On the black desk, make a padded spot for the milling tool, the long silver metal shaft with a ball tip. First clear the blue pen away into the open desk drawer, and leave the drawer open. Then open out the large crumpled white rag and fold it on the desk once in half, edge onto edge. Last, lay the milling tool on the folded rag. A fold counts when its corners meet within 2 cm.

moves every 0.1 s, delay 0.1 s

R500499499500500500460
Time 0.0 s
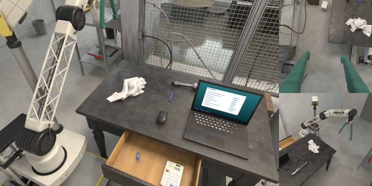C542 R439639623500600500461500408190e401590514

R505500497500499500460
R513501493500497500460
R525503486500494500500
R535504481500491500500
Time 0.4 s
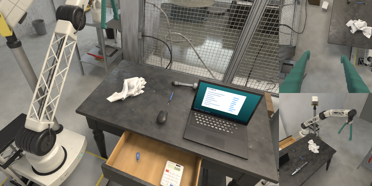C542 R444640621500600499466499406187e404588511

R543505477501489500460
R547506475501488500460
R549505473500488499460
R550505473500488499460
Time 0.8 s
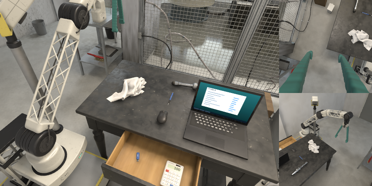C542 R464642610499600500482500402152e413583502

R549506473500488499460
R549506472500488498460
R548507472500488498460
R547507470500488498460
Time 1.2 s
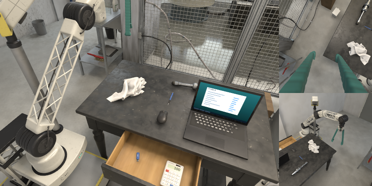C542 R482645600499600500498500400121e420581496

R546507469500488499460
R545508468500488499460
R545510467500488499460
R544509466500487498460
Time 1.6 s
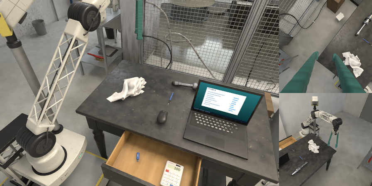C542 R502648587498600501516501401085e429579488

R543510465499487498460
R541510464499487498460
R541511463499487499500
R540510462500487499500
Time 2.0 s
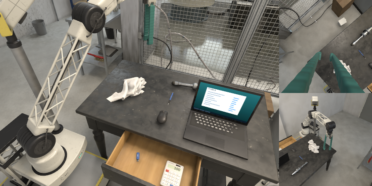C542 R522654570499600500537501407044e439577477

R539512462500488498500
R536511459499487498500
R534512457499487498500
R532515455499487499500
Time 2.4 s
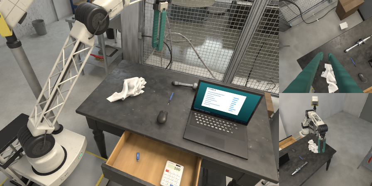C542 R536658555499600500553501415031e443575470

R526514453500487499500
R522515451499487499500
R518513449499487498500
R515516448499488499500
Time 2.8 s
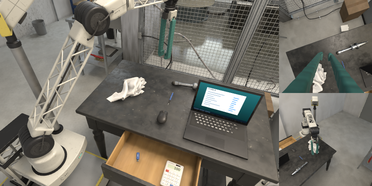C542 R548666533499600501570501428031e446569455

R510514447499489499500
R506516447499489499500
R503515446499488499500
R503516445499489499500
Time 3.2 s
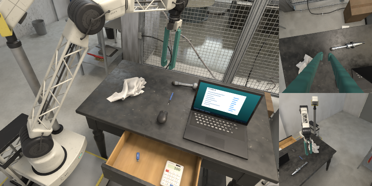C542 R551672513499600501580501439031e444564445

R503516446499489499500
R502516447499489499500
R502521449498489499500
R503528454498489499500
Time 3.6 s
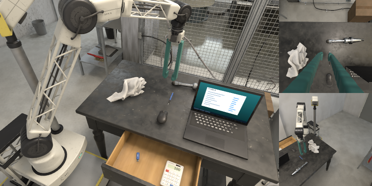C542 R552679490500600502589501453031e439557432

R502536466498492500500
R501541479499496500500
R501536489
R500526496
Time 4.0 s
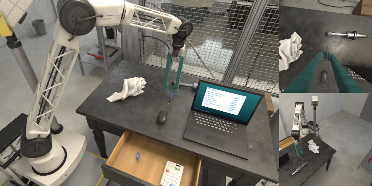C542 R553695477499600501593501462031e440556426

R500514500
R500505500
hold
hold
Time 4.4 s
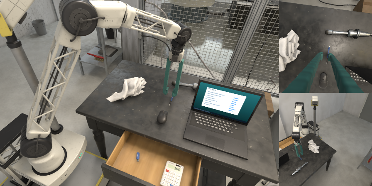C542 R553700477500600500593500462031e441557427

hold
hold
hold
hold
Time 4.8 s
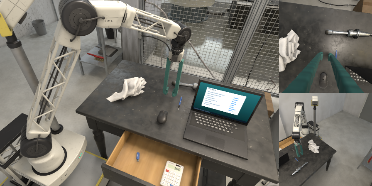C542 R553700477500600500593500462031e441556427

hold
R506500493
R514501486500499500500
R524501477500498500500
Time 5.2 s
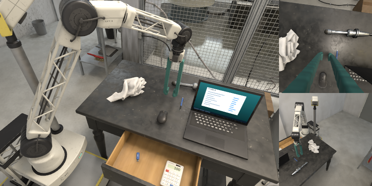C542 R556701474500600500593500463031e443557426

R530501470500497500500
R531505468500497500500
R527511472499498499500
R517515483499499499500
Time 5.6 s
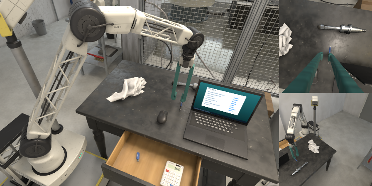C542 R567702463499600501594501466031e450560422

R507516493
R501511499
R500503500
R500499500
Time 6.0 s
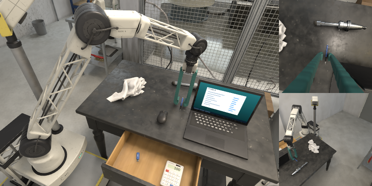C542 R570708460499600500594501467031e454563421

hold
hold
hold
hold
R500502500
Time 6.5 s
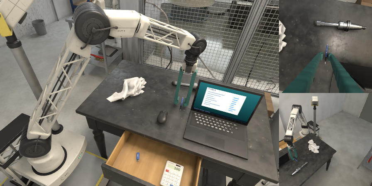C542 R570707460500600500594500467031e454563421

R500505500
R500506500
R499505500
R499505500
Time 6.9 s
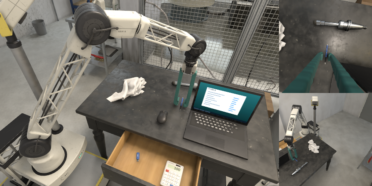C542 R570709460500600500594500467031e454563422

R499506500
R500506500
R500505500
R500500500
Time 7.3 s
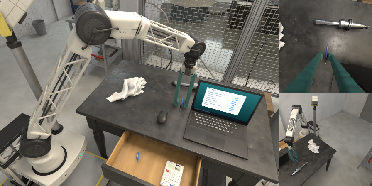C542 R570712460500600500594500467031e455563422

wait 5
R501502500
R501504500500500500490
R501504500500500500490
R500504500500500500490
hold
hold
R501504500500500500490
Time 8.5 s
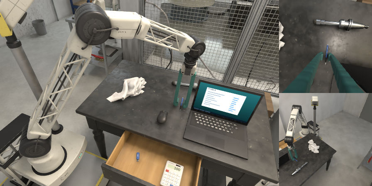C542 R570712460500600500594500467024e455564422

R500504500500500500490
R500504500500500500490
R500504500500500500490
R499504500
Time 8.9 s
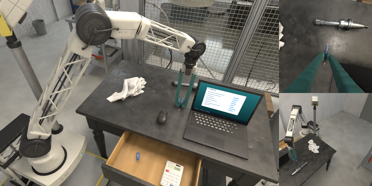C542 R570712460500600500594500467008e455564422

hold
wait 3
R500498500
R500492500
R500484500
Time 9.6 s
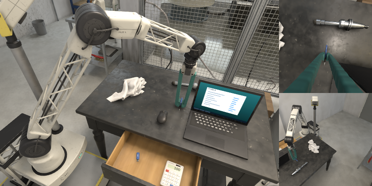C542 R570712460500600500594500467007e455564422

R500481499
R499487499
R500495500
hold
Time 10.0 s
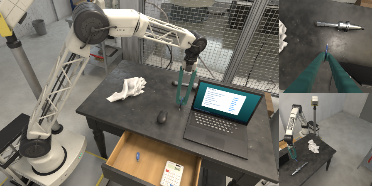C542 R570705460500600500594500467006e453562421

R500500500
hold
R500500500500500500513
R500503500
R500508500
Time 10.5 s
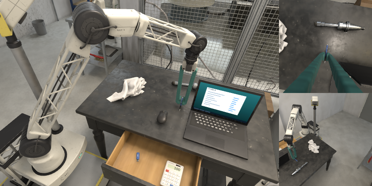C542 R570705460500600500594500467006e453562421

R500510500
R501510500
R500509500
R500509500
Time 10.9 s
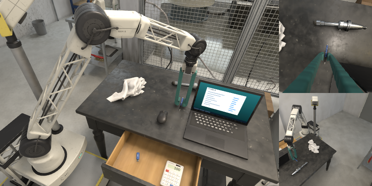C542 R571709460500600500594500467019e454563422

R500507500
R500507500
R500505500
R500506500500500500491
R500506500500500500491
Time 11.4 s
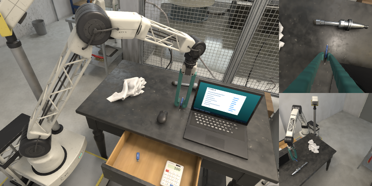C542 R570712460500600500594500467019e455564422

R500506500500500500491
hold
R500506500500500500492
R502506499500500500496
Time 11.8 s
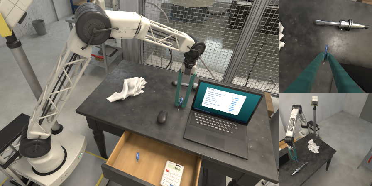C542 R570712460500600500594500467010e455564422

hold
hold
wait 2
R500502500
R500499500500500500496
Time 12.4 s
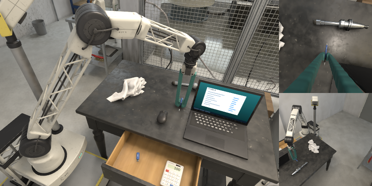C542 R570712460500600500594500467006e455564422

R500495499
R500491499
R500486500500500500508
R500484500
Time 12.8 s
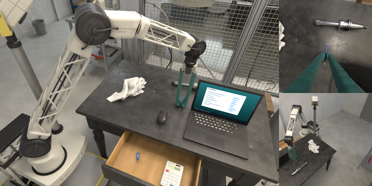C542 R570708460500600500594500467006e454563422

R500489500
hold
hold
hold
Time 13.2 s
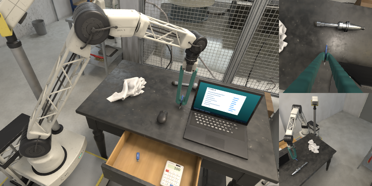C542 R570706460500600500594500467006e454563421

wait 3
R500491500
R499480499
R496469494
R492465487
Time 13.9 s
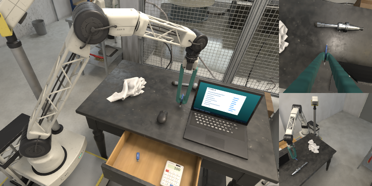C542 R570702460500600500594500467006e452562421

R484470475
R476480463500501500500
R472491456
R470496455499501501500
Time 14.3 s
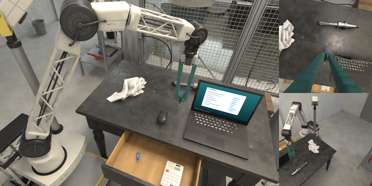C542 R564690450501600501594500466006e443555415

R470500454
R471500454498501501500
R471499454
R470499454498501501500
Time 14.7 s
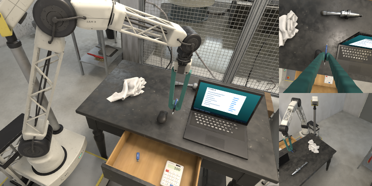C542 R552689431501600501594500465006e430547405

R470499455
R470500455498501501500
R471500455
R471500454499501501500
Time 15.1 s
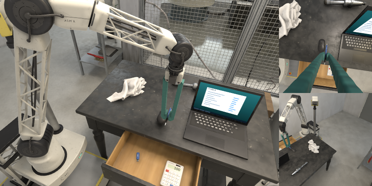C542 R539689412501600501593500464006e417542397

R471500454
R470500455498501501500
R470502456
R471506456497501501500
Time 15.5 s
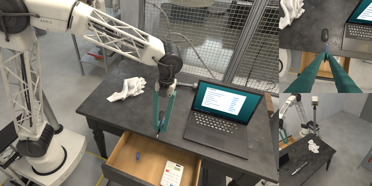C542 R526689392501600502593500463006e405538390

R475518460
R480531468498501501500
R487543479
R493550489
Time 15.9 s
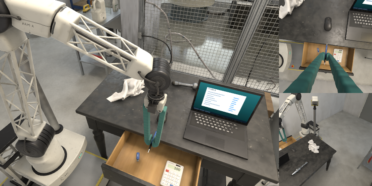C542 R516697375501600502592500461006e399537386

R498554497
R499554500499500500500
R500553501
R500552500
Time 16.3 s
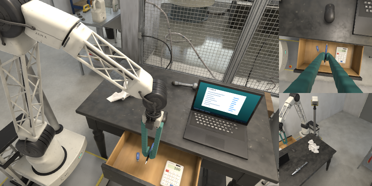C542 R514719373499600500592501461006e410540385

R500548500
R500542500
R500531500
R500520500
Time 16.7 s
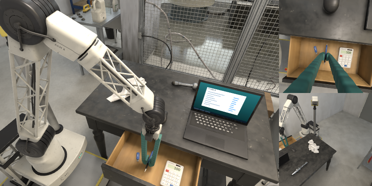C542 R514740373499600500592501461006e423544383

R499509500
hold
hold
R500500500
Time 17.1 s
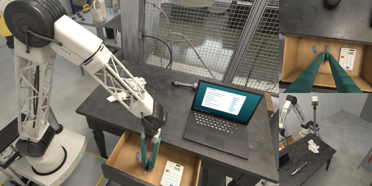C542 R514745373500600500592500461006e426546383

R500502500
R500504500
R500506500
R500506500
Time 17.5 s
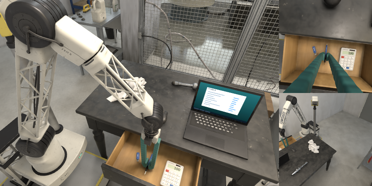C542 R514747373500600500592500461006e428546383

R500506500
R500505500
R500506500
R500500500
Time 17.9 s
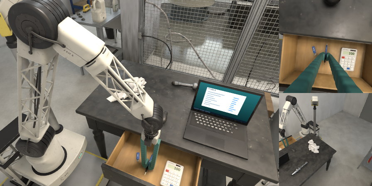C542 R514748373500600500592500461006e429547382

hold
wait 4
R500500500500500500514
R500499500
hold
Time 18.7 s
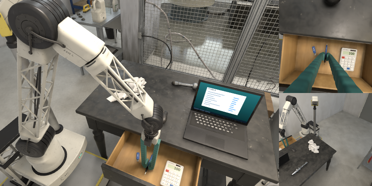C542 R514748373500600500592500461006e429547382

hold
hold
hold
hold
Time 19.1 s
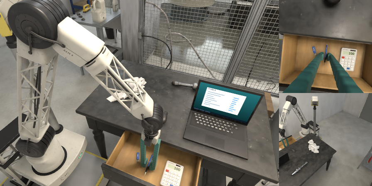C542 R514748373500600500592500461020e428546382

hold
R500490500
R500479500
R500464500
R500455499
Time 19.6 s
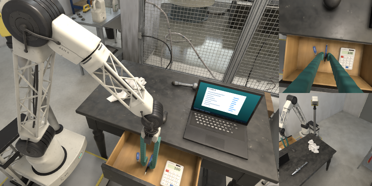C542 R514742373500600500592500461020e425545383

R499447500
R501445500
R500443500
R499443500
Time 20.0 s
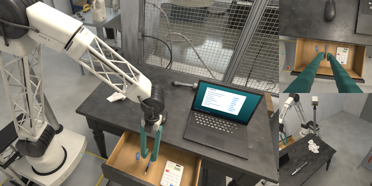C542 R514719373501600500592499461020e410540384

R497444505
R493448512500500501512
R485460526500497501500
R477474539500495501500
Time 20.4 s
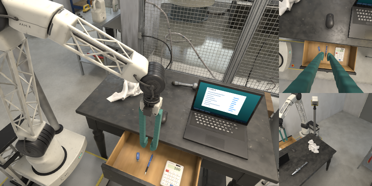C542 R510695378501600500593499463022e393536388

R473488547500494501500
R471497549501494501500
R470502549502494501500
R470502550503494501500
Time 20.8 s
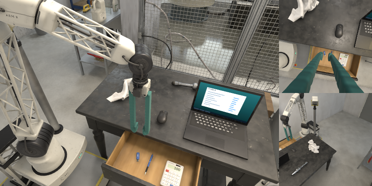C542 R500692396501600498595498470032e383534391

R471502550503494501500
R471502550503495502500
R470502550503495502500
R470502550503494502500
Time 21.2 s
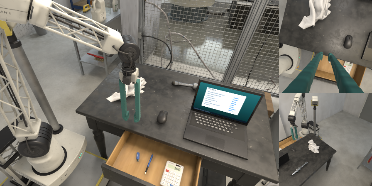C542 R488692417501600498597498477032e373533393

R470502550503494501500
R470502551503495501500
R470502551503495502500
R470503550503494502500
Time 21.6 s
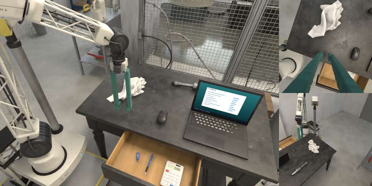C542 R474693441502600497599498486032e367532394

R470502550504494502500
R470502550504494502500
R470502550503495503500
R471504549503495503500
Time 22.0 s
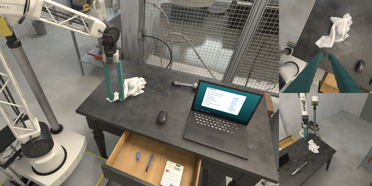C542 R463693459502600497600498494032e365532395

R475511542503495502500
R480519533503496502500
R488522520
R495520508
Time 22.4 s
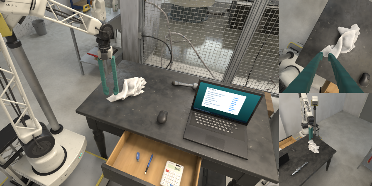C542 R453698475502600497600498500032e368533399

R499512502503500502500
hold
hold
hold
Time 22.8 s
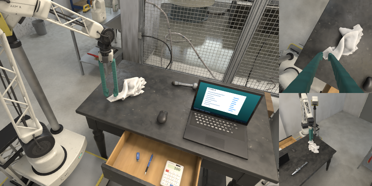C542 R453703476500600500600500500032e371533401

R499507499
R498514499
R499517499
R499515499
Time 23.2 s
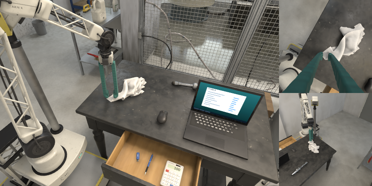C542 R452707476500600500600500500032e372533402

R500512500
R499509500
R499505500
R500502500
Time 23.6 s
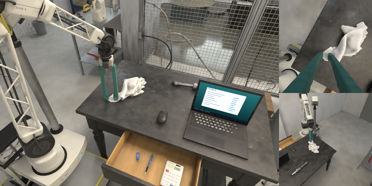C542 R452711476500600500600500500033e374533404

hold
R500502500500500500490
R500502500500500500490
R500502500500499500490
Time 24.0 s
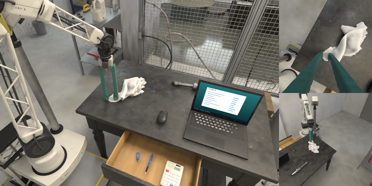C542 R452711476501600500600499500032e373533404

hold
R500502500500500501500
R500502499500500501490
R500502499500500501490
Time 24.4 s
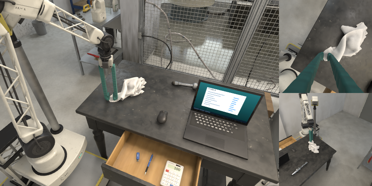C542 R452711476500600500600500500023e374533404

R499502499500500500490
R499502500500500500490
R499502500500500501491
R500501500500500501494
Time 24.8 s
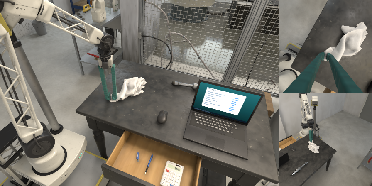C542 R452711476500600500600500501013e374533404

R500502500500500500494
R500502500500500500494
hold
hold
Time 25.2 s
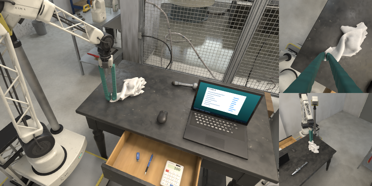C542 R452711476501600500600499500005e373533403

R499501499500500501495
hold
hold
hold
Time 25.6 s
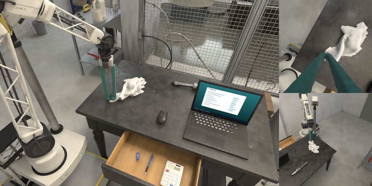C542 R452711476500600500600500501002e374533404

hold
hold
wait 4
R499492500
R498481500
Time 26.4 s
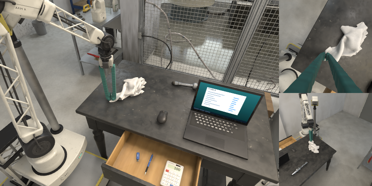C542 R452711476500600500600500501001e373533403

R497467500
R495456499500500500500
R493446499500500500500
R492440499501499500500
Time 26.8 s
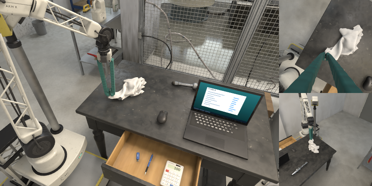C542 R451698476501600500600499500001e367533398

R490438498503497499500
R488438498504496498500
R487438498505495498500
R486437498505495498500
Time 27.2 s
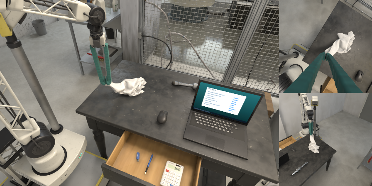C542 R447673475504600505600496504001e353532385

R486437498505495498500
R486438499505495498500
R486438499505494498500
R486438498505495498500
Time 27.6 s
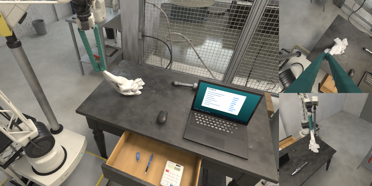C542 R441646474507599513599491510002e340534372

R486438497505495498500
R487438498505495498500
R487438498504495498500
R488438498504495497500
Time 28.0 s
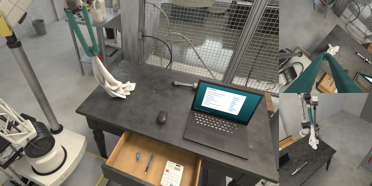C542 R435619473511597521598486517002e331537364

R488438498504495497500
R488437498504495498500
R489437498503495498500
R490438498503495497500
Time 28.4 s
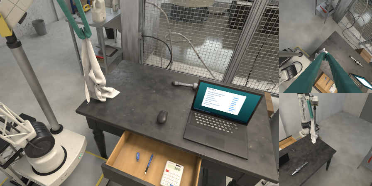C542 R430593472514595528595480522002e327538360

R490438498503495497500
R490437498504495497500
R490438498504495498500
R490439498504496498500
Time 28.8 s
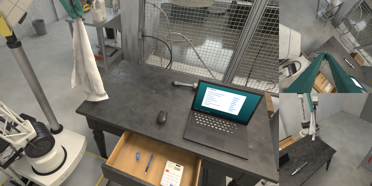C542 R425566471517593533592473528002e328537361

R492446498503496498500
R493455499502496498500
R495468500502497499500
R497479500
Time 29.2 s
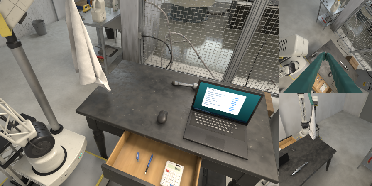C542 R421543470518590539589468531002e332536366

R500489500
R501497500500499500500
R500500500
R500500500
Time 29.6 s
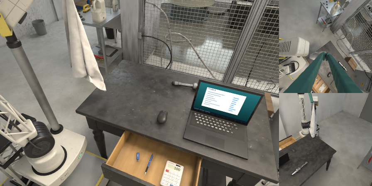C542 R421537469518590540589468533002e335535369

hold
hold
hold
hold
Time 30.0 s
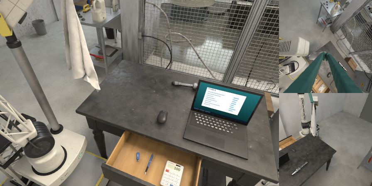C542 R421537470518590540589468533002e334535369

hold
hold
hold
hold
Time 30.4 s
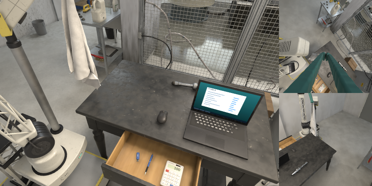C542 R421537470518590540589468533002e335535369

hold
hold
hold
hold
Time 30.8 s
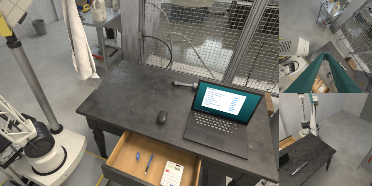C542 R421537470518590540589468533002e334535369

hold
hold
hold
hold
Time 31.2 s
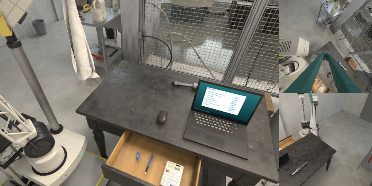C542 R421537469518590540589468533002e335535369

hold
hold
hold
hold
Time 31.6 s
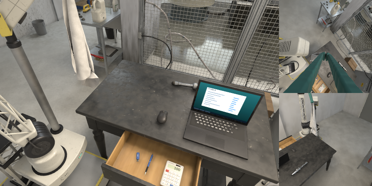C542 R421537469518590540589468533002e335535369

hold
hold
hold
hold
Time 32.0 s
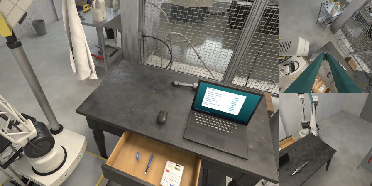C542 R421537470518590540589468533002e335535369

hold
hold
hold
hold
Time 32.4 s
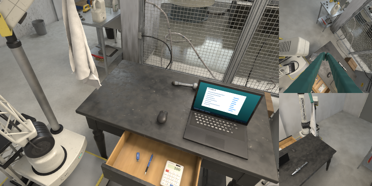C542 R421537470518590540589468533002e334535369

hold
R504508502499500499500
R509518505498500499500
R516529510496499499500
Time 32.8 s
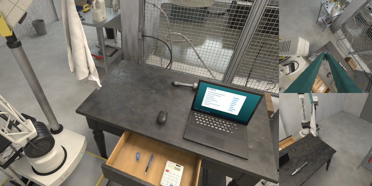C542 R421538470519590539589467533002e334535368

R523537513495499499500
R531544517495499498500
R536545520494499498500
R541543523493498498500
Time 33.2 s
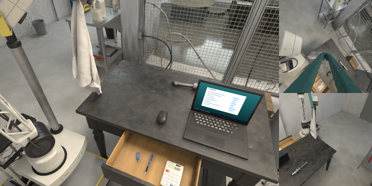C542 R430554475519592533588469537002e338535369

R545539526493497499500
R547535526494497499500
R548534527494498500500
R547536526494498500500
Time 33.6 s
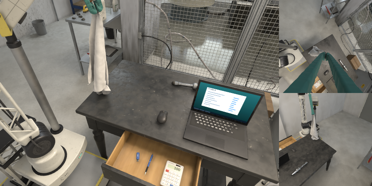C542 R449571486517595524586473543002e350533382

R546538525494499501500
R544540524495500502500
R543542524495500503500
R541544523495500504500
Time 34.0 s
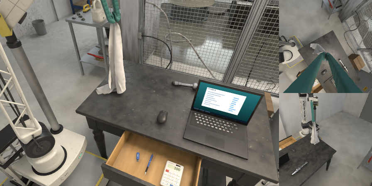C542 R469587497514598516586481547002e368533398

R541544523495500504500
R541545522496500503500
R540545522496500503500
R539545522495500503500
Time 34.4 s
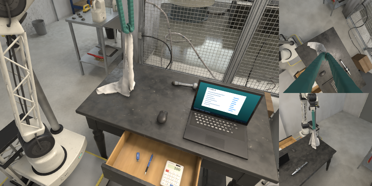C542 R486606507506599508587491548002e387536415

R539546522495500503500
R539547522496500503500
R538548521498500502500
R538548521
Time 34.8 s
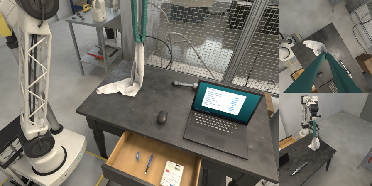C542 R505628517499600500587500549002e412546436

R537548520
R536549520
R535550520
R535549520
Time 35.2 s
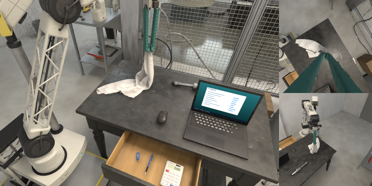C542 R519647525498600499587502549002e422552443

R536550520
R536550520
R535550519
R534550519
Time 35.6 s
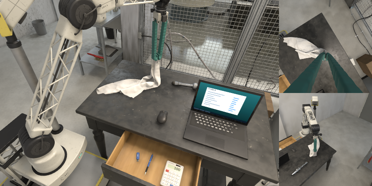C542 R534668533498600499587502549002e436562453

R534551518
R533552518
R531552517
R527547516
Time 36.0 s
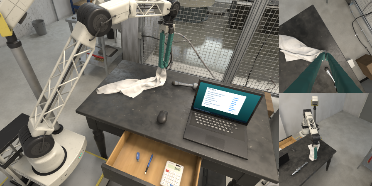C542 R548690541498600499587502549002e449575462

R523540513
R516528509
R510519505
R504507502
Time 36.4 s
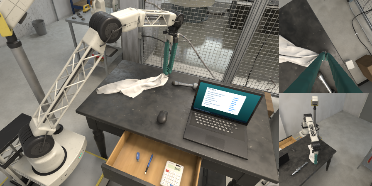C542 R558708547499600499587501549002e459585469

hold
R500499500
R500500500
hold
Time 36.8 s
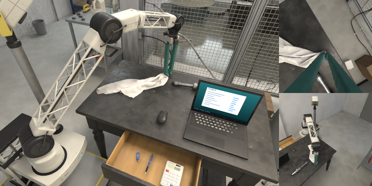C542 R559710547500600500587500549002e459586469

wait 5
R500499500500500500514
hold
hold
hold
hold
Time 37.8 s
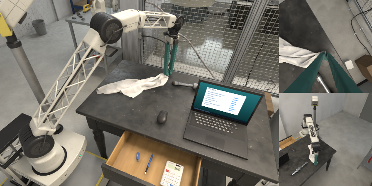C542 R559710548500600500587500549004e459586469

hold
hold
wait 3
R507500504
R514499508
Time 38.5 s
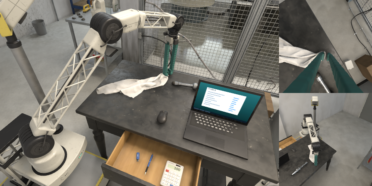C542 R559710548500600500587500549016e459586469

R519496510
R519487510
R515473508
R508460504500501500516
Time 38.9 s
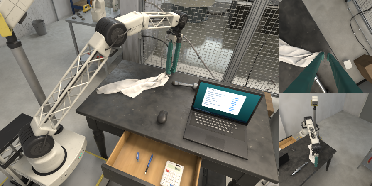C542 R567708551500600500587500549016e465594473

R498455496500505500500
R488461488500510500500
R476475479500516500500
R467490473500521500500
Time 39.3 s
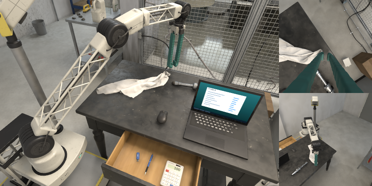C542 R565690549500600500592500539029e462588469

R462498468500525500500
R459498465500528500500
R458498464500529501500
R457499464499529501500
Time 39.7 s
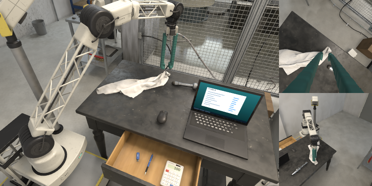C542 R549689536501600501600499502032e444568455

R457499463499529501500
R457498463499529501500
R457498463499529502500
R457500464499529502500
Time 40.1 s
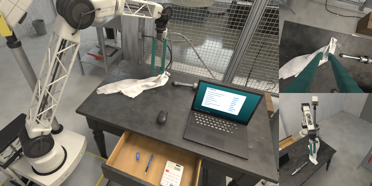C542 R533689522502600501594499465032e431557445

R458499464499529502500
R457499464499529502500
R457499464499529502500
R457499464499529501500
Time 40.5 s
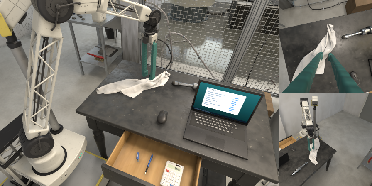C542 R512689505501600501566500425032e411544429

R457499464499529501500
R458500464499529502500
R464507469499525502500
R473518477499519502500
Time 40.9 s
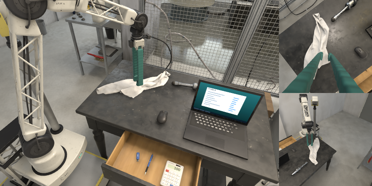C542 R495690490502600501530501404032e395538416

R483523486499511502500
R492521494
R498514499499501501500
hold
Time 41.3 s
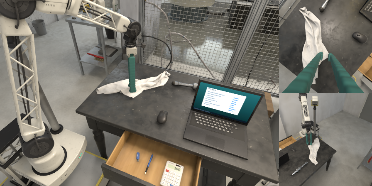C542 R488698485500600501516501401032e394538416

hold
hold
hold
R500509499500500500496
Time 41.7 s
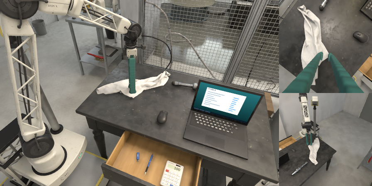C542 R488699485500600500516500401032e395538416

R500518498
R501524498
R500523498
R500519499
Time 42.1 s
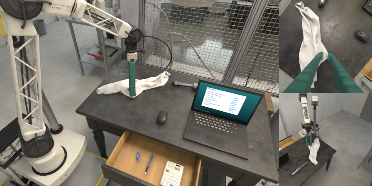C542 R489707484500600500516500401028e397539418

R500512499
R500506499
hold
R500501500500500500490
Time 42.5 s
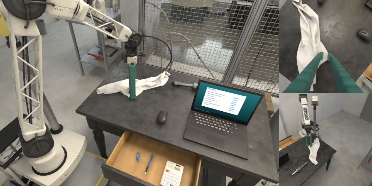C542 R489711484500600500516500401028e399539419

R500501500500500500490
R500501500500500500490
hold
hold
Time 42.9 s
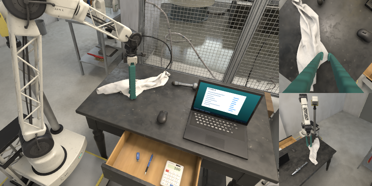C542 R489711484500600500516500401025e399539419

R500501500500500500490
R500501500500500500491
R499501500500500500491
R499501500500500500491
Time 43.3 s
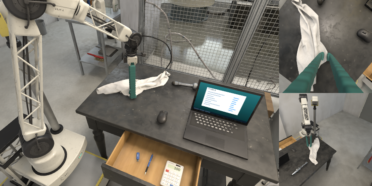C542 R489711484500600500516500401015e399539419

R500501500500500500494
hold
hold
R499501500501500500495
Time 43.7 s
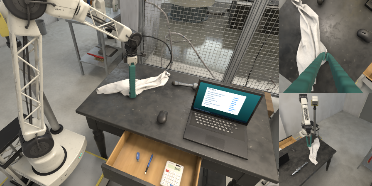C542 R489711484500600500516500401003e400539420

hold
hold
hold
hold
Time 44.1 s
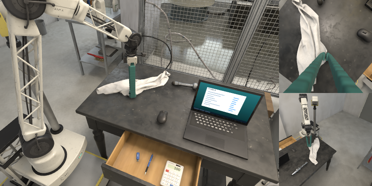C542 R489711484500600500516500401002e399539419

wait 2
R500499499
R500493495500499500500
R501484491
R502473485500499500500
R503465479
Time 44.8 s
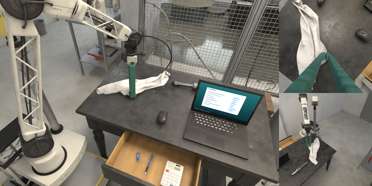C542 R489708482500600501516501401002e397538417

R504459473499498500500
R506458469
R506460466498498500500
R508462463498497500500
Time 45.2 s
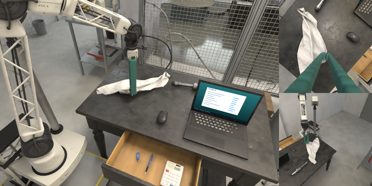C542 R491692471500600502519502402002e389536408

R509464460
R510467459498498500500
R510469458498498500500
R511470458497497500500
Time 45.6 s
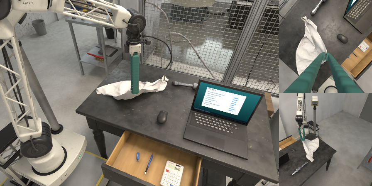C542 R494676455500600502522502402002e382534401

R510464464497497500500
R509458475497497500500
R505455496
R501455516498498500500
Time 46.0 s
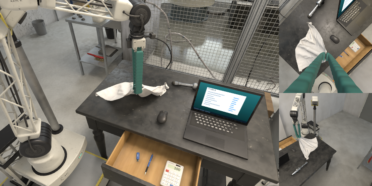C542 R498661440500600502526502403002e378533397

R497459531
R495464539500498501500
R493472545
R490478549501498502500
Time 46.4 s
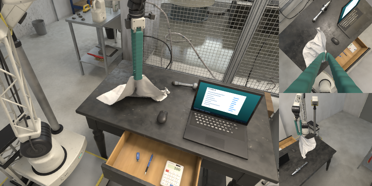C542 R497641453501600499529499404002e380534400

R488485551502498501500
R487491553
R486495553502499501500
R485498554
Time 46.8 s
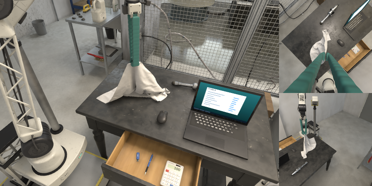C542 R492635474501600498530498405002e383535407

R485498554502499501500
R486499553503499501500
R487499549503499502500
R488499542
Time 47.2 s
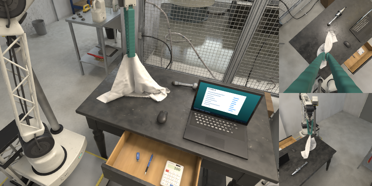C542 R486634495501600498532498405002e388536415

R491500532502499501500
R494500522
R497499511
hold
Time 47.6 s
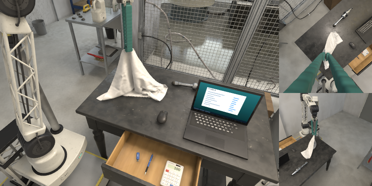C542 R483634507500600499533499406002e390537419

hold
hold
hold
hold
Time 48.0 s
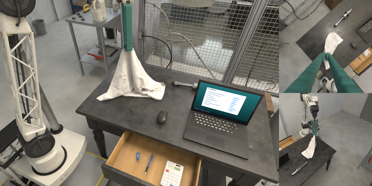C542 R483634508500600500533500406002e390537419

hold
hold
R500500500
hold
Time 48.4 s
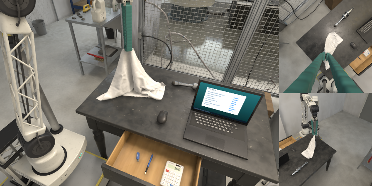C542 R483634508500600500533500406002e390537419

hold
R497498508501500501500
R494497517502500502500
R491496528502499503500
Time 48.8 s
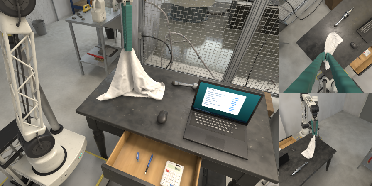C542 R482634509500600501533501406002e390537420

R489494537503499504500
R486492544504499506500
R485491548505500507500
R485491549506500507500
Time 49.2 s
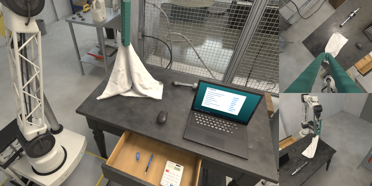C542 R478631524495600503534505406002e395540428

R484491550507499507500
R484491549508499509500
R484491549509499512500
R484492549509499513500
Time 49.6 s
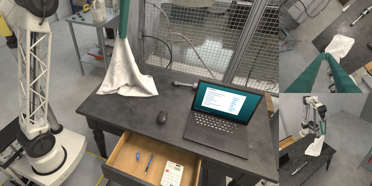C542 R471627545486599510534514407002e402545439

R485491549509500513500
R486491545509500512500
R488492538508500511500
R491494528507500508500
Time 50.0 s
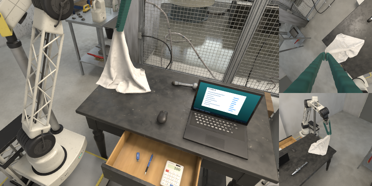C542 R464623567469593520531530410002e414553452

R494496518505500506500
R497498509
hold
hold
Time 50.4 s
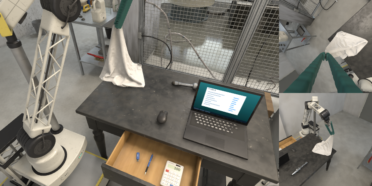C542 R462622574462589525529536411002e417555454

R500499499501500500500
hold
hold
hold
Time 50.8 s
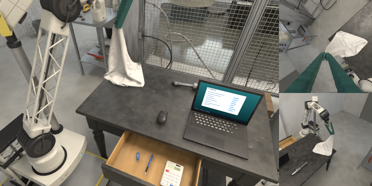C542 R462622574462589526528538412002e417554454

hold
hold
hold
hold
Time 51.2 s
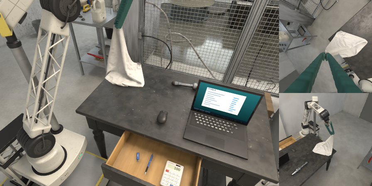C542 R462622574462589526529538412002e417554454

hold
hold
hold
hold
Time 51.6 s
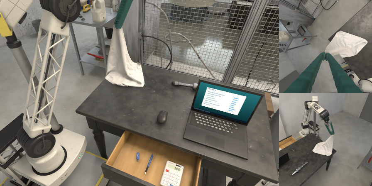C542 R462622574462589526528538412002e417554454

hold
hold
hold
hold
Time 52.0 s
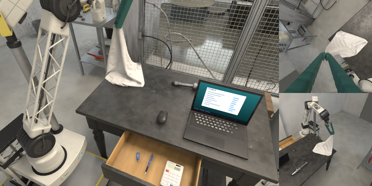C542 R462622574462589526528538412002e417554454

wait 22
R500490500501500499500
R501480500503501498500
R501468499506502497500
R502458499509502496500
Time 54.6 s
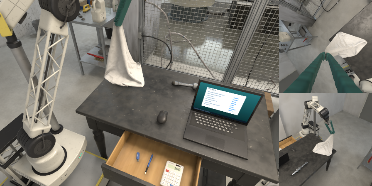C542 R462617574464589528529539413002e416554453

R503447499511503495500
R502441499512503495500
R502438500513503495500
R502438500513503494500
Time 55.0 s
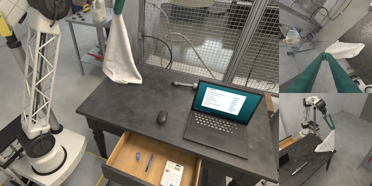C542 R463594574472586543529550418002e410548443

R502437501513504494500
R502439502512504494500
R502439502512503494500
R501440502512503494500
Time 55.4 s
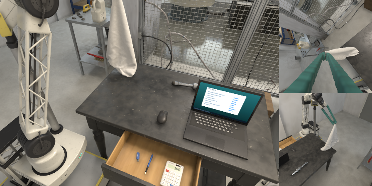C542 R464568575482580557530560426002e403543434

R501446502511503494500
R501456502509503495500
R501469502507502497500
R500478500505501498500
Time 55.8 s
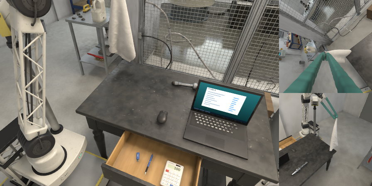C542 R464546576490572568532567433002e398541428

R500489500
R500496500
hold
hold
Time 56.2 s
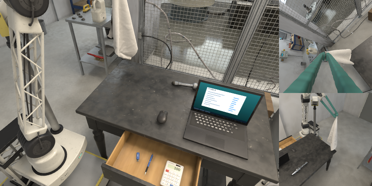C542 R464543576491571570533569435002e397540427

hold
hold
hold
hold
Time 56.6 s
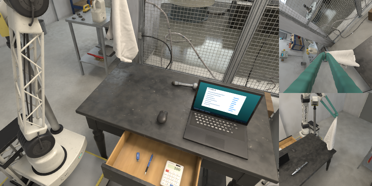C542 R464543576491571570533569435002e397540427

hold
hold
hold
R501509496498500500500
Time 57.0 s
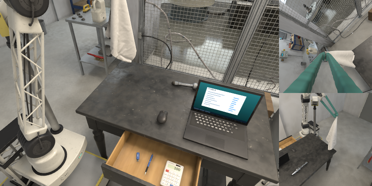C542 R464543576491571570533569435002e397540427

R503519491496500500500
R505531484494500500500
R507540476491500500500
R510546468488500500500
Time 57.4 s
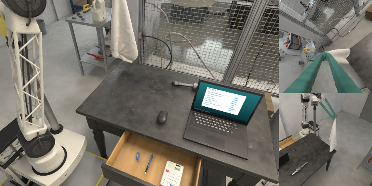C542 R466553571491574566532565431002e396540425

R512548461486500499500
R515545455485501499500
R516541451484501499500
R517538448484501499500
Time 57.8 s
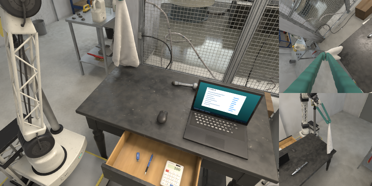C542 R472572554491584553532553422002e394538421

R517536447484501499500
R517536448486501499500
R516539450487501498500
R516540450488501498500
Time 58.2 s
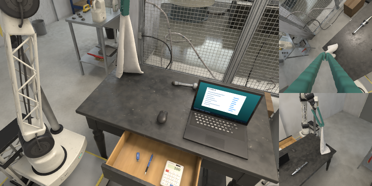C542 R479589532491592538531539413002e394538418

R515541451488501497500
R516543452488501497500
R516543453488500497500
R516543453489500497500
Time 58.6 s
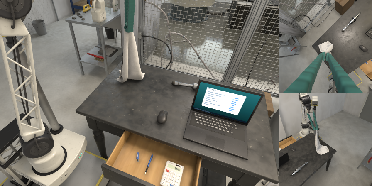C542 R486607512494597525531526409002e391537413

R515544453489501497500
R515545455489501497500
R515546456490501497500
R515547458492500497500
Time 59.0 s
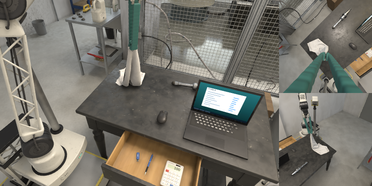C542 R493629490496599511531512406002e389536409

R514548459
R514550460496500498500
R513550461496500498500
R513551462496500498500
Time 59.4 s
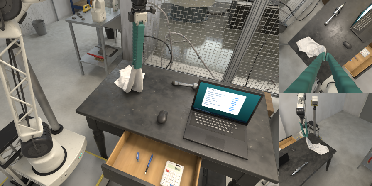C542 R497647475496600508531508405002e388535406

R513551462496500497500
R513552463496500497500
R512552464496500497500
R512553464496500498500
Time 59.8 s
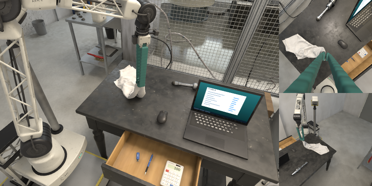C542 R503670459498600504531505405002e389535404

R513553464496500498500
R512554466
R511553468
R510548472
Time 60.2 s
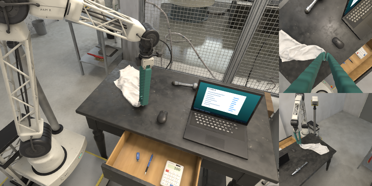C542 R508693444498600502531502405002e396537403

R508542477
R506531484
R504520490
R502509495
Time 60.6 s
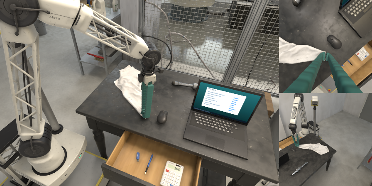C542 R511709435499600501531501405002e405539403

R501503498499500499500
hold
hold
hold
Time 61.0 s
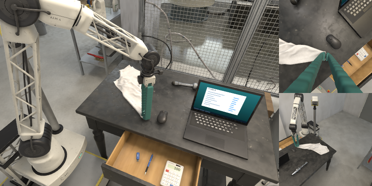C542 R511710434500600500531500405002e405539403

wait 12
R500502500500500500510
R500504500500500500518
R500504499
R500501498500500500528
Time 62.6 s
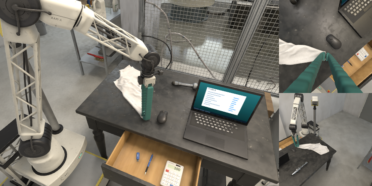C542 R511711434500600500531500405002e405539404

R501501496
R502501494500500500535
R502501493
R502501493
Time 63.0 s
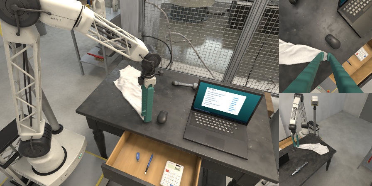C542 R511711432500600500531500405026e405539403

R502501493
R502501493
R502500494
hold
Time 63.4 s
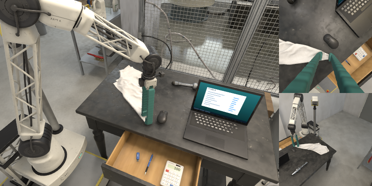C542 R512711429500600500531500405040e406539402

R501500498
hold
hold
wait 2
R500491500
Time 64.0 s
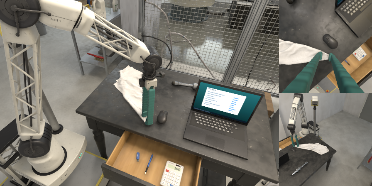C542 R513711429500600500531500405040e406539402

R499481501
R497469504
R495463509500499500486
R488463521501494499500
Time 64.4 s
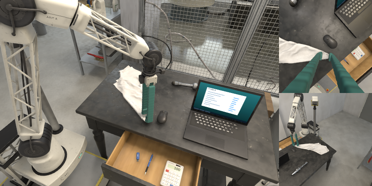C542 R512704430500600500531500405040e402538401

R481472533503488498500
R476484542504485498500
R475494546504484499500
R474500547505484499500
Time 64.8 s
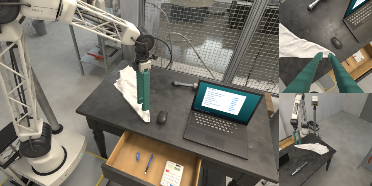C542 R505692442504600502545500411033e390535401

R473500547505484498500
R473500547506485498500
R473500547506485499500
R474501547506484499500
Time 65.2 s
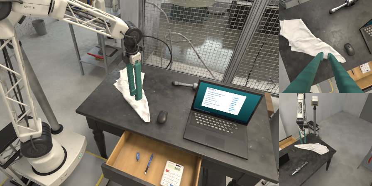C542 R494691462506600507564501423026e382534402

R473501547505484499500
R473500547505484499500
R473500547506484499500
R474500547506485499500
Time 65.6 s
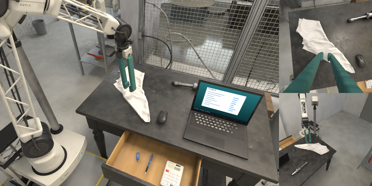C542 R483691482507599512580501440026e378534403

R474500547506485499500
R473501548506484499500
R473500548506484499500
R473500547506484499500
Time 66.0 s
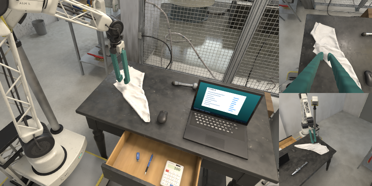C542 R470691504507598519592501461026e376534406

R475502546506485499500
R478509539505487499500
R483517531504489500500
R490519518
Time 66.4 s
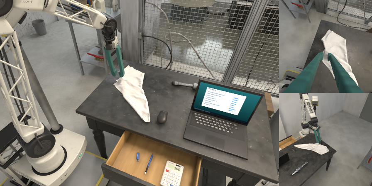C542 R460693522506597524598499481026e377534411

R497517507503497501500
R499510501
hold
hold
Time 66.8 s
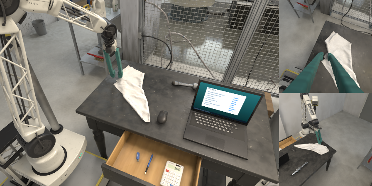C542 R458699526504596527599500485026e379535413

hold
R500501496498504501500
R500502492496508502500
R499504488494512503500
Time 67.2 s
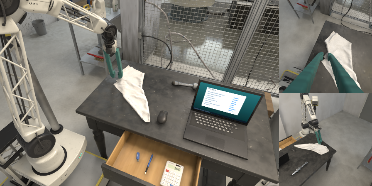C542 R458699525504596526599501483026e379535413

R499505484491515504500
R498507481489518505500
R498508480488520506500
R499508481489519505500
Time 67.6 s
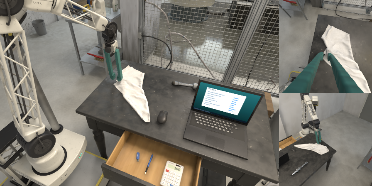C542 R458702519503599515592503462026e382536417

R499510485491516504500
R499514491494510503500
R500518496
R500517498
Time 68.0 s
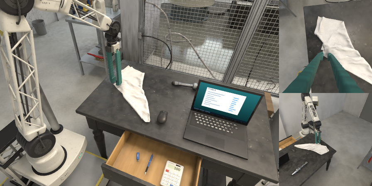C542 R457707512498600502581502441026e388538425

R500510499
R499505500
R499502500500500500490
R500502500500500500490
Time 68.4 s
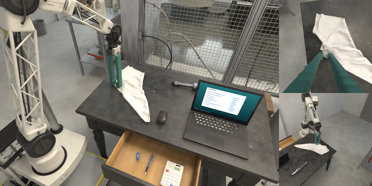C542 R457711512498600501581502441026e389538426

R500501500500500500490
hold
hold
R500501499501500500490
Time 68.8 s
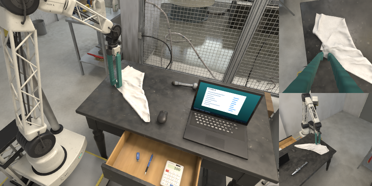C542 R457711512499600501581502441023e389538426

R499501499501500500492
R499501500500500500492
R500501500500500500492
R500501500500500500495
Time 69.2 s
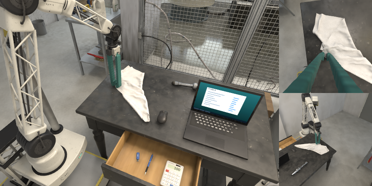C542 R457711512499600501581502441009e389538426

hold
hold
hold
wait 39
R502492501501498501500
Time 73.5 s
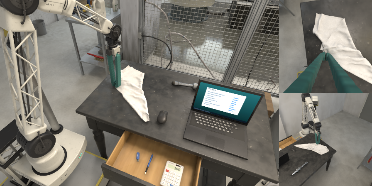C542 R457711512499600501581502441001e389538426

R506481501501496501500
R511467502501494501500
R516458504501493501500
R523454505501492501500
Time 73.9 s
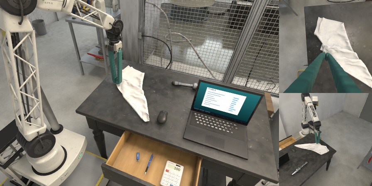C542 R460701513497600503585504447001e388538424

R529454506500492499500
R536458508498492498500
R541462509497492497500
R546469511498493498500
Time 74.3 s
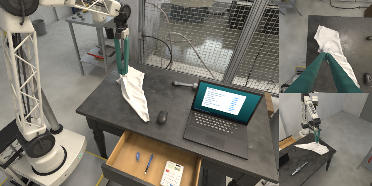C542 R474682516498600502590503457001e390538423

R549474511499494498500
R553481511499494498500
R554485512499494499500
R555490512500495499500
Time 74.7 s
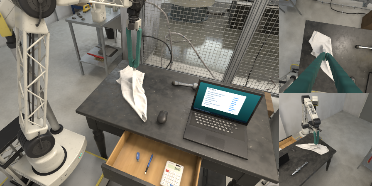C542 R494672520499600500594501466001e402542431

R556495512500495499500
R556500512500494498500
R557506513500494498500
R556510512500495498500
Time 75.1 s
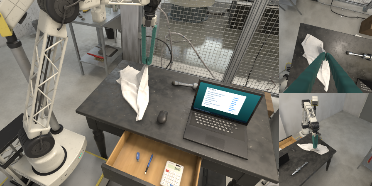C542 R518670526498600500596502473001e419551442

R555514512500495498500
R552519512500494498500
R551524512500493498500
R547531511501493498500
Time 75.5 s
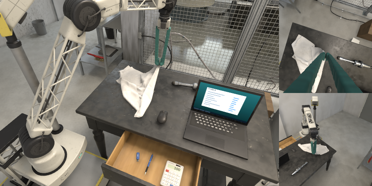C542 R543678531498600499599501483001e443566454

R543536510501493498500
R538540508501493498500
R533545508500492498500
R526545506501492498500
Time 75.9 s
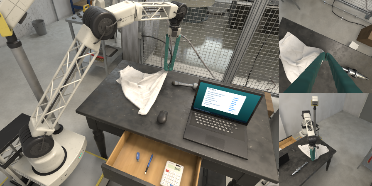C542 R558692535498600500600502492001e454576459

R519542505501492498500
R512530502501494498500
R507521501501496499500
R503509500
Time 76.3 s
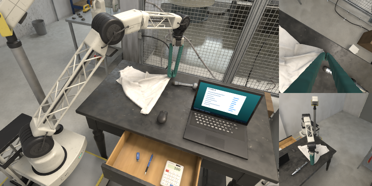C542 R565708537499600500600501502001e462585463

R501503499500499499500
hold
R500499500500500499500
hold
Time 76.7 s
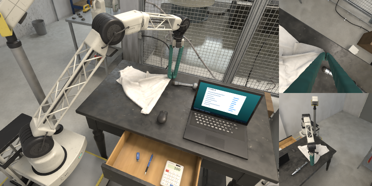C542 R566710536500600500600500504001e462585463

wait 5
R500500500500500500515
hold
hold
hold
hold
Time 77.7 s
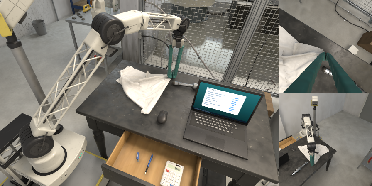C542 R566710537500600500600500504001e462585463

hold
hold
hold
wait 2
R508499502
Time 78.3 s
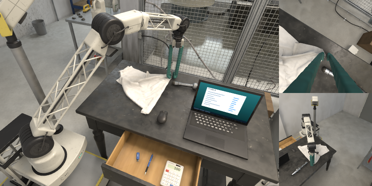C542 R566710537500600500600500504016e462585463

R516499505
R522499507
R523496508
R520483507
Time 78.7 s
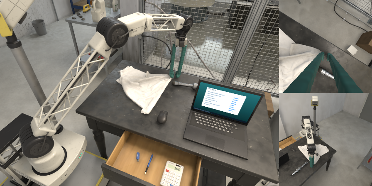C542 R574709539500600500600500504016e469593466

R513470505500500500512
R502459502500502500500
R490460500500506500500
R469472497499512501500
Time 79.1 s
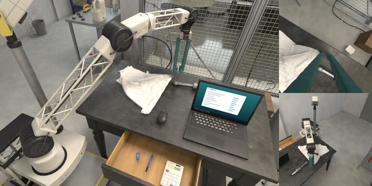C542 R577696541499600500600501501016e472597468

R452489495498518502500
R444498494497521502500
R443498493497522503500
R443499493498522503500
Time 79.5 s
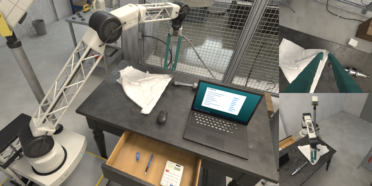C542 R557692539498600498597502475028e459583464

R444500492498522503500
R443498493498521504500
R444499494498521504500
R444499493497522504500
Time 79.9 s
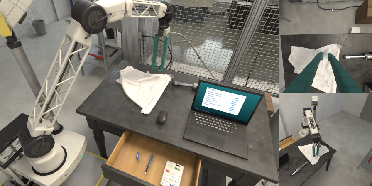C542 R530692535493600496582503442028e440566458

R444498494497522504500
R444499494498522504500
R444499493498521504500
R444499493498521505500
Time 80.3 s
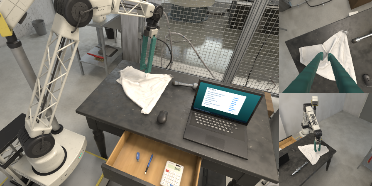C542 R509692533490599496562503421028e429559453

R444500493498522505500
R443499494498522504500
R443498494498521504500
R444499493498521504500
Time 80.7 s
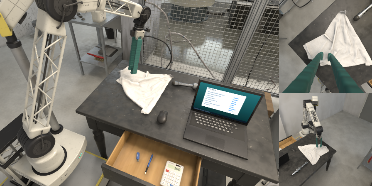C542 R485692530485599497534502406028e416551447

R446501494498521504500
R453508495498519504500
R462515496498515504500
R478518497499509503500
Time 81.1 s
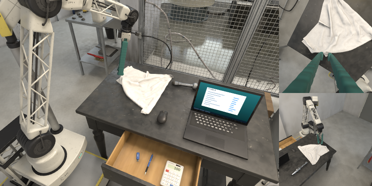C542 R462695528481598499503500400028e402544439

R492516499
R499510500
R500504500
hold
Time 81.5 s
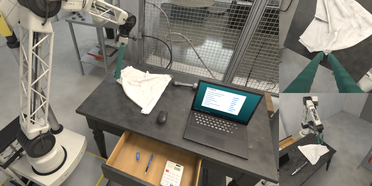C542 R460700527479598500500500400028e403545439

hold
R500508498500501499500
R501516496500502498500
R502521495500502498500
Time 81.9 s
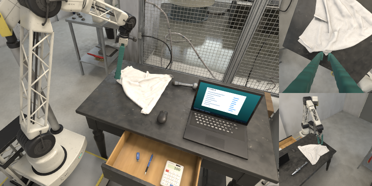C542 R460703527480598500499500400028e403545440

R502521496501502498500
R501518497
R500511498
R500506500500500499500
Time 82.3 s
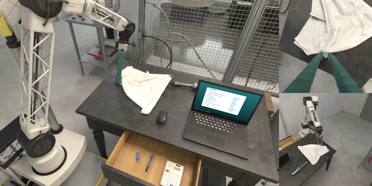C542 R460710525482598501497500400028e404545440

R500502500
R500502500499500500490
R500502500499500500490
R500502500499500500490
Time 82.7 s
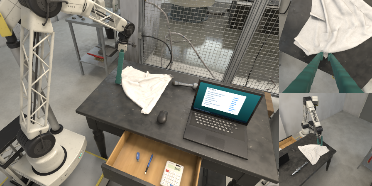C542 R460710526482598501497500400028e403545440

hold
hold
R500502499500500500490
R499502499500500500491
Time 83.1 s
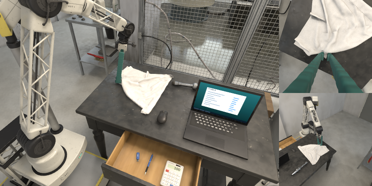C542 R460710526483599501497500400018e403545440

R499502499499500500491
R500502499499500500491
R500502499499500501492
hold
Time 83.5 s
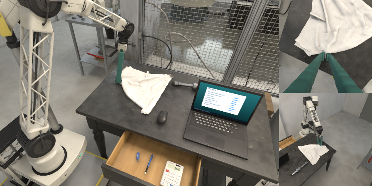C542 R460710526483599501497501400006e403545440

R499502500500500500495
R499502500500500500500
hold
hold
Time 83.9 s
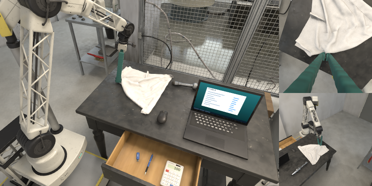C542 R460711526483599501497501400002e403545440

hold
hold
R500502499
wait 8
R494495497501500500500
R488487495503499500500
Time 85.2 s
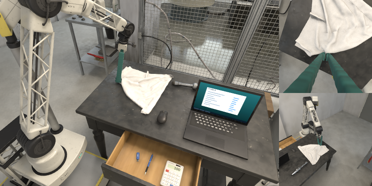C542 R460710526483599501497501400002e403545440

R481476491505498499500
R476468487506497499500
R472462483506496499500
R469461480505494500500
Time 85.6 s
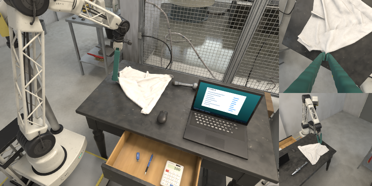C542 R452700521485598508500508400002e389538423

R468462476503492501500
R469463474502492501500
R469467472501491502500
R468473469500490502500
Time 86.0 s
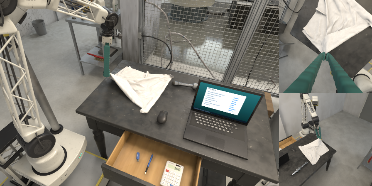C542 R438684511485598513511515402002e373533405

R468488464500490501500
R469504461500489500500
R474520461500489499500
R479531464499491499500
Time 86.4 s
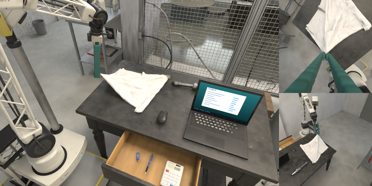C542 R425681496484598513526517405002e360532392

R485539468498493498500
R489543472498494497500
R494543478498495497500
R497538483498497497500
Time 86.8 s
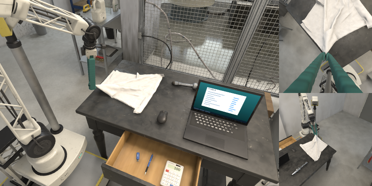C542 R419696484485598511535515407002e358532389

R500529488498498497500
R500519492
R500509496
R500502499500500499500
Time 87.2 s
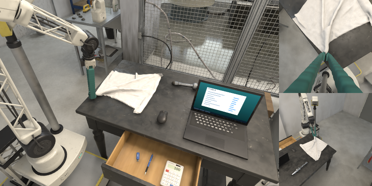C542 R419709478488599508538512408002e360532391

R500500500
hold
hold
hold
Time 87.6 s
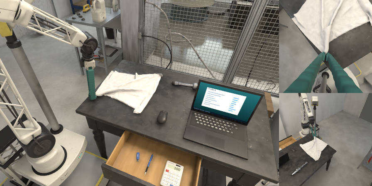C542 R419709478489599508538512408002e360532391

hold
hold
hold
hold
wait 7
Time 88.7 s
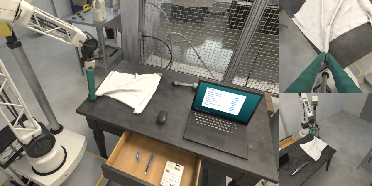C542 R419709478488599508538512408002e360532391

hold
hold
hold
hold
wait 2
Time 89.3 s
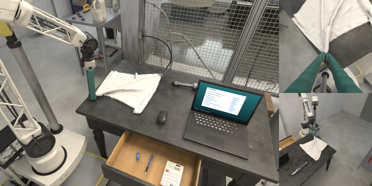C542 R419709478488599508538512408002e360532391

hold
hold
hold
hold
hold
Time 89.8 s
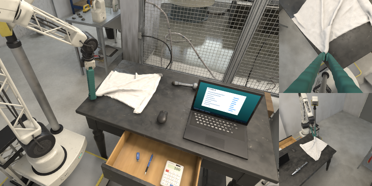C542 R419709478489599508538512408002e360532391

hold
hold
hold
hold
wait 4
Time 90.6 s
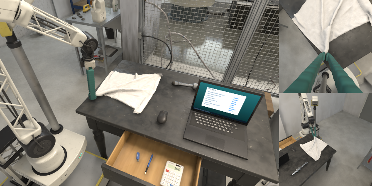C542 R419709478488599508538512408002e360532391

hold
hold
hold
hold
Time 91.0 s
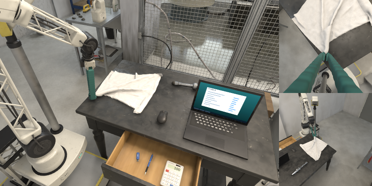C542 R419709478488599508538512408002e360532391

hold
hold
hold
hold
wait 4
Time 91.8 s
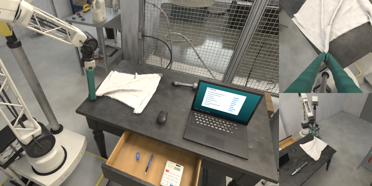C542 R419709478488599508538512408002e360532391

hold
hold
hold
hold
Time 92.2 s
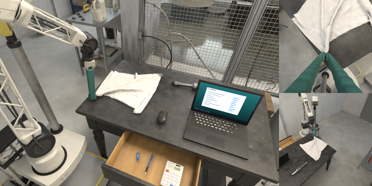C542 R419709478489599508538512408002e360532391

hold
R500499500500499500500
hold
R500500500500500500500
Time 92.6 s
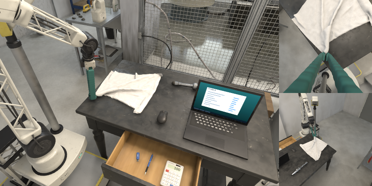C542 R419709478488599508539512409002e360532391

hold
hold
hold
hold
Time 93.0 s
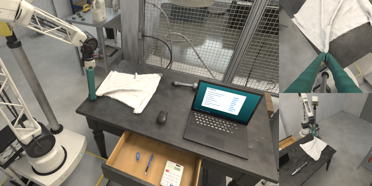C542 R419709478488599508539512409002e360532391

hold
hold
hold
hold
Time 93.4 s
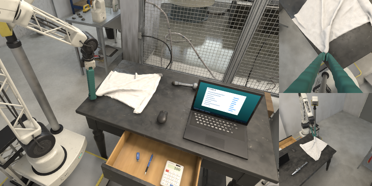C542 R419709478488599508539512409002e360532391

hold
hold
hold
hold
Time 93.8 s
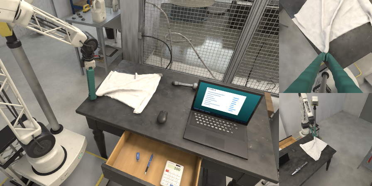C542 R419709478488599508539512409002e360532391

hold
hold
hold
hold
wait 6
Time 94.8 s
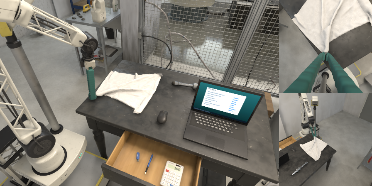C542 R419709478488599508539512409002e360532391

R499492495499500499500
R498482489499499499500
R498469482499497498500
R498462476499495497500
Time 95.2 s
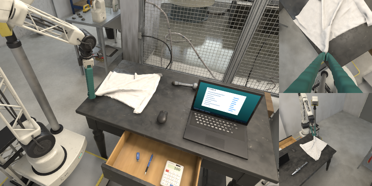C542 R418704475490599508540511409002e356532387

R498460467498494497500
R498464459496492497500
R499470452495490496500
R500475448495487496500
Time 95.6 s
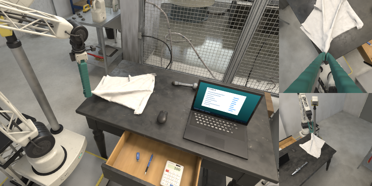C542 R418687457495600506552508415002e336535368

R500482445495486496500
R500489445494487496500
R499502448495488496500
R498514452495489497500
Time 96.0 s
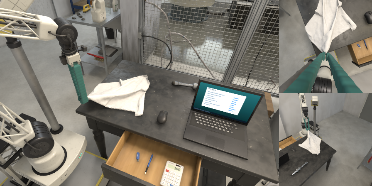C542 R417682435499600504567504426002e317540361

R497529459496491498500
R497541467496492499500
R498548479496494499500
R499548491
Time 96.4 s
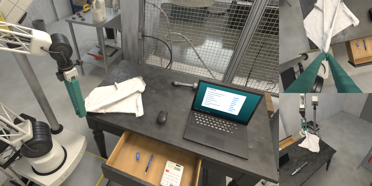C542 R416695422499600502575502434002e310541365

R500539499
R500527502
R501514501
hold
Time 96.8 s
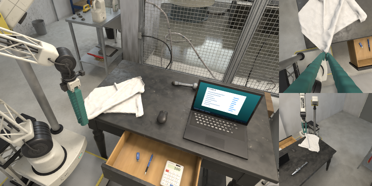C542 R416710421500600500576500435002e319538369

hold
R500500500
hold
hold
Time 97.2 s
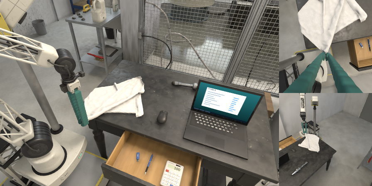C542 R416710421500600500576500435002e319538368

hold
hold
hold
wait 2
R499491501
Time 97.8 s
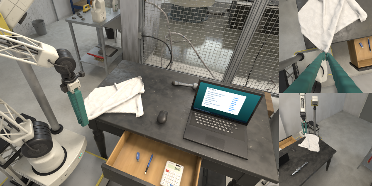C542 R416710421500600500576500435002e319538369

R499480502
R498467503
R498458505
R497450506
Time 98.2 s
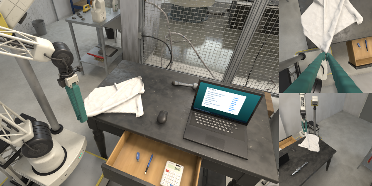C542 R416700422501600500576499434002e314540365

R497447508
R497446509500501502500
R498446510500502502500
R498446512500503502500
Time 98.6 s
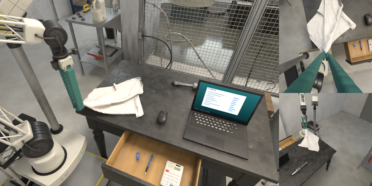C542 R414677426501600500575499434002e308543357

R498446512500504502500
R498447513500504502500
R498448514501503502500
R498451513500503501500
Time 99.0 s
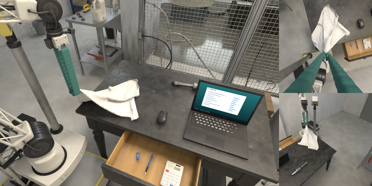C542 R413654431501600500571499430002e310543353

R498457511500503501500
R499469509500502502500
R500480507501502502500
R501490503
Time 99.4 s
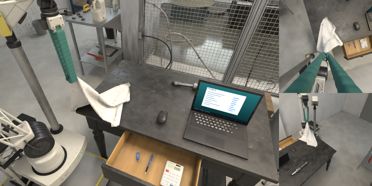C542 R413637435500600500569500427002e314542353

hold
hold
hold
hold
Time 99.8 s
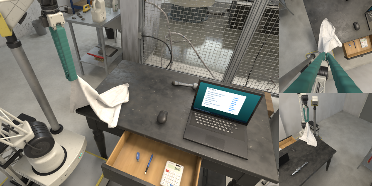C542 R413637435500600500568500427002e314542353

hold
hold
hold
hold
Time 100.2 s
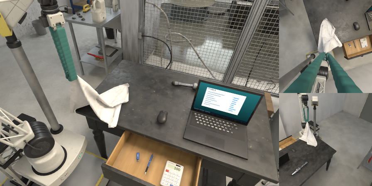C542 R413637435500600500568500427002e314542353

R500500501
R503501508
R507502518
R512505530
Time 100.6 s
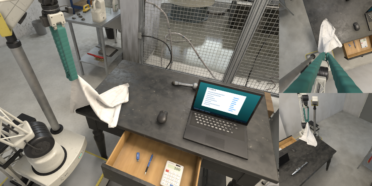C542 R414637438500600500568500427002e316542353

R516508539
R518513544
R518516546
R519520547503499502500
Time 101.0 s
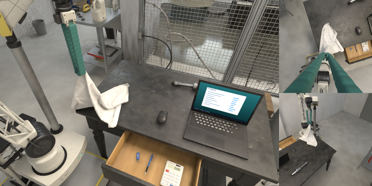C542 R421642457500600498568499427002e335536363

R518523546505499503500
R518527544506499503500
R517529542506499503500
R516533541505499503500
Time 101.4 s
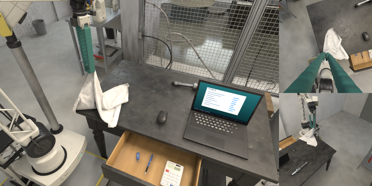C542 R427651474495600501569504428002e346533375

R515535539505499503500
R515538536505499502500
R514540534505499502500
R513543531504499502500
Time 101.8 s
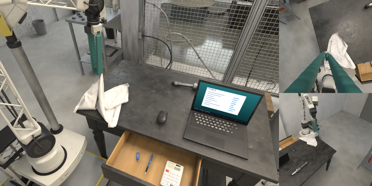C542 R433667490490599505571511430002e359532390

R512544529504499502500
R512546526504499501500
R511546524504499501500
R509544521
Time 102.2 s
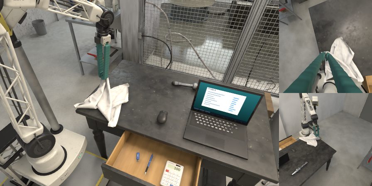C542 R438686502486599508571515432002e372533404

R508538517503500501500
R506528513
R504518508503500500500
R502509504
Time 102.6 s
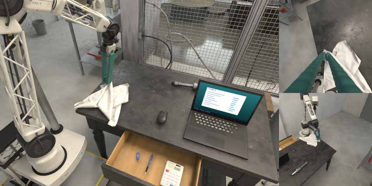C542 R441701510484598510572519433002e382536415

hold
hold
hold
hold
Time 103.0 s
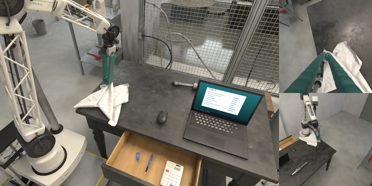C542 R441702510484598511571519433002e382535415

hold
hold
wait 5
R500505500
R500509500
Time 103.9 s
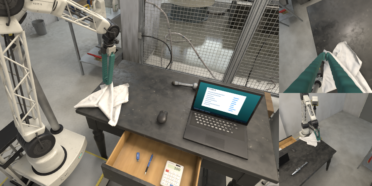C542 R441702510484598511572519433002e382535415

R500511500
R500509500500500500528
hold
hold
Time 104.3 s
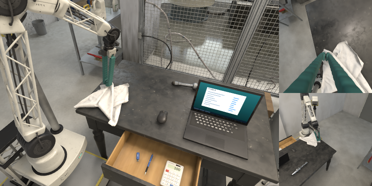C542 R441707510484598511571519433002e384536417

R500500499
hold
hold
hold
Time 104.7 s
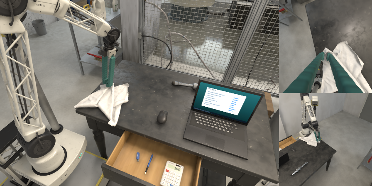C542 R441707510484598511571519433018e384536417

hold
hold
hold
R500491500
R501480500
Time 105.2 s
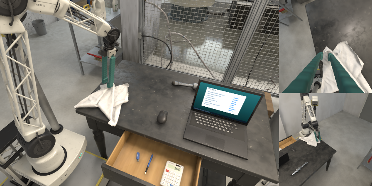C542 R441706510484598511571519433030e383536416

R505469500500501500500
R510465500499504500500
R515473499497514499500
R518486499496525499500
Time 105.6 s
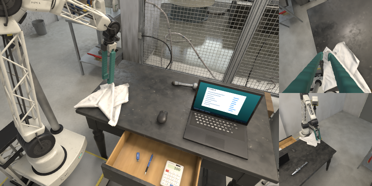C542 R444695510485598511570519431030e381535413

R523495499495531499500
R526499498495532499500
R528500498495531498500
R528500498496531498500
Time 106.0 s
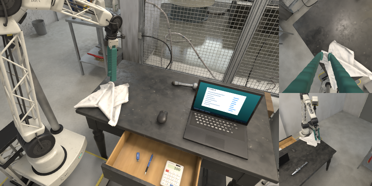C542 R453692509490599510536513408030e382535414

R528500498496531498500
R528500498495531498500
R528500499495531497500
R527501499495531497500
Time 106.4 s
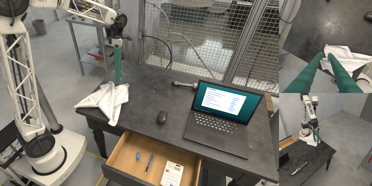C542 R465691508495600506491506401030e386536417

R524502498496528498500
R519506498496523498500
R512510499497514498500
R506513500
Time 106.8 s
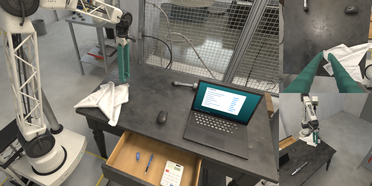C542 R476693508499600500450500413030e393539424

R502510500
hold
hold
R500500500501500500500
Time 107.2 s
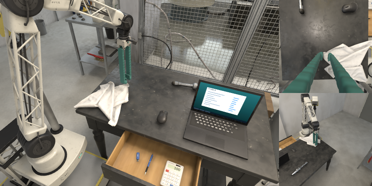C542 R477697508500600499449500414030e394539425

hold
hold
R498506498500500500497
R495514496500501500500
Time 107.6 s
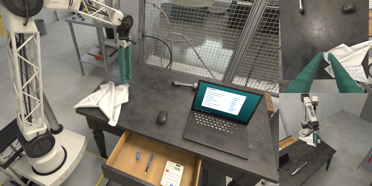C542 R477697508500600500449500414030e393539424

R493521495500502500500
R492524495500502500500
R494522496500502500500
R495518496
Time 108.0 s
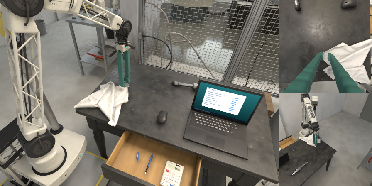C542 R474705506500600500447500415027e394539425

R497514497
R498510499
hold
R500501500
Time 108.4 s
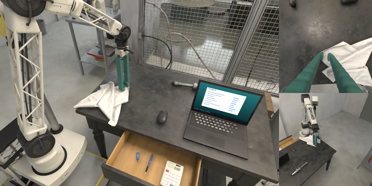C542 R473711505500600500446500416027e395540426

R500501500500500500490
R500501500500500500490
R500501500500500500490
hold
R500501500500500500490
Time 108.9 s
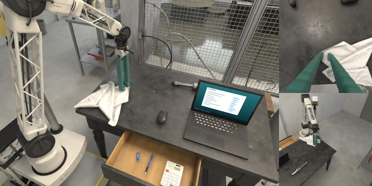C542 R473711505500600500446500416019e395540426

R500501499500500500491
R499501499500500500492
R499501500500500500494
hold
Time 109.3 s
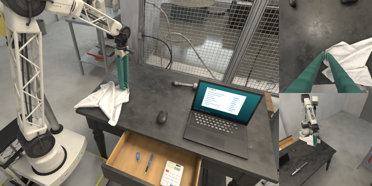C542 R473711505500600500446500416004e395540426

hold
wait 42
R505495503500502500500
R512490506500503500500
R522484511500505500500
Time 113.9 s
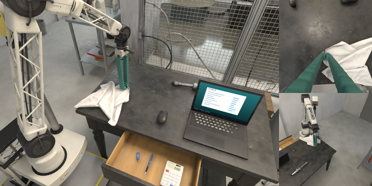C542 R473711506500600500445500416002e395540427

R530482515500506500500
R539485518500508500500
R545491519500510500500
R548496519500510500500
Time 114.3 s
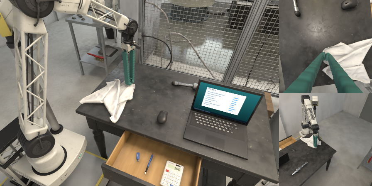C542 R485704511500600500438500422002e402542431

R549499518500509499500
R549500517500509498500
R549500518500510498500
R549500518501510498500
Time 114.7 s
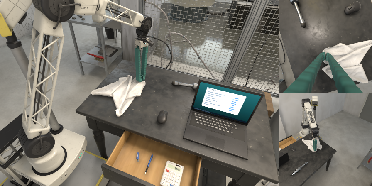C542 R509703520499600499426499432002e421552443

R549501518501510498500
R548502518501509498500
R548505519500509498500
R548508518500509498500
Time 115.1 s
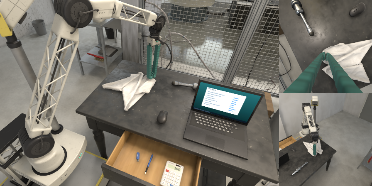C542 R527703527499600500418499442002e433559450

R546511518501509498500
R542512516501508498500
R535511514501506498500
R526509510501504498500
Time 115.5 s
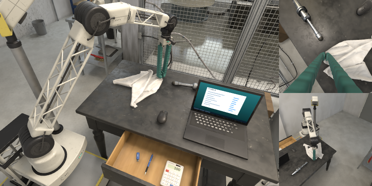C542 R546707535499600499412499453002e448572459

R517506506501503499500
R508503503
hold
hold
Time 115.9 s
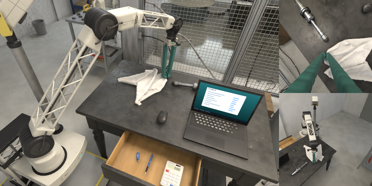C542 R554710538499600500410499457002e455579462

hold
R500500500500500499500
hold
hold
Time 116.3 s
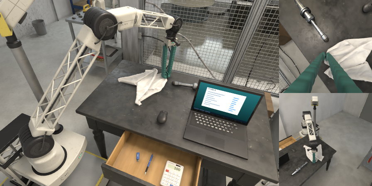C542 R554710538500600500410500457002e454578462

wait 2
R500500500500500500512
R500503500
R500505500500500500526
R501504500
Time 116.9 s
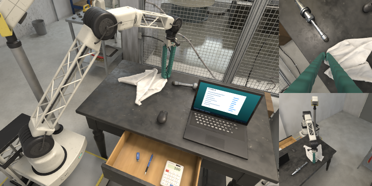C542 R554711538500600500410500457002e454578462

R503502501500500500539
R505502502
R507503503500500500539
R508503503
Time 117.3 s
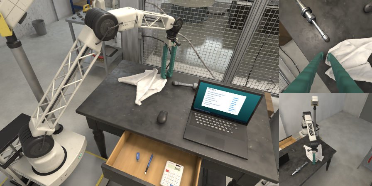C542 R556711539500600500410500457030e455579463

R508502503
R508502504
R509502504
R507501503
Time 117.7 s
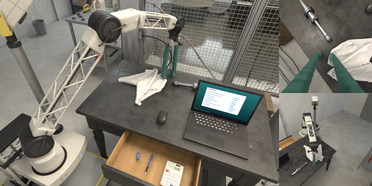C542 R559711541500600499410499457056e458583465

R504500502
hold
hold
hold
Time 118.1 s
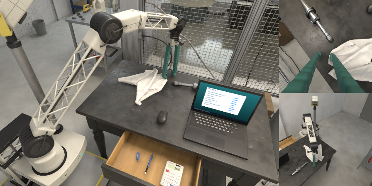C542 R561711541500600499410499457055e460584466

hold
R500492500
R500482500
R498469500
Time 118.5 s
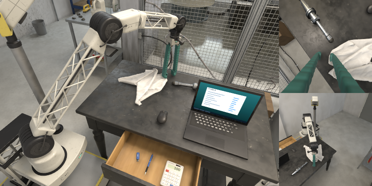C542 R561707541500600500410500457055e459583465

R493462501500501500475
R480463505500504500500
R467469509500508500500
R457477511500510500500
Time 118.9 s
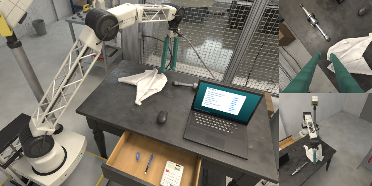C542 R555694543500600500408500461054e455580464

R451485512500510501500
R450488512500511501500
R450488513500511501500
R455489512500509501500
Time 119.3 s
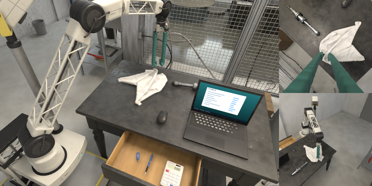C542 R535688548501600500403501476030e441569462

R462491510500508502500
R472493507501506502500
R482496504501504502500
R490497502
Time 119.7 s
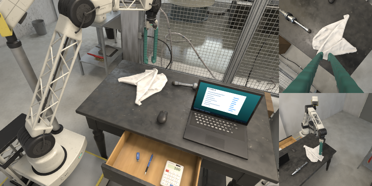C542 R521684552501600500401501486030e430563461

hold
R499500500500500501500
R500500499
hold
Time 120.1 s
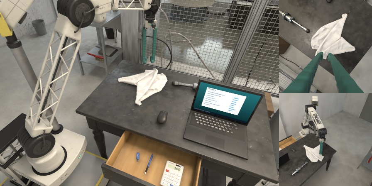C542 R519684552500600500401500487030e429563461

R502501500500498500500
R504504502500494500500
R508509504500489500500
R512513506500484500500
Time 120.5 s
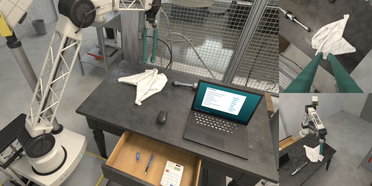C542 R521686553500600500402500479030e431564462

R516516508500479500500
R518518508500476500500
R517518508500477499500
R516516507501479499500
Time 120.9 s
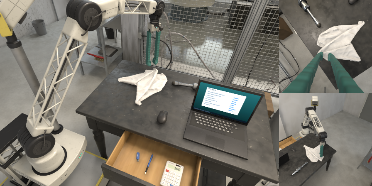C542 R528693557499600500414499449030e437570467

R512513505501483499500
R509509503500488500500
R505505503500493500500
hold
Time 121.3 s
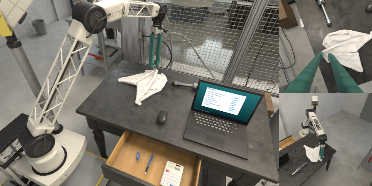C542 R532698558499600500425499434030e441573469

hold
hold
hold
R501508501
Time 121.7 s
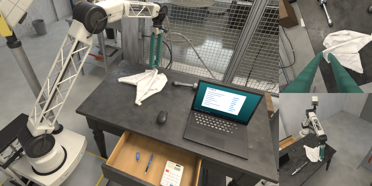C542 R532698559500600500426500433030e441574470

R502516503
R503522504
R503521504
R502518503
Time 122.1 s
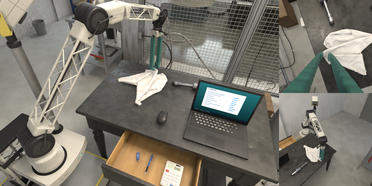C542 R533705560499600500426499433030e442575471

R501512501
R500505499
hold
hold
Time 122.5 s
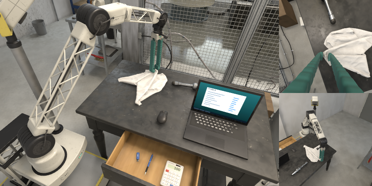C542 R533709560499600500426499433030e444577473

hold
R500499500500500499490
R500499500500500499490
R500499500500500500490
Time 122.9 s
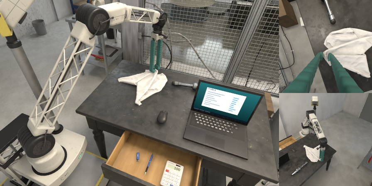C542 R533709560500600500426500433030e443577472

R500500500500500500490
R500500500500500500490
R499499500500500500490
R500500500500500500490
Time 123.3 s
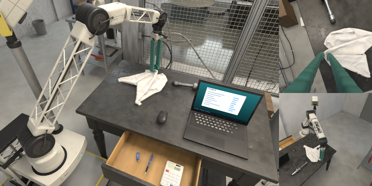C542 R533709560500600500426500433020e443577472

R500499500500500500491
R500499499500500500495
hold
hold
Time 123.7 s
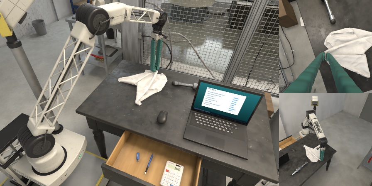C542 R533709560500600500426500433006e443577473

R500500500500500500495
hold
hold
hold
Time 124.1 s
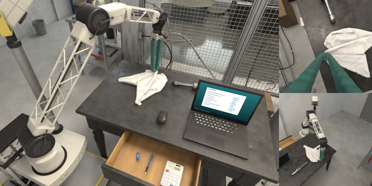C542 R533709560500600500426500433002e443577473

hold
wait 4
R498491498
R495482496
R491471493
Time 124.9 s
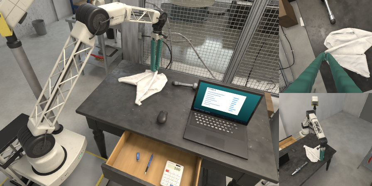C542 R533708560500600500426500433002e443576472

R487464490
R483457487
R480456484
R476458481
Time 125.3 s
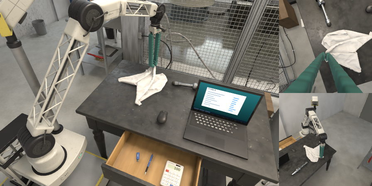C542 R528694556501600500426501433002e436569466

R474460479
R475465479
R478471482
R483480487
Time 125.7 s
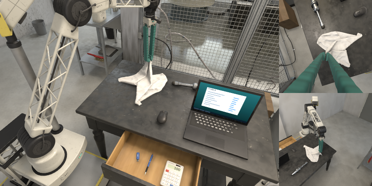C542 R518677548501600501426501433002e426559457

R488486491
R494493495
hold
hold
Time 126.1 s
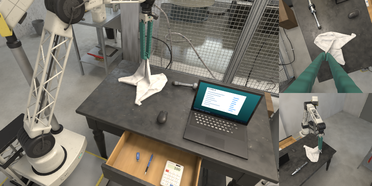C542 R512670544501600500426500433002e421556453

hold
hold
hold
hold
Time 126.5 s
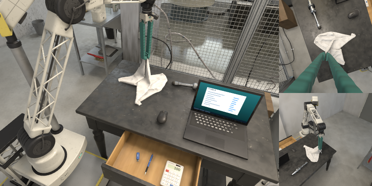C542 R512671544500600500426500433002e422556453

hold
hold
hold
hold
R493497495
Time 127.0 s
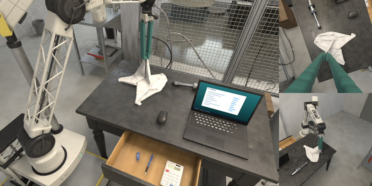C542 R512671544500600500426500433002e422556453

R486494489
R477489481
R470486476
R463484472
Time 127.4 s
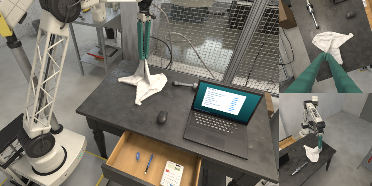C542 R505668538501600500426500433002e413550445

R460485469
R459488468
R459492468
R458497468500500502500
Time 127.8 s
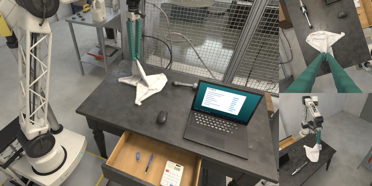C542 R491663527502600501426502433002e401543434

R457501469
R456506470500500503500
R457511471500500503500
R459515471500500503500
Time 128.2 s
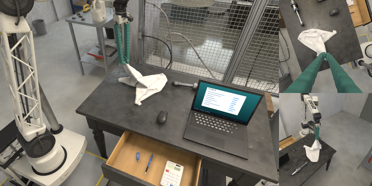C542 R472663514501600502426502433002e386537419

R460519471500500503500
R462523472
R464527473500500502500
R467531473
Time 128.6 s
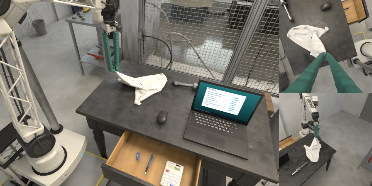C542 R455672502498600503426501433002e374534406

R469534474500500502500
R472536475
R475538476500500501500
R479537479
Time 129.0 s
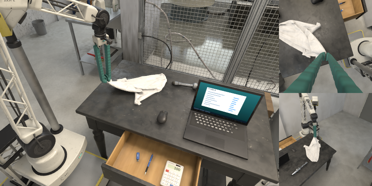C542 R442686491497600503426500433002e366533398

R484534483500500501500
R490526488
R494517493
R497508497
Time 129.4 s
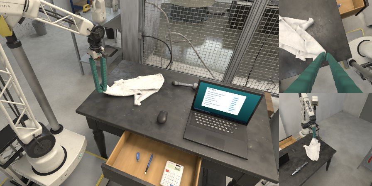C542 R435701483496600504426499433002e364532396

hold
hold
hold
hold
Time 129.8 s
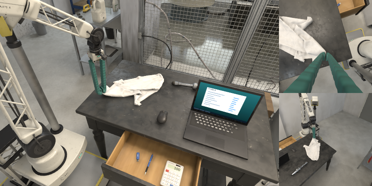C542 R434703483496600503426499433002e364532396

hold
hold
hold
hold
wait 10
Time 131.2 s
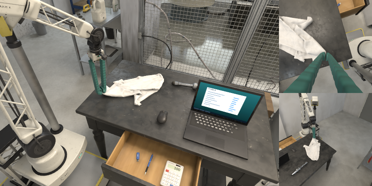C542 R434703483496600503426499433002e365532396

hold
hold
hold
hold
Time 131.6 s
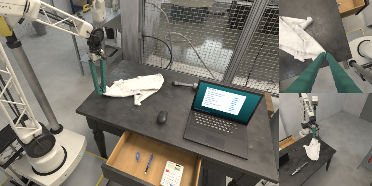C542 R434703483496600503426499433002e365532396

hold
hold
hold
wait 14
R500500498
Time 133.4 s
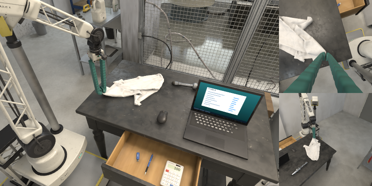C542 R434703483496600503426499433002e365532396

R503501492500500499500
R507502485499500498500
R511504476498500497500
R515507468496500497500
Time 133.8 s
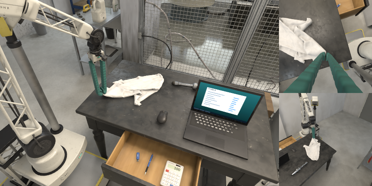C542 R436703478497600503426500433002e363532394

R516510466497500497500
R516513471
R513512478
R508509486
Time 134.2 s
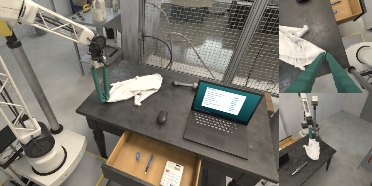C542 R443708465499600502426501433002e362532393

R504504493
hold
hold
hold
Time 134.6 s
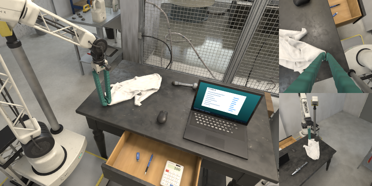C542 R445709463500600500426500433002e363532393

hold
R500500500500500500516
hold
hold
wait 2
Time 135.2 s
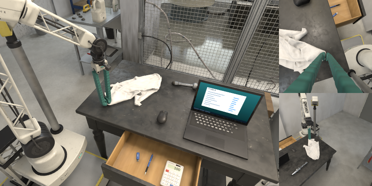C542 R445709463500600500426500433003e363532393

hold
hold
hold
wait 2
R493500495
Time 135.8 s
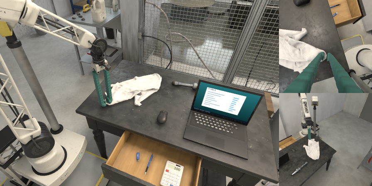C542 R445709463500600500426500433018e363532393

R487497490
R487484490
R491470495500499500512
R497465504499492501500
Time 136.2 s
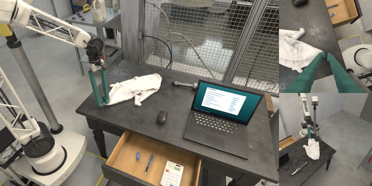C542 R440703460501600501426501432018e355532386

R503468514499484501500
R509476524499478501500
R512481529500474501500
R514485532500472501500
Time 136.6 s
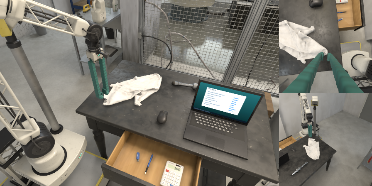C542 R443692468501600500449500414030e357532388

R513484531500473501500
R512486529501475500500
R511487525501477500500
R508491519501483500500
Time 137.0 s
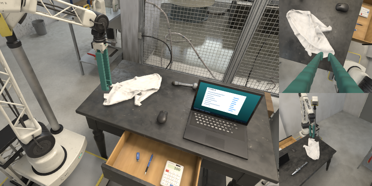C542 R448686480500600499485499401030e364532395

R506494513501489500500
R503497506
R501499502501498500500
hold
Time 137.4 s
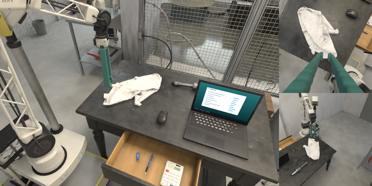C542 R449684484500600500495500400030e366533397

hold
hold
R499502500500496500494
R497504500500491500500
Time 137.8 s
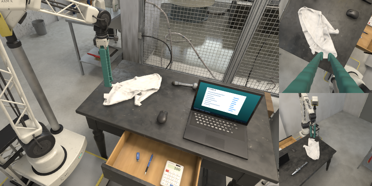C542 R449684484500600500498500400030e366533397

R495506500500484500500
R494507501501479500500
R493509501501475501500
R492509501501473501500
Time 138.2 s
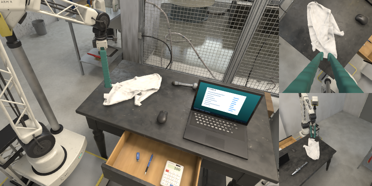C542 R447687484500600501521501402024e366532397

R492510501501472501500
R492510501501471500500
R493511501501471500500
R493511501501473500500
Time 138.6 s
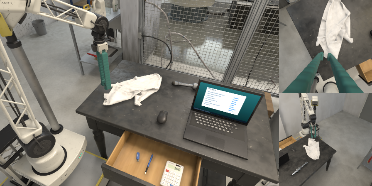C542 R444691485499600501560502420024e366533397

R494516501501480501500
R495519501500487501500
R498519500500494500500
R499515500
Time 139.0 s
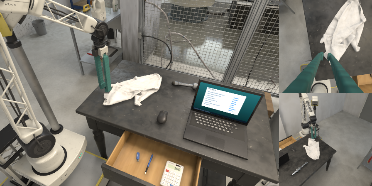C542 R442699485498600501579502439024e368533400

R500508500
hold
hold
hold
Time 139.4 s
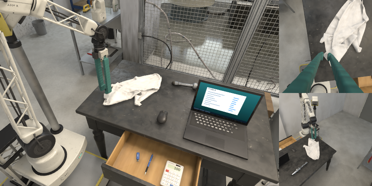C542 R442701485498600502579502438024e368533400

R499507499
R499515498
R500519498
R500517499
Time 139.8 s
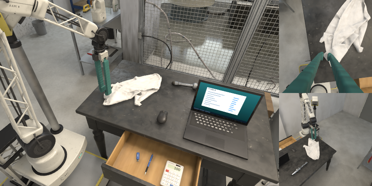C542 R442706485498600501579502438024e369533401

R500514500
R500510499
R500505500
R500501500
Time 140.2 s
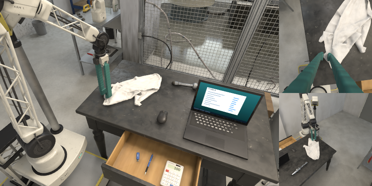C542 R442711484498600501579502438024e372533404

hold
R500501500501500500490
R500501500501500500490
R500501500500500500490
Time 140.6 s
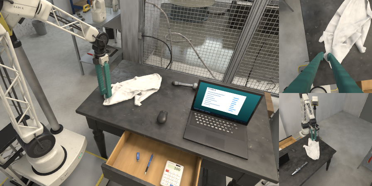C542 R442711484498600502579502438024e371533404

hold
hold
R500501500501499501491
R500501500501500501493
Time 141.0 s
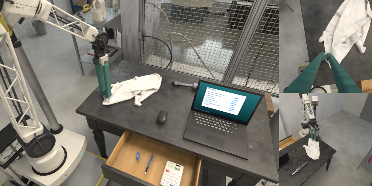C542 R442711484499600501579502438014e372533404

R500501500500500500493
R500501500500500500493
hold
R500501500500500500495
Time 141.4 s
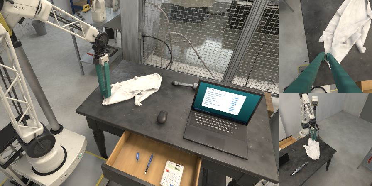C542 R442711484498600502579502439004e372533404

R499501500500500500500
hold
hold
hold
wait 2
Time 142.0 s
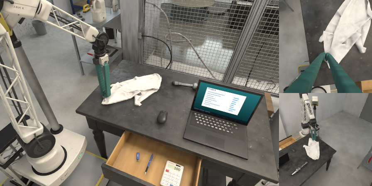C542 R442711484498600502579502439000e372533404

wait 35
R500495500
R500489500500500500534
R500483500
R500480500
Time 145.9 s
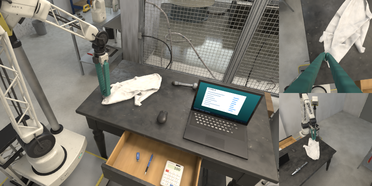C542 R442708485499600502579502439000e371533403

R500483499
R500488500500500501500
R500494500
hold
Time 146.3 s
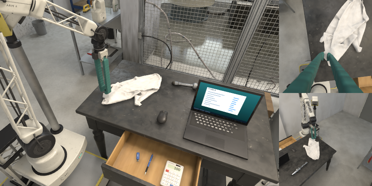C542 R442701485498600502579503439026e368533400

hold
hold
R499500500500505500496
R499500500500511500500
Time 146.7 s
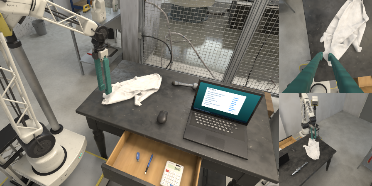C542 R442701484498600502578503438034e368533400

R499501500499517501500
R498502500499523501500
R498502500499527502500
R497501500499529502500
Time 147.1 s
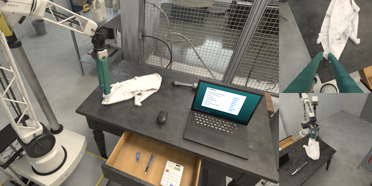C542 R441702485497600501558503418030e368533400

R498502500499530502500
R498502500499530501500
R498502500499530501500
R498502500499530501500
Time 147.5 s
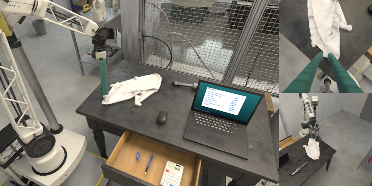C542 R440703485496600501517502402030e369533401

R498502500500530502500
R498502500500530502500
R499502500499528502500
R499504500499524501500
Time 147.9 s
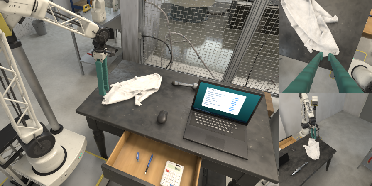C542 R439704485494600503473501404030e369533401

R499511500500515500500
R498517500500505500500
R499517500
R499512500
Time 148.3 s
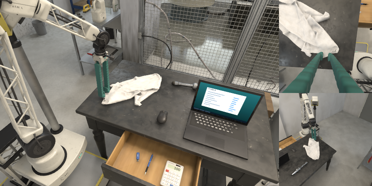C542 R439710485493600503456500410030e372533404

R500505500
R500502500500500500490
R500502500500500500490
R500502500500500500490
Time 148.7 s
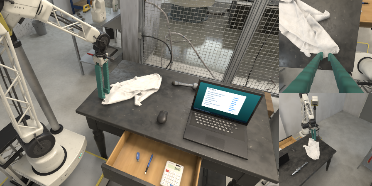C542 R439711485494600503456500410030e372533404

hold
hold
R500502499500500501490
R500502499500500501490
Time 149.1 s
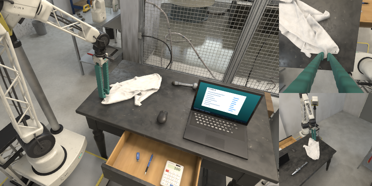C542 R439711485494600503456500410019e372533404

R500502500500500500492
R499502500500500500494
hold
hold
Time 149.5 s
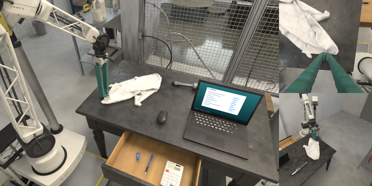C542 R439711485494600504456501410003e372533404

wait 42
R500500499
R501494497499502500500
R503485494500504500500
R506474489500507500500
R509466483500511500500
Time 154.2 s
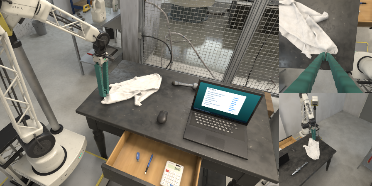C542 R440707483494600504452501412003e369533400

R510463478499517500500
R511462475498521500500
R510468476497520500500
R509474478497517500500
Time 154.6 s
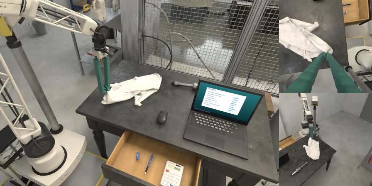C542 R443693475495600505435501424003e362532392

R507482483498513500500
R505488489498508499500
R502494495498504499500
hold
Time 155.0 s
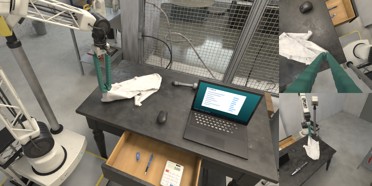C542 R447684468496600505421500439003e357532388

R500500500
R500500500499500500500
hold
hold
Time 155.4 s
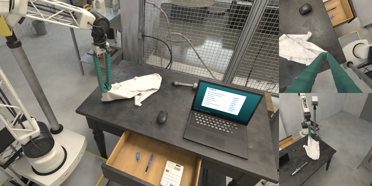C542 R447684467496600504420499440003e357532388

hold
hold
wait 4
R499499492500504500500
R499496483500508500500
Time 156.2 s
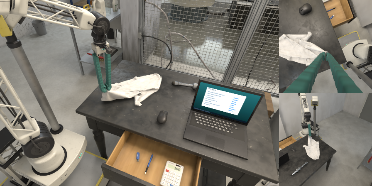C542 R447684466496600503419499441003e356532388

R497493473499513500500
R494493467498517500500
R485497467498521500500
R476502472498523500500
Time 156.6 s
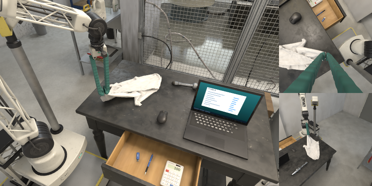C542 R443682454497600504407498462003e346533382

R468508484498523501500
R463514495499522503500
R463519508500519504500
R466522517501516504500
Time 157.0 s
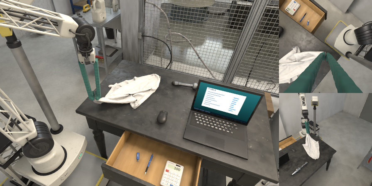C542 R431686450496600504401497491003e338534375

R471526522502514504500
R474528522503513505500
R479530520503510505500
R484528517503508504500
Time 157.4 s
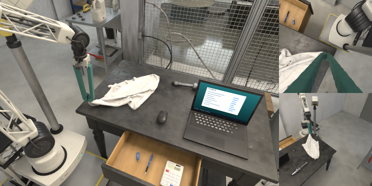C542 R419697459493600506401492511003e341534374

R490523512503506503500
R493515508502504503500
R497507504
R499502502
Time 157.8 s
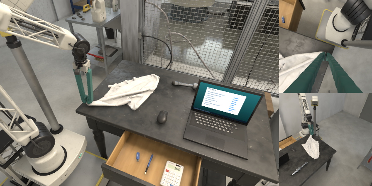C542 R414706463490599508402488518003e347533378

R500500500502500500500
hold
hold
hold
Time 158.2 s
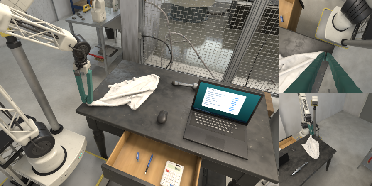C542 R414706463490599510402488518003e346533378

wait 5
R499504500
R498507499
R498508499
R499507500
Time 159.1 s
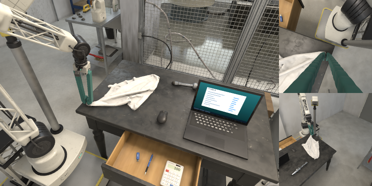C542 R414708463490599510402488518003e346533378

hold
hold
hold
R500500500499500500515
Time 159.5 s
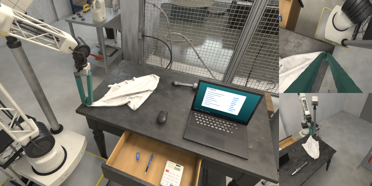C542 R414709463490599510402488518003e347533379

hold
R500500500500500500500
hold
hold
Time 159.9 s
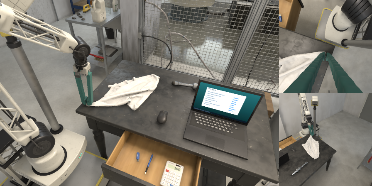C542 R414709463490599509402488518007e348533379

hold
hold
hold
R492500498
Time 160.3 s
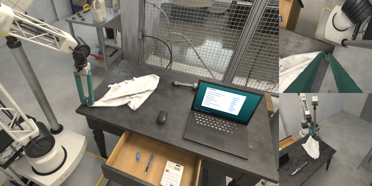C542 R414709463490599510402488518018e347533379

R484498496
R482489496
R486478498500499500512
R496469506501495500500
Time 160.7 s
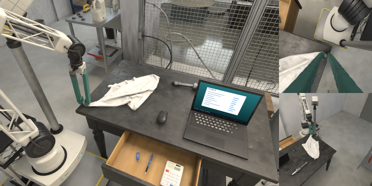C542 R408706462491599509402489518018e343534374

R507467516502489501500
R520474528502481501500
R530484537503475501500
R534491542504473500500
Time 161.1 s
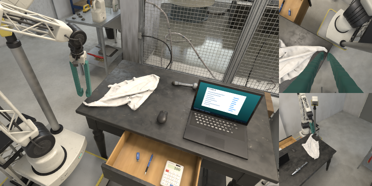C542 R413694470489599510401490498024e343534373

R535493542504473499500
R535497542504473498500
R535502541504473497500
R534506540504473497500
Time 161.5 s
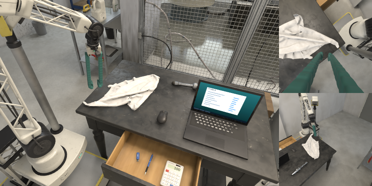C542 R429692490486599509412492454030e364532396

R533508540504474496500
R530510538504476496500
R526509532504479496500
R520508523503484497500
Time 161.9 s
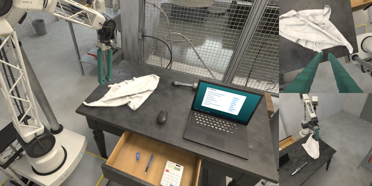C542 R442696506487599507434497425030e379535412

R514505516502490497500
R507502508502495498500
hold
hold
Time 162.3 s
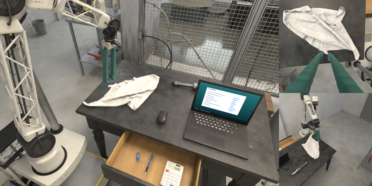C542 R446697510488599507442499419030e382536416

hold
hold
R508503502500501499504
R516507504499502498500
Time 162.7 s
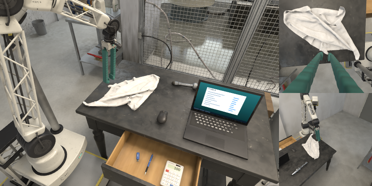C542 R447698510489599508441500419030e382536416

R524512506498503497500
R526516506497504497500
R518521504498503497500
R507522501
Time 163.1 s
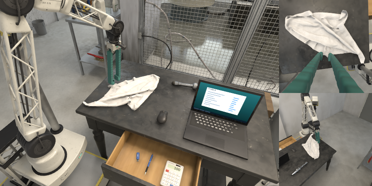C542 R456704513492600505437499422034e389538423

R501517499
R500512500
R500506500
hold
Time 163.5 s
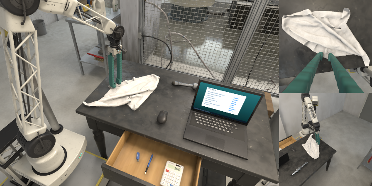C542 R456710513493600505437500422034e390538425

hold
R499499500500500500466
hold
hold
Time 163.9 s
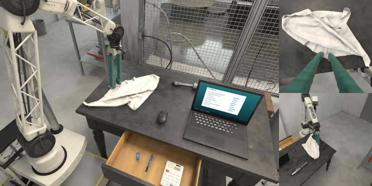C542 R456710513493600505437500422034e390538425

R500500499
hold
hold
R500500500
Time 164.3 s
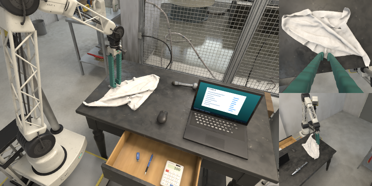C542 R456710513493600505437500422018e390538425

hold
hold
hold
hold
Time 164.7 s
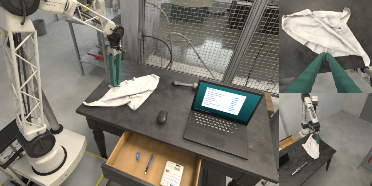C542 R456710513493600505437500422002e390538425

hold
hold
hold
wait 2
R499493504501500501500
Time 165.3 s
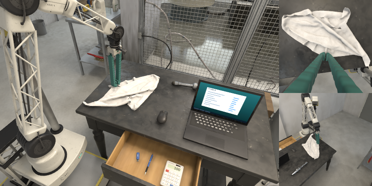C542 R456710513493600505437500422002e390538425

R498484509501499501500
R497474517502499502500
R495468524502498503500
R494464531504496506500
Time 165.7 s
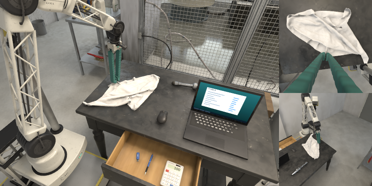C542 R455702518492599507438500421002e389538424

R493464535506495508500
R494468535506495509500
R494473532506496508500
R496481524505497506500
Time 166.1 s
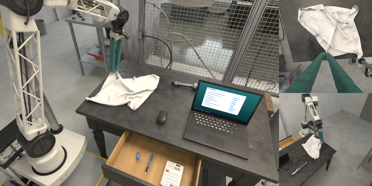C542 R453688532482598512444500417002e392539428

R497487516504498504500
R499494508
hold
hold
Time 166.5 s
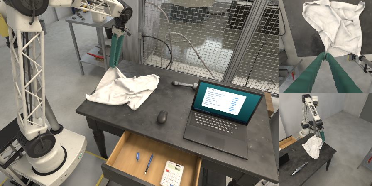C542 R452683538477596515446500416002e395541431

hold
hold
hold
hold
hold
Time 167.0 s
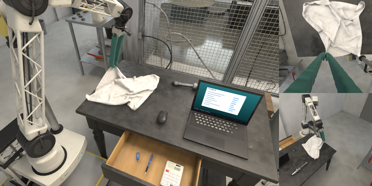C542 R452683538477596515446500416002e395541430

hold
hold
hold
hold
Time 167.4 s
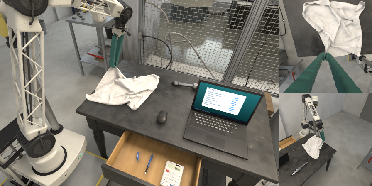C542 R452683538477596515446500416002e395540430

hold
hold
hold
hold
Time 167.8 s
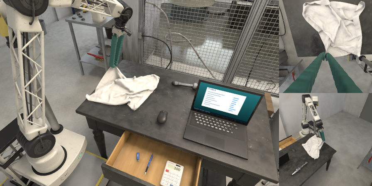C542 R452683538477596515446500416002e395541430

hold
hold
hold
hold
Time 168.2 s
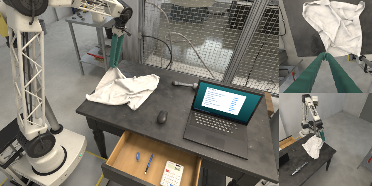C542 R452683538477596515446500416002e395541430

hold
hold
hold
hold
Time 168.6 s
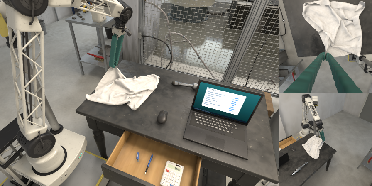C542 R452683538477596515446500416002e395540430

hold
hold
hold
hold
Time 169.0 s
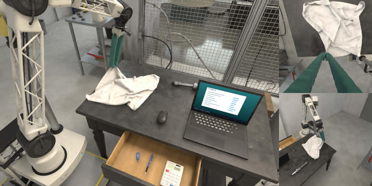C542 R452683538477596515446500416002e395540430

hold
hold
hold
hold
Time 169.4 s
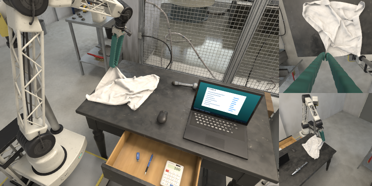C542 R452683538477596515446500416002e395541430

hold
hold
R500501509501500501500
R500502520502500503500
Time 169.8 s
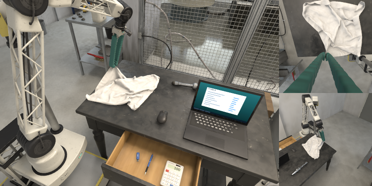C542 R452683538477596515446500416002e395541430

R500505532504500505500
R500508542506500507500
R501514548507500508500
R502519549507500508500
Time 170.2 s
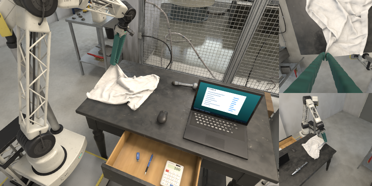C542 R452685550471594519446500416002e402544439

R503522544506500507500
R504522537506501506500
R503518527505501504500
R502513516504501502500
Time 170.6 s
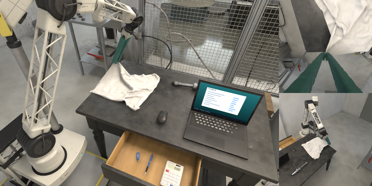C542 R453695570461589524446499416002e416555455

R501506508
hold
hold
hold
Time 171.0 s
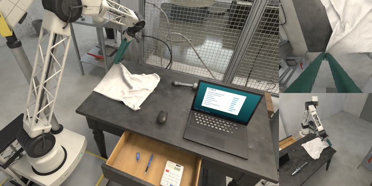C542 R454697574460588527446501416002e417555456

hold
hold
hold
hold
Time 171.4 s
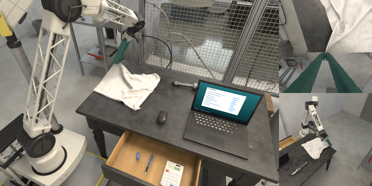C542 R454697573460588527446501416002e417555456

hold
hold
hold
R505494505
R512486510
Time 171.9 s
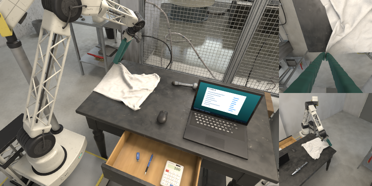C542 R454696574460588527445501416002e417555456

R520479518
R525477524500500500500
R527493530501500501500
R523515529502500502500
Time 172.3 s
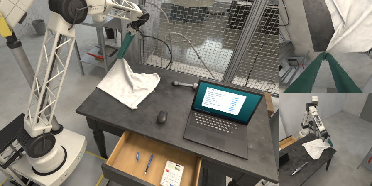C542 R463689582461588526446500416002e421559461

R508532507502500501500
R492536482501501499500
R482529466500501496500
R480521463498501495500
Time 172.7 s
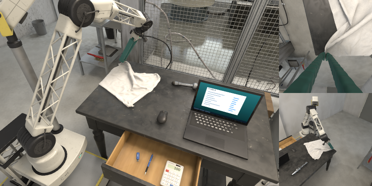C542 R464702582459587527446501416002e428564466

R484515472496500496500
R489508481496499497500
R495504491
R498501497
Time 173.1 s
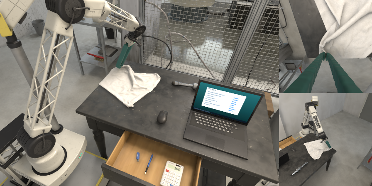C542 R458707572464590525445502416002e420557458

hold
hold
hold
hold
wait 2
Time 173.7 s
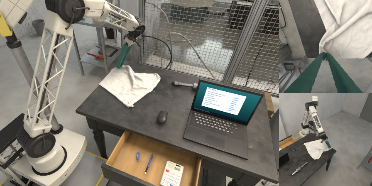C542 R458708571464590525446501416002e419557459

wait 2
R500501500500500500510
R500503500500500500518
R501504501
R501503502500500500526
R502502504
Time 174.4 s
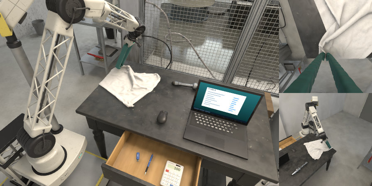C542 R458709572464590524446501416011e420558459

R503501505500500500521
R503500505
R503500506
R504500506
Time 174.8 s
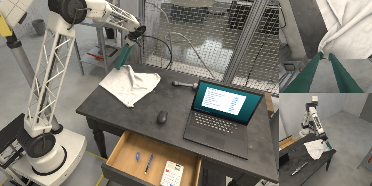C542 R460709574464590524446501416040e421559461

R503500505
R502499503
hold
hold
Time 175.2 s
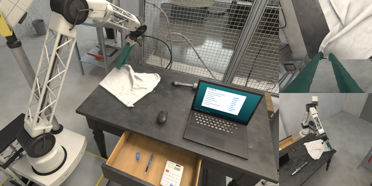C542 R461709576464590524446500416040e422560462

hold
hold
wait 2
R501491499
R502480498
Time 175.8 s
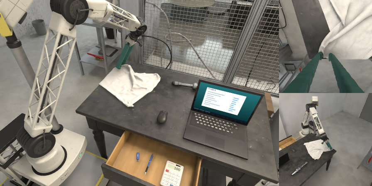C542 R461709576464590524446501416040e422560462

R504468495
R506462490500499500495
R507464476499497497500
R507470462498495494500
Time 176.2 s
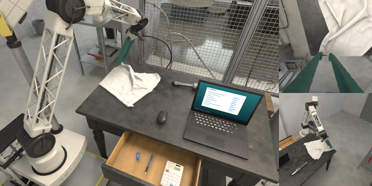C542 R463696573464590524446501416040e420557458

R506479452497494492500
R506486447496493492500
R506490446495493491500
R506490446495493491500
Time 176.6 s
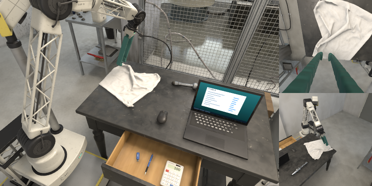C542 R466687549474595519455505411035e409547441

R507491446494492491500
R508493446494492491500
R508495446495493491500
R508497445495493491500
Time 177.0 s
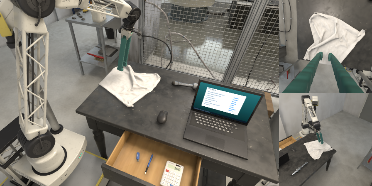C542 R469684530483598513464506407035e401542431

R510500446495492493500
R511503447495492495500
R513507447496493496500
R513508447496493496500
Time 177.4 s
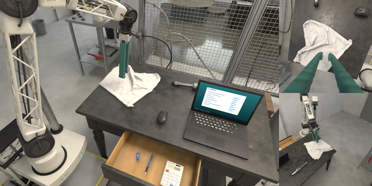C542 R473684507490599509474506404035e392538419

R514511447495493496500
R514512448495493496500
R514512448496493496500
R513512449496493496500
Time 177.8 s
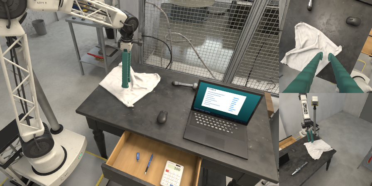C542 R479689485494600505484504401035e388536411

R513511453496494496500
R512510459496494496500
R509507469496496497500
R505505479496497498500
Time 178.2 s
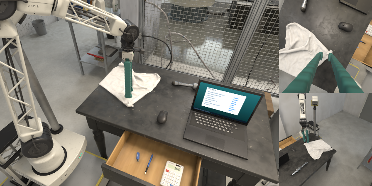C542 R484693466498600503493503400035e384535405

R503503490
hold
R501500500499500499500
R500500500
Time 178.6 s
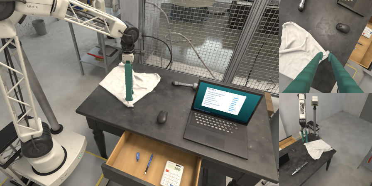C542 R485694462499600500495500400035e384534404

hold
R499501501500502500506
R497503502500507500500
R494505504500513500500
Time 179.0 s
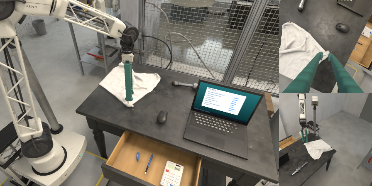C542 R484695463500600500491500400035e383534404

R491507506500518500500
R489509507500523500500
R488510509500527500500
R487510510501529500500
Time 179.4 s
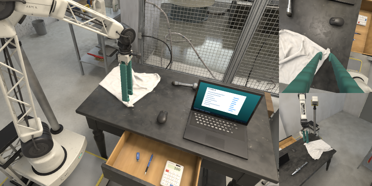C542 R481698465500600500464500407041e383534405

R487511509501529500500
R487511508501527501500
R490511508501524501500
R493514505501517500500
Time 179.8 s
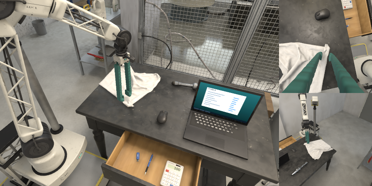C542 R476702469500600500430500429041e382534406

R496518502
R499517501
R499513500500500501500
R500508500
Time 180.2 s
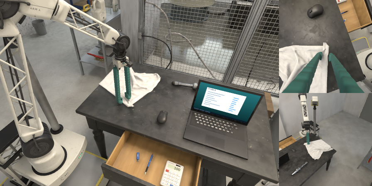C542 R474709470500600500423500437041e384535408

hold
R499500499501500500486
R496500497
R495500496500500500473
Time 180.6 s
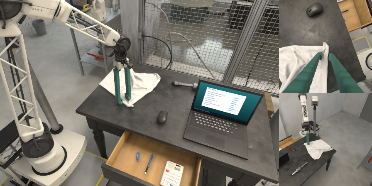C542 R473711470500600500422500437039e385535408

R495500496
R495500496500500500468
R495500496
R496499497
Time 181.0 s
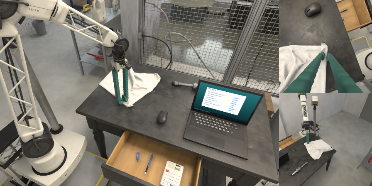C542 R472711468500600500422500437010e383535407

R498499498
hold
R500501500
hold
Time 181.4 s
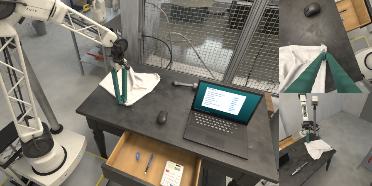C542 R471711467500600500422500437000e382534406

hold
R499492497
R499483494
R498474488500499500500
R499471484499497500500
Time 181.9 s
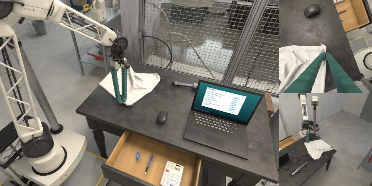C542 R471707466500600501422500437000e380534404

R500475485
R501484489499498500500
R501492494
hold
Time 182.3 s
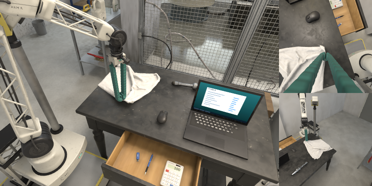C542 R471697460500600501425501434000e373533399

hold
hold
hold
hold
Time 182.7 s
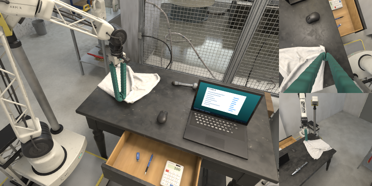C542 R471696460500600500425500434000e373533399

hold
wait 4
R501494494502499498500
R503487488504498496500
R505478479506498494500
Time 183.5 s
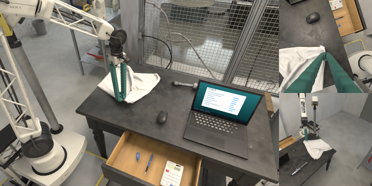C542 R471696459501600501425501434000e372533398

R509475474507497493500
R512474472508496492500
R514477473507495492500
R514480475506495493500
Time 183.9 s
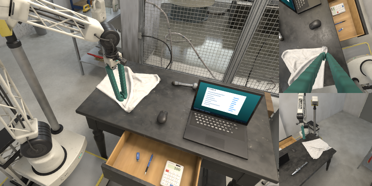C542 R475686449510599513429516431000e355532389

R514484477506495494500
R515486478505494495500
R516487478505494495500
R517489479505495495500
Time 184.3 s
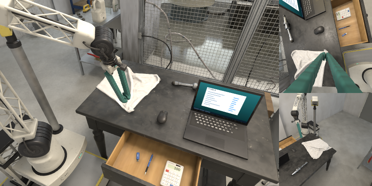C542 R482678438517595527438531428000e345533388

R517490479505495496500
R515492481504495497500
R513494485503496497500
R508496491
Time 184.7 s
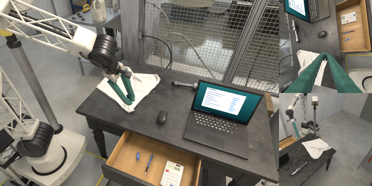C542 R488674431519591536445540427000e347533390

R503498496499499499500
hold
hold
hold
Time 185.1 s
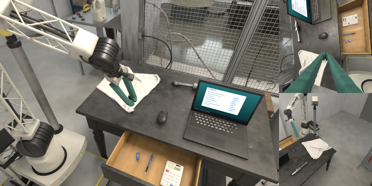C542 R490673428519590538448542426000e349533391

R498506504497503501535
R495513508495505503500
R491519512493506506500
R490522514492507507500
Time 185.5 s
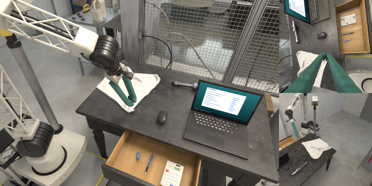C542 R488676430518593532443536427000e350533390

R489524516491508507500
R489525516491509507500
R489526516491509507500
R488526516492509508500
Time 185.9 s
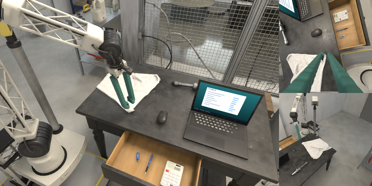C542 R484687437512598516431519430027e359532390

R488527516492509509500
R489524514493508508500
R492517511495506506500
R495509506497503503500
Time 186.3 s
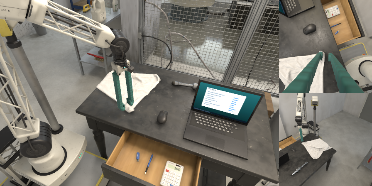C542 R479697443502600501421503438035e373533397

hold
hold
hold
R500500500
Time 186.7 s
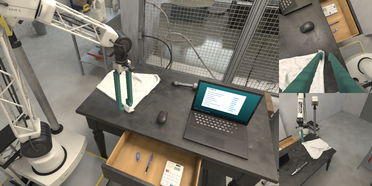C542 R478699445501600499420500439035e374533397

R500500501501501500465
R500501506500505501500
R500502513500509501500
R500503521500515500500
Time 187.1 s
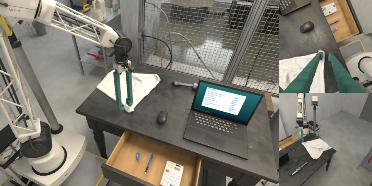C542 R478699445500600500419500442035e375533398

R500503527501520500500
R500505533501524500500
R501507535501525500500
R500509531502522500500
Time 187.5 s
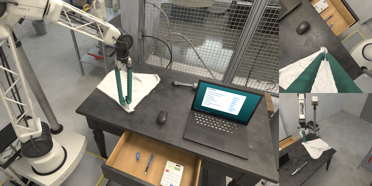C542 R478701456500600499406499467003e380534402

R500512523502517500500
R500516512502509500500
R500518503
R500516499
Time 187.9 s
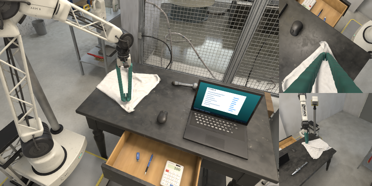C542 R478706467500600499400500491000e385535407

R500511500501500500513
R500505500
R500502499500500500526
R499500498
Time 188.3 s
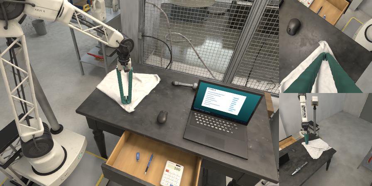C542 R479711467500600500400500491002e388536409

R500500498500500500530
hold
R500500499500500500526
R500500498
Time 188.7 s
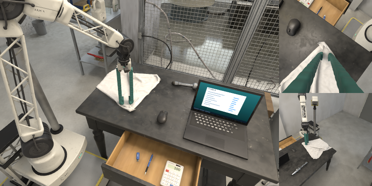C542 R479711466500600500400500491035e388535408

R500500498500500500521
R500500498
R500501499500500500521
R500501499
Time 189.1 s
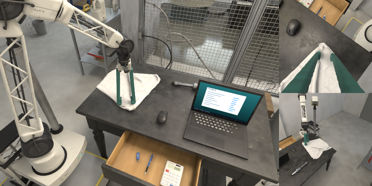C542 R479711465500600500400500491065e388535408

R500500498500500500520
R500500498
R500501498500500499520
hold
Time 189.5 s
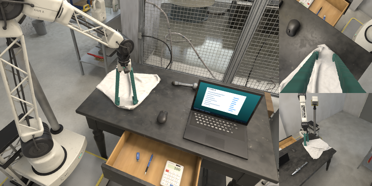C542 R479711465500600500400500491093e387535408

R500501499500500500521
R501501499
R501501498500500500520
R500501498
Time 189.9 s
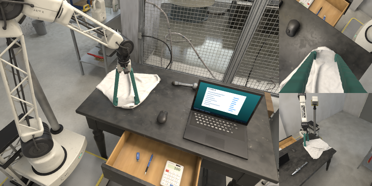C542 R479712464500600500400500491117e387535408

hold
hold
hold
hold
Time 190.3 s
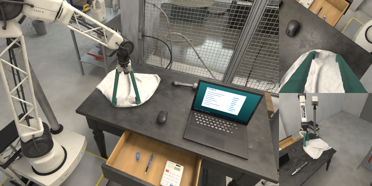C542 R479712464500600500400500491130e387535408

hold
hold
hold
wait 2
R500492499500500500490
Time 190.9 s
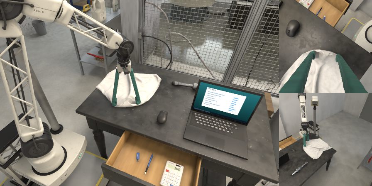C542 R479712464500600500400500491130e387535408

R500482499
R499470500
R500464501500499500500
R501466503500493500460
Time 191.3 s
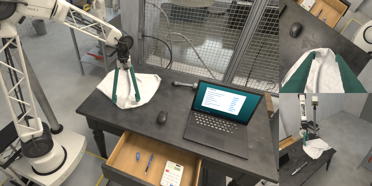C542 R479703464500600500400500491122e384535405

R503475506500485501460
R504487509500477501460
R505495509500472501460
R505499510500470500460
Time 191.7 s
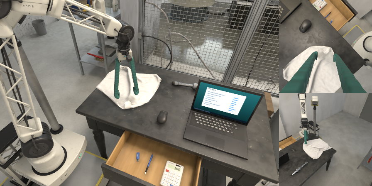C542 R480694467500600500408500461090e381534404

R505500510500470500460
R505500511500470500460
R505500511500470500460
R505502510500471500467
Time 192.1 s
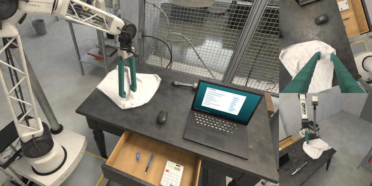C542 R482694471500600500430500428058e384535406

R505503510500471500460
R506505512501470500460
R506506513501470500464
R506508512501473500500
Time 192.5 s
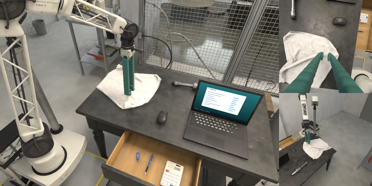C542 R485695476500600500468500405022e388536410

R505508511500477500500
R504507509500483500500
R502505506501489499500
R501502502501495499500
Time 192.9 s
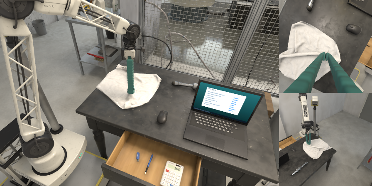C542 R487699480500600500499500400000e392537414

hold
hold
hold
R494503497500495500500
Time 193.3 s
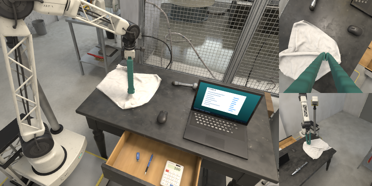C542 R487699480500600500500500400000e392537414

R488506495500489500500
R483509492500483500500
R480512491500481500500
R484516492500485500500
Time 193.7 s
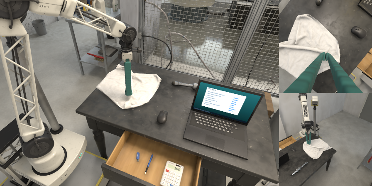C542 R480703477500600500522500402000e388536411

R491517494500491501500
R498517495
R501514493
R503509488
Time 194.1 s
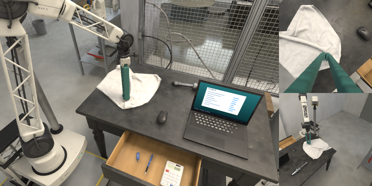C542 R478709475500600500530500405000e389536411

R505503484
R506497482
R506494480
R506493479
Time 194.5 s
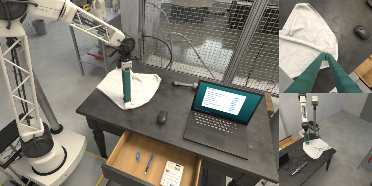C542 R480710469499600501529501404000e389536410

R506495479499500499500
R507497479
R507499479
R507501479
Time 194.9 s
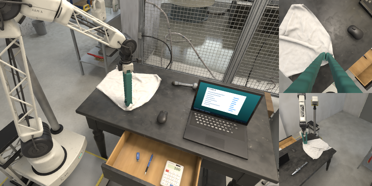C542 R483708458500600501529501404000e387535405

R506502478
R506503478
R506503477
R507503476
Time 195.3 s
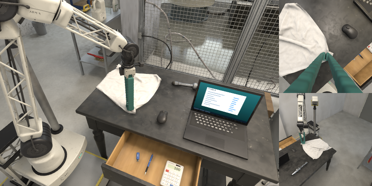C542 R486709450500600501529501404000e387535404

R508502475
R508501475
R507497476499500500532
R505485483
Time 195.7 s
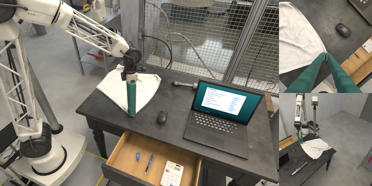C542 R489710439499600502529502404000e388535401

R502475492498500499500
R500474497
R500480499
R501489500
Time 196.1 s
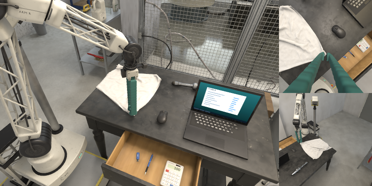C542 R490700436500600500529500404021e382534398

hold
hold
hold
R500503507500505500500
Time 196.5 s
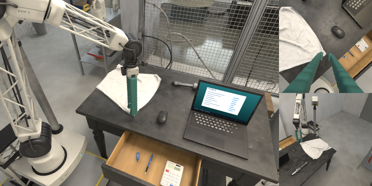C542 R490699436500600500529500404032e382534398

R502507514500510500500
R503512519500513500500
R503516520501514500500
R502520514501510500500
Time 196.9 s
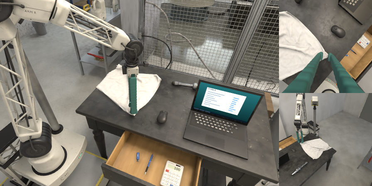C542 R491704444500600499512499401032e387535402

R500521505
R500518500
R500511499
R500505500
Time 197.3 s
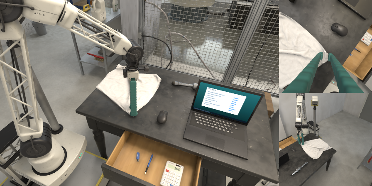C542 R491711445500600500509500400032e392536404

hold
hold
R500501500500500500490
R500501500500500500490
R500501500500500500490
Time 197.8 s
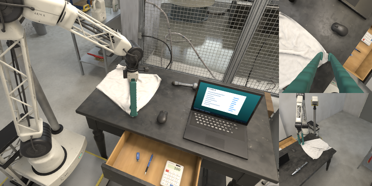C542 R491711445500600500509500400032e391536404

hold
R499501500500500500490
R499501500500500500490
R500501500501500500491
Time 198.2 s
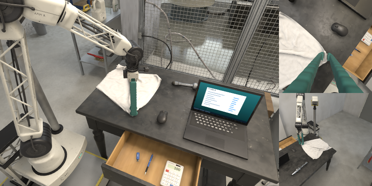C542 R491711445500600500509500400018e391536404

R500501499501500500494
hold
R499501500500500500495
hold
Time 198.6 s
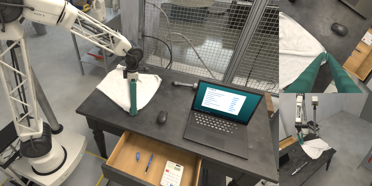C542 R491711445500600500509500400003e391536403

hold
hold
hold
hold
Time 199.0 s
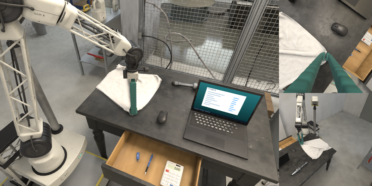C542 R491711445500600500509500400002e391536404

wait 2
R500500500
R502494496500499500500
R506487491500498500500
R513479485500497500500
R521475480499495500500
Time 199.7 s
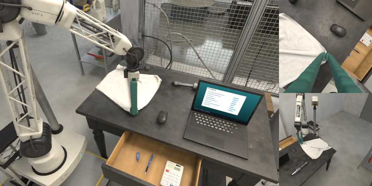C542 R493708442500600501511501401002e390535403

R531481476499491500500
R538491477498488500500
R536508482498488500500
R528520489498490499500
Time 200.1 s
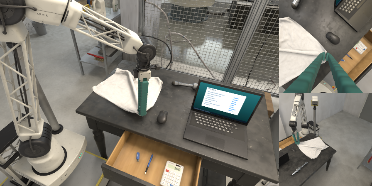C542 R508702432498600501526502403002e400537401

R518522495499493498500
R510516499499496498500
R504509500
hold
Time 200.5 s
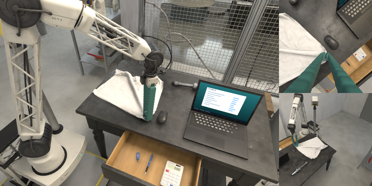C542 R514710431499600500533500406002e407539403

hold
hold
hold
hold
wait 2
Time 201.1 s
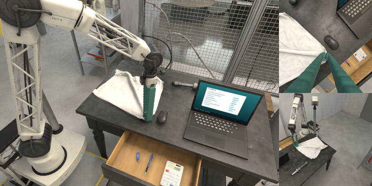C542 R513710431500600500533500405002e406539403

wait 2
R500503500500500500510
R500506499500500500523
R500505498
R501502497500500500534
R502501495
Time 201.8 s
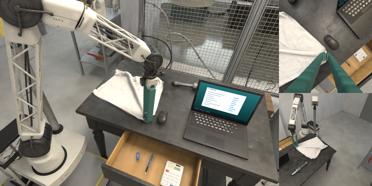C542 R514711431500600500533500405007e407539403

R502501493500500500534
R502501491
R503501491
R503501491
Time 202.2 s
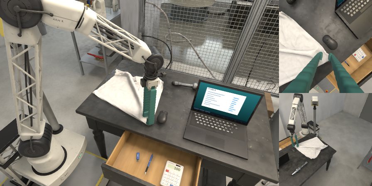C542 R514711428500600500533500405042e408539402

R502500492
R502500493
R501499495
hold
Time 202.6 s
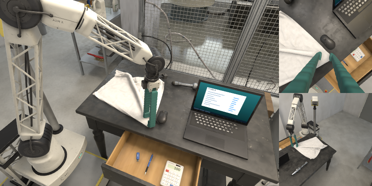C542 R516711425500600500532500405049e408539401

hold
hold
hold
hold
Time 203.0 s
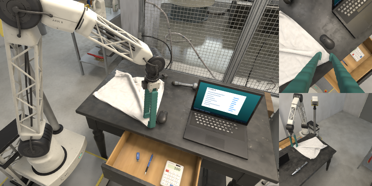C542 R516711425500600500533500405050e408539401

hold
R500491500
R500481501500500500490
R497471504500502500490
R491468510500505500461
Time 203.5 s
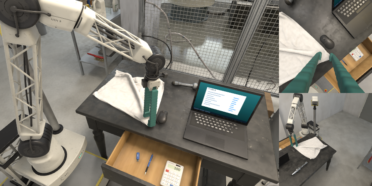C542 R516707425500600500533500405050e406539401

R480477521500514500500
R471490531500524500500
R466499537501529501500
R464500539501529501500
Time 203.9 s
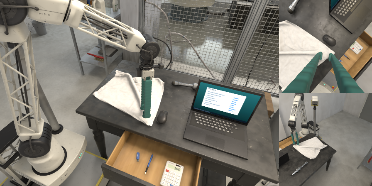C542 R508698433501600499513499401036e396536401

R464502539501529501500
R464502539502528501500
R467502536503526501500
R472502531503523501500
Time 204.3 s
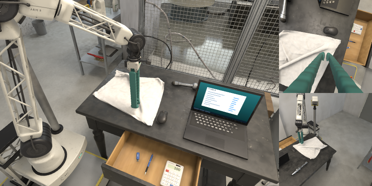C542 R491698451502600498466499406011e385535403

R479501523502517502500
R486501515502511502500
R493501507
R497500501502502501500
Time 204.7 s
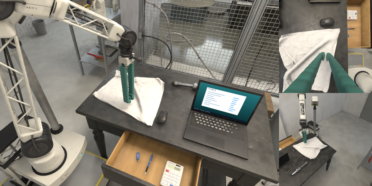C542 R483699460501600498446499416011e383534404

hold
hold
hold
R492500506501500501490
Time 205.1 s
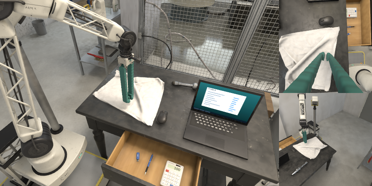C542 R483699460500600500446500416011e383534404

R483501512
R471502520501500502500
R463502526501501503500
R456502530502501505500
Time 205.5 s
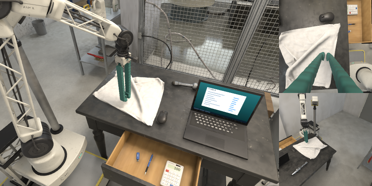C542 R474700466499600500445500416005e379534404

R453502531502501505500
R452503532503501505500
R452503533503501506500
R452503532503501506500
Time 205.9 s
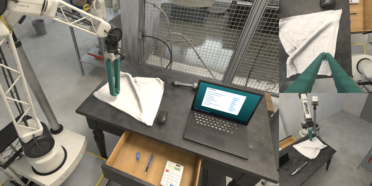C542 R457700478496600501444498417000e375534404

R452503532504501506500
R454503531504501506500
R460505528503501506500
R473513518
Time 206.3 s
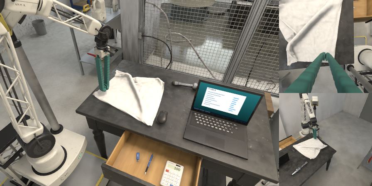C542 R437702491491600503443497418000e372533405

R488521508
R496521502
R499514500502500502513
R498507497
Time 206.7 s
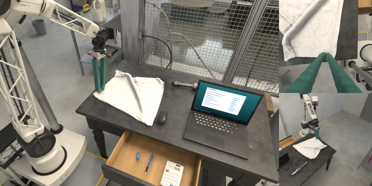C542 R430710496487599504443496418000e375534409

R497503495501500500527
R495500493
R495500493500500500538
R495500493
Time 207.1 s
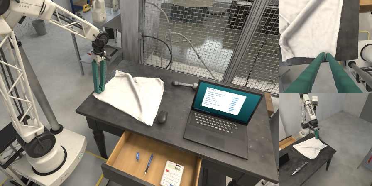C542 R428711495487599505443497418010e374534408

R496500493500500500536
R496501493
R496501494500500500532
R495501494
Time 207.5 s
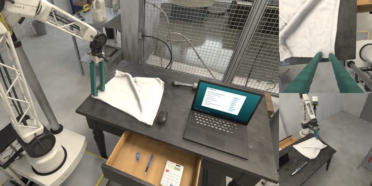C542 R426711492487599506443497418045e371533405

R495501493499500501528
R496501493
R496501494499500500523
R495502494
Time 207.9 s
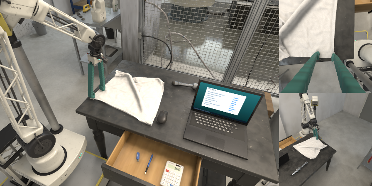C542 R424711488487599506443497418085e369533402

R496501494
R497501496500500501500
hold
hold
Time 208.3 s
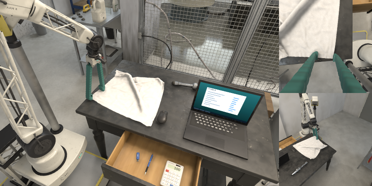C542 R423711487487599506443497418095e368533400

hold
hold
hold
R500492499
R501481500499499501490
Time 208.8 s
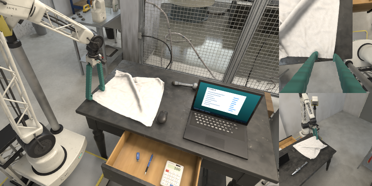C542 R423711487487599506443497418095e368533400

R504468504500499501460
R508462511500500501460
R514468526502499503460
R520480541504497506460
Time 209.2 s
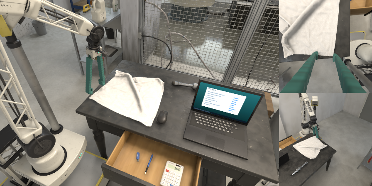C542 R425697490486599506443497418090e365532397

R524490548505496508460
R525495550506496507463
R525498551506497507500
R524499551506497506500
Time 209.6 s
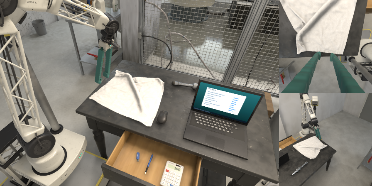C542 R436692512474596512449497414050e383536416

R525502551505498505500
R524503551505498503500
R524505551
R523506550503499500500
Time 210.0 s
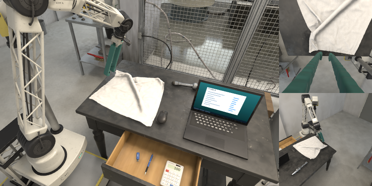C542 R447693534469594515452498412040e399542433

R522507546503499500500
R519507541503499500500
R514505530
R509504520
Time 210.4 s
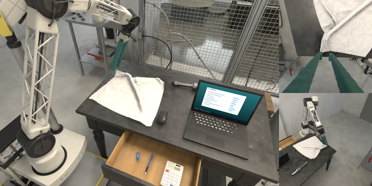C542 R454696550468594515454498411040e407548444

R504501509
hold
hold
R500499500501500500500
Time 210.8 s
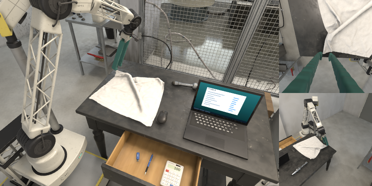C542 R456697553468594516453499412040e410550447

hold
R500500500
R504499498500501499505
R513498495499503498500
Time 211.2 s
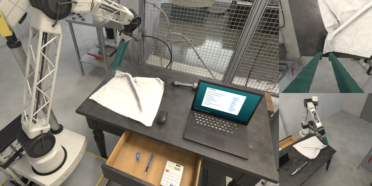C542 R456697553468593517453500412040e410549447

R524496490497505497500
R536495486495507495500
R544494483494509493500
R549493481494510492500
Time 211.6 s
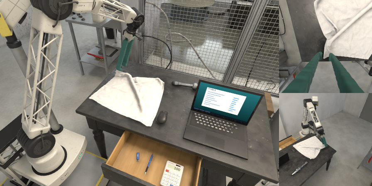C542 R470694548476596514444498417045e412550446

R552495479493511492505
R553496479493511492500
R552499479493511492500
R552501478495510493500
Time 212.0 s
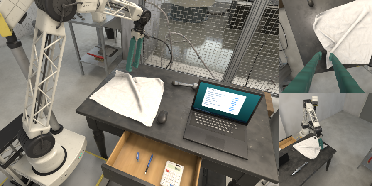C542 R490693540485598509433497426050e416551445

R552504479496510494500
R552506479496510495500
R552508480496510495500
R552509479496511495500
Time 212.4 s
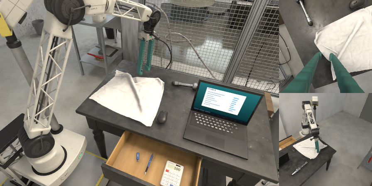C542 R512695532492600506423498437050e424554445

R549508481496510495500
R545508482496509495500
R536506486497507496500
R526504490498505496500
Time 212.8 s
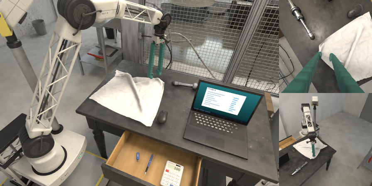C542 R531698524497600502415498448050e434559447

R515503494499503497500
R506500498
hold
R500499500499500499500
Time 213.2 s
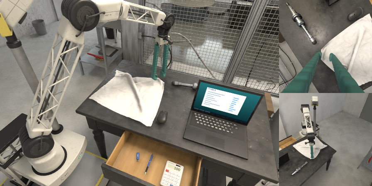C542 R537699522499600501413500451050e437561447

hold
hold
R504504501500499500494
R509509501500498500500
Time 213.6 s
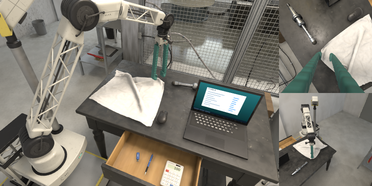C542 R538699522500600500413500451050e438561448

R510517501500498500500
R508520501500498500500
R505520501
R502516500
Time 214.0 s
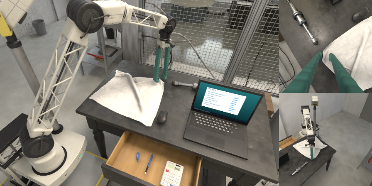C542 R541706522499600500414499449044e441564450

R500512500
R500509500
hold
hold
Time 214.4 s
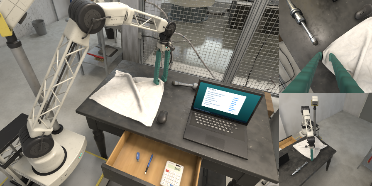C542 R542711522500600500414499449044e443565451

hold
R499500499500500500460
R499500499500500500460
R500500500500500500460
hold
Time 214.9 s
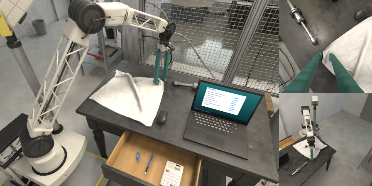C542 R541711522500600500414499449044e443565451

R500500500500500500461
hold
hold
hold
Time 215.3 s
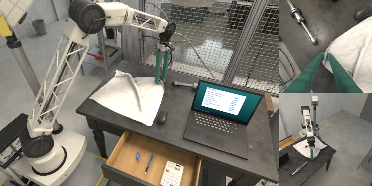C542 R541711522499600500414499449009e443565451

hold
hold
hold
hold
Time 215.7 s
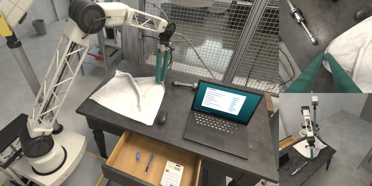C542 R541711522500600500414499449002e443565451

hold
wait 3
R502491502
R506482506501501499500
R513473514500503499500
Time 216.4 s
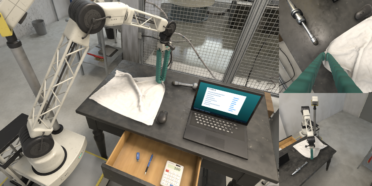C542 R543708523500600500414500449002e443565451

R520471521500505500500
R526477527500505501500
R528484527500505500500
R523492523500504500500
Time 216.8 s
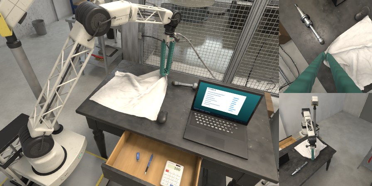C542 R551698532499600500411499454002e448571456

R515495516501503499500
R508498508
hold
hold
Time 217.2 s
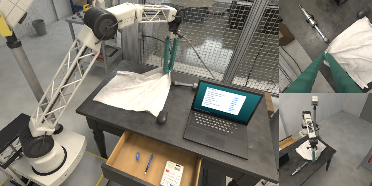C542 R557697538500600500409500458002e454578461

hold
hold
hold
hold
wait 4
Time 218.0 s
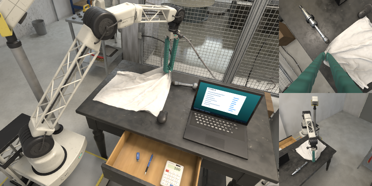C542 R557697538500600500409500458002e454577461

R499500500503500493500
R499500500506500487500
R497497500509500482500
R498500499509500480500
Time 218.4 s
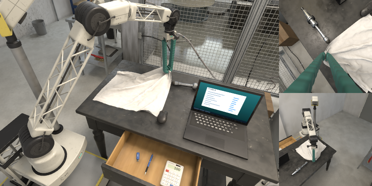C542 R556697538514599507411516458002e442566454

R497499499510500479500
R497499500510500479500
R497499499510500478500
R497499499509500481500
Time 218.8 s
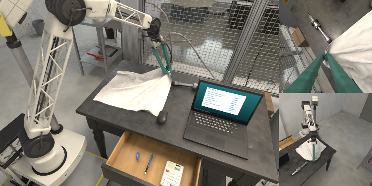C542 R556697538539590518418543462002e425554444

R496499501507500485500
R497500502504500491500
R498500501502500496500
hold
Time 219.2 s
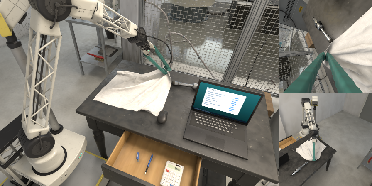C542 R554697538556579526429562467002e413548438

hold
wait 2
R500500500
hold
hold
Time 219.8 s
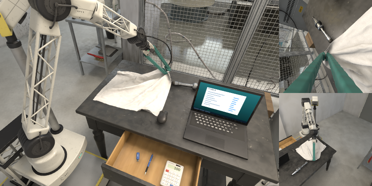C542 R554697538556579526428562467002e413547438

hold
hold
R505506501499500503500
R509512503497500506500
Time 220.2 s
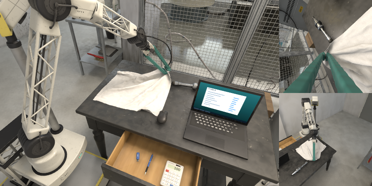C542 R554697538556579526428561467002e413547438

R511517505496500508500
R510516505496500509500
R503518501494500513500
R495519497492500517500
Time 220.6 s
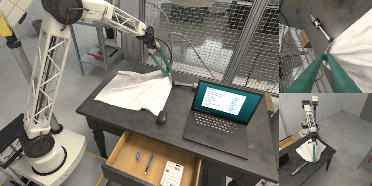C542 R559704540545587521421549463002e422553444

R488514495490500521500
R487510495490500523500
R487507495490500522500
R489505494491500519500
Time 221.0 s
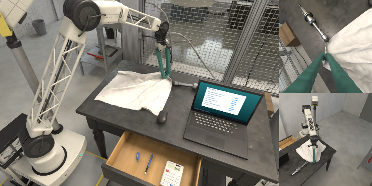C542 R554710538517598508411519459002e438563453

R493503496494500512500
R498500498498500505500
hold
hold
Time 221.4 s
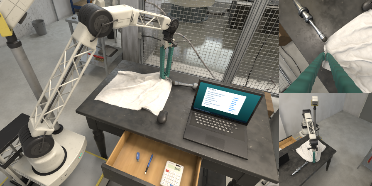C542 R552711537503600501409503458002e450574460

R500500499
hold
R501500500499500501510
R504501501498500504500
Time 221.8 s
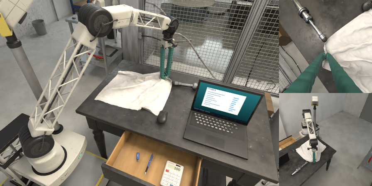C542 R552711537503600502409503458002e449573459

R506502503498500505522
R506502503498500504500
R506500503499500501529
R506502502500500500500
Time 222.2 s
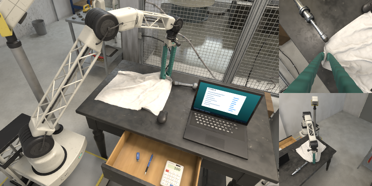C542 R554711538498600499409497458020e455579463

R507500503500500500525
R507501503500500500500
R506501503500500500518
R506501502
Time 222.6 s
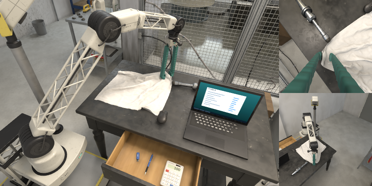C542 R557711539497600499409497458053e458583465

R505501502
hold
hold
hold
hold
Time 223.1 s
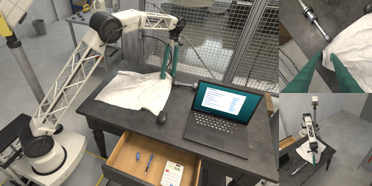C542 R558711540498600499409497458060e459584465

R501493500
R500484500500500500480
R496473499
R489467497500503500500
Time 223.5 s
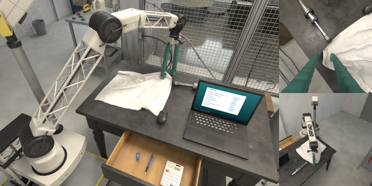C542 R558707540498600499409497458060e459583465

R477469492500510499500
R466474488500516499500
R463480488501517499500
R467486489500515499500
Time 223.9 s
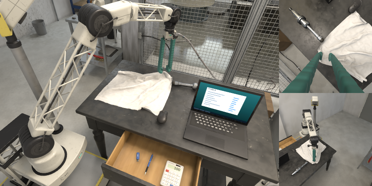C542 R548695536499600500404499473040e449574460

R475490492500511500500
R483493495500507501500
R492497497500504501500
hold
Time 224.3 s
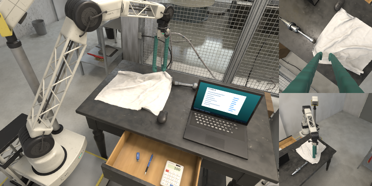C542 R538691533501600500401501487040e439564454

hold
hold
R505504498500495500492
R511509497500489500500
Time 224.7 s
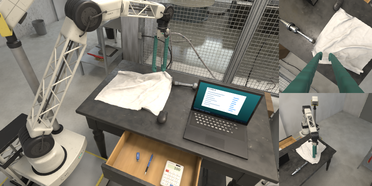C542 R538692533500600500401500487040e439564454

R519516496500482500500
R523520495500478500500
R522524495500480500500
R517525495500484499500
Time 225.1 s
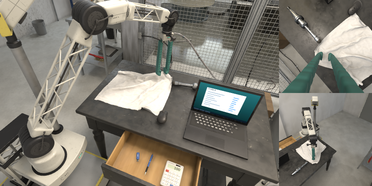C542 R546699532499600500408499461032e445568455

R509525497500491499500
R502522499
R500518500
R500511500
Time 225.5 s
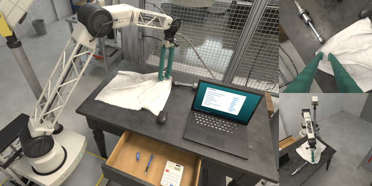C542 R550709531499600500413499451032e450572457

R500505500
R499502500500500500490
R499501500500500500490
R500501500500500500490
hold
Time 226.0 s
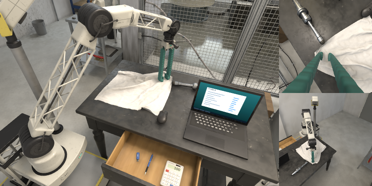C542 R550711531500600500413500451032e450572457

hold
R499501500500500500490
R499500500500500500490
R500500500500500500490
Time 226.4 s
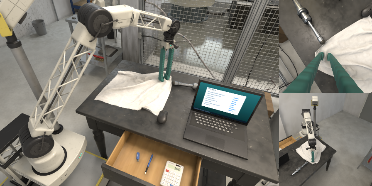C542 R550711531500600500413500451022e450572457

R500501500500500500490
hold
R500500499500500500492
R500500499500500500494
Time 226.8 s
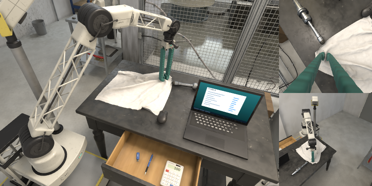C542 R550711531500600500413500451012e450572457

hold
R499500500500500500495
hold
R500500500
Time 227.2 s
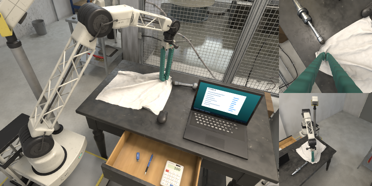C542 R550711531500600500413500451002e450572457

hold
hold
hold
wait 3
R499493500
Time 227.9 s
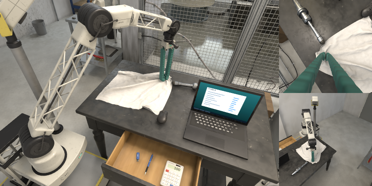C542 R550711531500600500413500451002e450572457

R499485500
R498474499
R498467499
R498459499
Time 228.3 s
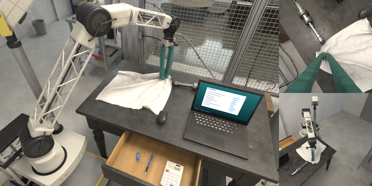C542 R549704530500600500413500451002e447570455

R498455500
R497459500
R497466500
R498476500
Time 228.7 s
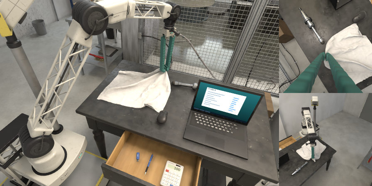C542 R548688530500600500413501451002e445568454

R499484500
R500492500
R500497500
hold
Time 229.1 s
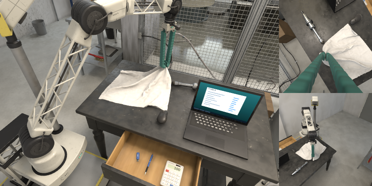C542 R548680531500600500413500451002e445568454

hold
hold
hold
hold
hold
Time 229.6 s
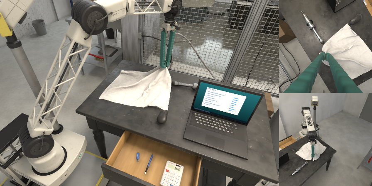C542 R548680531500600500413500451002e445568454

hold
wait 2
R498507500502500496500
R496515499504500493500
R493518498506500490500
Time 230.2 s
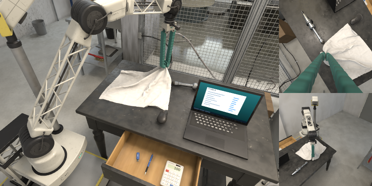C542 R548682531501600501413501451002e443567453

R491519496507500489500
R487519494506500490500
R485518492504500493500
R484516492503500495500
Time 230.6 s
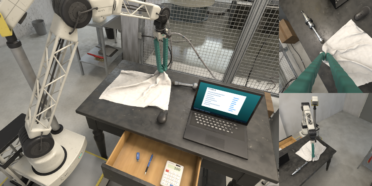C542 R543691529516598509414519452002e426554442

R483515491502500496500
R482514490
R482513490500500499500
R481513490
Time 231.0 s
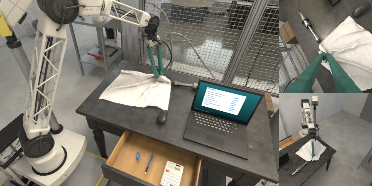C542 R537697526522597512415525453002e419550438

R480511490499500502500
R480512489499500504500
R480511489498500505500
R480510489496500506500
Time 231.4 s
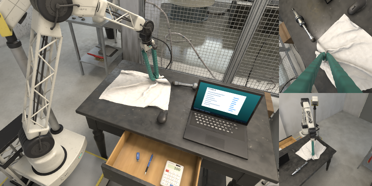C542 R528703521521597512415524453002e415547435

R480509489495500508500
R483509490495500508500
R486507492496500507500
R492504495498500505500
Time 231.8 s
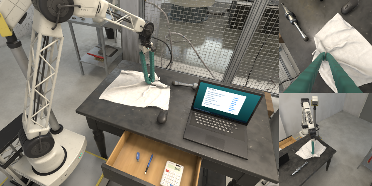C542 R520707517512599506413514452002e417548437

hold
R500499500
hold
hold
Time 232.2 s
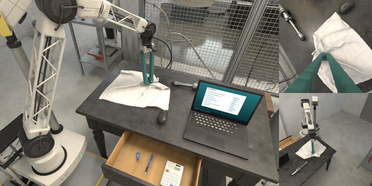C542 R518708516507600505413509452002e419549438

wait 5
R500500500500500500518
hold
hold
hold
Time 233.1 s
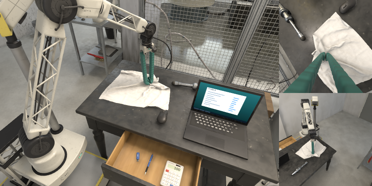C542 R518708516508600505413509452002e419549438

hold
R500499499
hold
hold
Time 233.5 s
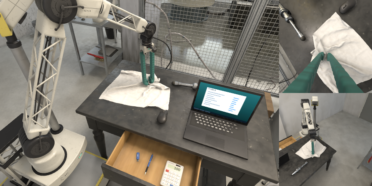C542 R518708516508600505413509452020e419549438

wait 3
R500499500
R500492500
R500483500500500500540
R503473501499498500540
R509470504499495501540
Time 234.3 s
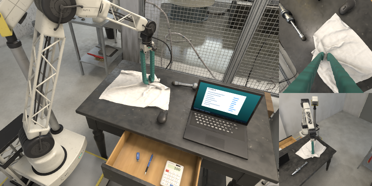C542 R518704516508600505413509452020e418549437

R520480509498488502540
R531493514497481504540
R534502516497478504540
R531503514497480503534
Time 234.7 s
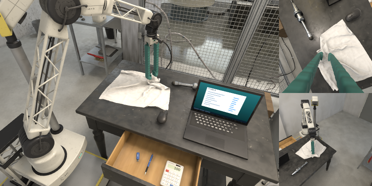C542 R528696520503600502425504434041e429555444

R523502511498486502500
R515503507499491501500
R507501503500495500500
hold
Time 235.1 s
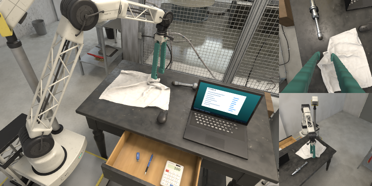C542 R536696524499600500437499422070e437561449

hold
hold
R501500500500505500480
R502500501500511500500
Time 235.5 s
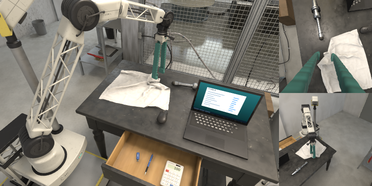C542 R537696524500600500439500421070e437561449

R503500501500518500500
R503500502500524500500
R504501502500528500500
R505501502500530499500
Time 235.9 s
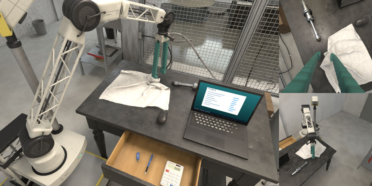C542 R538697525500600500421500438057e438562450

R505501502500530499500
R504500503500530500500
R504501502500531500500
R505500502501531500500
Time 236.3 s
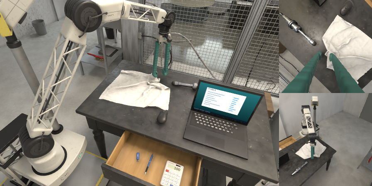C542 R540697526500600500401499484050e440564451

R505500502501528499500
R504501502500524500500
R502501502500518500500
R502501501500512500500
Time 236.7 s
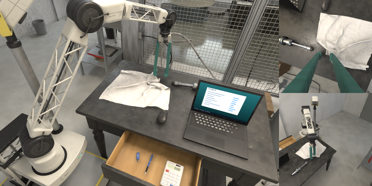C542 R542697527500600500402500520050e441565452

hold
R500500500500502500500
hold
hold
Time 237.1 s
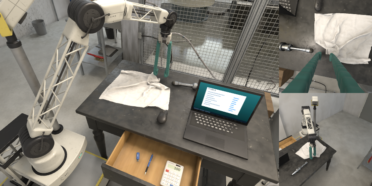C542 R542698527500600500405500531050e442565452

R499501499500494499460
R499502498500488499460
R499503497500481499460
R499504496500476499500
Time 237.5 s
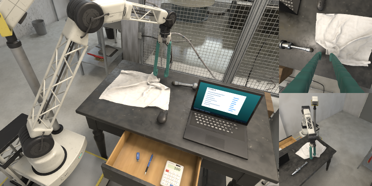C542 R542698527500600500403500523050e441565452

R498505496500472498500
R498506496500471498460
R498507497500475498462
R499509497500482499500
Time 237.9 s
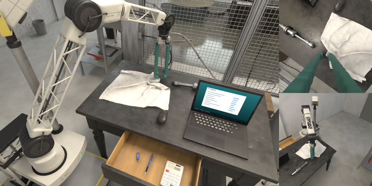C542 R541701526502600501401502484030e439563450

R499515498500490500500
R500520499
R500518500
R500512500
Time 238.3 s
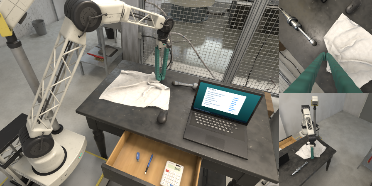C542 R541708525503600501406503467000e440564450

R502508501
R504506503
R510503508
R514501512
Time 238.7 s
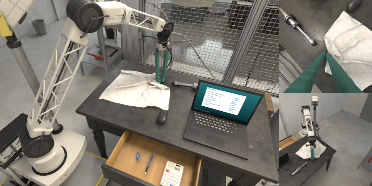C542 R543711526503600501406503467000e442566452

R515502513
R514501511
R508501506
hold
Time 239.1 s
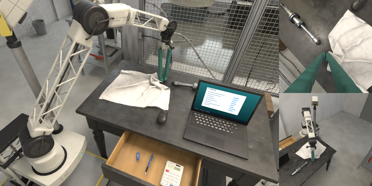C542 R548711530502600501406503467000e446569456

hold
hold
hold
hold
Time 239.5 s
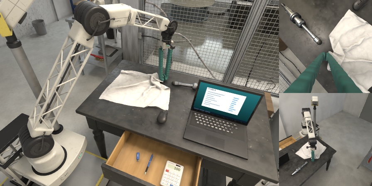C542 R548711531503600501406503467000e447570456

R506501506
R512501513
R515501517
R516501518
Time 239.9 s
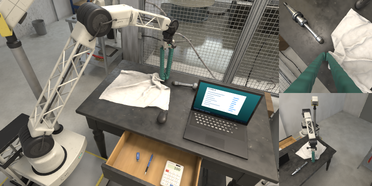C542 R552711534503600501406503467000e449572458

R518501519
R518502519
R519501519
R519501519
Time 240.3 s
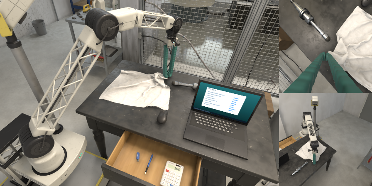C542 R559711542502600500406502467000e455580464

R520501519
R519501518
R517499516
R515494514
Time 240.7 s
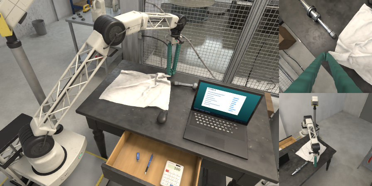C542 R567711550502600500406502467000e463590470

R509483508
R502472502501501499540
R494470496501504499540
R487475491500507501540
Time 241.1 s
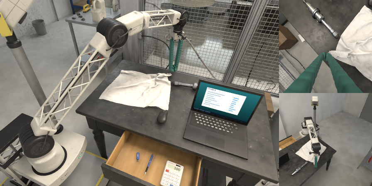C542 R570703553503600501405503468000e465594473

R481480487499510502540
R479485486499512502540
R481488488500510502540
R487491491500507502540
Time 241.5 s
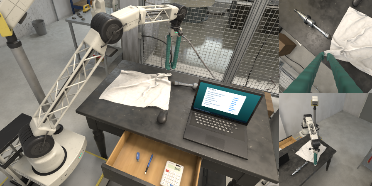C542 R562695548501600500401502483019e460586469

R494496496499504501540
R498499499499501501537
hold
hold
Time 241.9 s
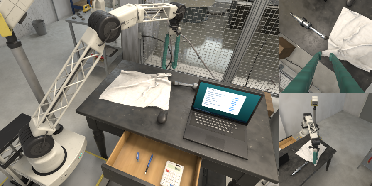C542 R560694546500600500401500487060e458584467

hold
hold
R499500498500495500460
R499501496500489500460
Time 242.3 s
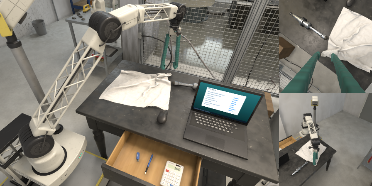C542 R560694546500600500401500486070e458584467

R499502493501482500460
R498504491501477500500
R497505489501473499460
R497506489500470499460
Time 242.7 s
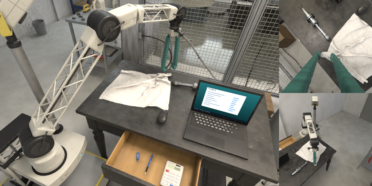C542 R559696543500600501409500459058e457582465

R497504488500469499460
R497505489500469500460
R497505489501469500464
R497506489500469500500
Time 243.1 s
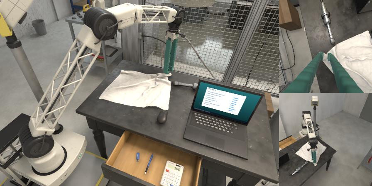C542 R558698538501600501436501423022e454578461

R497504488500470500500
R497505489500470500500
R498505489500469499500
R497506489500469499500
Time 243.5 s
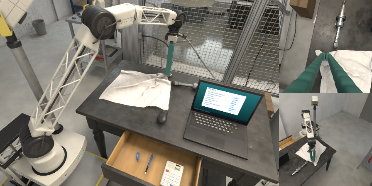C542 R556700534500600502477502403000e453575458

R498506490500472500500
R498508492500477500500
R499514495500486500500
R499520497
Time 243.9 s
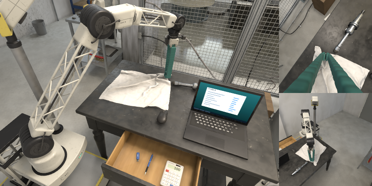C542 R556704530500600503514503401000e452573455

R500520499
R499513501500501500513
R499506503
R499502506500500500526
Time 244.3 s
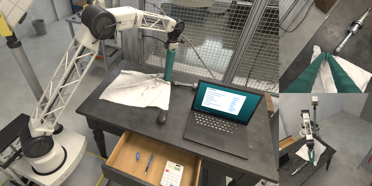C542 R556711530499600503516503401000e454574456

R498500507
R498500507500500500539
R499501507
R499501508500500500538
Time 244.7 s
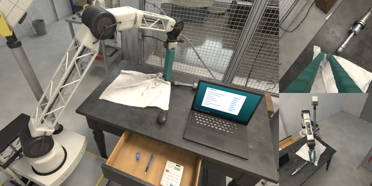C542 R555711533500600502516502401023e454575458

R499501507
R499501507501500500534
R499501507
R499501508500500500529
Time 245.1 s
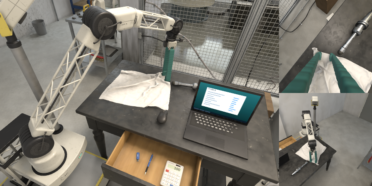C542 R554711536500600503516503401059e454576460

R499502508
R498502507501500500524
R499501506501500500500
R499501507501500500519
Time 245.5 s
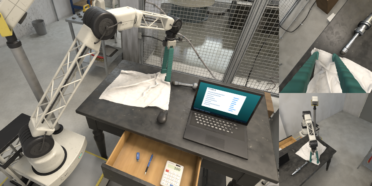C542 R554711539500600502516502401090e454577461

R499502508
R499502507
hold
hold
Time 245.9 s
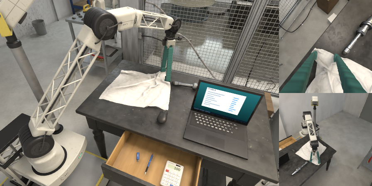C542 R554712542500600502516502401105e454579463

hold
R499493500
R499484500501500500490
R498472499501501500490
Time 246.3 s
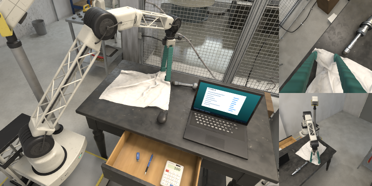C542 R553710543500600502516502401105e454578463

R497466498500503500485
R495470496499511501500
R494481495499519501500
R493489495498521500500
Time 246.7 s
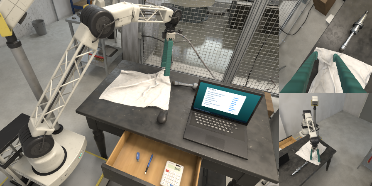C542 R552698541500600502505502400095e451575461

R492490496498519500500
R494493497499514500500
R496495497500509501500
R498496499500505501500
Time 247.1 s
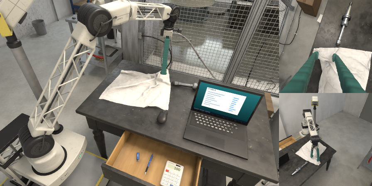C542 R549694540501600500480501402090e448573460

R499499500
hold
hold
hold
R502501505500504500470
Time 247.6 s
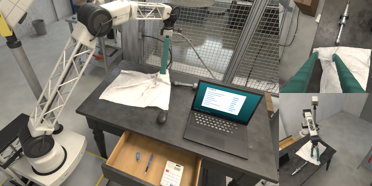C542 R549694540500600500477500403090e448573460

R504502511500510500500
R507504518500516500500
R509505523500521500500
R510507528500525500500
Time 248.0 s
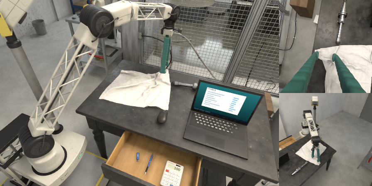C542 R550695544500600500465500406084e451577464

R511507530500528500500
R510507529500526499500
R509506525501522499500
R506503518501516499500
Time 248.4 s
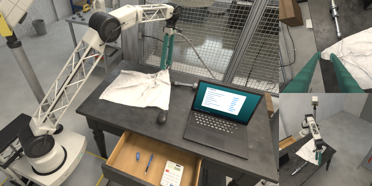C542 R555698556499600499432499427060e457588474

R505502511501511500500
R502501506
hold
hold
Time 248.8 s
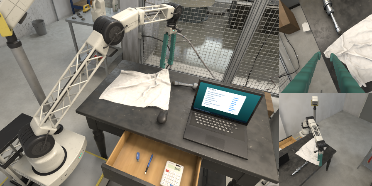C542 R557699562499600499420499440060e460593478

R500500499
hold
R496500496500498500526
R489500491500494500500
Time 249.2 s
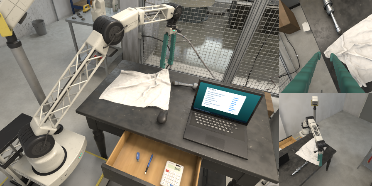C542 R557699562500600500421500439060e460593478

R480500483500489500500
R471501476500483500500
R464501470500479500500
R460501466500476500500
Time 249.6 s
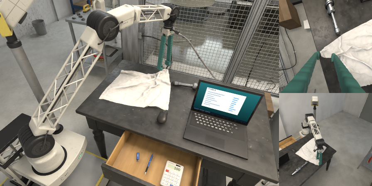C542 R547700554500600500434500425083e449578468

R458501465500475500500
R458501465500475500500
R464506470499479501500
R473513477499485501500
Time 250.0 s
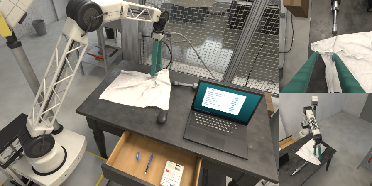C542 R532701541501600501461502408086e436565458

R484520487499491502500
R493519495499496502500
R499518499
R500513500
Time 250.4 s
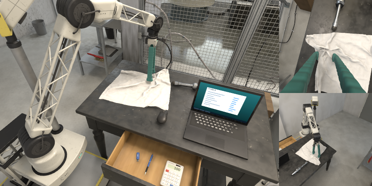C542 R524708535500600501476501403086e432561454

R501508501499500500513
R501504504
R502504507500500500525
R502504508
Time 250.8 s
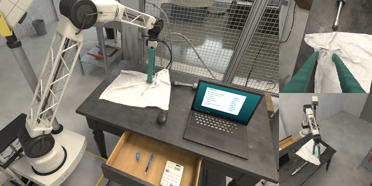C542 R524711535500600500476500403086e434562456

R502504508500500500538
R501504508
R501505508500500499539
R501505507
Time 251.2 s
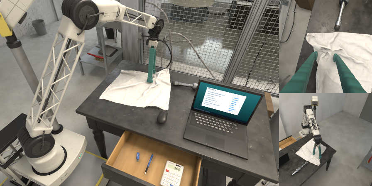C542 R525712538500600500476500403105e435564458

R502505507500500500535
R502504507
R501504507501500500529
R501504507
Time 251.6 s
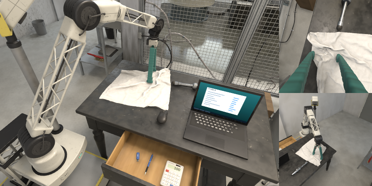C542 R526713541500600500477500403141e436566460

R501503506
R501502503
hold
R500502500
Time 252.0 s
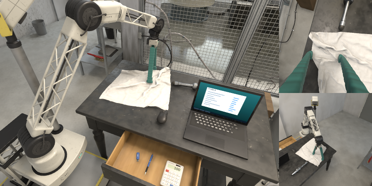C542 R526713544500600500477500403161e437567461

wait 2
R500493500
R499483500500501500490
R495469500500501500460
R489462503501501500460
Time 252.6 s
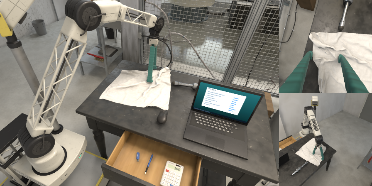C542 R526710544500600500476500403161e436566461

R474468507501506502460
R458480511501511504462
R450488514502512504500
R449490514502512504500
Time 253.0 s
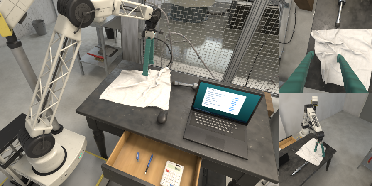C542 R516698547498600501468500405142e429561458

R453493513502511505500
R459495512502510505500
R469495508502508504500
R479496505501505503500
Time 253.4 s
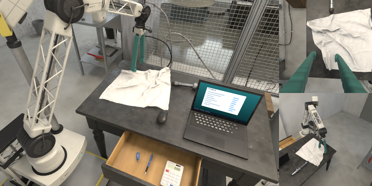C542 R494694553494600505451501413120e417555455

R490499502
R497499501
hold
hold
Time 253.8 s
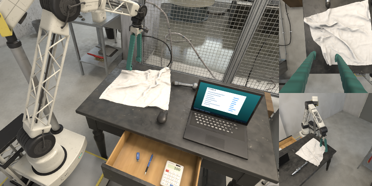C542 R490694554492600506449501414120e416554455

R500500500500500501500
hold
hold
R491502498503498504460
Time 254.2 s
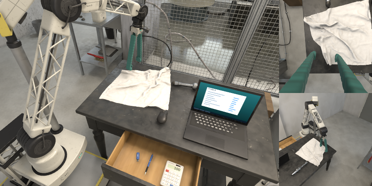C542 R490694554491599506449500414120e417555455

R481506496505496508460
R469509494508494514460
R459512493510493518500
R460515493511492519500
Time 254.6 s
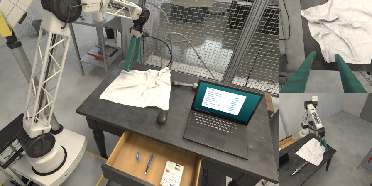C542 R483696552481597511453501412120e418554452

R466518495510493517460
R480522497506496512460
R492523498502499506467
R498520499
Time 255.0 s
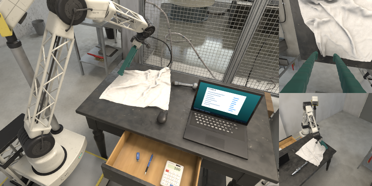C542 R469705550459589521461503408088e427557451

R499513501500499500496
R499506503
R499503506499500500522
R499502508
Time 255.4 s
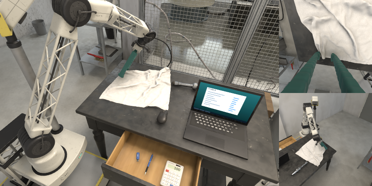C542 R469710551458588520462503408068e428559453

R499502508500499500533
R498502507
R499502507501500500530
R499502507501500500500
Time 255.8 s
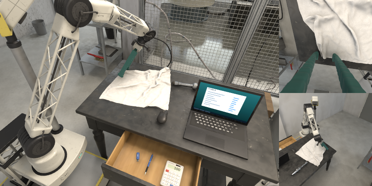C542 R468710554457588519463502407091e429560455

R498502508501500500524
R498502508
R498501508500500500518
R494501510
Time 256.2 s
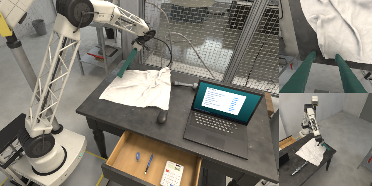C542 R468711557457588519463501407124e429561457

R490502513501499500519
R489501514
R489501514501500500518
R488501514
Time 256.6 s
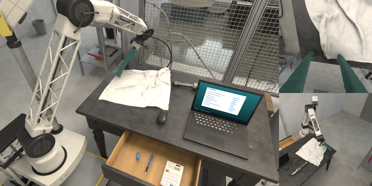C542 R465711562457588518464501407148e429562461

R488502514501500500519
R488501513
R489501513
R493500508501500500500
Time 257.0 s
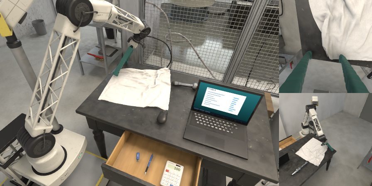C542 R460712568457589517464501407172e427563464

hold
hold
R500491500
R501480500
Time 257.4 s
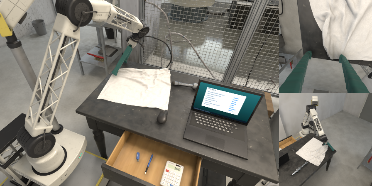C542 R458712570457589517465501406172e426563465

R506470502
R513468505
R515475506
R514485505
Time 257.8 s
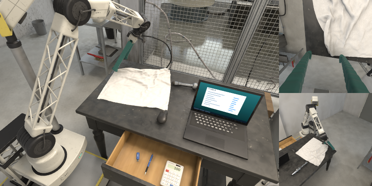C542 R461701571457589518464502407172e425562463

R508494503
R503498501
hold
hold
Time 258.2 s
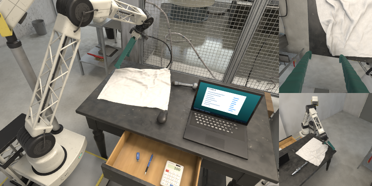C542 R465697573457588518464501407172e427563464

R497499491500500501460
R495497481500501501460
R494495469500502501460
R492495462499502501500
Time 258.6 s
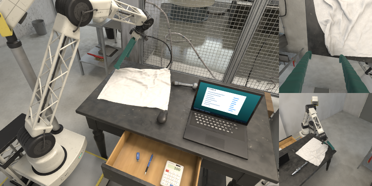C542 R464697569456588518464501407172e426562461

R492497463499501501460
R493501470499501501460
R495504479498500500460
R496506486498499500460
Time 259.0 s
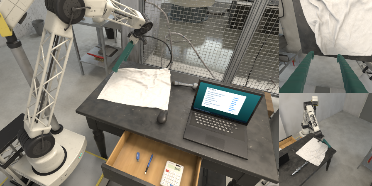C542 R461696555455587521461502408140e422555450

R496508490498499500460
R497509491499500500460
R496510492499500500460
R497510493500500500460
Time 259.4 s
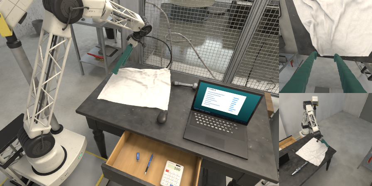C542 R459700549455587519461500408099e421554448

R498511495500500500460
R499511496500500500460
R499511498499500500460
R499511498499500499460
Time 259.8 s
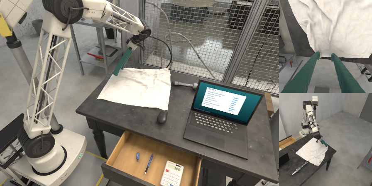C542 R458704547455587520461500408068e421554448

R500510499500500499460
R500509499500500500460
R501508501500500500460
R502506505
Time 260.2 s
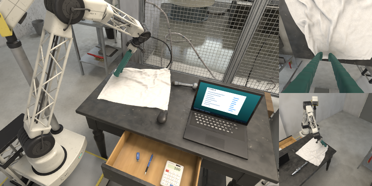C542 R458709547455587519461500408027e423555450

R505503513
R509501521
R511501525
R512500527
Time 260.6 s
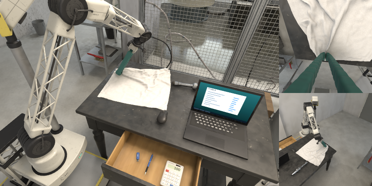C542 R460710552455588519461500408000e425557453

R512500527
R512500527
R511501527
R511500527
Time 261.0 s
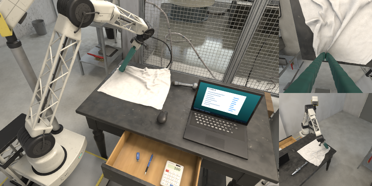C542 R466710565455588518461499408000e431565463

R511501527
R511501527
R511500527
R512500527
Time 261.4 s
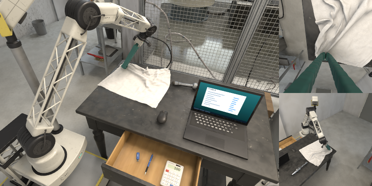C542 R470710575455588518461499408000e435570469

R512501527
R512500527
R511501527
R510500526
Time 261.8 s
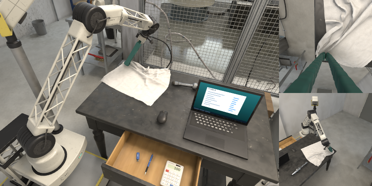C542 R475710586455588518461499408000e439577477

R509500523
R508500517
R504501509
hold
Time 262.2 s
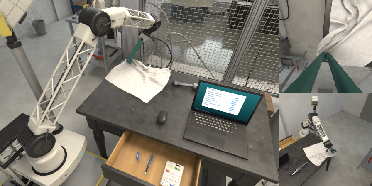C542 R479710596455588518461499408000e443585484

hold
R500500500
hold
hold
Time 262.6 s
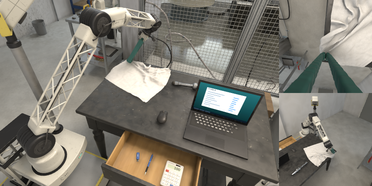C542 R480710597455588519461500408000e443585484

hold
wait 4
R501491499
R502480496500499500540
R502468487501496498540
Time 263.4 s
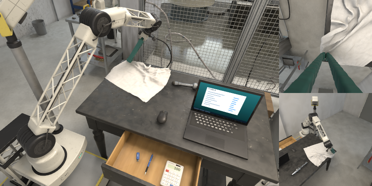C542 R480708597455587519461500408000e443585484

R500464477502493495540
R496471462503488492540
R494481450504483489540
R493486444504480488540
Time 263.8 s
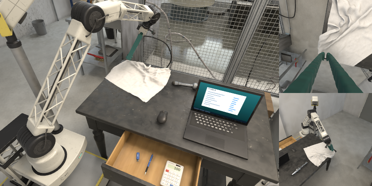C542 R479696585461590517474507404014e437575476

R493487443504479487540
R493491444503479487540
R493494443502479487540
R494500443501478487540
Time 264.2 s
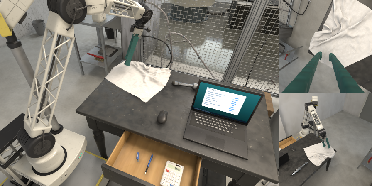C542 R476691558474596515509518402054e418554452

R494504443499476488540
R495510444497475488540
R496515444495474489540
R496518445495474489540
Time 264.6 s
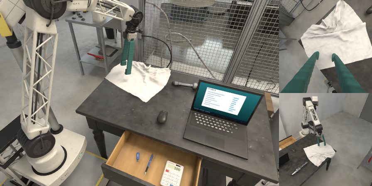C542 R474694536485598510541515410086e407546441

R497521447495474490540
R497522453495477491540
R498524463496481492540
R498525478497489495540
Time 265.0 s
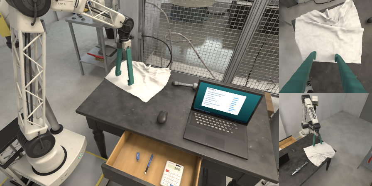C542 R473703516497600503571504430122e397541430

R499525491497496498538
R500522498
R501514499
R502506491500498500500
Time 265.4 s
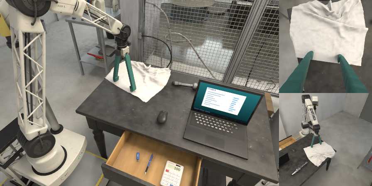C542 R473713511500600500576500435158e397541431

R503502482500495500500
R503502477500494500500
R504502477500494500500
R504502477500495500500
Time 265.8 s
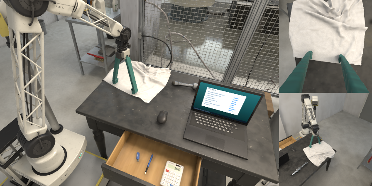C542 R474713503500600500581500441164e396540426

R504502477500495500500
R504502477500494500500
R504502477499494500500
R502502478499495500500
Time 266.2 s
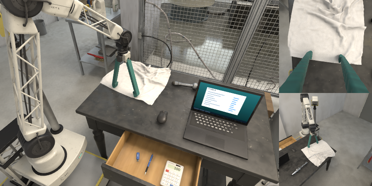C542 R476713495500600501585500447164e395539423

R500502480499495500500
R499502479499495500500
R499502479499495500500
R498502480499495500500
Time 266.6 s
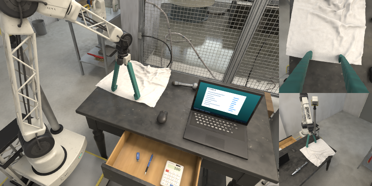C542 R476713487500600500589500454164e393538418

R498502480499495500500
R498502480499495500500
R498502480500495500500
R499502480500495500500
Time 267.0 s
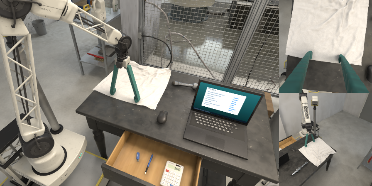C542 R475713479500600501592500461164e390537414

R499502481499495500500
R499502488
R499502494
hold
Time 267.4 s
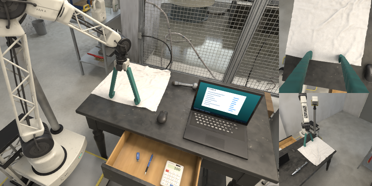C542 R475713473500600501594500466165e388536411

hold
hold
R499502494500501500500
R498502489500502500500
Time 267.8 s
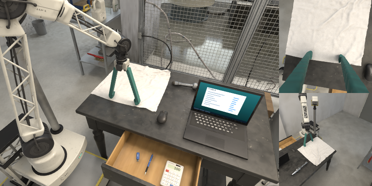C542 R475713472500600500594500466165e388536411

R497502486500503500500
R497502487500503500500
R496502486500503500500
R497502487499503500500
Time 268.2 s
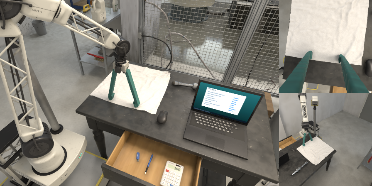C542 R474713466500600501592500462165e385535407

R498502491
hold
hold
hold
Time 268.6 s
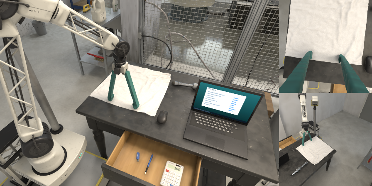C542 R473713464500600500592500460165e384535407

hold
R500494499500500500500
R500484499
R502471500
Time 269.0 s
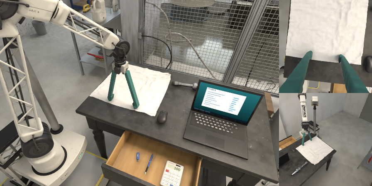C542 R473712464500600500592500461164e384535406

R505464500500502500460
R510467498500511500460
R516475498500521500460
R522482497500527500460
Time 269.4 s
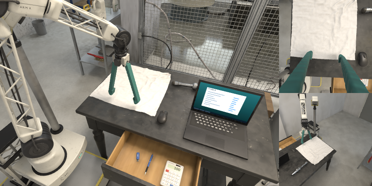C542 R477698464500600501587500451159e379534403

R525485496499529501460
R527486496499530501460
R527487497499530500460
R526487496499529499460
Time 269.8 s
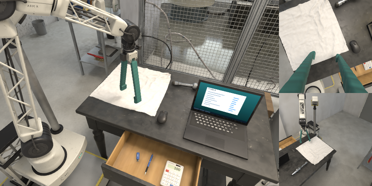C542 R489691462499600500554501416119e386535405

R526487496500529499460
R527487496500529499460
R526486496499528499460
R524488497499526499460
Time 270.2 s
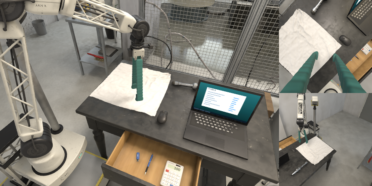C542 R500685461499600500514500401083e392536406

R520490497500522499460
R515493498500516499466
R509494498499511499500
R505497499
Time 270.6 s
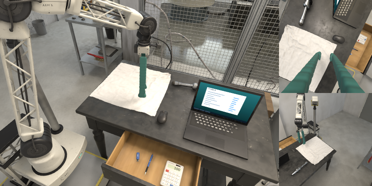C542 R506682460500600500489500401052e395537407

R502499500500502500500
hold
hold
hold
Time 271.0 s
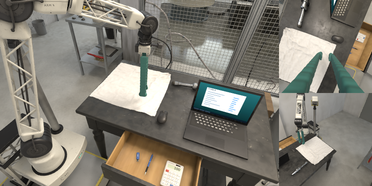C542 R507681460500600500486500401040e396537408

R496500509500500500492
R492500520501501501500
R488501533501502502500
R485501541502502503500
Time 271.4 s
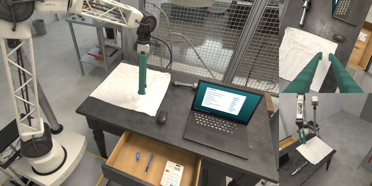C542 R505681465499600500485500401040e396537409

R482502549503502505500
R481501552504503505500
R481501554504503505500
R480501554504503505500
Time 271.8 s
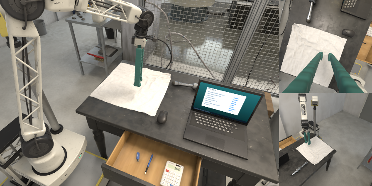C542 R497682486494600502481500402032e400539416

R481502554504503505500
R481501554504503505500
R481501553504503506500
R481502553504503506500
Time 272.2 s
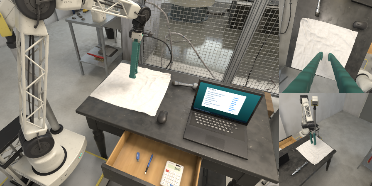C542 R489683509489599504477501403032e404542426

R481504554505503505500
R481504554505503505500
R481506553505503508500
R482507553504504510500
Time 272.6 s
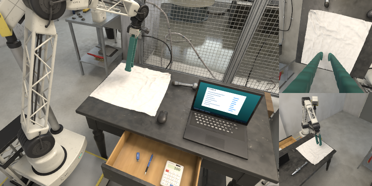C542 R480685534481598508472503404032e411547440

R483509554505504511500
R482509554505503512500
R483511554505503513500
R482512554505504513500
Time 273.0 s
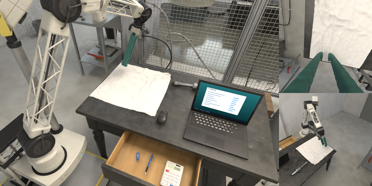C542 R473688555469594512468501405032e418554451

R483512553505504512500
R483511552505504512500
R485514547505504511500
R487515541505503509500
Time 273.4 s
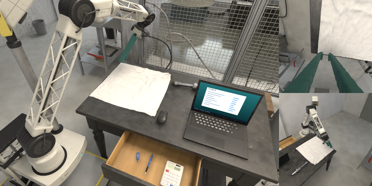C542 R466693577455588517463499407032e429565466

R491515528
R495514516
R498507506
hold
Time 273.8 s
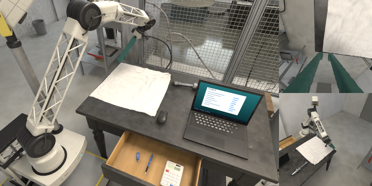C542 R462699587450584520462499408032e433572474

hold
hold
hold
R499507499
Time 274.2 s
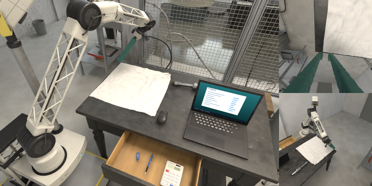C542 R462700587450584521461500408032e433572474

R499515499
R499519499
R499518499
R499514499
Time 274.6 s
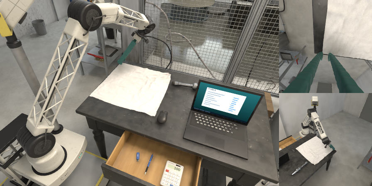C542 R462706587450584521462500408032e434573474

R500510499
R500504499
hold
R500500500500500500490
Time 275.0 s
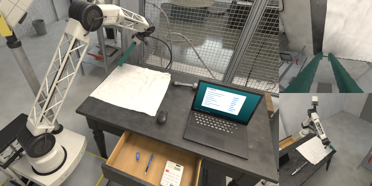C542 R462710587450584521461500408032e435573475

R500500500500500500490
R500500500500500500490
hold
hold
R499500500500500500490
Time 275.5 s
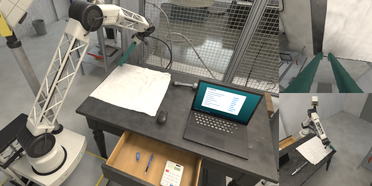C542 R462710587450584521461500408026e435574475

R499500500500500500490
R500500500500500500490
R500500499500500500490
R500500499500500500490
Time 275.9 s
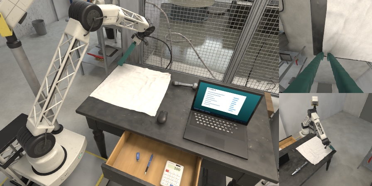C542 R462710587450584521461500408020e435574475

R500500500500500500494
R500500500500500500495
hold
hold
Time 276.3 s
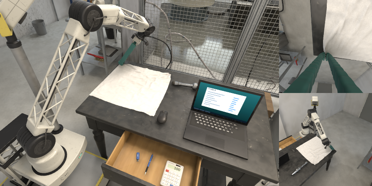C542 R462710587450584521461500408001e435574475

hold
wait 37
R500490500500500500540
R500481500
R500478500
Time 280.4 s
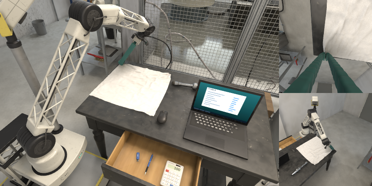C542 R462708587450584521461500408000e435573475

R499482500
R499489499
hold
hold
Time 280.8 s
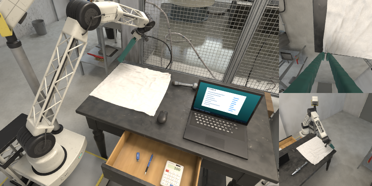C542 R461701587450584521461500408015e433571474

hold
hold
hold
hold
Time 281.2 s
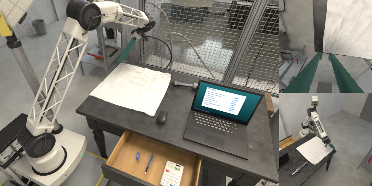C542 R462701587450584521461500408040e433572474

R499506498
R498513496
R497517495500500500497
R497516494500500500497
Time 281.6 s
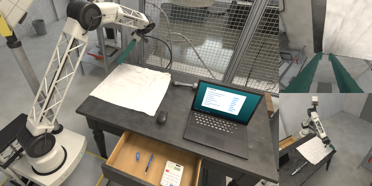C542 R461705586450584521461500408040e434572474

R498513496
R499510498500500500497
hold
R500501500500500499497
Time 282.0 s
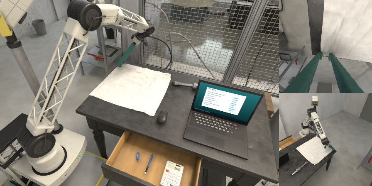C542 R460710585449584521461500408040e434572474

R500501500500500500490
R500501500500500500490
R500501500500500500490
R499501500500500500490
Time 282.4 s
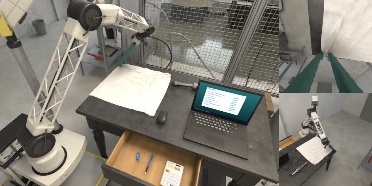C542 R460710585450584521462500408023e434572474

R500501500500500500490
R500501500500500500491
R500501500500500500493
hold
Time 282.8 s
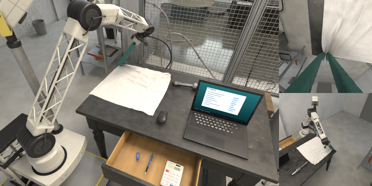C542 R461710585450584521462500408004e434572474

R499501500500501500495
hold
R500501500500500500500
R500501500
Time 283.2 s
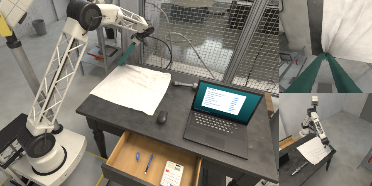C542 R460710585450584521461500408002e434572473

hold
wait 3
R499492498502501498500
R498482495505502495500
R497471491508503492500
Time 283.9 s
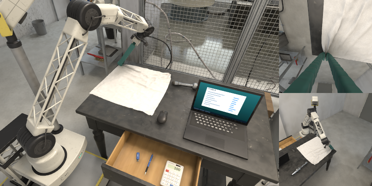C542 R460708584451584523461502408002e431568470

R496464489509504491500
R493459483508503490500
R490455477506503491500
R487455470503502493500
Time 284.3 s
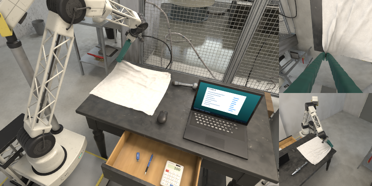C542 R458693578464586536457519412002e413551449

R484458465500501494500
R482465461497500495500
R480470456496500496500
R479477453496499497500
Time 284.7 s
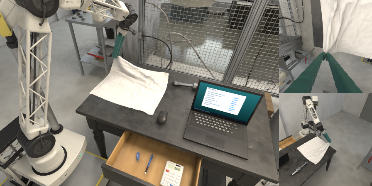C542 R452678565472588539457525413002e400543435

R478483450496500496500
R477489449496500496500
R476494449496500496500
R477500449495500496500
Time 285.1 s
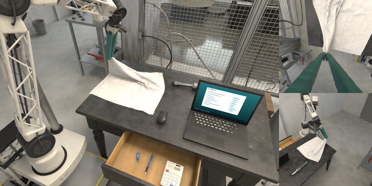C542 R442670542479591537458525413002e379535411

R477505449495500496500
R478511450496499495500
R478515450496500495500
R479521452496500496500
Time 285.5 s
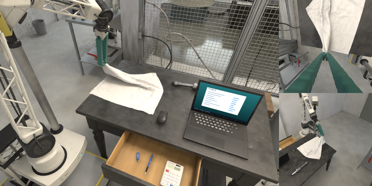C542 R432673521485593534459525412002e363532394

R480527455496500496500
R482533460496500496500
R484536465497501496500
R487536471497501496500
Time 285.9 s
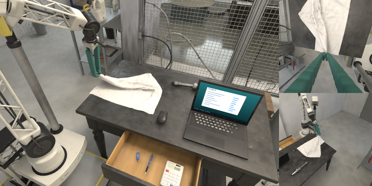C542 R425683504490594532460525412002e354532385

R490533478498500497500
R493531484499500497500
R494531487
R495527489500501498500
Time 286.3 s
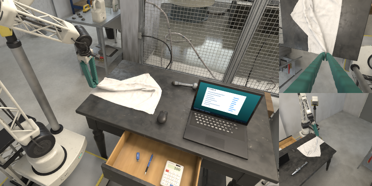C542 R420698494495595530461526412002e350533380

R497521492500500498500
R498513496500500498500
hold
hold
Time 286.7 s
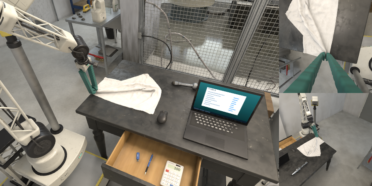C542 R419707491497595531461528412002e350533381

hold
R500500499
hold
hold
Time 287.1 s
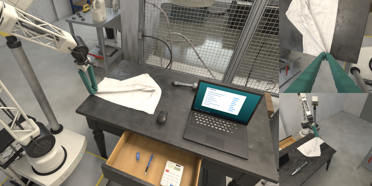C542 R419707491498595531461527412002e350533381

hold
hold
hold
hold
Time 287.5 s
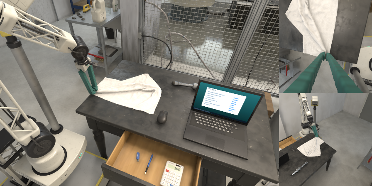C542 R419707491498595531461527412002e350533381

R500500500
R500501504
R500502507
R500502508
R500502507
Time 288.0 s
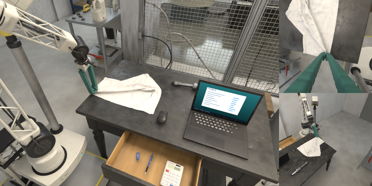C542 R419708492498595530461527412002e352533382

hold
hold
R500499500
hold
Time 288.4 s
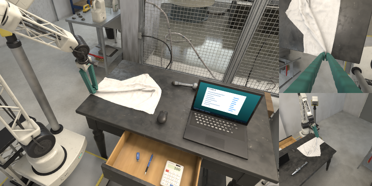C542 R419708494497595530461527412002e353533383

hold
R500500500500500500514
R500500500
hold
hold
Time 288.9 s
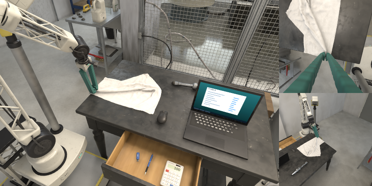C542 R419708494498595531461527412002e353533383

hold
hold
hold
hold
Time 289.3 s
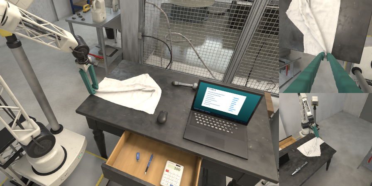C542 R419708494498595531461527412016e353533383

R497500492
R493500483
R490499477
R490497476
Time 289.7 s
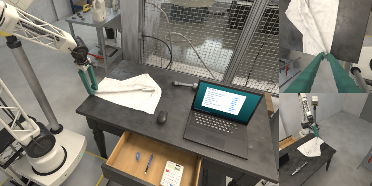C542 R417708491498595531461528412016e350533380

R492487479
R495476485498501500516
R508468496496503501500
R524466507494506502500
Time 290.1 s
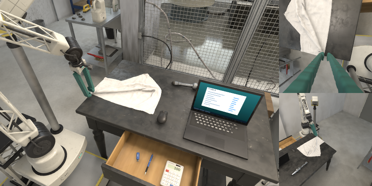C542 R414703482498595532460528413016e340534371

R538474517493509503500
R546481523492511503500
R550486525491512502500
R551487526491512502500
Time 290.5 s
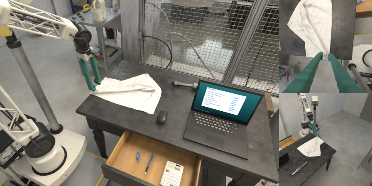C542 R430690489498598521447517417032e354532385

R551487526492512502500
R550487526493512501500
R546487523493512501500
R540489521494511501500
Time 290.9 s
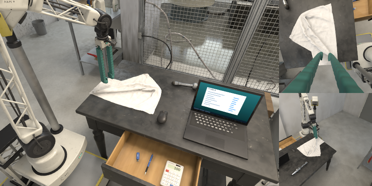C542 R449685498497599511435506424032e369533401

R531493516495508500500
R520494511497505499500
R510497505
hold
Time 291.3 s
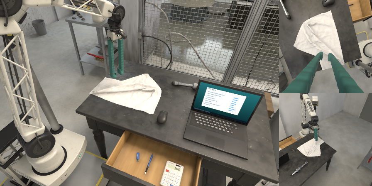C542 R462681505495600503426499433032e382535414

R500500500
hold
hold
R507501504500495500503
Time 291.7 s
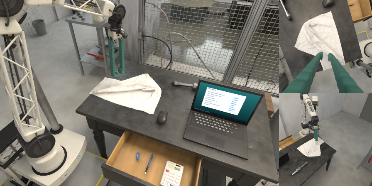C542 R463681506496600504426500433032e382535414

R515503510500490500503
R524506516500483499503
R531506521500478498503
R538507526499474498500
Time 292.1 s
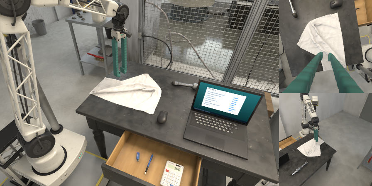C542 R469682509496600503436500423033e387537419

R542508528499471498500
R542509528500470498500
R542509528501470497500
R542510528501470497500
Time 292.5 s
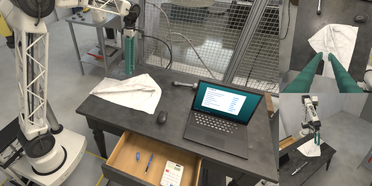C542 R486686521497600500472499404035e402543433

R541513527501471497500
R540518526501474498500
R538521525501476498500
R534523522501479498500
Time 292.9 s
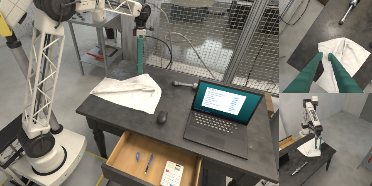C542 R505692534498600499519500402035e420554449

R528521518501483498500
R520516512501488498500
R513511508501492498500
R506505504
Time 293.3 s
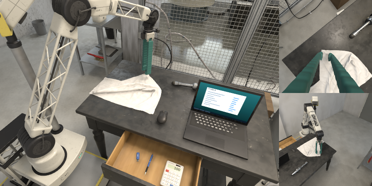C542 R516700541499600499539500408035e427559456

R502501501501499499500
hold
hold
R499500500
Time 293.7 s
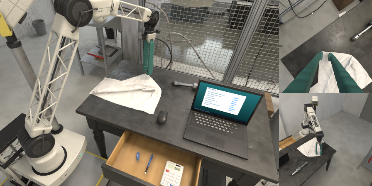C542 R517701541500600500543500410035e428560456

hold
hold
hold
hold
R499507500
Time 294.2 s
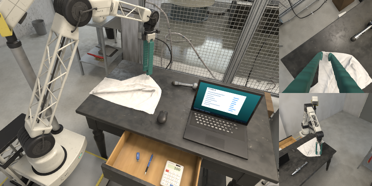C542 R517701542500600500543500410035e428560456

R499515500
R500519500
R500518500
R500515499
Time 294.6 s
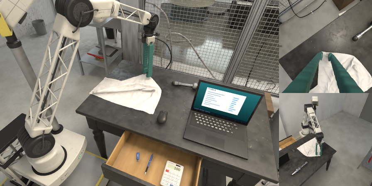C542 R517708542500600500543500410035e429561457

R500510499
R500505500
hold
hold
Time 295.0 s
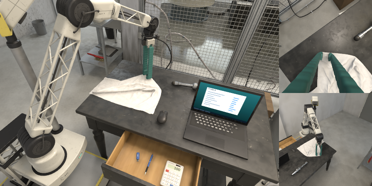C542 R517711541500600500543500410035e430561458

hold
R500501500500500500490
R500501500500500500490
R500501500499500500490
hold
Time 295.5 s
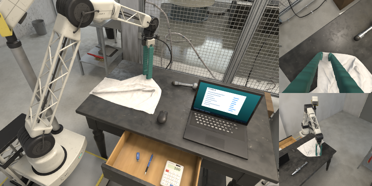C542 R517711542500600501543501410035e430561457

hold
R500502499500500500490
R500502499500500500490
R500501499500500500490
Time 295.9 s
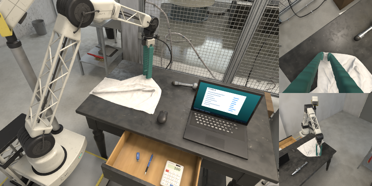C542 R517711542500600500543500410025e430561458

R500501500499500500490
R500502499499500500490
R499501500500500500492
R500501499500500499492
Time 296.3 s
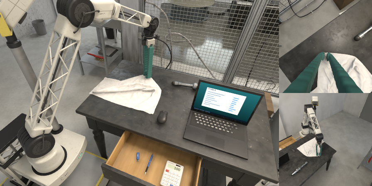C542 R517711542500600500543500410016e430561458

R500501499499500499492
R500501499499500500493
hold
hold
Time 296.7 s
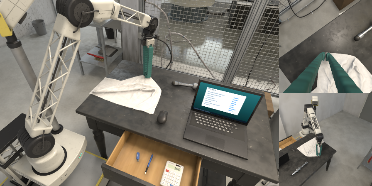C542 R517711542500600500543500410006e430561458

hold
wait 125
R499496500
R499490499
R500483498
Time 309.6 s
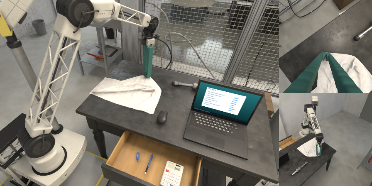C542 R517710541500600500543500409006e429561458

R501479497
R500477495
R500478495
R500485497
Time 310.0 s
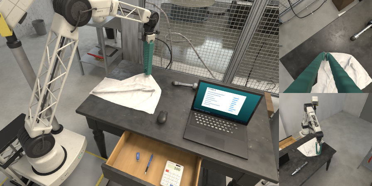C542 R517700540500600500543500409006e427559455

hold
hold
hold
hold
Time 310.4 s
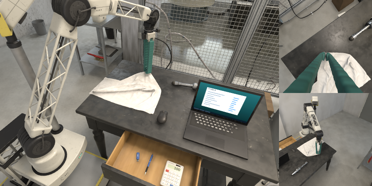C542 R517699540500600500543500409006e427559454

hold
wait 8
R500492496
R500482491501501500500
R500471483502504500500
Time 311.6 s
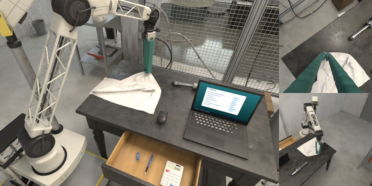C542 R517697539500600500542500409006e427558454

R500465476502509499500
R500461468503513499500
R500461463504515499500
R501464458504516499500
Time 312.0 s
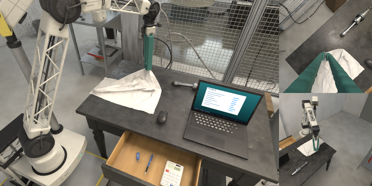C542 R517680525502600505526505404006e418549439

R501470454503516500500
R502476450503515500500
R501482448503514500500
R500488446503514500500
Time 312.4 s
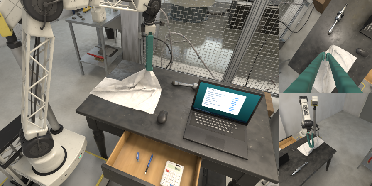C542 R518670508504599511507511401006e410544426

R501495445503515500500
R501502445503515501495
R501508446503514501500
R501511458501511501500
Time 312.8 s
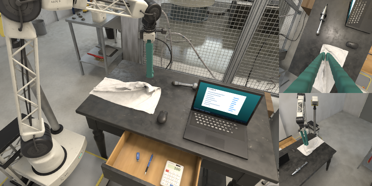C542 R518670482506598518483519403004e398538409

R500506478499506500500
hold
hold
R502509500499502501532
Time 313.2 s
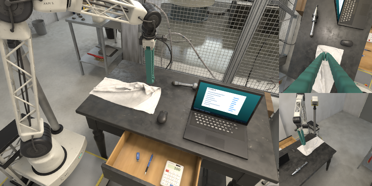C542 R518672476507598517477518404000e397537407

R505521499497503502500
R509535500494505503500
R510542501492507503500
R511546501492508504500
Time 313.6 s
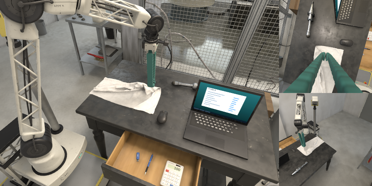C542 R522685476504599509470510405008e407540413

R510543501493507503500
R508534501494505502500
R505522500496504501500
R502511500
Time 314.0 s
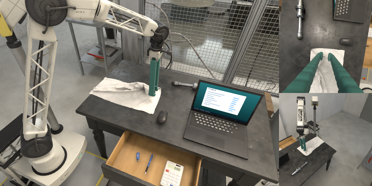C542 R525700476500600500462500408032e419545421

R500503500
hold
R500500500500500500500
hold
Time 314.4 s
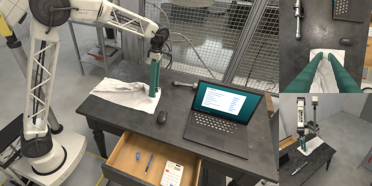C542 R525700476500600500461500408032e419546422

hold
hold
R499499500500495500512
R497497500500489500500
R494496499500481500500
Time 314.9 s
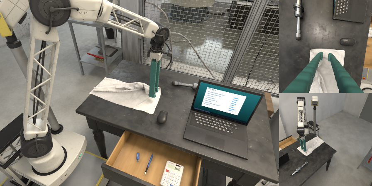C542 R525700477500600500464500407032e419546422

R493495499500475500500
R492495500500471500500
R491495501500469500500
R491496502500468500500
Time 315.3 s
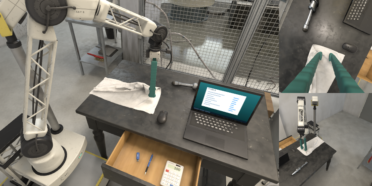C542 R522698477500600500503500400044e415544420

R491498502500468500500
R491499503500468501500
R491500504500468501500
R491501506500467500500
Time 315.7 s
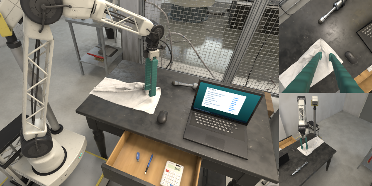C542 R518697477500600500543500410044e413543420

R491502507500467500500
R492502507500468500500
R494504506500469500500
R495504505500472500500
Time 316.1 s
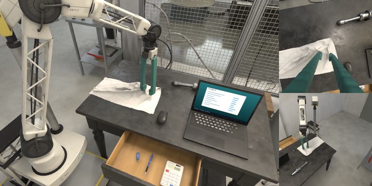C542 R515699480500600500580500440044e412543421

R496506505500478500500
R497512507500487500500
R499518509
R501520508
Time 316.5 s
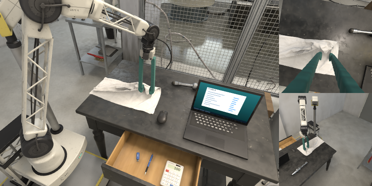C542 R513701483501600500595499469044e412543422

R502517506
R502513506
R503509506
R502505503
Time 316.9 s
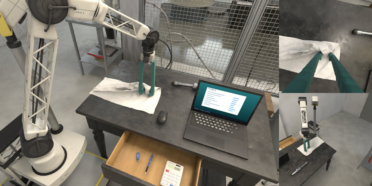C542 R514709486500600499595500470044e416545426

hold
hold
hold
R500500502
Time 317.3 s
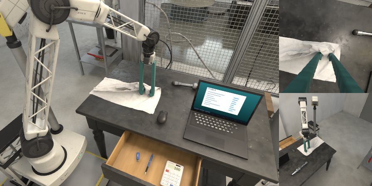C542 R514710487500600500595499469044e417546426

R502500504500500500490
R503500505500500500490
R503499504500500500490
hold
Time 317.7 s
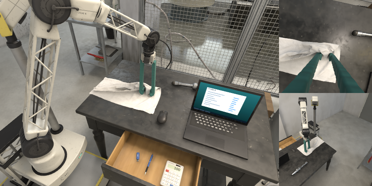C542 R515710488500600500595499469041e418546427

R500500501
R499500500500500500490
R499500500500500500490
R500500500500500500490
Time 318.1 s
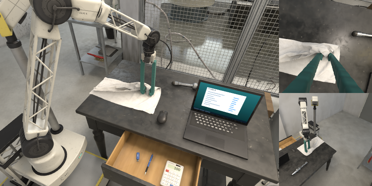C542 R515710489500600500595499469029e418546428

R500500500500500500490
R500500500500500500490
R500499500500500500493
R500500500500500500495
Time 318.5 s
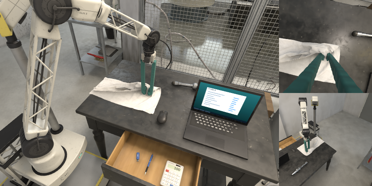C542 R515710489500600500595499469008e418546428

hold
hold
hold
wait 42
R500493498
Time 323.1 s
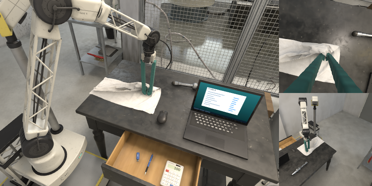C542 R515710489500600500595499469003e418546428

R501486496
R501482493
R501482490
R501481488
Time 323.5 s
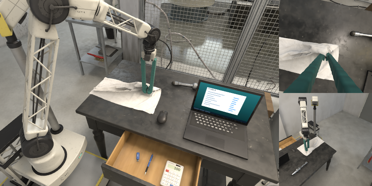C542 R515704486500600500595499469003e415545425

R502482489
R501489493
R500496497
hold
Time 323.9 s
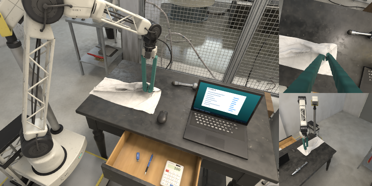C542 R516699483501600500595499469003e413544422

hold
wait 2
R500500500
R501500500
hold
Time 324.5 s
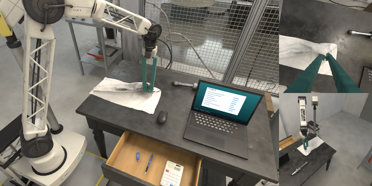C542 R516699483500600500595500469003e414544423

hold
hold
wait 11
R501491496501499500500
R503482492501498500500
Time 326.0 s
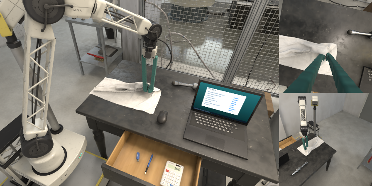C542 R516699483500600500595500470003e414544423

R505471487500497500500
R506466482499495500500
R506464475500494500500
R506471470500493500500
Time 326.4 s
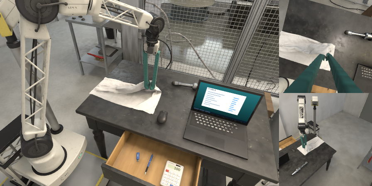C542 R519685475501600501597500476003e409541417

R506489466499492501500
R504506465499492500500
R503519466499493500500
R502523470498493500500
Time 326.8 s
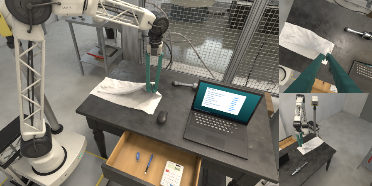C542 R520684462500600501599500486003e408541412

R503525476498495500500
R502523481499496499500
R500522484499497499500
R501523486499497499500
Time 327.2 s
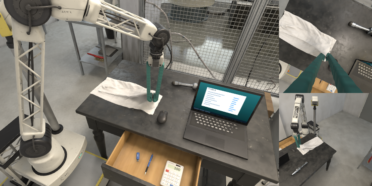C542 R521694453500600501600500494003e410541410

R501523486499497500500
R501522487499498500500
R501520489499498499500
R500516491
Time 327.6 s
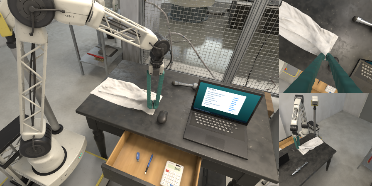C542 R522705447500600500600500498003e413542409

R500509495
R500502498500499500500
hold
hold
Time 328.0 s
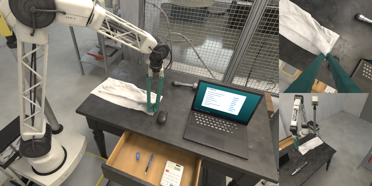C542 R522707445500600500600500499003e414542409

hold
R500500500
hold
R500495502
R500487505
R499477509
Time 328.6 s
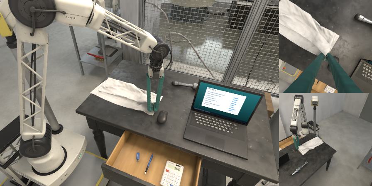C542 R522706446500600500600500499003e413542409

R499470513
R499466516
R500465518
R500465520
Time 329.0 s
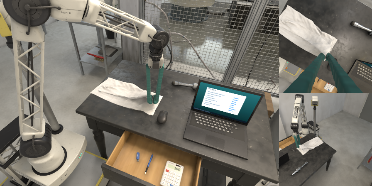C542 R522693452501600500600499499003e409541409

R500466523500499501500
R500467526500498501500
R501468528
R501468529501498500500
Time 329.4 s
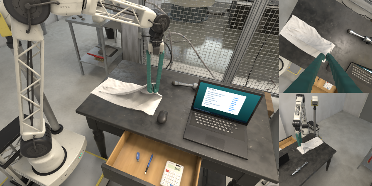C542 R522678462500600499600500501003e408540412

R500470531501498500500
R499473531501497501500
R499478530501497501500
R499481529501497501500
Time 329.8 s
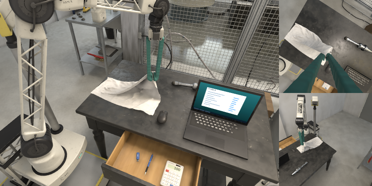C542 R522666475500600499600500504003e408541416

R499482528501497500500
R499485529501496500500
R498486529501496501500
R499488525501497501500
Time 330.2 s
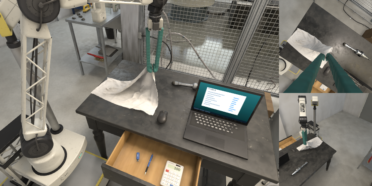C542 R521659487501600499600499509003e410543421

R499491519501497500500
R499494512
hold
hold
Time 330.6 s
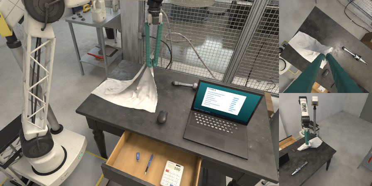C542 R521655495501600499599499513003e412544425

R500500499501500501500
hold
R500500500501500500500
hold
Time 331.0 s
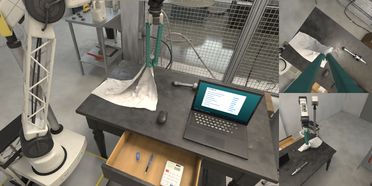C542 R521656495500600500599500513003e413544425

hold
hold
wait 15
R504500506
R509501513
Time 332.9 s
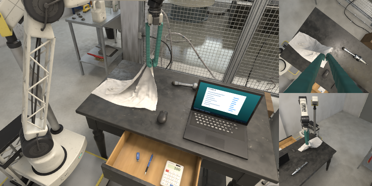C542 R521655495500600500599500513003e412544425

R513502519
R515502522
R516503524
R517503524500500500500
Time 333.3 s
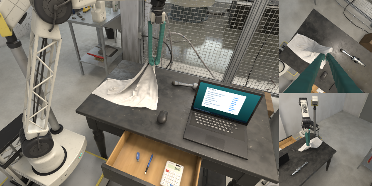C542 R526656502500600500599500513003e419547430

R516502524
R515503523
R513503518
R509502513
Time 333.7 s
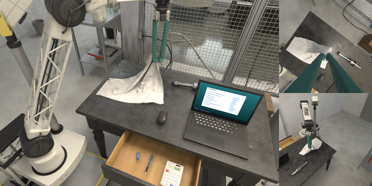C542 R533658513500600499599500513003e429554440

R504500506
R501499502
hold
hold
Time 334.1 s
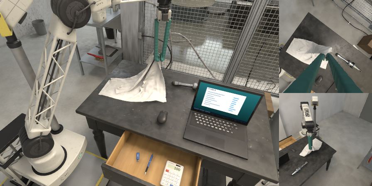C542 R535658516500600499599500513003e430555441

hold
hold
hold
hold
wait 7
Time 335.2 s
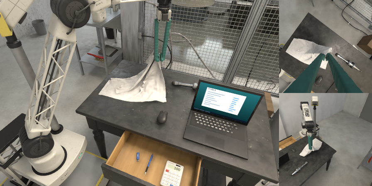C542 R535658516500600500599500513003e430555441

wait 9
R501507504
R501515510500501500500
R502523515
R502526517
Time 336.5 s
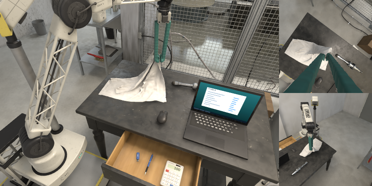C542 R535662519500600500599500512003e431556442

R502528518501501500500
R502527519
R502527518501501499500
R502528517500501499500
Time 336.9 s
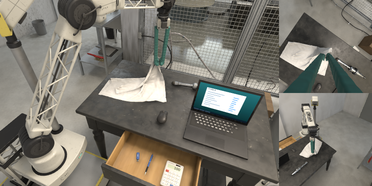C542 R537676528500600500599500511003e435560449

R500527512
R498529508501502500500
R495526498
R493522490501502500500
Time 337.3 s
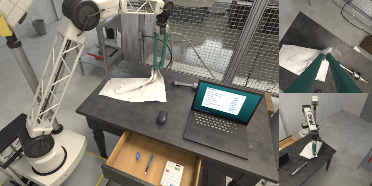C542 R536688531500600499600500508003e437562452

R492518484501503499500
R492518482
R491516481500502500500
R491516480500502500500
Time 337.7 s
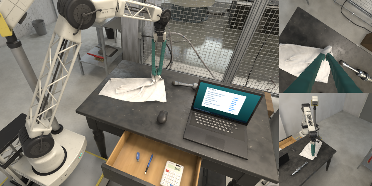C542 R533695524500600500600500505003e434559448

R492516480500502500500
R493514479500502500500
R493514478499502500500
R493514478499502500500
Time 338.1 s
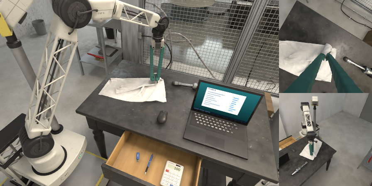C542 R530702516501600501600499502003e431556443

R494514479500502500500
R494513479500502500500
R494511481
R495509485499501501500
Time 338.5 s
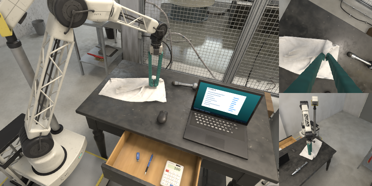C542 R527708507501600501600499499003e429554439

R498505491
hold
hold
hold
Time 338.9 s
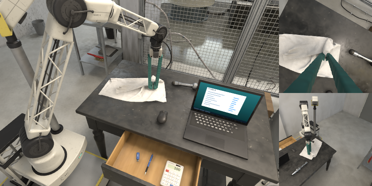C542 R526710504500600500600500499003e428553437

hold
hold
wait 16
R499500500500500500531
hold
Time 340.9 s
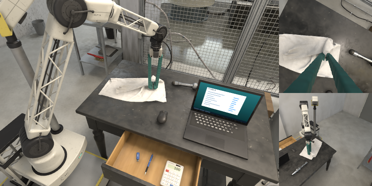C542 R526710504500600500600500499003e429553437

hold
hold
hold
hold
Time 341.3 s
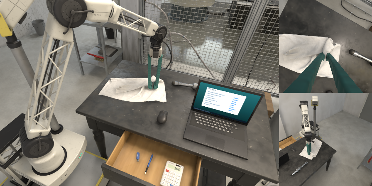C542 R526710504500600500600500499009e428553437

hold
hold
hold
hold
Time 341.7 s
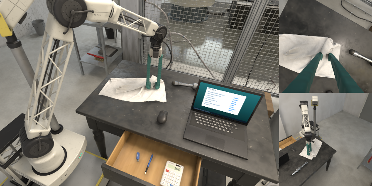C542 R526710504500600500600500499034e428553437

hold
R500491497
R500482494
R500471496
R500466502
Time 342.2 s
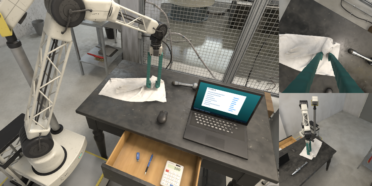C542 R526705503500600500600500499034e427552436

R503464516500501500500
R505468530500502500500
R508483543499504500500
R510496552499504500500
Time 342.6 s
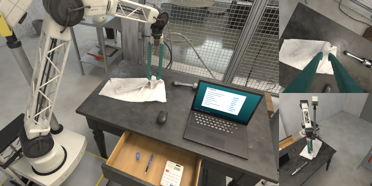C542 R527691511500600500600500497034e425552437

R511505556500504500500
R511505555501505500500
R511505551502505500500
R509505545502504500500
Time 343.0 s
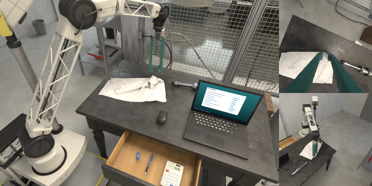C542 R532692534500600499599500490034e434561452

R506503534
R505502522501501500500
R503500511
hold
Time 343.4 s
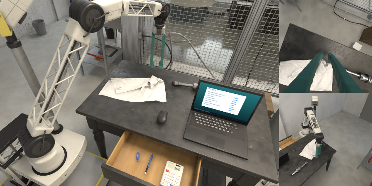C542 R535693547500600499599500487034e440569462

R499499500
hold
hold
R498498491501499499514
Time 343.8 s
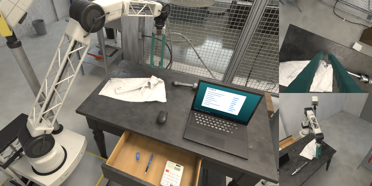C542 R535693547500600499599500487034e440569463

R495498482501497500500
R492497470500495500500
R490498462500493500500
R488495454500492500500
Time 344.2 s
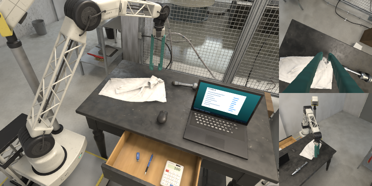C542 R532693538500600500600500492034e437565457

R487496449500491500500
R487497449499491500500
R487496450499491500500
R488501456498493501500
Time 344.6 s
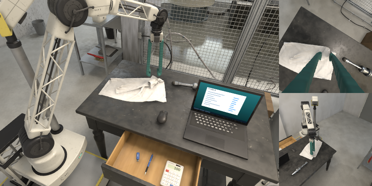C542 R527691517501600502600499505048e428555443

R490507462498494501500
R493516471
R495522478
R496524485
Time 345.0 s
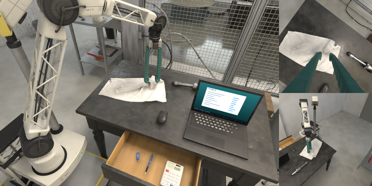C542 R523697501500600501599500512048e422549433

R497523490
R498522497
R499520502
R499516504
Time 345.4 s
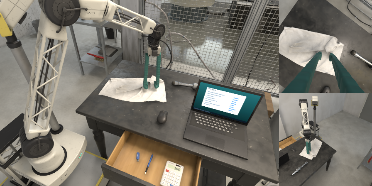C542 R522707500500600500599500512048e424550434

R500511504
R500506503
hold
hold
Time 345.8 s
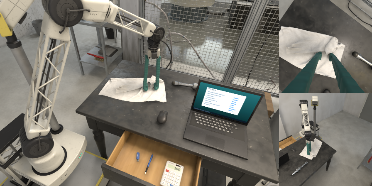C542 R522710501500600500599500512048e425551435

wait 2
R501499501500500500492
R502499503500500500460
R502500502500500500460
R501500501500500500460
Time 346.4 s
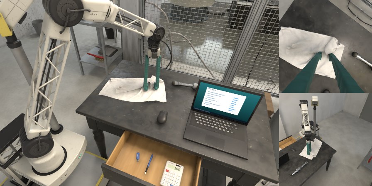C542 R523710501500600500599500512043e426551435

R500500500500500499490
R499500500500500499490
R499499500500500500490
R500499500500500500494
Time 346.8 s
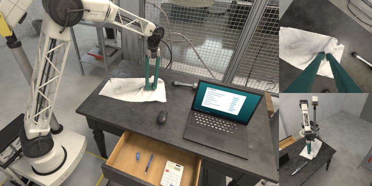C542 R522710502500600500599500512013e425551436

R501500500500500500492
R500500499500500500490
R500500499500500500490
R500499500500500500493
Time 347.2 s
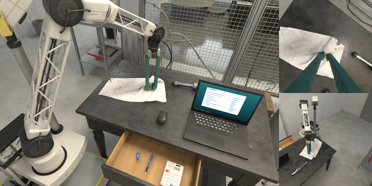C542 R523710501500600499599500512010e426551436

hold
R500500500500500500493
R499500500501500500494
hold
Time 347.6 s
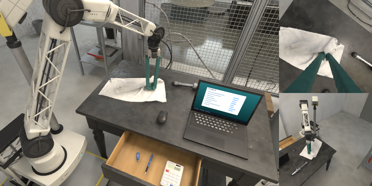C542 R523710502500600500599500512003e425551436

R500499499500500500495
hold
hold
R500500500
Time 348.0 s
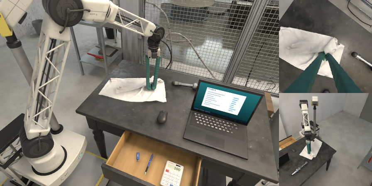C542 R523710501500600500599500512002e425551435

hold
hold
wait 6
R500493498
R500486496
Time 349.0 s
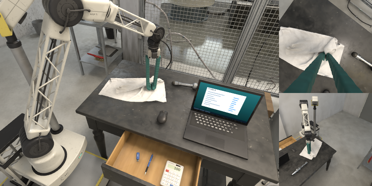C542 R523709501500600500599500512002e425551435

R499478495
R499474496
R500469497
R500467497
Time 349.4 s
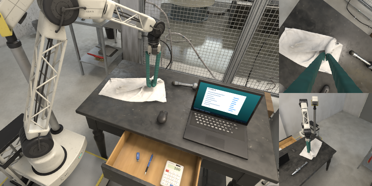C542 R522700500501600500599499512002e422549433

R500469497
R500474498
R500484499
hold
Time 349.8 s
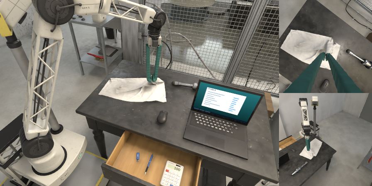C542 R523688499500600500599499512002e419547430

hold
hold
hold
hold
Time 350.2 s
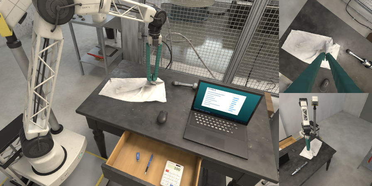C542 R523687499500600500599500512002e419548430

hold
hold
hold
hold
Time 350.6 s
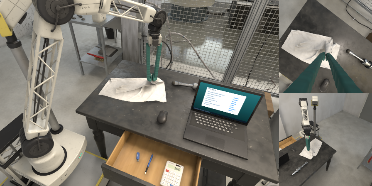C542 R523687499500600500599500512002e419547430

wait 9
R502493503
R505486508
R507480512
R509477514
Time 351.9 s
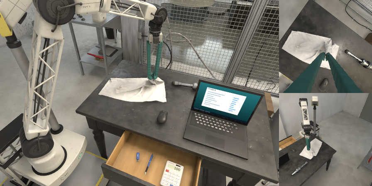C542 R524682502500600500599500512002e420548432

R509475515
R509475515
R509475515
R509476515
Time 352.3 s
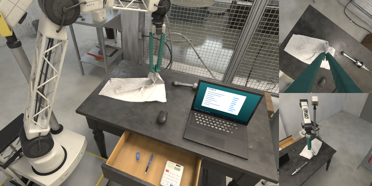C542 R528672508500600500599500512002e423550435

R507481512
R505486508
R503492504
hold
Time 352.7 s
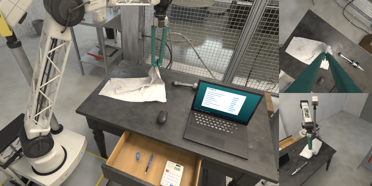C542 R531666512500600500599500512002e426552438

hold
hold
hold
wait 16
R507498493500497500500
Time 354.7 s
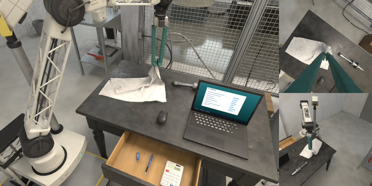C542 R531665512500600500599500512002e426552438

R514497485500493500500
R521499476500490500500
R524502469500487500500
R523509464500487500500
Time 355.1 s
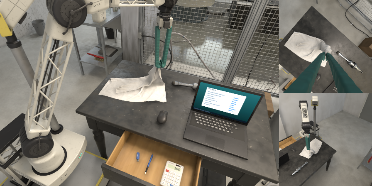C542 R539665503499600500597500526002e430553434

R519515463499488499500
R514522464499489498500
R509526465499490499500
R506528467499490499500
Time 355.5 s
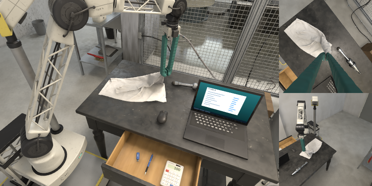C542 R545672490499600501592500540002e432553430

R505529470499490499500
R504528474499492499500
R503528479499493499500
R501528482499493499500
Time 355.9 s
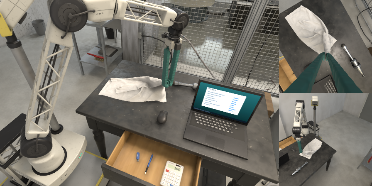C542 R547686477500600501585500553002e433552424

R500529483499494499500
R501528485499494499500
R501527488500495499500
R500525491500497500500
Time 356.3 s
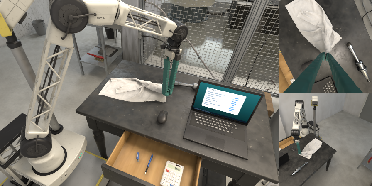C542 R547697471500600500581500559002e434552423

R499522492
R500519494
R500516495
R500510498
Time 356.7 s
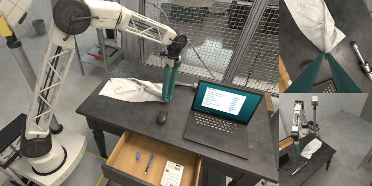C542 R547706468500600500580500560002e437553422

hold
hold
hold
hold
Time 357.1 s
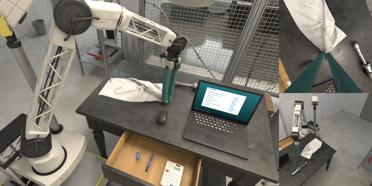C542 R547708468500600500580500560002e437553422

hold
hold
hold
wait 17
R501503499
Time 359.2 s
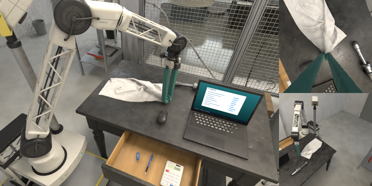C542 R547708468500600500580500560002e437554422

R501506498500500500528
R501505498
hold
hold
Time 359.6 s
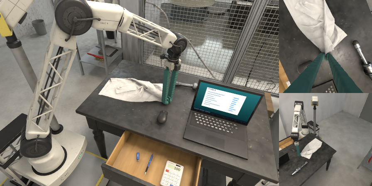C542 R548710467500600500580500560008e438554422

hold
hold
hold
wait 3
R503496495
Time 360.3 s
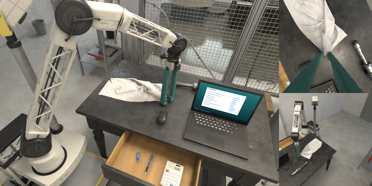C542 R548710467500600500580500560030e438554422

R507491491
R507480491
R503470496500501500500
R493466509500505500500
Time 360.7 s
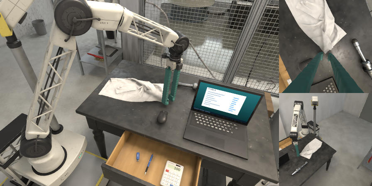C542 R550706464500600500580500560030e438554421

R483469522500509500500
R475474532499512500500
R472478537499514500500
R471485539500516501500
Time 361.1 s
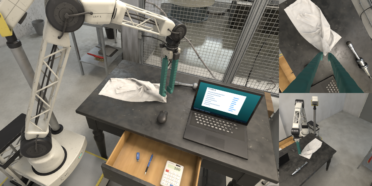C542 R542691474501600500588499548030e428550424

R469489539501517501500
R468495539501519501500
R468500540501520501500
R468504539502520501500
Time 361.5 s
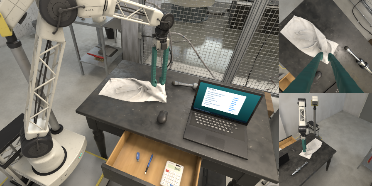C542 R529688491501600498597499523030e421548429

R468505538502520501500
R471504535502518501500
R475504530502515501500
R481502521502511502500
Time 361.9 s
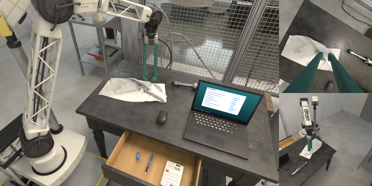C542 R518690505502600499600498499030e417547433

R487502514501508502500
R494501507501504501500
hold
hold
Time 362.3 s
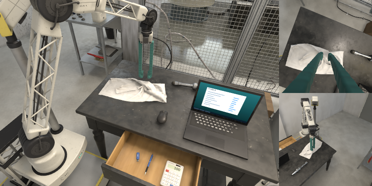C542 R512691512501600499599499486030e415548436

hold
hold
R493500499500503500500
R484500497500507500500
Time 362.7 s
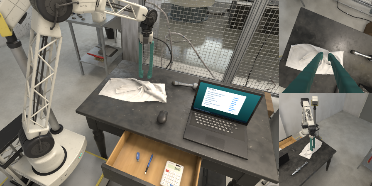C542 R512690512500600500599500486030e415547435

R473500494500511500500
R466501493500515500500
R460502492500518500500
R457502491500519501500
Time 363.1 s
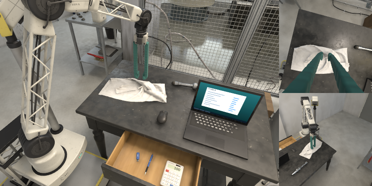C542 R502691510501600500596499471030e408544431

R456504491501517501500
R456508492500514501500
R457512492500509501500
R460516494
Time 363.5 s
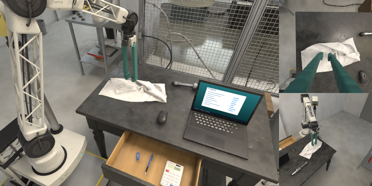C542 R483693506502600500586498448030e395539424

R469513495
R480509497
R491505498
R498502499500500502500
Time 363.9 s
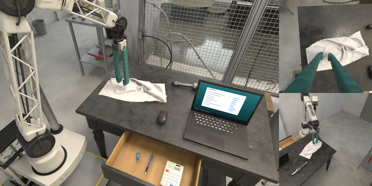C542 R470699504502600500584498446030e388537420

hold
R500500500
hold
R498500497500500500510
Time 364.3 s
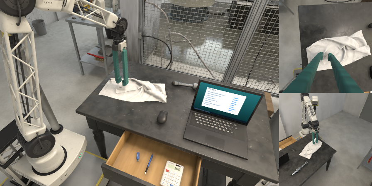C542 R469699504500600500584500446030e389537421

R494501492
R489503485
R485505479
R485508478
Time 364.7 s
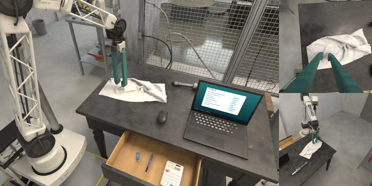C542 R467700501500600500584500446030e386537418

R488513482500500501500
R492517489
R496517494
R499514498
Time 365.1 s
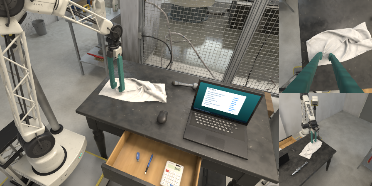C542 R462705493500600501584501446040e383535414

R500511499
R499507499
R500503500
hold
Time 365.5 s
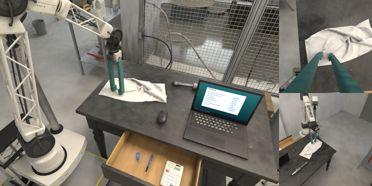C542 R461710493499600500584500446040e385536416

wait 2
R500500500500500500490
R500500500500500500490
R500500500500500500490
hold
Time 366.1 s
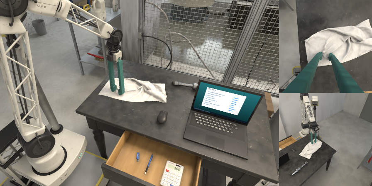C542 R462710493500600500584500446039e385536416

R500500500500500500490
R500500500500500500490
R500500500500500500490
R499499499500500500490
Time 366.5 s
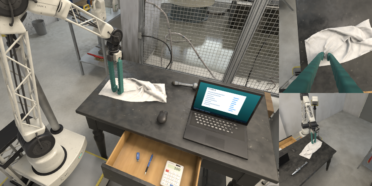C542 R462711493500600500584500446017e385536416

R499499499500500500492
R500500500500500500494
hold
hold
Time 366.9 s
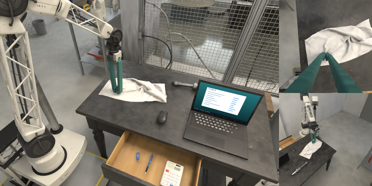C542 R461711493499600500584500446003e385536416

hold
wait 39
R500493500
R500485500
R500478502
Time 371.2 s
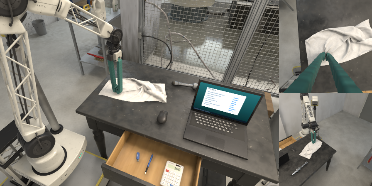C542 R462708493500600500584500446003e384536415

R499474504
R499472505
R499476504
R500486503
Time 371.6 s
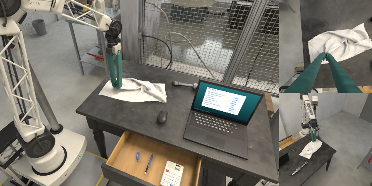C542 R461697495500600500584500446003e380535412

R500495501
hold
hold
hold
hold
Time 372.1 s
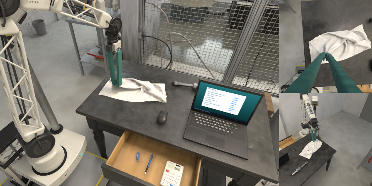C542 R461695495500600500584500446003e380535412

hold
R501492503
R501484506
R502477509
R502474511
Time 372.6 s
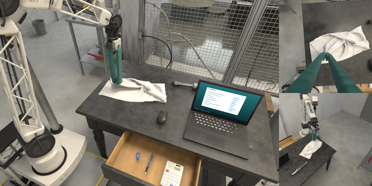C542 R462691497500600500584500446003e380535412

R502472513
R502472513
R503472513
R503473514501500501500
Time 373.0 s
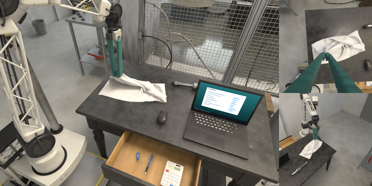C542 R463678503500600500584500446003e379535412

R503474516501500502500
R503474516502500502500
R503475517502500502500
R503475516502500502500
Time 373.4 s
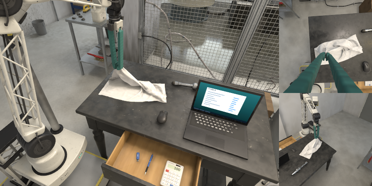C542 R464668509498600502584503446003e381535414

R503481514
R502486509501500501500
R501493504501500501500
R501497502
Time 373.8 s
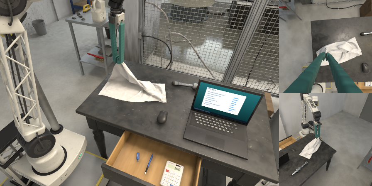C542 R465660514496600503584505446003e383536417

hold
hold
hold
hold
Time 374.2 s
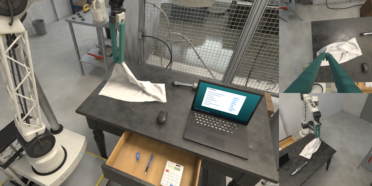C542 R465660514496600503584505446003e383536417

hold
hold
hold
hold
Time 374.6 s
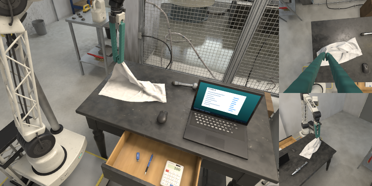C542 R465660514496600503584505446003e383536417

hold
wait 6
R499500498
R493500493500503500500
R487501486500506500500
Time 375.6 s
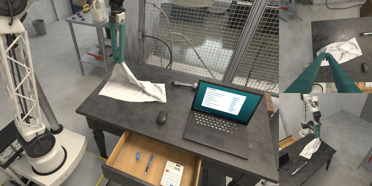C542 R465660514496600503584505445003e382536416

R479503479500508500500
R474506474499510501500
R472510474499512501500
R473516475500512501500
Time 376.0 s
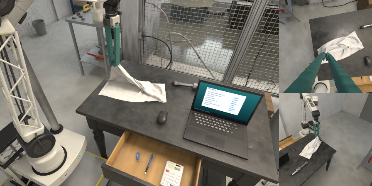C542 R457662506496600504577505437003e376534408

R473521477500511502500
R475524480500510503500
R477527484500510503500
R478528485500510502500
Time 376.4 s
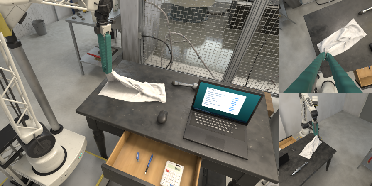C542 R446671497495600505565507425003e367533399

R480528488500508502500
R483528491500507503500
R486528493500506503500
R487528494500506503500
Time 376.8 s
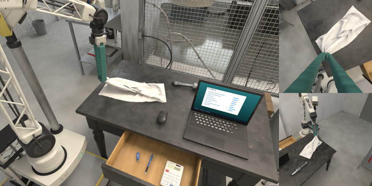C542 R437683491493600506555509417003e364532396

R488528496501506503500
R489528497501506502500
R491525497500504502500
R493521498500503501500
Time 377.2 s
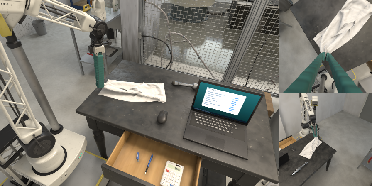C542 R432695489489599508547512413003e365532397

R496519499
R495517499
R497516500
R497513499
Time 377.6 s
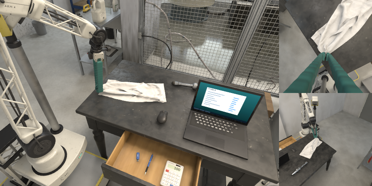C542 R429704489489599508545512411003e368533400

R499508500
hold
hold
hold
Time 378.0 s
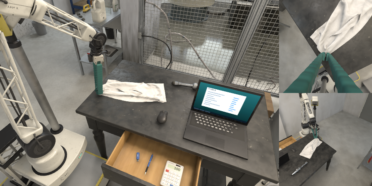C542 R429707489489599508545512411003e368533401

hold
R499503499
R497506499500500500525
R498505499
hold
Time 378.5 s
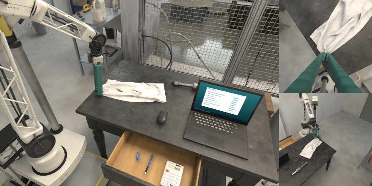C542 R428709489489599508545512411005e369533401

hold
hold
hold
hold
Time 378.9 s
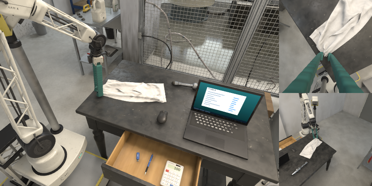C542 R428709489489599508545512411028e369533401

hold
R494495497
R490488495
R492475495
R500465499
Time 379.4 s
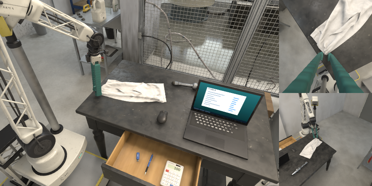C542 R426706487489599508545512411028e366533398

R517465506
R535471513
R546478517
R550482518
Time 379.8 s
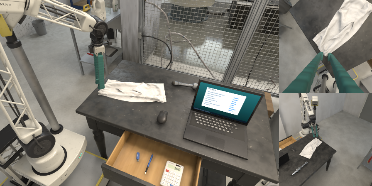C542 R435692490489599508545513411028e365532396

R553488519499499499500
R553492520499498498500
R553495520499497497500
R554497520498495496500
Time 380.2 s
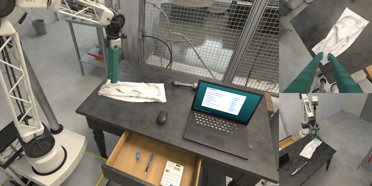C542 R457686498488599507547512412028e379534409

R554500520498495495500
R553502520498495494500
R554501519499495494500
R553501520499495494500
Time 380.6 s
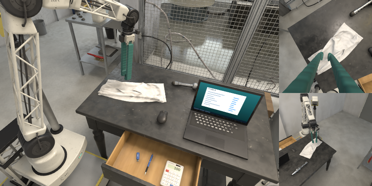C542 R483686508493600503555506416028e398540424

R549501518498495495500
R543501516499496495500
R533501512499497496500
R521500508500498497500
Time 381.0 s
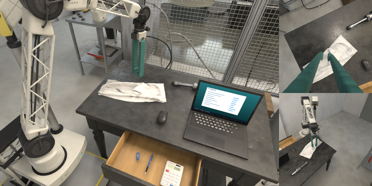C542 R501686515497600500560501420028e410545434

R510501504
hold
R500500500
hold
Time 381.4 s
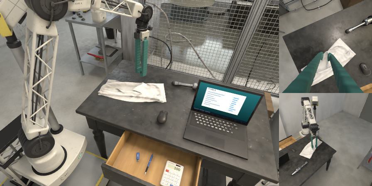C542 R503687516499600500560501420028e411546435

R500500500500500499500
hold
R500499500
hold
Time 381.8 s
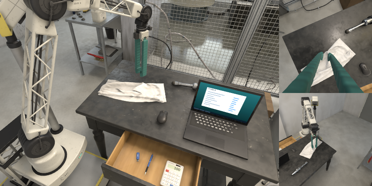C542 R503687516500600500560500420028e410546435

hold
R500499500
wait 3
R495502495500505500540
R489506491500511500540
R481509485501519500540
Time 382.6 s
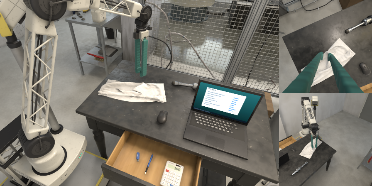C542 R503687515500600500558500419028e410545434

R475512480501524500540
R471514476501528500540
R470516476500531501540
R470516475500531501500
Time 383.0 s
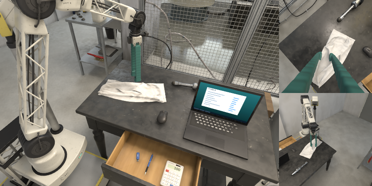C542 R491693506500600502523501403056e399540425

R472517477500529501500
R478519482500522501500
R487524489500513501500
R494526495500506501500
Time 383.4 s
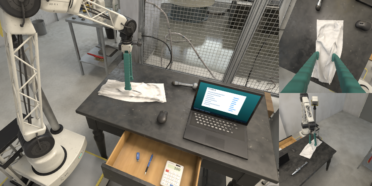C542 R481701498501600502486502401082e393538420

R498524499
R500519500
R500513500500499500513
R500507502
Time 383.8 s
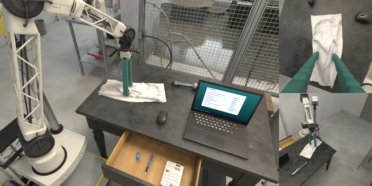C542 R480710497500600502482502402082e397539423

R501503506500500500527
R501504508
R501504508500500500538
R501504508
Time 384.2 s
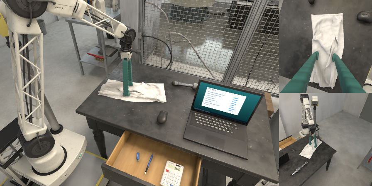C542 R480711499500600501482501402091e398540424

R501504508501500500537
R501504508
R501504508501500500534
R501504508
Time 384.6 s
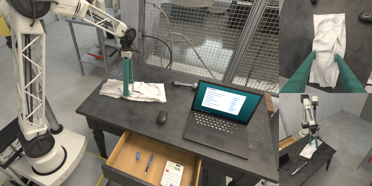C542 R481712503500600500482500402128e400541428

R501503508502500500528
R501503507
R501503507501500500522
R501502508
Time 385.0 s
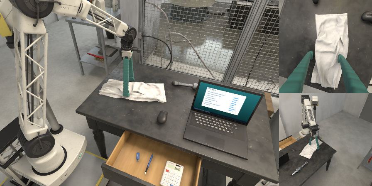C542 R482713505500600500482500402160e401542429

R501502508501500500520
R501502508
R501502508
hold
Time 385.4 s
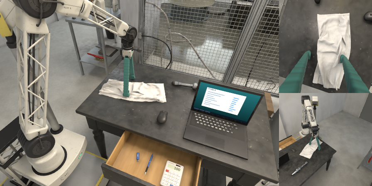C542 R482714509500600500482500402187e403543432

hold
hold
R500492500
R500483500
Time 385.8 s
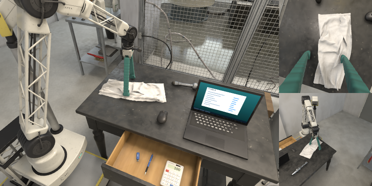C542 R482714510500600500482500402187e403543432

R500473500
R500470500
R500473500
R500480500
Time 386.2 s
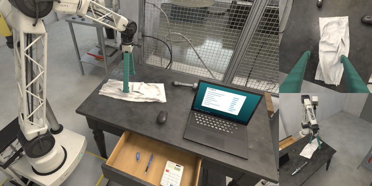C542 R482704510500600501482501402187e399541429

R500490500
hold
R500500500
hold
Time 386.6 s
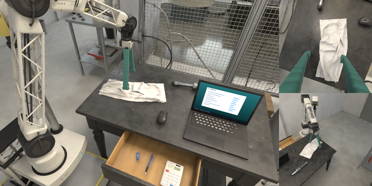C542 R482699510500600501482501402187e398541428

hold
hold
R503500492501500500460
R506500482501500500460
R509499471501500500460
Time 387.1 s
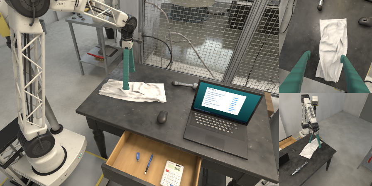C542 R483699509500600501482501402187e398540427

R512499463
R515498456501500499460
R515501456500500499460
R511510466499500499460
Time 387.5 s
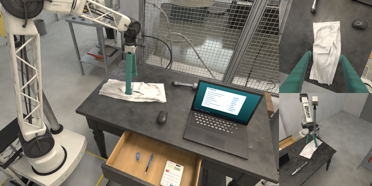C542 R488699494500600504482504402171e396538419

R507519479499500499460
R503523490498499499460
R501522496498500499460
R500518500499500499460
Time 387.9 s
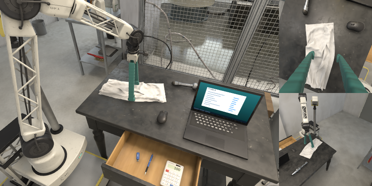C542 R491706484500600504483504402131e398539417

R500512500
R500506503
R501502506500500500490
R501499507500500500490
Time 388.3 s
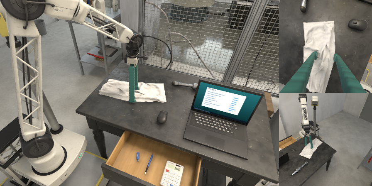C542 R491711484500600504483504402095e400539418

R501499508501500500490
R501499508501500500490
R501500507501500500490
R501500507501500500490
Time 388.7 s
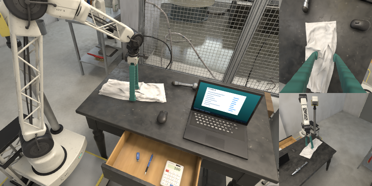C542 R492711487500600504483504402098e401540419

R501500507500500500490
R502501508500500500490
R502502508
R501502507500500500500
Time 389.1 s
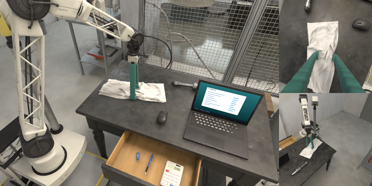C542 R492711490500600504483504402087e402540421

R501502508500500500513
R501503508
R501503508501500500528
R501503509
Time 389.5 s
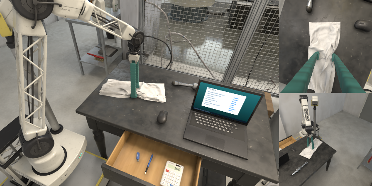C542 R493711493500600503483503402079e404541424

R501503509501500500537
R501504508
R501504507501500499535
R501504507
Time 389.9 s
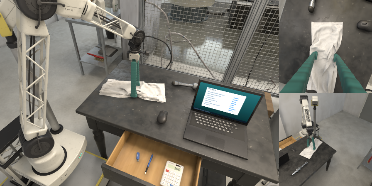C542 R494712497500600502483502401111e406542427

R501504508501500500532
R501503508
R501503507501500500527
R501502507
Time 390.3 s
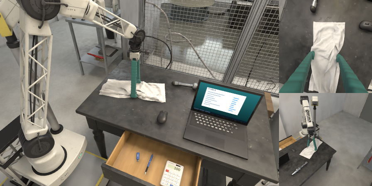C542 R494712501500600502483501401147e407543429

R501502507501500500522
R501502507
R501502508500500500521
R501501508
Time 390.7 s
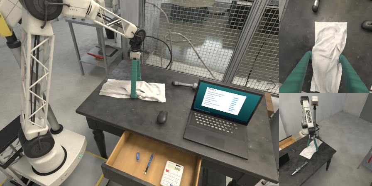C542 R495713504500600502483502401173e408544431

R501501507
R501500504
hold
hold
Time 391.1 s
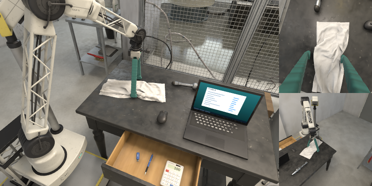C542 R495714506500600501483501401187e410545433

hold
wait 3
R500501500
hold
hold
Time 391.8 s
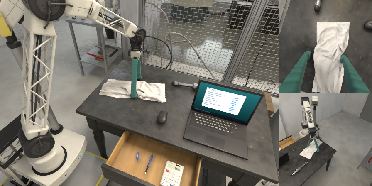C542 R495714506500600501483501401187e410545433

hold
R499492500
R499483500
R500474499
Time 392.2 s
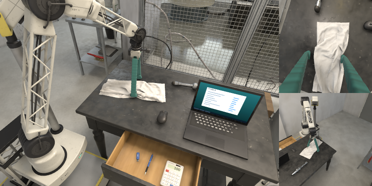C542 R495710506500600501483501401187e408544432

R501470500
R500473500
R500481500
R500490500
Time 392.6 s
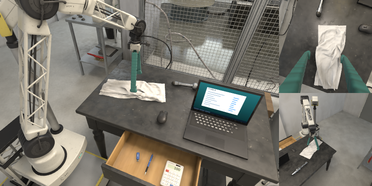C542 R495700506500600502483502401187e405543429

R500496500
hold
hold
R499501497500495500487
R499501493500488500500
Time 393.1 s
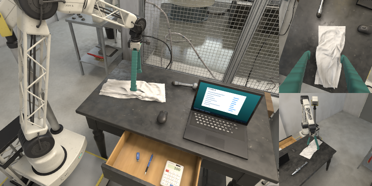C542 R495699506500600502483502401187e405543429

R498501488500481500500
R497501485500475500500
R497501483500471499500
R497501482499469499500
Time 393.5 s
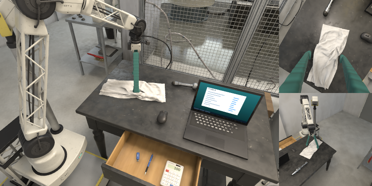C542 R494700501499600502515502401174e403541425

R497501482499469499500
R497502482499468500500
R496502481499468500500
R497502482499468500500
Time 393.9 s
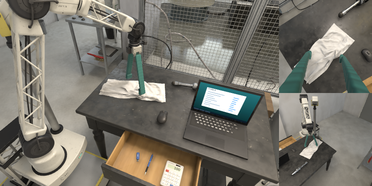C542 R493700495500600502553502416174e401540422

R497501482499468499500
R497502482499469499500
R497502483499469499500
R498505485499470500500
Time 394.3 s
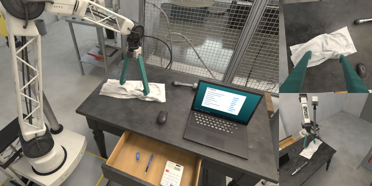C542 R492701486500600501589501454174e397538417

R497510487499477500500
R498516490499485500500
R499521494499493500500
R500524498499498500500
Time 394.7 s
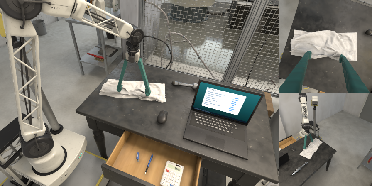C542 R491705481499600501598501482174e398538417

R499520500
R498513500
R493506497500502499500
R488503494500503500503
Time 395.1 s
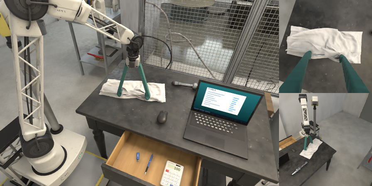C542 R490713481500600500599500484175e400539419

R485502493500504501500
R483502493500504500504
R483502494500504500500
R483502492500504501500
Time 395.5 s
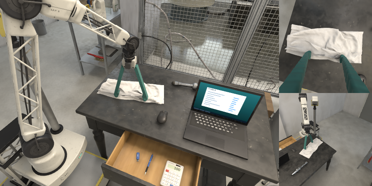C542 R484714478500600500598500479179e395538415

R484502488499505501500
R484502484499506500504
R485502482500507501500
R485502481500508501500
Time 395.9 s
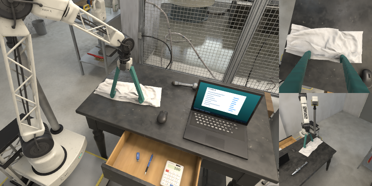C542 R479714474500600500596500472183e391536412

R485502481499508501500
R485502482499507501500
R491502488
R496502495499501501503
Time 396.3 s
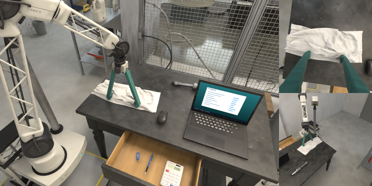C542 R473714466500600501593500462183e384535407

hold
hold
hold
hold
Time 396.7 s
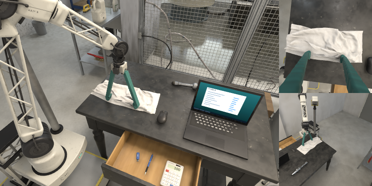C542 R472714465500600500592500462184e384535407

R500502499500501500497
hold
hold
R500502500499500501490
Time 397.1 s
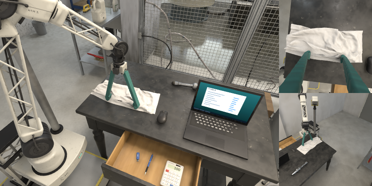C542 R472714465500600500592500461185e383535406

R500502500499500501505
R499502500500500500505
R499503500
hold
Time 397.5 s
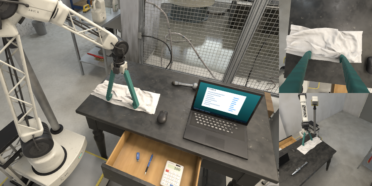C542 R472714465500600500592500461176e384535406

hold
hold
hold
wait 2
R505502497
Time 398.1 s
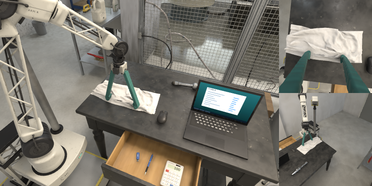C542 R472714465500600500592500461185e384535406

R509501496
R508495496
R505487498
R504476498
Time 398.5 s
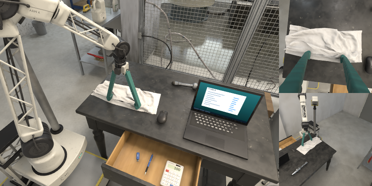C542 R474713464500600500592500461185e385535407

R506469498500500500460
R511467497500498500460
R519469497499495501460
R525477498499492501500
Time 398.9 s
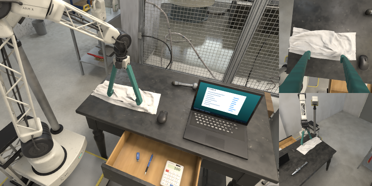C542 R477701463500600501593500462185e380534403

R530485498499489500500
R532491498499487499460
R533493498500487499460
R533496497500487499460
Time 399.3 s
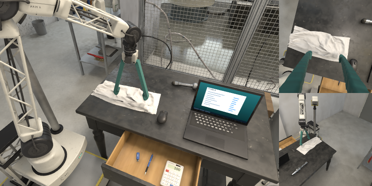C542 R489694462499600500597501477164e387535406

R533497496499487499460
R530500496499488499460
R527503494500489499460
R525504493500489498460
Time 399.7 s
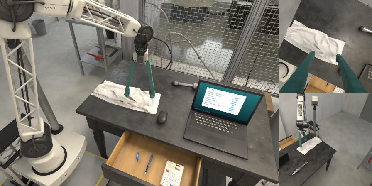C542 R504693461498600500600502498124e400538409

R525506493500490498460
R524508492499490499460
R523510492499490499460
R520508494500492499460
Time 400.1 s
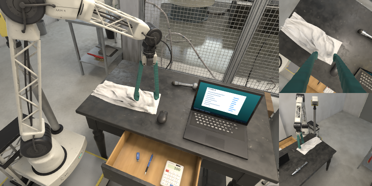C542 R513695458499600500599501511092e406540410

R516506494500494499460
R509504496500496499460
R503501499500498498467
hold
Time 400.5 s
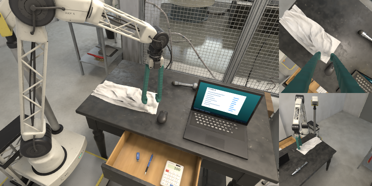C542 R520698456498600500598502521056e412542411

hold
hold
hold
R499503494500497500508
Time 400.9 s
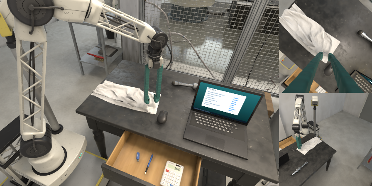C542 R520698456500600500598500521032e411541411

R498508488500494500500
R497513483500492500500
R497516482500491500500
R498519486500493500500
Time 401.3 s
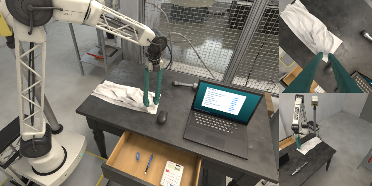C542 R519702450500600501595500530039e411541409

R498520492
R499516496
R499511498
R500506500
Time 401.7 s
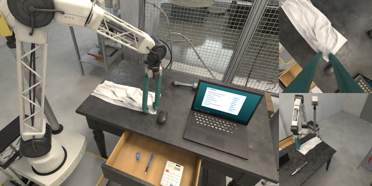C542 R519709447499600501594500535040e413542409

hold
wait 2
R500500500500500500490
R500500500500500500490
R500500500500500500490
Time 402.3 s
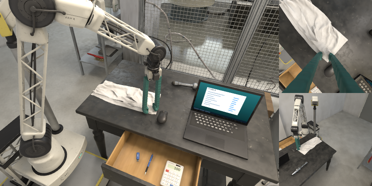C542 R519710447500600500594500535040e413542409

hold
R500500500500500500490
R500500499500500500490
R500500499500500500490
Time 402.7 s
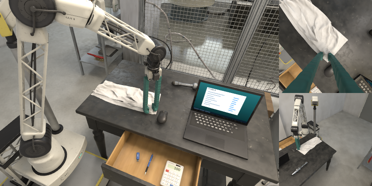C542 R519711447500600500594500535030e413542409

R500500500500500500490
R500500500500500500490
R500500500500500500490
R500499500500500500490
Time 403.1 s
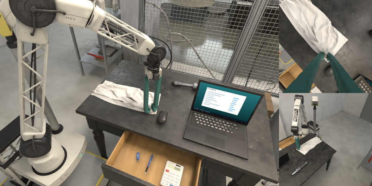C542 R519711447500600500594500535020e413542409

R500499500500500500491
R500500500500500500494
R499500500500500500495
R499500500500500500495
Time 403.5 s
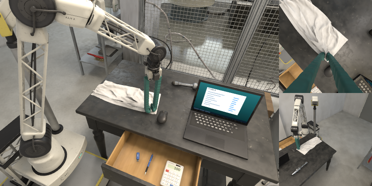C542 R519710447500600500594500535011e413542409

hold
hold
hold
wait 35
R500493500
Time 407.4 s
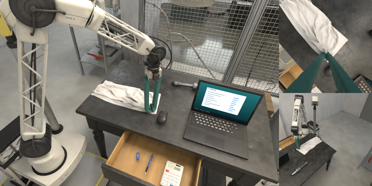C542 R519710447500600500594500535004e413542409

R500485500
R499478503
R499474507
R497473509
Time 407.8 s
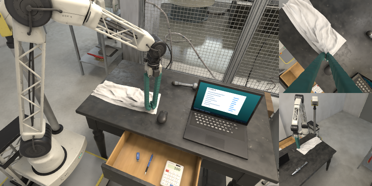C542 R518702449500600500594500535003e409540409

R497476508
R498485505
hold
hold
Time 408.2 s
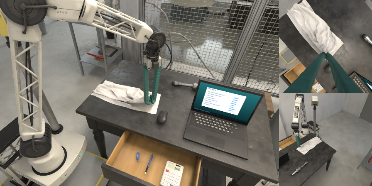C542 R517695451500600500594500535003e407540408

hold
hold
R501492505500502500500
R501484511500504500500
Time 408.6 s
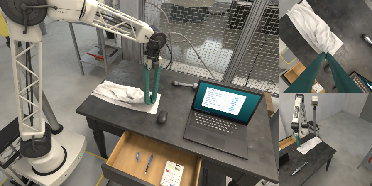C542 R517695451500600500594500534003e407540409

R501474517500506500500
R501468521500508500500
R501464524500509500500
R502464526500510501500
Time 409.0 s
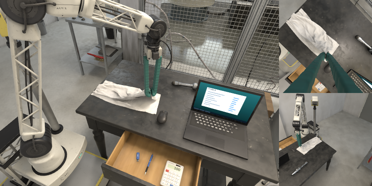C542 R518682460500600500597500523003e405539411

R503466528501510501500
R504468530501511500500
R505470532502514499500
R507472534502516498500
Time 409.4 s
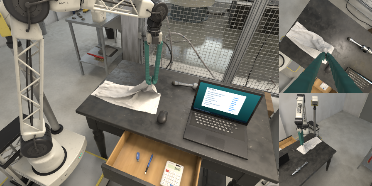C542 R520667473501600500600499506003e406540415

R508475536503517498500
R508478537503518497500
R510482538503518497500
R512485540504518497500
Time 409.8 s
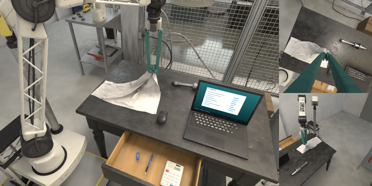C542 R523659487505600501598495483003e407541419

R516492541505519496500
R518497540507520495500
R519503540508520494500
R520508538508520494500
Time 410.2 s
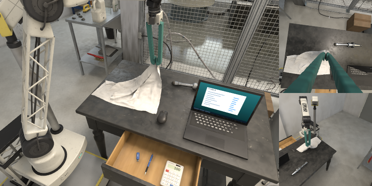C542 R531656506513599506587491452003e412544427

R521514538507520493500
R522518535507520493500
R520522533508517493500
R520526530509514493500
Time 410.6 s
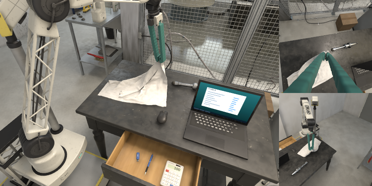C542 R539662520522597508571490431003e414546432

R519528528509513492500
R518530526509512492500
R517533524509511493500
R516534521509511493500
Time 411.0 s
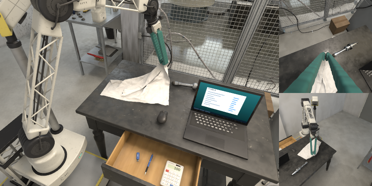C542 R547674532533594513556492417003e415548437

R513533518508509493500
R510529514506507494500
R508526510505505496500
R507525509504503497500
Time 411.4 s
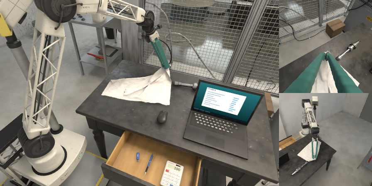C542 R552688539542589517544496410003e417550441

R507523508503502497500
R506525508503502497500
R505525507503502498500
R505524506503502498500
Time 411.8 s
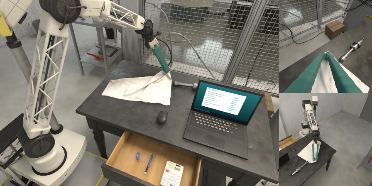C542 R555699543546587519541498409003e420552445

R505521505502502498500
R503517504502502498500
R502509503
hold
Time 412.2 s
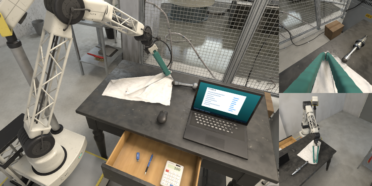C542 R557707545548585520538500407003e422554448

hold
hold
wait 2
R496501498498500505500
R492502496496500510500
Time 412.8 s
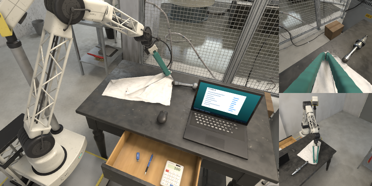C542 R557707545548585520538500407003e423555448

R490503496494500513500
R488503497494500514500
R489504498495500513500
R491502497496500511527
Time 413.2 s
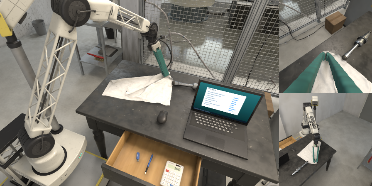C542 R552708544532594513538500407003e430559452

R494502498497500507500
R498500499499500503500
hold
hold
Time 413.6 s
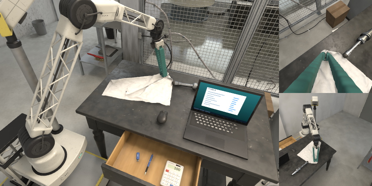C542 R550709543524597510538500407005e434562454

R500500500
hold
hold
hold
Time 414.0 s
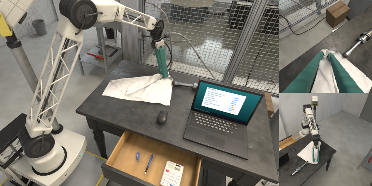C542 R550709543524597510538500407030e434562454

hold
R497492499
R494484498
R493476497
R493471496
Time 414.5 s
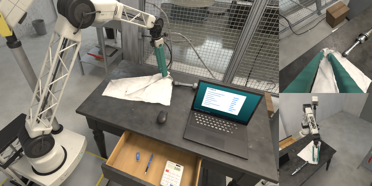C542 R549705543524597510538500407030e432561453

R488463494500499501500
R481460490499497501500
R469471481497490503500
R458486473495484505500
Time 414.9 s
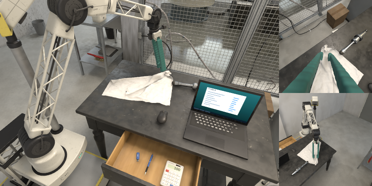C542 R540689538522597510544499410030e423553446

R454497470495481507500
R452500469494481507500
R452502469494481507500
R451501469494481507500
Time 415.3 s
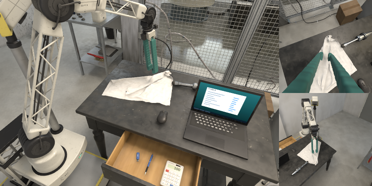C542 R523688527514599508564497423030e416548438

R452502468494482507500
R452502469494482507500
R453506469494482507500
R455511470494485507500
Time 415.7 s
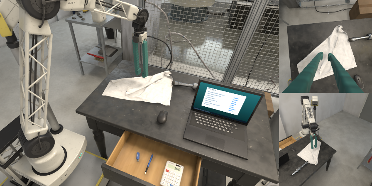C542 R503689514505600504583498444030e406543430

R460518472496491505500
R468522476
R477518482
R485513489
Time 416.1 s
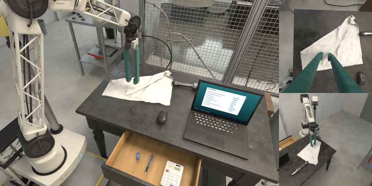C542 R487697502501600501588500453030e397540423

R493507495
R498502498
hold
hold
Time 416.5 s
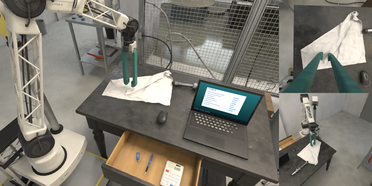C542 R485699500500600500588500453030e397539423

hold
R497501494500502500512
R494502487500505500500
R490503479500509500500
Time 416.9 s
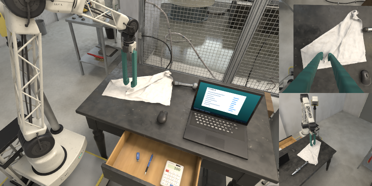C542 R483699498500600500587500450030e396539422

R488506475500511500500
R490510477500509500500
R493513484499506500500
R496517490
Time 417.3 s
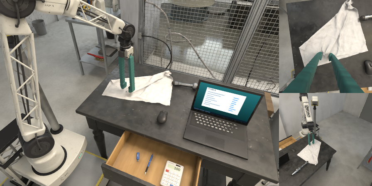C542 R480703489500600501580501440042e392537417

R498517495499501500500
R499514498
R499510500
R500506500
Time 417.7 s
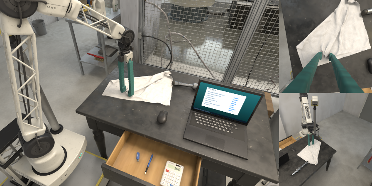C542 R479709488500600500579500439042e393538418

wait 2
R499499500500500500460
R500499500500500500460
R500499500500500500460
hold
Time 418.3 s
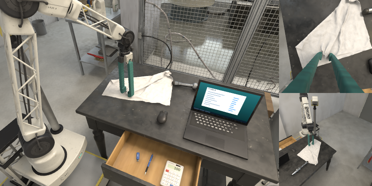C542 R479710488500600500579500439042e394538418

hold
R500500499500500500490
R500500499500500500490
R500500500500500500490
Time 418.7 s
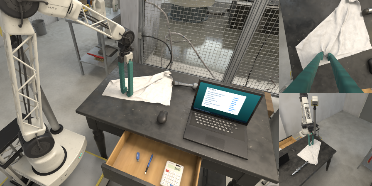C542 R479710488500600500579500439027e394538418

R500500500500500500490
R500500500500500500490
hold
R500500500500500500490
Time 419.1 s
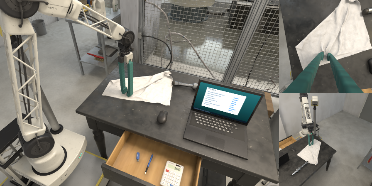C542 R479710488500600500579500439017e394538418

R500500500500500500492
R499500500500500500492
R499499500500500500492
R500499500500500500493
hold
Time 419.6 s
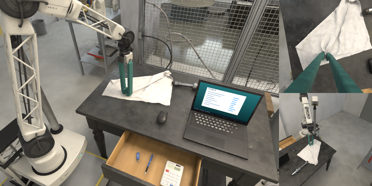C542 R479710488500600500579500439008e394538418

R500500500500500500495
hold
hold
hold
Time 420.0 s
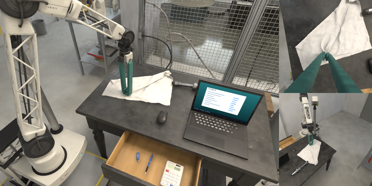C542 R479710488500600500579500439003e394538418

hold
hold
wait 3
R500494499
R500488500
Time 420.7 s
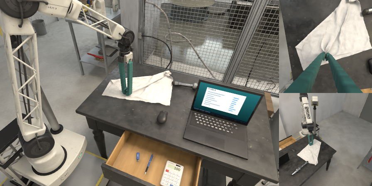C542 R479710488500600500579500439002e394538418

R499483502
R499481505
R498477507
R498474508
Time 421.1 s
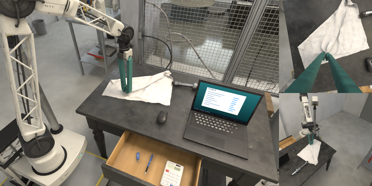C542 R479704489500600500579500439002e391537417

R497476508
R498480507
R499488504
hold
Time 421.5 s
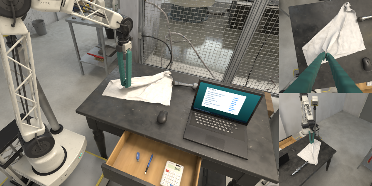C542 R478694492500600500579499439002e388536415

hold
hold
hold
hold
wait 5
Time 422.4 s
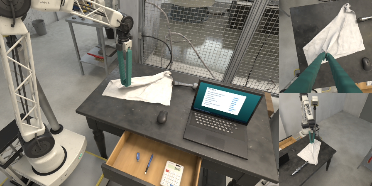C542 R478693492500600500579500439002e388536415

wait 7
R498492505
R496483511500501500500
R494473516500503500500
R493467520500503501500
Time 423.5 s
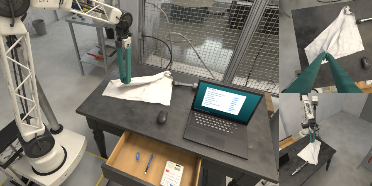C542 R477688495500600499578499438002e387536415

R492464523501503501500
R491464525501503501500
R490465527501503501500
R490467529501504502500
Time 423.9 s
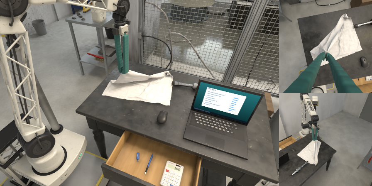C542 R472671507501600500575499434002e385536417

R489471532502505504500
R488474535504505507500
R487478538506505509500
R487482540507506510500
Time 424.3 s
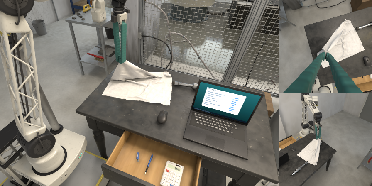C542 R468660519495600502570505429002e387537421

R488487542507506510500
R489492542506506510500
R490498539506506510500
R492504536505506509500
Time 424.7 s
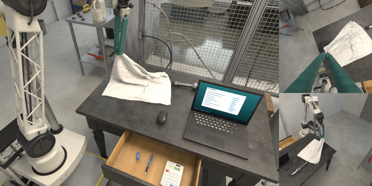C542 R463655537483598510562519424002e394540429

R494509532505505508500
R494513531504505508500
R495515530504505507500
R496516528504505507500
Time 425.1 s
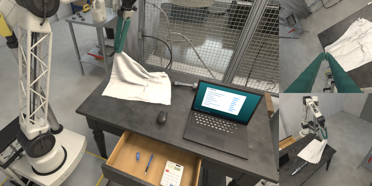C542 R460661553472595517553530420002e404545440

R497513523504504505500
R498510517503503504500
R499505509502502502500
hold
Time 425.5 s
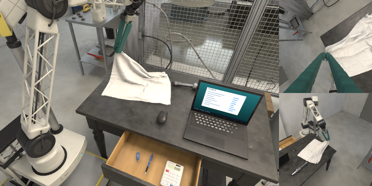C542 R459665560467592521548535419002e408547444

hold
hold
hold
hold
hold
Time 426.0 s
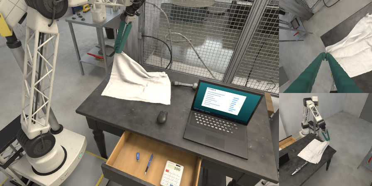C542 R459665560467592522547536419002e408547443

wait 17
R500504506504495498500
R501509512508490496500
R502513517511486494500
R502514519513484493500
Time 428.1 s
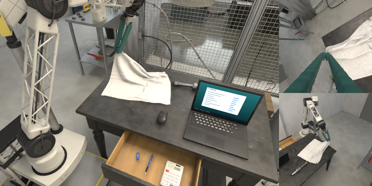C542 R459667563468592524554538425002e408548444

R503515521514483492500
R503515521514483492500
R503516521514483492500
R503517520514483492500
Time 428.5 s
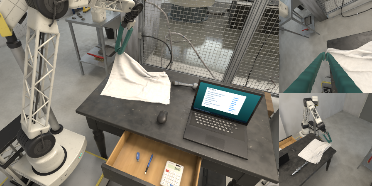C542 R460673571470590533574544449002e408548444

R503517519513482492500
R502517517512482491500
R502519517511481491500
R502519516510481491500
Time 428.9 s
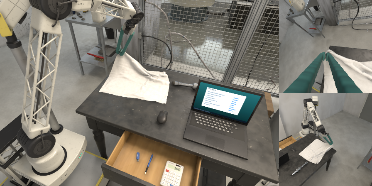C542 R461681580470586541589541479002e411549446

R503521516510480492500
R503520514510480492500
R504520510509481491500
R504520504508483491500
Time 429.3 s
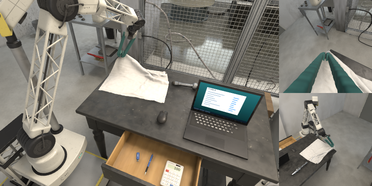C542 R463691587467584544594529515002e417554453

R503520497505485491500
R503519490503487491500
R503518486501489491500
R504516484500490492500
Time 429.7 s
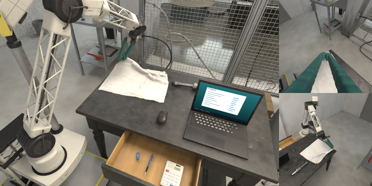C542 R464700585468584543592515537002e418555454

R503514485499493493500
R503513486498495494500
R503511487497497495500
R503510489497498496500
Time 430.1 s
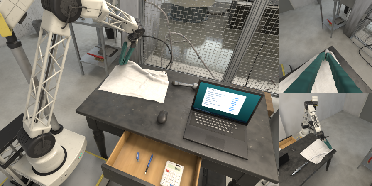C542 R466705580472587540589508545002e418554453

R501506493
hold
hold
hold
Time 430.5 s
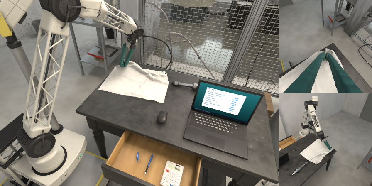C542 R466708576474589538588506547002e417554453

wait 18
R500499500500500500528
hold
hold
hold
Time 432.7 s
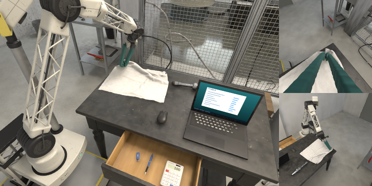C542 R466708577474589537588506547002e417554453

R500500499
hold
hold
hold
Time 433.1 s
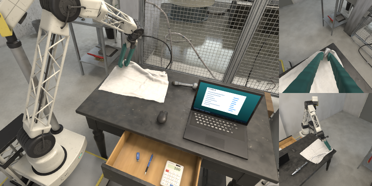C542 R466708576474589537588506547029e417554453

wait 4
R503494495
R506487490500500500530
R508481487
R509478485
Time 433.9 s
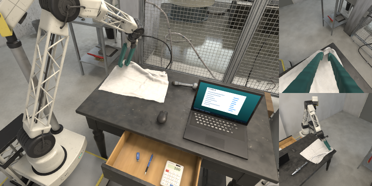C542 R468705574474589538588506547030e416553451

R512470479
R515464473499501500540
R515469467495505498540
R514479462490510497540
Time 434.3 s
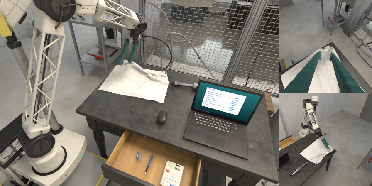C542 R474692564475589538589506545062e413548441

R512488457486514496540
R513496454484516495540
R512499453483517494540
R511500454483517494540
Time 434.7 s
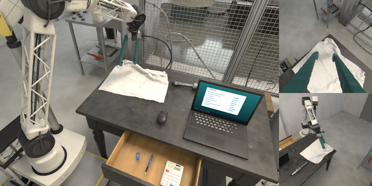C542 R479687546487596525597507524098e404544434

R510501454483517494540
R509504453483517494540
R507508451487515496540
R505512448491513498540
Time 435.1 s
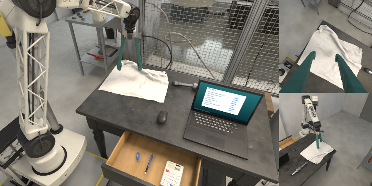C542 R483688526498600506600502499134e400542431

R504516446495512499540
R501519447497511499500
R500520447498510499500
R499522450498509500500
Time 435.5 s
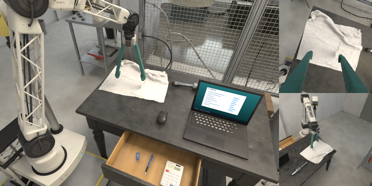C542 R485694506499600502599501483165e397540424

R499525460498507500500
R500528474498505500500
R500528487
R499527495
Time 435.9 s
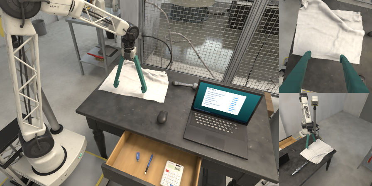C542 R484705489499600502596501472178e396538418

R499521499498500499500
R499513499
R495505494500501499500
R489502486500502500500
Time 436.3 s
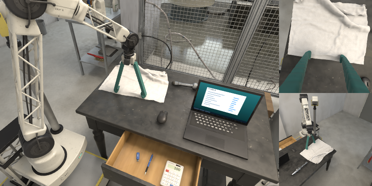C542 R484714488500600500596500472179e399539421

R486502482500502500500
R485502482500502500500
R485502481500503500500
R485502481
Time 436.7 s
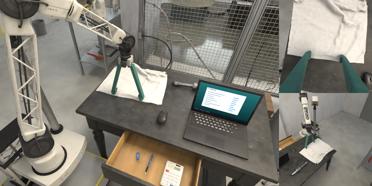C542 R479714482500600500595500469179e394538416

R487502480499502501500
R490502480499502501500
R491502480499502500500
R491502480500502500500
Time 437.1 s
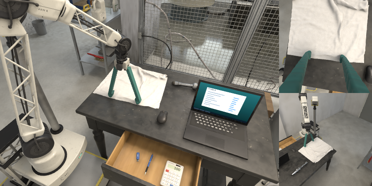C542 R475714474500600500594500466179e388536411

R491502480500503501500
R491502480
R491502480499502500500
R491502481499502501500
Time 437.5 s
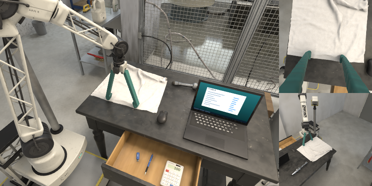C542 R471714466500600501593500463179e383535406

R495502488
R498502495499501500500
hold
hold
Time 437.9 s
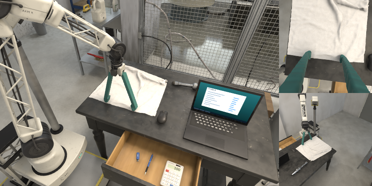C542 R469714461500600500592500461179e380534404

hold
hold
R499494500
R500484500
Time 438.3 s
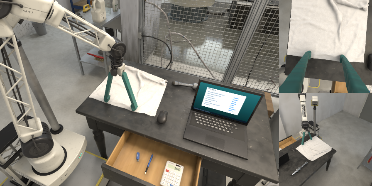C542 R469714461500600500592500461179e381534404

R500472502
R504465506500501500460
R512461513500504501460
R522463520500509501460
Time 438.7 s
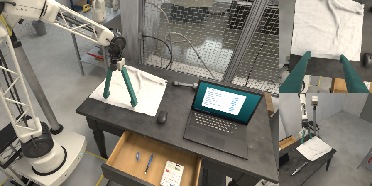C542 R470701463500600500592500460178e376533401

R533473526500515501500
R541484531500519500460
R546491533500521500460
R546492533500521500460
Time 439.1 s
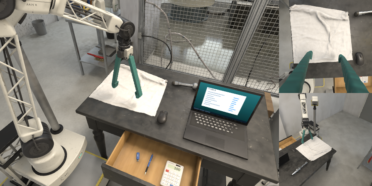C542 R484691474499600499580500440154e389536410

R546492533501521499460
R546492533501521499460
R547494532501522499460
R548497531501522499460
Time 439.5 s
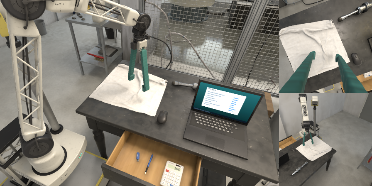C542 R504687488498600499558500418118e407542422

R548498530501522498461
R549501529501522498500
R550504527501522498500
R551507525501522498500
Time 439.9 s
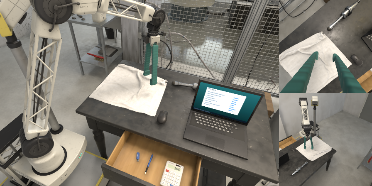C542 R524686501498600499529500404082e425551434

R551509524501523498500
R551510522501523498500
R547511520501521499500
R542510518501518498500
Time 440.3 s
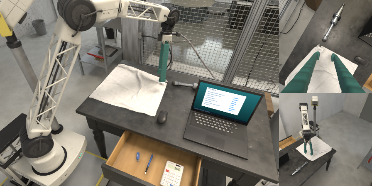C542 R543689510498600499500499400075e438559442

R531508513501513498500
R520504509501509498500
R510502504
hold
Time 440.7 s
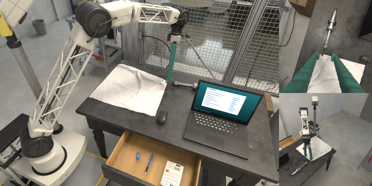C542 R557693515499600500479499402075e450569448

hold
hold
hold
R493502502500502500500
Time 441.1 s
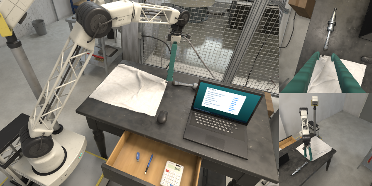C542 R558693516500600500478500402075e450569448

R485505505500505500500
R475508508500507500500
R468511510500509500500
R463513511500511500500
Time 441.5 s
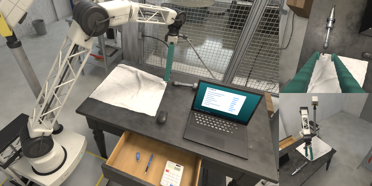C542 R550696518500600500470500405075e444565448

R462515511501511500500
R471519509501508500500
R483522505501505501500
R492524502
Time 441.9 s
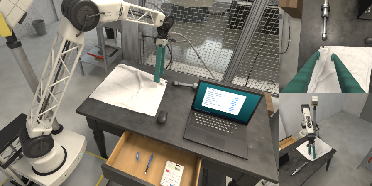C542 R536703523501600500458501409075e437561449

R498520500
R500515499
R500511500500500500513
R501505502
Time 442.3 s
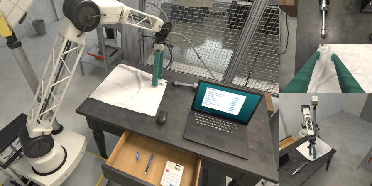C542 R535711523500600501457500410075e439562450

R503504505500500500526
R504504507
R504505507501500500534
R503505507
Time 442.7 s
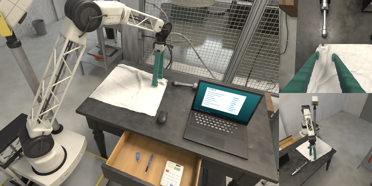C542 R537712525500600500456500410091e440564452

R503505506500501500530
R503505506
R503504506500500500525
R503504506
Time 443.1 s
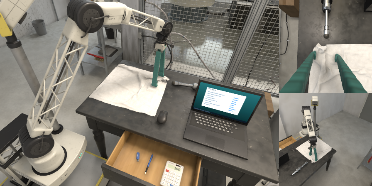C542 R538712527500600500456500410122e441565453

R503504506500500500519
R504504506
R503504506
R502503504
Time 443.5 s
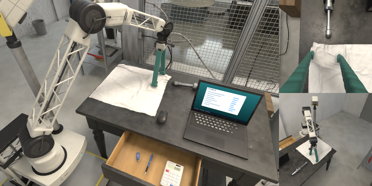C542 R539713530500600500456500410150e443567455

hold
hold
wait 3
R500495501
R500487501
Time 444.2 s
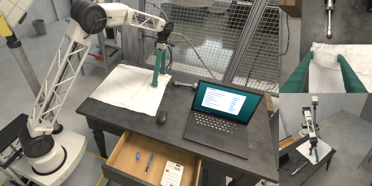C542 R540713531500600500456500410150e443568456

R501475501
R504469501500500500460
R510467504500498500460
R516472507500495500460
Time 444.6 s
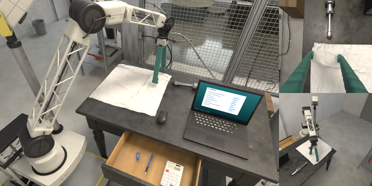C542 R541704532500600500456500410150e442567455

R523482510500490500500
R528491512500487500500
R530497513500486500460
R529498513500486500462
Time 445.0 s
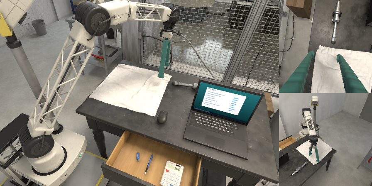C542 R551695536500600500470500405134e451575460

R530498513500486500500
R529499513500486499500
R524500511500489499500
R517499508501492499500
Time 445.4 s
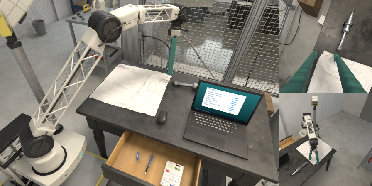C542 R562694541499600500488499401102e460584465

R509499504
R503499501
hold
hold
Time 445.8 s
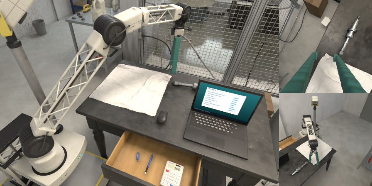C542 R567694543499600500495500400100e463588467

hold
R496504497500505500460
R492508494500510500460
R489510491500514500460
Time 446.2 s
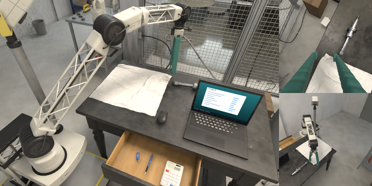C542 R566695543500600500492500400100e463587466

R487511491500516500500
R488512491500517500460
R489513492500516500460
R493516493500510500460
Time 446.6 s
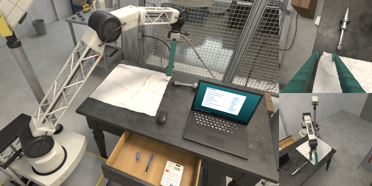C542 R561700539500600500470500405083e458581463

R495516495500504500462
R497517497
R498517498
R500514499
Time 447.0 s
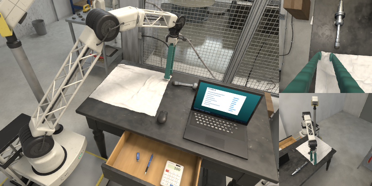C542 R559708537500600500461500408043e457580462

R500510499
hold
hold
hold
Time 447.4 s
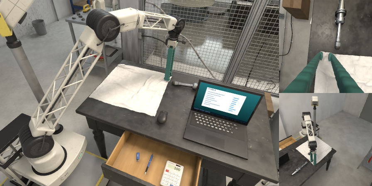C542 R559711537500600501461500408036e457580462

hold
R500502500499500500490
R500502500499500500490
R500502500500500501490
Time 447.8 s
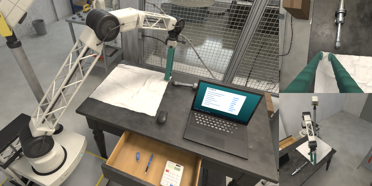C542 R559711537500600500461500408036e457580462

R500502499500500501490
R500502499499500500490
R499502499499500500490
R499502499499500500490
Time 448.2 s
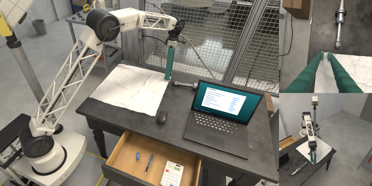C542 R559711537500600500461500408023e457580462

R500502499500500501491
R500502500500500501492
R500502499500500500494
R499502500499500500500
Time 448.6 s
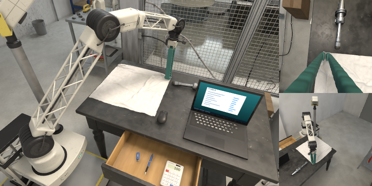C542 R559711537500600501461501408004e457580462

hold
R500502500
hold
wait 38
R500496500
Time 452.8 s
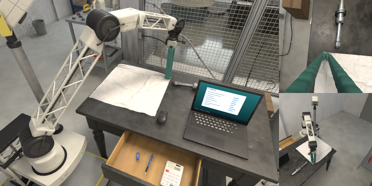C542 R558711537500600500461500408002e457580462

R500490499
R499482498
R499478497
R499477497
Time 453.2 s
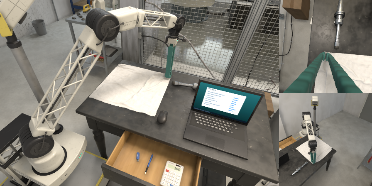C542 R558705536500600500461500408002e456579461

R499480497
R499487498
hold
hold
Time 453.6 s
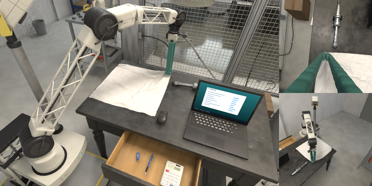C542 R558699535500600500461500408002e455578460

hold
hold
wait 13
R498491496
R497482491
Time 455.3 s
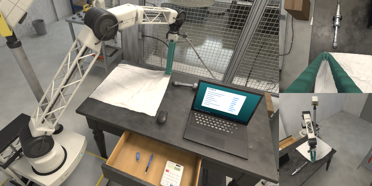C542 R558699535500600500461500408002e455578460

R494473485501500500500
R492469479502500499500
R490466474503500499500
R489466471503500499500
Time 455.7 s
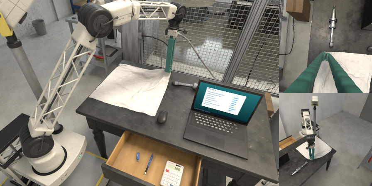C542 R555688528501600502461502408002e450572455

R489470470502500499500
R487472468502500499500
R486476465502500500500
R485480462502500500500
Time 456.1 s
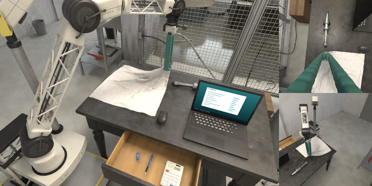C542 R550675515503600507461507408002e440560442

R486485460502500499500
R484487460502500499500
R484491460502500500500
R484496459501500500500
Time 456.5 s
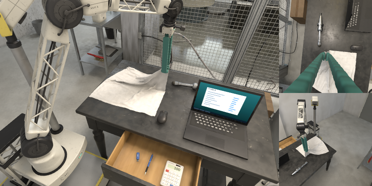C542 R543669496505599512461513409002e425548425

R484500458501500499500
R483503459501500499500
R484508459501500500500
R485512460501500500500
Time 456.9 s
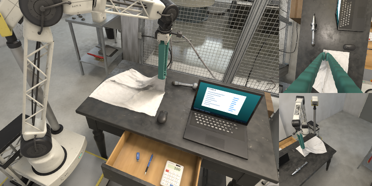C542 R537670481506599515462516409002e416543416

R485516462502500499500
R485519464502500499500
R487524466501500499500
R488528468501500499500
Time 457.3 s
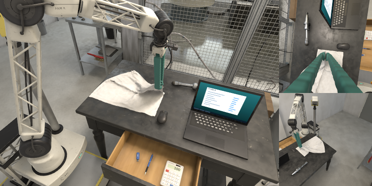C542 R530679463508598520462521410002e405539405

R488531472501500499500
R490533474502500499500
R491532479502500499500
R493531483502500499500
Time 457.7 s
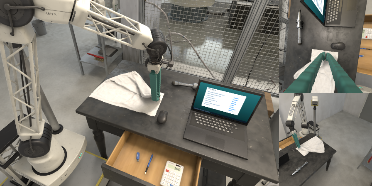C542 R526693453509596525462526411002e402538400

R495530487502500499500
R496529489502500498500
R496524492
R497518494501500499500
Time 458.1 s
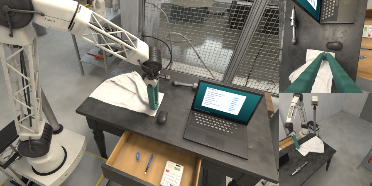C542 R524704448511595528463530412002e403538399

R499510497
hold
hold
hold
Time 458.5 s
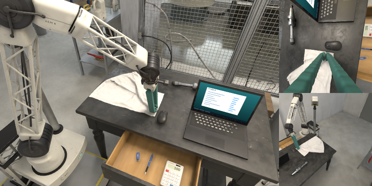C542 R524707447512595529463531412002e404538398

hold
hold
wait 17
R500503498
R500505498
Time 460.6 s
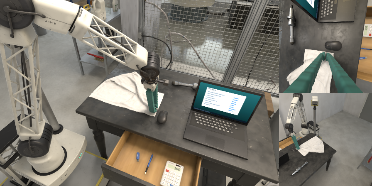C542 R524707447512595529463531412002e404538398

R500504498
hold
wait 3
R500500500500500500513
hold
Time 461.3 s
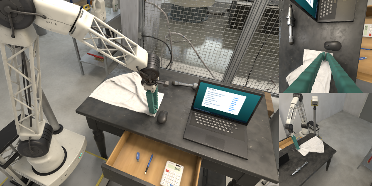C542 R524709447512595529463531412002e405538398

hold
hold
hold
hold
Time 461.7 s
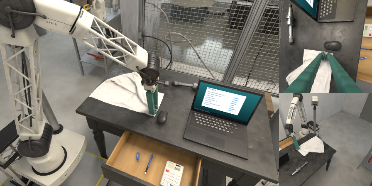C542 R524709447512595529463531412015e405538398

hold
hold
R496500493
R493500485
R491499479
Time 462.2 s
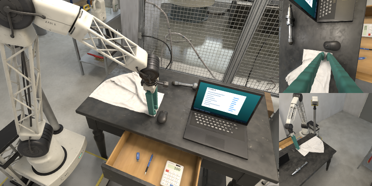C542 R523709445512595529463531412016e405538398

R490498477
R491489479
R493480484499500500519
R494468496496497501500
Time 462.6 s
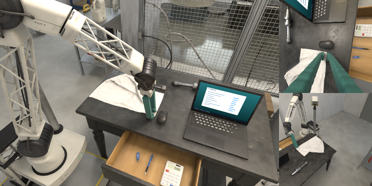C542 R519706436512595530463532413016e399537394

R494462509493493502500
R494467524491488502500
R494476534489485502500
R495481539489484503500
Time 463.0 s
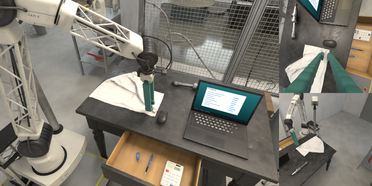C542 R516692441508598521474522406023e393536396

R494483540489484503500
R494485540490483503500
R493486545492481502500
R492489550494478502500
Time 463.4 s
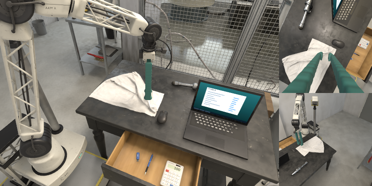C542 R514684461502600502501502400035e400538409

R490492553497477502500
R490496553500476502500
R491498553502476501500
R491499554503476501500
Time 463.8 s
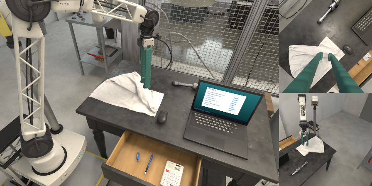C542 R510681481500600497531497405035e404540417

R490501554503476501500
R490501553503476501500
R490501553502476501500
R490501553502476501500
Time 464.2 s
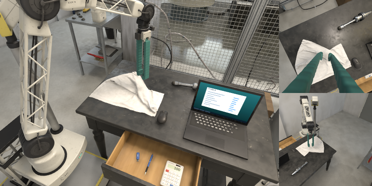C542 R506682504500600498562498422035e407543427

R490503554503476501500
R490504553503476501500
R489506553504477502500
R488508553505479503500
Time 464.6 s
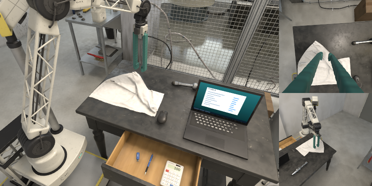C542 R501683529499600499588500452035e412548442

R488510552507480504500
R487511552508481505500
R488512552509482506500
R488513551509482506500
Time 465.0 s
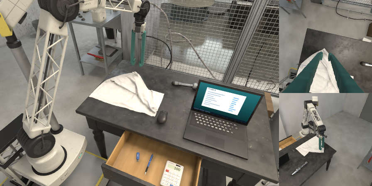C542 R496687549494600504597507476035e416553451

R488513547508483505500
R489512541507486504500
R492509530506490504500
R495506519505493503500
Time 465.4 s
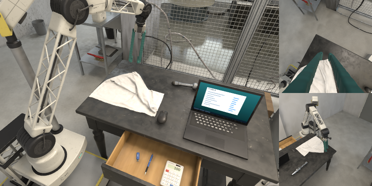C542 R491693569485598510599515501035e424562464

R498501509
hold
R500500500501500500500
hold
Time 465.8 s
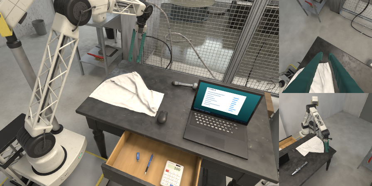C542 R490693571483598512599516505035e425562464

hold
R498502491501496498500
R496506483501492496500
R495508476501489494500
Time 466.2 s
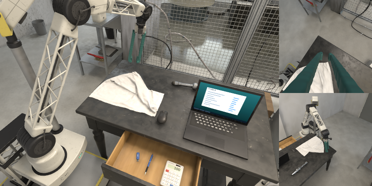C542 R490694569484598512599515509035e424561463

R494511472500487493500
R493512470501486492500
R493513471501487492500
R495515478500491494500
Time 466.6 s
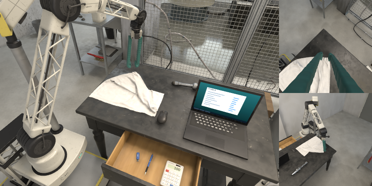C542 R487700558492599512596504527035e416554455

R496517486499494497500
R498519492
R499518496
R500516498
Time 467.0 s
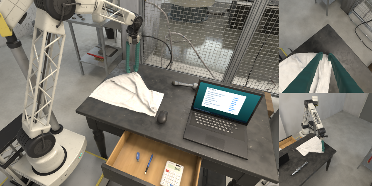C542 R486707552495599512594501535035e413552451

R500511499
R500506500
R499502500
R499501500500500500490
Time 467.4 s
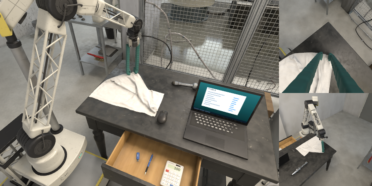C542 R486711552495599511594501535034e414552452

R499501500500500500490
R500501500500500500490
hold
R500501500500500500490
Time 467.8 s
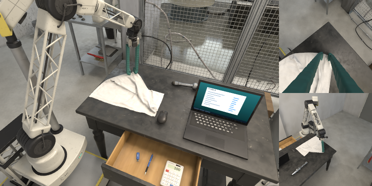C542 R486711552496599511594500535025e413552452

R499501500500500500490
R499501500500500500490
R500501500500500500490
R500501500500500500492
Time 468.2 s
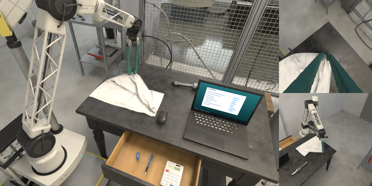C542 R486711552496599511594500535015e413552452

R499501500500500501493
R499501500501500501493
hold
R500501500500501500494
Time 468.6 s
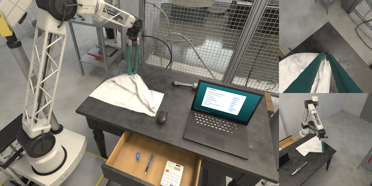C542 R486711552495599512594500535008e414552452

hold
R500501500500500500500
hold
hold
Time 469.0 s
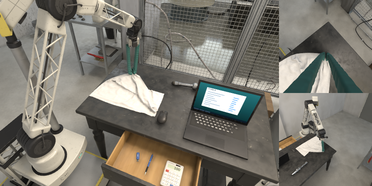C542 R486711552496599511594500535003e413552452

hold
hold
hold
R499501500500500500495
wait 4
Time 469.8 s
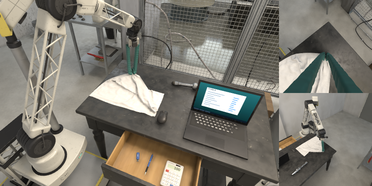C542 R486711552496599511594500535002e413552452

hold
hold
hold
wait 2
R500495500
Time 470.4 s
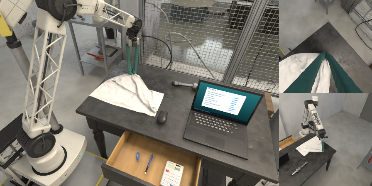C542 R486711552496599511594500535001e413552452

R500488500
R499481498
R498478497
R498477497
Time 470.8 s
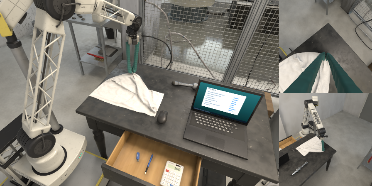C542 R486705551496599511594500535001e412551451

R499480497
R500488498
R500495499
hold
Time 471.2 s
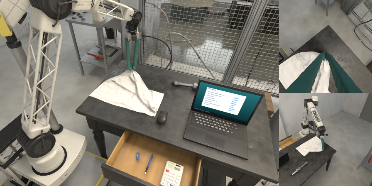C542 R485699550496599511594500535001e410550448

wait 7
R499500500
hold
hold
hold
hold
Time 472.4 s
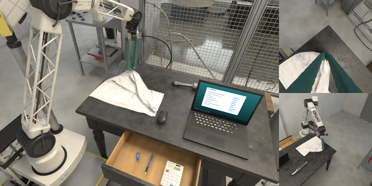C542 R485699550495599511594500535001e410550448

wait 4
R498491496499500502500
R495481492499499503500
R490471487499496502500
R485466483500492501500
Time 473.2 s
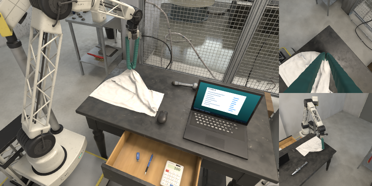C542 R484693548493599511593503536001e408548445

R481464480501488500500
R479465477502486499500
R476468475502486498500
R473472474502486498500
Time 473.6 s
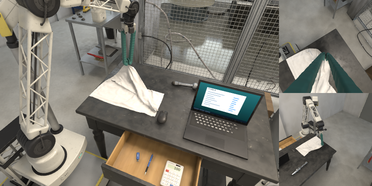C542 R477680541493599512587500549001e401543436

R471478473502487499500
R469482471502488500500
R468486469502488500500
R467489469502487499500
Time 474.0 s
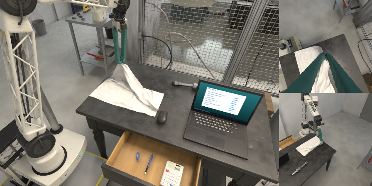C542 R465671529494599515576495565001e387537421

R466495469502487498500
R465500470502488499500
R465506470502488499500
R466510471502488499500
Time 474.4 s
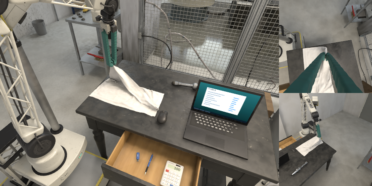C542 R450668516494598519563489577001e372533405

R467515471502488498500
R468518473502489498500
R469523475502491499500
R472527477502494499500
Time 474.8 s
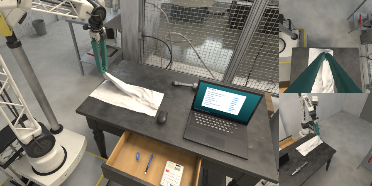C542 R436674504494597522549484586001e360532391

R475532479502495499500
R476534482502496499500
R481534486501497499500
R484532488501498499500
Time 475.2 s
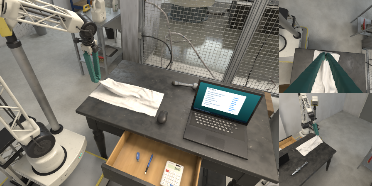C542 R425688495494597525541479589001e352533383

R487532491502499500500
R489531493502500500500
R492525495501500499500
R494518497501500499500
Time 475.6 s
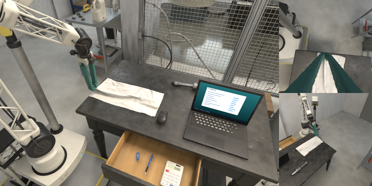C542 R419702491494596528540477589001e351533382

R497510498
hold
hold
hold
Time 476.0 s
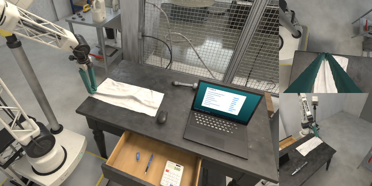C542 R418707490495596529540475588001e351533382

hold
hold
hold
hold
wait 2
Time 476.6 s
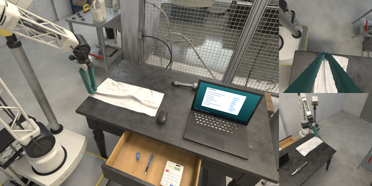C542 R418707490495596529540476588001e352533382

hold
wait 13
R500503503
R500505505
R500504504
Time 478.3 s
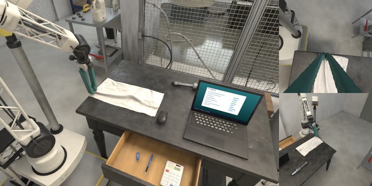C542 R418708491495596528540476589001e353533383

hold
hold
R500500499
R500500499500500500514
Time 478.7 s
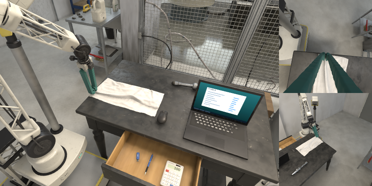C542 R418708492494596529540476588001e353532384

R500500500
hold
hold
hold
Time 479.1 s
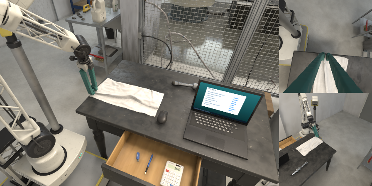C542 R418708492494596529540476589014e353533384

hold
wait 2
R497500492
R493500484
R491499478
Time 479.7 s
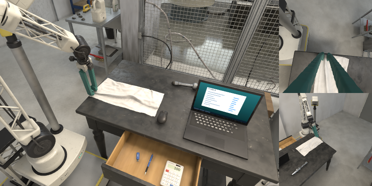C542 R417708489494596529540476589016e352533383

R490499477
R490496476
R491490478
R495476484
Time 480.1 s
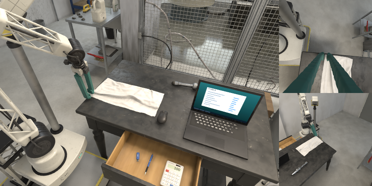C542 R413707480495595530540475588016e344534375

R503463491
R519461498
R536466505498500500504
R546473511497500500500
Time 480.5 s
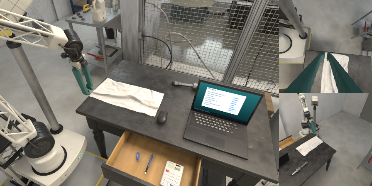C542 R417693477495595530540475588016e335535369

R550480513495501499500
R552489516492502499500
R553494518490503498500
R554498520489504497500
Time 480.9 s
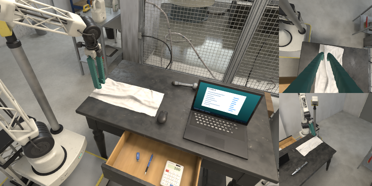C542 R438685482495598522541482589020e349533382

R551498519489504497500
R548499518489503497500
R542499516491503498500
R531500512494502498500
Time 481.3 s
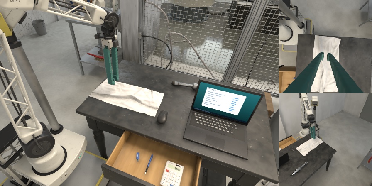C542 R461684491498600504546498589020e375534405

R521500507496501498500
R510499503
hold
hold
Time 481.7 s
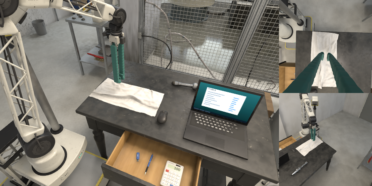C542 R467684493499600499546501589020e380535410

hold
R507504501
R516510502499499500500
R527517502498498501500
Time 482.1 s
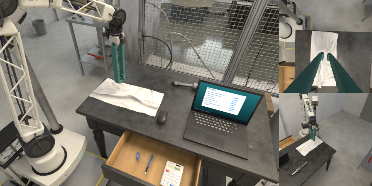C542 R470686493499600500546501589020e382535412

R536522503498497501500
R543526503498496500500
R543528504498496500500
R538528503498496500500
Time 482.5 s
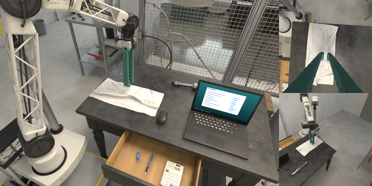C542 R484695495497600497542504591020e394538420

R530528502499497499500
R516526501
R506524500
R500519500
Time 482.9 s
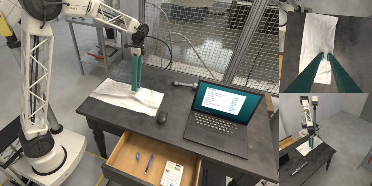C542 R495706496496600495539506592020e408544429

R499513499500500498509
R499505498
R498501495500500500519
R497502494
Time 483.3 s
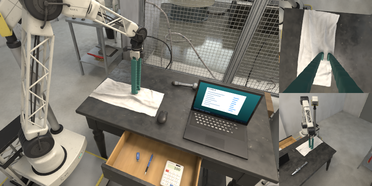C542 R495711495498600495539505592024e409544430

R497502494500500500521
R498502495
R498502495500500500519
R497502494
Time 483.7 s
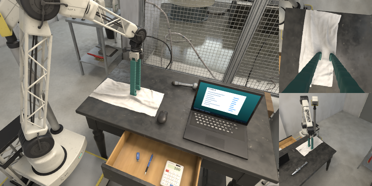C542 R493711492498600496539504592053e407543427

R497503493499500500524
R497503493
R497504492500500500522
R496504492
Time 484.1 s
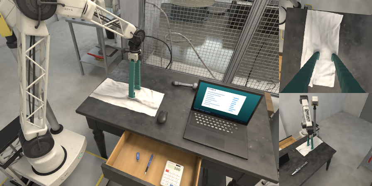C542 R492711490499600496539504592079e405542426

R496504492499500501522
R497504492
R497504492499500501521
R497504492
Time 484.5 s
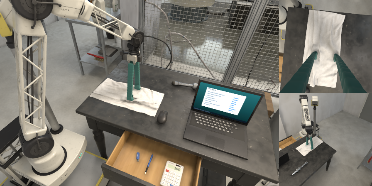C542 R491711487499600498539502592107e403541423

R496504492498500501522
R496504493
R496504492499500501522
R497504492
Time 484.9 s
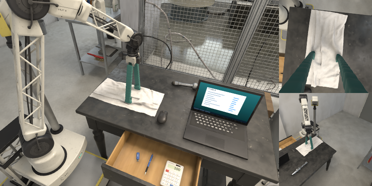C542 R490712483499600498539502592135e402540421

R497504492498500500521
R497503493498500500500
R496503492498500501522
R497503492499500501500
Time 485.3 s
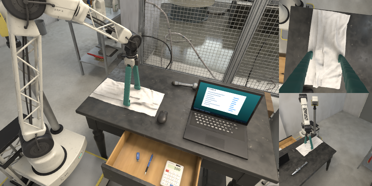C542 R488713480500600499538501592167e399539418

R497503492499500501520
R496502492
R497502493
R498501496
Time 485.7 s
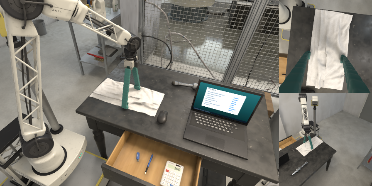C542 R487714477499600499538501592187e398539417

R499501498
hold
hold
R500501500
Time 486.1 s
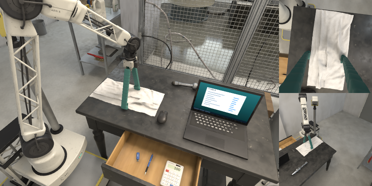C542 R487714476499600499538501592188e398538416

hold
hold
R500495500
R500488500
R500480500
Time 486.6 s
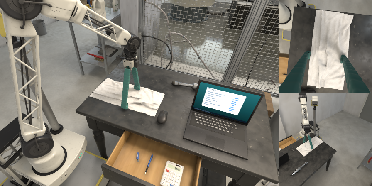C542 R487712476499600499538502592187e398538416

R500475500
R500472500500500500500
R500473500
R499479499
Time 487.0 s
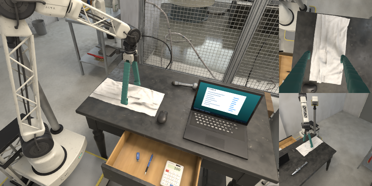C542 R487700476499600499538502592187e392537413

R500486500
R500492500
hold
hold
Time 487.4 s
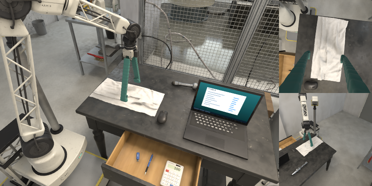C542 R487696476499600498538502592187e391537412

hold
R508499496501501502460
R517498491502501504460
R527498486504501507460
R533497483504501508500
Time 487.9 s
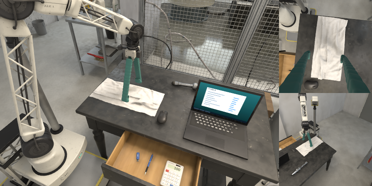C542 R491696474495600501539501592184e398538413

R538496480504502509460
R538496480504502509460
R536498481504501508460
R533500483503501507460
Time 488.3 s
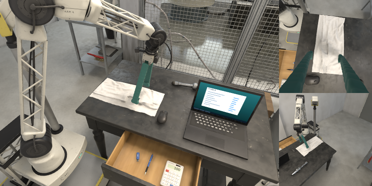C542 R505694467483598508541500591154e413542413

R529503485501501504460
R525507487500500501460
R521509489499500499463
R520510489
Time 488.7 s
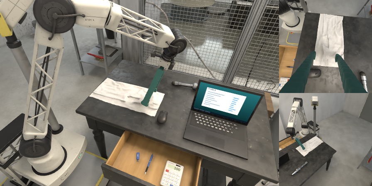C542 R518695460475596512542500591118e429548412

R518509491
R514507492
R507504495
R502502498
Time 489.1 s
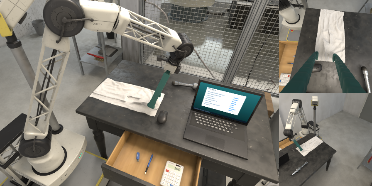C542 R525699456476596511542500591090e435551412

hold
hold
hold
R500500499498508498460
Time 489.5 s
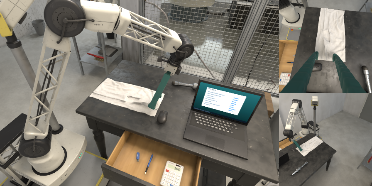C542 R526700456476597511542500591090e436551412

R500500499496516497460
R500500498495521496460
R501501498494523495460
R500500499494524494460
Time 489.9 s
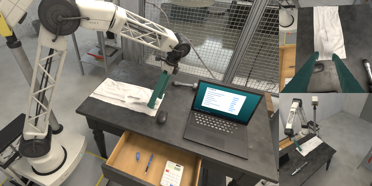C542 R526700455482598510559503581081e431549411

R500500499494524494460
R500500498494523495500
R500501498494523495500
R501501499494524495500
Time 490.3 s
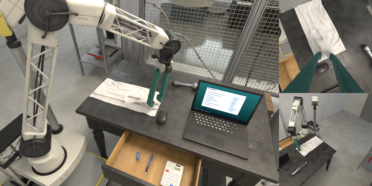C542 R526700455492599506583503555045e422545411

R500502499495522495500
R500509497497515497500
R501514497498507498500
R501518496
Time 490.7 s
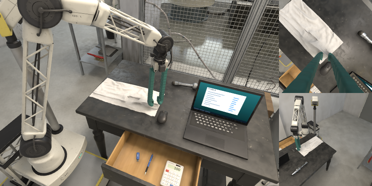C542 R526703454500600500596500527032e418544412

R500517497500500500500
R500514498
R500511499
R500506500
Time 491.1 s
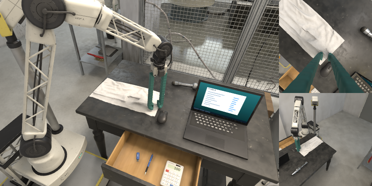C542 R527709453500600500597500526032e420544413

hold
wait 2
R500500500500500500490
R500500500500500500490
R500500500500500500490
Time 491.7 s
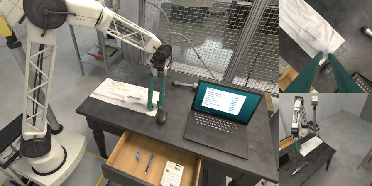C542 R527711453500600500597500526032e420545413

hold
R500500500500500500490
R500500500500500500490
R500500500500500500491
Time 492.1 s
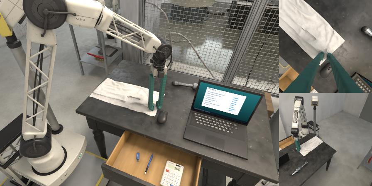C542 R527711453500600500597500526014e420545413

R500500500500500500494
hold
R499500499500500500495
hold
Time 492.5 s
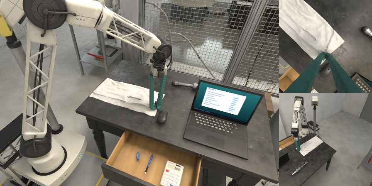C542 R527711453500600500597500526003e420545413

R500500500
hold
hold
hold
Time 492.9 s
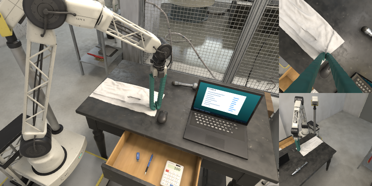C542 R527711453500600500597500526002e420545413

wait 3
R500494500
R500487500
R500481501
R500479503
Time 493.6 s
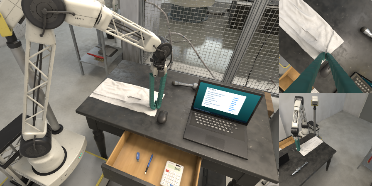C542 R527708453500600500597500526002e419544413

R500476505
R500473505
R500474505
R501478505
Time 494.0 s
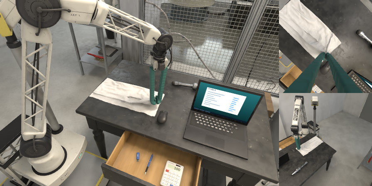C542 R527698455500600500597500526002e416543412

R500487503
hold
hold
hold
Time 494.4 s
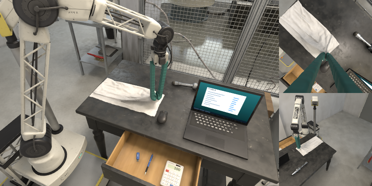C542 R527692456500600500597500526002e414542412

hold
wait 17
R500494506
R500487512
R500483517
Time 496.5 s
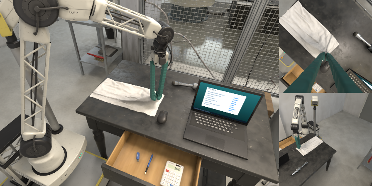C542 R527691457500600500597500526002e414542412

R500482519
R500481520
R500481520
R499481519
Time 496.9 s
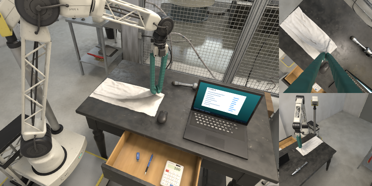C542 R527684465500600500597500526002e414543415

R500481518
R500483517
R500487514
R500493507
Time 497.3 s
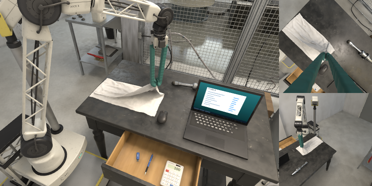C542 R527675473500600500597500526002e414543418

hold
hold
hold
hold
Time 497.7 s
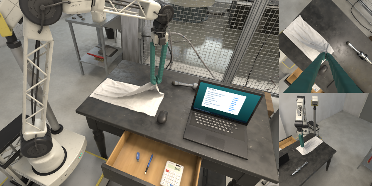C542 R527674475500600500597500526002e414543418

hold
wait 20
R498501492500498500500
R495503482500495500500
R493505472500493500500
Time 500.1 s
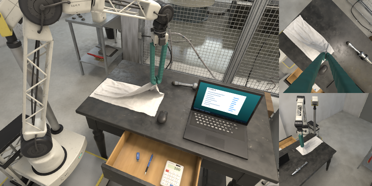C542 R526675472500600500596500528002e413542416

R492507466500492500500
R492512465499491500500
R493514466499490500500
R494518470498491500500
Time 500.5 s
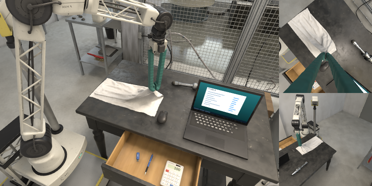C542 R523679459500600501592500540002e408540409

R495521474498491500500
R497523477498491500500
R498524479499492499500
R498523482499493499500
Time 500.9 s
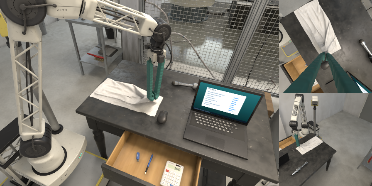C542 R521687449499600501587500550002e407540407

R498521485500493499500
R499519489500495500500
R499517491499497500500
R500516492499497500500
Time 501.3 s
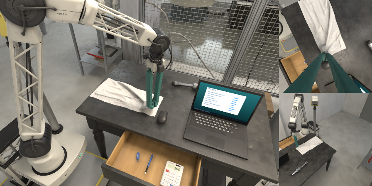C542 R521696442500600501581500558002e408540406

R500516493
R500517494500498500500
R501516495500497499500
R500515495
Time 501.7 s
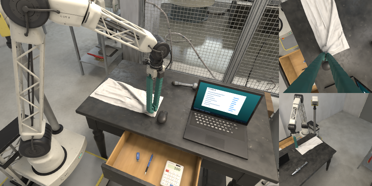C542 R521704439499600500579500561002e412541406

R500513496500498499500
R500508498500499500500
hold
hold
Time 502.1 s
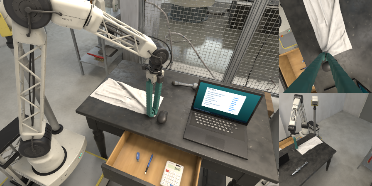C542 R521709438500600500578500563002e413541406

hold
hold
hold
hold
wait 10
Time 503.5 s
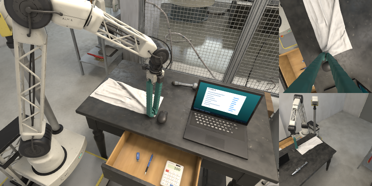C542 R521709438500600500578500563002e413541406

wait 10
R500502499
R499504499500500500514
R498504499
hold
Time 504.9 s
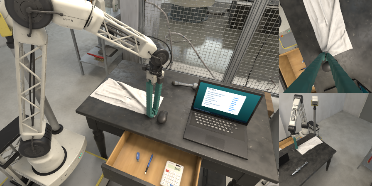C542 R521710438500600500578500563002e413541406

hold
R499499500
hold
hold
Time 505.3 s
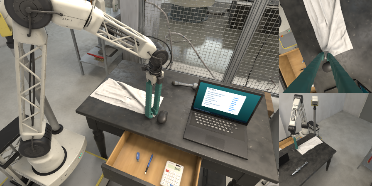C542 R520710437500600500578500563016e413541406

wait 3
R499494499
R499486498
R499478499
R500475502500499500540
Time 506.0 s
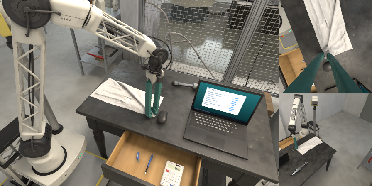C542 R520707437500600500578500563016e411541405

R499475506500497501540
R498479509501495502540
R498487514503489504540
R497496517504483506540
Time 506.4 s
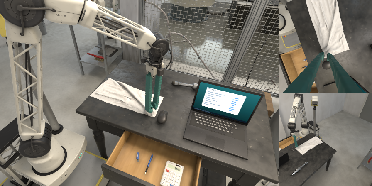C542 R520697439499600501575500566016e408540405

R497502519505480507540
R496504520505480507540
R496503519505482506540
R497504516505485505540
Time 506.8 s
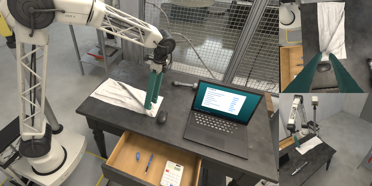C542 R518696447490599505555501584047e415542407

R498504509503491503540
R499505502502497501535
hold
R500501499
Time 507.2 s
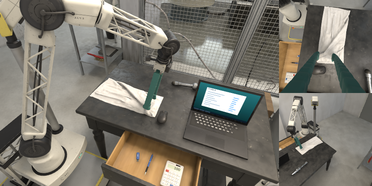C542 R517698451484598507542500591088e420544409

hold
R500500500
hold
hold
R494497504500500500460
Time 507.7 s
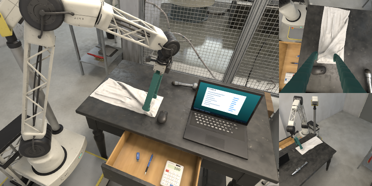C542 R517699451484598508542500591100e420544409

R486493509500500500460
R476490516499500500460
R469490521
R463493526499500499500
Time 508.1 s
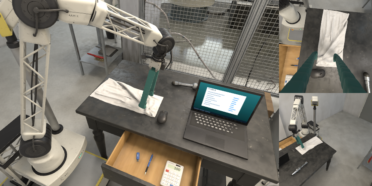C542 R510696456485599507542500591100e415542409

R460499528499499498460
R458503530499499498460
R459505530499499498465
R458505530499499498500
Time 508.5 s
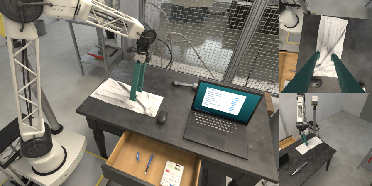C542 R493696469489599503541502591068e402539411

R458506530499499498500
R458506530499499498500
R459506529499500498500
R459506529500500498500
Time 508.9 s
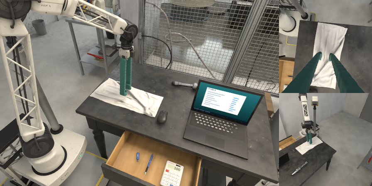C542 R473699483495600498540504592046e388536413

R460507529500499499500
R466511524500499499500
R475516518
R486517510501500501500
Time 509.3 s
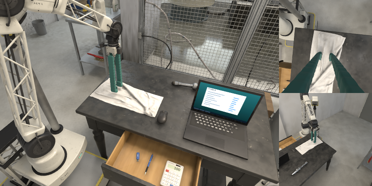C542 R460702492500600495539505592046e383535415

R495515504
R499509500
hold
hold
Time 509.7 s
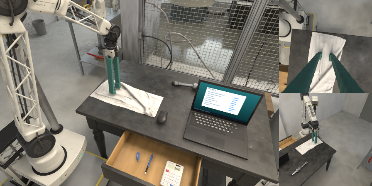C542 R457708494499600496539504592046e384536417

R500503500
R500507500
R500508500
R500507499
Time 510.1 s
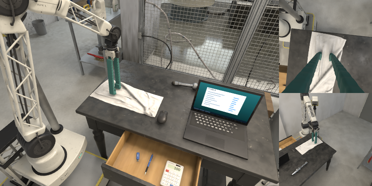C542 R457709494498600496539504592046e384536418

R500504499
R500502500
hold
hold
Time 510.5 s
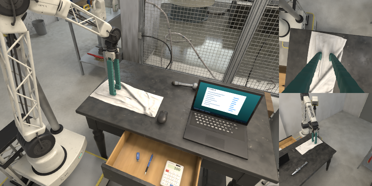C542 R457711494498600497539504592046e385536418

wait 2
R500502500501500500500
R500502500502500499500
hold
R500502500
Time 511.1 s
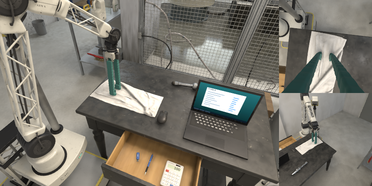C542 R457711494499600498539502592046e384536417

hold
hold
R499502498500500500508
R499502496500500500516
R498502495
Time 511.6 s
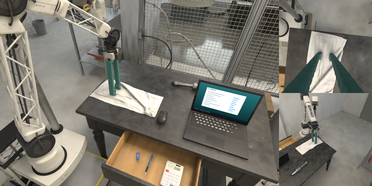C542 R457711494500600499539501592046e384536416

R498502495500500500521
R498502495
R498502495500500500514
R498502495
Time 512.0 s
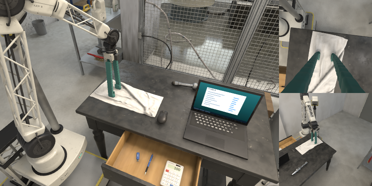C542 R457711492500600499539501592069e383536415

R498502495500500500512
R498502495
R498502496
R498502497
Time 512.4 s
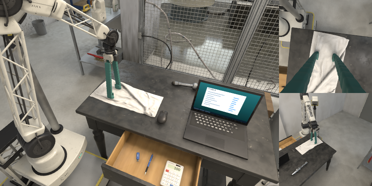C542 R456711490500600499538501592086e382535413

hold
hold
hold
R499503497500500501508
R498503496500500501516
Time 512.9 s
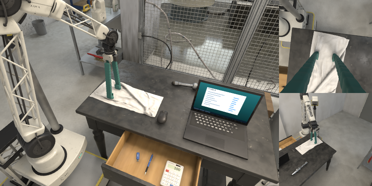C542 R456711490500600499538501592086e381535413

R497503495
R497503495500501500524
R497503495
R498503495500500500519
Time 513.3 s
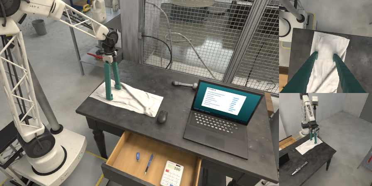C542 R455711488499600500539501592099e381535412

R498503495
R498503495500500500509
R498503495
R498503495500500500512
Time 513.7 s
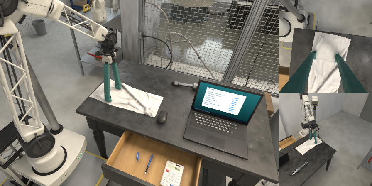C542 R454712486499600500539501592122e380535411

R498503496
R497502496499500500512
R497502495
R498502495499500500511
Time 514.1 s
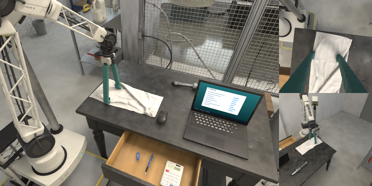C542 R453712484500600500539500592139e378534409

R498502495
R498502496
R498502497
hold
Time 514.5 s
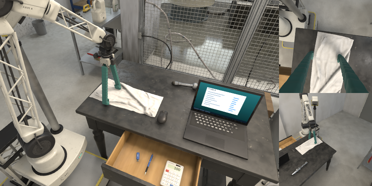C542 R453713483500600500538500592150e377534408

hold
R500501499499500501500
hold
hold
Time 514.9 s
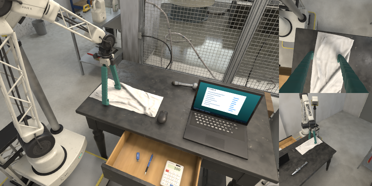C542 R452713482500600500539500592150e377534408

hold
R499493500
R497484500499501501460
R490479502500500502460
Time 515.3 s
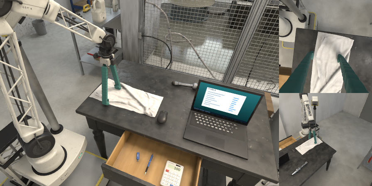C542 R452712482500600500538500592150e377534407

R482480504501500503460
R472484505501500504500
R464489507502500505460
R462490508503500506460
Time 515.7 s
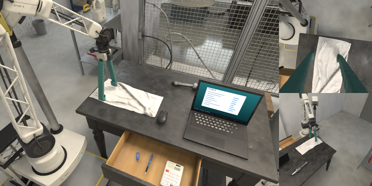C542 R445704483497600501539500592138e371533403

R464491507503500506461
R471493506502500506500
R479495504502500505500
R489498503
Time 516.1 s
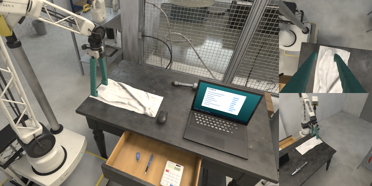C542 R430700487491599504539500592097e365533397

hold
R500500500
hold
hold
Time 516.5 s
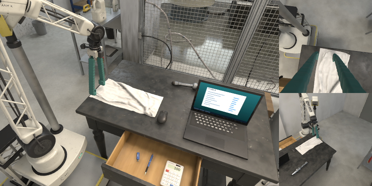C542 R428700487489599505539500592090e365533397

hold
hold
R499502503500506501460
R497505506501512501460
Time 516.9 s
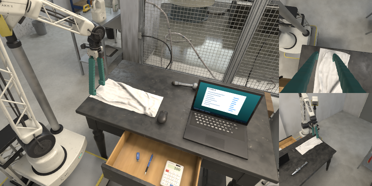C542 R428700487488599505540500592090e365533397

R496507508501515502460
R495507508501516502500
R496508507501516502460
R496507505502515502465
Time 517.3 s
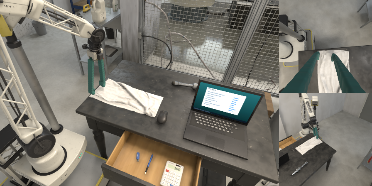C542 R426703491487599509561501579066e366533398

R497509504502510501500
R498510502
R499511501
R499510500500500500480
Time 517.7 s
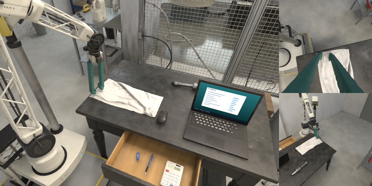C542 R425707492487599512568500573040e367533399

R498506498
R496501496500500500464
R495499494
R495500495
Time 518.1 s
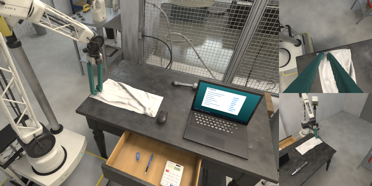C542 R424709491487599511568500573014e367533399

R497500497
hold
hold
hold
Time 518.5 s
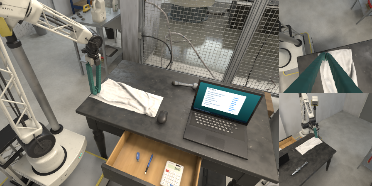C542 R423709490487599512568500573000e366533398

hold
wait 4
R499496499
R498491498
R498489498
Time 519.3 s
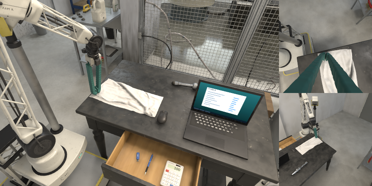C542 R423708490487599511568500573000e366533397

R498490498
R498490498
R498490498
R499494499
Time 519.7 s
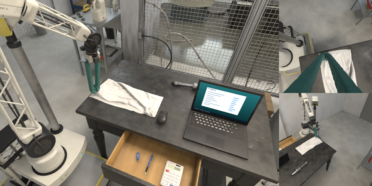C542 R422704489487599512568500573000e363532394

hold
hold
hold
hold
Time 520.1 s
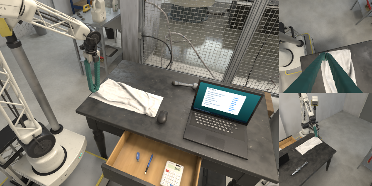C542 R422702489487599511568500573000e362532394

hold
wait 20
R499495501
R497490503
R497487504
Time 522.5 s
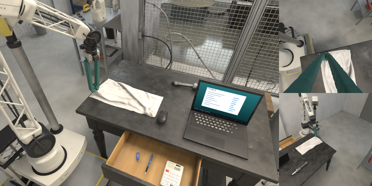C542 R421700489487599511568500573000e361532393

R497488503
R497488503
R498489503
hold
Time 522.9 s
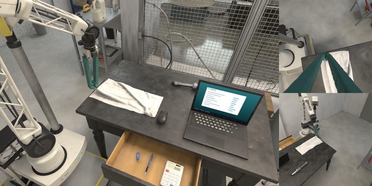C542 R420696491488599511568500573000e360532391

R499498500
hold
hold
hold
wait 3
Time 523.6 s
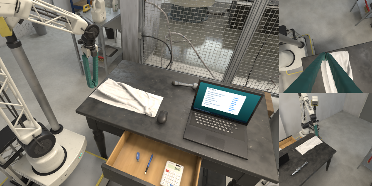C542 R420695491487599511568500573000e360532391

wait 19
R497494500
R495488499
R494484499
R494484500
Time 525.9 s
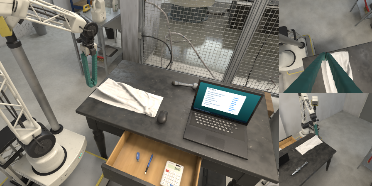C542 R419692491488599511568500573000e358532389

R493484500
R493485499
R494486499
R495487500
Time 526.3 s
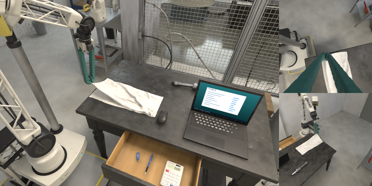C542 R416685490488599511568500573000e355532385

R497492500
hold
hold
hold
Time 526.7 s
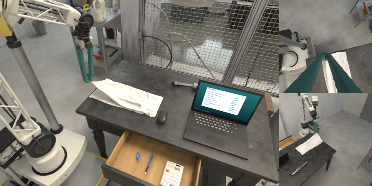C542 R415682490488599511568500573000e354532383

hold
hold
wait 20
R497506496
R495512493
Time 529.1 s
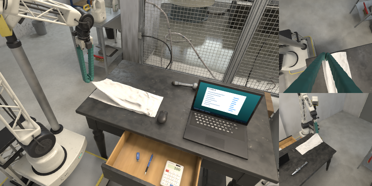C542 R415683490487599511568500573000e354532384

R494516491
R494517490
R494517490
R494517490
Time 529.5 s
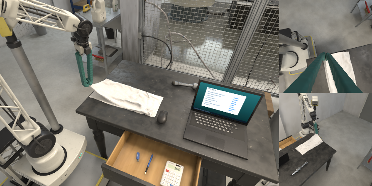C542 R412691486487598512568500573000e353533382

R496517492
R497517493
R498517496
R499517497
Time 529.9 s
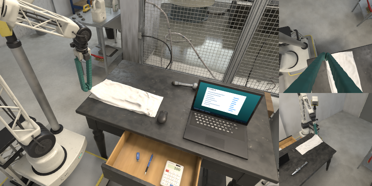C542 R410697483487598512568500573000e353533382

R501516499
R502515500
R502514501
R503512501
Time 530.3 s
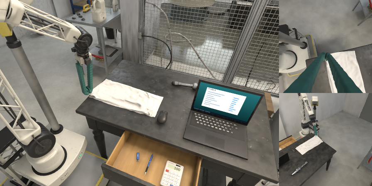C542 R411704483487598511568501573000e355532385

R503511502
R503510502
R502506501
hold
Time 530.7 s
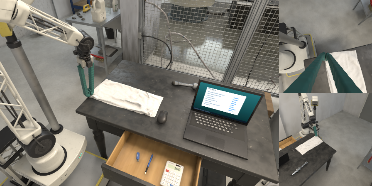C542 R412708484487599511568501573000e358532389

hold
hold
hold
hold
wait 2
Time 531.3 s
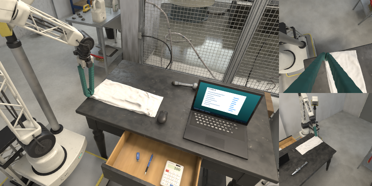C542 R412709484487599511568500573000e358532389

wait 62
R499500499500500500512
R497500497500500500524
R496500496
R495500495500500500534
R496500495
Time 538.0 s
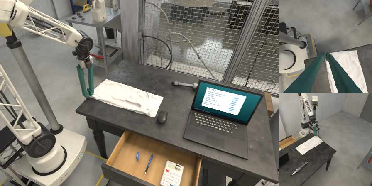C542 R411709482487599511568500573013e357532387

R496499495500500500523
R496498496
R496498496
R498499498
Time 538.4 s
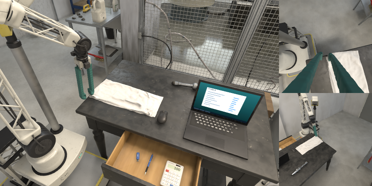C542 R409708480488599512568500573036e355532386

hold
hold
hold
R499493498
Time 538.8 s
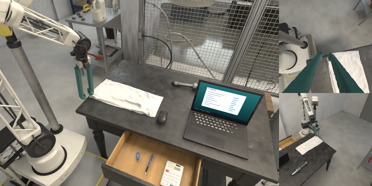C542 R409708480487599511568500573036e355532385

R499487496500499500524
R506484496499497499500
R516485497498495498500
R527484497497491496500
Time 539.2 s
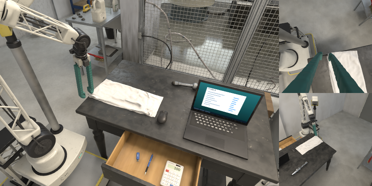C542 R411703479488599511566500575042e353533383

R536483497497489495500
R540483497496488495500
R541483498496488494500
R540483498496488494500
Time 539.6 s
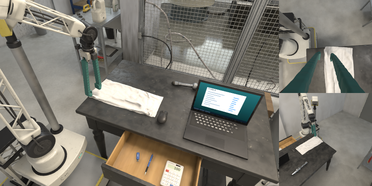C542 R428695478493600505551500586060e357532388

R537484497496489494500
R529488498497491495500
R519492499498494496500
R510496499
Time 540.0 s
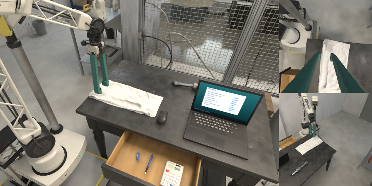C542 R440689477498600501540500592060e360532391

R504499500499499498500
hold
hold
hold
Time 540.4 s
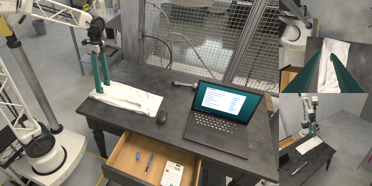C542 R441689477500600500539501592060e360532392

R508500496500500500540
R519501492500500500540
R533502488500500500540
R543503484500500499540
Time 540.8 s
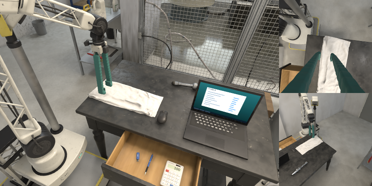C542 R449689474499600500539500592061e363532394

R550504481499500499540
R553503479499500499540
R555504479498500498540
R555503478498500497540
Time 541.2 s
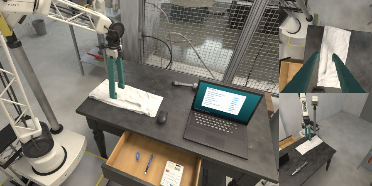C542 R468691467498600501539500592088e371533399

R555504479498500497540
R555504479498500498540
R554505479498500498540
R552507480498500497540
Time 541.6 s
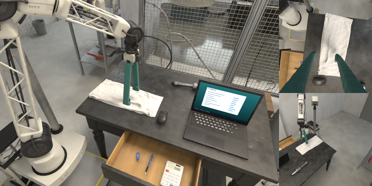C542 R494693457497600501538500592129e390536405

R547509481
R540511484
R530510488
R520508492499500498500
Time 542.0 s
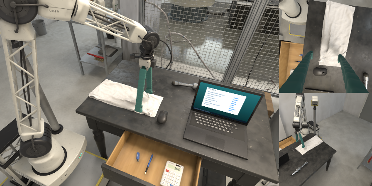C542 R511697450498600500539500592160e403539407

R510504495
hold
hold
hold
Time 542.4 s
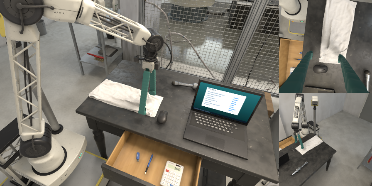C542 R514698449499600500539500592160e405539407

hold
R494501504500501500460
R488502509500501500460
R484502511500501500460
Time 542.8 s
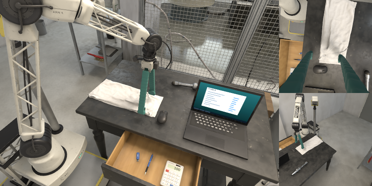C542 R511698451500600500539500592160e403539408

R483502511500501500500
R482502512
R482502512501501500460
R482502512501501501460
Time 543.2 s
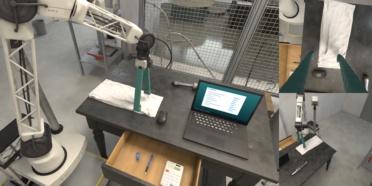C542 R505699455501600499540501592140e399538408

R483502511501501501460
R485507510501501501460
R488510508501501500460
R494514504500501501460
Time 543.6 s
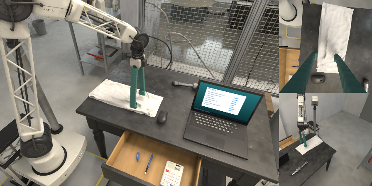C542 R497702460501600499542500591099e395537409

R497515501500500501460
R499515500501500501460
R499512500501500500500
R500508500
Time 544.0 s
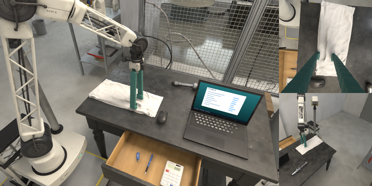C542 R497707460500600500542501591068e397538410

hold
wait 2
R500500500500500500490
R500500500500500500490
R500500500500500500490
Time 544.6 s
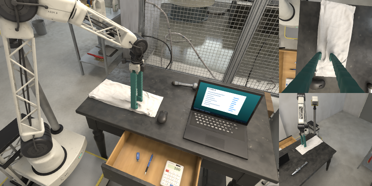C542 R497709460500600500542500591050e398538410

hold
R500500500500500500490
R500500500500500500490
R500499500500500500490
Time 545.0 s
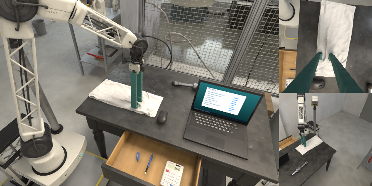C542 R497709460500600500542500591040e398538410

R499499500500500500490
R499500500500500500467
hold
hold
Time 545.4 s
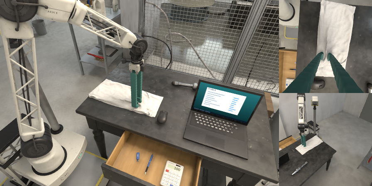C542 R496709460500600500542500591021e398538410

hold
hold
hold
hold
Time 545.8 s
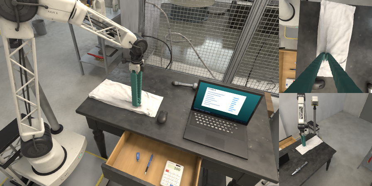C542 R496709460500600500542500591001e398538410

hold
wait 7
R500499500
R500494501
R500488502
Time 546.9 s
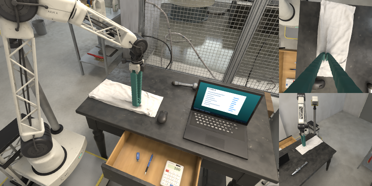C542 R496709461500600500542500591001e398538410

R500485503
R500485503
R500484503
R500484503
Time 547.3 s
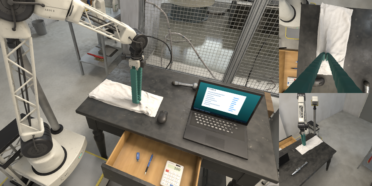C542 R496702462500600500542500591001e396537409

R499486503
R500488503
R500493501
hold
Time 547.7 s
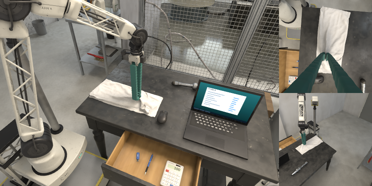C542 R496697463500600500542500591001e393537409

hold
hold
R500499500
hold
hold
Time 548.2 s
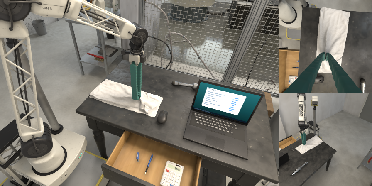C542 R496697463500600500542500591001e394537409

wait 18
R501494503
R503488507
R504484510
R504484511
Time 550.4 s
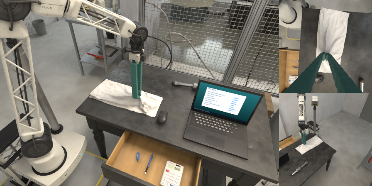C542 R497694464500600500542500591001e393537409

R504483511
R504483511
R505483511
R505484510
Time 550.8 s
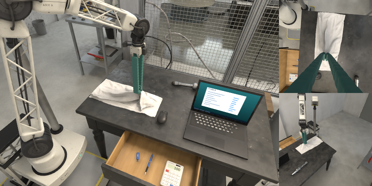C542 R499687469500600499542501591001e394537410

R505483510
R504484510
R504485510
R503488508
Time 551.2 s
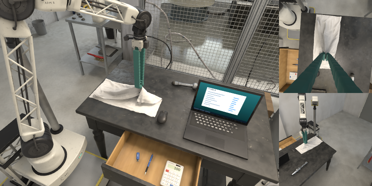C542 R501680474500600499542501591001e395537411

R502493504
hold
R500500500
hold
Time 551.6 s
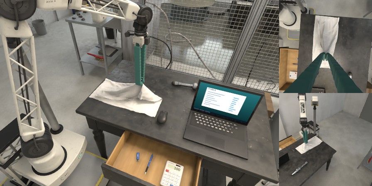C542 R502677476500600499542501591001e395537412

hold
hold
hold
hold
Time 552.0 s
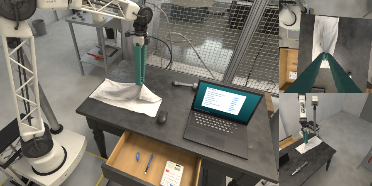C542 R502677476500600500542500591001e395537412

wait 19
R504498506
R509496513
R512496518
R513495520
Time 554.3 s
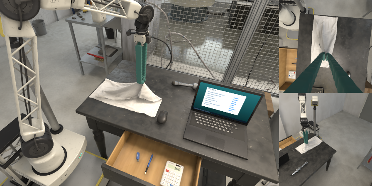C542 R504676479500600499542501591001e397538414

R514496521
R513497521
R513498521
R513501522
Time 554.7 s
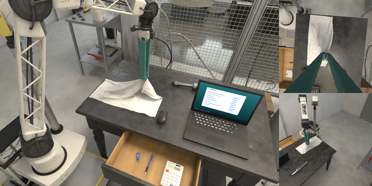C542 R510674488500600499542501591001e404541420

R513503522
R511504522
R511505522
R510507521
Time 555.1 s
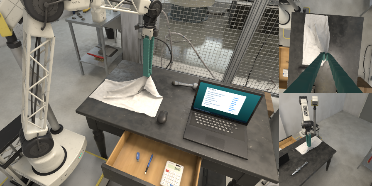C542 R515675498499600499542501591001e411544426

R510506518
R507504514
R504502508
hold
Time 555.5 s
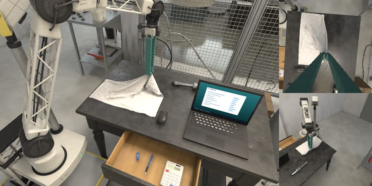C542 R519678505499600499542501591001e417547432

hold
R500500500501500499500
hold
hold
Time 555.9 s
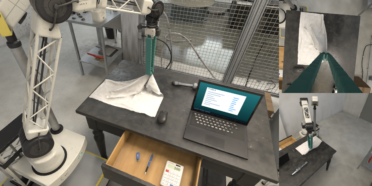C542 R519678505500600500542500591001e416547432

hold
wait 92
R502505506
R505510513
R507514518
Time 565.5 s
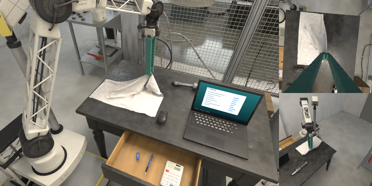C542 R519679506500600500542500591001e417547432

R507515520
R508518520
R508518519
R506518516
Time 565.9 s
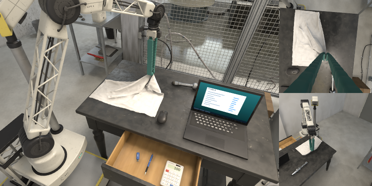C542 R522685514500600499542501591001e422551439

R505517514
R504517513
R504519513
R504519512
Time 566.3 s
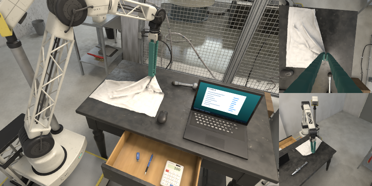C542 R525693521500600499542501591001e427555444

R504519511
R504517509
R503513508
R502507504
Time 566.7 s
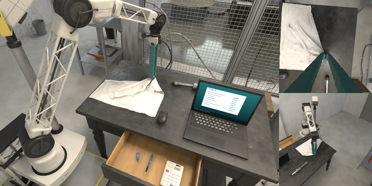C542 R526701526500600499542501591001e431558449

hold
R500500500
hold
hold
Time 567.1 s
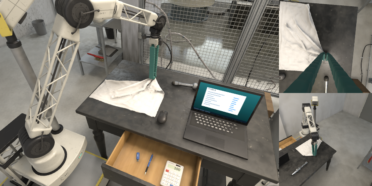C542 R527703527500600500542500591001e431559449

hold
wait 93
R501504501
R501508503
R501510504
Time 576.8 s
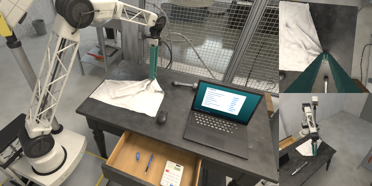C542 R527704527500600500542500591001e432559450

R501508503500500500529
R501505502
hold
hold
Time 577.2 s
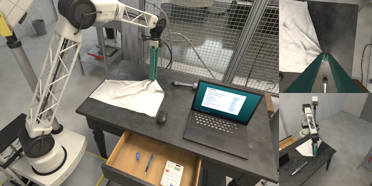C542 R528708529500600500542500591006e433560451

hold
hold
hold
hold
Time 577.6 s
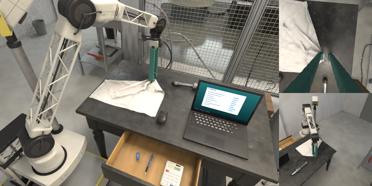C542 R527707529500600500542500591030e433560451

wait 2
R500491500
R500482500500500500540
R500474498500500500540
R500473493500500500540
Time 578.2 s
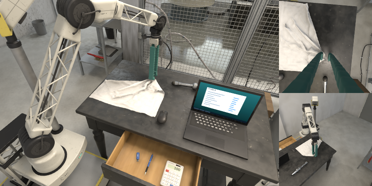C542 R527703529500600500542500591030e432560451

R498479479500499501540
R497489466500498501540
R496496459500498500540
R494499458499499500540
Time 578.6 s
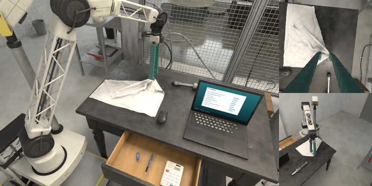C542 R527695518500600500541500591057e429556444

R494502459499499500540
R494504463499498500540
R494506468499499500540
R493509475498500500540
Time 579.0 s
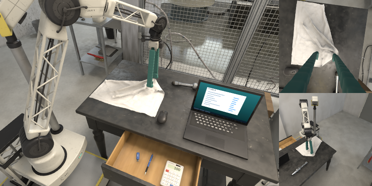C542 R524696502500600501539499592093e423550434

R494509481498500500533
R494508486
R497505493
hold
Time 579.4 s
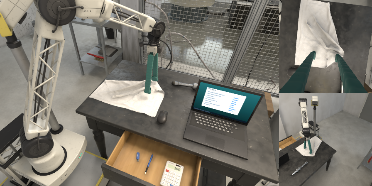C542 R522700494500600500539500592128e421548430

R500500500
hold
hold
R500500500500510500460
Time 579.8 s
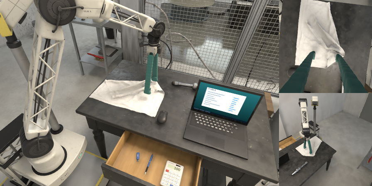C542 R522700494500600499539500592130e421548430

R500500500500521500460
R501500499500529500460
R501500499500534500500
R500500500500537500460
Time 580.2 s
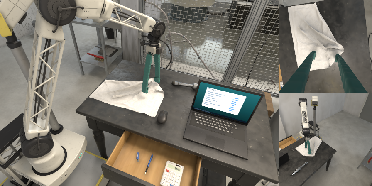C542 R522701494500600499567500575121e421548430

R500500500500537500460
R501500500500537500460
R501500500500537500460
R500500500500537500460
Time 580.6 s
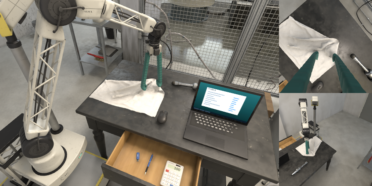C542 R522701494500600500596500529085e421548430

R500500499500536500460
R500500499500535500500
R501501500500532500500
R501507500500520500500
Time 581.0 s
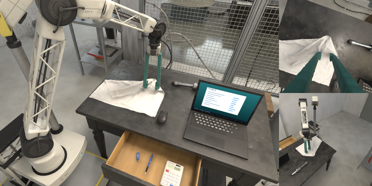C542 R523701494500600500596500471045e422548430

R501514500500508500500
R500516500
R500513499
R500507499
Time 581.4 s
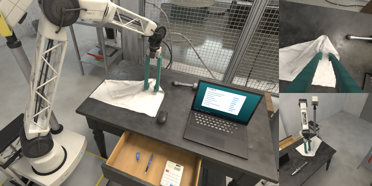C542 R523706494499600500593500464041e424549431

R500503500
hold
hold
hold
R500502498
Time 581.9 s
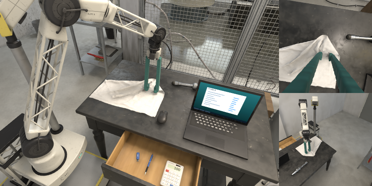C542 R523708494500600500593500465041e424550431

R500505498
R501507497
R501506498
R501503499
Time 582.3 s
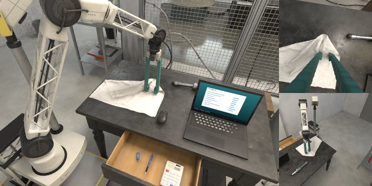C542 R523710493499600500593500465041e425550432

hold
R500500499500500499490
R500500499500500499490
R500500500500500500490
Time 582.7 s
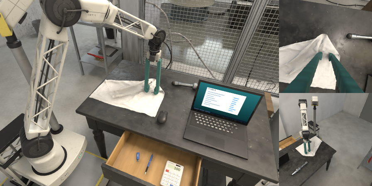C542 R523711493500600500593500465041e424550431

R500500500
R500499500500500500490
R500499500500500500490
R500500500500500500490
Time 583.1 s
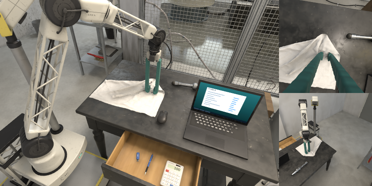C542 R523710493500600500593500465023e425550431

R500500500500500500490
R499499499500500500491
R499500499500500500493
R500500500
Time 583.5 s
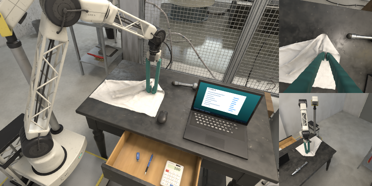C542 R523711493500600500594500465003e425550431

R500500500500500500495
hold
hold
hold
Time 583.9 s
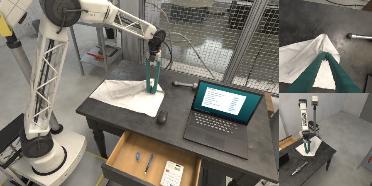C542 R523711493500600500594500465001e425550431

hold
hold
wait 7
R500494499
R499489498
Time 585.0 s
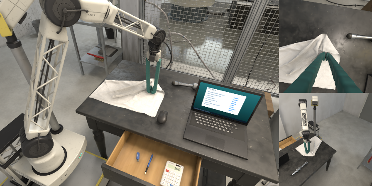C542 R523710493500600500594500465001e424550431

R499487497
R500487496
R499486494
R499485492
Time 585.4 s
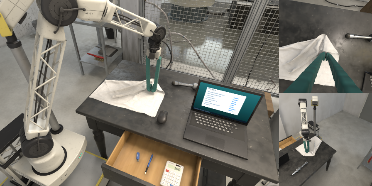C542 R523705492500600500594500465001e423549430

R499486490
R499487489
R499487490
R499488492
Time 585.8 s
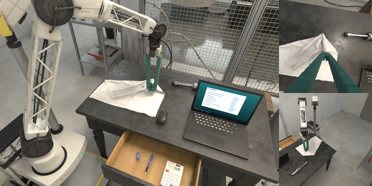C542 R522699488500600500594500465001e420547427

R499493495
hold
hold
hold
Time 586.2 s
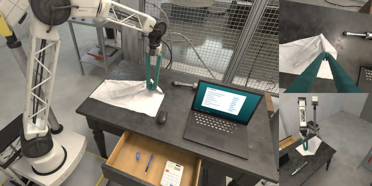C542 R522697486500600500594500465001e418546425

hold
hold
hold
hold
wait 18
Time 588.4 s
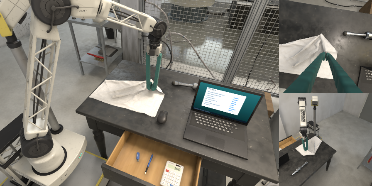C542 R522697486500600500593500465001e418546425

R501492500500497500500
R501483500500495500500
R502477500500493500500
R502475500500492500500
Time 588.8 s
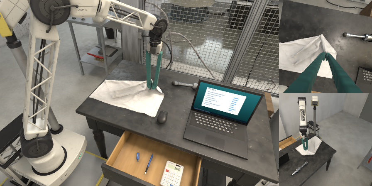C542 R523691486500600500596500471001e417545424

R502474500500492500500
R501474500500492500500
R502474500500491500500
R502474500500491500500
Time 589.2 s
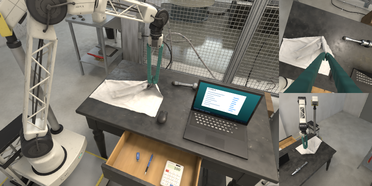C542 R523681486500600500598500481001e416545423

R502474500500491500500
R502475500499492500500
R502475500499492500500
R502476500500492501500
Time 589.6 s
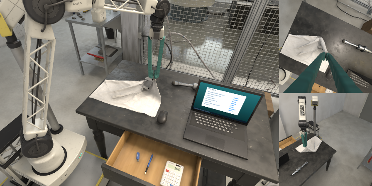C542 R524670486501600500600499494001e414544422

R502478500500493501500
R502483500500494500500
R500491500
hold
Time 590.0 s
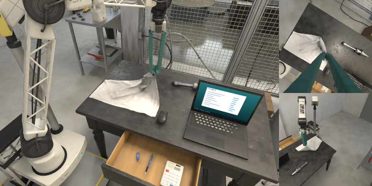C542 R525662486500600500600500503001e414544422

R500500500
hold
hold
hold
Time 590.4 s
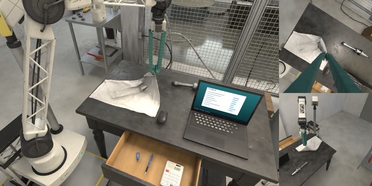C542 R525662486500600500600500503001e414544422

hold
hold
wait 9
R501500501
R504505507
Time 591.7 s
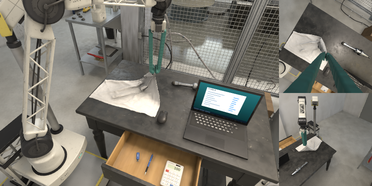C542 R525662486500600500600500503001e414544422

R508510514
R511515521
R513517524
R514520525
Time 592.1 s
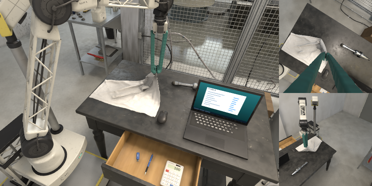C542 R530667494500600499600500503001e421548428

R514521523
R514523521
R513525520
R512527519
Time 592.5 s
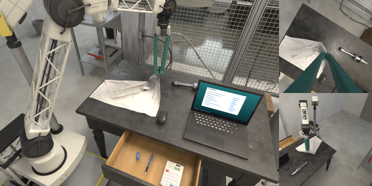C542 R535676503500600499600500503001e427552434

R512527518
R512527517
R511527515
R510526512
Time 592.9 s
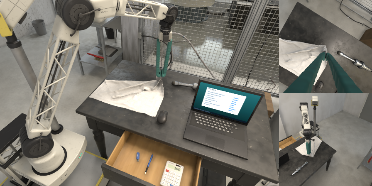C542 R540688510500600499600500503001e434557440

R508523509
R506522507
R505521506
R504521505
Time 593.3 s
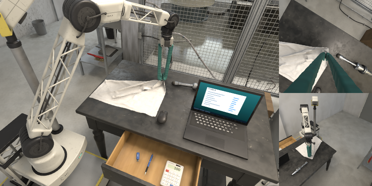C542 R543698514500600499600500503001e440561445

R504521504
R504520504
R503516503
R501509502
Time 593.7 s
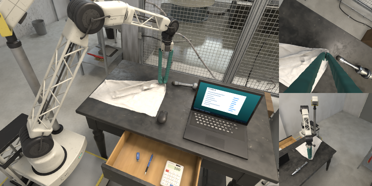C542 R545707516500600499600500503001e443564447

hold
R500500500
hold
hold
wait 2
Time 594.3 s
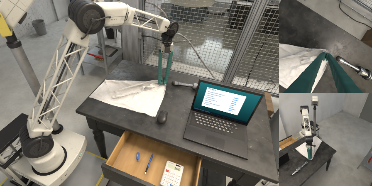C542 R545708516500600500600500503001e443564448

hold
R500500500500500500529
hold
hold
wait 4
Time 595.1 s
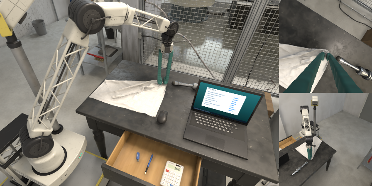C542 R545708516500600500600500503017e443564448

hold
hold
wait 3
R500492500
R499484499500500500540
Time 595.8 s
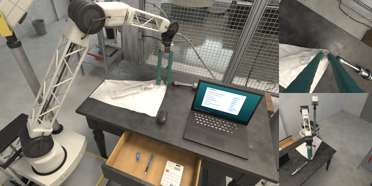C542 R545708516500600500600500503030e443564447

R497479498500500500540
R495479497500500500540
R489482494500500500540
R484488491500500501540
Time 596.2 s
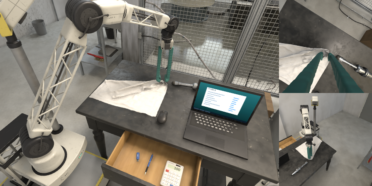C542 R544701516501600500600499503030e441562446

R484492491500500501540
R487495493500500501540
R492497496500500500540
R497500498499500500540
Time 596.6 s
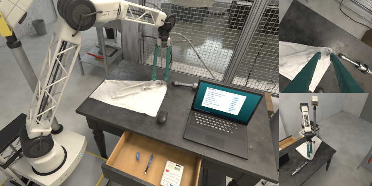C542 R538697513500600500600500503061e435558442

R500499500499500501540
R501500500500500501540
R500500499500500500540
R499499500500500500533
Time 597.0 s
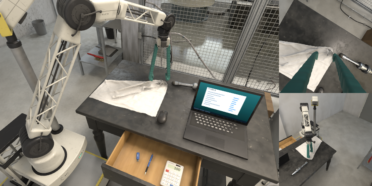C542 R538697512500600500600500503097e435558442

hold
hold
hold
R500500499
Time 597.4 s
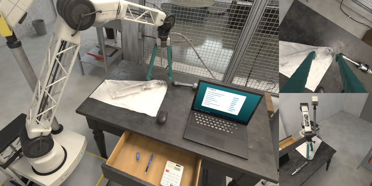C542 R537697512500600500600500503130e435558442

hold
hold
R503503498500504500460
R506508496500508501460
R508512495500511501460
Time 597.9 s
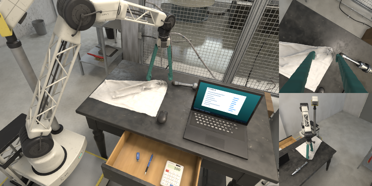C542 R539698511499600500600501498130e436559442

R509512494500512501500
R508510495500511501460
R507508496500508501460
R503506498500504500460
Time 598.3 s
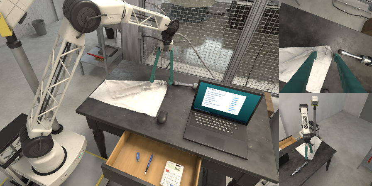C542 R542703509497600500598503482098e441561443

R501505499500502500460
R500503500500501499460
R500502500500500499460
R499499500500499500466
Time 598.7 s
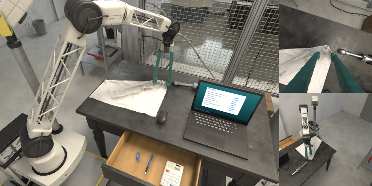C542 R542705509497600500598503480067e441561443

hold
R500500500500500500500
hold
hold
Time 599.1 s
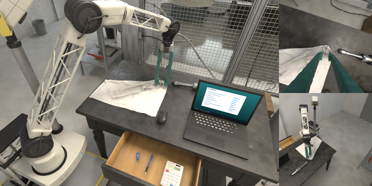C542 R542705509497600500598503481037e441561443

R500506499
R500512499
R500515500
R500513500
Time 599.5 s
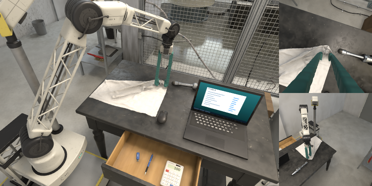C542 R542709509497600500598503481037e442562444

R500510500
R500506500
R500504500
hold
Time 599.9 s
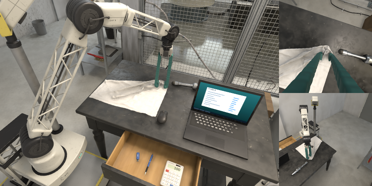C542 R542711509498600500598502481037e443563444

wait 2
R498504500500500500508
R496504500500500500515
R494504501
R494504501500500500523
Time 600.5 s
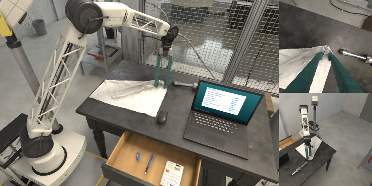C542 R542711509498600500598502481037e442562444

R494504501
R495504500500500500521
R496504500
R496504500500500500513
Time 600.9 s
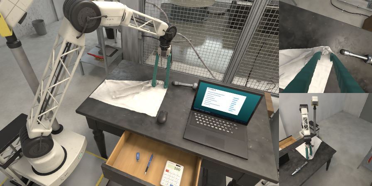C542 R539711510499600500598501481063e440561443

R495504500
R495504500500500500512
R495504500
R495504500499500501512
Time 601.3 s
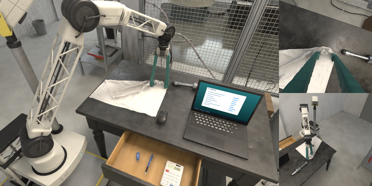C542 R538711510499600500598501481079e439560443

R495504500
R495505500500500500512
R495505500
R495504501
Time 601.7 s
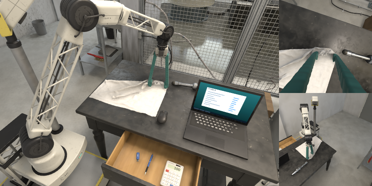C542 R536712510499600500598501481098e437559443

hold
R498504500
hold
hold
R497505500500500500508
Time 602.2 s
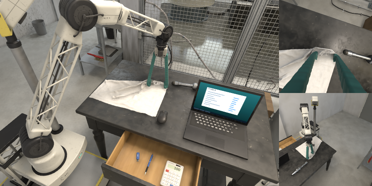C542 R535712511499600500598501481099e437559443

R495505500500500500515
R494505501
R494506501500500500523
R494506501
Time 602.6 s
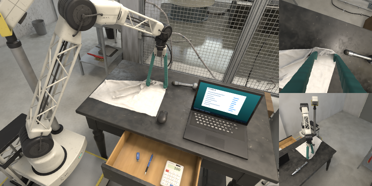C542 R534712511499600500598501481104e436559443

R495506501499500500522
R495505501
R495505501500500500513
R494505500
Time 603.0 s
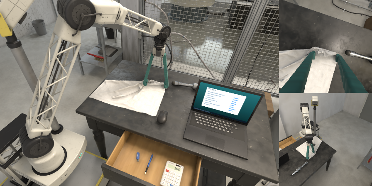C542 R531712511499600500598501481133e435558443

R494505500500500500511
R494505500
R495505500499500500511
R495505500
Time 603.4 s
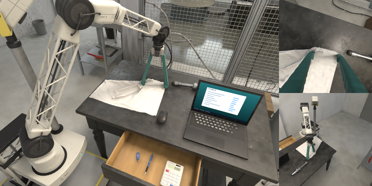C542 R530713512499600500598501481148e434558443

R495505500500500500511
R495505500
R495505501
hold
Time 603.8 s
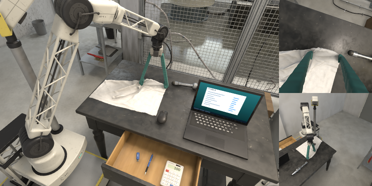C542 R528713512499600500598501481158e433557443

hold
hold
R498498500
R498492500
R499485500
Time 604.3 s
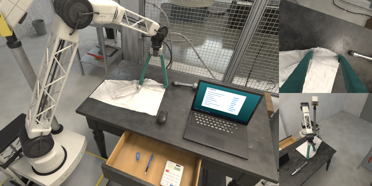C542 R527712512499600500598501481159e432557443

R498481500500500500531
R493480502
R487482503
R482483505
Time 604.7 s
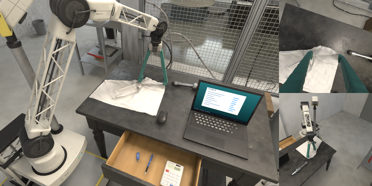C542 R525705513499600500598501481159e429555442

R480484506
R483487505
R488491503
R494495502
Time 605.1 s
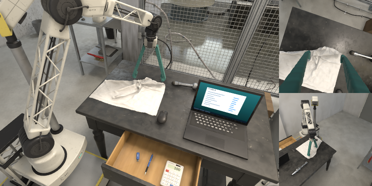C542 R518699515500600500598500481189e423552440

hold
hold
hold
R494500501500506500460
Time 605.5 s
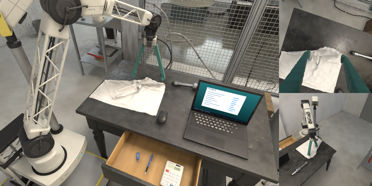C542 R517698515499600500598501481190e422551440

R487500502500512499460
R483499503500515499460
R483500502500516500500
R486503502500513501500
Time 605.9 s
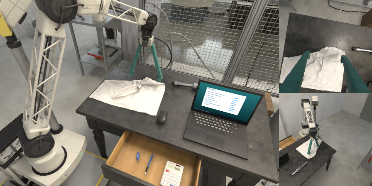C542 R512698516500600500593499464189e419550439

R490505502500509501460
R494508501500505500460
R498509500500502500460
R500506499500500500460
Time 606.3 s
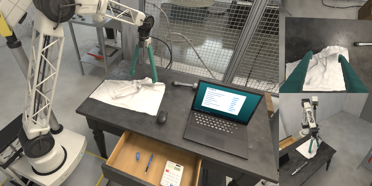C542 R508701517500600499588499453156e416549439

R501503499500500501460
R500499500500500500460
R500500500500500500460
R499499500500500500460
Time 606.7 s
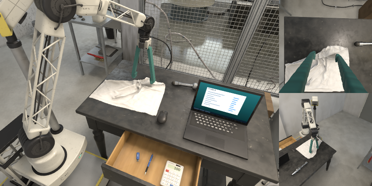C542 R508702517500600499588500453120e417549440

R500500500500500500464
R500499500
hold
hold
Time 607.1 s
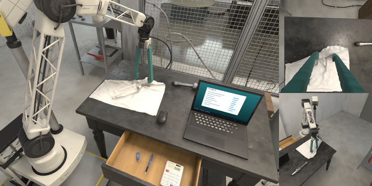C542 R508702517500600499588500453080e417549440

R503493503501500500465
R506486507501498500500
R508485509500492500500
R508490509499483500500
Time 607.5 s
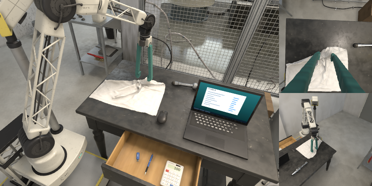C542 R510698519500600500590500455063e417549440

R508495508500474500500
R507499507500467500500
R507501506500464500500
R506501506500464500500
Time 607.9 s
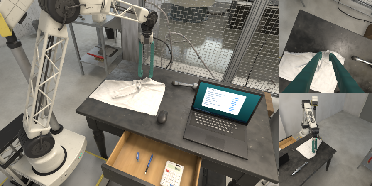C542 R513696523500600499600500501045e421552443

R506500506501464500500
R506501507501464500500
R507502506500464500500
R506502506500464500500
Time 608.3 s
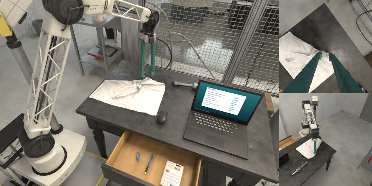C542 R516697525500600500589500546045e422553445

R506502506500464500500
R505503505501465500500
R504505504501472500500
R504506503500480499500
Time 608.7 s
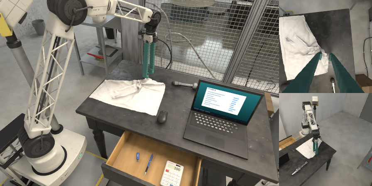C542 R518698527499600500554501584045e425555447

R502509503500489499500
R501512502
R501513500
R500513500
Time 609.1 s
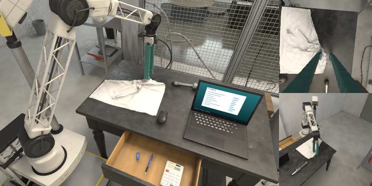C542 R519703528500600499542501591045e427557449

R500512500
R500511500
hold
hold
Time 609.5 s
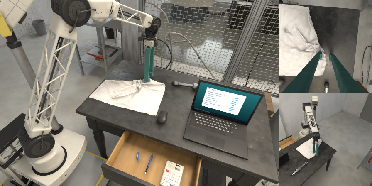C542 R519708529500600499542500591045e428557450

hold
hold
R500493500
R500486499500500500518
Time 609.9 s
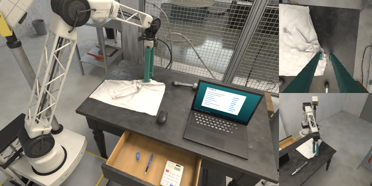C542 R519707528500600500542500591045e428557450

R500482494
R502485489
R503492482501499500500
R503499477
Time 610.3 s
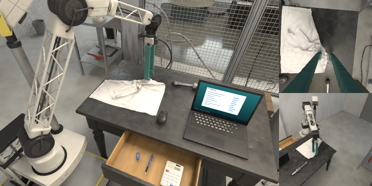C542 R520701524500600500542500591058e426555446

R503501475
R504503476501500499500
R503507479
R502510483
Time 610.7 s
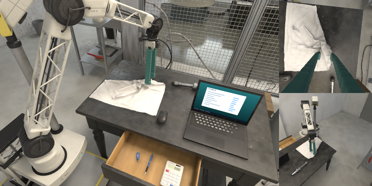C542 R521702515501600502542498591063e424552440

R501514490
R500515496
R500515500
R500513500
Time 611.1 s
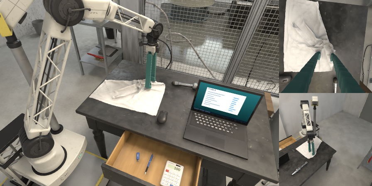C542 R522708512501600502541498591063e425552439

R500510500
R500507500
R500504500
hold
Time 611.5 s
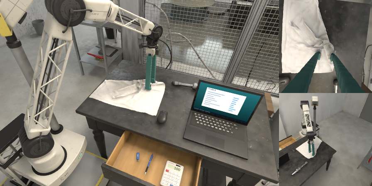C542 R522711512501600502541498591063e426553440

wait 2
R500504502500498500506
R500504503500496500514
R500504504
R501505505499499500522
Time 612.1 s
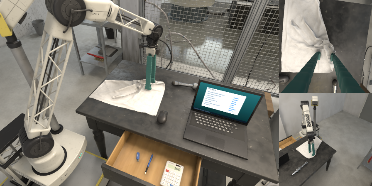C542 R522711513501600502538498592067e427553441

R502505505
R502505504500500501518
R502505503500501501500
R502504503500502500509
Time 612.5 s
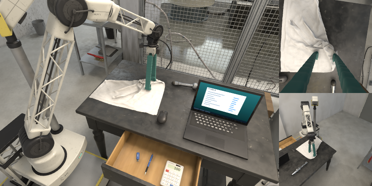C542 R523711514500600501538499592092e428554442

R502504504
R502504503500502500511
R503504503500502500500
R503504503500502500510
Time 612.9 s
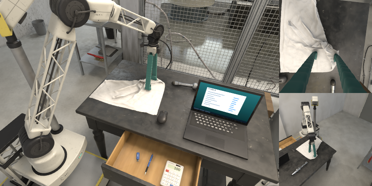C542 R524712516500600500541500591107e429555444

R503504504500502500500
R503504503501503500510
R503504503501503500500
R503504503500503500509
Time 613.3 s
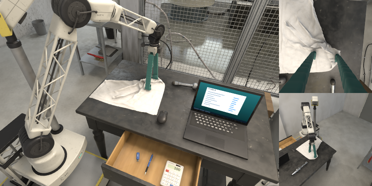C542 R525712517500600500544500590122e431557445

R504504503500503500500
R504504502500503500508
R504504502500504500500
R504504502500504500508
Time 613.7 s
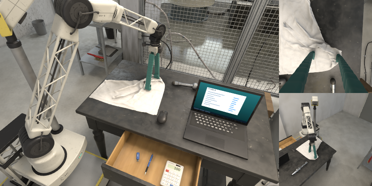C542 R526712518500600500547500588135e432558446

R504504502500504500500
R504504502500503500508
R504504502500503500500
R504504502500504500508
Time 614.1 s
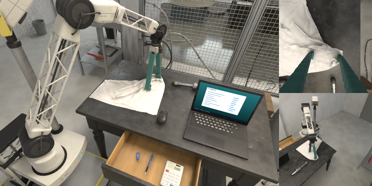C542 R528713519500600500552500586148e433559447

R504504501500504500500
R504504501500504500507
R504504501500504500500
R504504501500504500500
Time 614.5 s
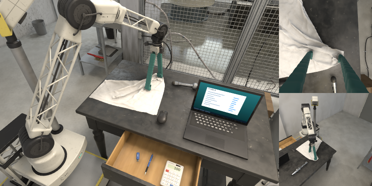C542 R530713520500600500557500582160e435560448

hold
hold
hold
hold
hold
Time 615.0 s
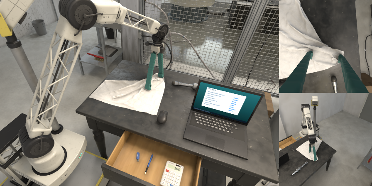C542 R531713520500600500558500581161e435560448

R501496499
R501487499
R500480500
R501477503500502500510
R503480510500509500500
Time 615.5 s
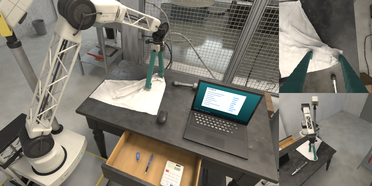C542 R531707521500600500559499581160e434559447

R506483517500518500500
R509484523499523500500
R510485526500525500500
R508488524500522500500
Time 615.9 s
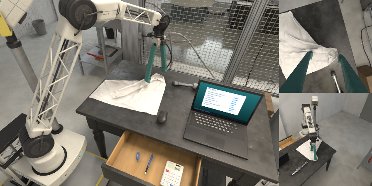C542 R534700528500600500578500562168e436562452

R506492517500516500500
R503496509500508500500
R501498502501503500500
hold
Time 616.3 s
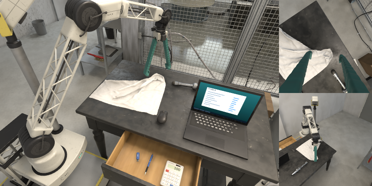C542 R536697535500600499589500546170e438565456

hold
R500500500
R500500501500504500460
R500500504500513500460
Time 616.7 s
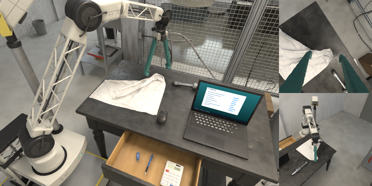C542 R536697535500600500589500545170e438565455

R500501506500521500460
R501502507500525500500
R501502508500527500500
R500501508500528500460
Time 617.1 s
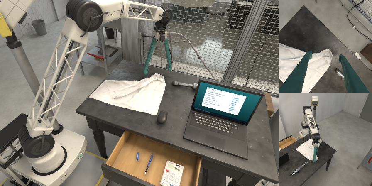C542 R536697537500600499598500520164e439566457

R499500508500528500460
R500501508501528500460
R501502508501528500460
R501501508500529500460
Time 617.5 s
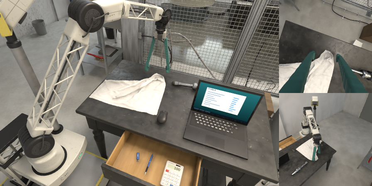C542 R536698540500600499598500478129e440567459

R500501508500529500460
R500502508500528500460
R500501507500525500460
R500501506500521500460
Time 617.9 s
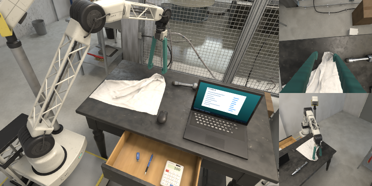C542 R536699544500600499580500440093e441569461

R500502504501514499460
R500507502501507499463
R500508500
hold
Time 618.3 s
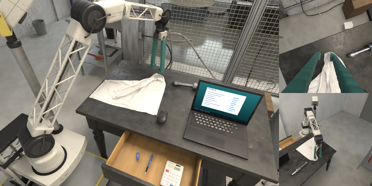C542 R537701546500600500564500423052e441570463

hold
hold
hold
R500507500
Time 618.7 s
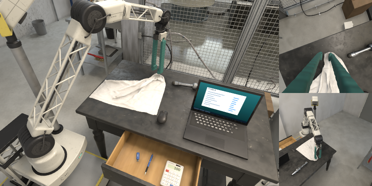C542 R536702546500600500564500423038e441570462

R500515500
R500520500
R499518499
R500514499
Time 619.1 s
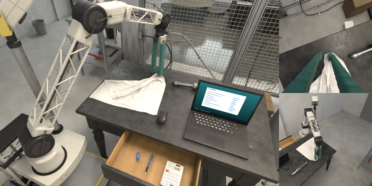C542 R536709546500600500564500423038e443571463

R500510500
hold
hold
hold
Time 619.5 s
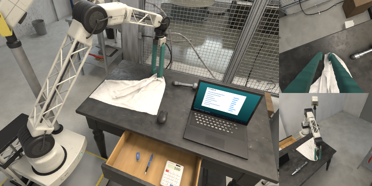C542 R536711546501600500564499423038e443571464

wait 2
R502501497500500501481
R504501495500500501462
R505501494
R505501494
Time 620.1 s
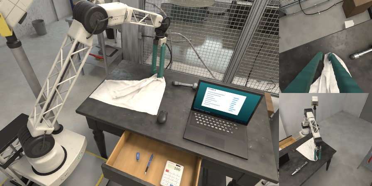C542 R537711545500600500564500423038e443572464

R503501495
hold
hold
R500501500
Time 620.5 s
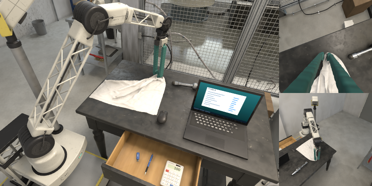C542 R539711543500600500564500423013e444572463

hold
hold
hold
hold
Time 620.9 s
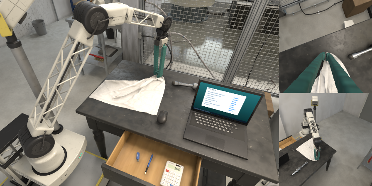C542 R539711543500600500564500423004e444572463

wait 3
R500494499
R500486497
R500480496
R500479496
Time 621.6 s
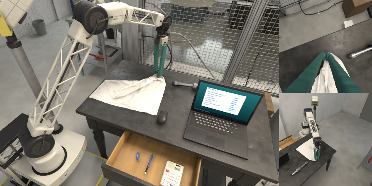C542 R539707542500600500564500423004e444571462

R500478496
R499477494500501500500
R499474491500504500500
R498470487499506500500
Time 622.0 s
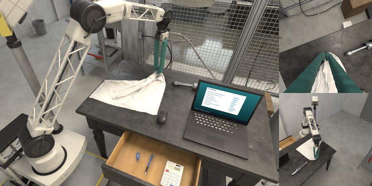C542 R538697540500600500562500422004e441568458

R497467485499508500500
R496466483499509501500
R496466481500509501500
R496468479500509501500
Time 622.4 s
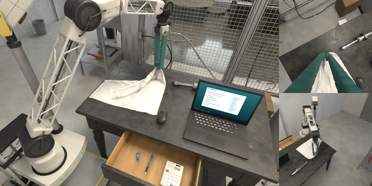C542 R537683533500600500552500415004e437563453

R496468477499511500500
R495472475499513500500
R495474473499514500500
R495475470499515501500
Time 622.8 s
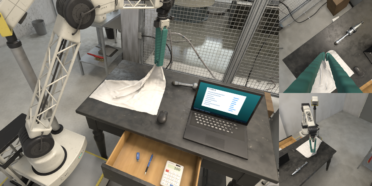C542 R535671524500600500538500408004e433559447

R496478470499515501500
R496480472499514500500
R496485477499512500500
R497489483499508500500
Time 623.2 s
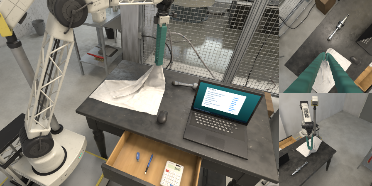C542 R533662511500600501516500401002e427553437

R499495492499504501500
hold
hold
hold
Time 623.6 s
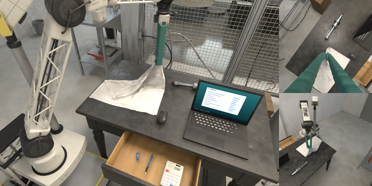C542 R533660509500600500512500401002e427552436

hold
hold
hold
hold
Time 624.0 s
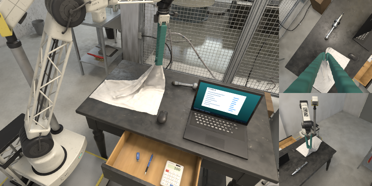C542 R533661509500600500512500401002e427552437

hold
hold
hold
hold
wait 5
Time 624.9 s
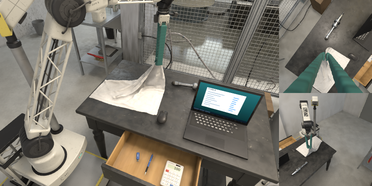C542 R533661509499600500512500401002e427552437

hold
hold
hold
hold
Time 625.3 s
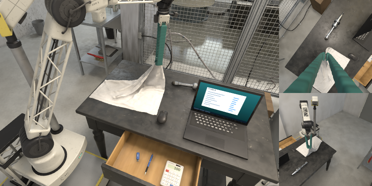C542 R533661509500600500512500401002e427552437

hold
hold
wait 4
R499501491501502499500
R498502481502504499500
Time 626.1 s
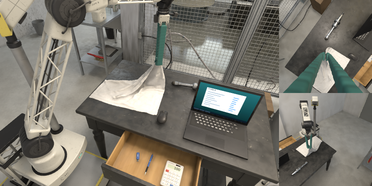C542 R533661509500600500512500401002e427552437

R498502470504507499500
R498505463506510499500
R498506458506511498500
R497507458505511498500
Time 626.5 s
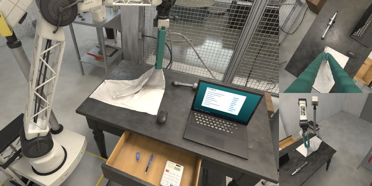C542 R533663498501600505503505400002e421547427

R497510459504511498500
R497512459505510498500
R496515460506510498500
R496518461506509499500
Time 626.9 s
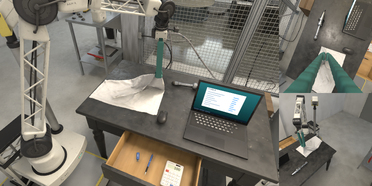C542 R531667480505599514487514402002e411541413

R496521462505509499500
R496522464505509499500
R495524466505508498500
R495526469506508498500
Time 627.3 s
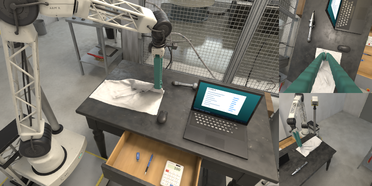C542 R530676464509597524475525407002e402538403

R496526473505506499500
R496526478504504499500
R496526482504503499500
R496526484504503498500
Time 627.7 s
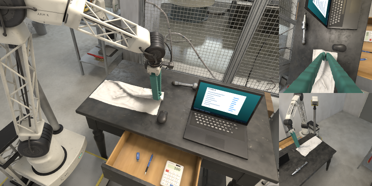C542 R528687453512594532468534412002e398537398

R497527486504502498500
R497526488503502499500
R498522491502502500500
R498517494501501500500
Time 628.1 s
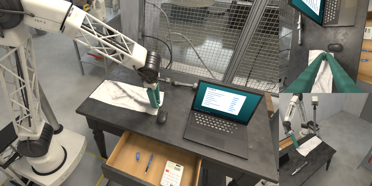C542 R527698447516591538466541416002e400537395

R498515496
R499515496
R499514497
R499512497
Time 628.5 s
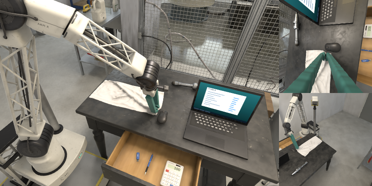C542 R526706444516591539465542416002e404538394

R499507498
hold
hold
hold
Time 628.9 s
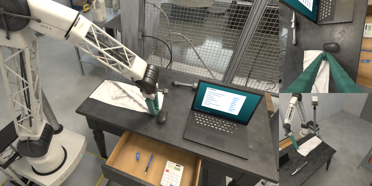C542 R526709444516591539465542416002e404538394

R498499501
R497499502
R498499501
hold
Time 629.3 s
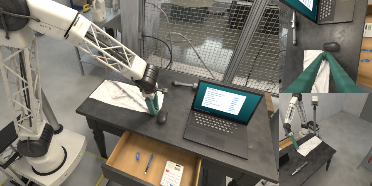C542 R525709444516591539465542416002e403538394

hold
hold
R500500500500500500514
hold
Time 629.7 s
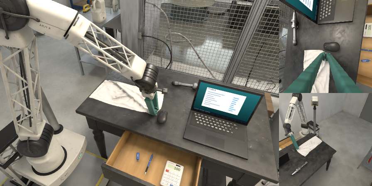C542 R525708444516591539465542416002e404538394

hold
hold
hold
hold
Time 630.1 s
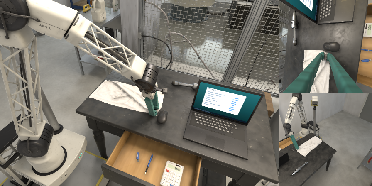C542 R525709444516591539465542416016e404538394

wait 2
R497499493
R494499487
R492499482
R491498482
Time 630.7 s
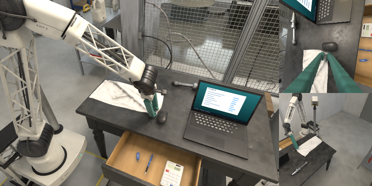C542 R523708440516591539465542416016e402538393

R490490483
R490480486
R487470490
R483466495498499501524
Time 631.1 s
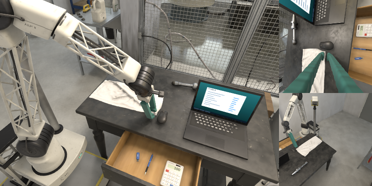C542 R519702434517590539465543417016e396536391

R476471504494496502500
R471479511489491503500
R468485517487489503500
R467489519487489504500
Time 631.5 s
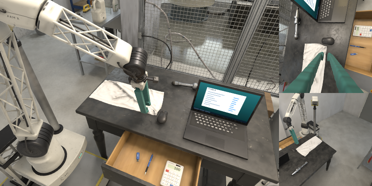C542 R508691436512595530471532410026e382534392

R467490520487489504500
R467491520488490505500
R467491519489490505500
R470491518490490504500
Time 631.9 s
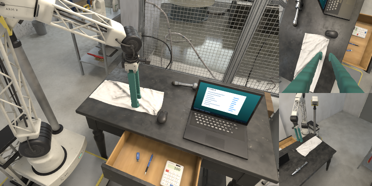C542 R494687444505599512484512402040e376533395

R475493515492492504500
R482495511495494504500
R489498507497496503500
hold
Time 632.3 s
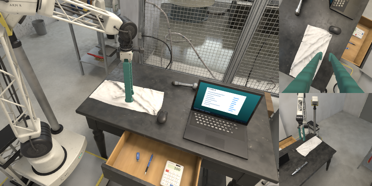C542 R485684450501600499494500400040e375533398

hold
hold
hold
R497500503501493500540
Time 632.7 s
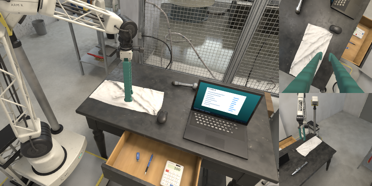C542 R484684450500600499495499400040e376533398

R493501507501485500540
R490502511500477500540
R488503514500471500540
R486503516500467500540
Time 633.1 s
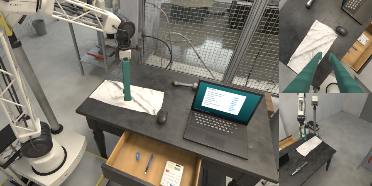C542 R481685454500600499521499402046e375533398

R485503516501466501540
R485504516501465501500
R486504516501465501500
R485503516501465501500
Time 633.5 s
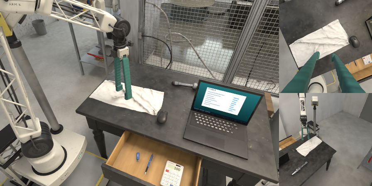C542 R475686461501600499566499425081e373533399

R486504516501466501500
R485503516501466501500
R486503516501465501500
R485503516502465501500
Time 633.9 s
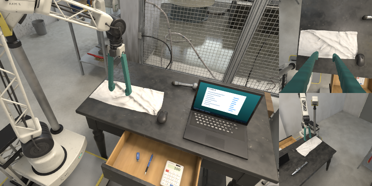C542 R468688469500600499596499473090e372533399

R486504516502466501500
R486505515501466501500
R488508513501467501500
R489511511501475501500
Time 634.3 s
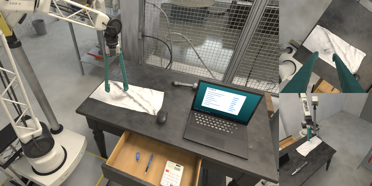C542 R462690475500600500597500523090e372533400

R490514509501484500500
R491518507501492500500
R493521504
R495521503
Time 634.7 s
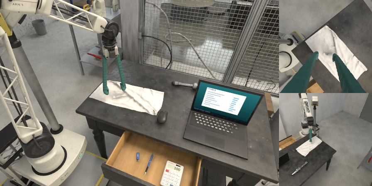C542 R459697478500600500592500538090e372533402

R497516502
R498509501
hold
hold
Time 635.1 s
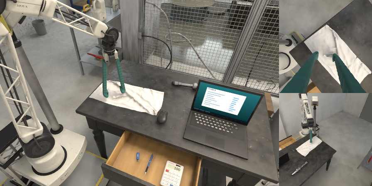C542 R458702478500600500593500538090e375533404

hold
R500500500501488500460
R499500500500476500460
R498500499500469500460
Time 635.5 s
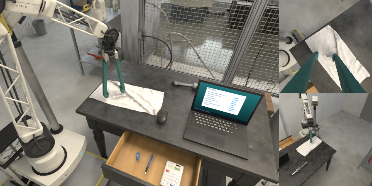C542 R458702479499600501588500548090e374533404

R498500500500466500500
R498500500500465500500
R498501500500465500460
R498501500501465500460
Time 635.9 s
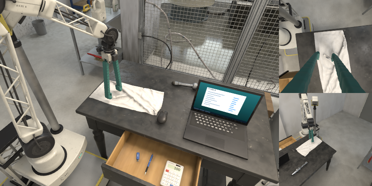C542 R457703479499600500554500584072e374533404

R498500500501465500465
R499500500500465499500
R499501500500466499500
R498503500500473500500
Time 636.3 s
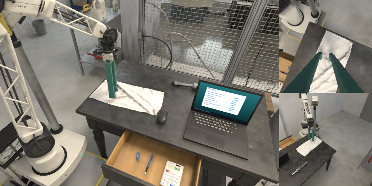C542 R456703479500600500505500600037e374533403

R497506500500481500500
R498509500500490500500
R499511500
R500512500
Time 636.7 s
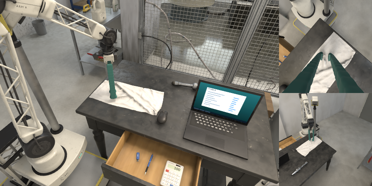C542 R455707479500600500481500598032e375534405

R500511500
R500507500
R500502499500500500484
R501499497
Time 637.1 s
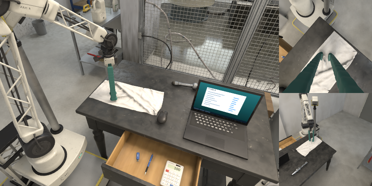C542 R455710479500600500481500598032e376534406

R501499494501500500468
R501500493
R502500494
R502500497
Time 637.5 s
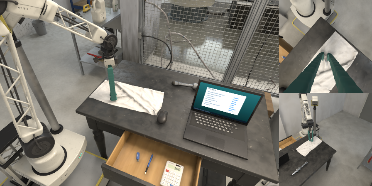C542 R456710476499600501481499598011e375534405

hold
hold
hold
hold
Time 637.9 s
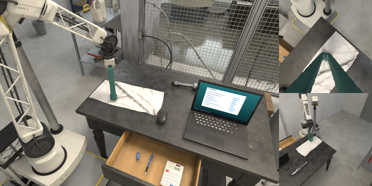C542 R456710476500600501481499598002e375534404

hold
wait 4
R500494499
R500487498
R500484497
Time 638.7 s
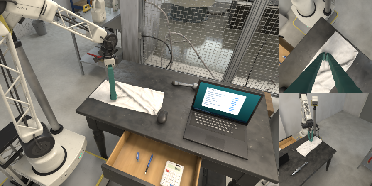C542 R456708476500600501481499598002e375533404

R501484497
R501484498499500500500
R500483498
R500485499
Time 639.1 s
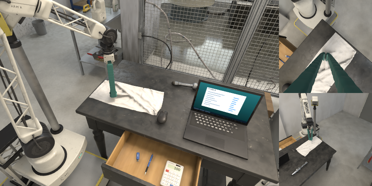C542 R457701475500600501481499598002e372533401

R500487498
R500493499
hold
R500500500
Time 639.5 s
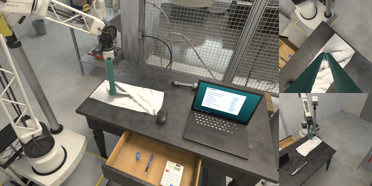C542 R457697474500600500481500598002e370533399

hold
hold
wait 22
R501492505500502500500
R501483511500503500500
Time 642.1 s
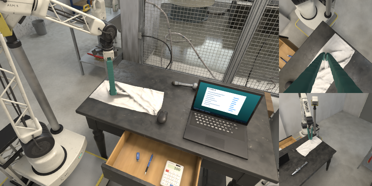C542 R457696474500600500481500598002e370533399

R501476516500504500500
R501473518500505501500
R502472519500505501500
R503473520501505501500
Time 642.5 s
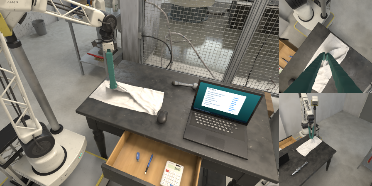C542 R457684482500600500488500599002e370533400

R503474522501505500500
R503475524501506500500
R503477526501506501500
R504480527502505502500
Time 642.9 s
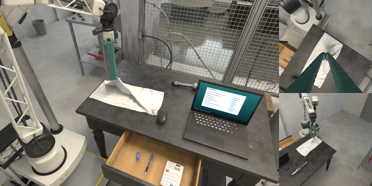C542 R459674492500600500497500600002e372533403

R505483529503505503500
R507485530503506503500
R507487532503506503500
R506489532503506503500
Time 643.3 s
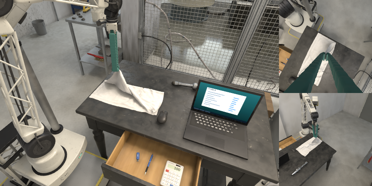C542 R461667505496600503505497600002e379534411

R507490533503506502500
R506491531503505502500
R505492526503504502500
R504494519503503502500
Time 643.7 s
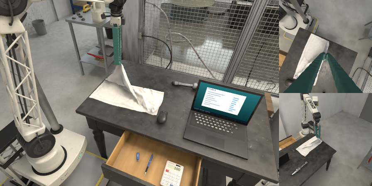C542 R464663518493600506512495599002e385536418

R502497510
hold
hold
hold
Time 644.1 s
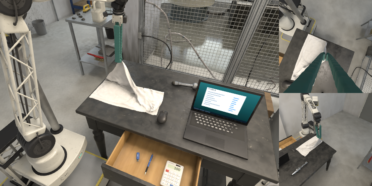C542 R464662521493599508514493599002e386537419

R500500500
hold
hold
hold
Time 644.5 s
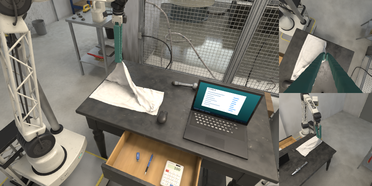C542 R464662521493599508514493599002e386537419

hold
hold
hold
hold
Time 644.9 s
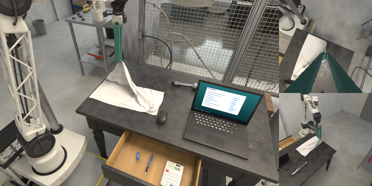C542 R464662521493599508514493599002e386537419

hold
hold
hold
hold
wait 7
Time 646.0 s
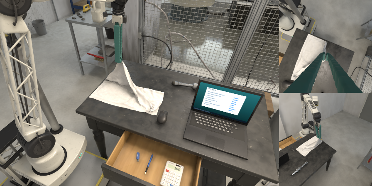C542 R464662521492599508514493599002e386537419

hold
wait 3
R502503508501502501500
R504507518502503502500
R507511526502504502500
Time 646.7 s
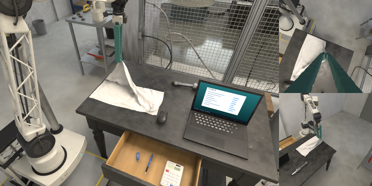C542 R465663523492599509516493598002e386537420

R507512530503504502500
R507514530503504502500
R507517527503504503500
R505518524503504503500
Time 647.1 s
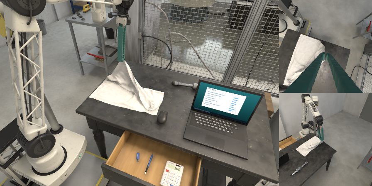C542 R468669535489599511521491597002e394540428

R504520520503503502500
R502520517504502501500
R502522515503502501500
R502519513503502501500
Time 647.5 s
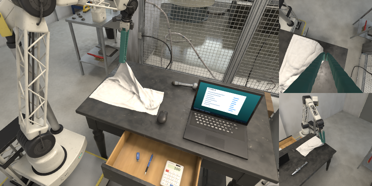C542 R469678544486598515525489596002e400543435

R501515510502501501500
R501508505
hold
hold
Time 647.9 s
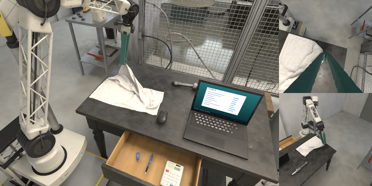C542 R470683547485597517527488596002e402544438

hold
hold
hold
hold
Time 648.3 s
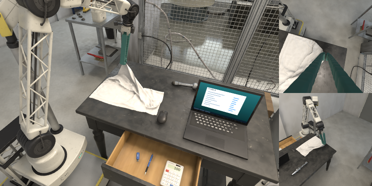C542 R470683547485597517527487596002e402544438

hold
hold
hold
hold
hold
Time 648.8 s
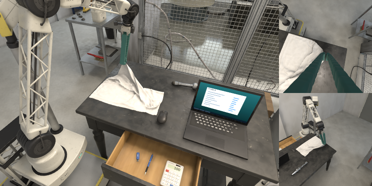C542 R470683547485597517527487596002e402544438

hold
hold
hold
hold
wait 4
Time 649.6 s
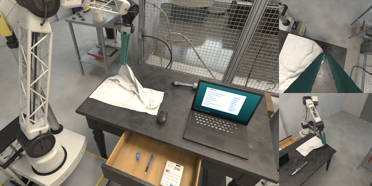C542 R470683547485597517527487596002e402544438

hold
hold
hold
hold
hold
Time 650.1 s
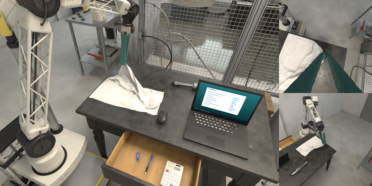C542 R470683547485597517527487596002e402544438

hold
hold
R498492499500501501500
R496483498
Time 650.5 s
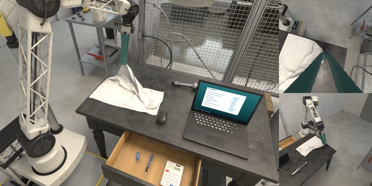C542 R470683547485597517527488596002e402544438

R493475497501502501500
R492472497501502501500
R492469497501502502500
R491470497500502502500
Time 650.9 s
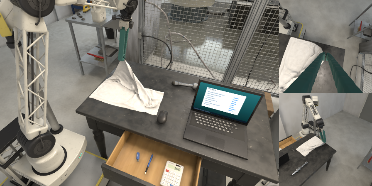C542 R467672546485597519530487595002e399542434

R489472497500502502500
R489474497501502502500
R488476497501502503500
R487478498501502503500
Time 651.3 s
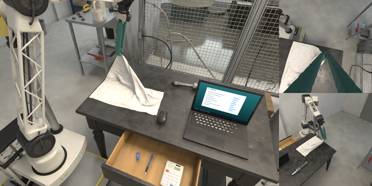C542 R462659545483596520534486593002e394540429

R486479498501502503500
R486479498501502503500
R488482498501502502500
R490487499501501502500
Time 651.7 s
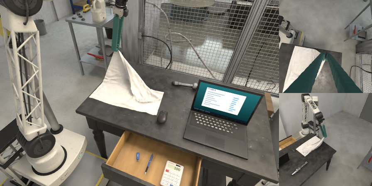C542 R457652544481596522537486592002e392539426

R494493499
hold
R500499500
hold
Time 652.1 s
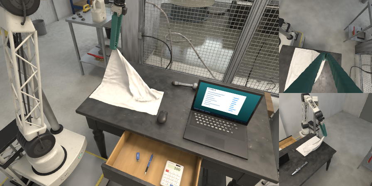C542 R455649544479595523537486592002e390538425

hold
hold
hold
hold
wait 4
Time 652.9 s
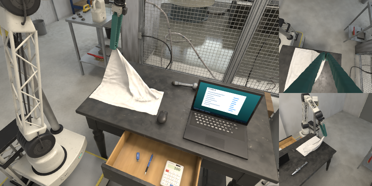C542 R455649544479595523537486592002e391538425

hold
hold
hold
hold
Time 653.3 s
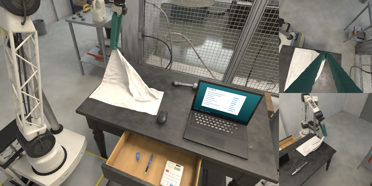C542 R455649544479595523537486592002e390538425

hold
R502506506
R505513512501500501500
R508520518
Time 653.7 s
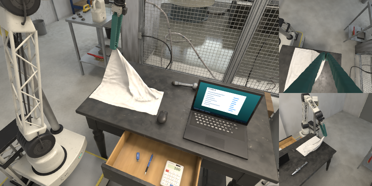C542 R455650545479595523537486592002e391539425

R509522520502500501500
R508524520503501501500
R508524517503501501500
R506523513
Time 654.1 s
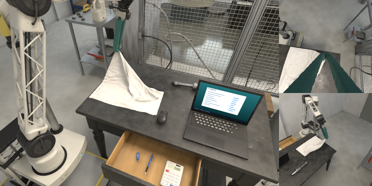C542 R459659553477594524537486592002e397542433

R505523511502500500500
R504520509
R503516507
R501509503
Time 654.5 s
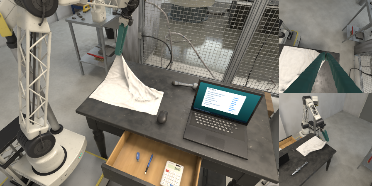C542 R461669558476593526538484591002e401544437

hold
hold
hold
R500500500
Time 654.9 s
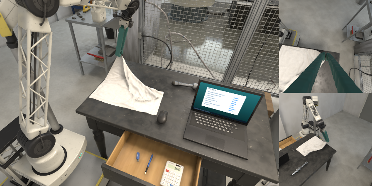C542 R461671559477593527538483591002e402544437

hold
hold
hold
hold
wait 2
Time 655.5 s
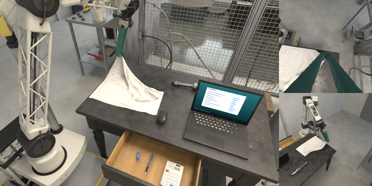C542 R461671559477593527538483591002e402544437

hold
hold
R497495493
R494491484499500500500
R489486475499500499500
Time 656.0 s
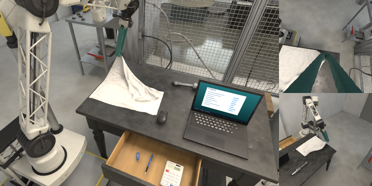C542 R460670557476593527538483591002e401544437

R486485470498500498500
R484485466497500497500
R483487464497501497500
R481490463498501496500
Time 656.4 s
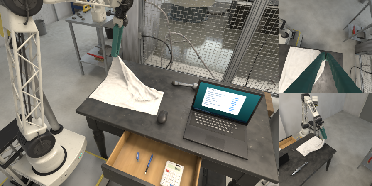C542 R455665544480595526538483591002e392539426

R480493461499501495500
R480497461498501495500
R479501462499502496500
R479507462499501496500
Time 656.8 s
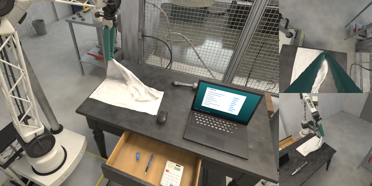C542 R446662528487596526539481590002e377534410

R479509462499501496500
R479512464500501496500
R479514465500501496500
R480517465500501496500
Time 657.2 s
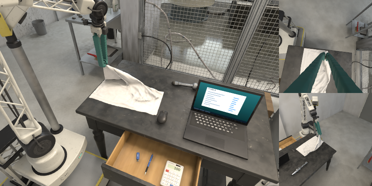C542 R437667512494596528539477589002e362532394

R480520467500501496500
R480524470501501497500
R480527473502501497500
R480529474502501496500
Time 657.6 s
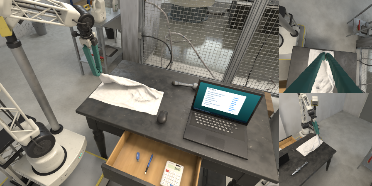C542 R429677499499595530539472588002e349533379

R481529475501500496500
R483529479501500497500
R486528483502500498500
R488528485503501498500
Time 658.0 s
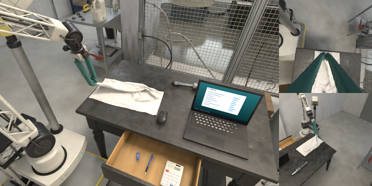C542 R421689489504594534538467587002e339535368

R490528487502501498500
R491525490502500498500
R494522493501500498500
R496518495
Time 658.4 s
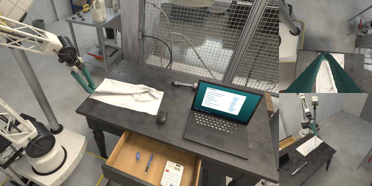C542 R417701484507592537538463585002e335536364

R497516497
R498514498
R499513498
hold
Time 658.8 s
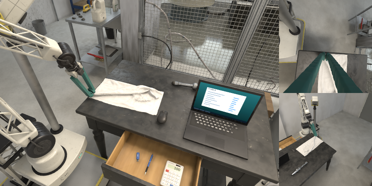C542 R416708483508592537538463585002e337535366

R500502500
hold
hold
hold
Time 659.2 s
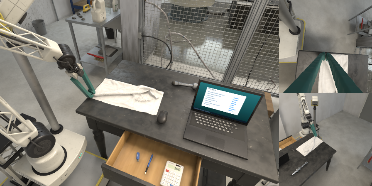C542 R416709483508592537538463585002e338535367

hold
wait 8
R500500500501500500500
hold
hold
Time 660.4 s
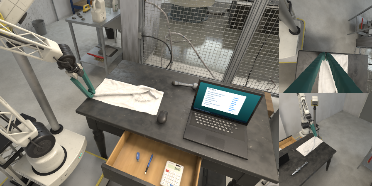C542 R416709483508592538538462585002e337535367

hold
hold
hold
hold
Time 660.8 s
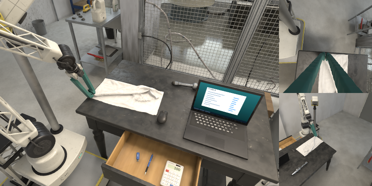C542 R416709483508592538538462585002e337535366

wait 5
R500499500500500500514
R500498500
R500498500
hold
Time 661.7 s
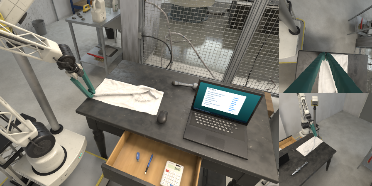C542 R416708483508592538538462585002e337535366

hold
hold
hold
hold
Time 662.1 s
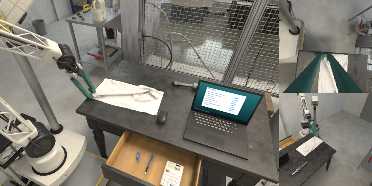C542 R416708483508592538538462584016e337535366

hold
R497500494
R494500488
R492497484
R493493484499500500500
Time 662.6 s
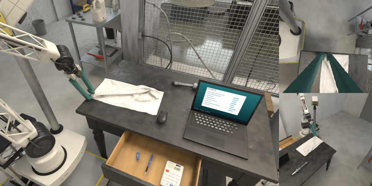C542 R414708480508592538537462584016e334536364

R498483485
R505474488499500500540
R513469490498501501540
R522470492495502501540
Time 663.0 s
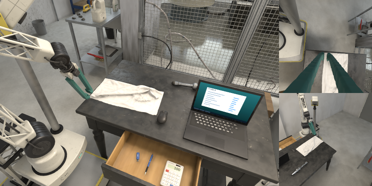C542 R415698473508592538538462584018e323539358

R532477494490504503540
R541485496486506504540
R546491498484507504540
R546492498484507504540
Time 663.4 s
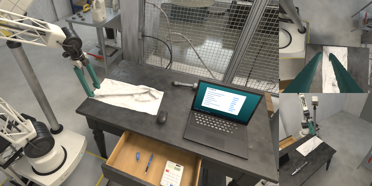C542 R429690471505597525544476586047e331536366

R543493499485507503538
R539494499486506503500
R528495499490504502500
R519498499493503501500
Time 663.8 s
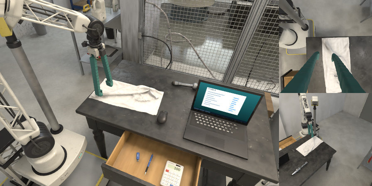C542 R447687471500600503553497585088e357532389

R509498499
hold
hold
hold
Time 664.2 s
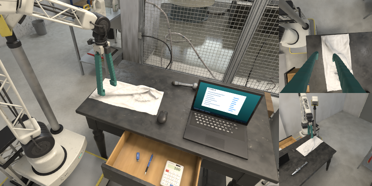C542 R449687471500600500554500584090e360532391

hold
R509501500500499500520
R520503501500498500500
R533505502500497500500
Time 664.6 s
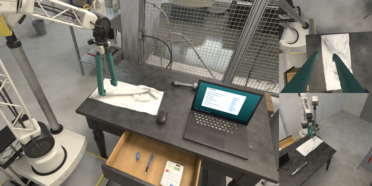C542 R452687471500600500554500584090e361532392

R542506501500495499500
R550507501499494499500
R554508502499494499500
R555508502500494498500
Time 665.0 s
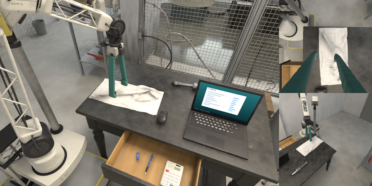C542 R470690471499600500547500588110e373533400

R553508501500494498500
R545510501499495498500
R535515502499496498500
R525517501
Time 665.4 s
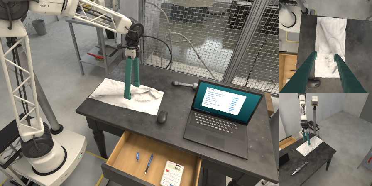C542 R491694472498600500540501592110e391536410

R519519501
R513518501
R509515500
R504508500
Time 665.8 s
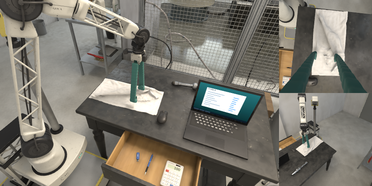C542 R499702473499600500539501592110e400539415

hold
hold
R500500500
hold
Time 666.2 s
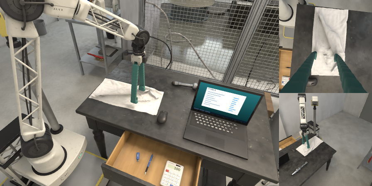C542 R499703473500600500539500592110e400539415

R500499500500508499460
R500496500500521500460
R500494500500532500460
R500494500500538500500
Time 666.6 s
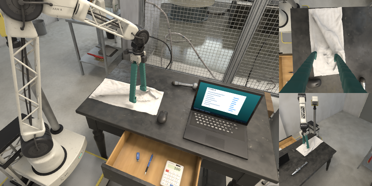C542 R499702473500600500557500582110e400539414

R500494500500540500500
R500494499500541500460
R500494499500541500460
R500494500500541500460
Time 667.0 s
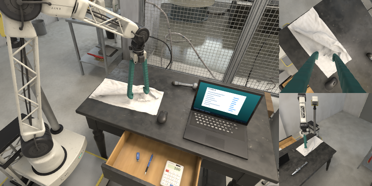C542 R499699473500600500596500529080e398538413

R500496500500541500460
R500497500500541500468
R501499500500541500500
R501501501500541500500
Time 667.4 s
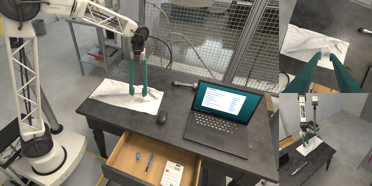C542 R499698473501600500595499469044e398538413

R501502501501541500500
R501503501501540500500
R502504500500540501500
R502506501500541501500
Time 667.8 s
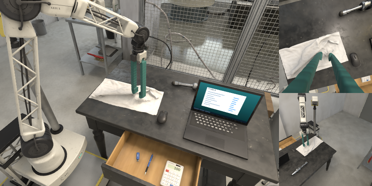C542 R500699473501600500567500425039e399538413

R502506501500541500500
R501505500500541500500
R501506500500534500500
R501509500500522500500
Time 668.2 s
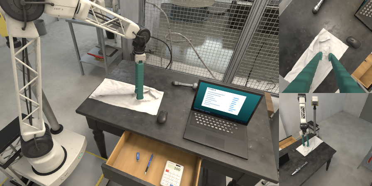C542 R500701473500600500513500401039e401539415

R500511501500511500500
R500512500
R500512500
R500512500
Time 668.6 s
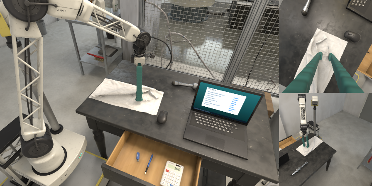C542 R500706473500600500498500400039e403540416

R500509500
hold
R500501497500500499481
R500500494
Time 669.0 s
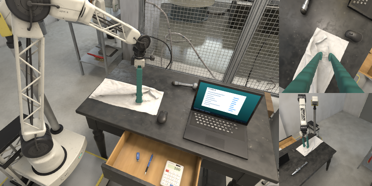C542 R501709473500600500498500400039e404540417

R500500494
R500500497
hold
hold
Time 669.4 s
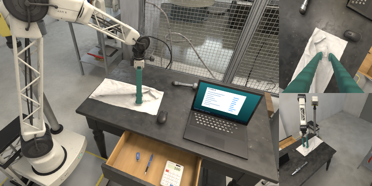C542 R500710472501600500498500400039e403540416

hold
hold
hold
hold
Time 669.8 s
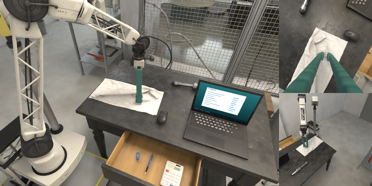C542 R501709472501600500498500400020e403540416

R500494499501500500504
R500488500500500500490
R500487504499500500490
R500492509497500501492
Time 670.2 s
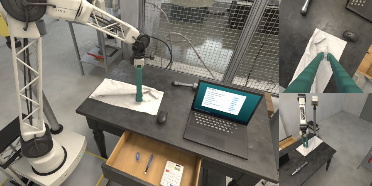C542 R501706472501600500498500400024e402539415

R501498511496500501500
R501503513496500500500
R501508509497500500500
R500510503
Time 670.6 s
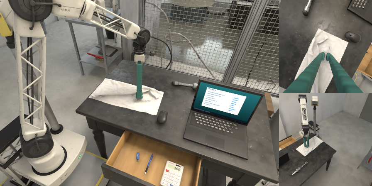C542 R501707477500600494498494400012e406541421

R500510500
R500508500
R500508500
R500506500
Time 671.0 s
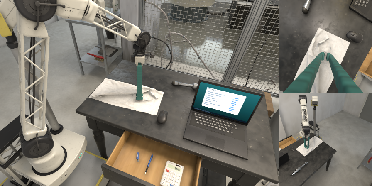C542 R501710477500600494498494400012e407542422

R500504500
hold
hold
R500503498501500500505
R500503497502500500510
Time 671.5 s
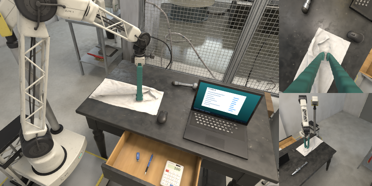C542 R501711477500600494499494400012e407542422

R499503496502500500500
R499503496501500500515
R499503496501500500500
R500503496501500500520
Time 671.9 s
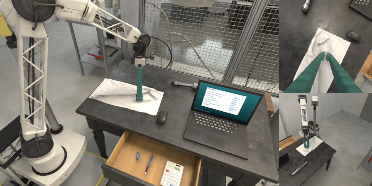C542 R501711476500600497498497400012e407541420

R500503496
R499503496500500500521
R499503496
R500503496501500500510
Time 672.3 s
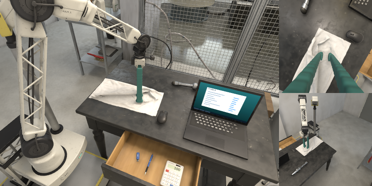C542 R501711474500600497499497400036e406541419

R500503497
R500503497
hold
hold
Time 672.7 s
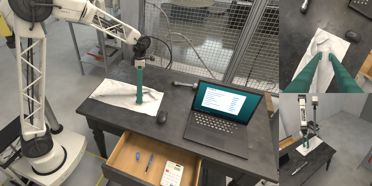C542 R501711473500600499499499400042e406541418

hold
R499503498499500500506
R499503496500500500513
R499503495
R500503494500500500520
R500503495
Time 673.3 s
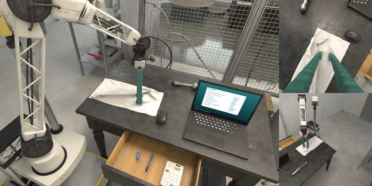C542 R501711472500600499499499400043e405540417

R500503496499500500520
R499503496
R499503496499500500510
R499503496
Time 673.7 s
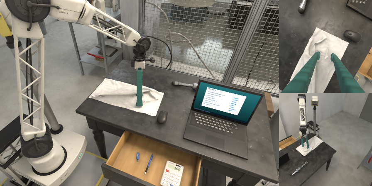C542 R501711471500600500499500400069e405540416

R500503496499500500508
R500503496
R499503496
hold
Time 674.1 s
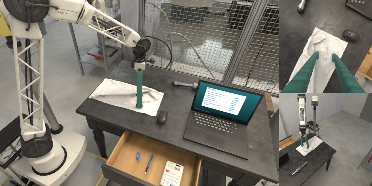C542 R501711469500600500499500400082e404540415

hold
hold
R499496499
R499489499498499500490
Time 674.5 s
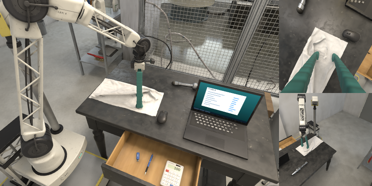C542 R501711469500600500499500400082e404540415

R499485501499494500490
R498486502499487500460
R497490502499478500460
R497494503499470499460
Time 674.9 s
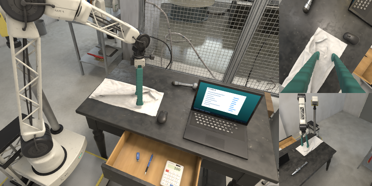C542 R500705469501600499517499401068e401539414

R498497503499467499460
R497497504498467499460
R497497504498467500468
R496496504499467500500
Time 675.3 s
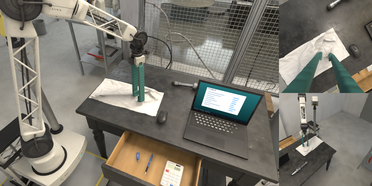C542 R499704471503600497557496418037e399538414

R497497503499469500500
R497497503499474499500
R498501502500484499500
R499503500
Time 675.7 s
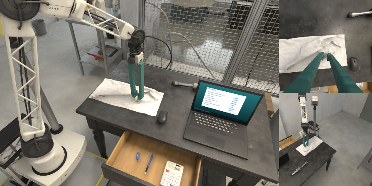C542 R498703472505600497585494448018e397538414

R500503500
hold
R500500500
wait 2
R500504500
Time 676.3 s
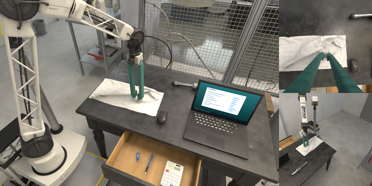C542 R498704472505600498586495450018e397538414

R500509500
R500512500
R500511499
R500509499
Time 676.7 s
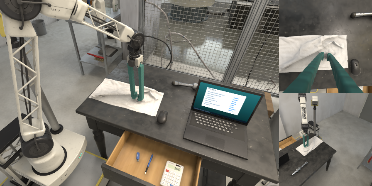C542 R498708472505600498586495449018e398538415

R500508500
R500507500
R500505500
R500503500
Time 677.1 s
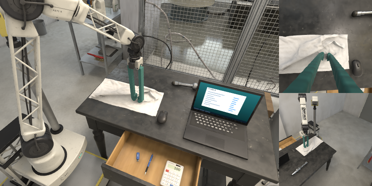C542 R498711472505600498586495449018e400539416

hold
hold
R501503500500497501505
R502504500500495501510
R503503499500494501500
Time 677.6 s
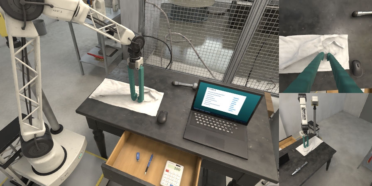C542 R498711472504600498588496452018e401539416

R504503499500494500514
R504503499500495500500
R502504500500496500511
R502504500500496500500
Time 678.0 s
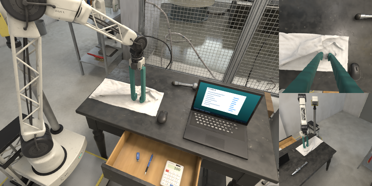C542 R499711472503600499591497458032e402539416

R502504500499496500506
R502504499499496499500
R502504499500497499500
R501504499500498499500
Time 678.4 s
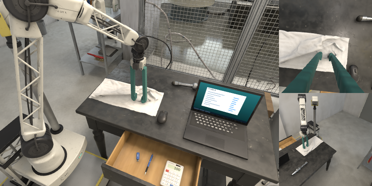C542 R501711472502600500593498464042e403540416

hold
hold
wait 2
R502504499499499499505
R503504499499497499511
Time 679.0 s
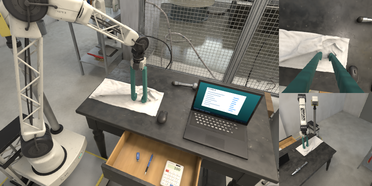C542 R501711472502600500594498465042e403540416

R504504499499497499500
R505504499500497499517
R504504499500497500500
R503504499499497500512
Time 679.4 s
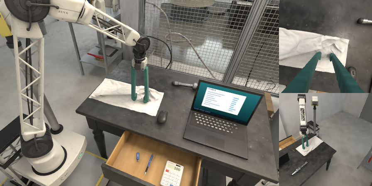C542 R503711472502600500595498469058e404540416

R503504499499498499500
R503504499499498499508
R503504499500498499500
R502504500500498499500
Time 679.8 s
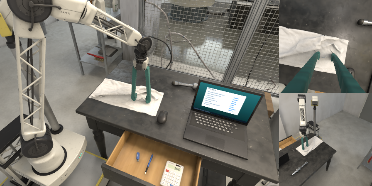C542 R504711471501600500596499472071e406541417

R501504500
hold
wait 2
R500496499
R501489499499500499538
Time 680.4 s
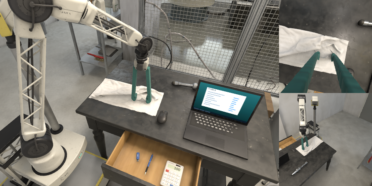C542 R504711471501600500596499473072e406541417

R502483499
R505481499
R506483498
R507487497
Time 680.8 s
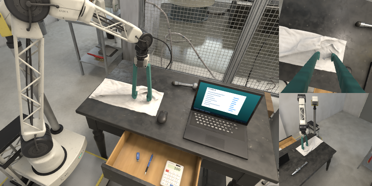C542 R506705471502600500596498473073e404540416

R505493498
hold
R500500500
hold
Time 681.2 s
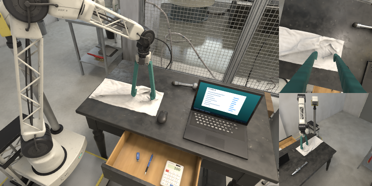C542 R507702470502600500596498473106e404540415

hold
hold
R500500498500512500460
R499501497501524500460
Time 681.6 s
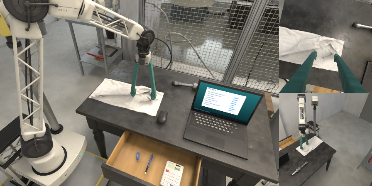C542 R507702470502600499594498467110e404540415

R499501496501529500460
R499501495500530500500
R499501495500531501500
R499501496500532501460
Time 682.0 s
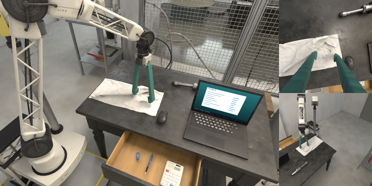C542 R507702468501600500571499429097e404540414

R499500496501531501460
R499500496501530500460
R500501496500528500460
R499501497500524501462
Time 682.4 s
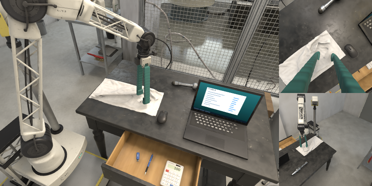C542 R507702467501600500538500407066e404539413

R499501498500515501500
R500501499
hold
hold
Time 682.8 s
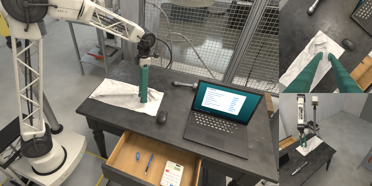C542 R507703466500600500520500402032e404540413

hold
R500505500
R500509500
R500512500
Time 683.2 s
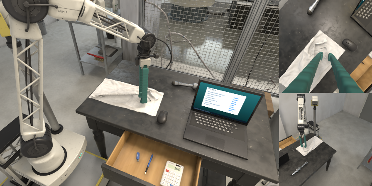C542 R507704466500600500521500402032e405540414

R499511500
R499511500
R500509500
R500506500
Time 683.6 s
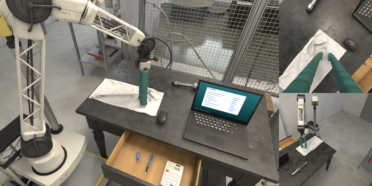C542 R507709466500600500521500402032e407540415

hold
hold
hold
R500500500500500500468
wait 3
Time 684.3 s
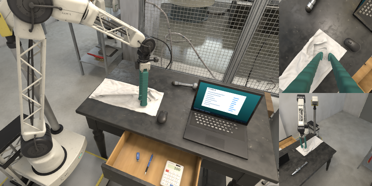C542 R507710466500600500521500402032e407541415

hold
hold
hold
hold
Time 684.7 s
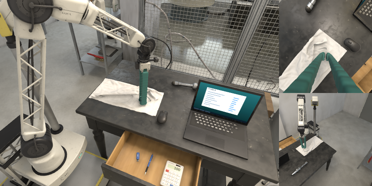C542 R507710466500600500521500402004e407541415

hold
hold
hold
hold
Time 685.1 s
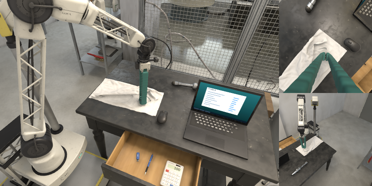C542 R507710466500600500521500402002e407541415

hold
R500498499
R500493499
R501488499
R502485500
R502484500
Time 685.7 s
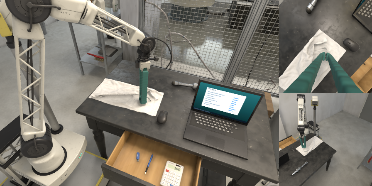C542 R507707466500600500521500402002e406540414

R503482500500497500500
R505480500500494500500
R507476501500492500500
R508473502500490500500
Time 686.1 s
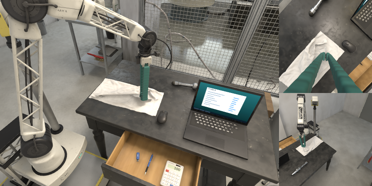C542 R509699466500600500526500404002e404539413

R509471503500488500500
R510471503500488500500
R510472503499488500500
R509473502499489500500
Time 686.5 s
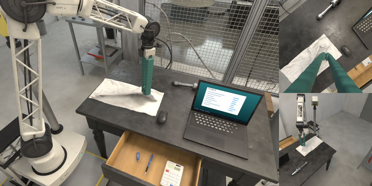C542 R513686467500600500542500409002e404539413

R507478502500491500500
R505484501500494500500
R503492501500497500500
hold
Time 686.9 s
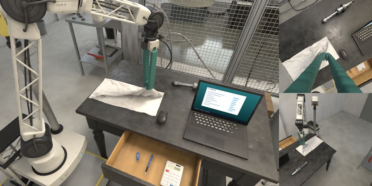C542 R515678468500600500552500415002e404539413

hold
R499500499
hold
hold
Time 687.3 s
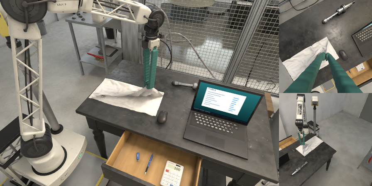C542 R515678468500600500553500415002e404539413

R500500500
hold
hold
hold
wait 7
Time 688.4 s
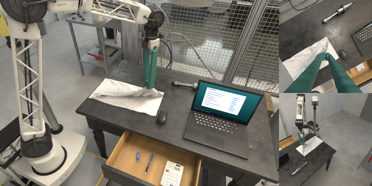C542 R515678468500600500553500415002e404539413

hold
hold
R503503492500495499500
R505506485499489498500
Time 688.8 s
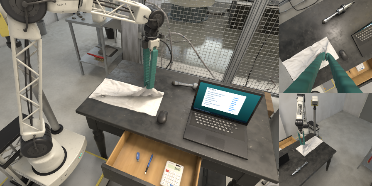C542 R516678467500600500555500417002e404539412

R507509478498485497500
R509511476498483496500
R508513474497482496500
R508514475497482496500
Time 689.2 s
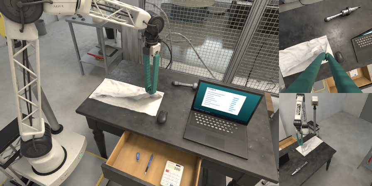C542 R519683457504600499573496432002e402539409

R506516478496484495500
R505516479495486494500
R504517481494488493500
R504518482495488493500
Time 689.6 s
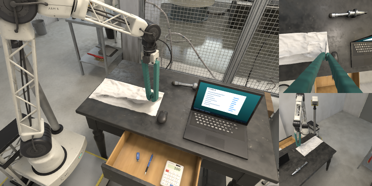C542 R521690448512599495586487450002e399538407

R503517484496489494500
R501513487497492496500
R500507493498496497500
hold
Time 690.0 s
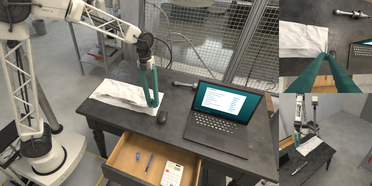C542 R522696443519598493590479461002e395537406

hold
R500500500
hold
hold
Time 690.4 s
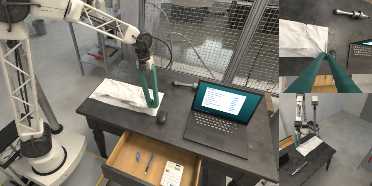C542 R522696443520598492590479461002e395537406

hold
hold
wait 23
R501507499499499500500
R502515497499498501500
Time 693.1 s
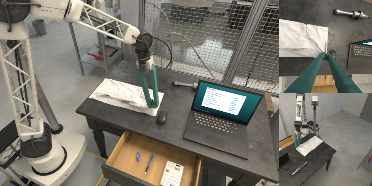C542 R522696443520598492590479461002e395537406

R502520496500498501500
R502520496500498500500
R502517498500498499500
R500514499
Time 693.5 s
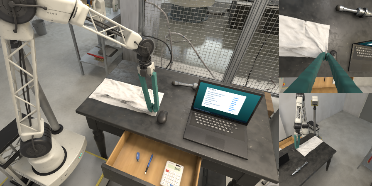C542 R523705442519598492591479464002e400538407

R500510500
R500509500
R500506500
hold
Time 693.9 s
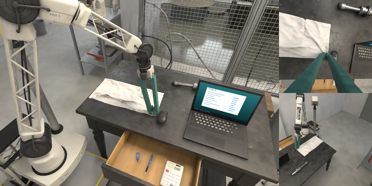C542 R523709442520598492591479465002e401538408

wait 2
R500499499500500500510
R498499500
R496499501500500500518
R496498502
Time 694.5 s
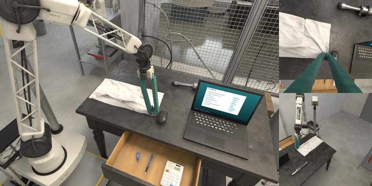C542 R523709442520598492591479465002e401538408

R496498502
hold
hold
hold
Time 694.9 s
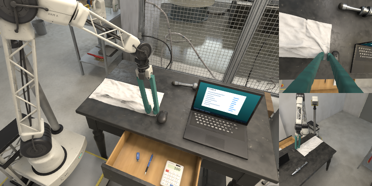C542 R522709442520598492591479465020e400538408

R500492500
R499484500
R498478501
R497478502500499501540
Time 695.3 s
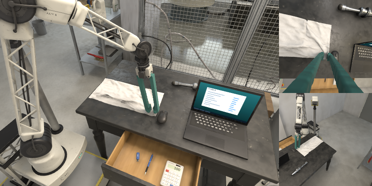C542 R521705442520598492591479465020e398537407

R495480504499493502500
R493484506499487503500
R490489510500480505500
R487491512500474506500
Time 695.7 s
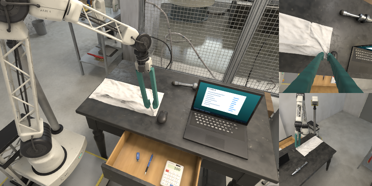C542 R519697444518598493595481474022e394536405

R486492514499472506500
R485492515499472506500
R485492515500472507500
R486492515500472507500
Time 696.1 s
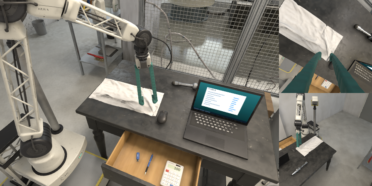C542 R514693450512599498598488513057e393536405

R486492514500473507500
R487494512500475506500
R490494509500481505500
R493496506500488504500
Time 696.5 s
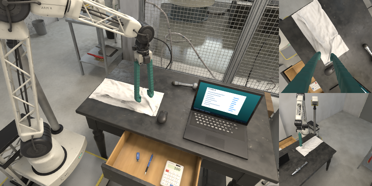C542 R508690456504600500586497550060e395537407

R497498503500494502500
hold
hold
hold
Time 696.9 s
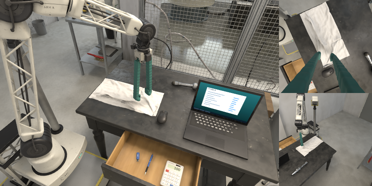C542 R506689457501600500580500560060e396537407

R491502503500495500540
R481504508500489500540
R471505513500483500540
R463507516500478500540
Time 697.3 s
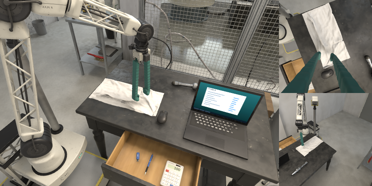C542 R501690460501600500573500568061e392536407

R459507517501476501540
R460508517501477501540
R465510514501482501540
R472513512501488501540
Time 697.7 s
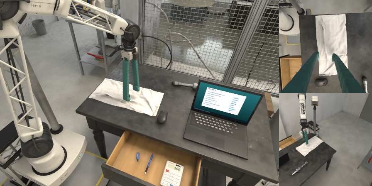C542 R486693466501600499550500587089e384535406

R480513508501494502532
R486512506
R493507503
R497502500501500501500
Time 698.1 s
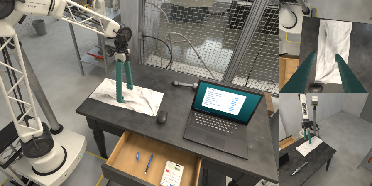C542 R476699470501600499539500592129e381534406

hold
hold
hold
R506505503500500500460
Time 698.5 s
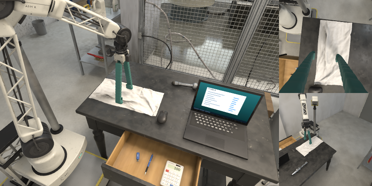C542 R476699470500600500539500592130e381534406

R512510505499500501460
R516513507498500501460
R515512506498500500460
R510507504499500500460
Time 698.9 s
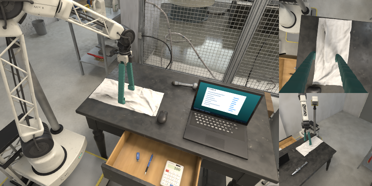C542 R480703472499600499539502592120e388536410

R503502501500500500460
R500500500501500499460
R499499500500500499464
hold
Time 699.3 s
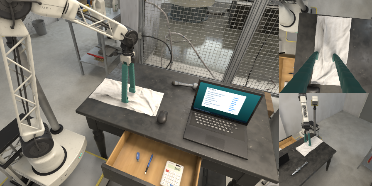C542 R483704473499600498539502592080e391536412

R500502500
R500509499
R500516500
R501515500
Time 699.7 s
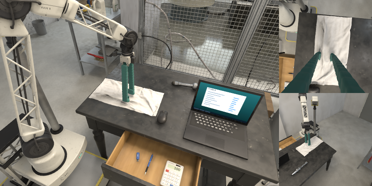C542 R483706473499600497539503592058e391537412

R500511500
R500507500
R500505500
hold
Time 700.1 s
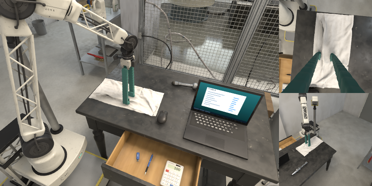C542 R483711473499600498539503592057e394537414

R499504499500500500500
hold
hold
R500503500
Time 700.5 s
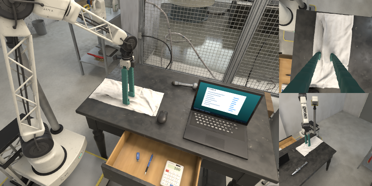C542 R483711473500600499539501592058e393537413

hold
hold
R499503498499500501507
R498504497499500501514
R498504496
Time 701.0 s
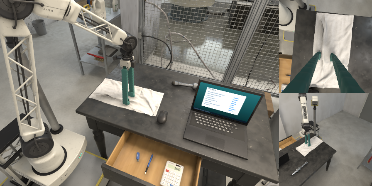C542 R483711473500600499539501592058e393537413

R498504495499500500521
R498504495
R498504496499500501517
R498504496
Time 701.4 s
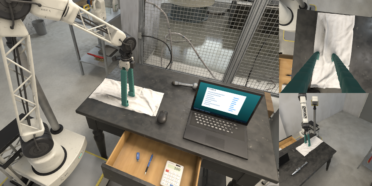C542 R482711471500600499539501592082e391537412

R498504496499500500507
R498504495
R498504495
hold
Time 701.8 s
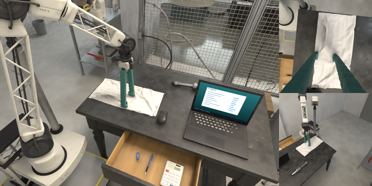C542 R481711469500600499539500592092e390536411

hold
hold
R499495499
R498487499499500501490
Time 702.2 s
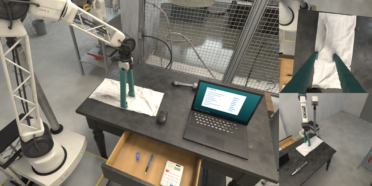C542 R481711469500600499539501592093e390536410

R492482503499500501490
R483484508499500500471
R473489515500500500500
R464496519
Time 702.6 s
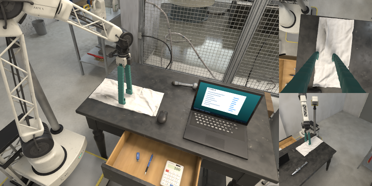C542 R476705471500600498539502592083e386535409

R461500521
R461500520
R467500517
R475502513501500502500
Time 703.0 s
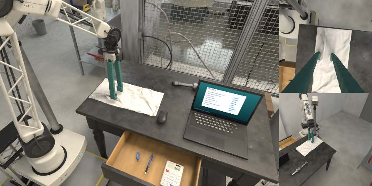C542 R460704480501600497539502592064e378534407

R487509508
R496515503
R500516500
R500512499
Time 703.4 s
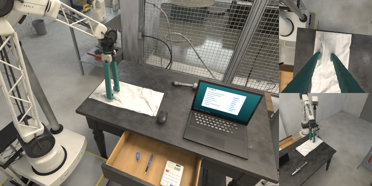C542 R455709483500600498539502592064e377534408

R500508499
R500505500
hold
hold
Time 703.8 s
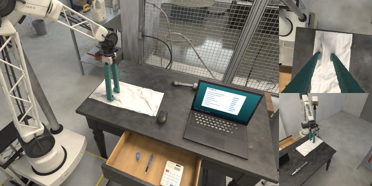C542 R455711482500600499539501592063e379534409

hold
R500504498499500501506
R499504497499500501512
R498504496
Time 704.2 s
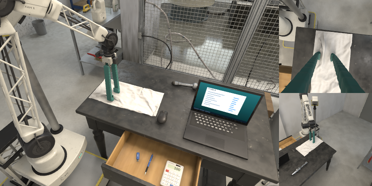C542 R456711482499600499539501592064e379534409

R497504496499500500518
R498504496
R498504497499500500514
R498504497
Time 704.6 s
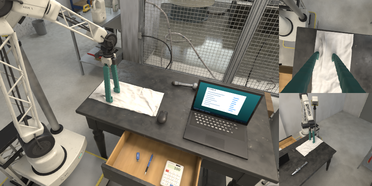C542 R455711481500600500539500592083e378534408

R498504497499500500508
R498504496
R498504496
hold
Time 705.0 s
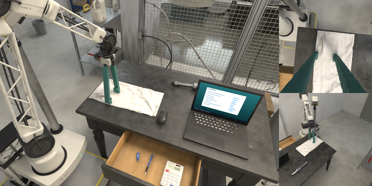C542 R454711479500600499539500592094e377534407

hold
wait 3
R499495499
R498487500499500501490
R493481504500500501490
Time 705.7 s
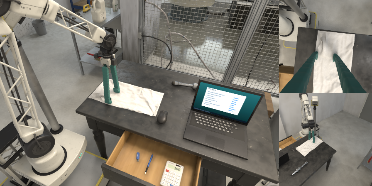C542 R454711479500600499539501592094e376534406

R485483508500500502467
R473489513500500503500
R467497518501500504500
R468499517502500505500
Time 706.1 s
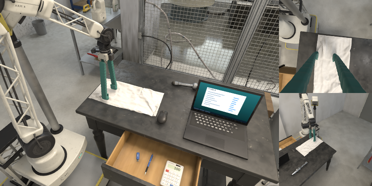C542 R448704482498600499539502592087e372533404

R476501513
R487509507
R495516502501500503500
R499516499
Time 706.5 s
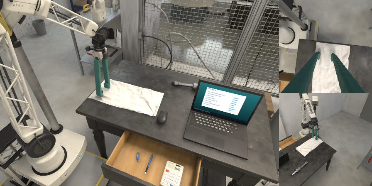C542 R437706488495600500539502592064e371533404

R500512500
R500507500
R501505500
R500504500
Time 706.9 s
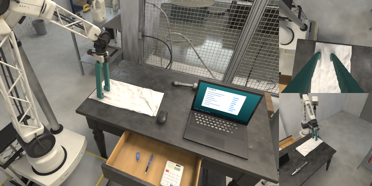C542 R437711488492600501539503592061e374534407

hold
hold
R500503500499500500500
R500503499499500500507
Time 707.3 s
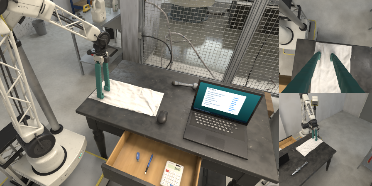C542 R437711488493600502539501592061e374534407

R499504498
R499504497499501500513
R498504496
R499504495499501499515
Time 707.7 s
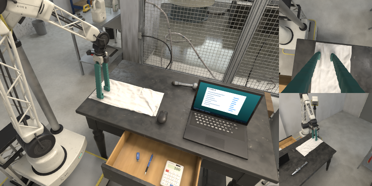C542 R437711487494600502540501592065e373533406

R499504496
R498503497499501500507
R497504496499501501500
R498504496
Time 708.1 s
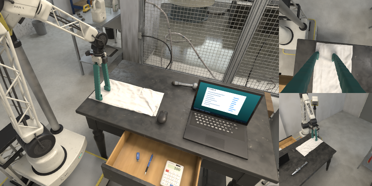C542 R436711486495600501541501591086e371533404

hold
hold
hold
R498496499
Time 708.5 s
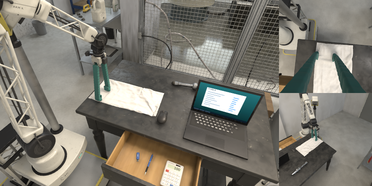C542 R436711485495600502541501591086e371533404

R498488498499501501534
R496482498
R493480498500500500500
R486483496501498501500
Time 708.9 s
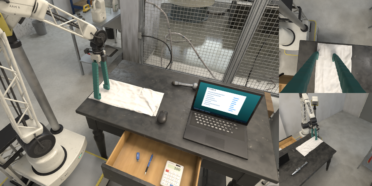C542 R435706484495600501542501591087e369533402

R481488494502498502500
R480491494502499502500
R484493495501499502500
R492496497
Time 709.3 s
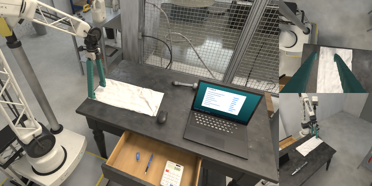C542 R428701482494600503540499592111e362532394

R498499499
hold
hold
R500501501500506501460
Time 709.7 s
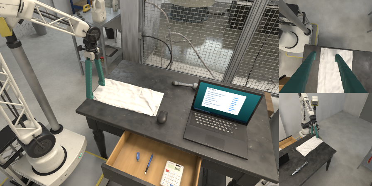C542 R426700482492600503539500592120e361532393

R500502502500513501460
R501503503500521501460
R502504503501527501500
R502504503501531501460
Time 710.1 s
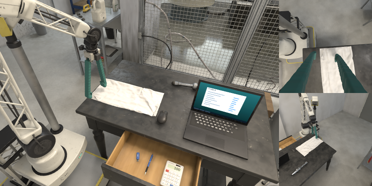C542 R427701483492599506564501577110e362532393

R501504503501532501460
R501505504500531501460
R501504504500529502464
R502503503501525501500
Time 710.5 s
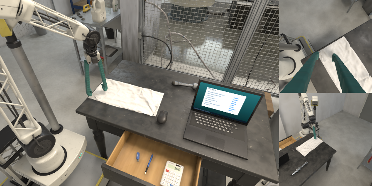C542 R427703485493599510591502540075e361532392

R501504502501519501500
R500510501500510500500
R501517501500503500500
R500515500
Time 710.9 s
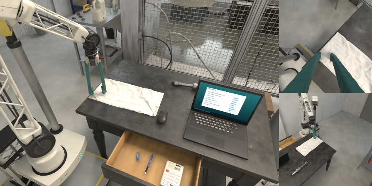C542 R428707485495599511597503524057e361532392

R500511500
R499507499
R500505499
R500504500
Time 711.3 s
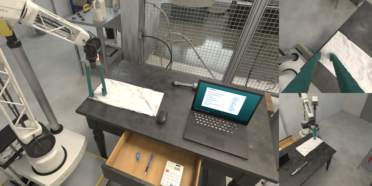C542 R428711485495599511597502524057e363532394

hold
hold
hold
R498503500501500501506
R497503500502501501513
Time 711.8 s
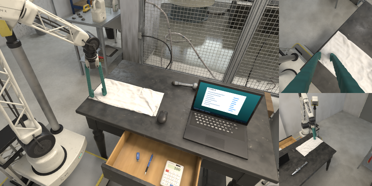C542 R428711485495599511597502524056e363532394

R496504500
R495504500500500501519
R494504499500500501500
R495504499
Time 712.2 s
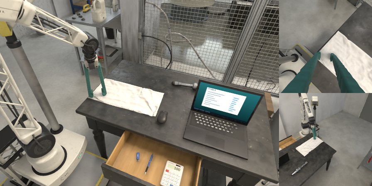C542 R426711485496599513597501523067e361532392

hold
hold
hold
hold
R499496500
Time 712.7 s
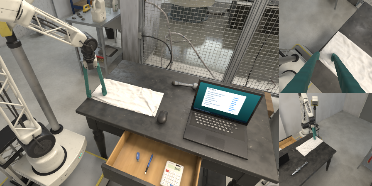C542 R425711485496599513597501522075e361532392

R499488500500499501490
R501482499500497501490
R503481499500494500474
R504485498499489499500
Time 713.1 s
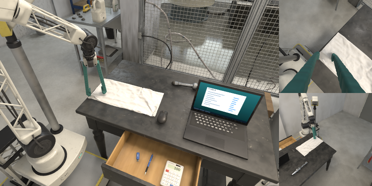C542 R426705485495599513596502527076e358532389

R505490497498484498500
R507492497498482498500
R507492496498482498500
R506493496498484498500
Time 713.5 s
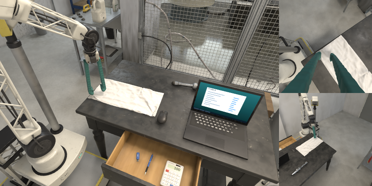C542 R428701483495599510588500547051e359532390

R504494498498487499500
R502497499499492499500
hold
R500499499500500500500
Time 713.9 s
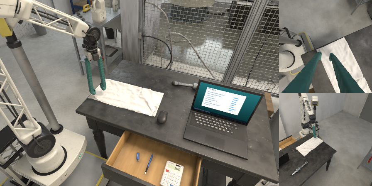C542 R429699483495600507580499560050e359532390

R500500500
hold
R502500498499498500540
R506499495499493499540
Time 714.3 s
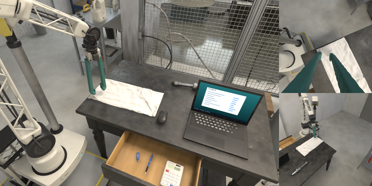C542 R430699483495600507580500560050e360532391

R509499493499489498540
R511499490499486498540
R513499489498483498540
R514499488498482497540
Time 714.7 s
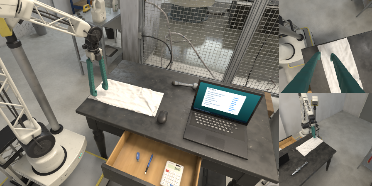C542 R434699479496600505568499573068e360532391

R514499488497483497540
R514499488497484497540
R513499491498485497540
R509499492498488497500
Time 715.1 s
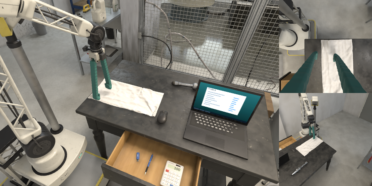C542 R440698474498600502547500588104e361532392

R505500495499493498500
R502500498499497499500
hold
R500500500
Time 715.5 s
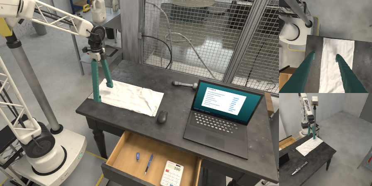C542 R442698473500600500539500592130e361532392

hold
hold
R507499497500504500460
R515498494500509500460
R524498490500515500460
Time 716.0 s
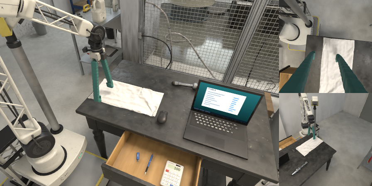C542 R443698472500600500541500591130e361532392

R532497488500520500460
R541496484500524499460
R546495482499527499460
R548495481498529499460
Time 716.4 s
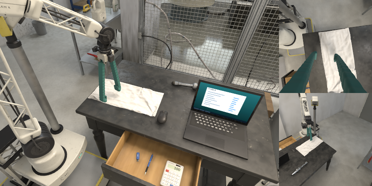C542 R458696466499600502568499573099e368533397

R549497481498530499460
R549498481498529498460
R549499482498528498460
R549500482498528498463
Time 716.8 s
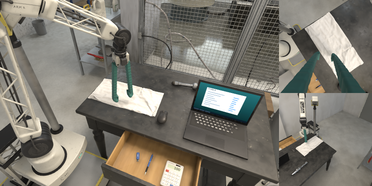C542 R479695458498600502592501538063e381534402

R550501482498528498500
R550502482498527498500
R549503483498526498500
R544503485498524498500
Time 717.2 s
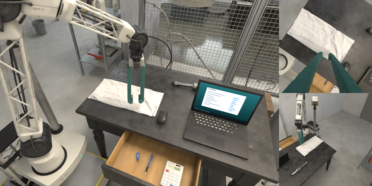C542 R500695451498600502600502499030e395537405

R538503487498521498500
R527502490498515498500
R518501494499510498500
R509500497499505498500
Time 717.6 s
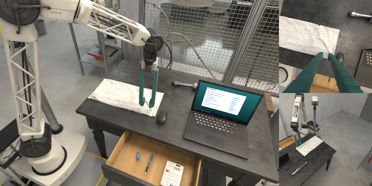C542 R513697446498600501596502473030e404539406

hold
hold
hold
R498507498499505498489
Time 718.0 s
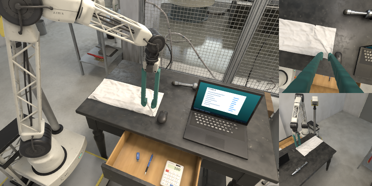C542 R516697445500600500595500469030e405539406

R497514495499510497500
R496517494499512496500
R496517494498512496500
R497519496498508497500
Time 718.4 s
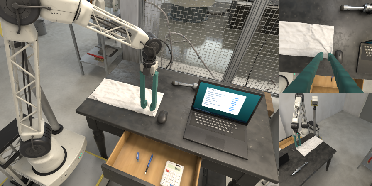C542 R515701444503600499591497458024e403538406

R499519499
R500516500
R500511500
R500508500
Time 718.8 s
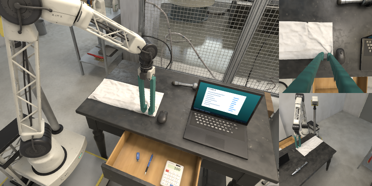C542 R514710443506600497588493452019e405539407

R500505500
hold
hold
hold
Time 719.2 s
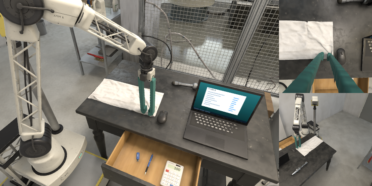C542 R514711443505600497588494452019e405539407

hold
R501503499501500500506
R502503499501499500512
R503503498500498500500
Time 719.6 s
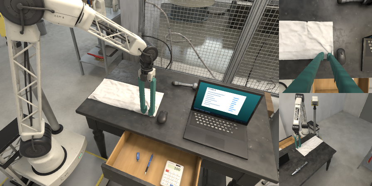C542 R514711443505600498588495452020e405539407

R504503498500498500516
R503503499
R502503499500499500509
R503503498500499500500
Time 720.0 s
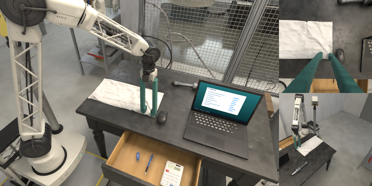C542 R516711442504600498589496454038e407540407

R503504498
hold
hold
hold
R501496500
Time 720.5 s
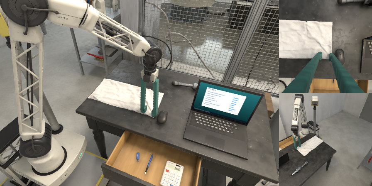C542 R516711442503600498589497455044e409540407

R500488500
R498481500
R498479501500499499477
R500482504500494500500
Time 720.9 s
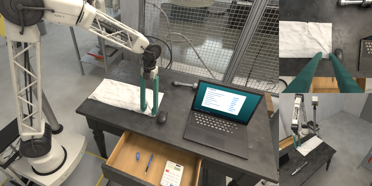C542 R516705442504600498589496455043e406539407

R501487507500489501500
R501492509500485502500
R501494511501483502500
R501494512501482501500
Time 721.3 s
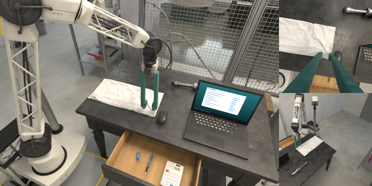C542 R516700446502600499597497474029e405539407

R502494512501482501500
R502495511500482501500
R502495510500482501500
R501494509501485501500
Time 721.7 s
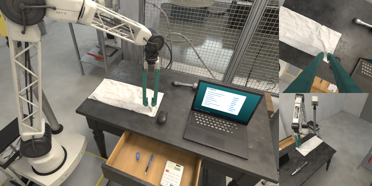C542 R517698450501600499600499497020e406539408

R501496507501488501500
R501499504500493501500
R500499502
hold
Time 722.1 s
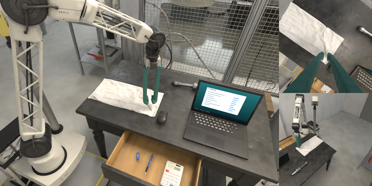C542 R518697453500600499599500512020e408540409

hold
hold
R492500503502501500500
R482499508503503500500
R470497513503505499500
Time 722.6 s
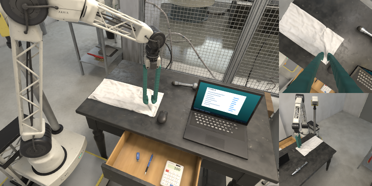C542 R516697453500600501599500512020e407540409

R460496517504506499500
R451495520506508499500
R446495523507509500500
R443496524507509500500
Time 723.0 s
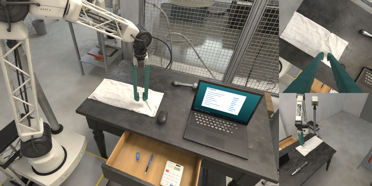C542 R501695460503600506600497502020e391536405

R443497525507509500500
R445498523507509500500
R448500523508508501500
R451502521509506502500
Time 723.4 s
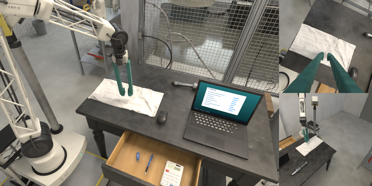C542 R474694471508599514599494487020e366532395

R453504520509505502500
R454506519509505502500
R455506519509505501500
R455507519509504501500
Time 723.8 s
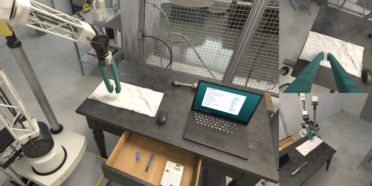C542 R457696479509597523598495479020e356532388

R455507519509504501500
R458507519509504501500
R462506517508504502500
R471505513507502502500
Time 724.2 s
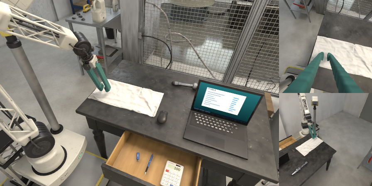C542 R438699487513594533596496472020e345533376

R481503509505501502500
R490502504
hold
hold
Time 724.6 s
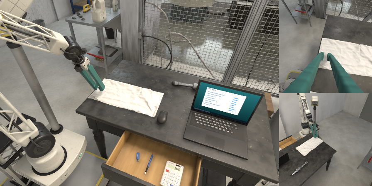C542 R429700491514591538595499469020e342534371

hold
R498501495500502501513
R495502489499504502500
R492504483498505502500
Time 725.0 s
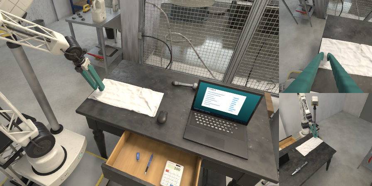C542 R429701490513592538595500468020e341534371

R492506480497506503500
R492505481497506503500
R494505486497505503500
R496511492
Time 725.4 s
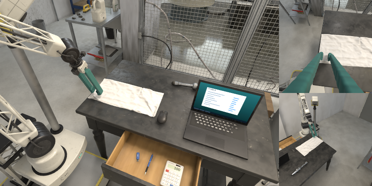C542 R425703482512593534591503459033e337535368

R499517497498501501500
R500516499
R500511500
R500507500
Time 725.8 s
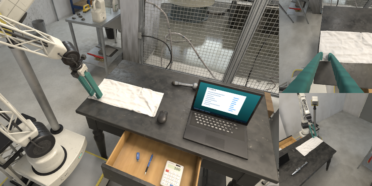C542 R425709480511594532591503458033e341534371

R500505500
R500503500
hold
hold
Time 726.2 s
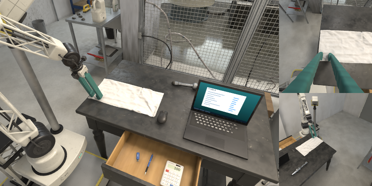C542 R425710481512594532591503458033e341534371

R498503500501499500505
R497503501501498500510
R496504501500498500500
R496504501500498500515
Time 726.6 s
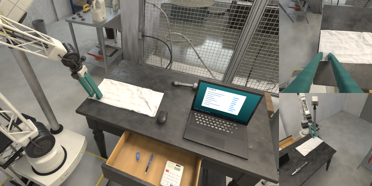C542 R425710481512594533591502459033e341534371

R496504501500497501500
R496504501
hold
R498504500501499500500
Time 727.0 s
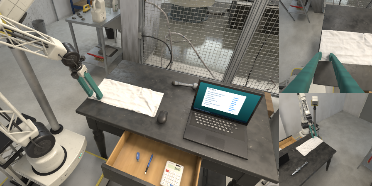C542 R423710481511594532592502461048e341534371

hold
hold
hold
hold
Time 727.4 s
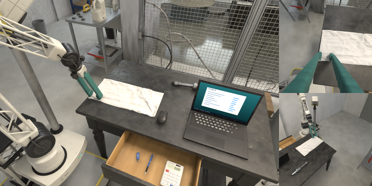C542 R423710481512594533592502462048e341534370

hold
R499495500
R499487501500500501490
R503482504500499500490
R508481509499498500492
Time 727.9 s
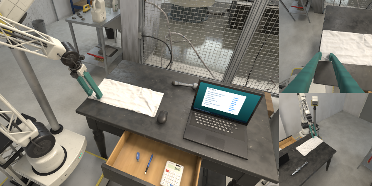C542 R423706481511594533593502462048e339535369

R514485516498497500500
R519489522497496500500
R518493520498496499500
R514494515499497499500
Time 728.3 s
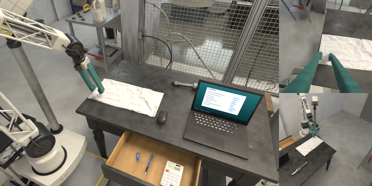C542 R429701488510595530594501467040e347533376

R507496507500498499500
hold
R500500500
hold
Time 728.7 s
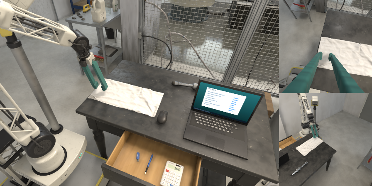C542 R432699491510595529595500469040e348533378

hold
R497500500500493500507
R495501500499486500500
R493503501498478500500
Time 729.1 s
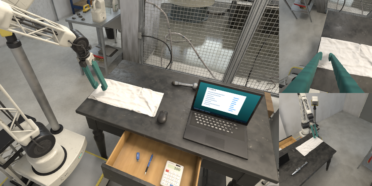C542 R432699491509595530596500473040e348533378

R491503501498471500500
R490503501498468500500
R490503501498468500500
R489504501497467500500
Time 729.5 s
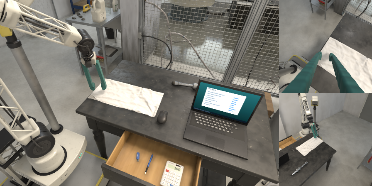C542 R428701492496596528599499517047e354532386

R489504501497467500500
R490503501497467500500
R490503501498467500500
R490504501498468501500
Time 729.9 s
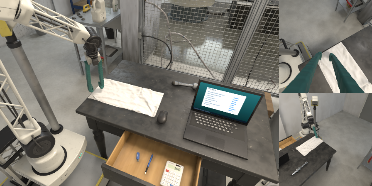C542 R423702492486597519579500561047e363532394

R490504500498469501500
R492503500498474500500
R493503501499480500500
R496509500499489501500
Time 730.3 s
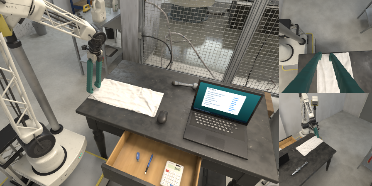C542 R419704492480598509547502588047e369533401

R499516500
R500516500
R500511500
R500507500
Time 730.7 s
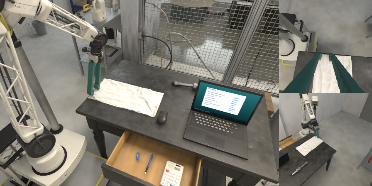C542 R419709492478597506542503591047e372533405

R500505500
hold
hold
hold
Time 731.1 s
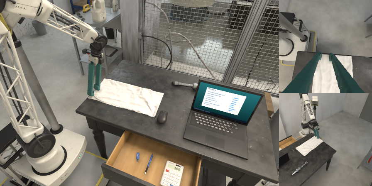C542 R419710492479597507542502591047e372533405

hold
R499504499500500500506
R499504497500501500511
R498504497499501500500
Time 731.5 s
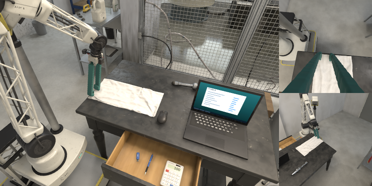C542 R419710492479597508542501591048e371533404

R498504497498501499515
R497504496
R497504496499501500500
hold
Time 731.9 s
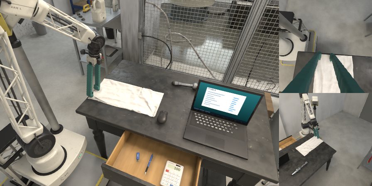C542 R418710491481598508543501590057e370533403

hold
hold
hold
hold
R501496499
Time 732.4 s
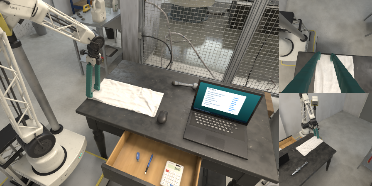C542 R418711491481598508543501590062e369533402

R502489499
R503483499
R505481499499502500487
R507485499501511500500
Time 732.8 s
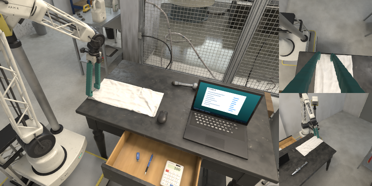C542 R419706490481598508543501590063e368533401

R509490500502521500500
R511493500503527500500
R513496502503529499500
R514496501503529499500
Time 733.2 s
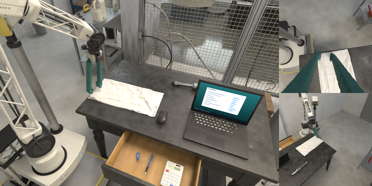C542 R422702490483597515565500576051e364532395

R514496501503529499500
R514496501503530499500
R514496501503530498500
R514496501503529498500
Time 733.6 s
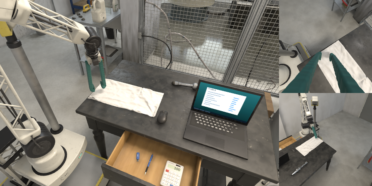C542 R428700491492596525591497541050e357532388

R513496501503528499500
R511496501503523499500
R508497500502517499500
R504498500501509499500
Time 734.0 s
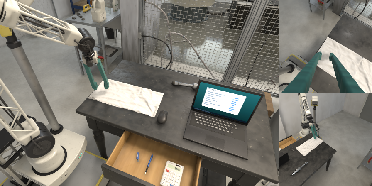C542 R434698491505595530600495499050e350533381

R502500500
hold
R500500500500500500500
hold
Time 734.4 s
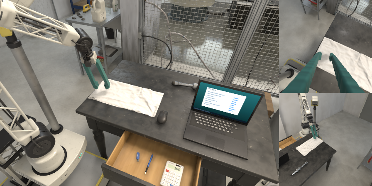C542 R435698491507595530600494494050e349533380

hold
R496502499499495500500
R492504497497488501500
R488506496494481502500
R484508496493476502500
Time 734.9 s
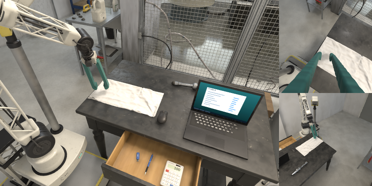C542 R433699491503596528600495506050e350533381

R482509496492473503500
R483509495492473503500
R486508496493478503500
R489506497495484502500
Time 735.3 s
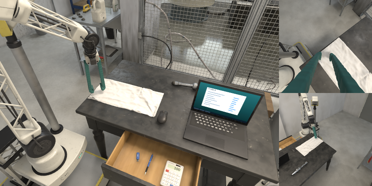C542 R425703489491599515589501545050e360532392

R494511498497491501500
R498517499
R500516500
R500511500501500501500
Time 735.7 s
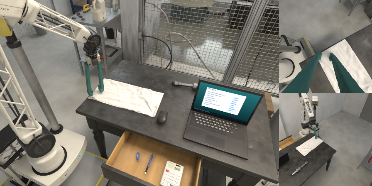C542 R423708488489599511585503553050e364532395

R500507500
R500505500
R500503500
hold
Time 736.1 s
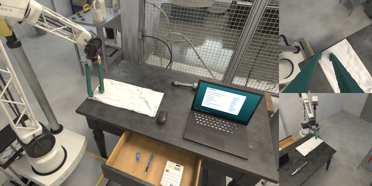C542 R424710488489599512585503553049e365532397

hold
hold
R499503499500500500507
R498503498500500500513
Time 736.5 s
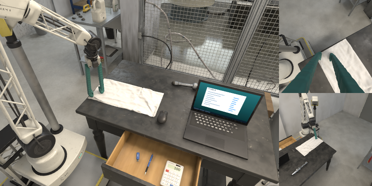C542 R424711488490599512585503553049e365532397

R496503498
R496503497499500501519
R496503497
R496503498500500501516
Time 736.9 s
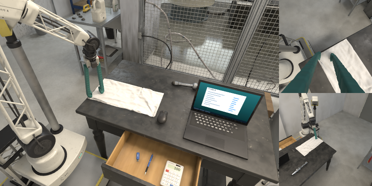C542 R422711487491599512585502553063e364532395

R496503498
R497503498500500501508
R496503498
R497503498
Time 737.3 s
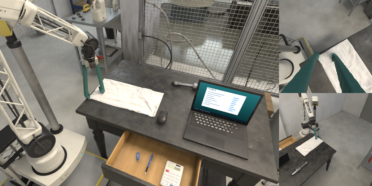C542 R421711487491599513585501553082e362532394

R498503498
hold
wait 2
R499501499
R499494499
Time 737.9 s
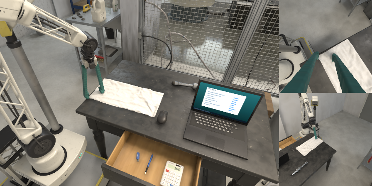C542 R420711486491599513585501553083e362532393

R501487499499500501490
R503481500500501501490
R507480502501505500468
R513483504504515499500
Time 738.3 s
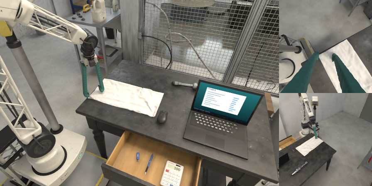C542 R421705486490599513586502552082e359532390

R519488507507525499500
R523490508509530498500
R524491509508531497500
R520492508507526497500
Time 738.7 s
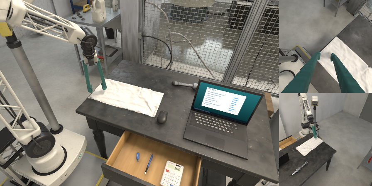C542 R428700489497597523597498523062e354532385

R515495506505519498500
R508497503503510499500
hold
R500500500501501499500
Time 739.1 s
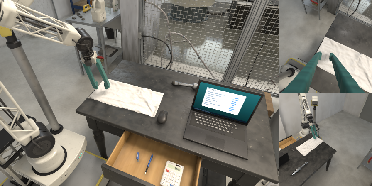C542 R435698491506595530600495494050e350533381

hold
hold
R508495500
R516488501
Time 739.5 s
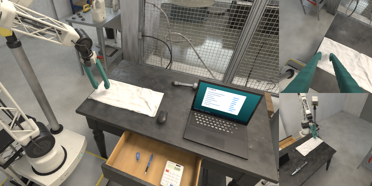C542 R435698491507595531600495493050e349533380

R526481502
R534475502
R542472502
R546472503499501499535
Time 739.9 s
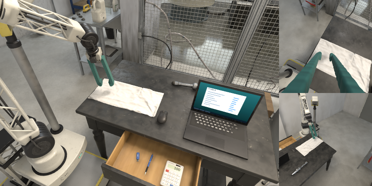C542 R447689492506595531600495494050e353532385

R549477504498506500500
R551482505498512501500
R554488506498517502500
R555493506498521502500
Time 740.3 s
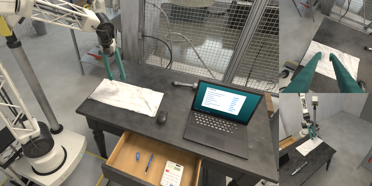C542 R468679494507596529599498483056e366532395

R555497506498523502500
R555497506498523502500
R555498507498523502500
R555499507498523502500
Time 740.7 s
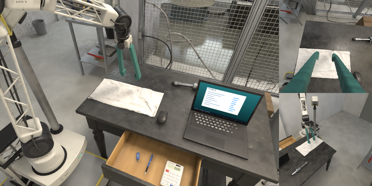C542 R489678496509597523590502456085e378534403

R555498506498523502500
R555498506498523502500
R554498506498522502500
R554498506498522502500
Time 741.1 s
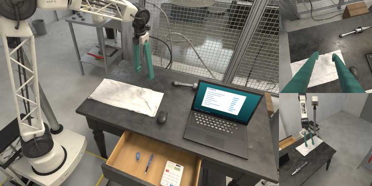C542 R512677499510598517570505429085e397538415

R555498506498522502500
R555498506498523502500
R555499506498523502500
R555498506498522502500
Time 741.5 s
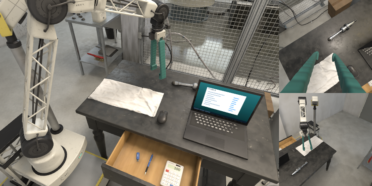C542 R536676501509599510543506410085e418546426

R555499507498522502500
R554498507499522502500
R553499506499522502500
R551500504498521502500
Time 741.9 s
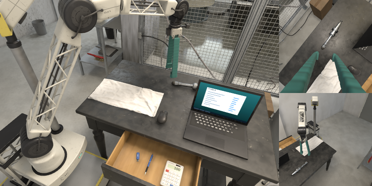C542 R562675504505600504507504400085e447563439

R547503504498519502500
R544506502499518502500
R543509499499516502500
R546515497499510501500
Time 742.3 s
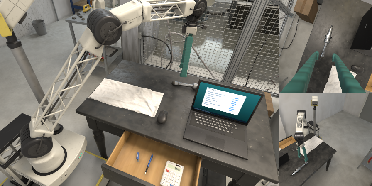C542 R579676506501600501481501402085e464577445

R547520496500504500500
R543523493
R535523492
R524517495
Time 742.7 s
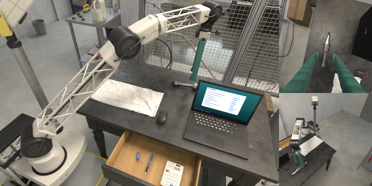C542 R598683503499600500472500404085e484598449

R515511496
R507505498
R502501499
hold
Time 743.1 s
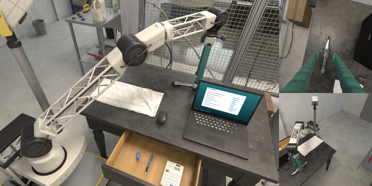C542 R606689502500600500472500404085e490606449

hold
R500507500500502500500
R500516499500503500500
R500525498500504500500
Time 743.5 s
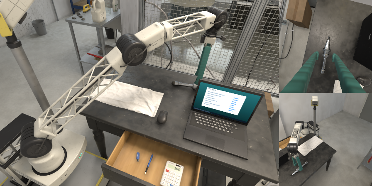C542 R606690502500600500471500404085e490605449

R499530498500505499500
R499532499500504499500
R499529500
R500523499
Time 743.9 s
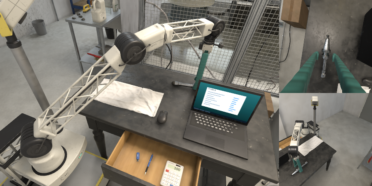C542 R605704501500600500465500406085e488603448

R500516499
R500508500
hold
hold
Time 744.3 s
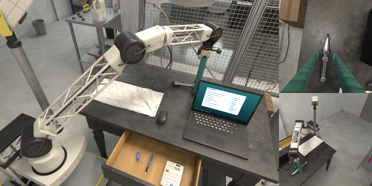C542 R606710501500600500465500406085e488602448

R500499500500500500460
R500499500500500500460
R500499499500500500460
hold
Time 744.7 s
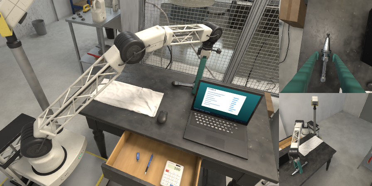C542 R606710501500600500465500406085e488602448

R500500500500500500460
R500500500500500500460
R500500500500500500460
R500499500500500500460
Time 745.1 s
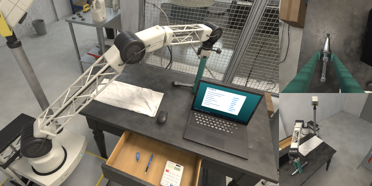C542 R606710501500600500465500406059e488602448

R500499500500500500460
R500499500500500500490
R500499500500500500490
R500499500500500500490
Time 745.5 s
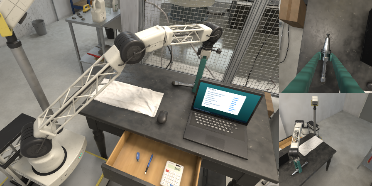C542 R606710501500600500465500406051e488602448

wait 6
R500492500
R500483500
R499472499
R499466499
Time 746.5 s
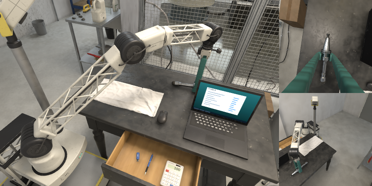C542 R606709501500600499465499406050e488602449

R500470499
R499483500
hold
hold
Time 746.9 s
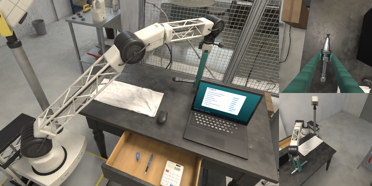C542 R606700501501600500465500406050e488602449

R499493499
R499493499501500501500
R499492499
R495486498
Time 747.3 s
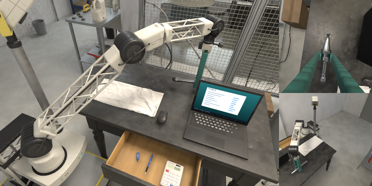C542 R606700501500600500465500406050e488602448

R489477498
R480467499
R471463500
R460470504
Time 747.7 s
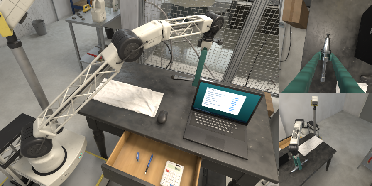C542 R601694501500600500465500406050e484597447

R450479507
R444487511
R442490511
R442492509
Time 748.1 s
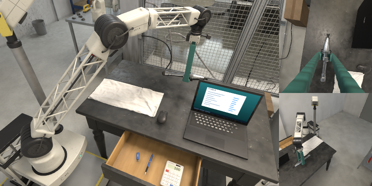C542 R582687504502600500465501406050e465578445

R442493506
R441493501
R441494496
R442494491
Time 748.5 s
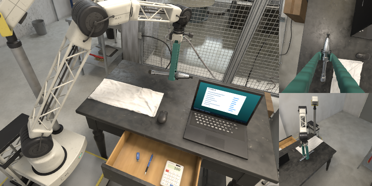C542 R557687507502600500465501406050e445563441

R443494487500501503500
R444494482
R445495480
R445495480
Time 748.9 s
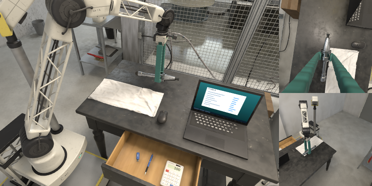C542 R533688502502600500464501407050e426551433

R445495480500501503500
R445495480
R445495479
R445496480500500502500
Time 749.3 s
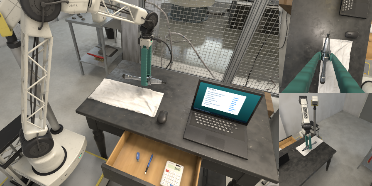C542 R510688493502600500463501407050e407542423

R447499481500501502500
R455506483
R465514487
R477521491
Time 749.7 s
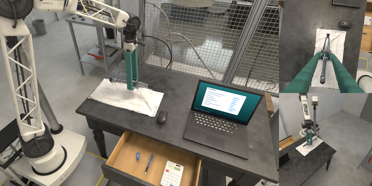C542 R486692484502600501463502407050e388536412

R487525495
R494523498
R497516499
R500505500
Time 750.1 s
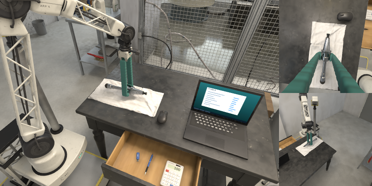C542 R481703483501600500463500407050e390537414

R500498499
hold
hold
hold
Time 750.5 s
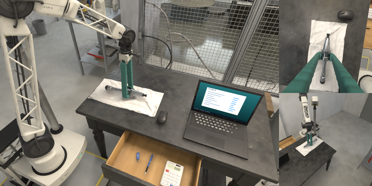C542 R481706483500600500463500407050e391537415

R499495500
R500498500
R500500500
R500500500
R499500500
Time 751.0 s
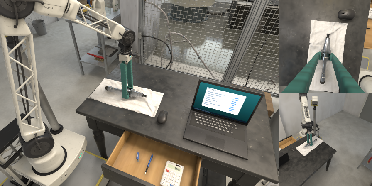C542 R481708483501600500463500407050e392537415

R499500500
R500500499
R501500499
R500494500
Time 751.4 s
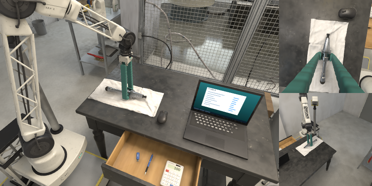C542 R481709483500600500463500407050e393537416

hold
R499495500
hold
hold
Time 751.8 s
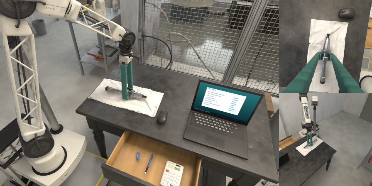C542 R481709483500600500463500407050e393537416

hold
R500495500500500501530
R500500499500500500500
hold
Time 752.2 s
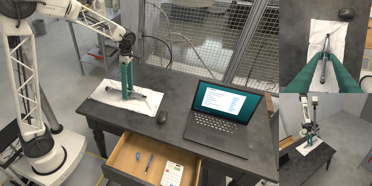C542 R481709483500600500463500407050e393537416

hold
hold
hold
hold
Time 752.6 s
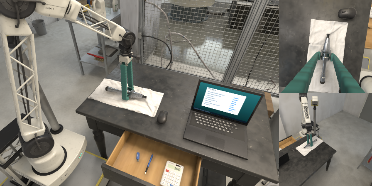C542 R481709483500600500463500407071e393537416

hold
hold
hold
R500492500
R500482500
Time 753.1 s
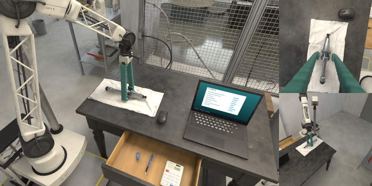C542 R481709483500600500463500407081e393537416

R499470500
R500462500
R500455500
R500453499
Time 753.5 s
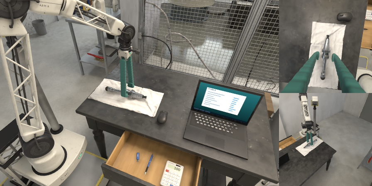C542 R481698483501600501463501407081e388536412

R500455500
R500461500
R500472500
R500481499
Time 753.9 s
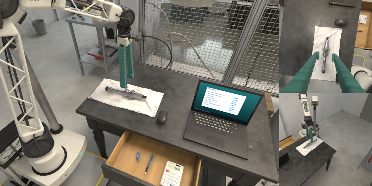C542 R481678483501600501463501407081e382535407

R500491500
hold
hold
hold
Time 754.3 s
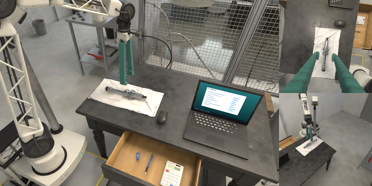C542 R481674483500600500463501407081e381534407

hold
hold
hold
hold
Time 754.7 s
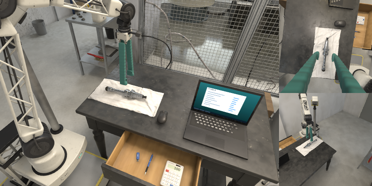C542 R481675483500600500463500407081e382535407

hold
hold
hold
hold
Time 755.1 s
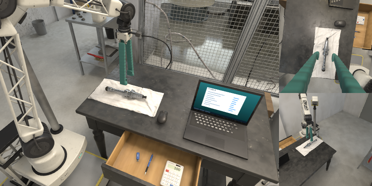C542 R481675483500600500463500407081e382535407

done
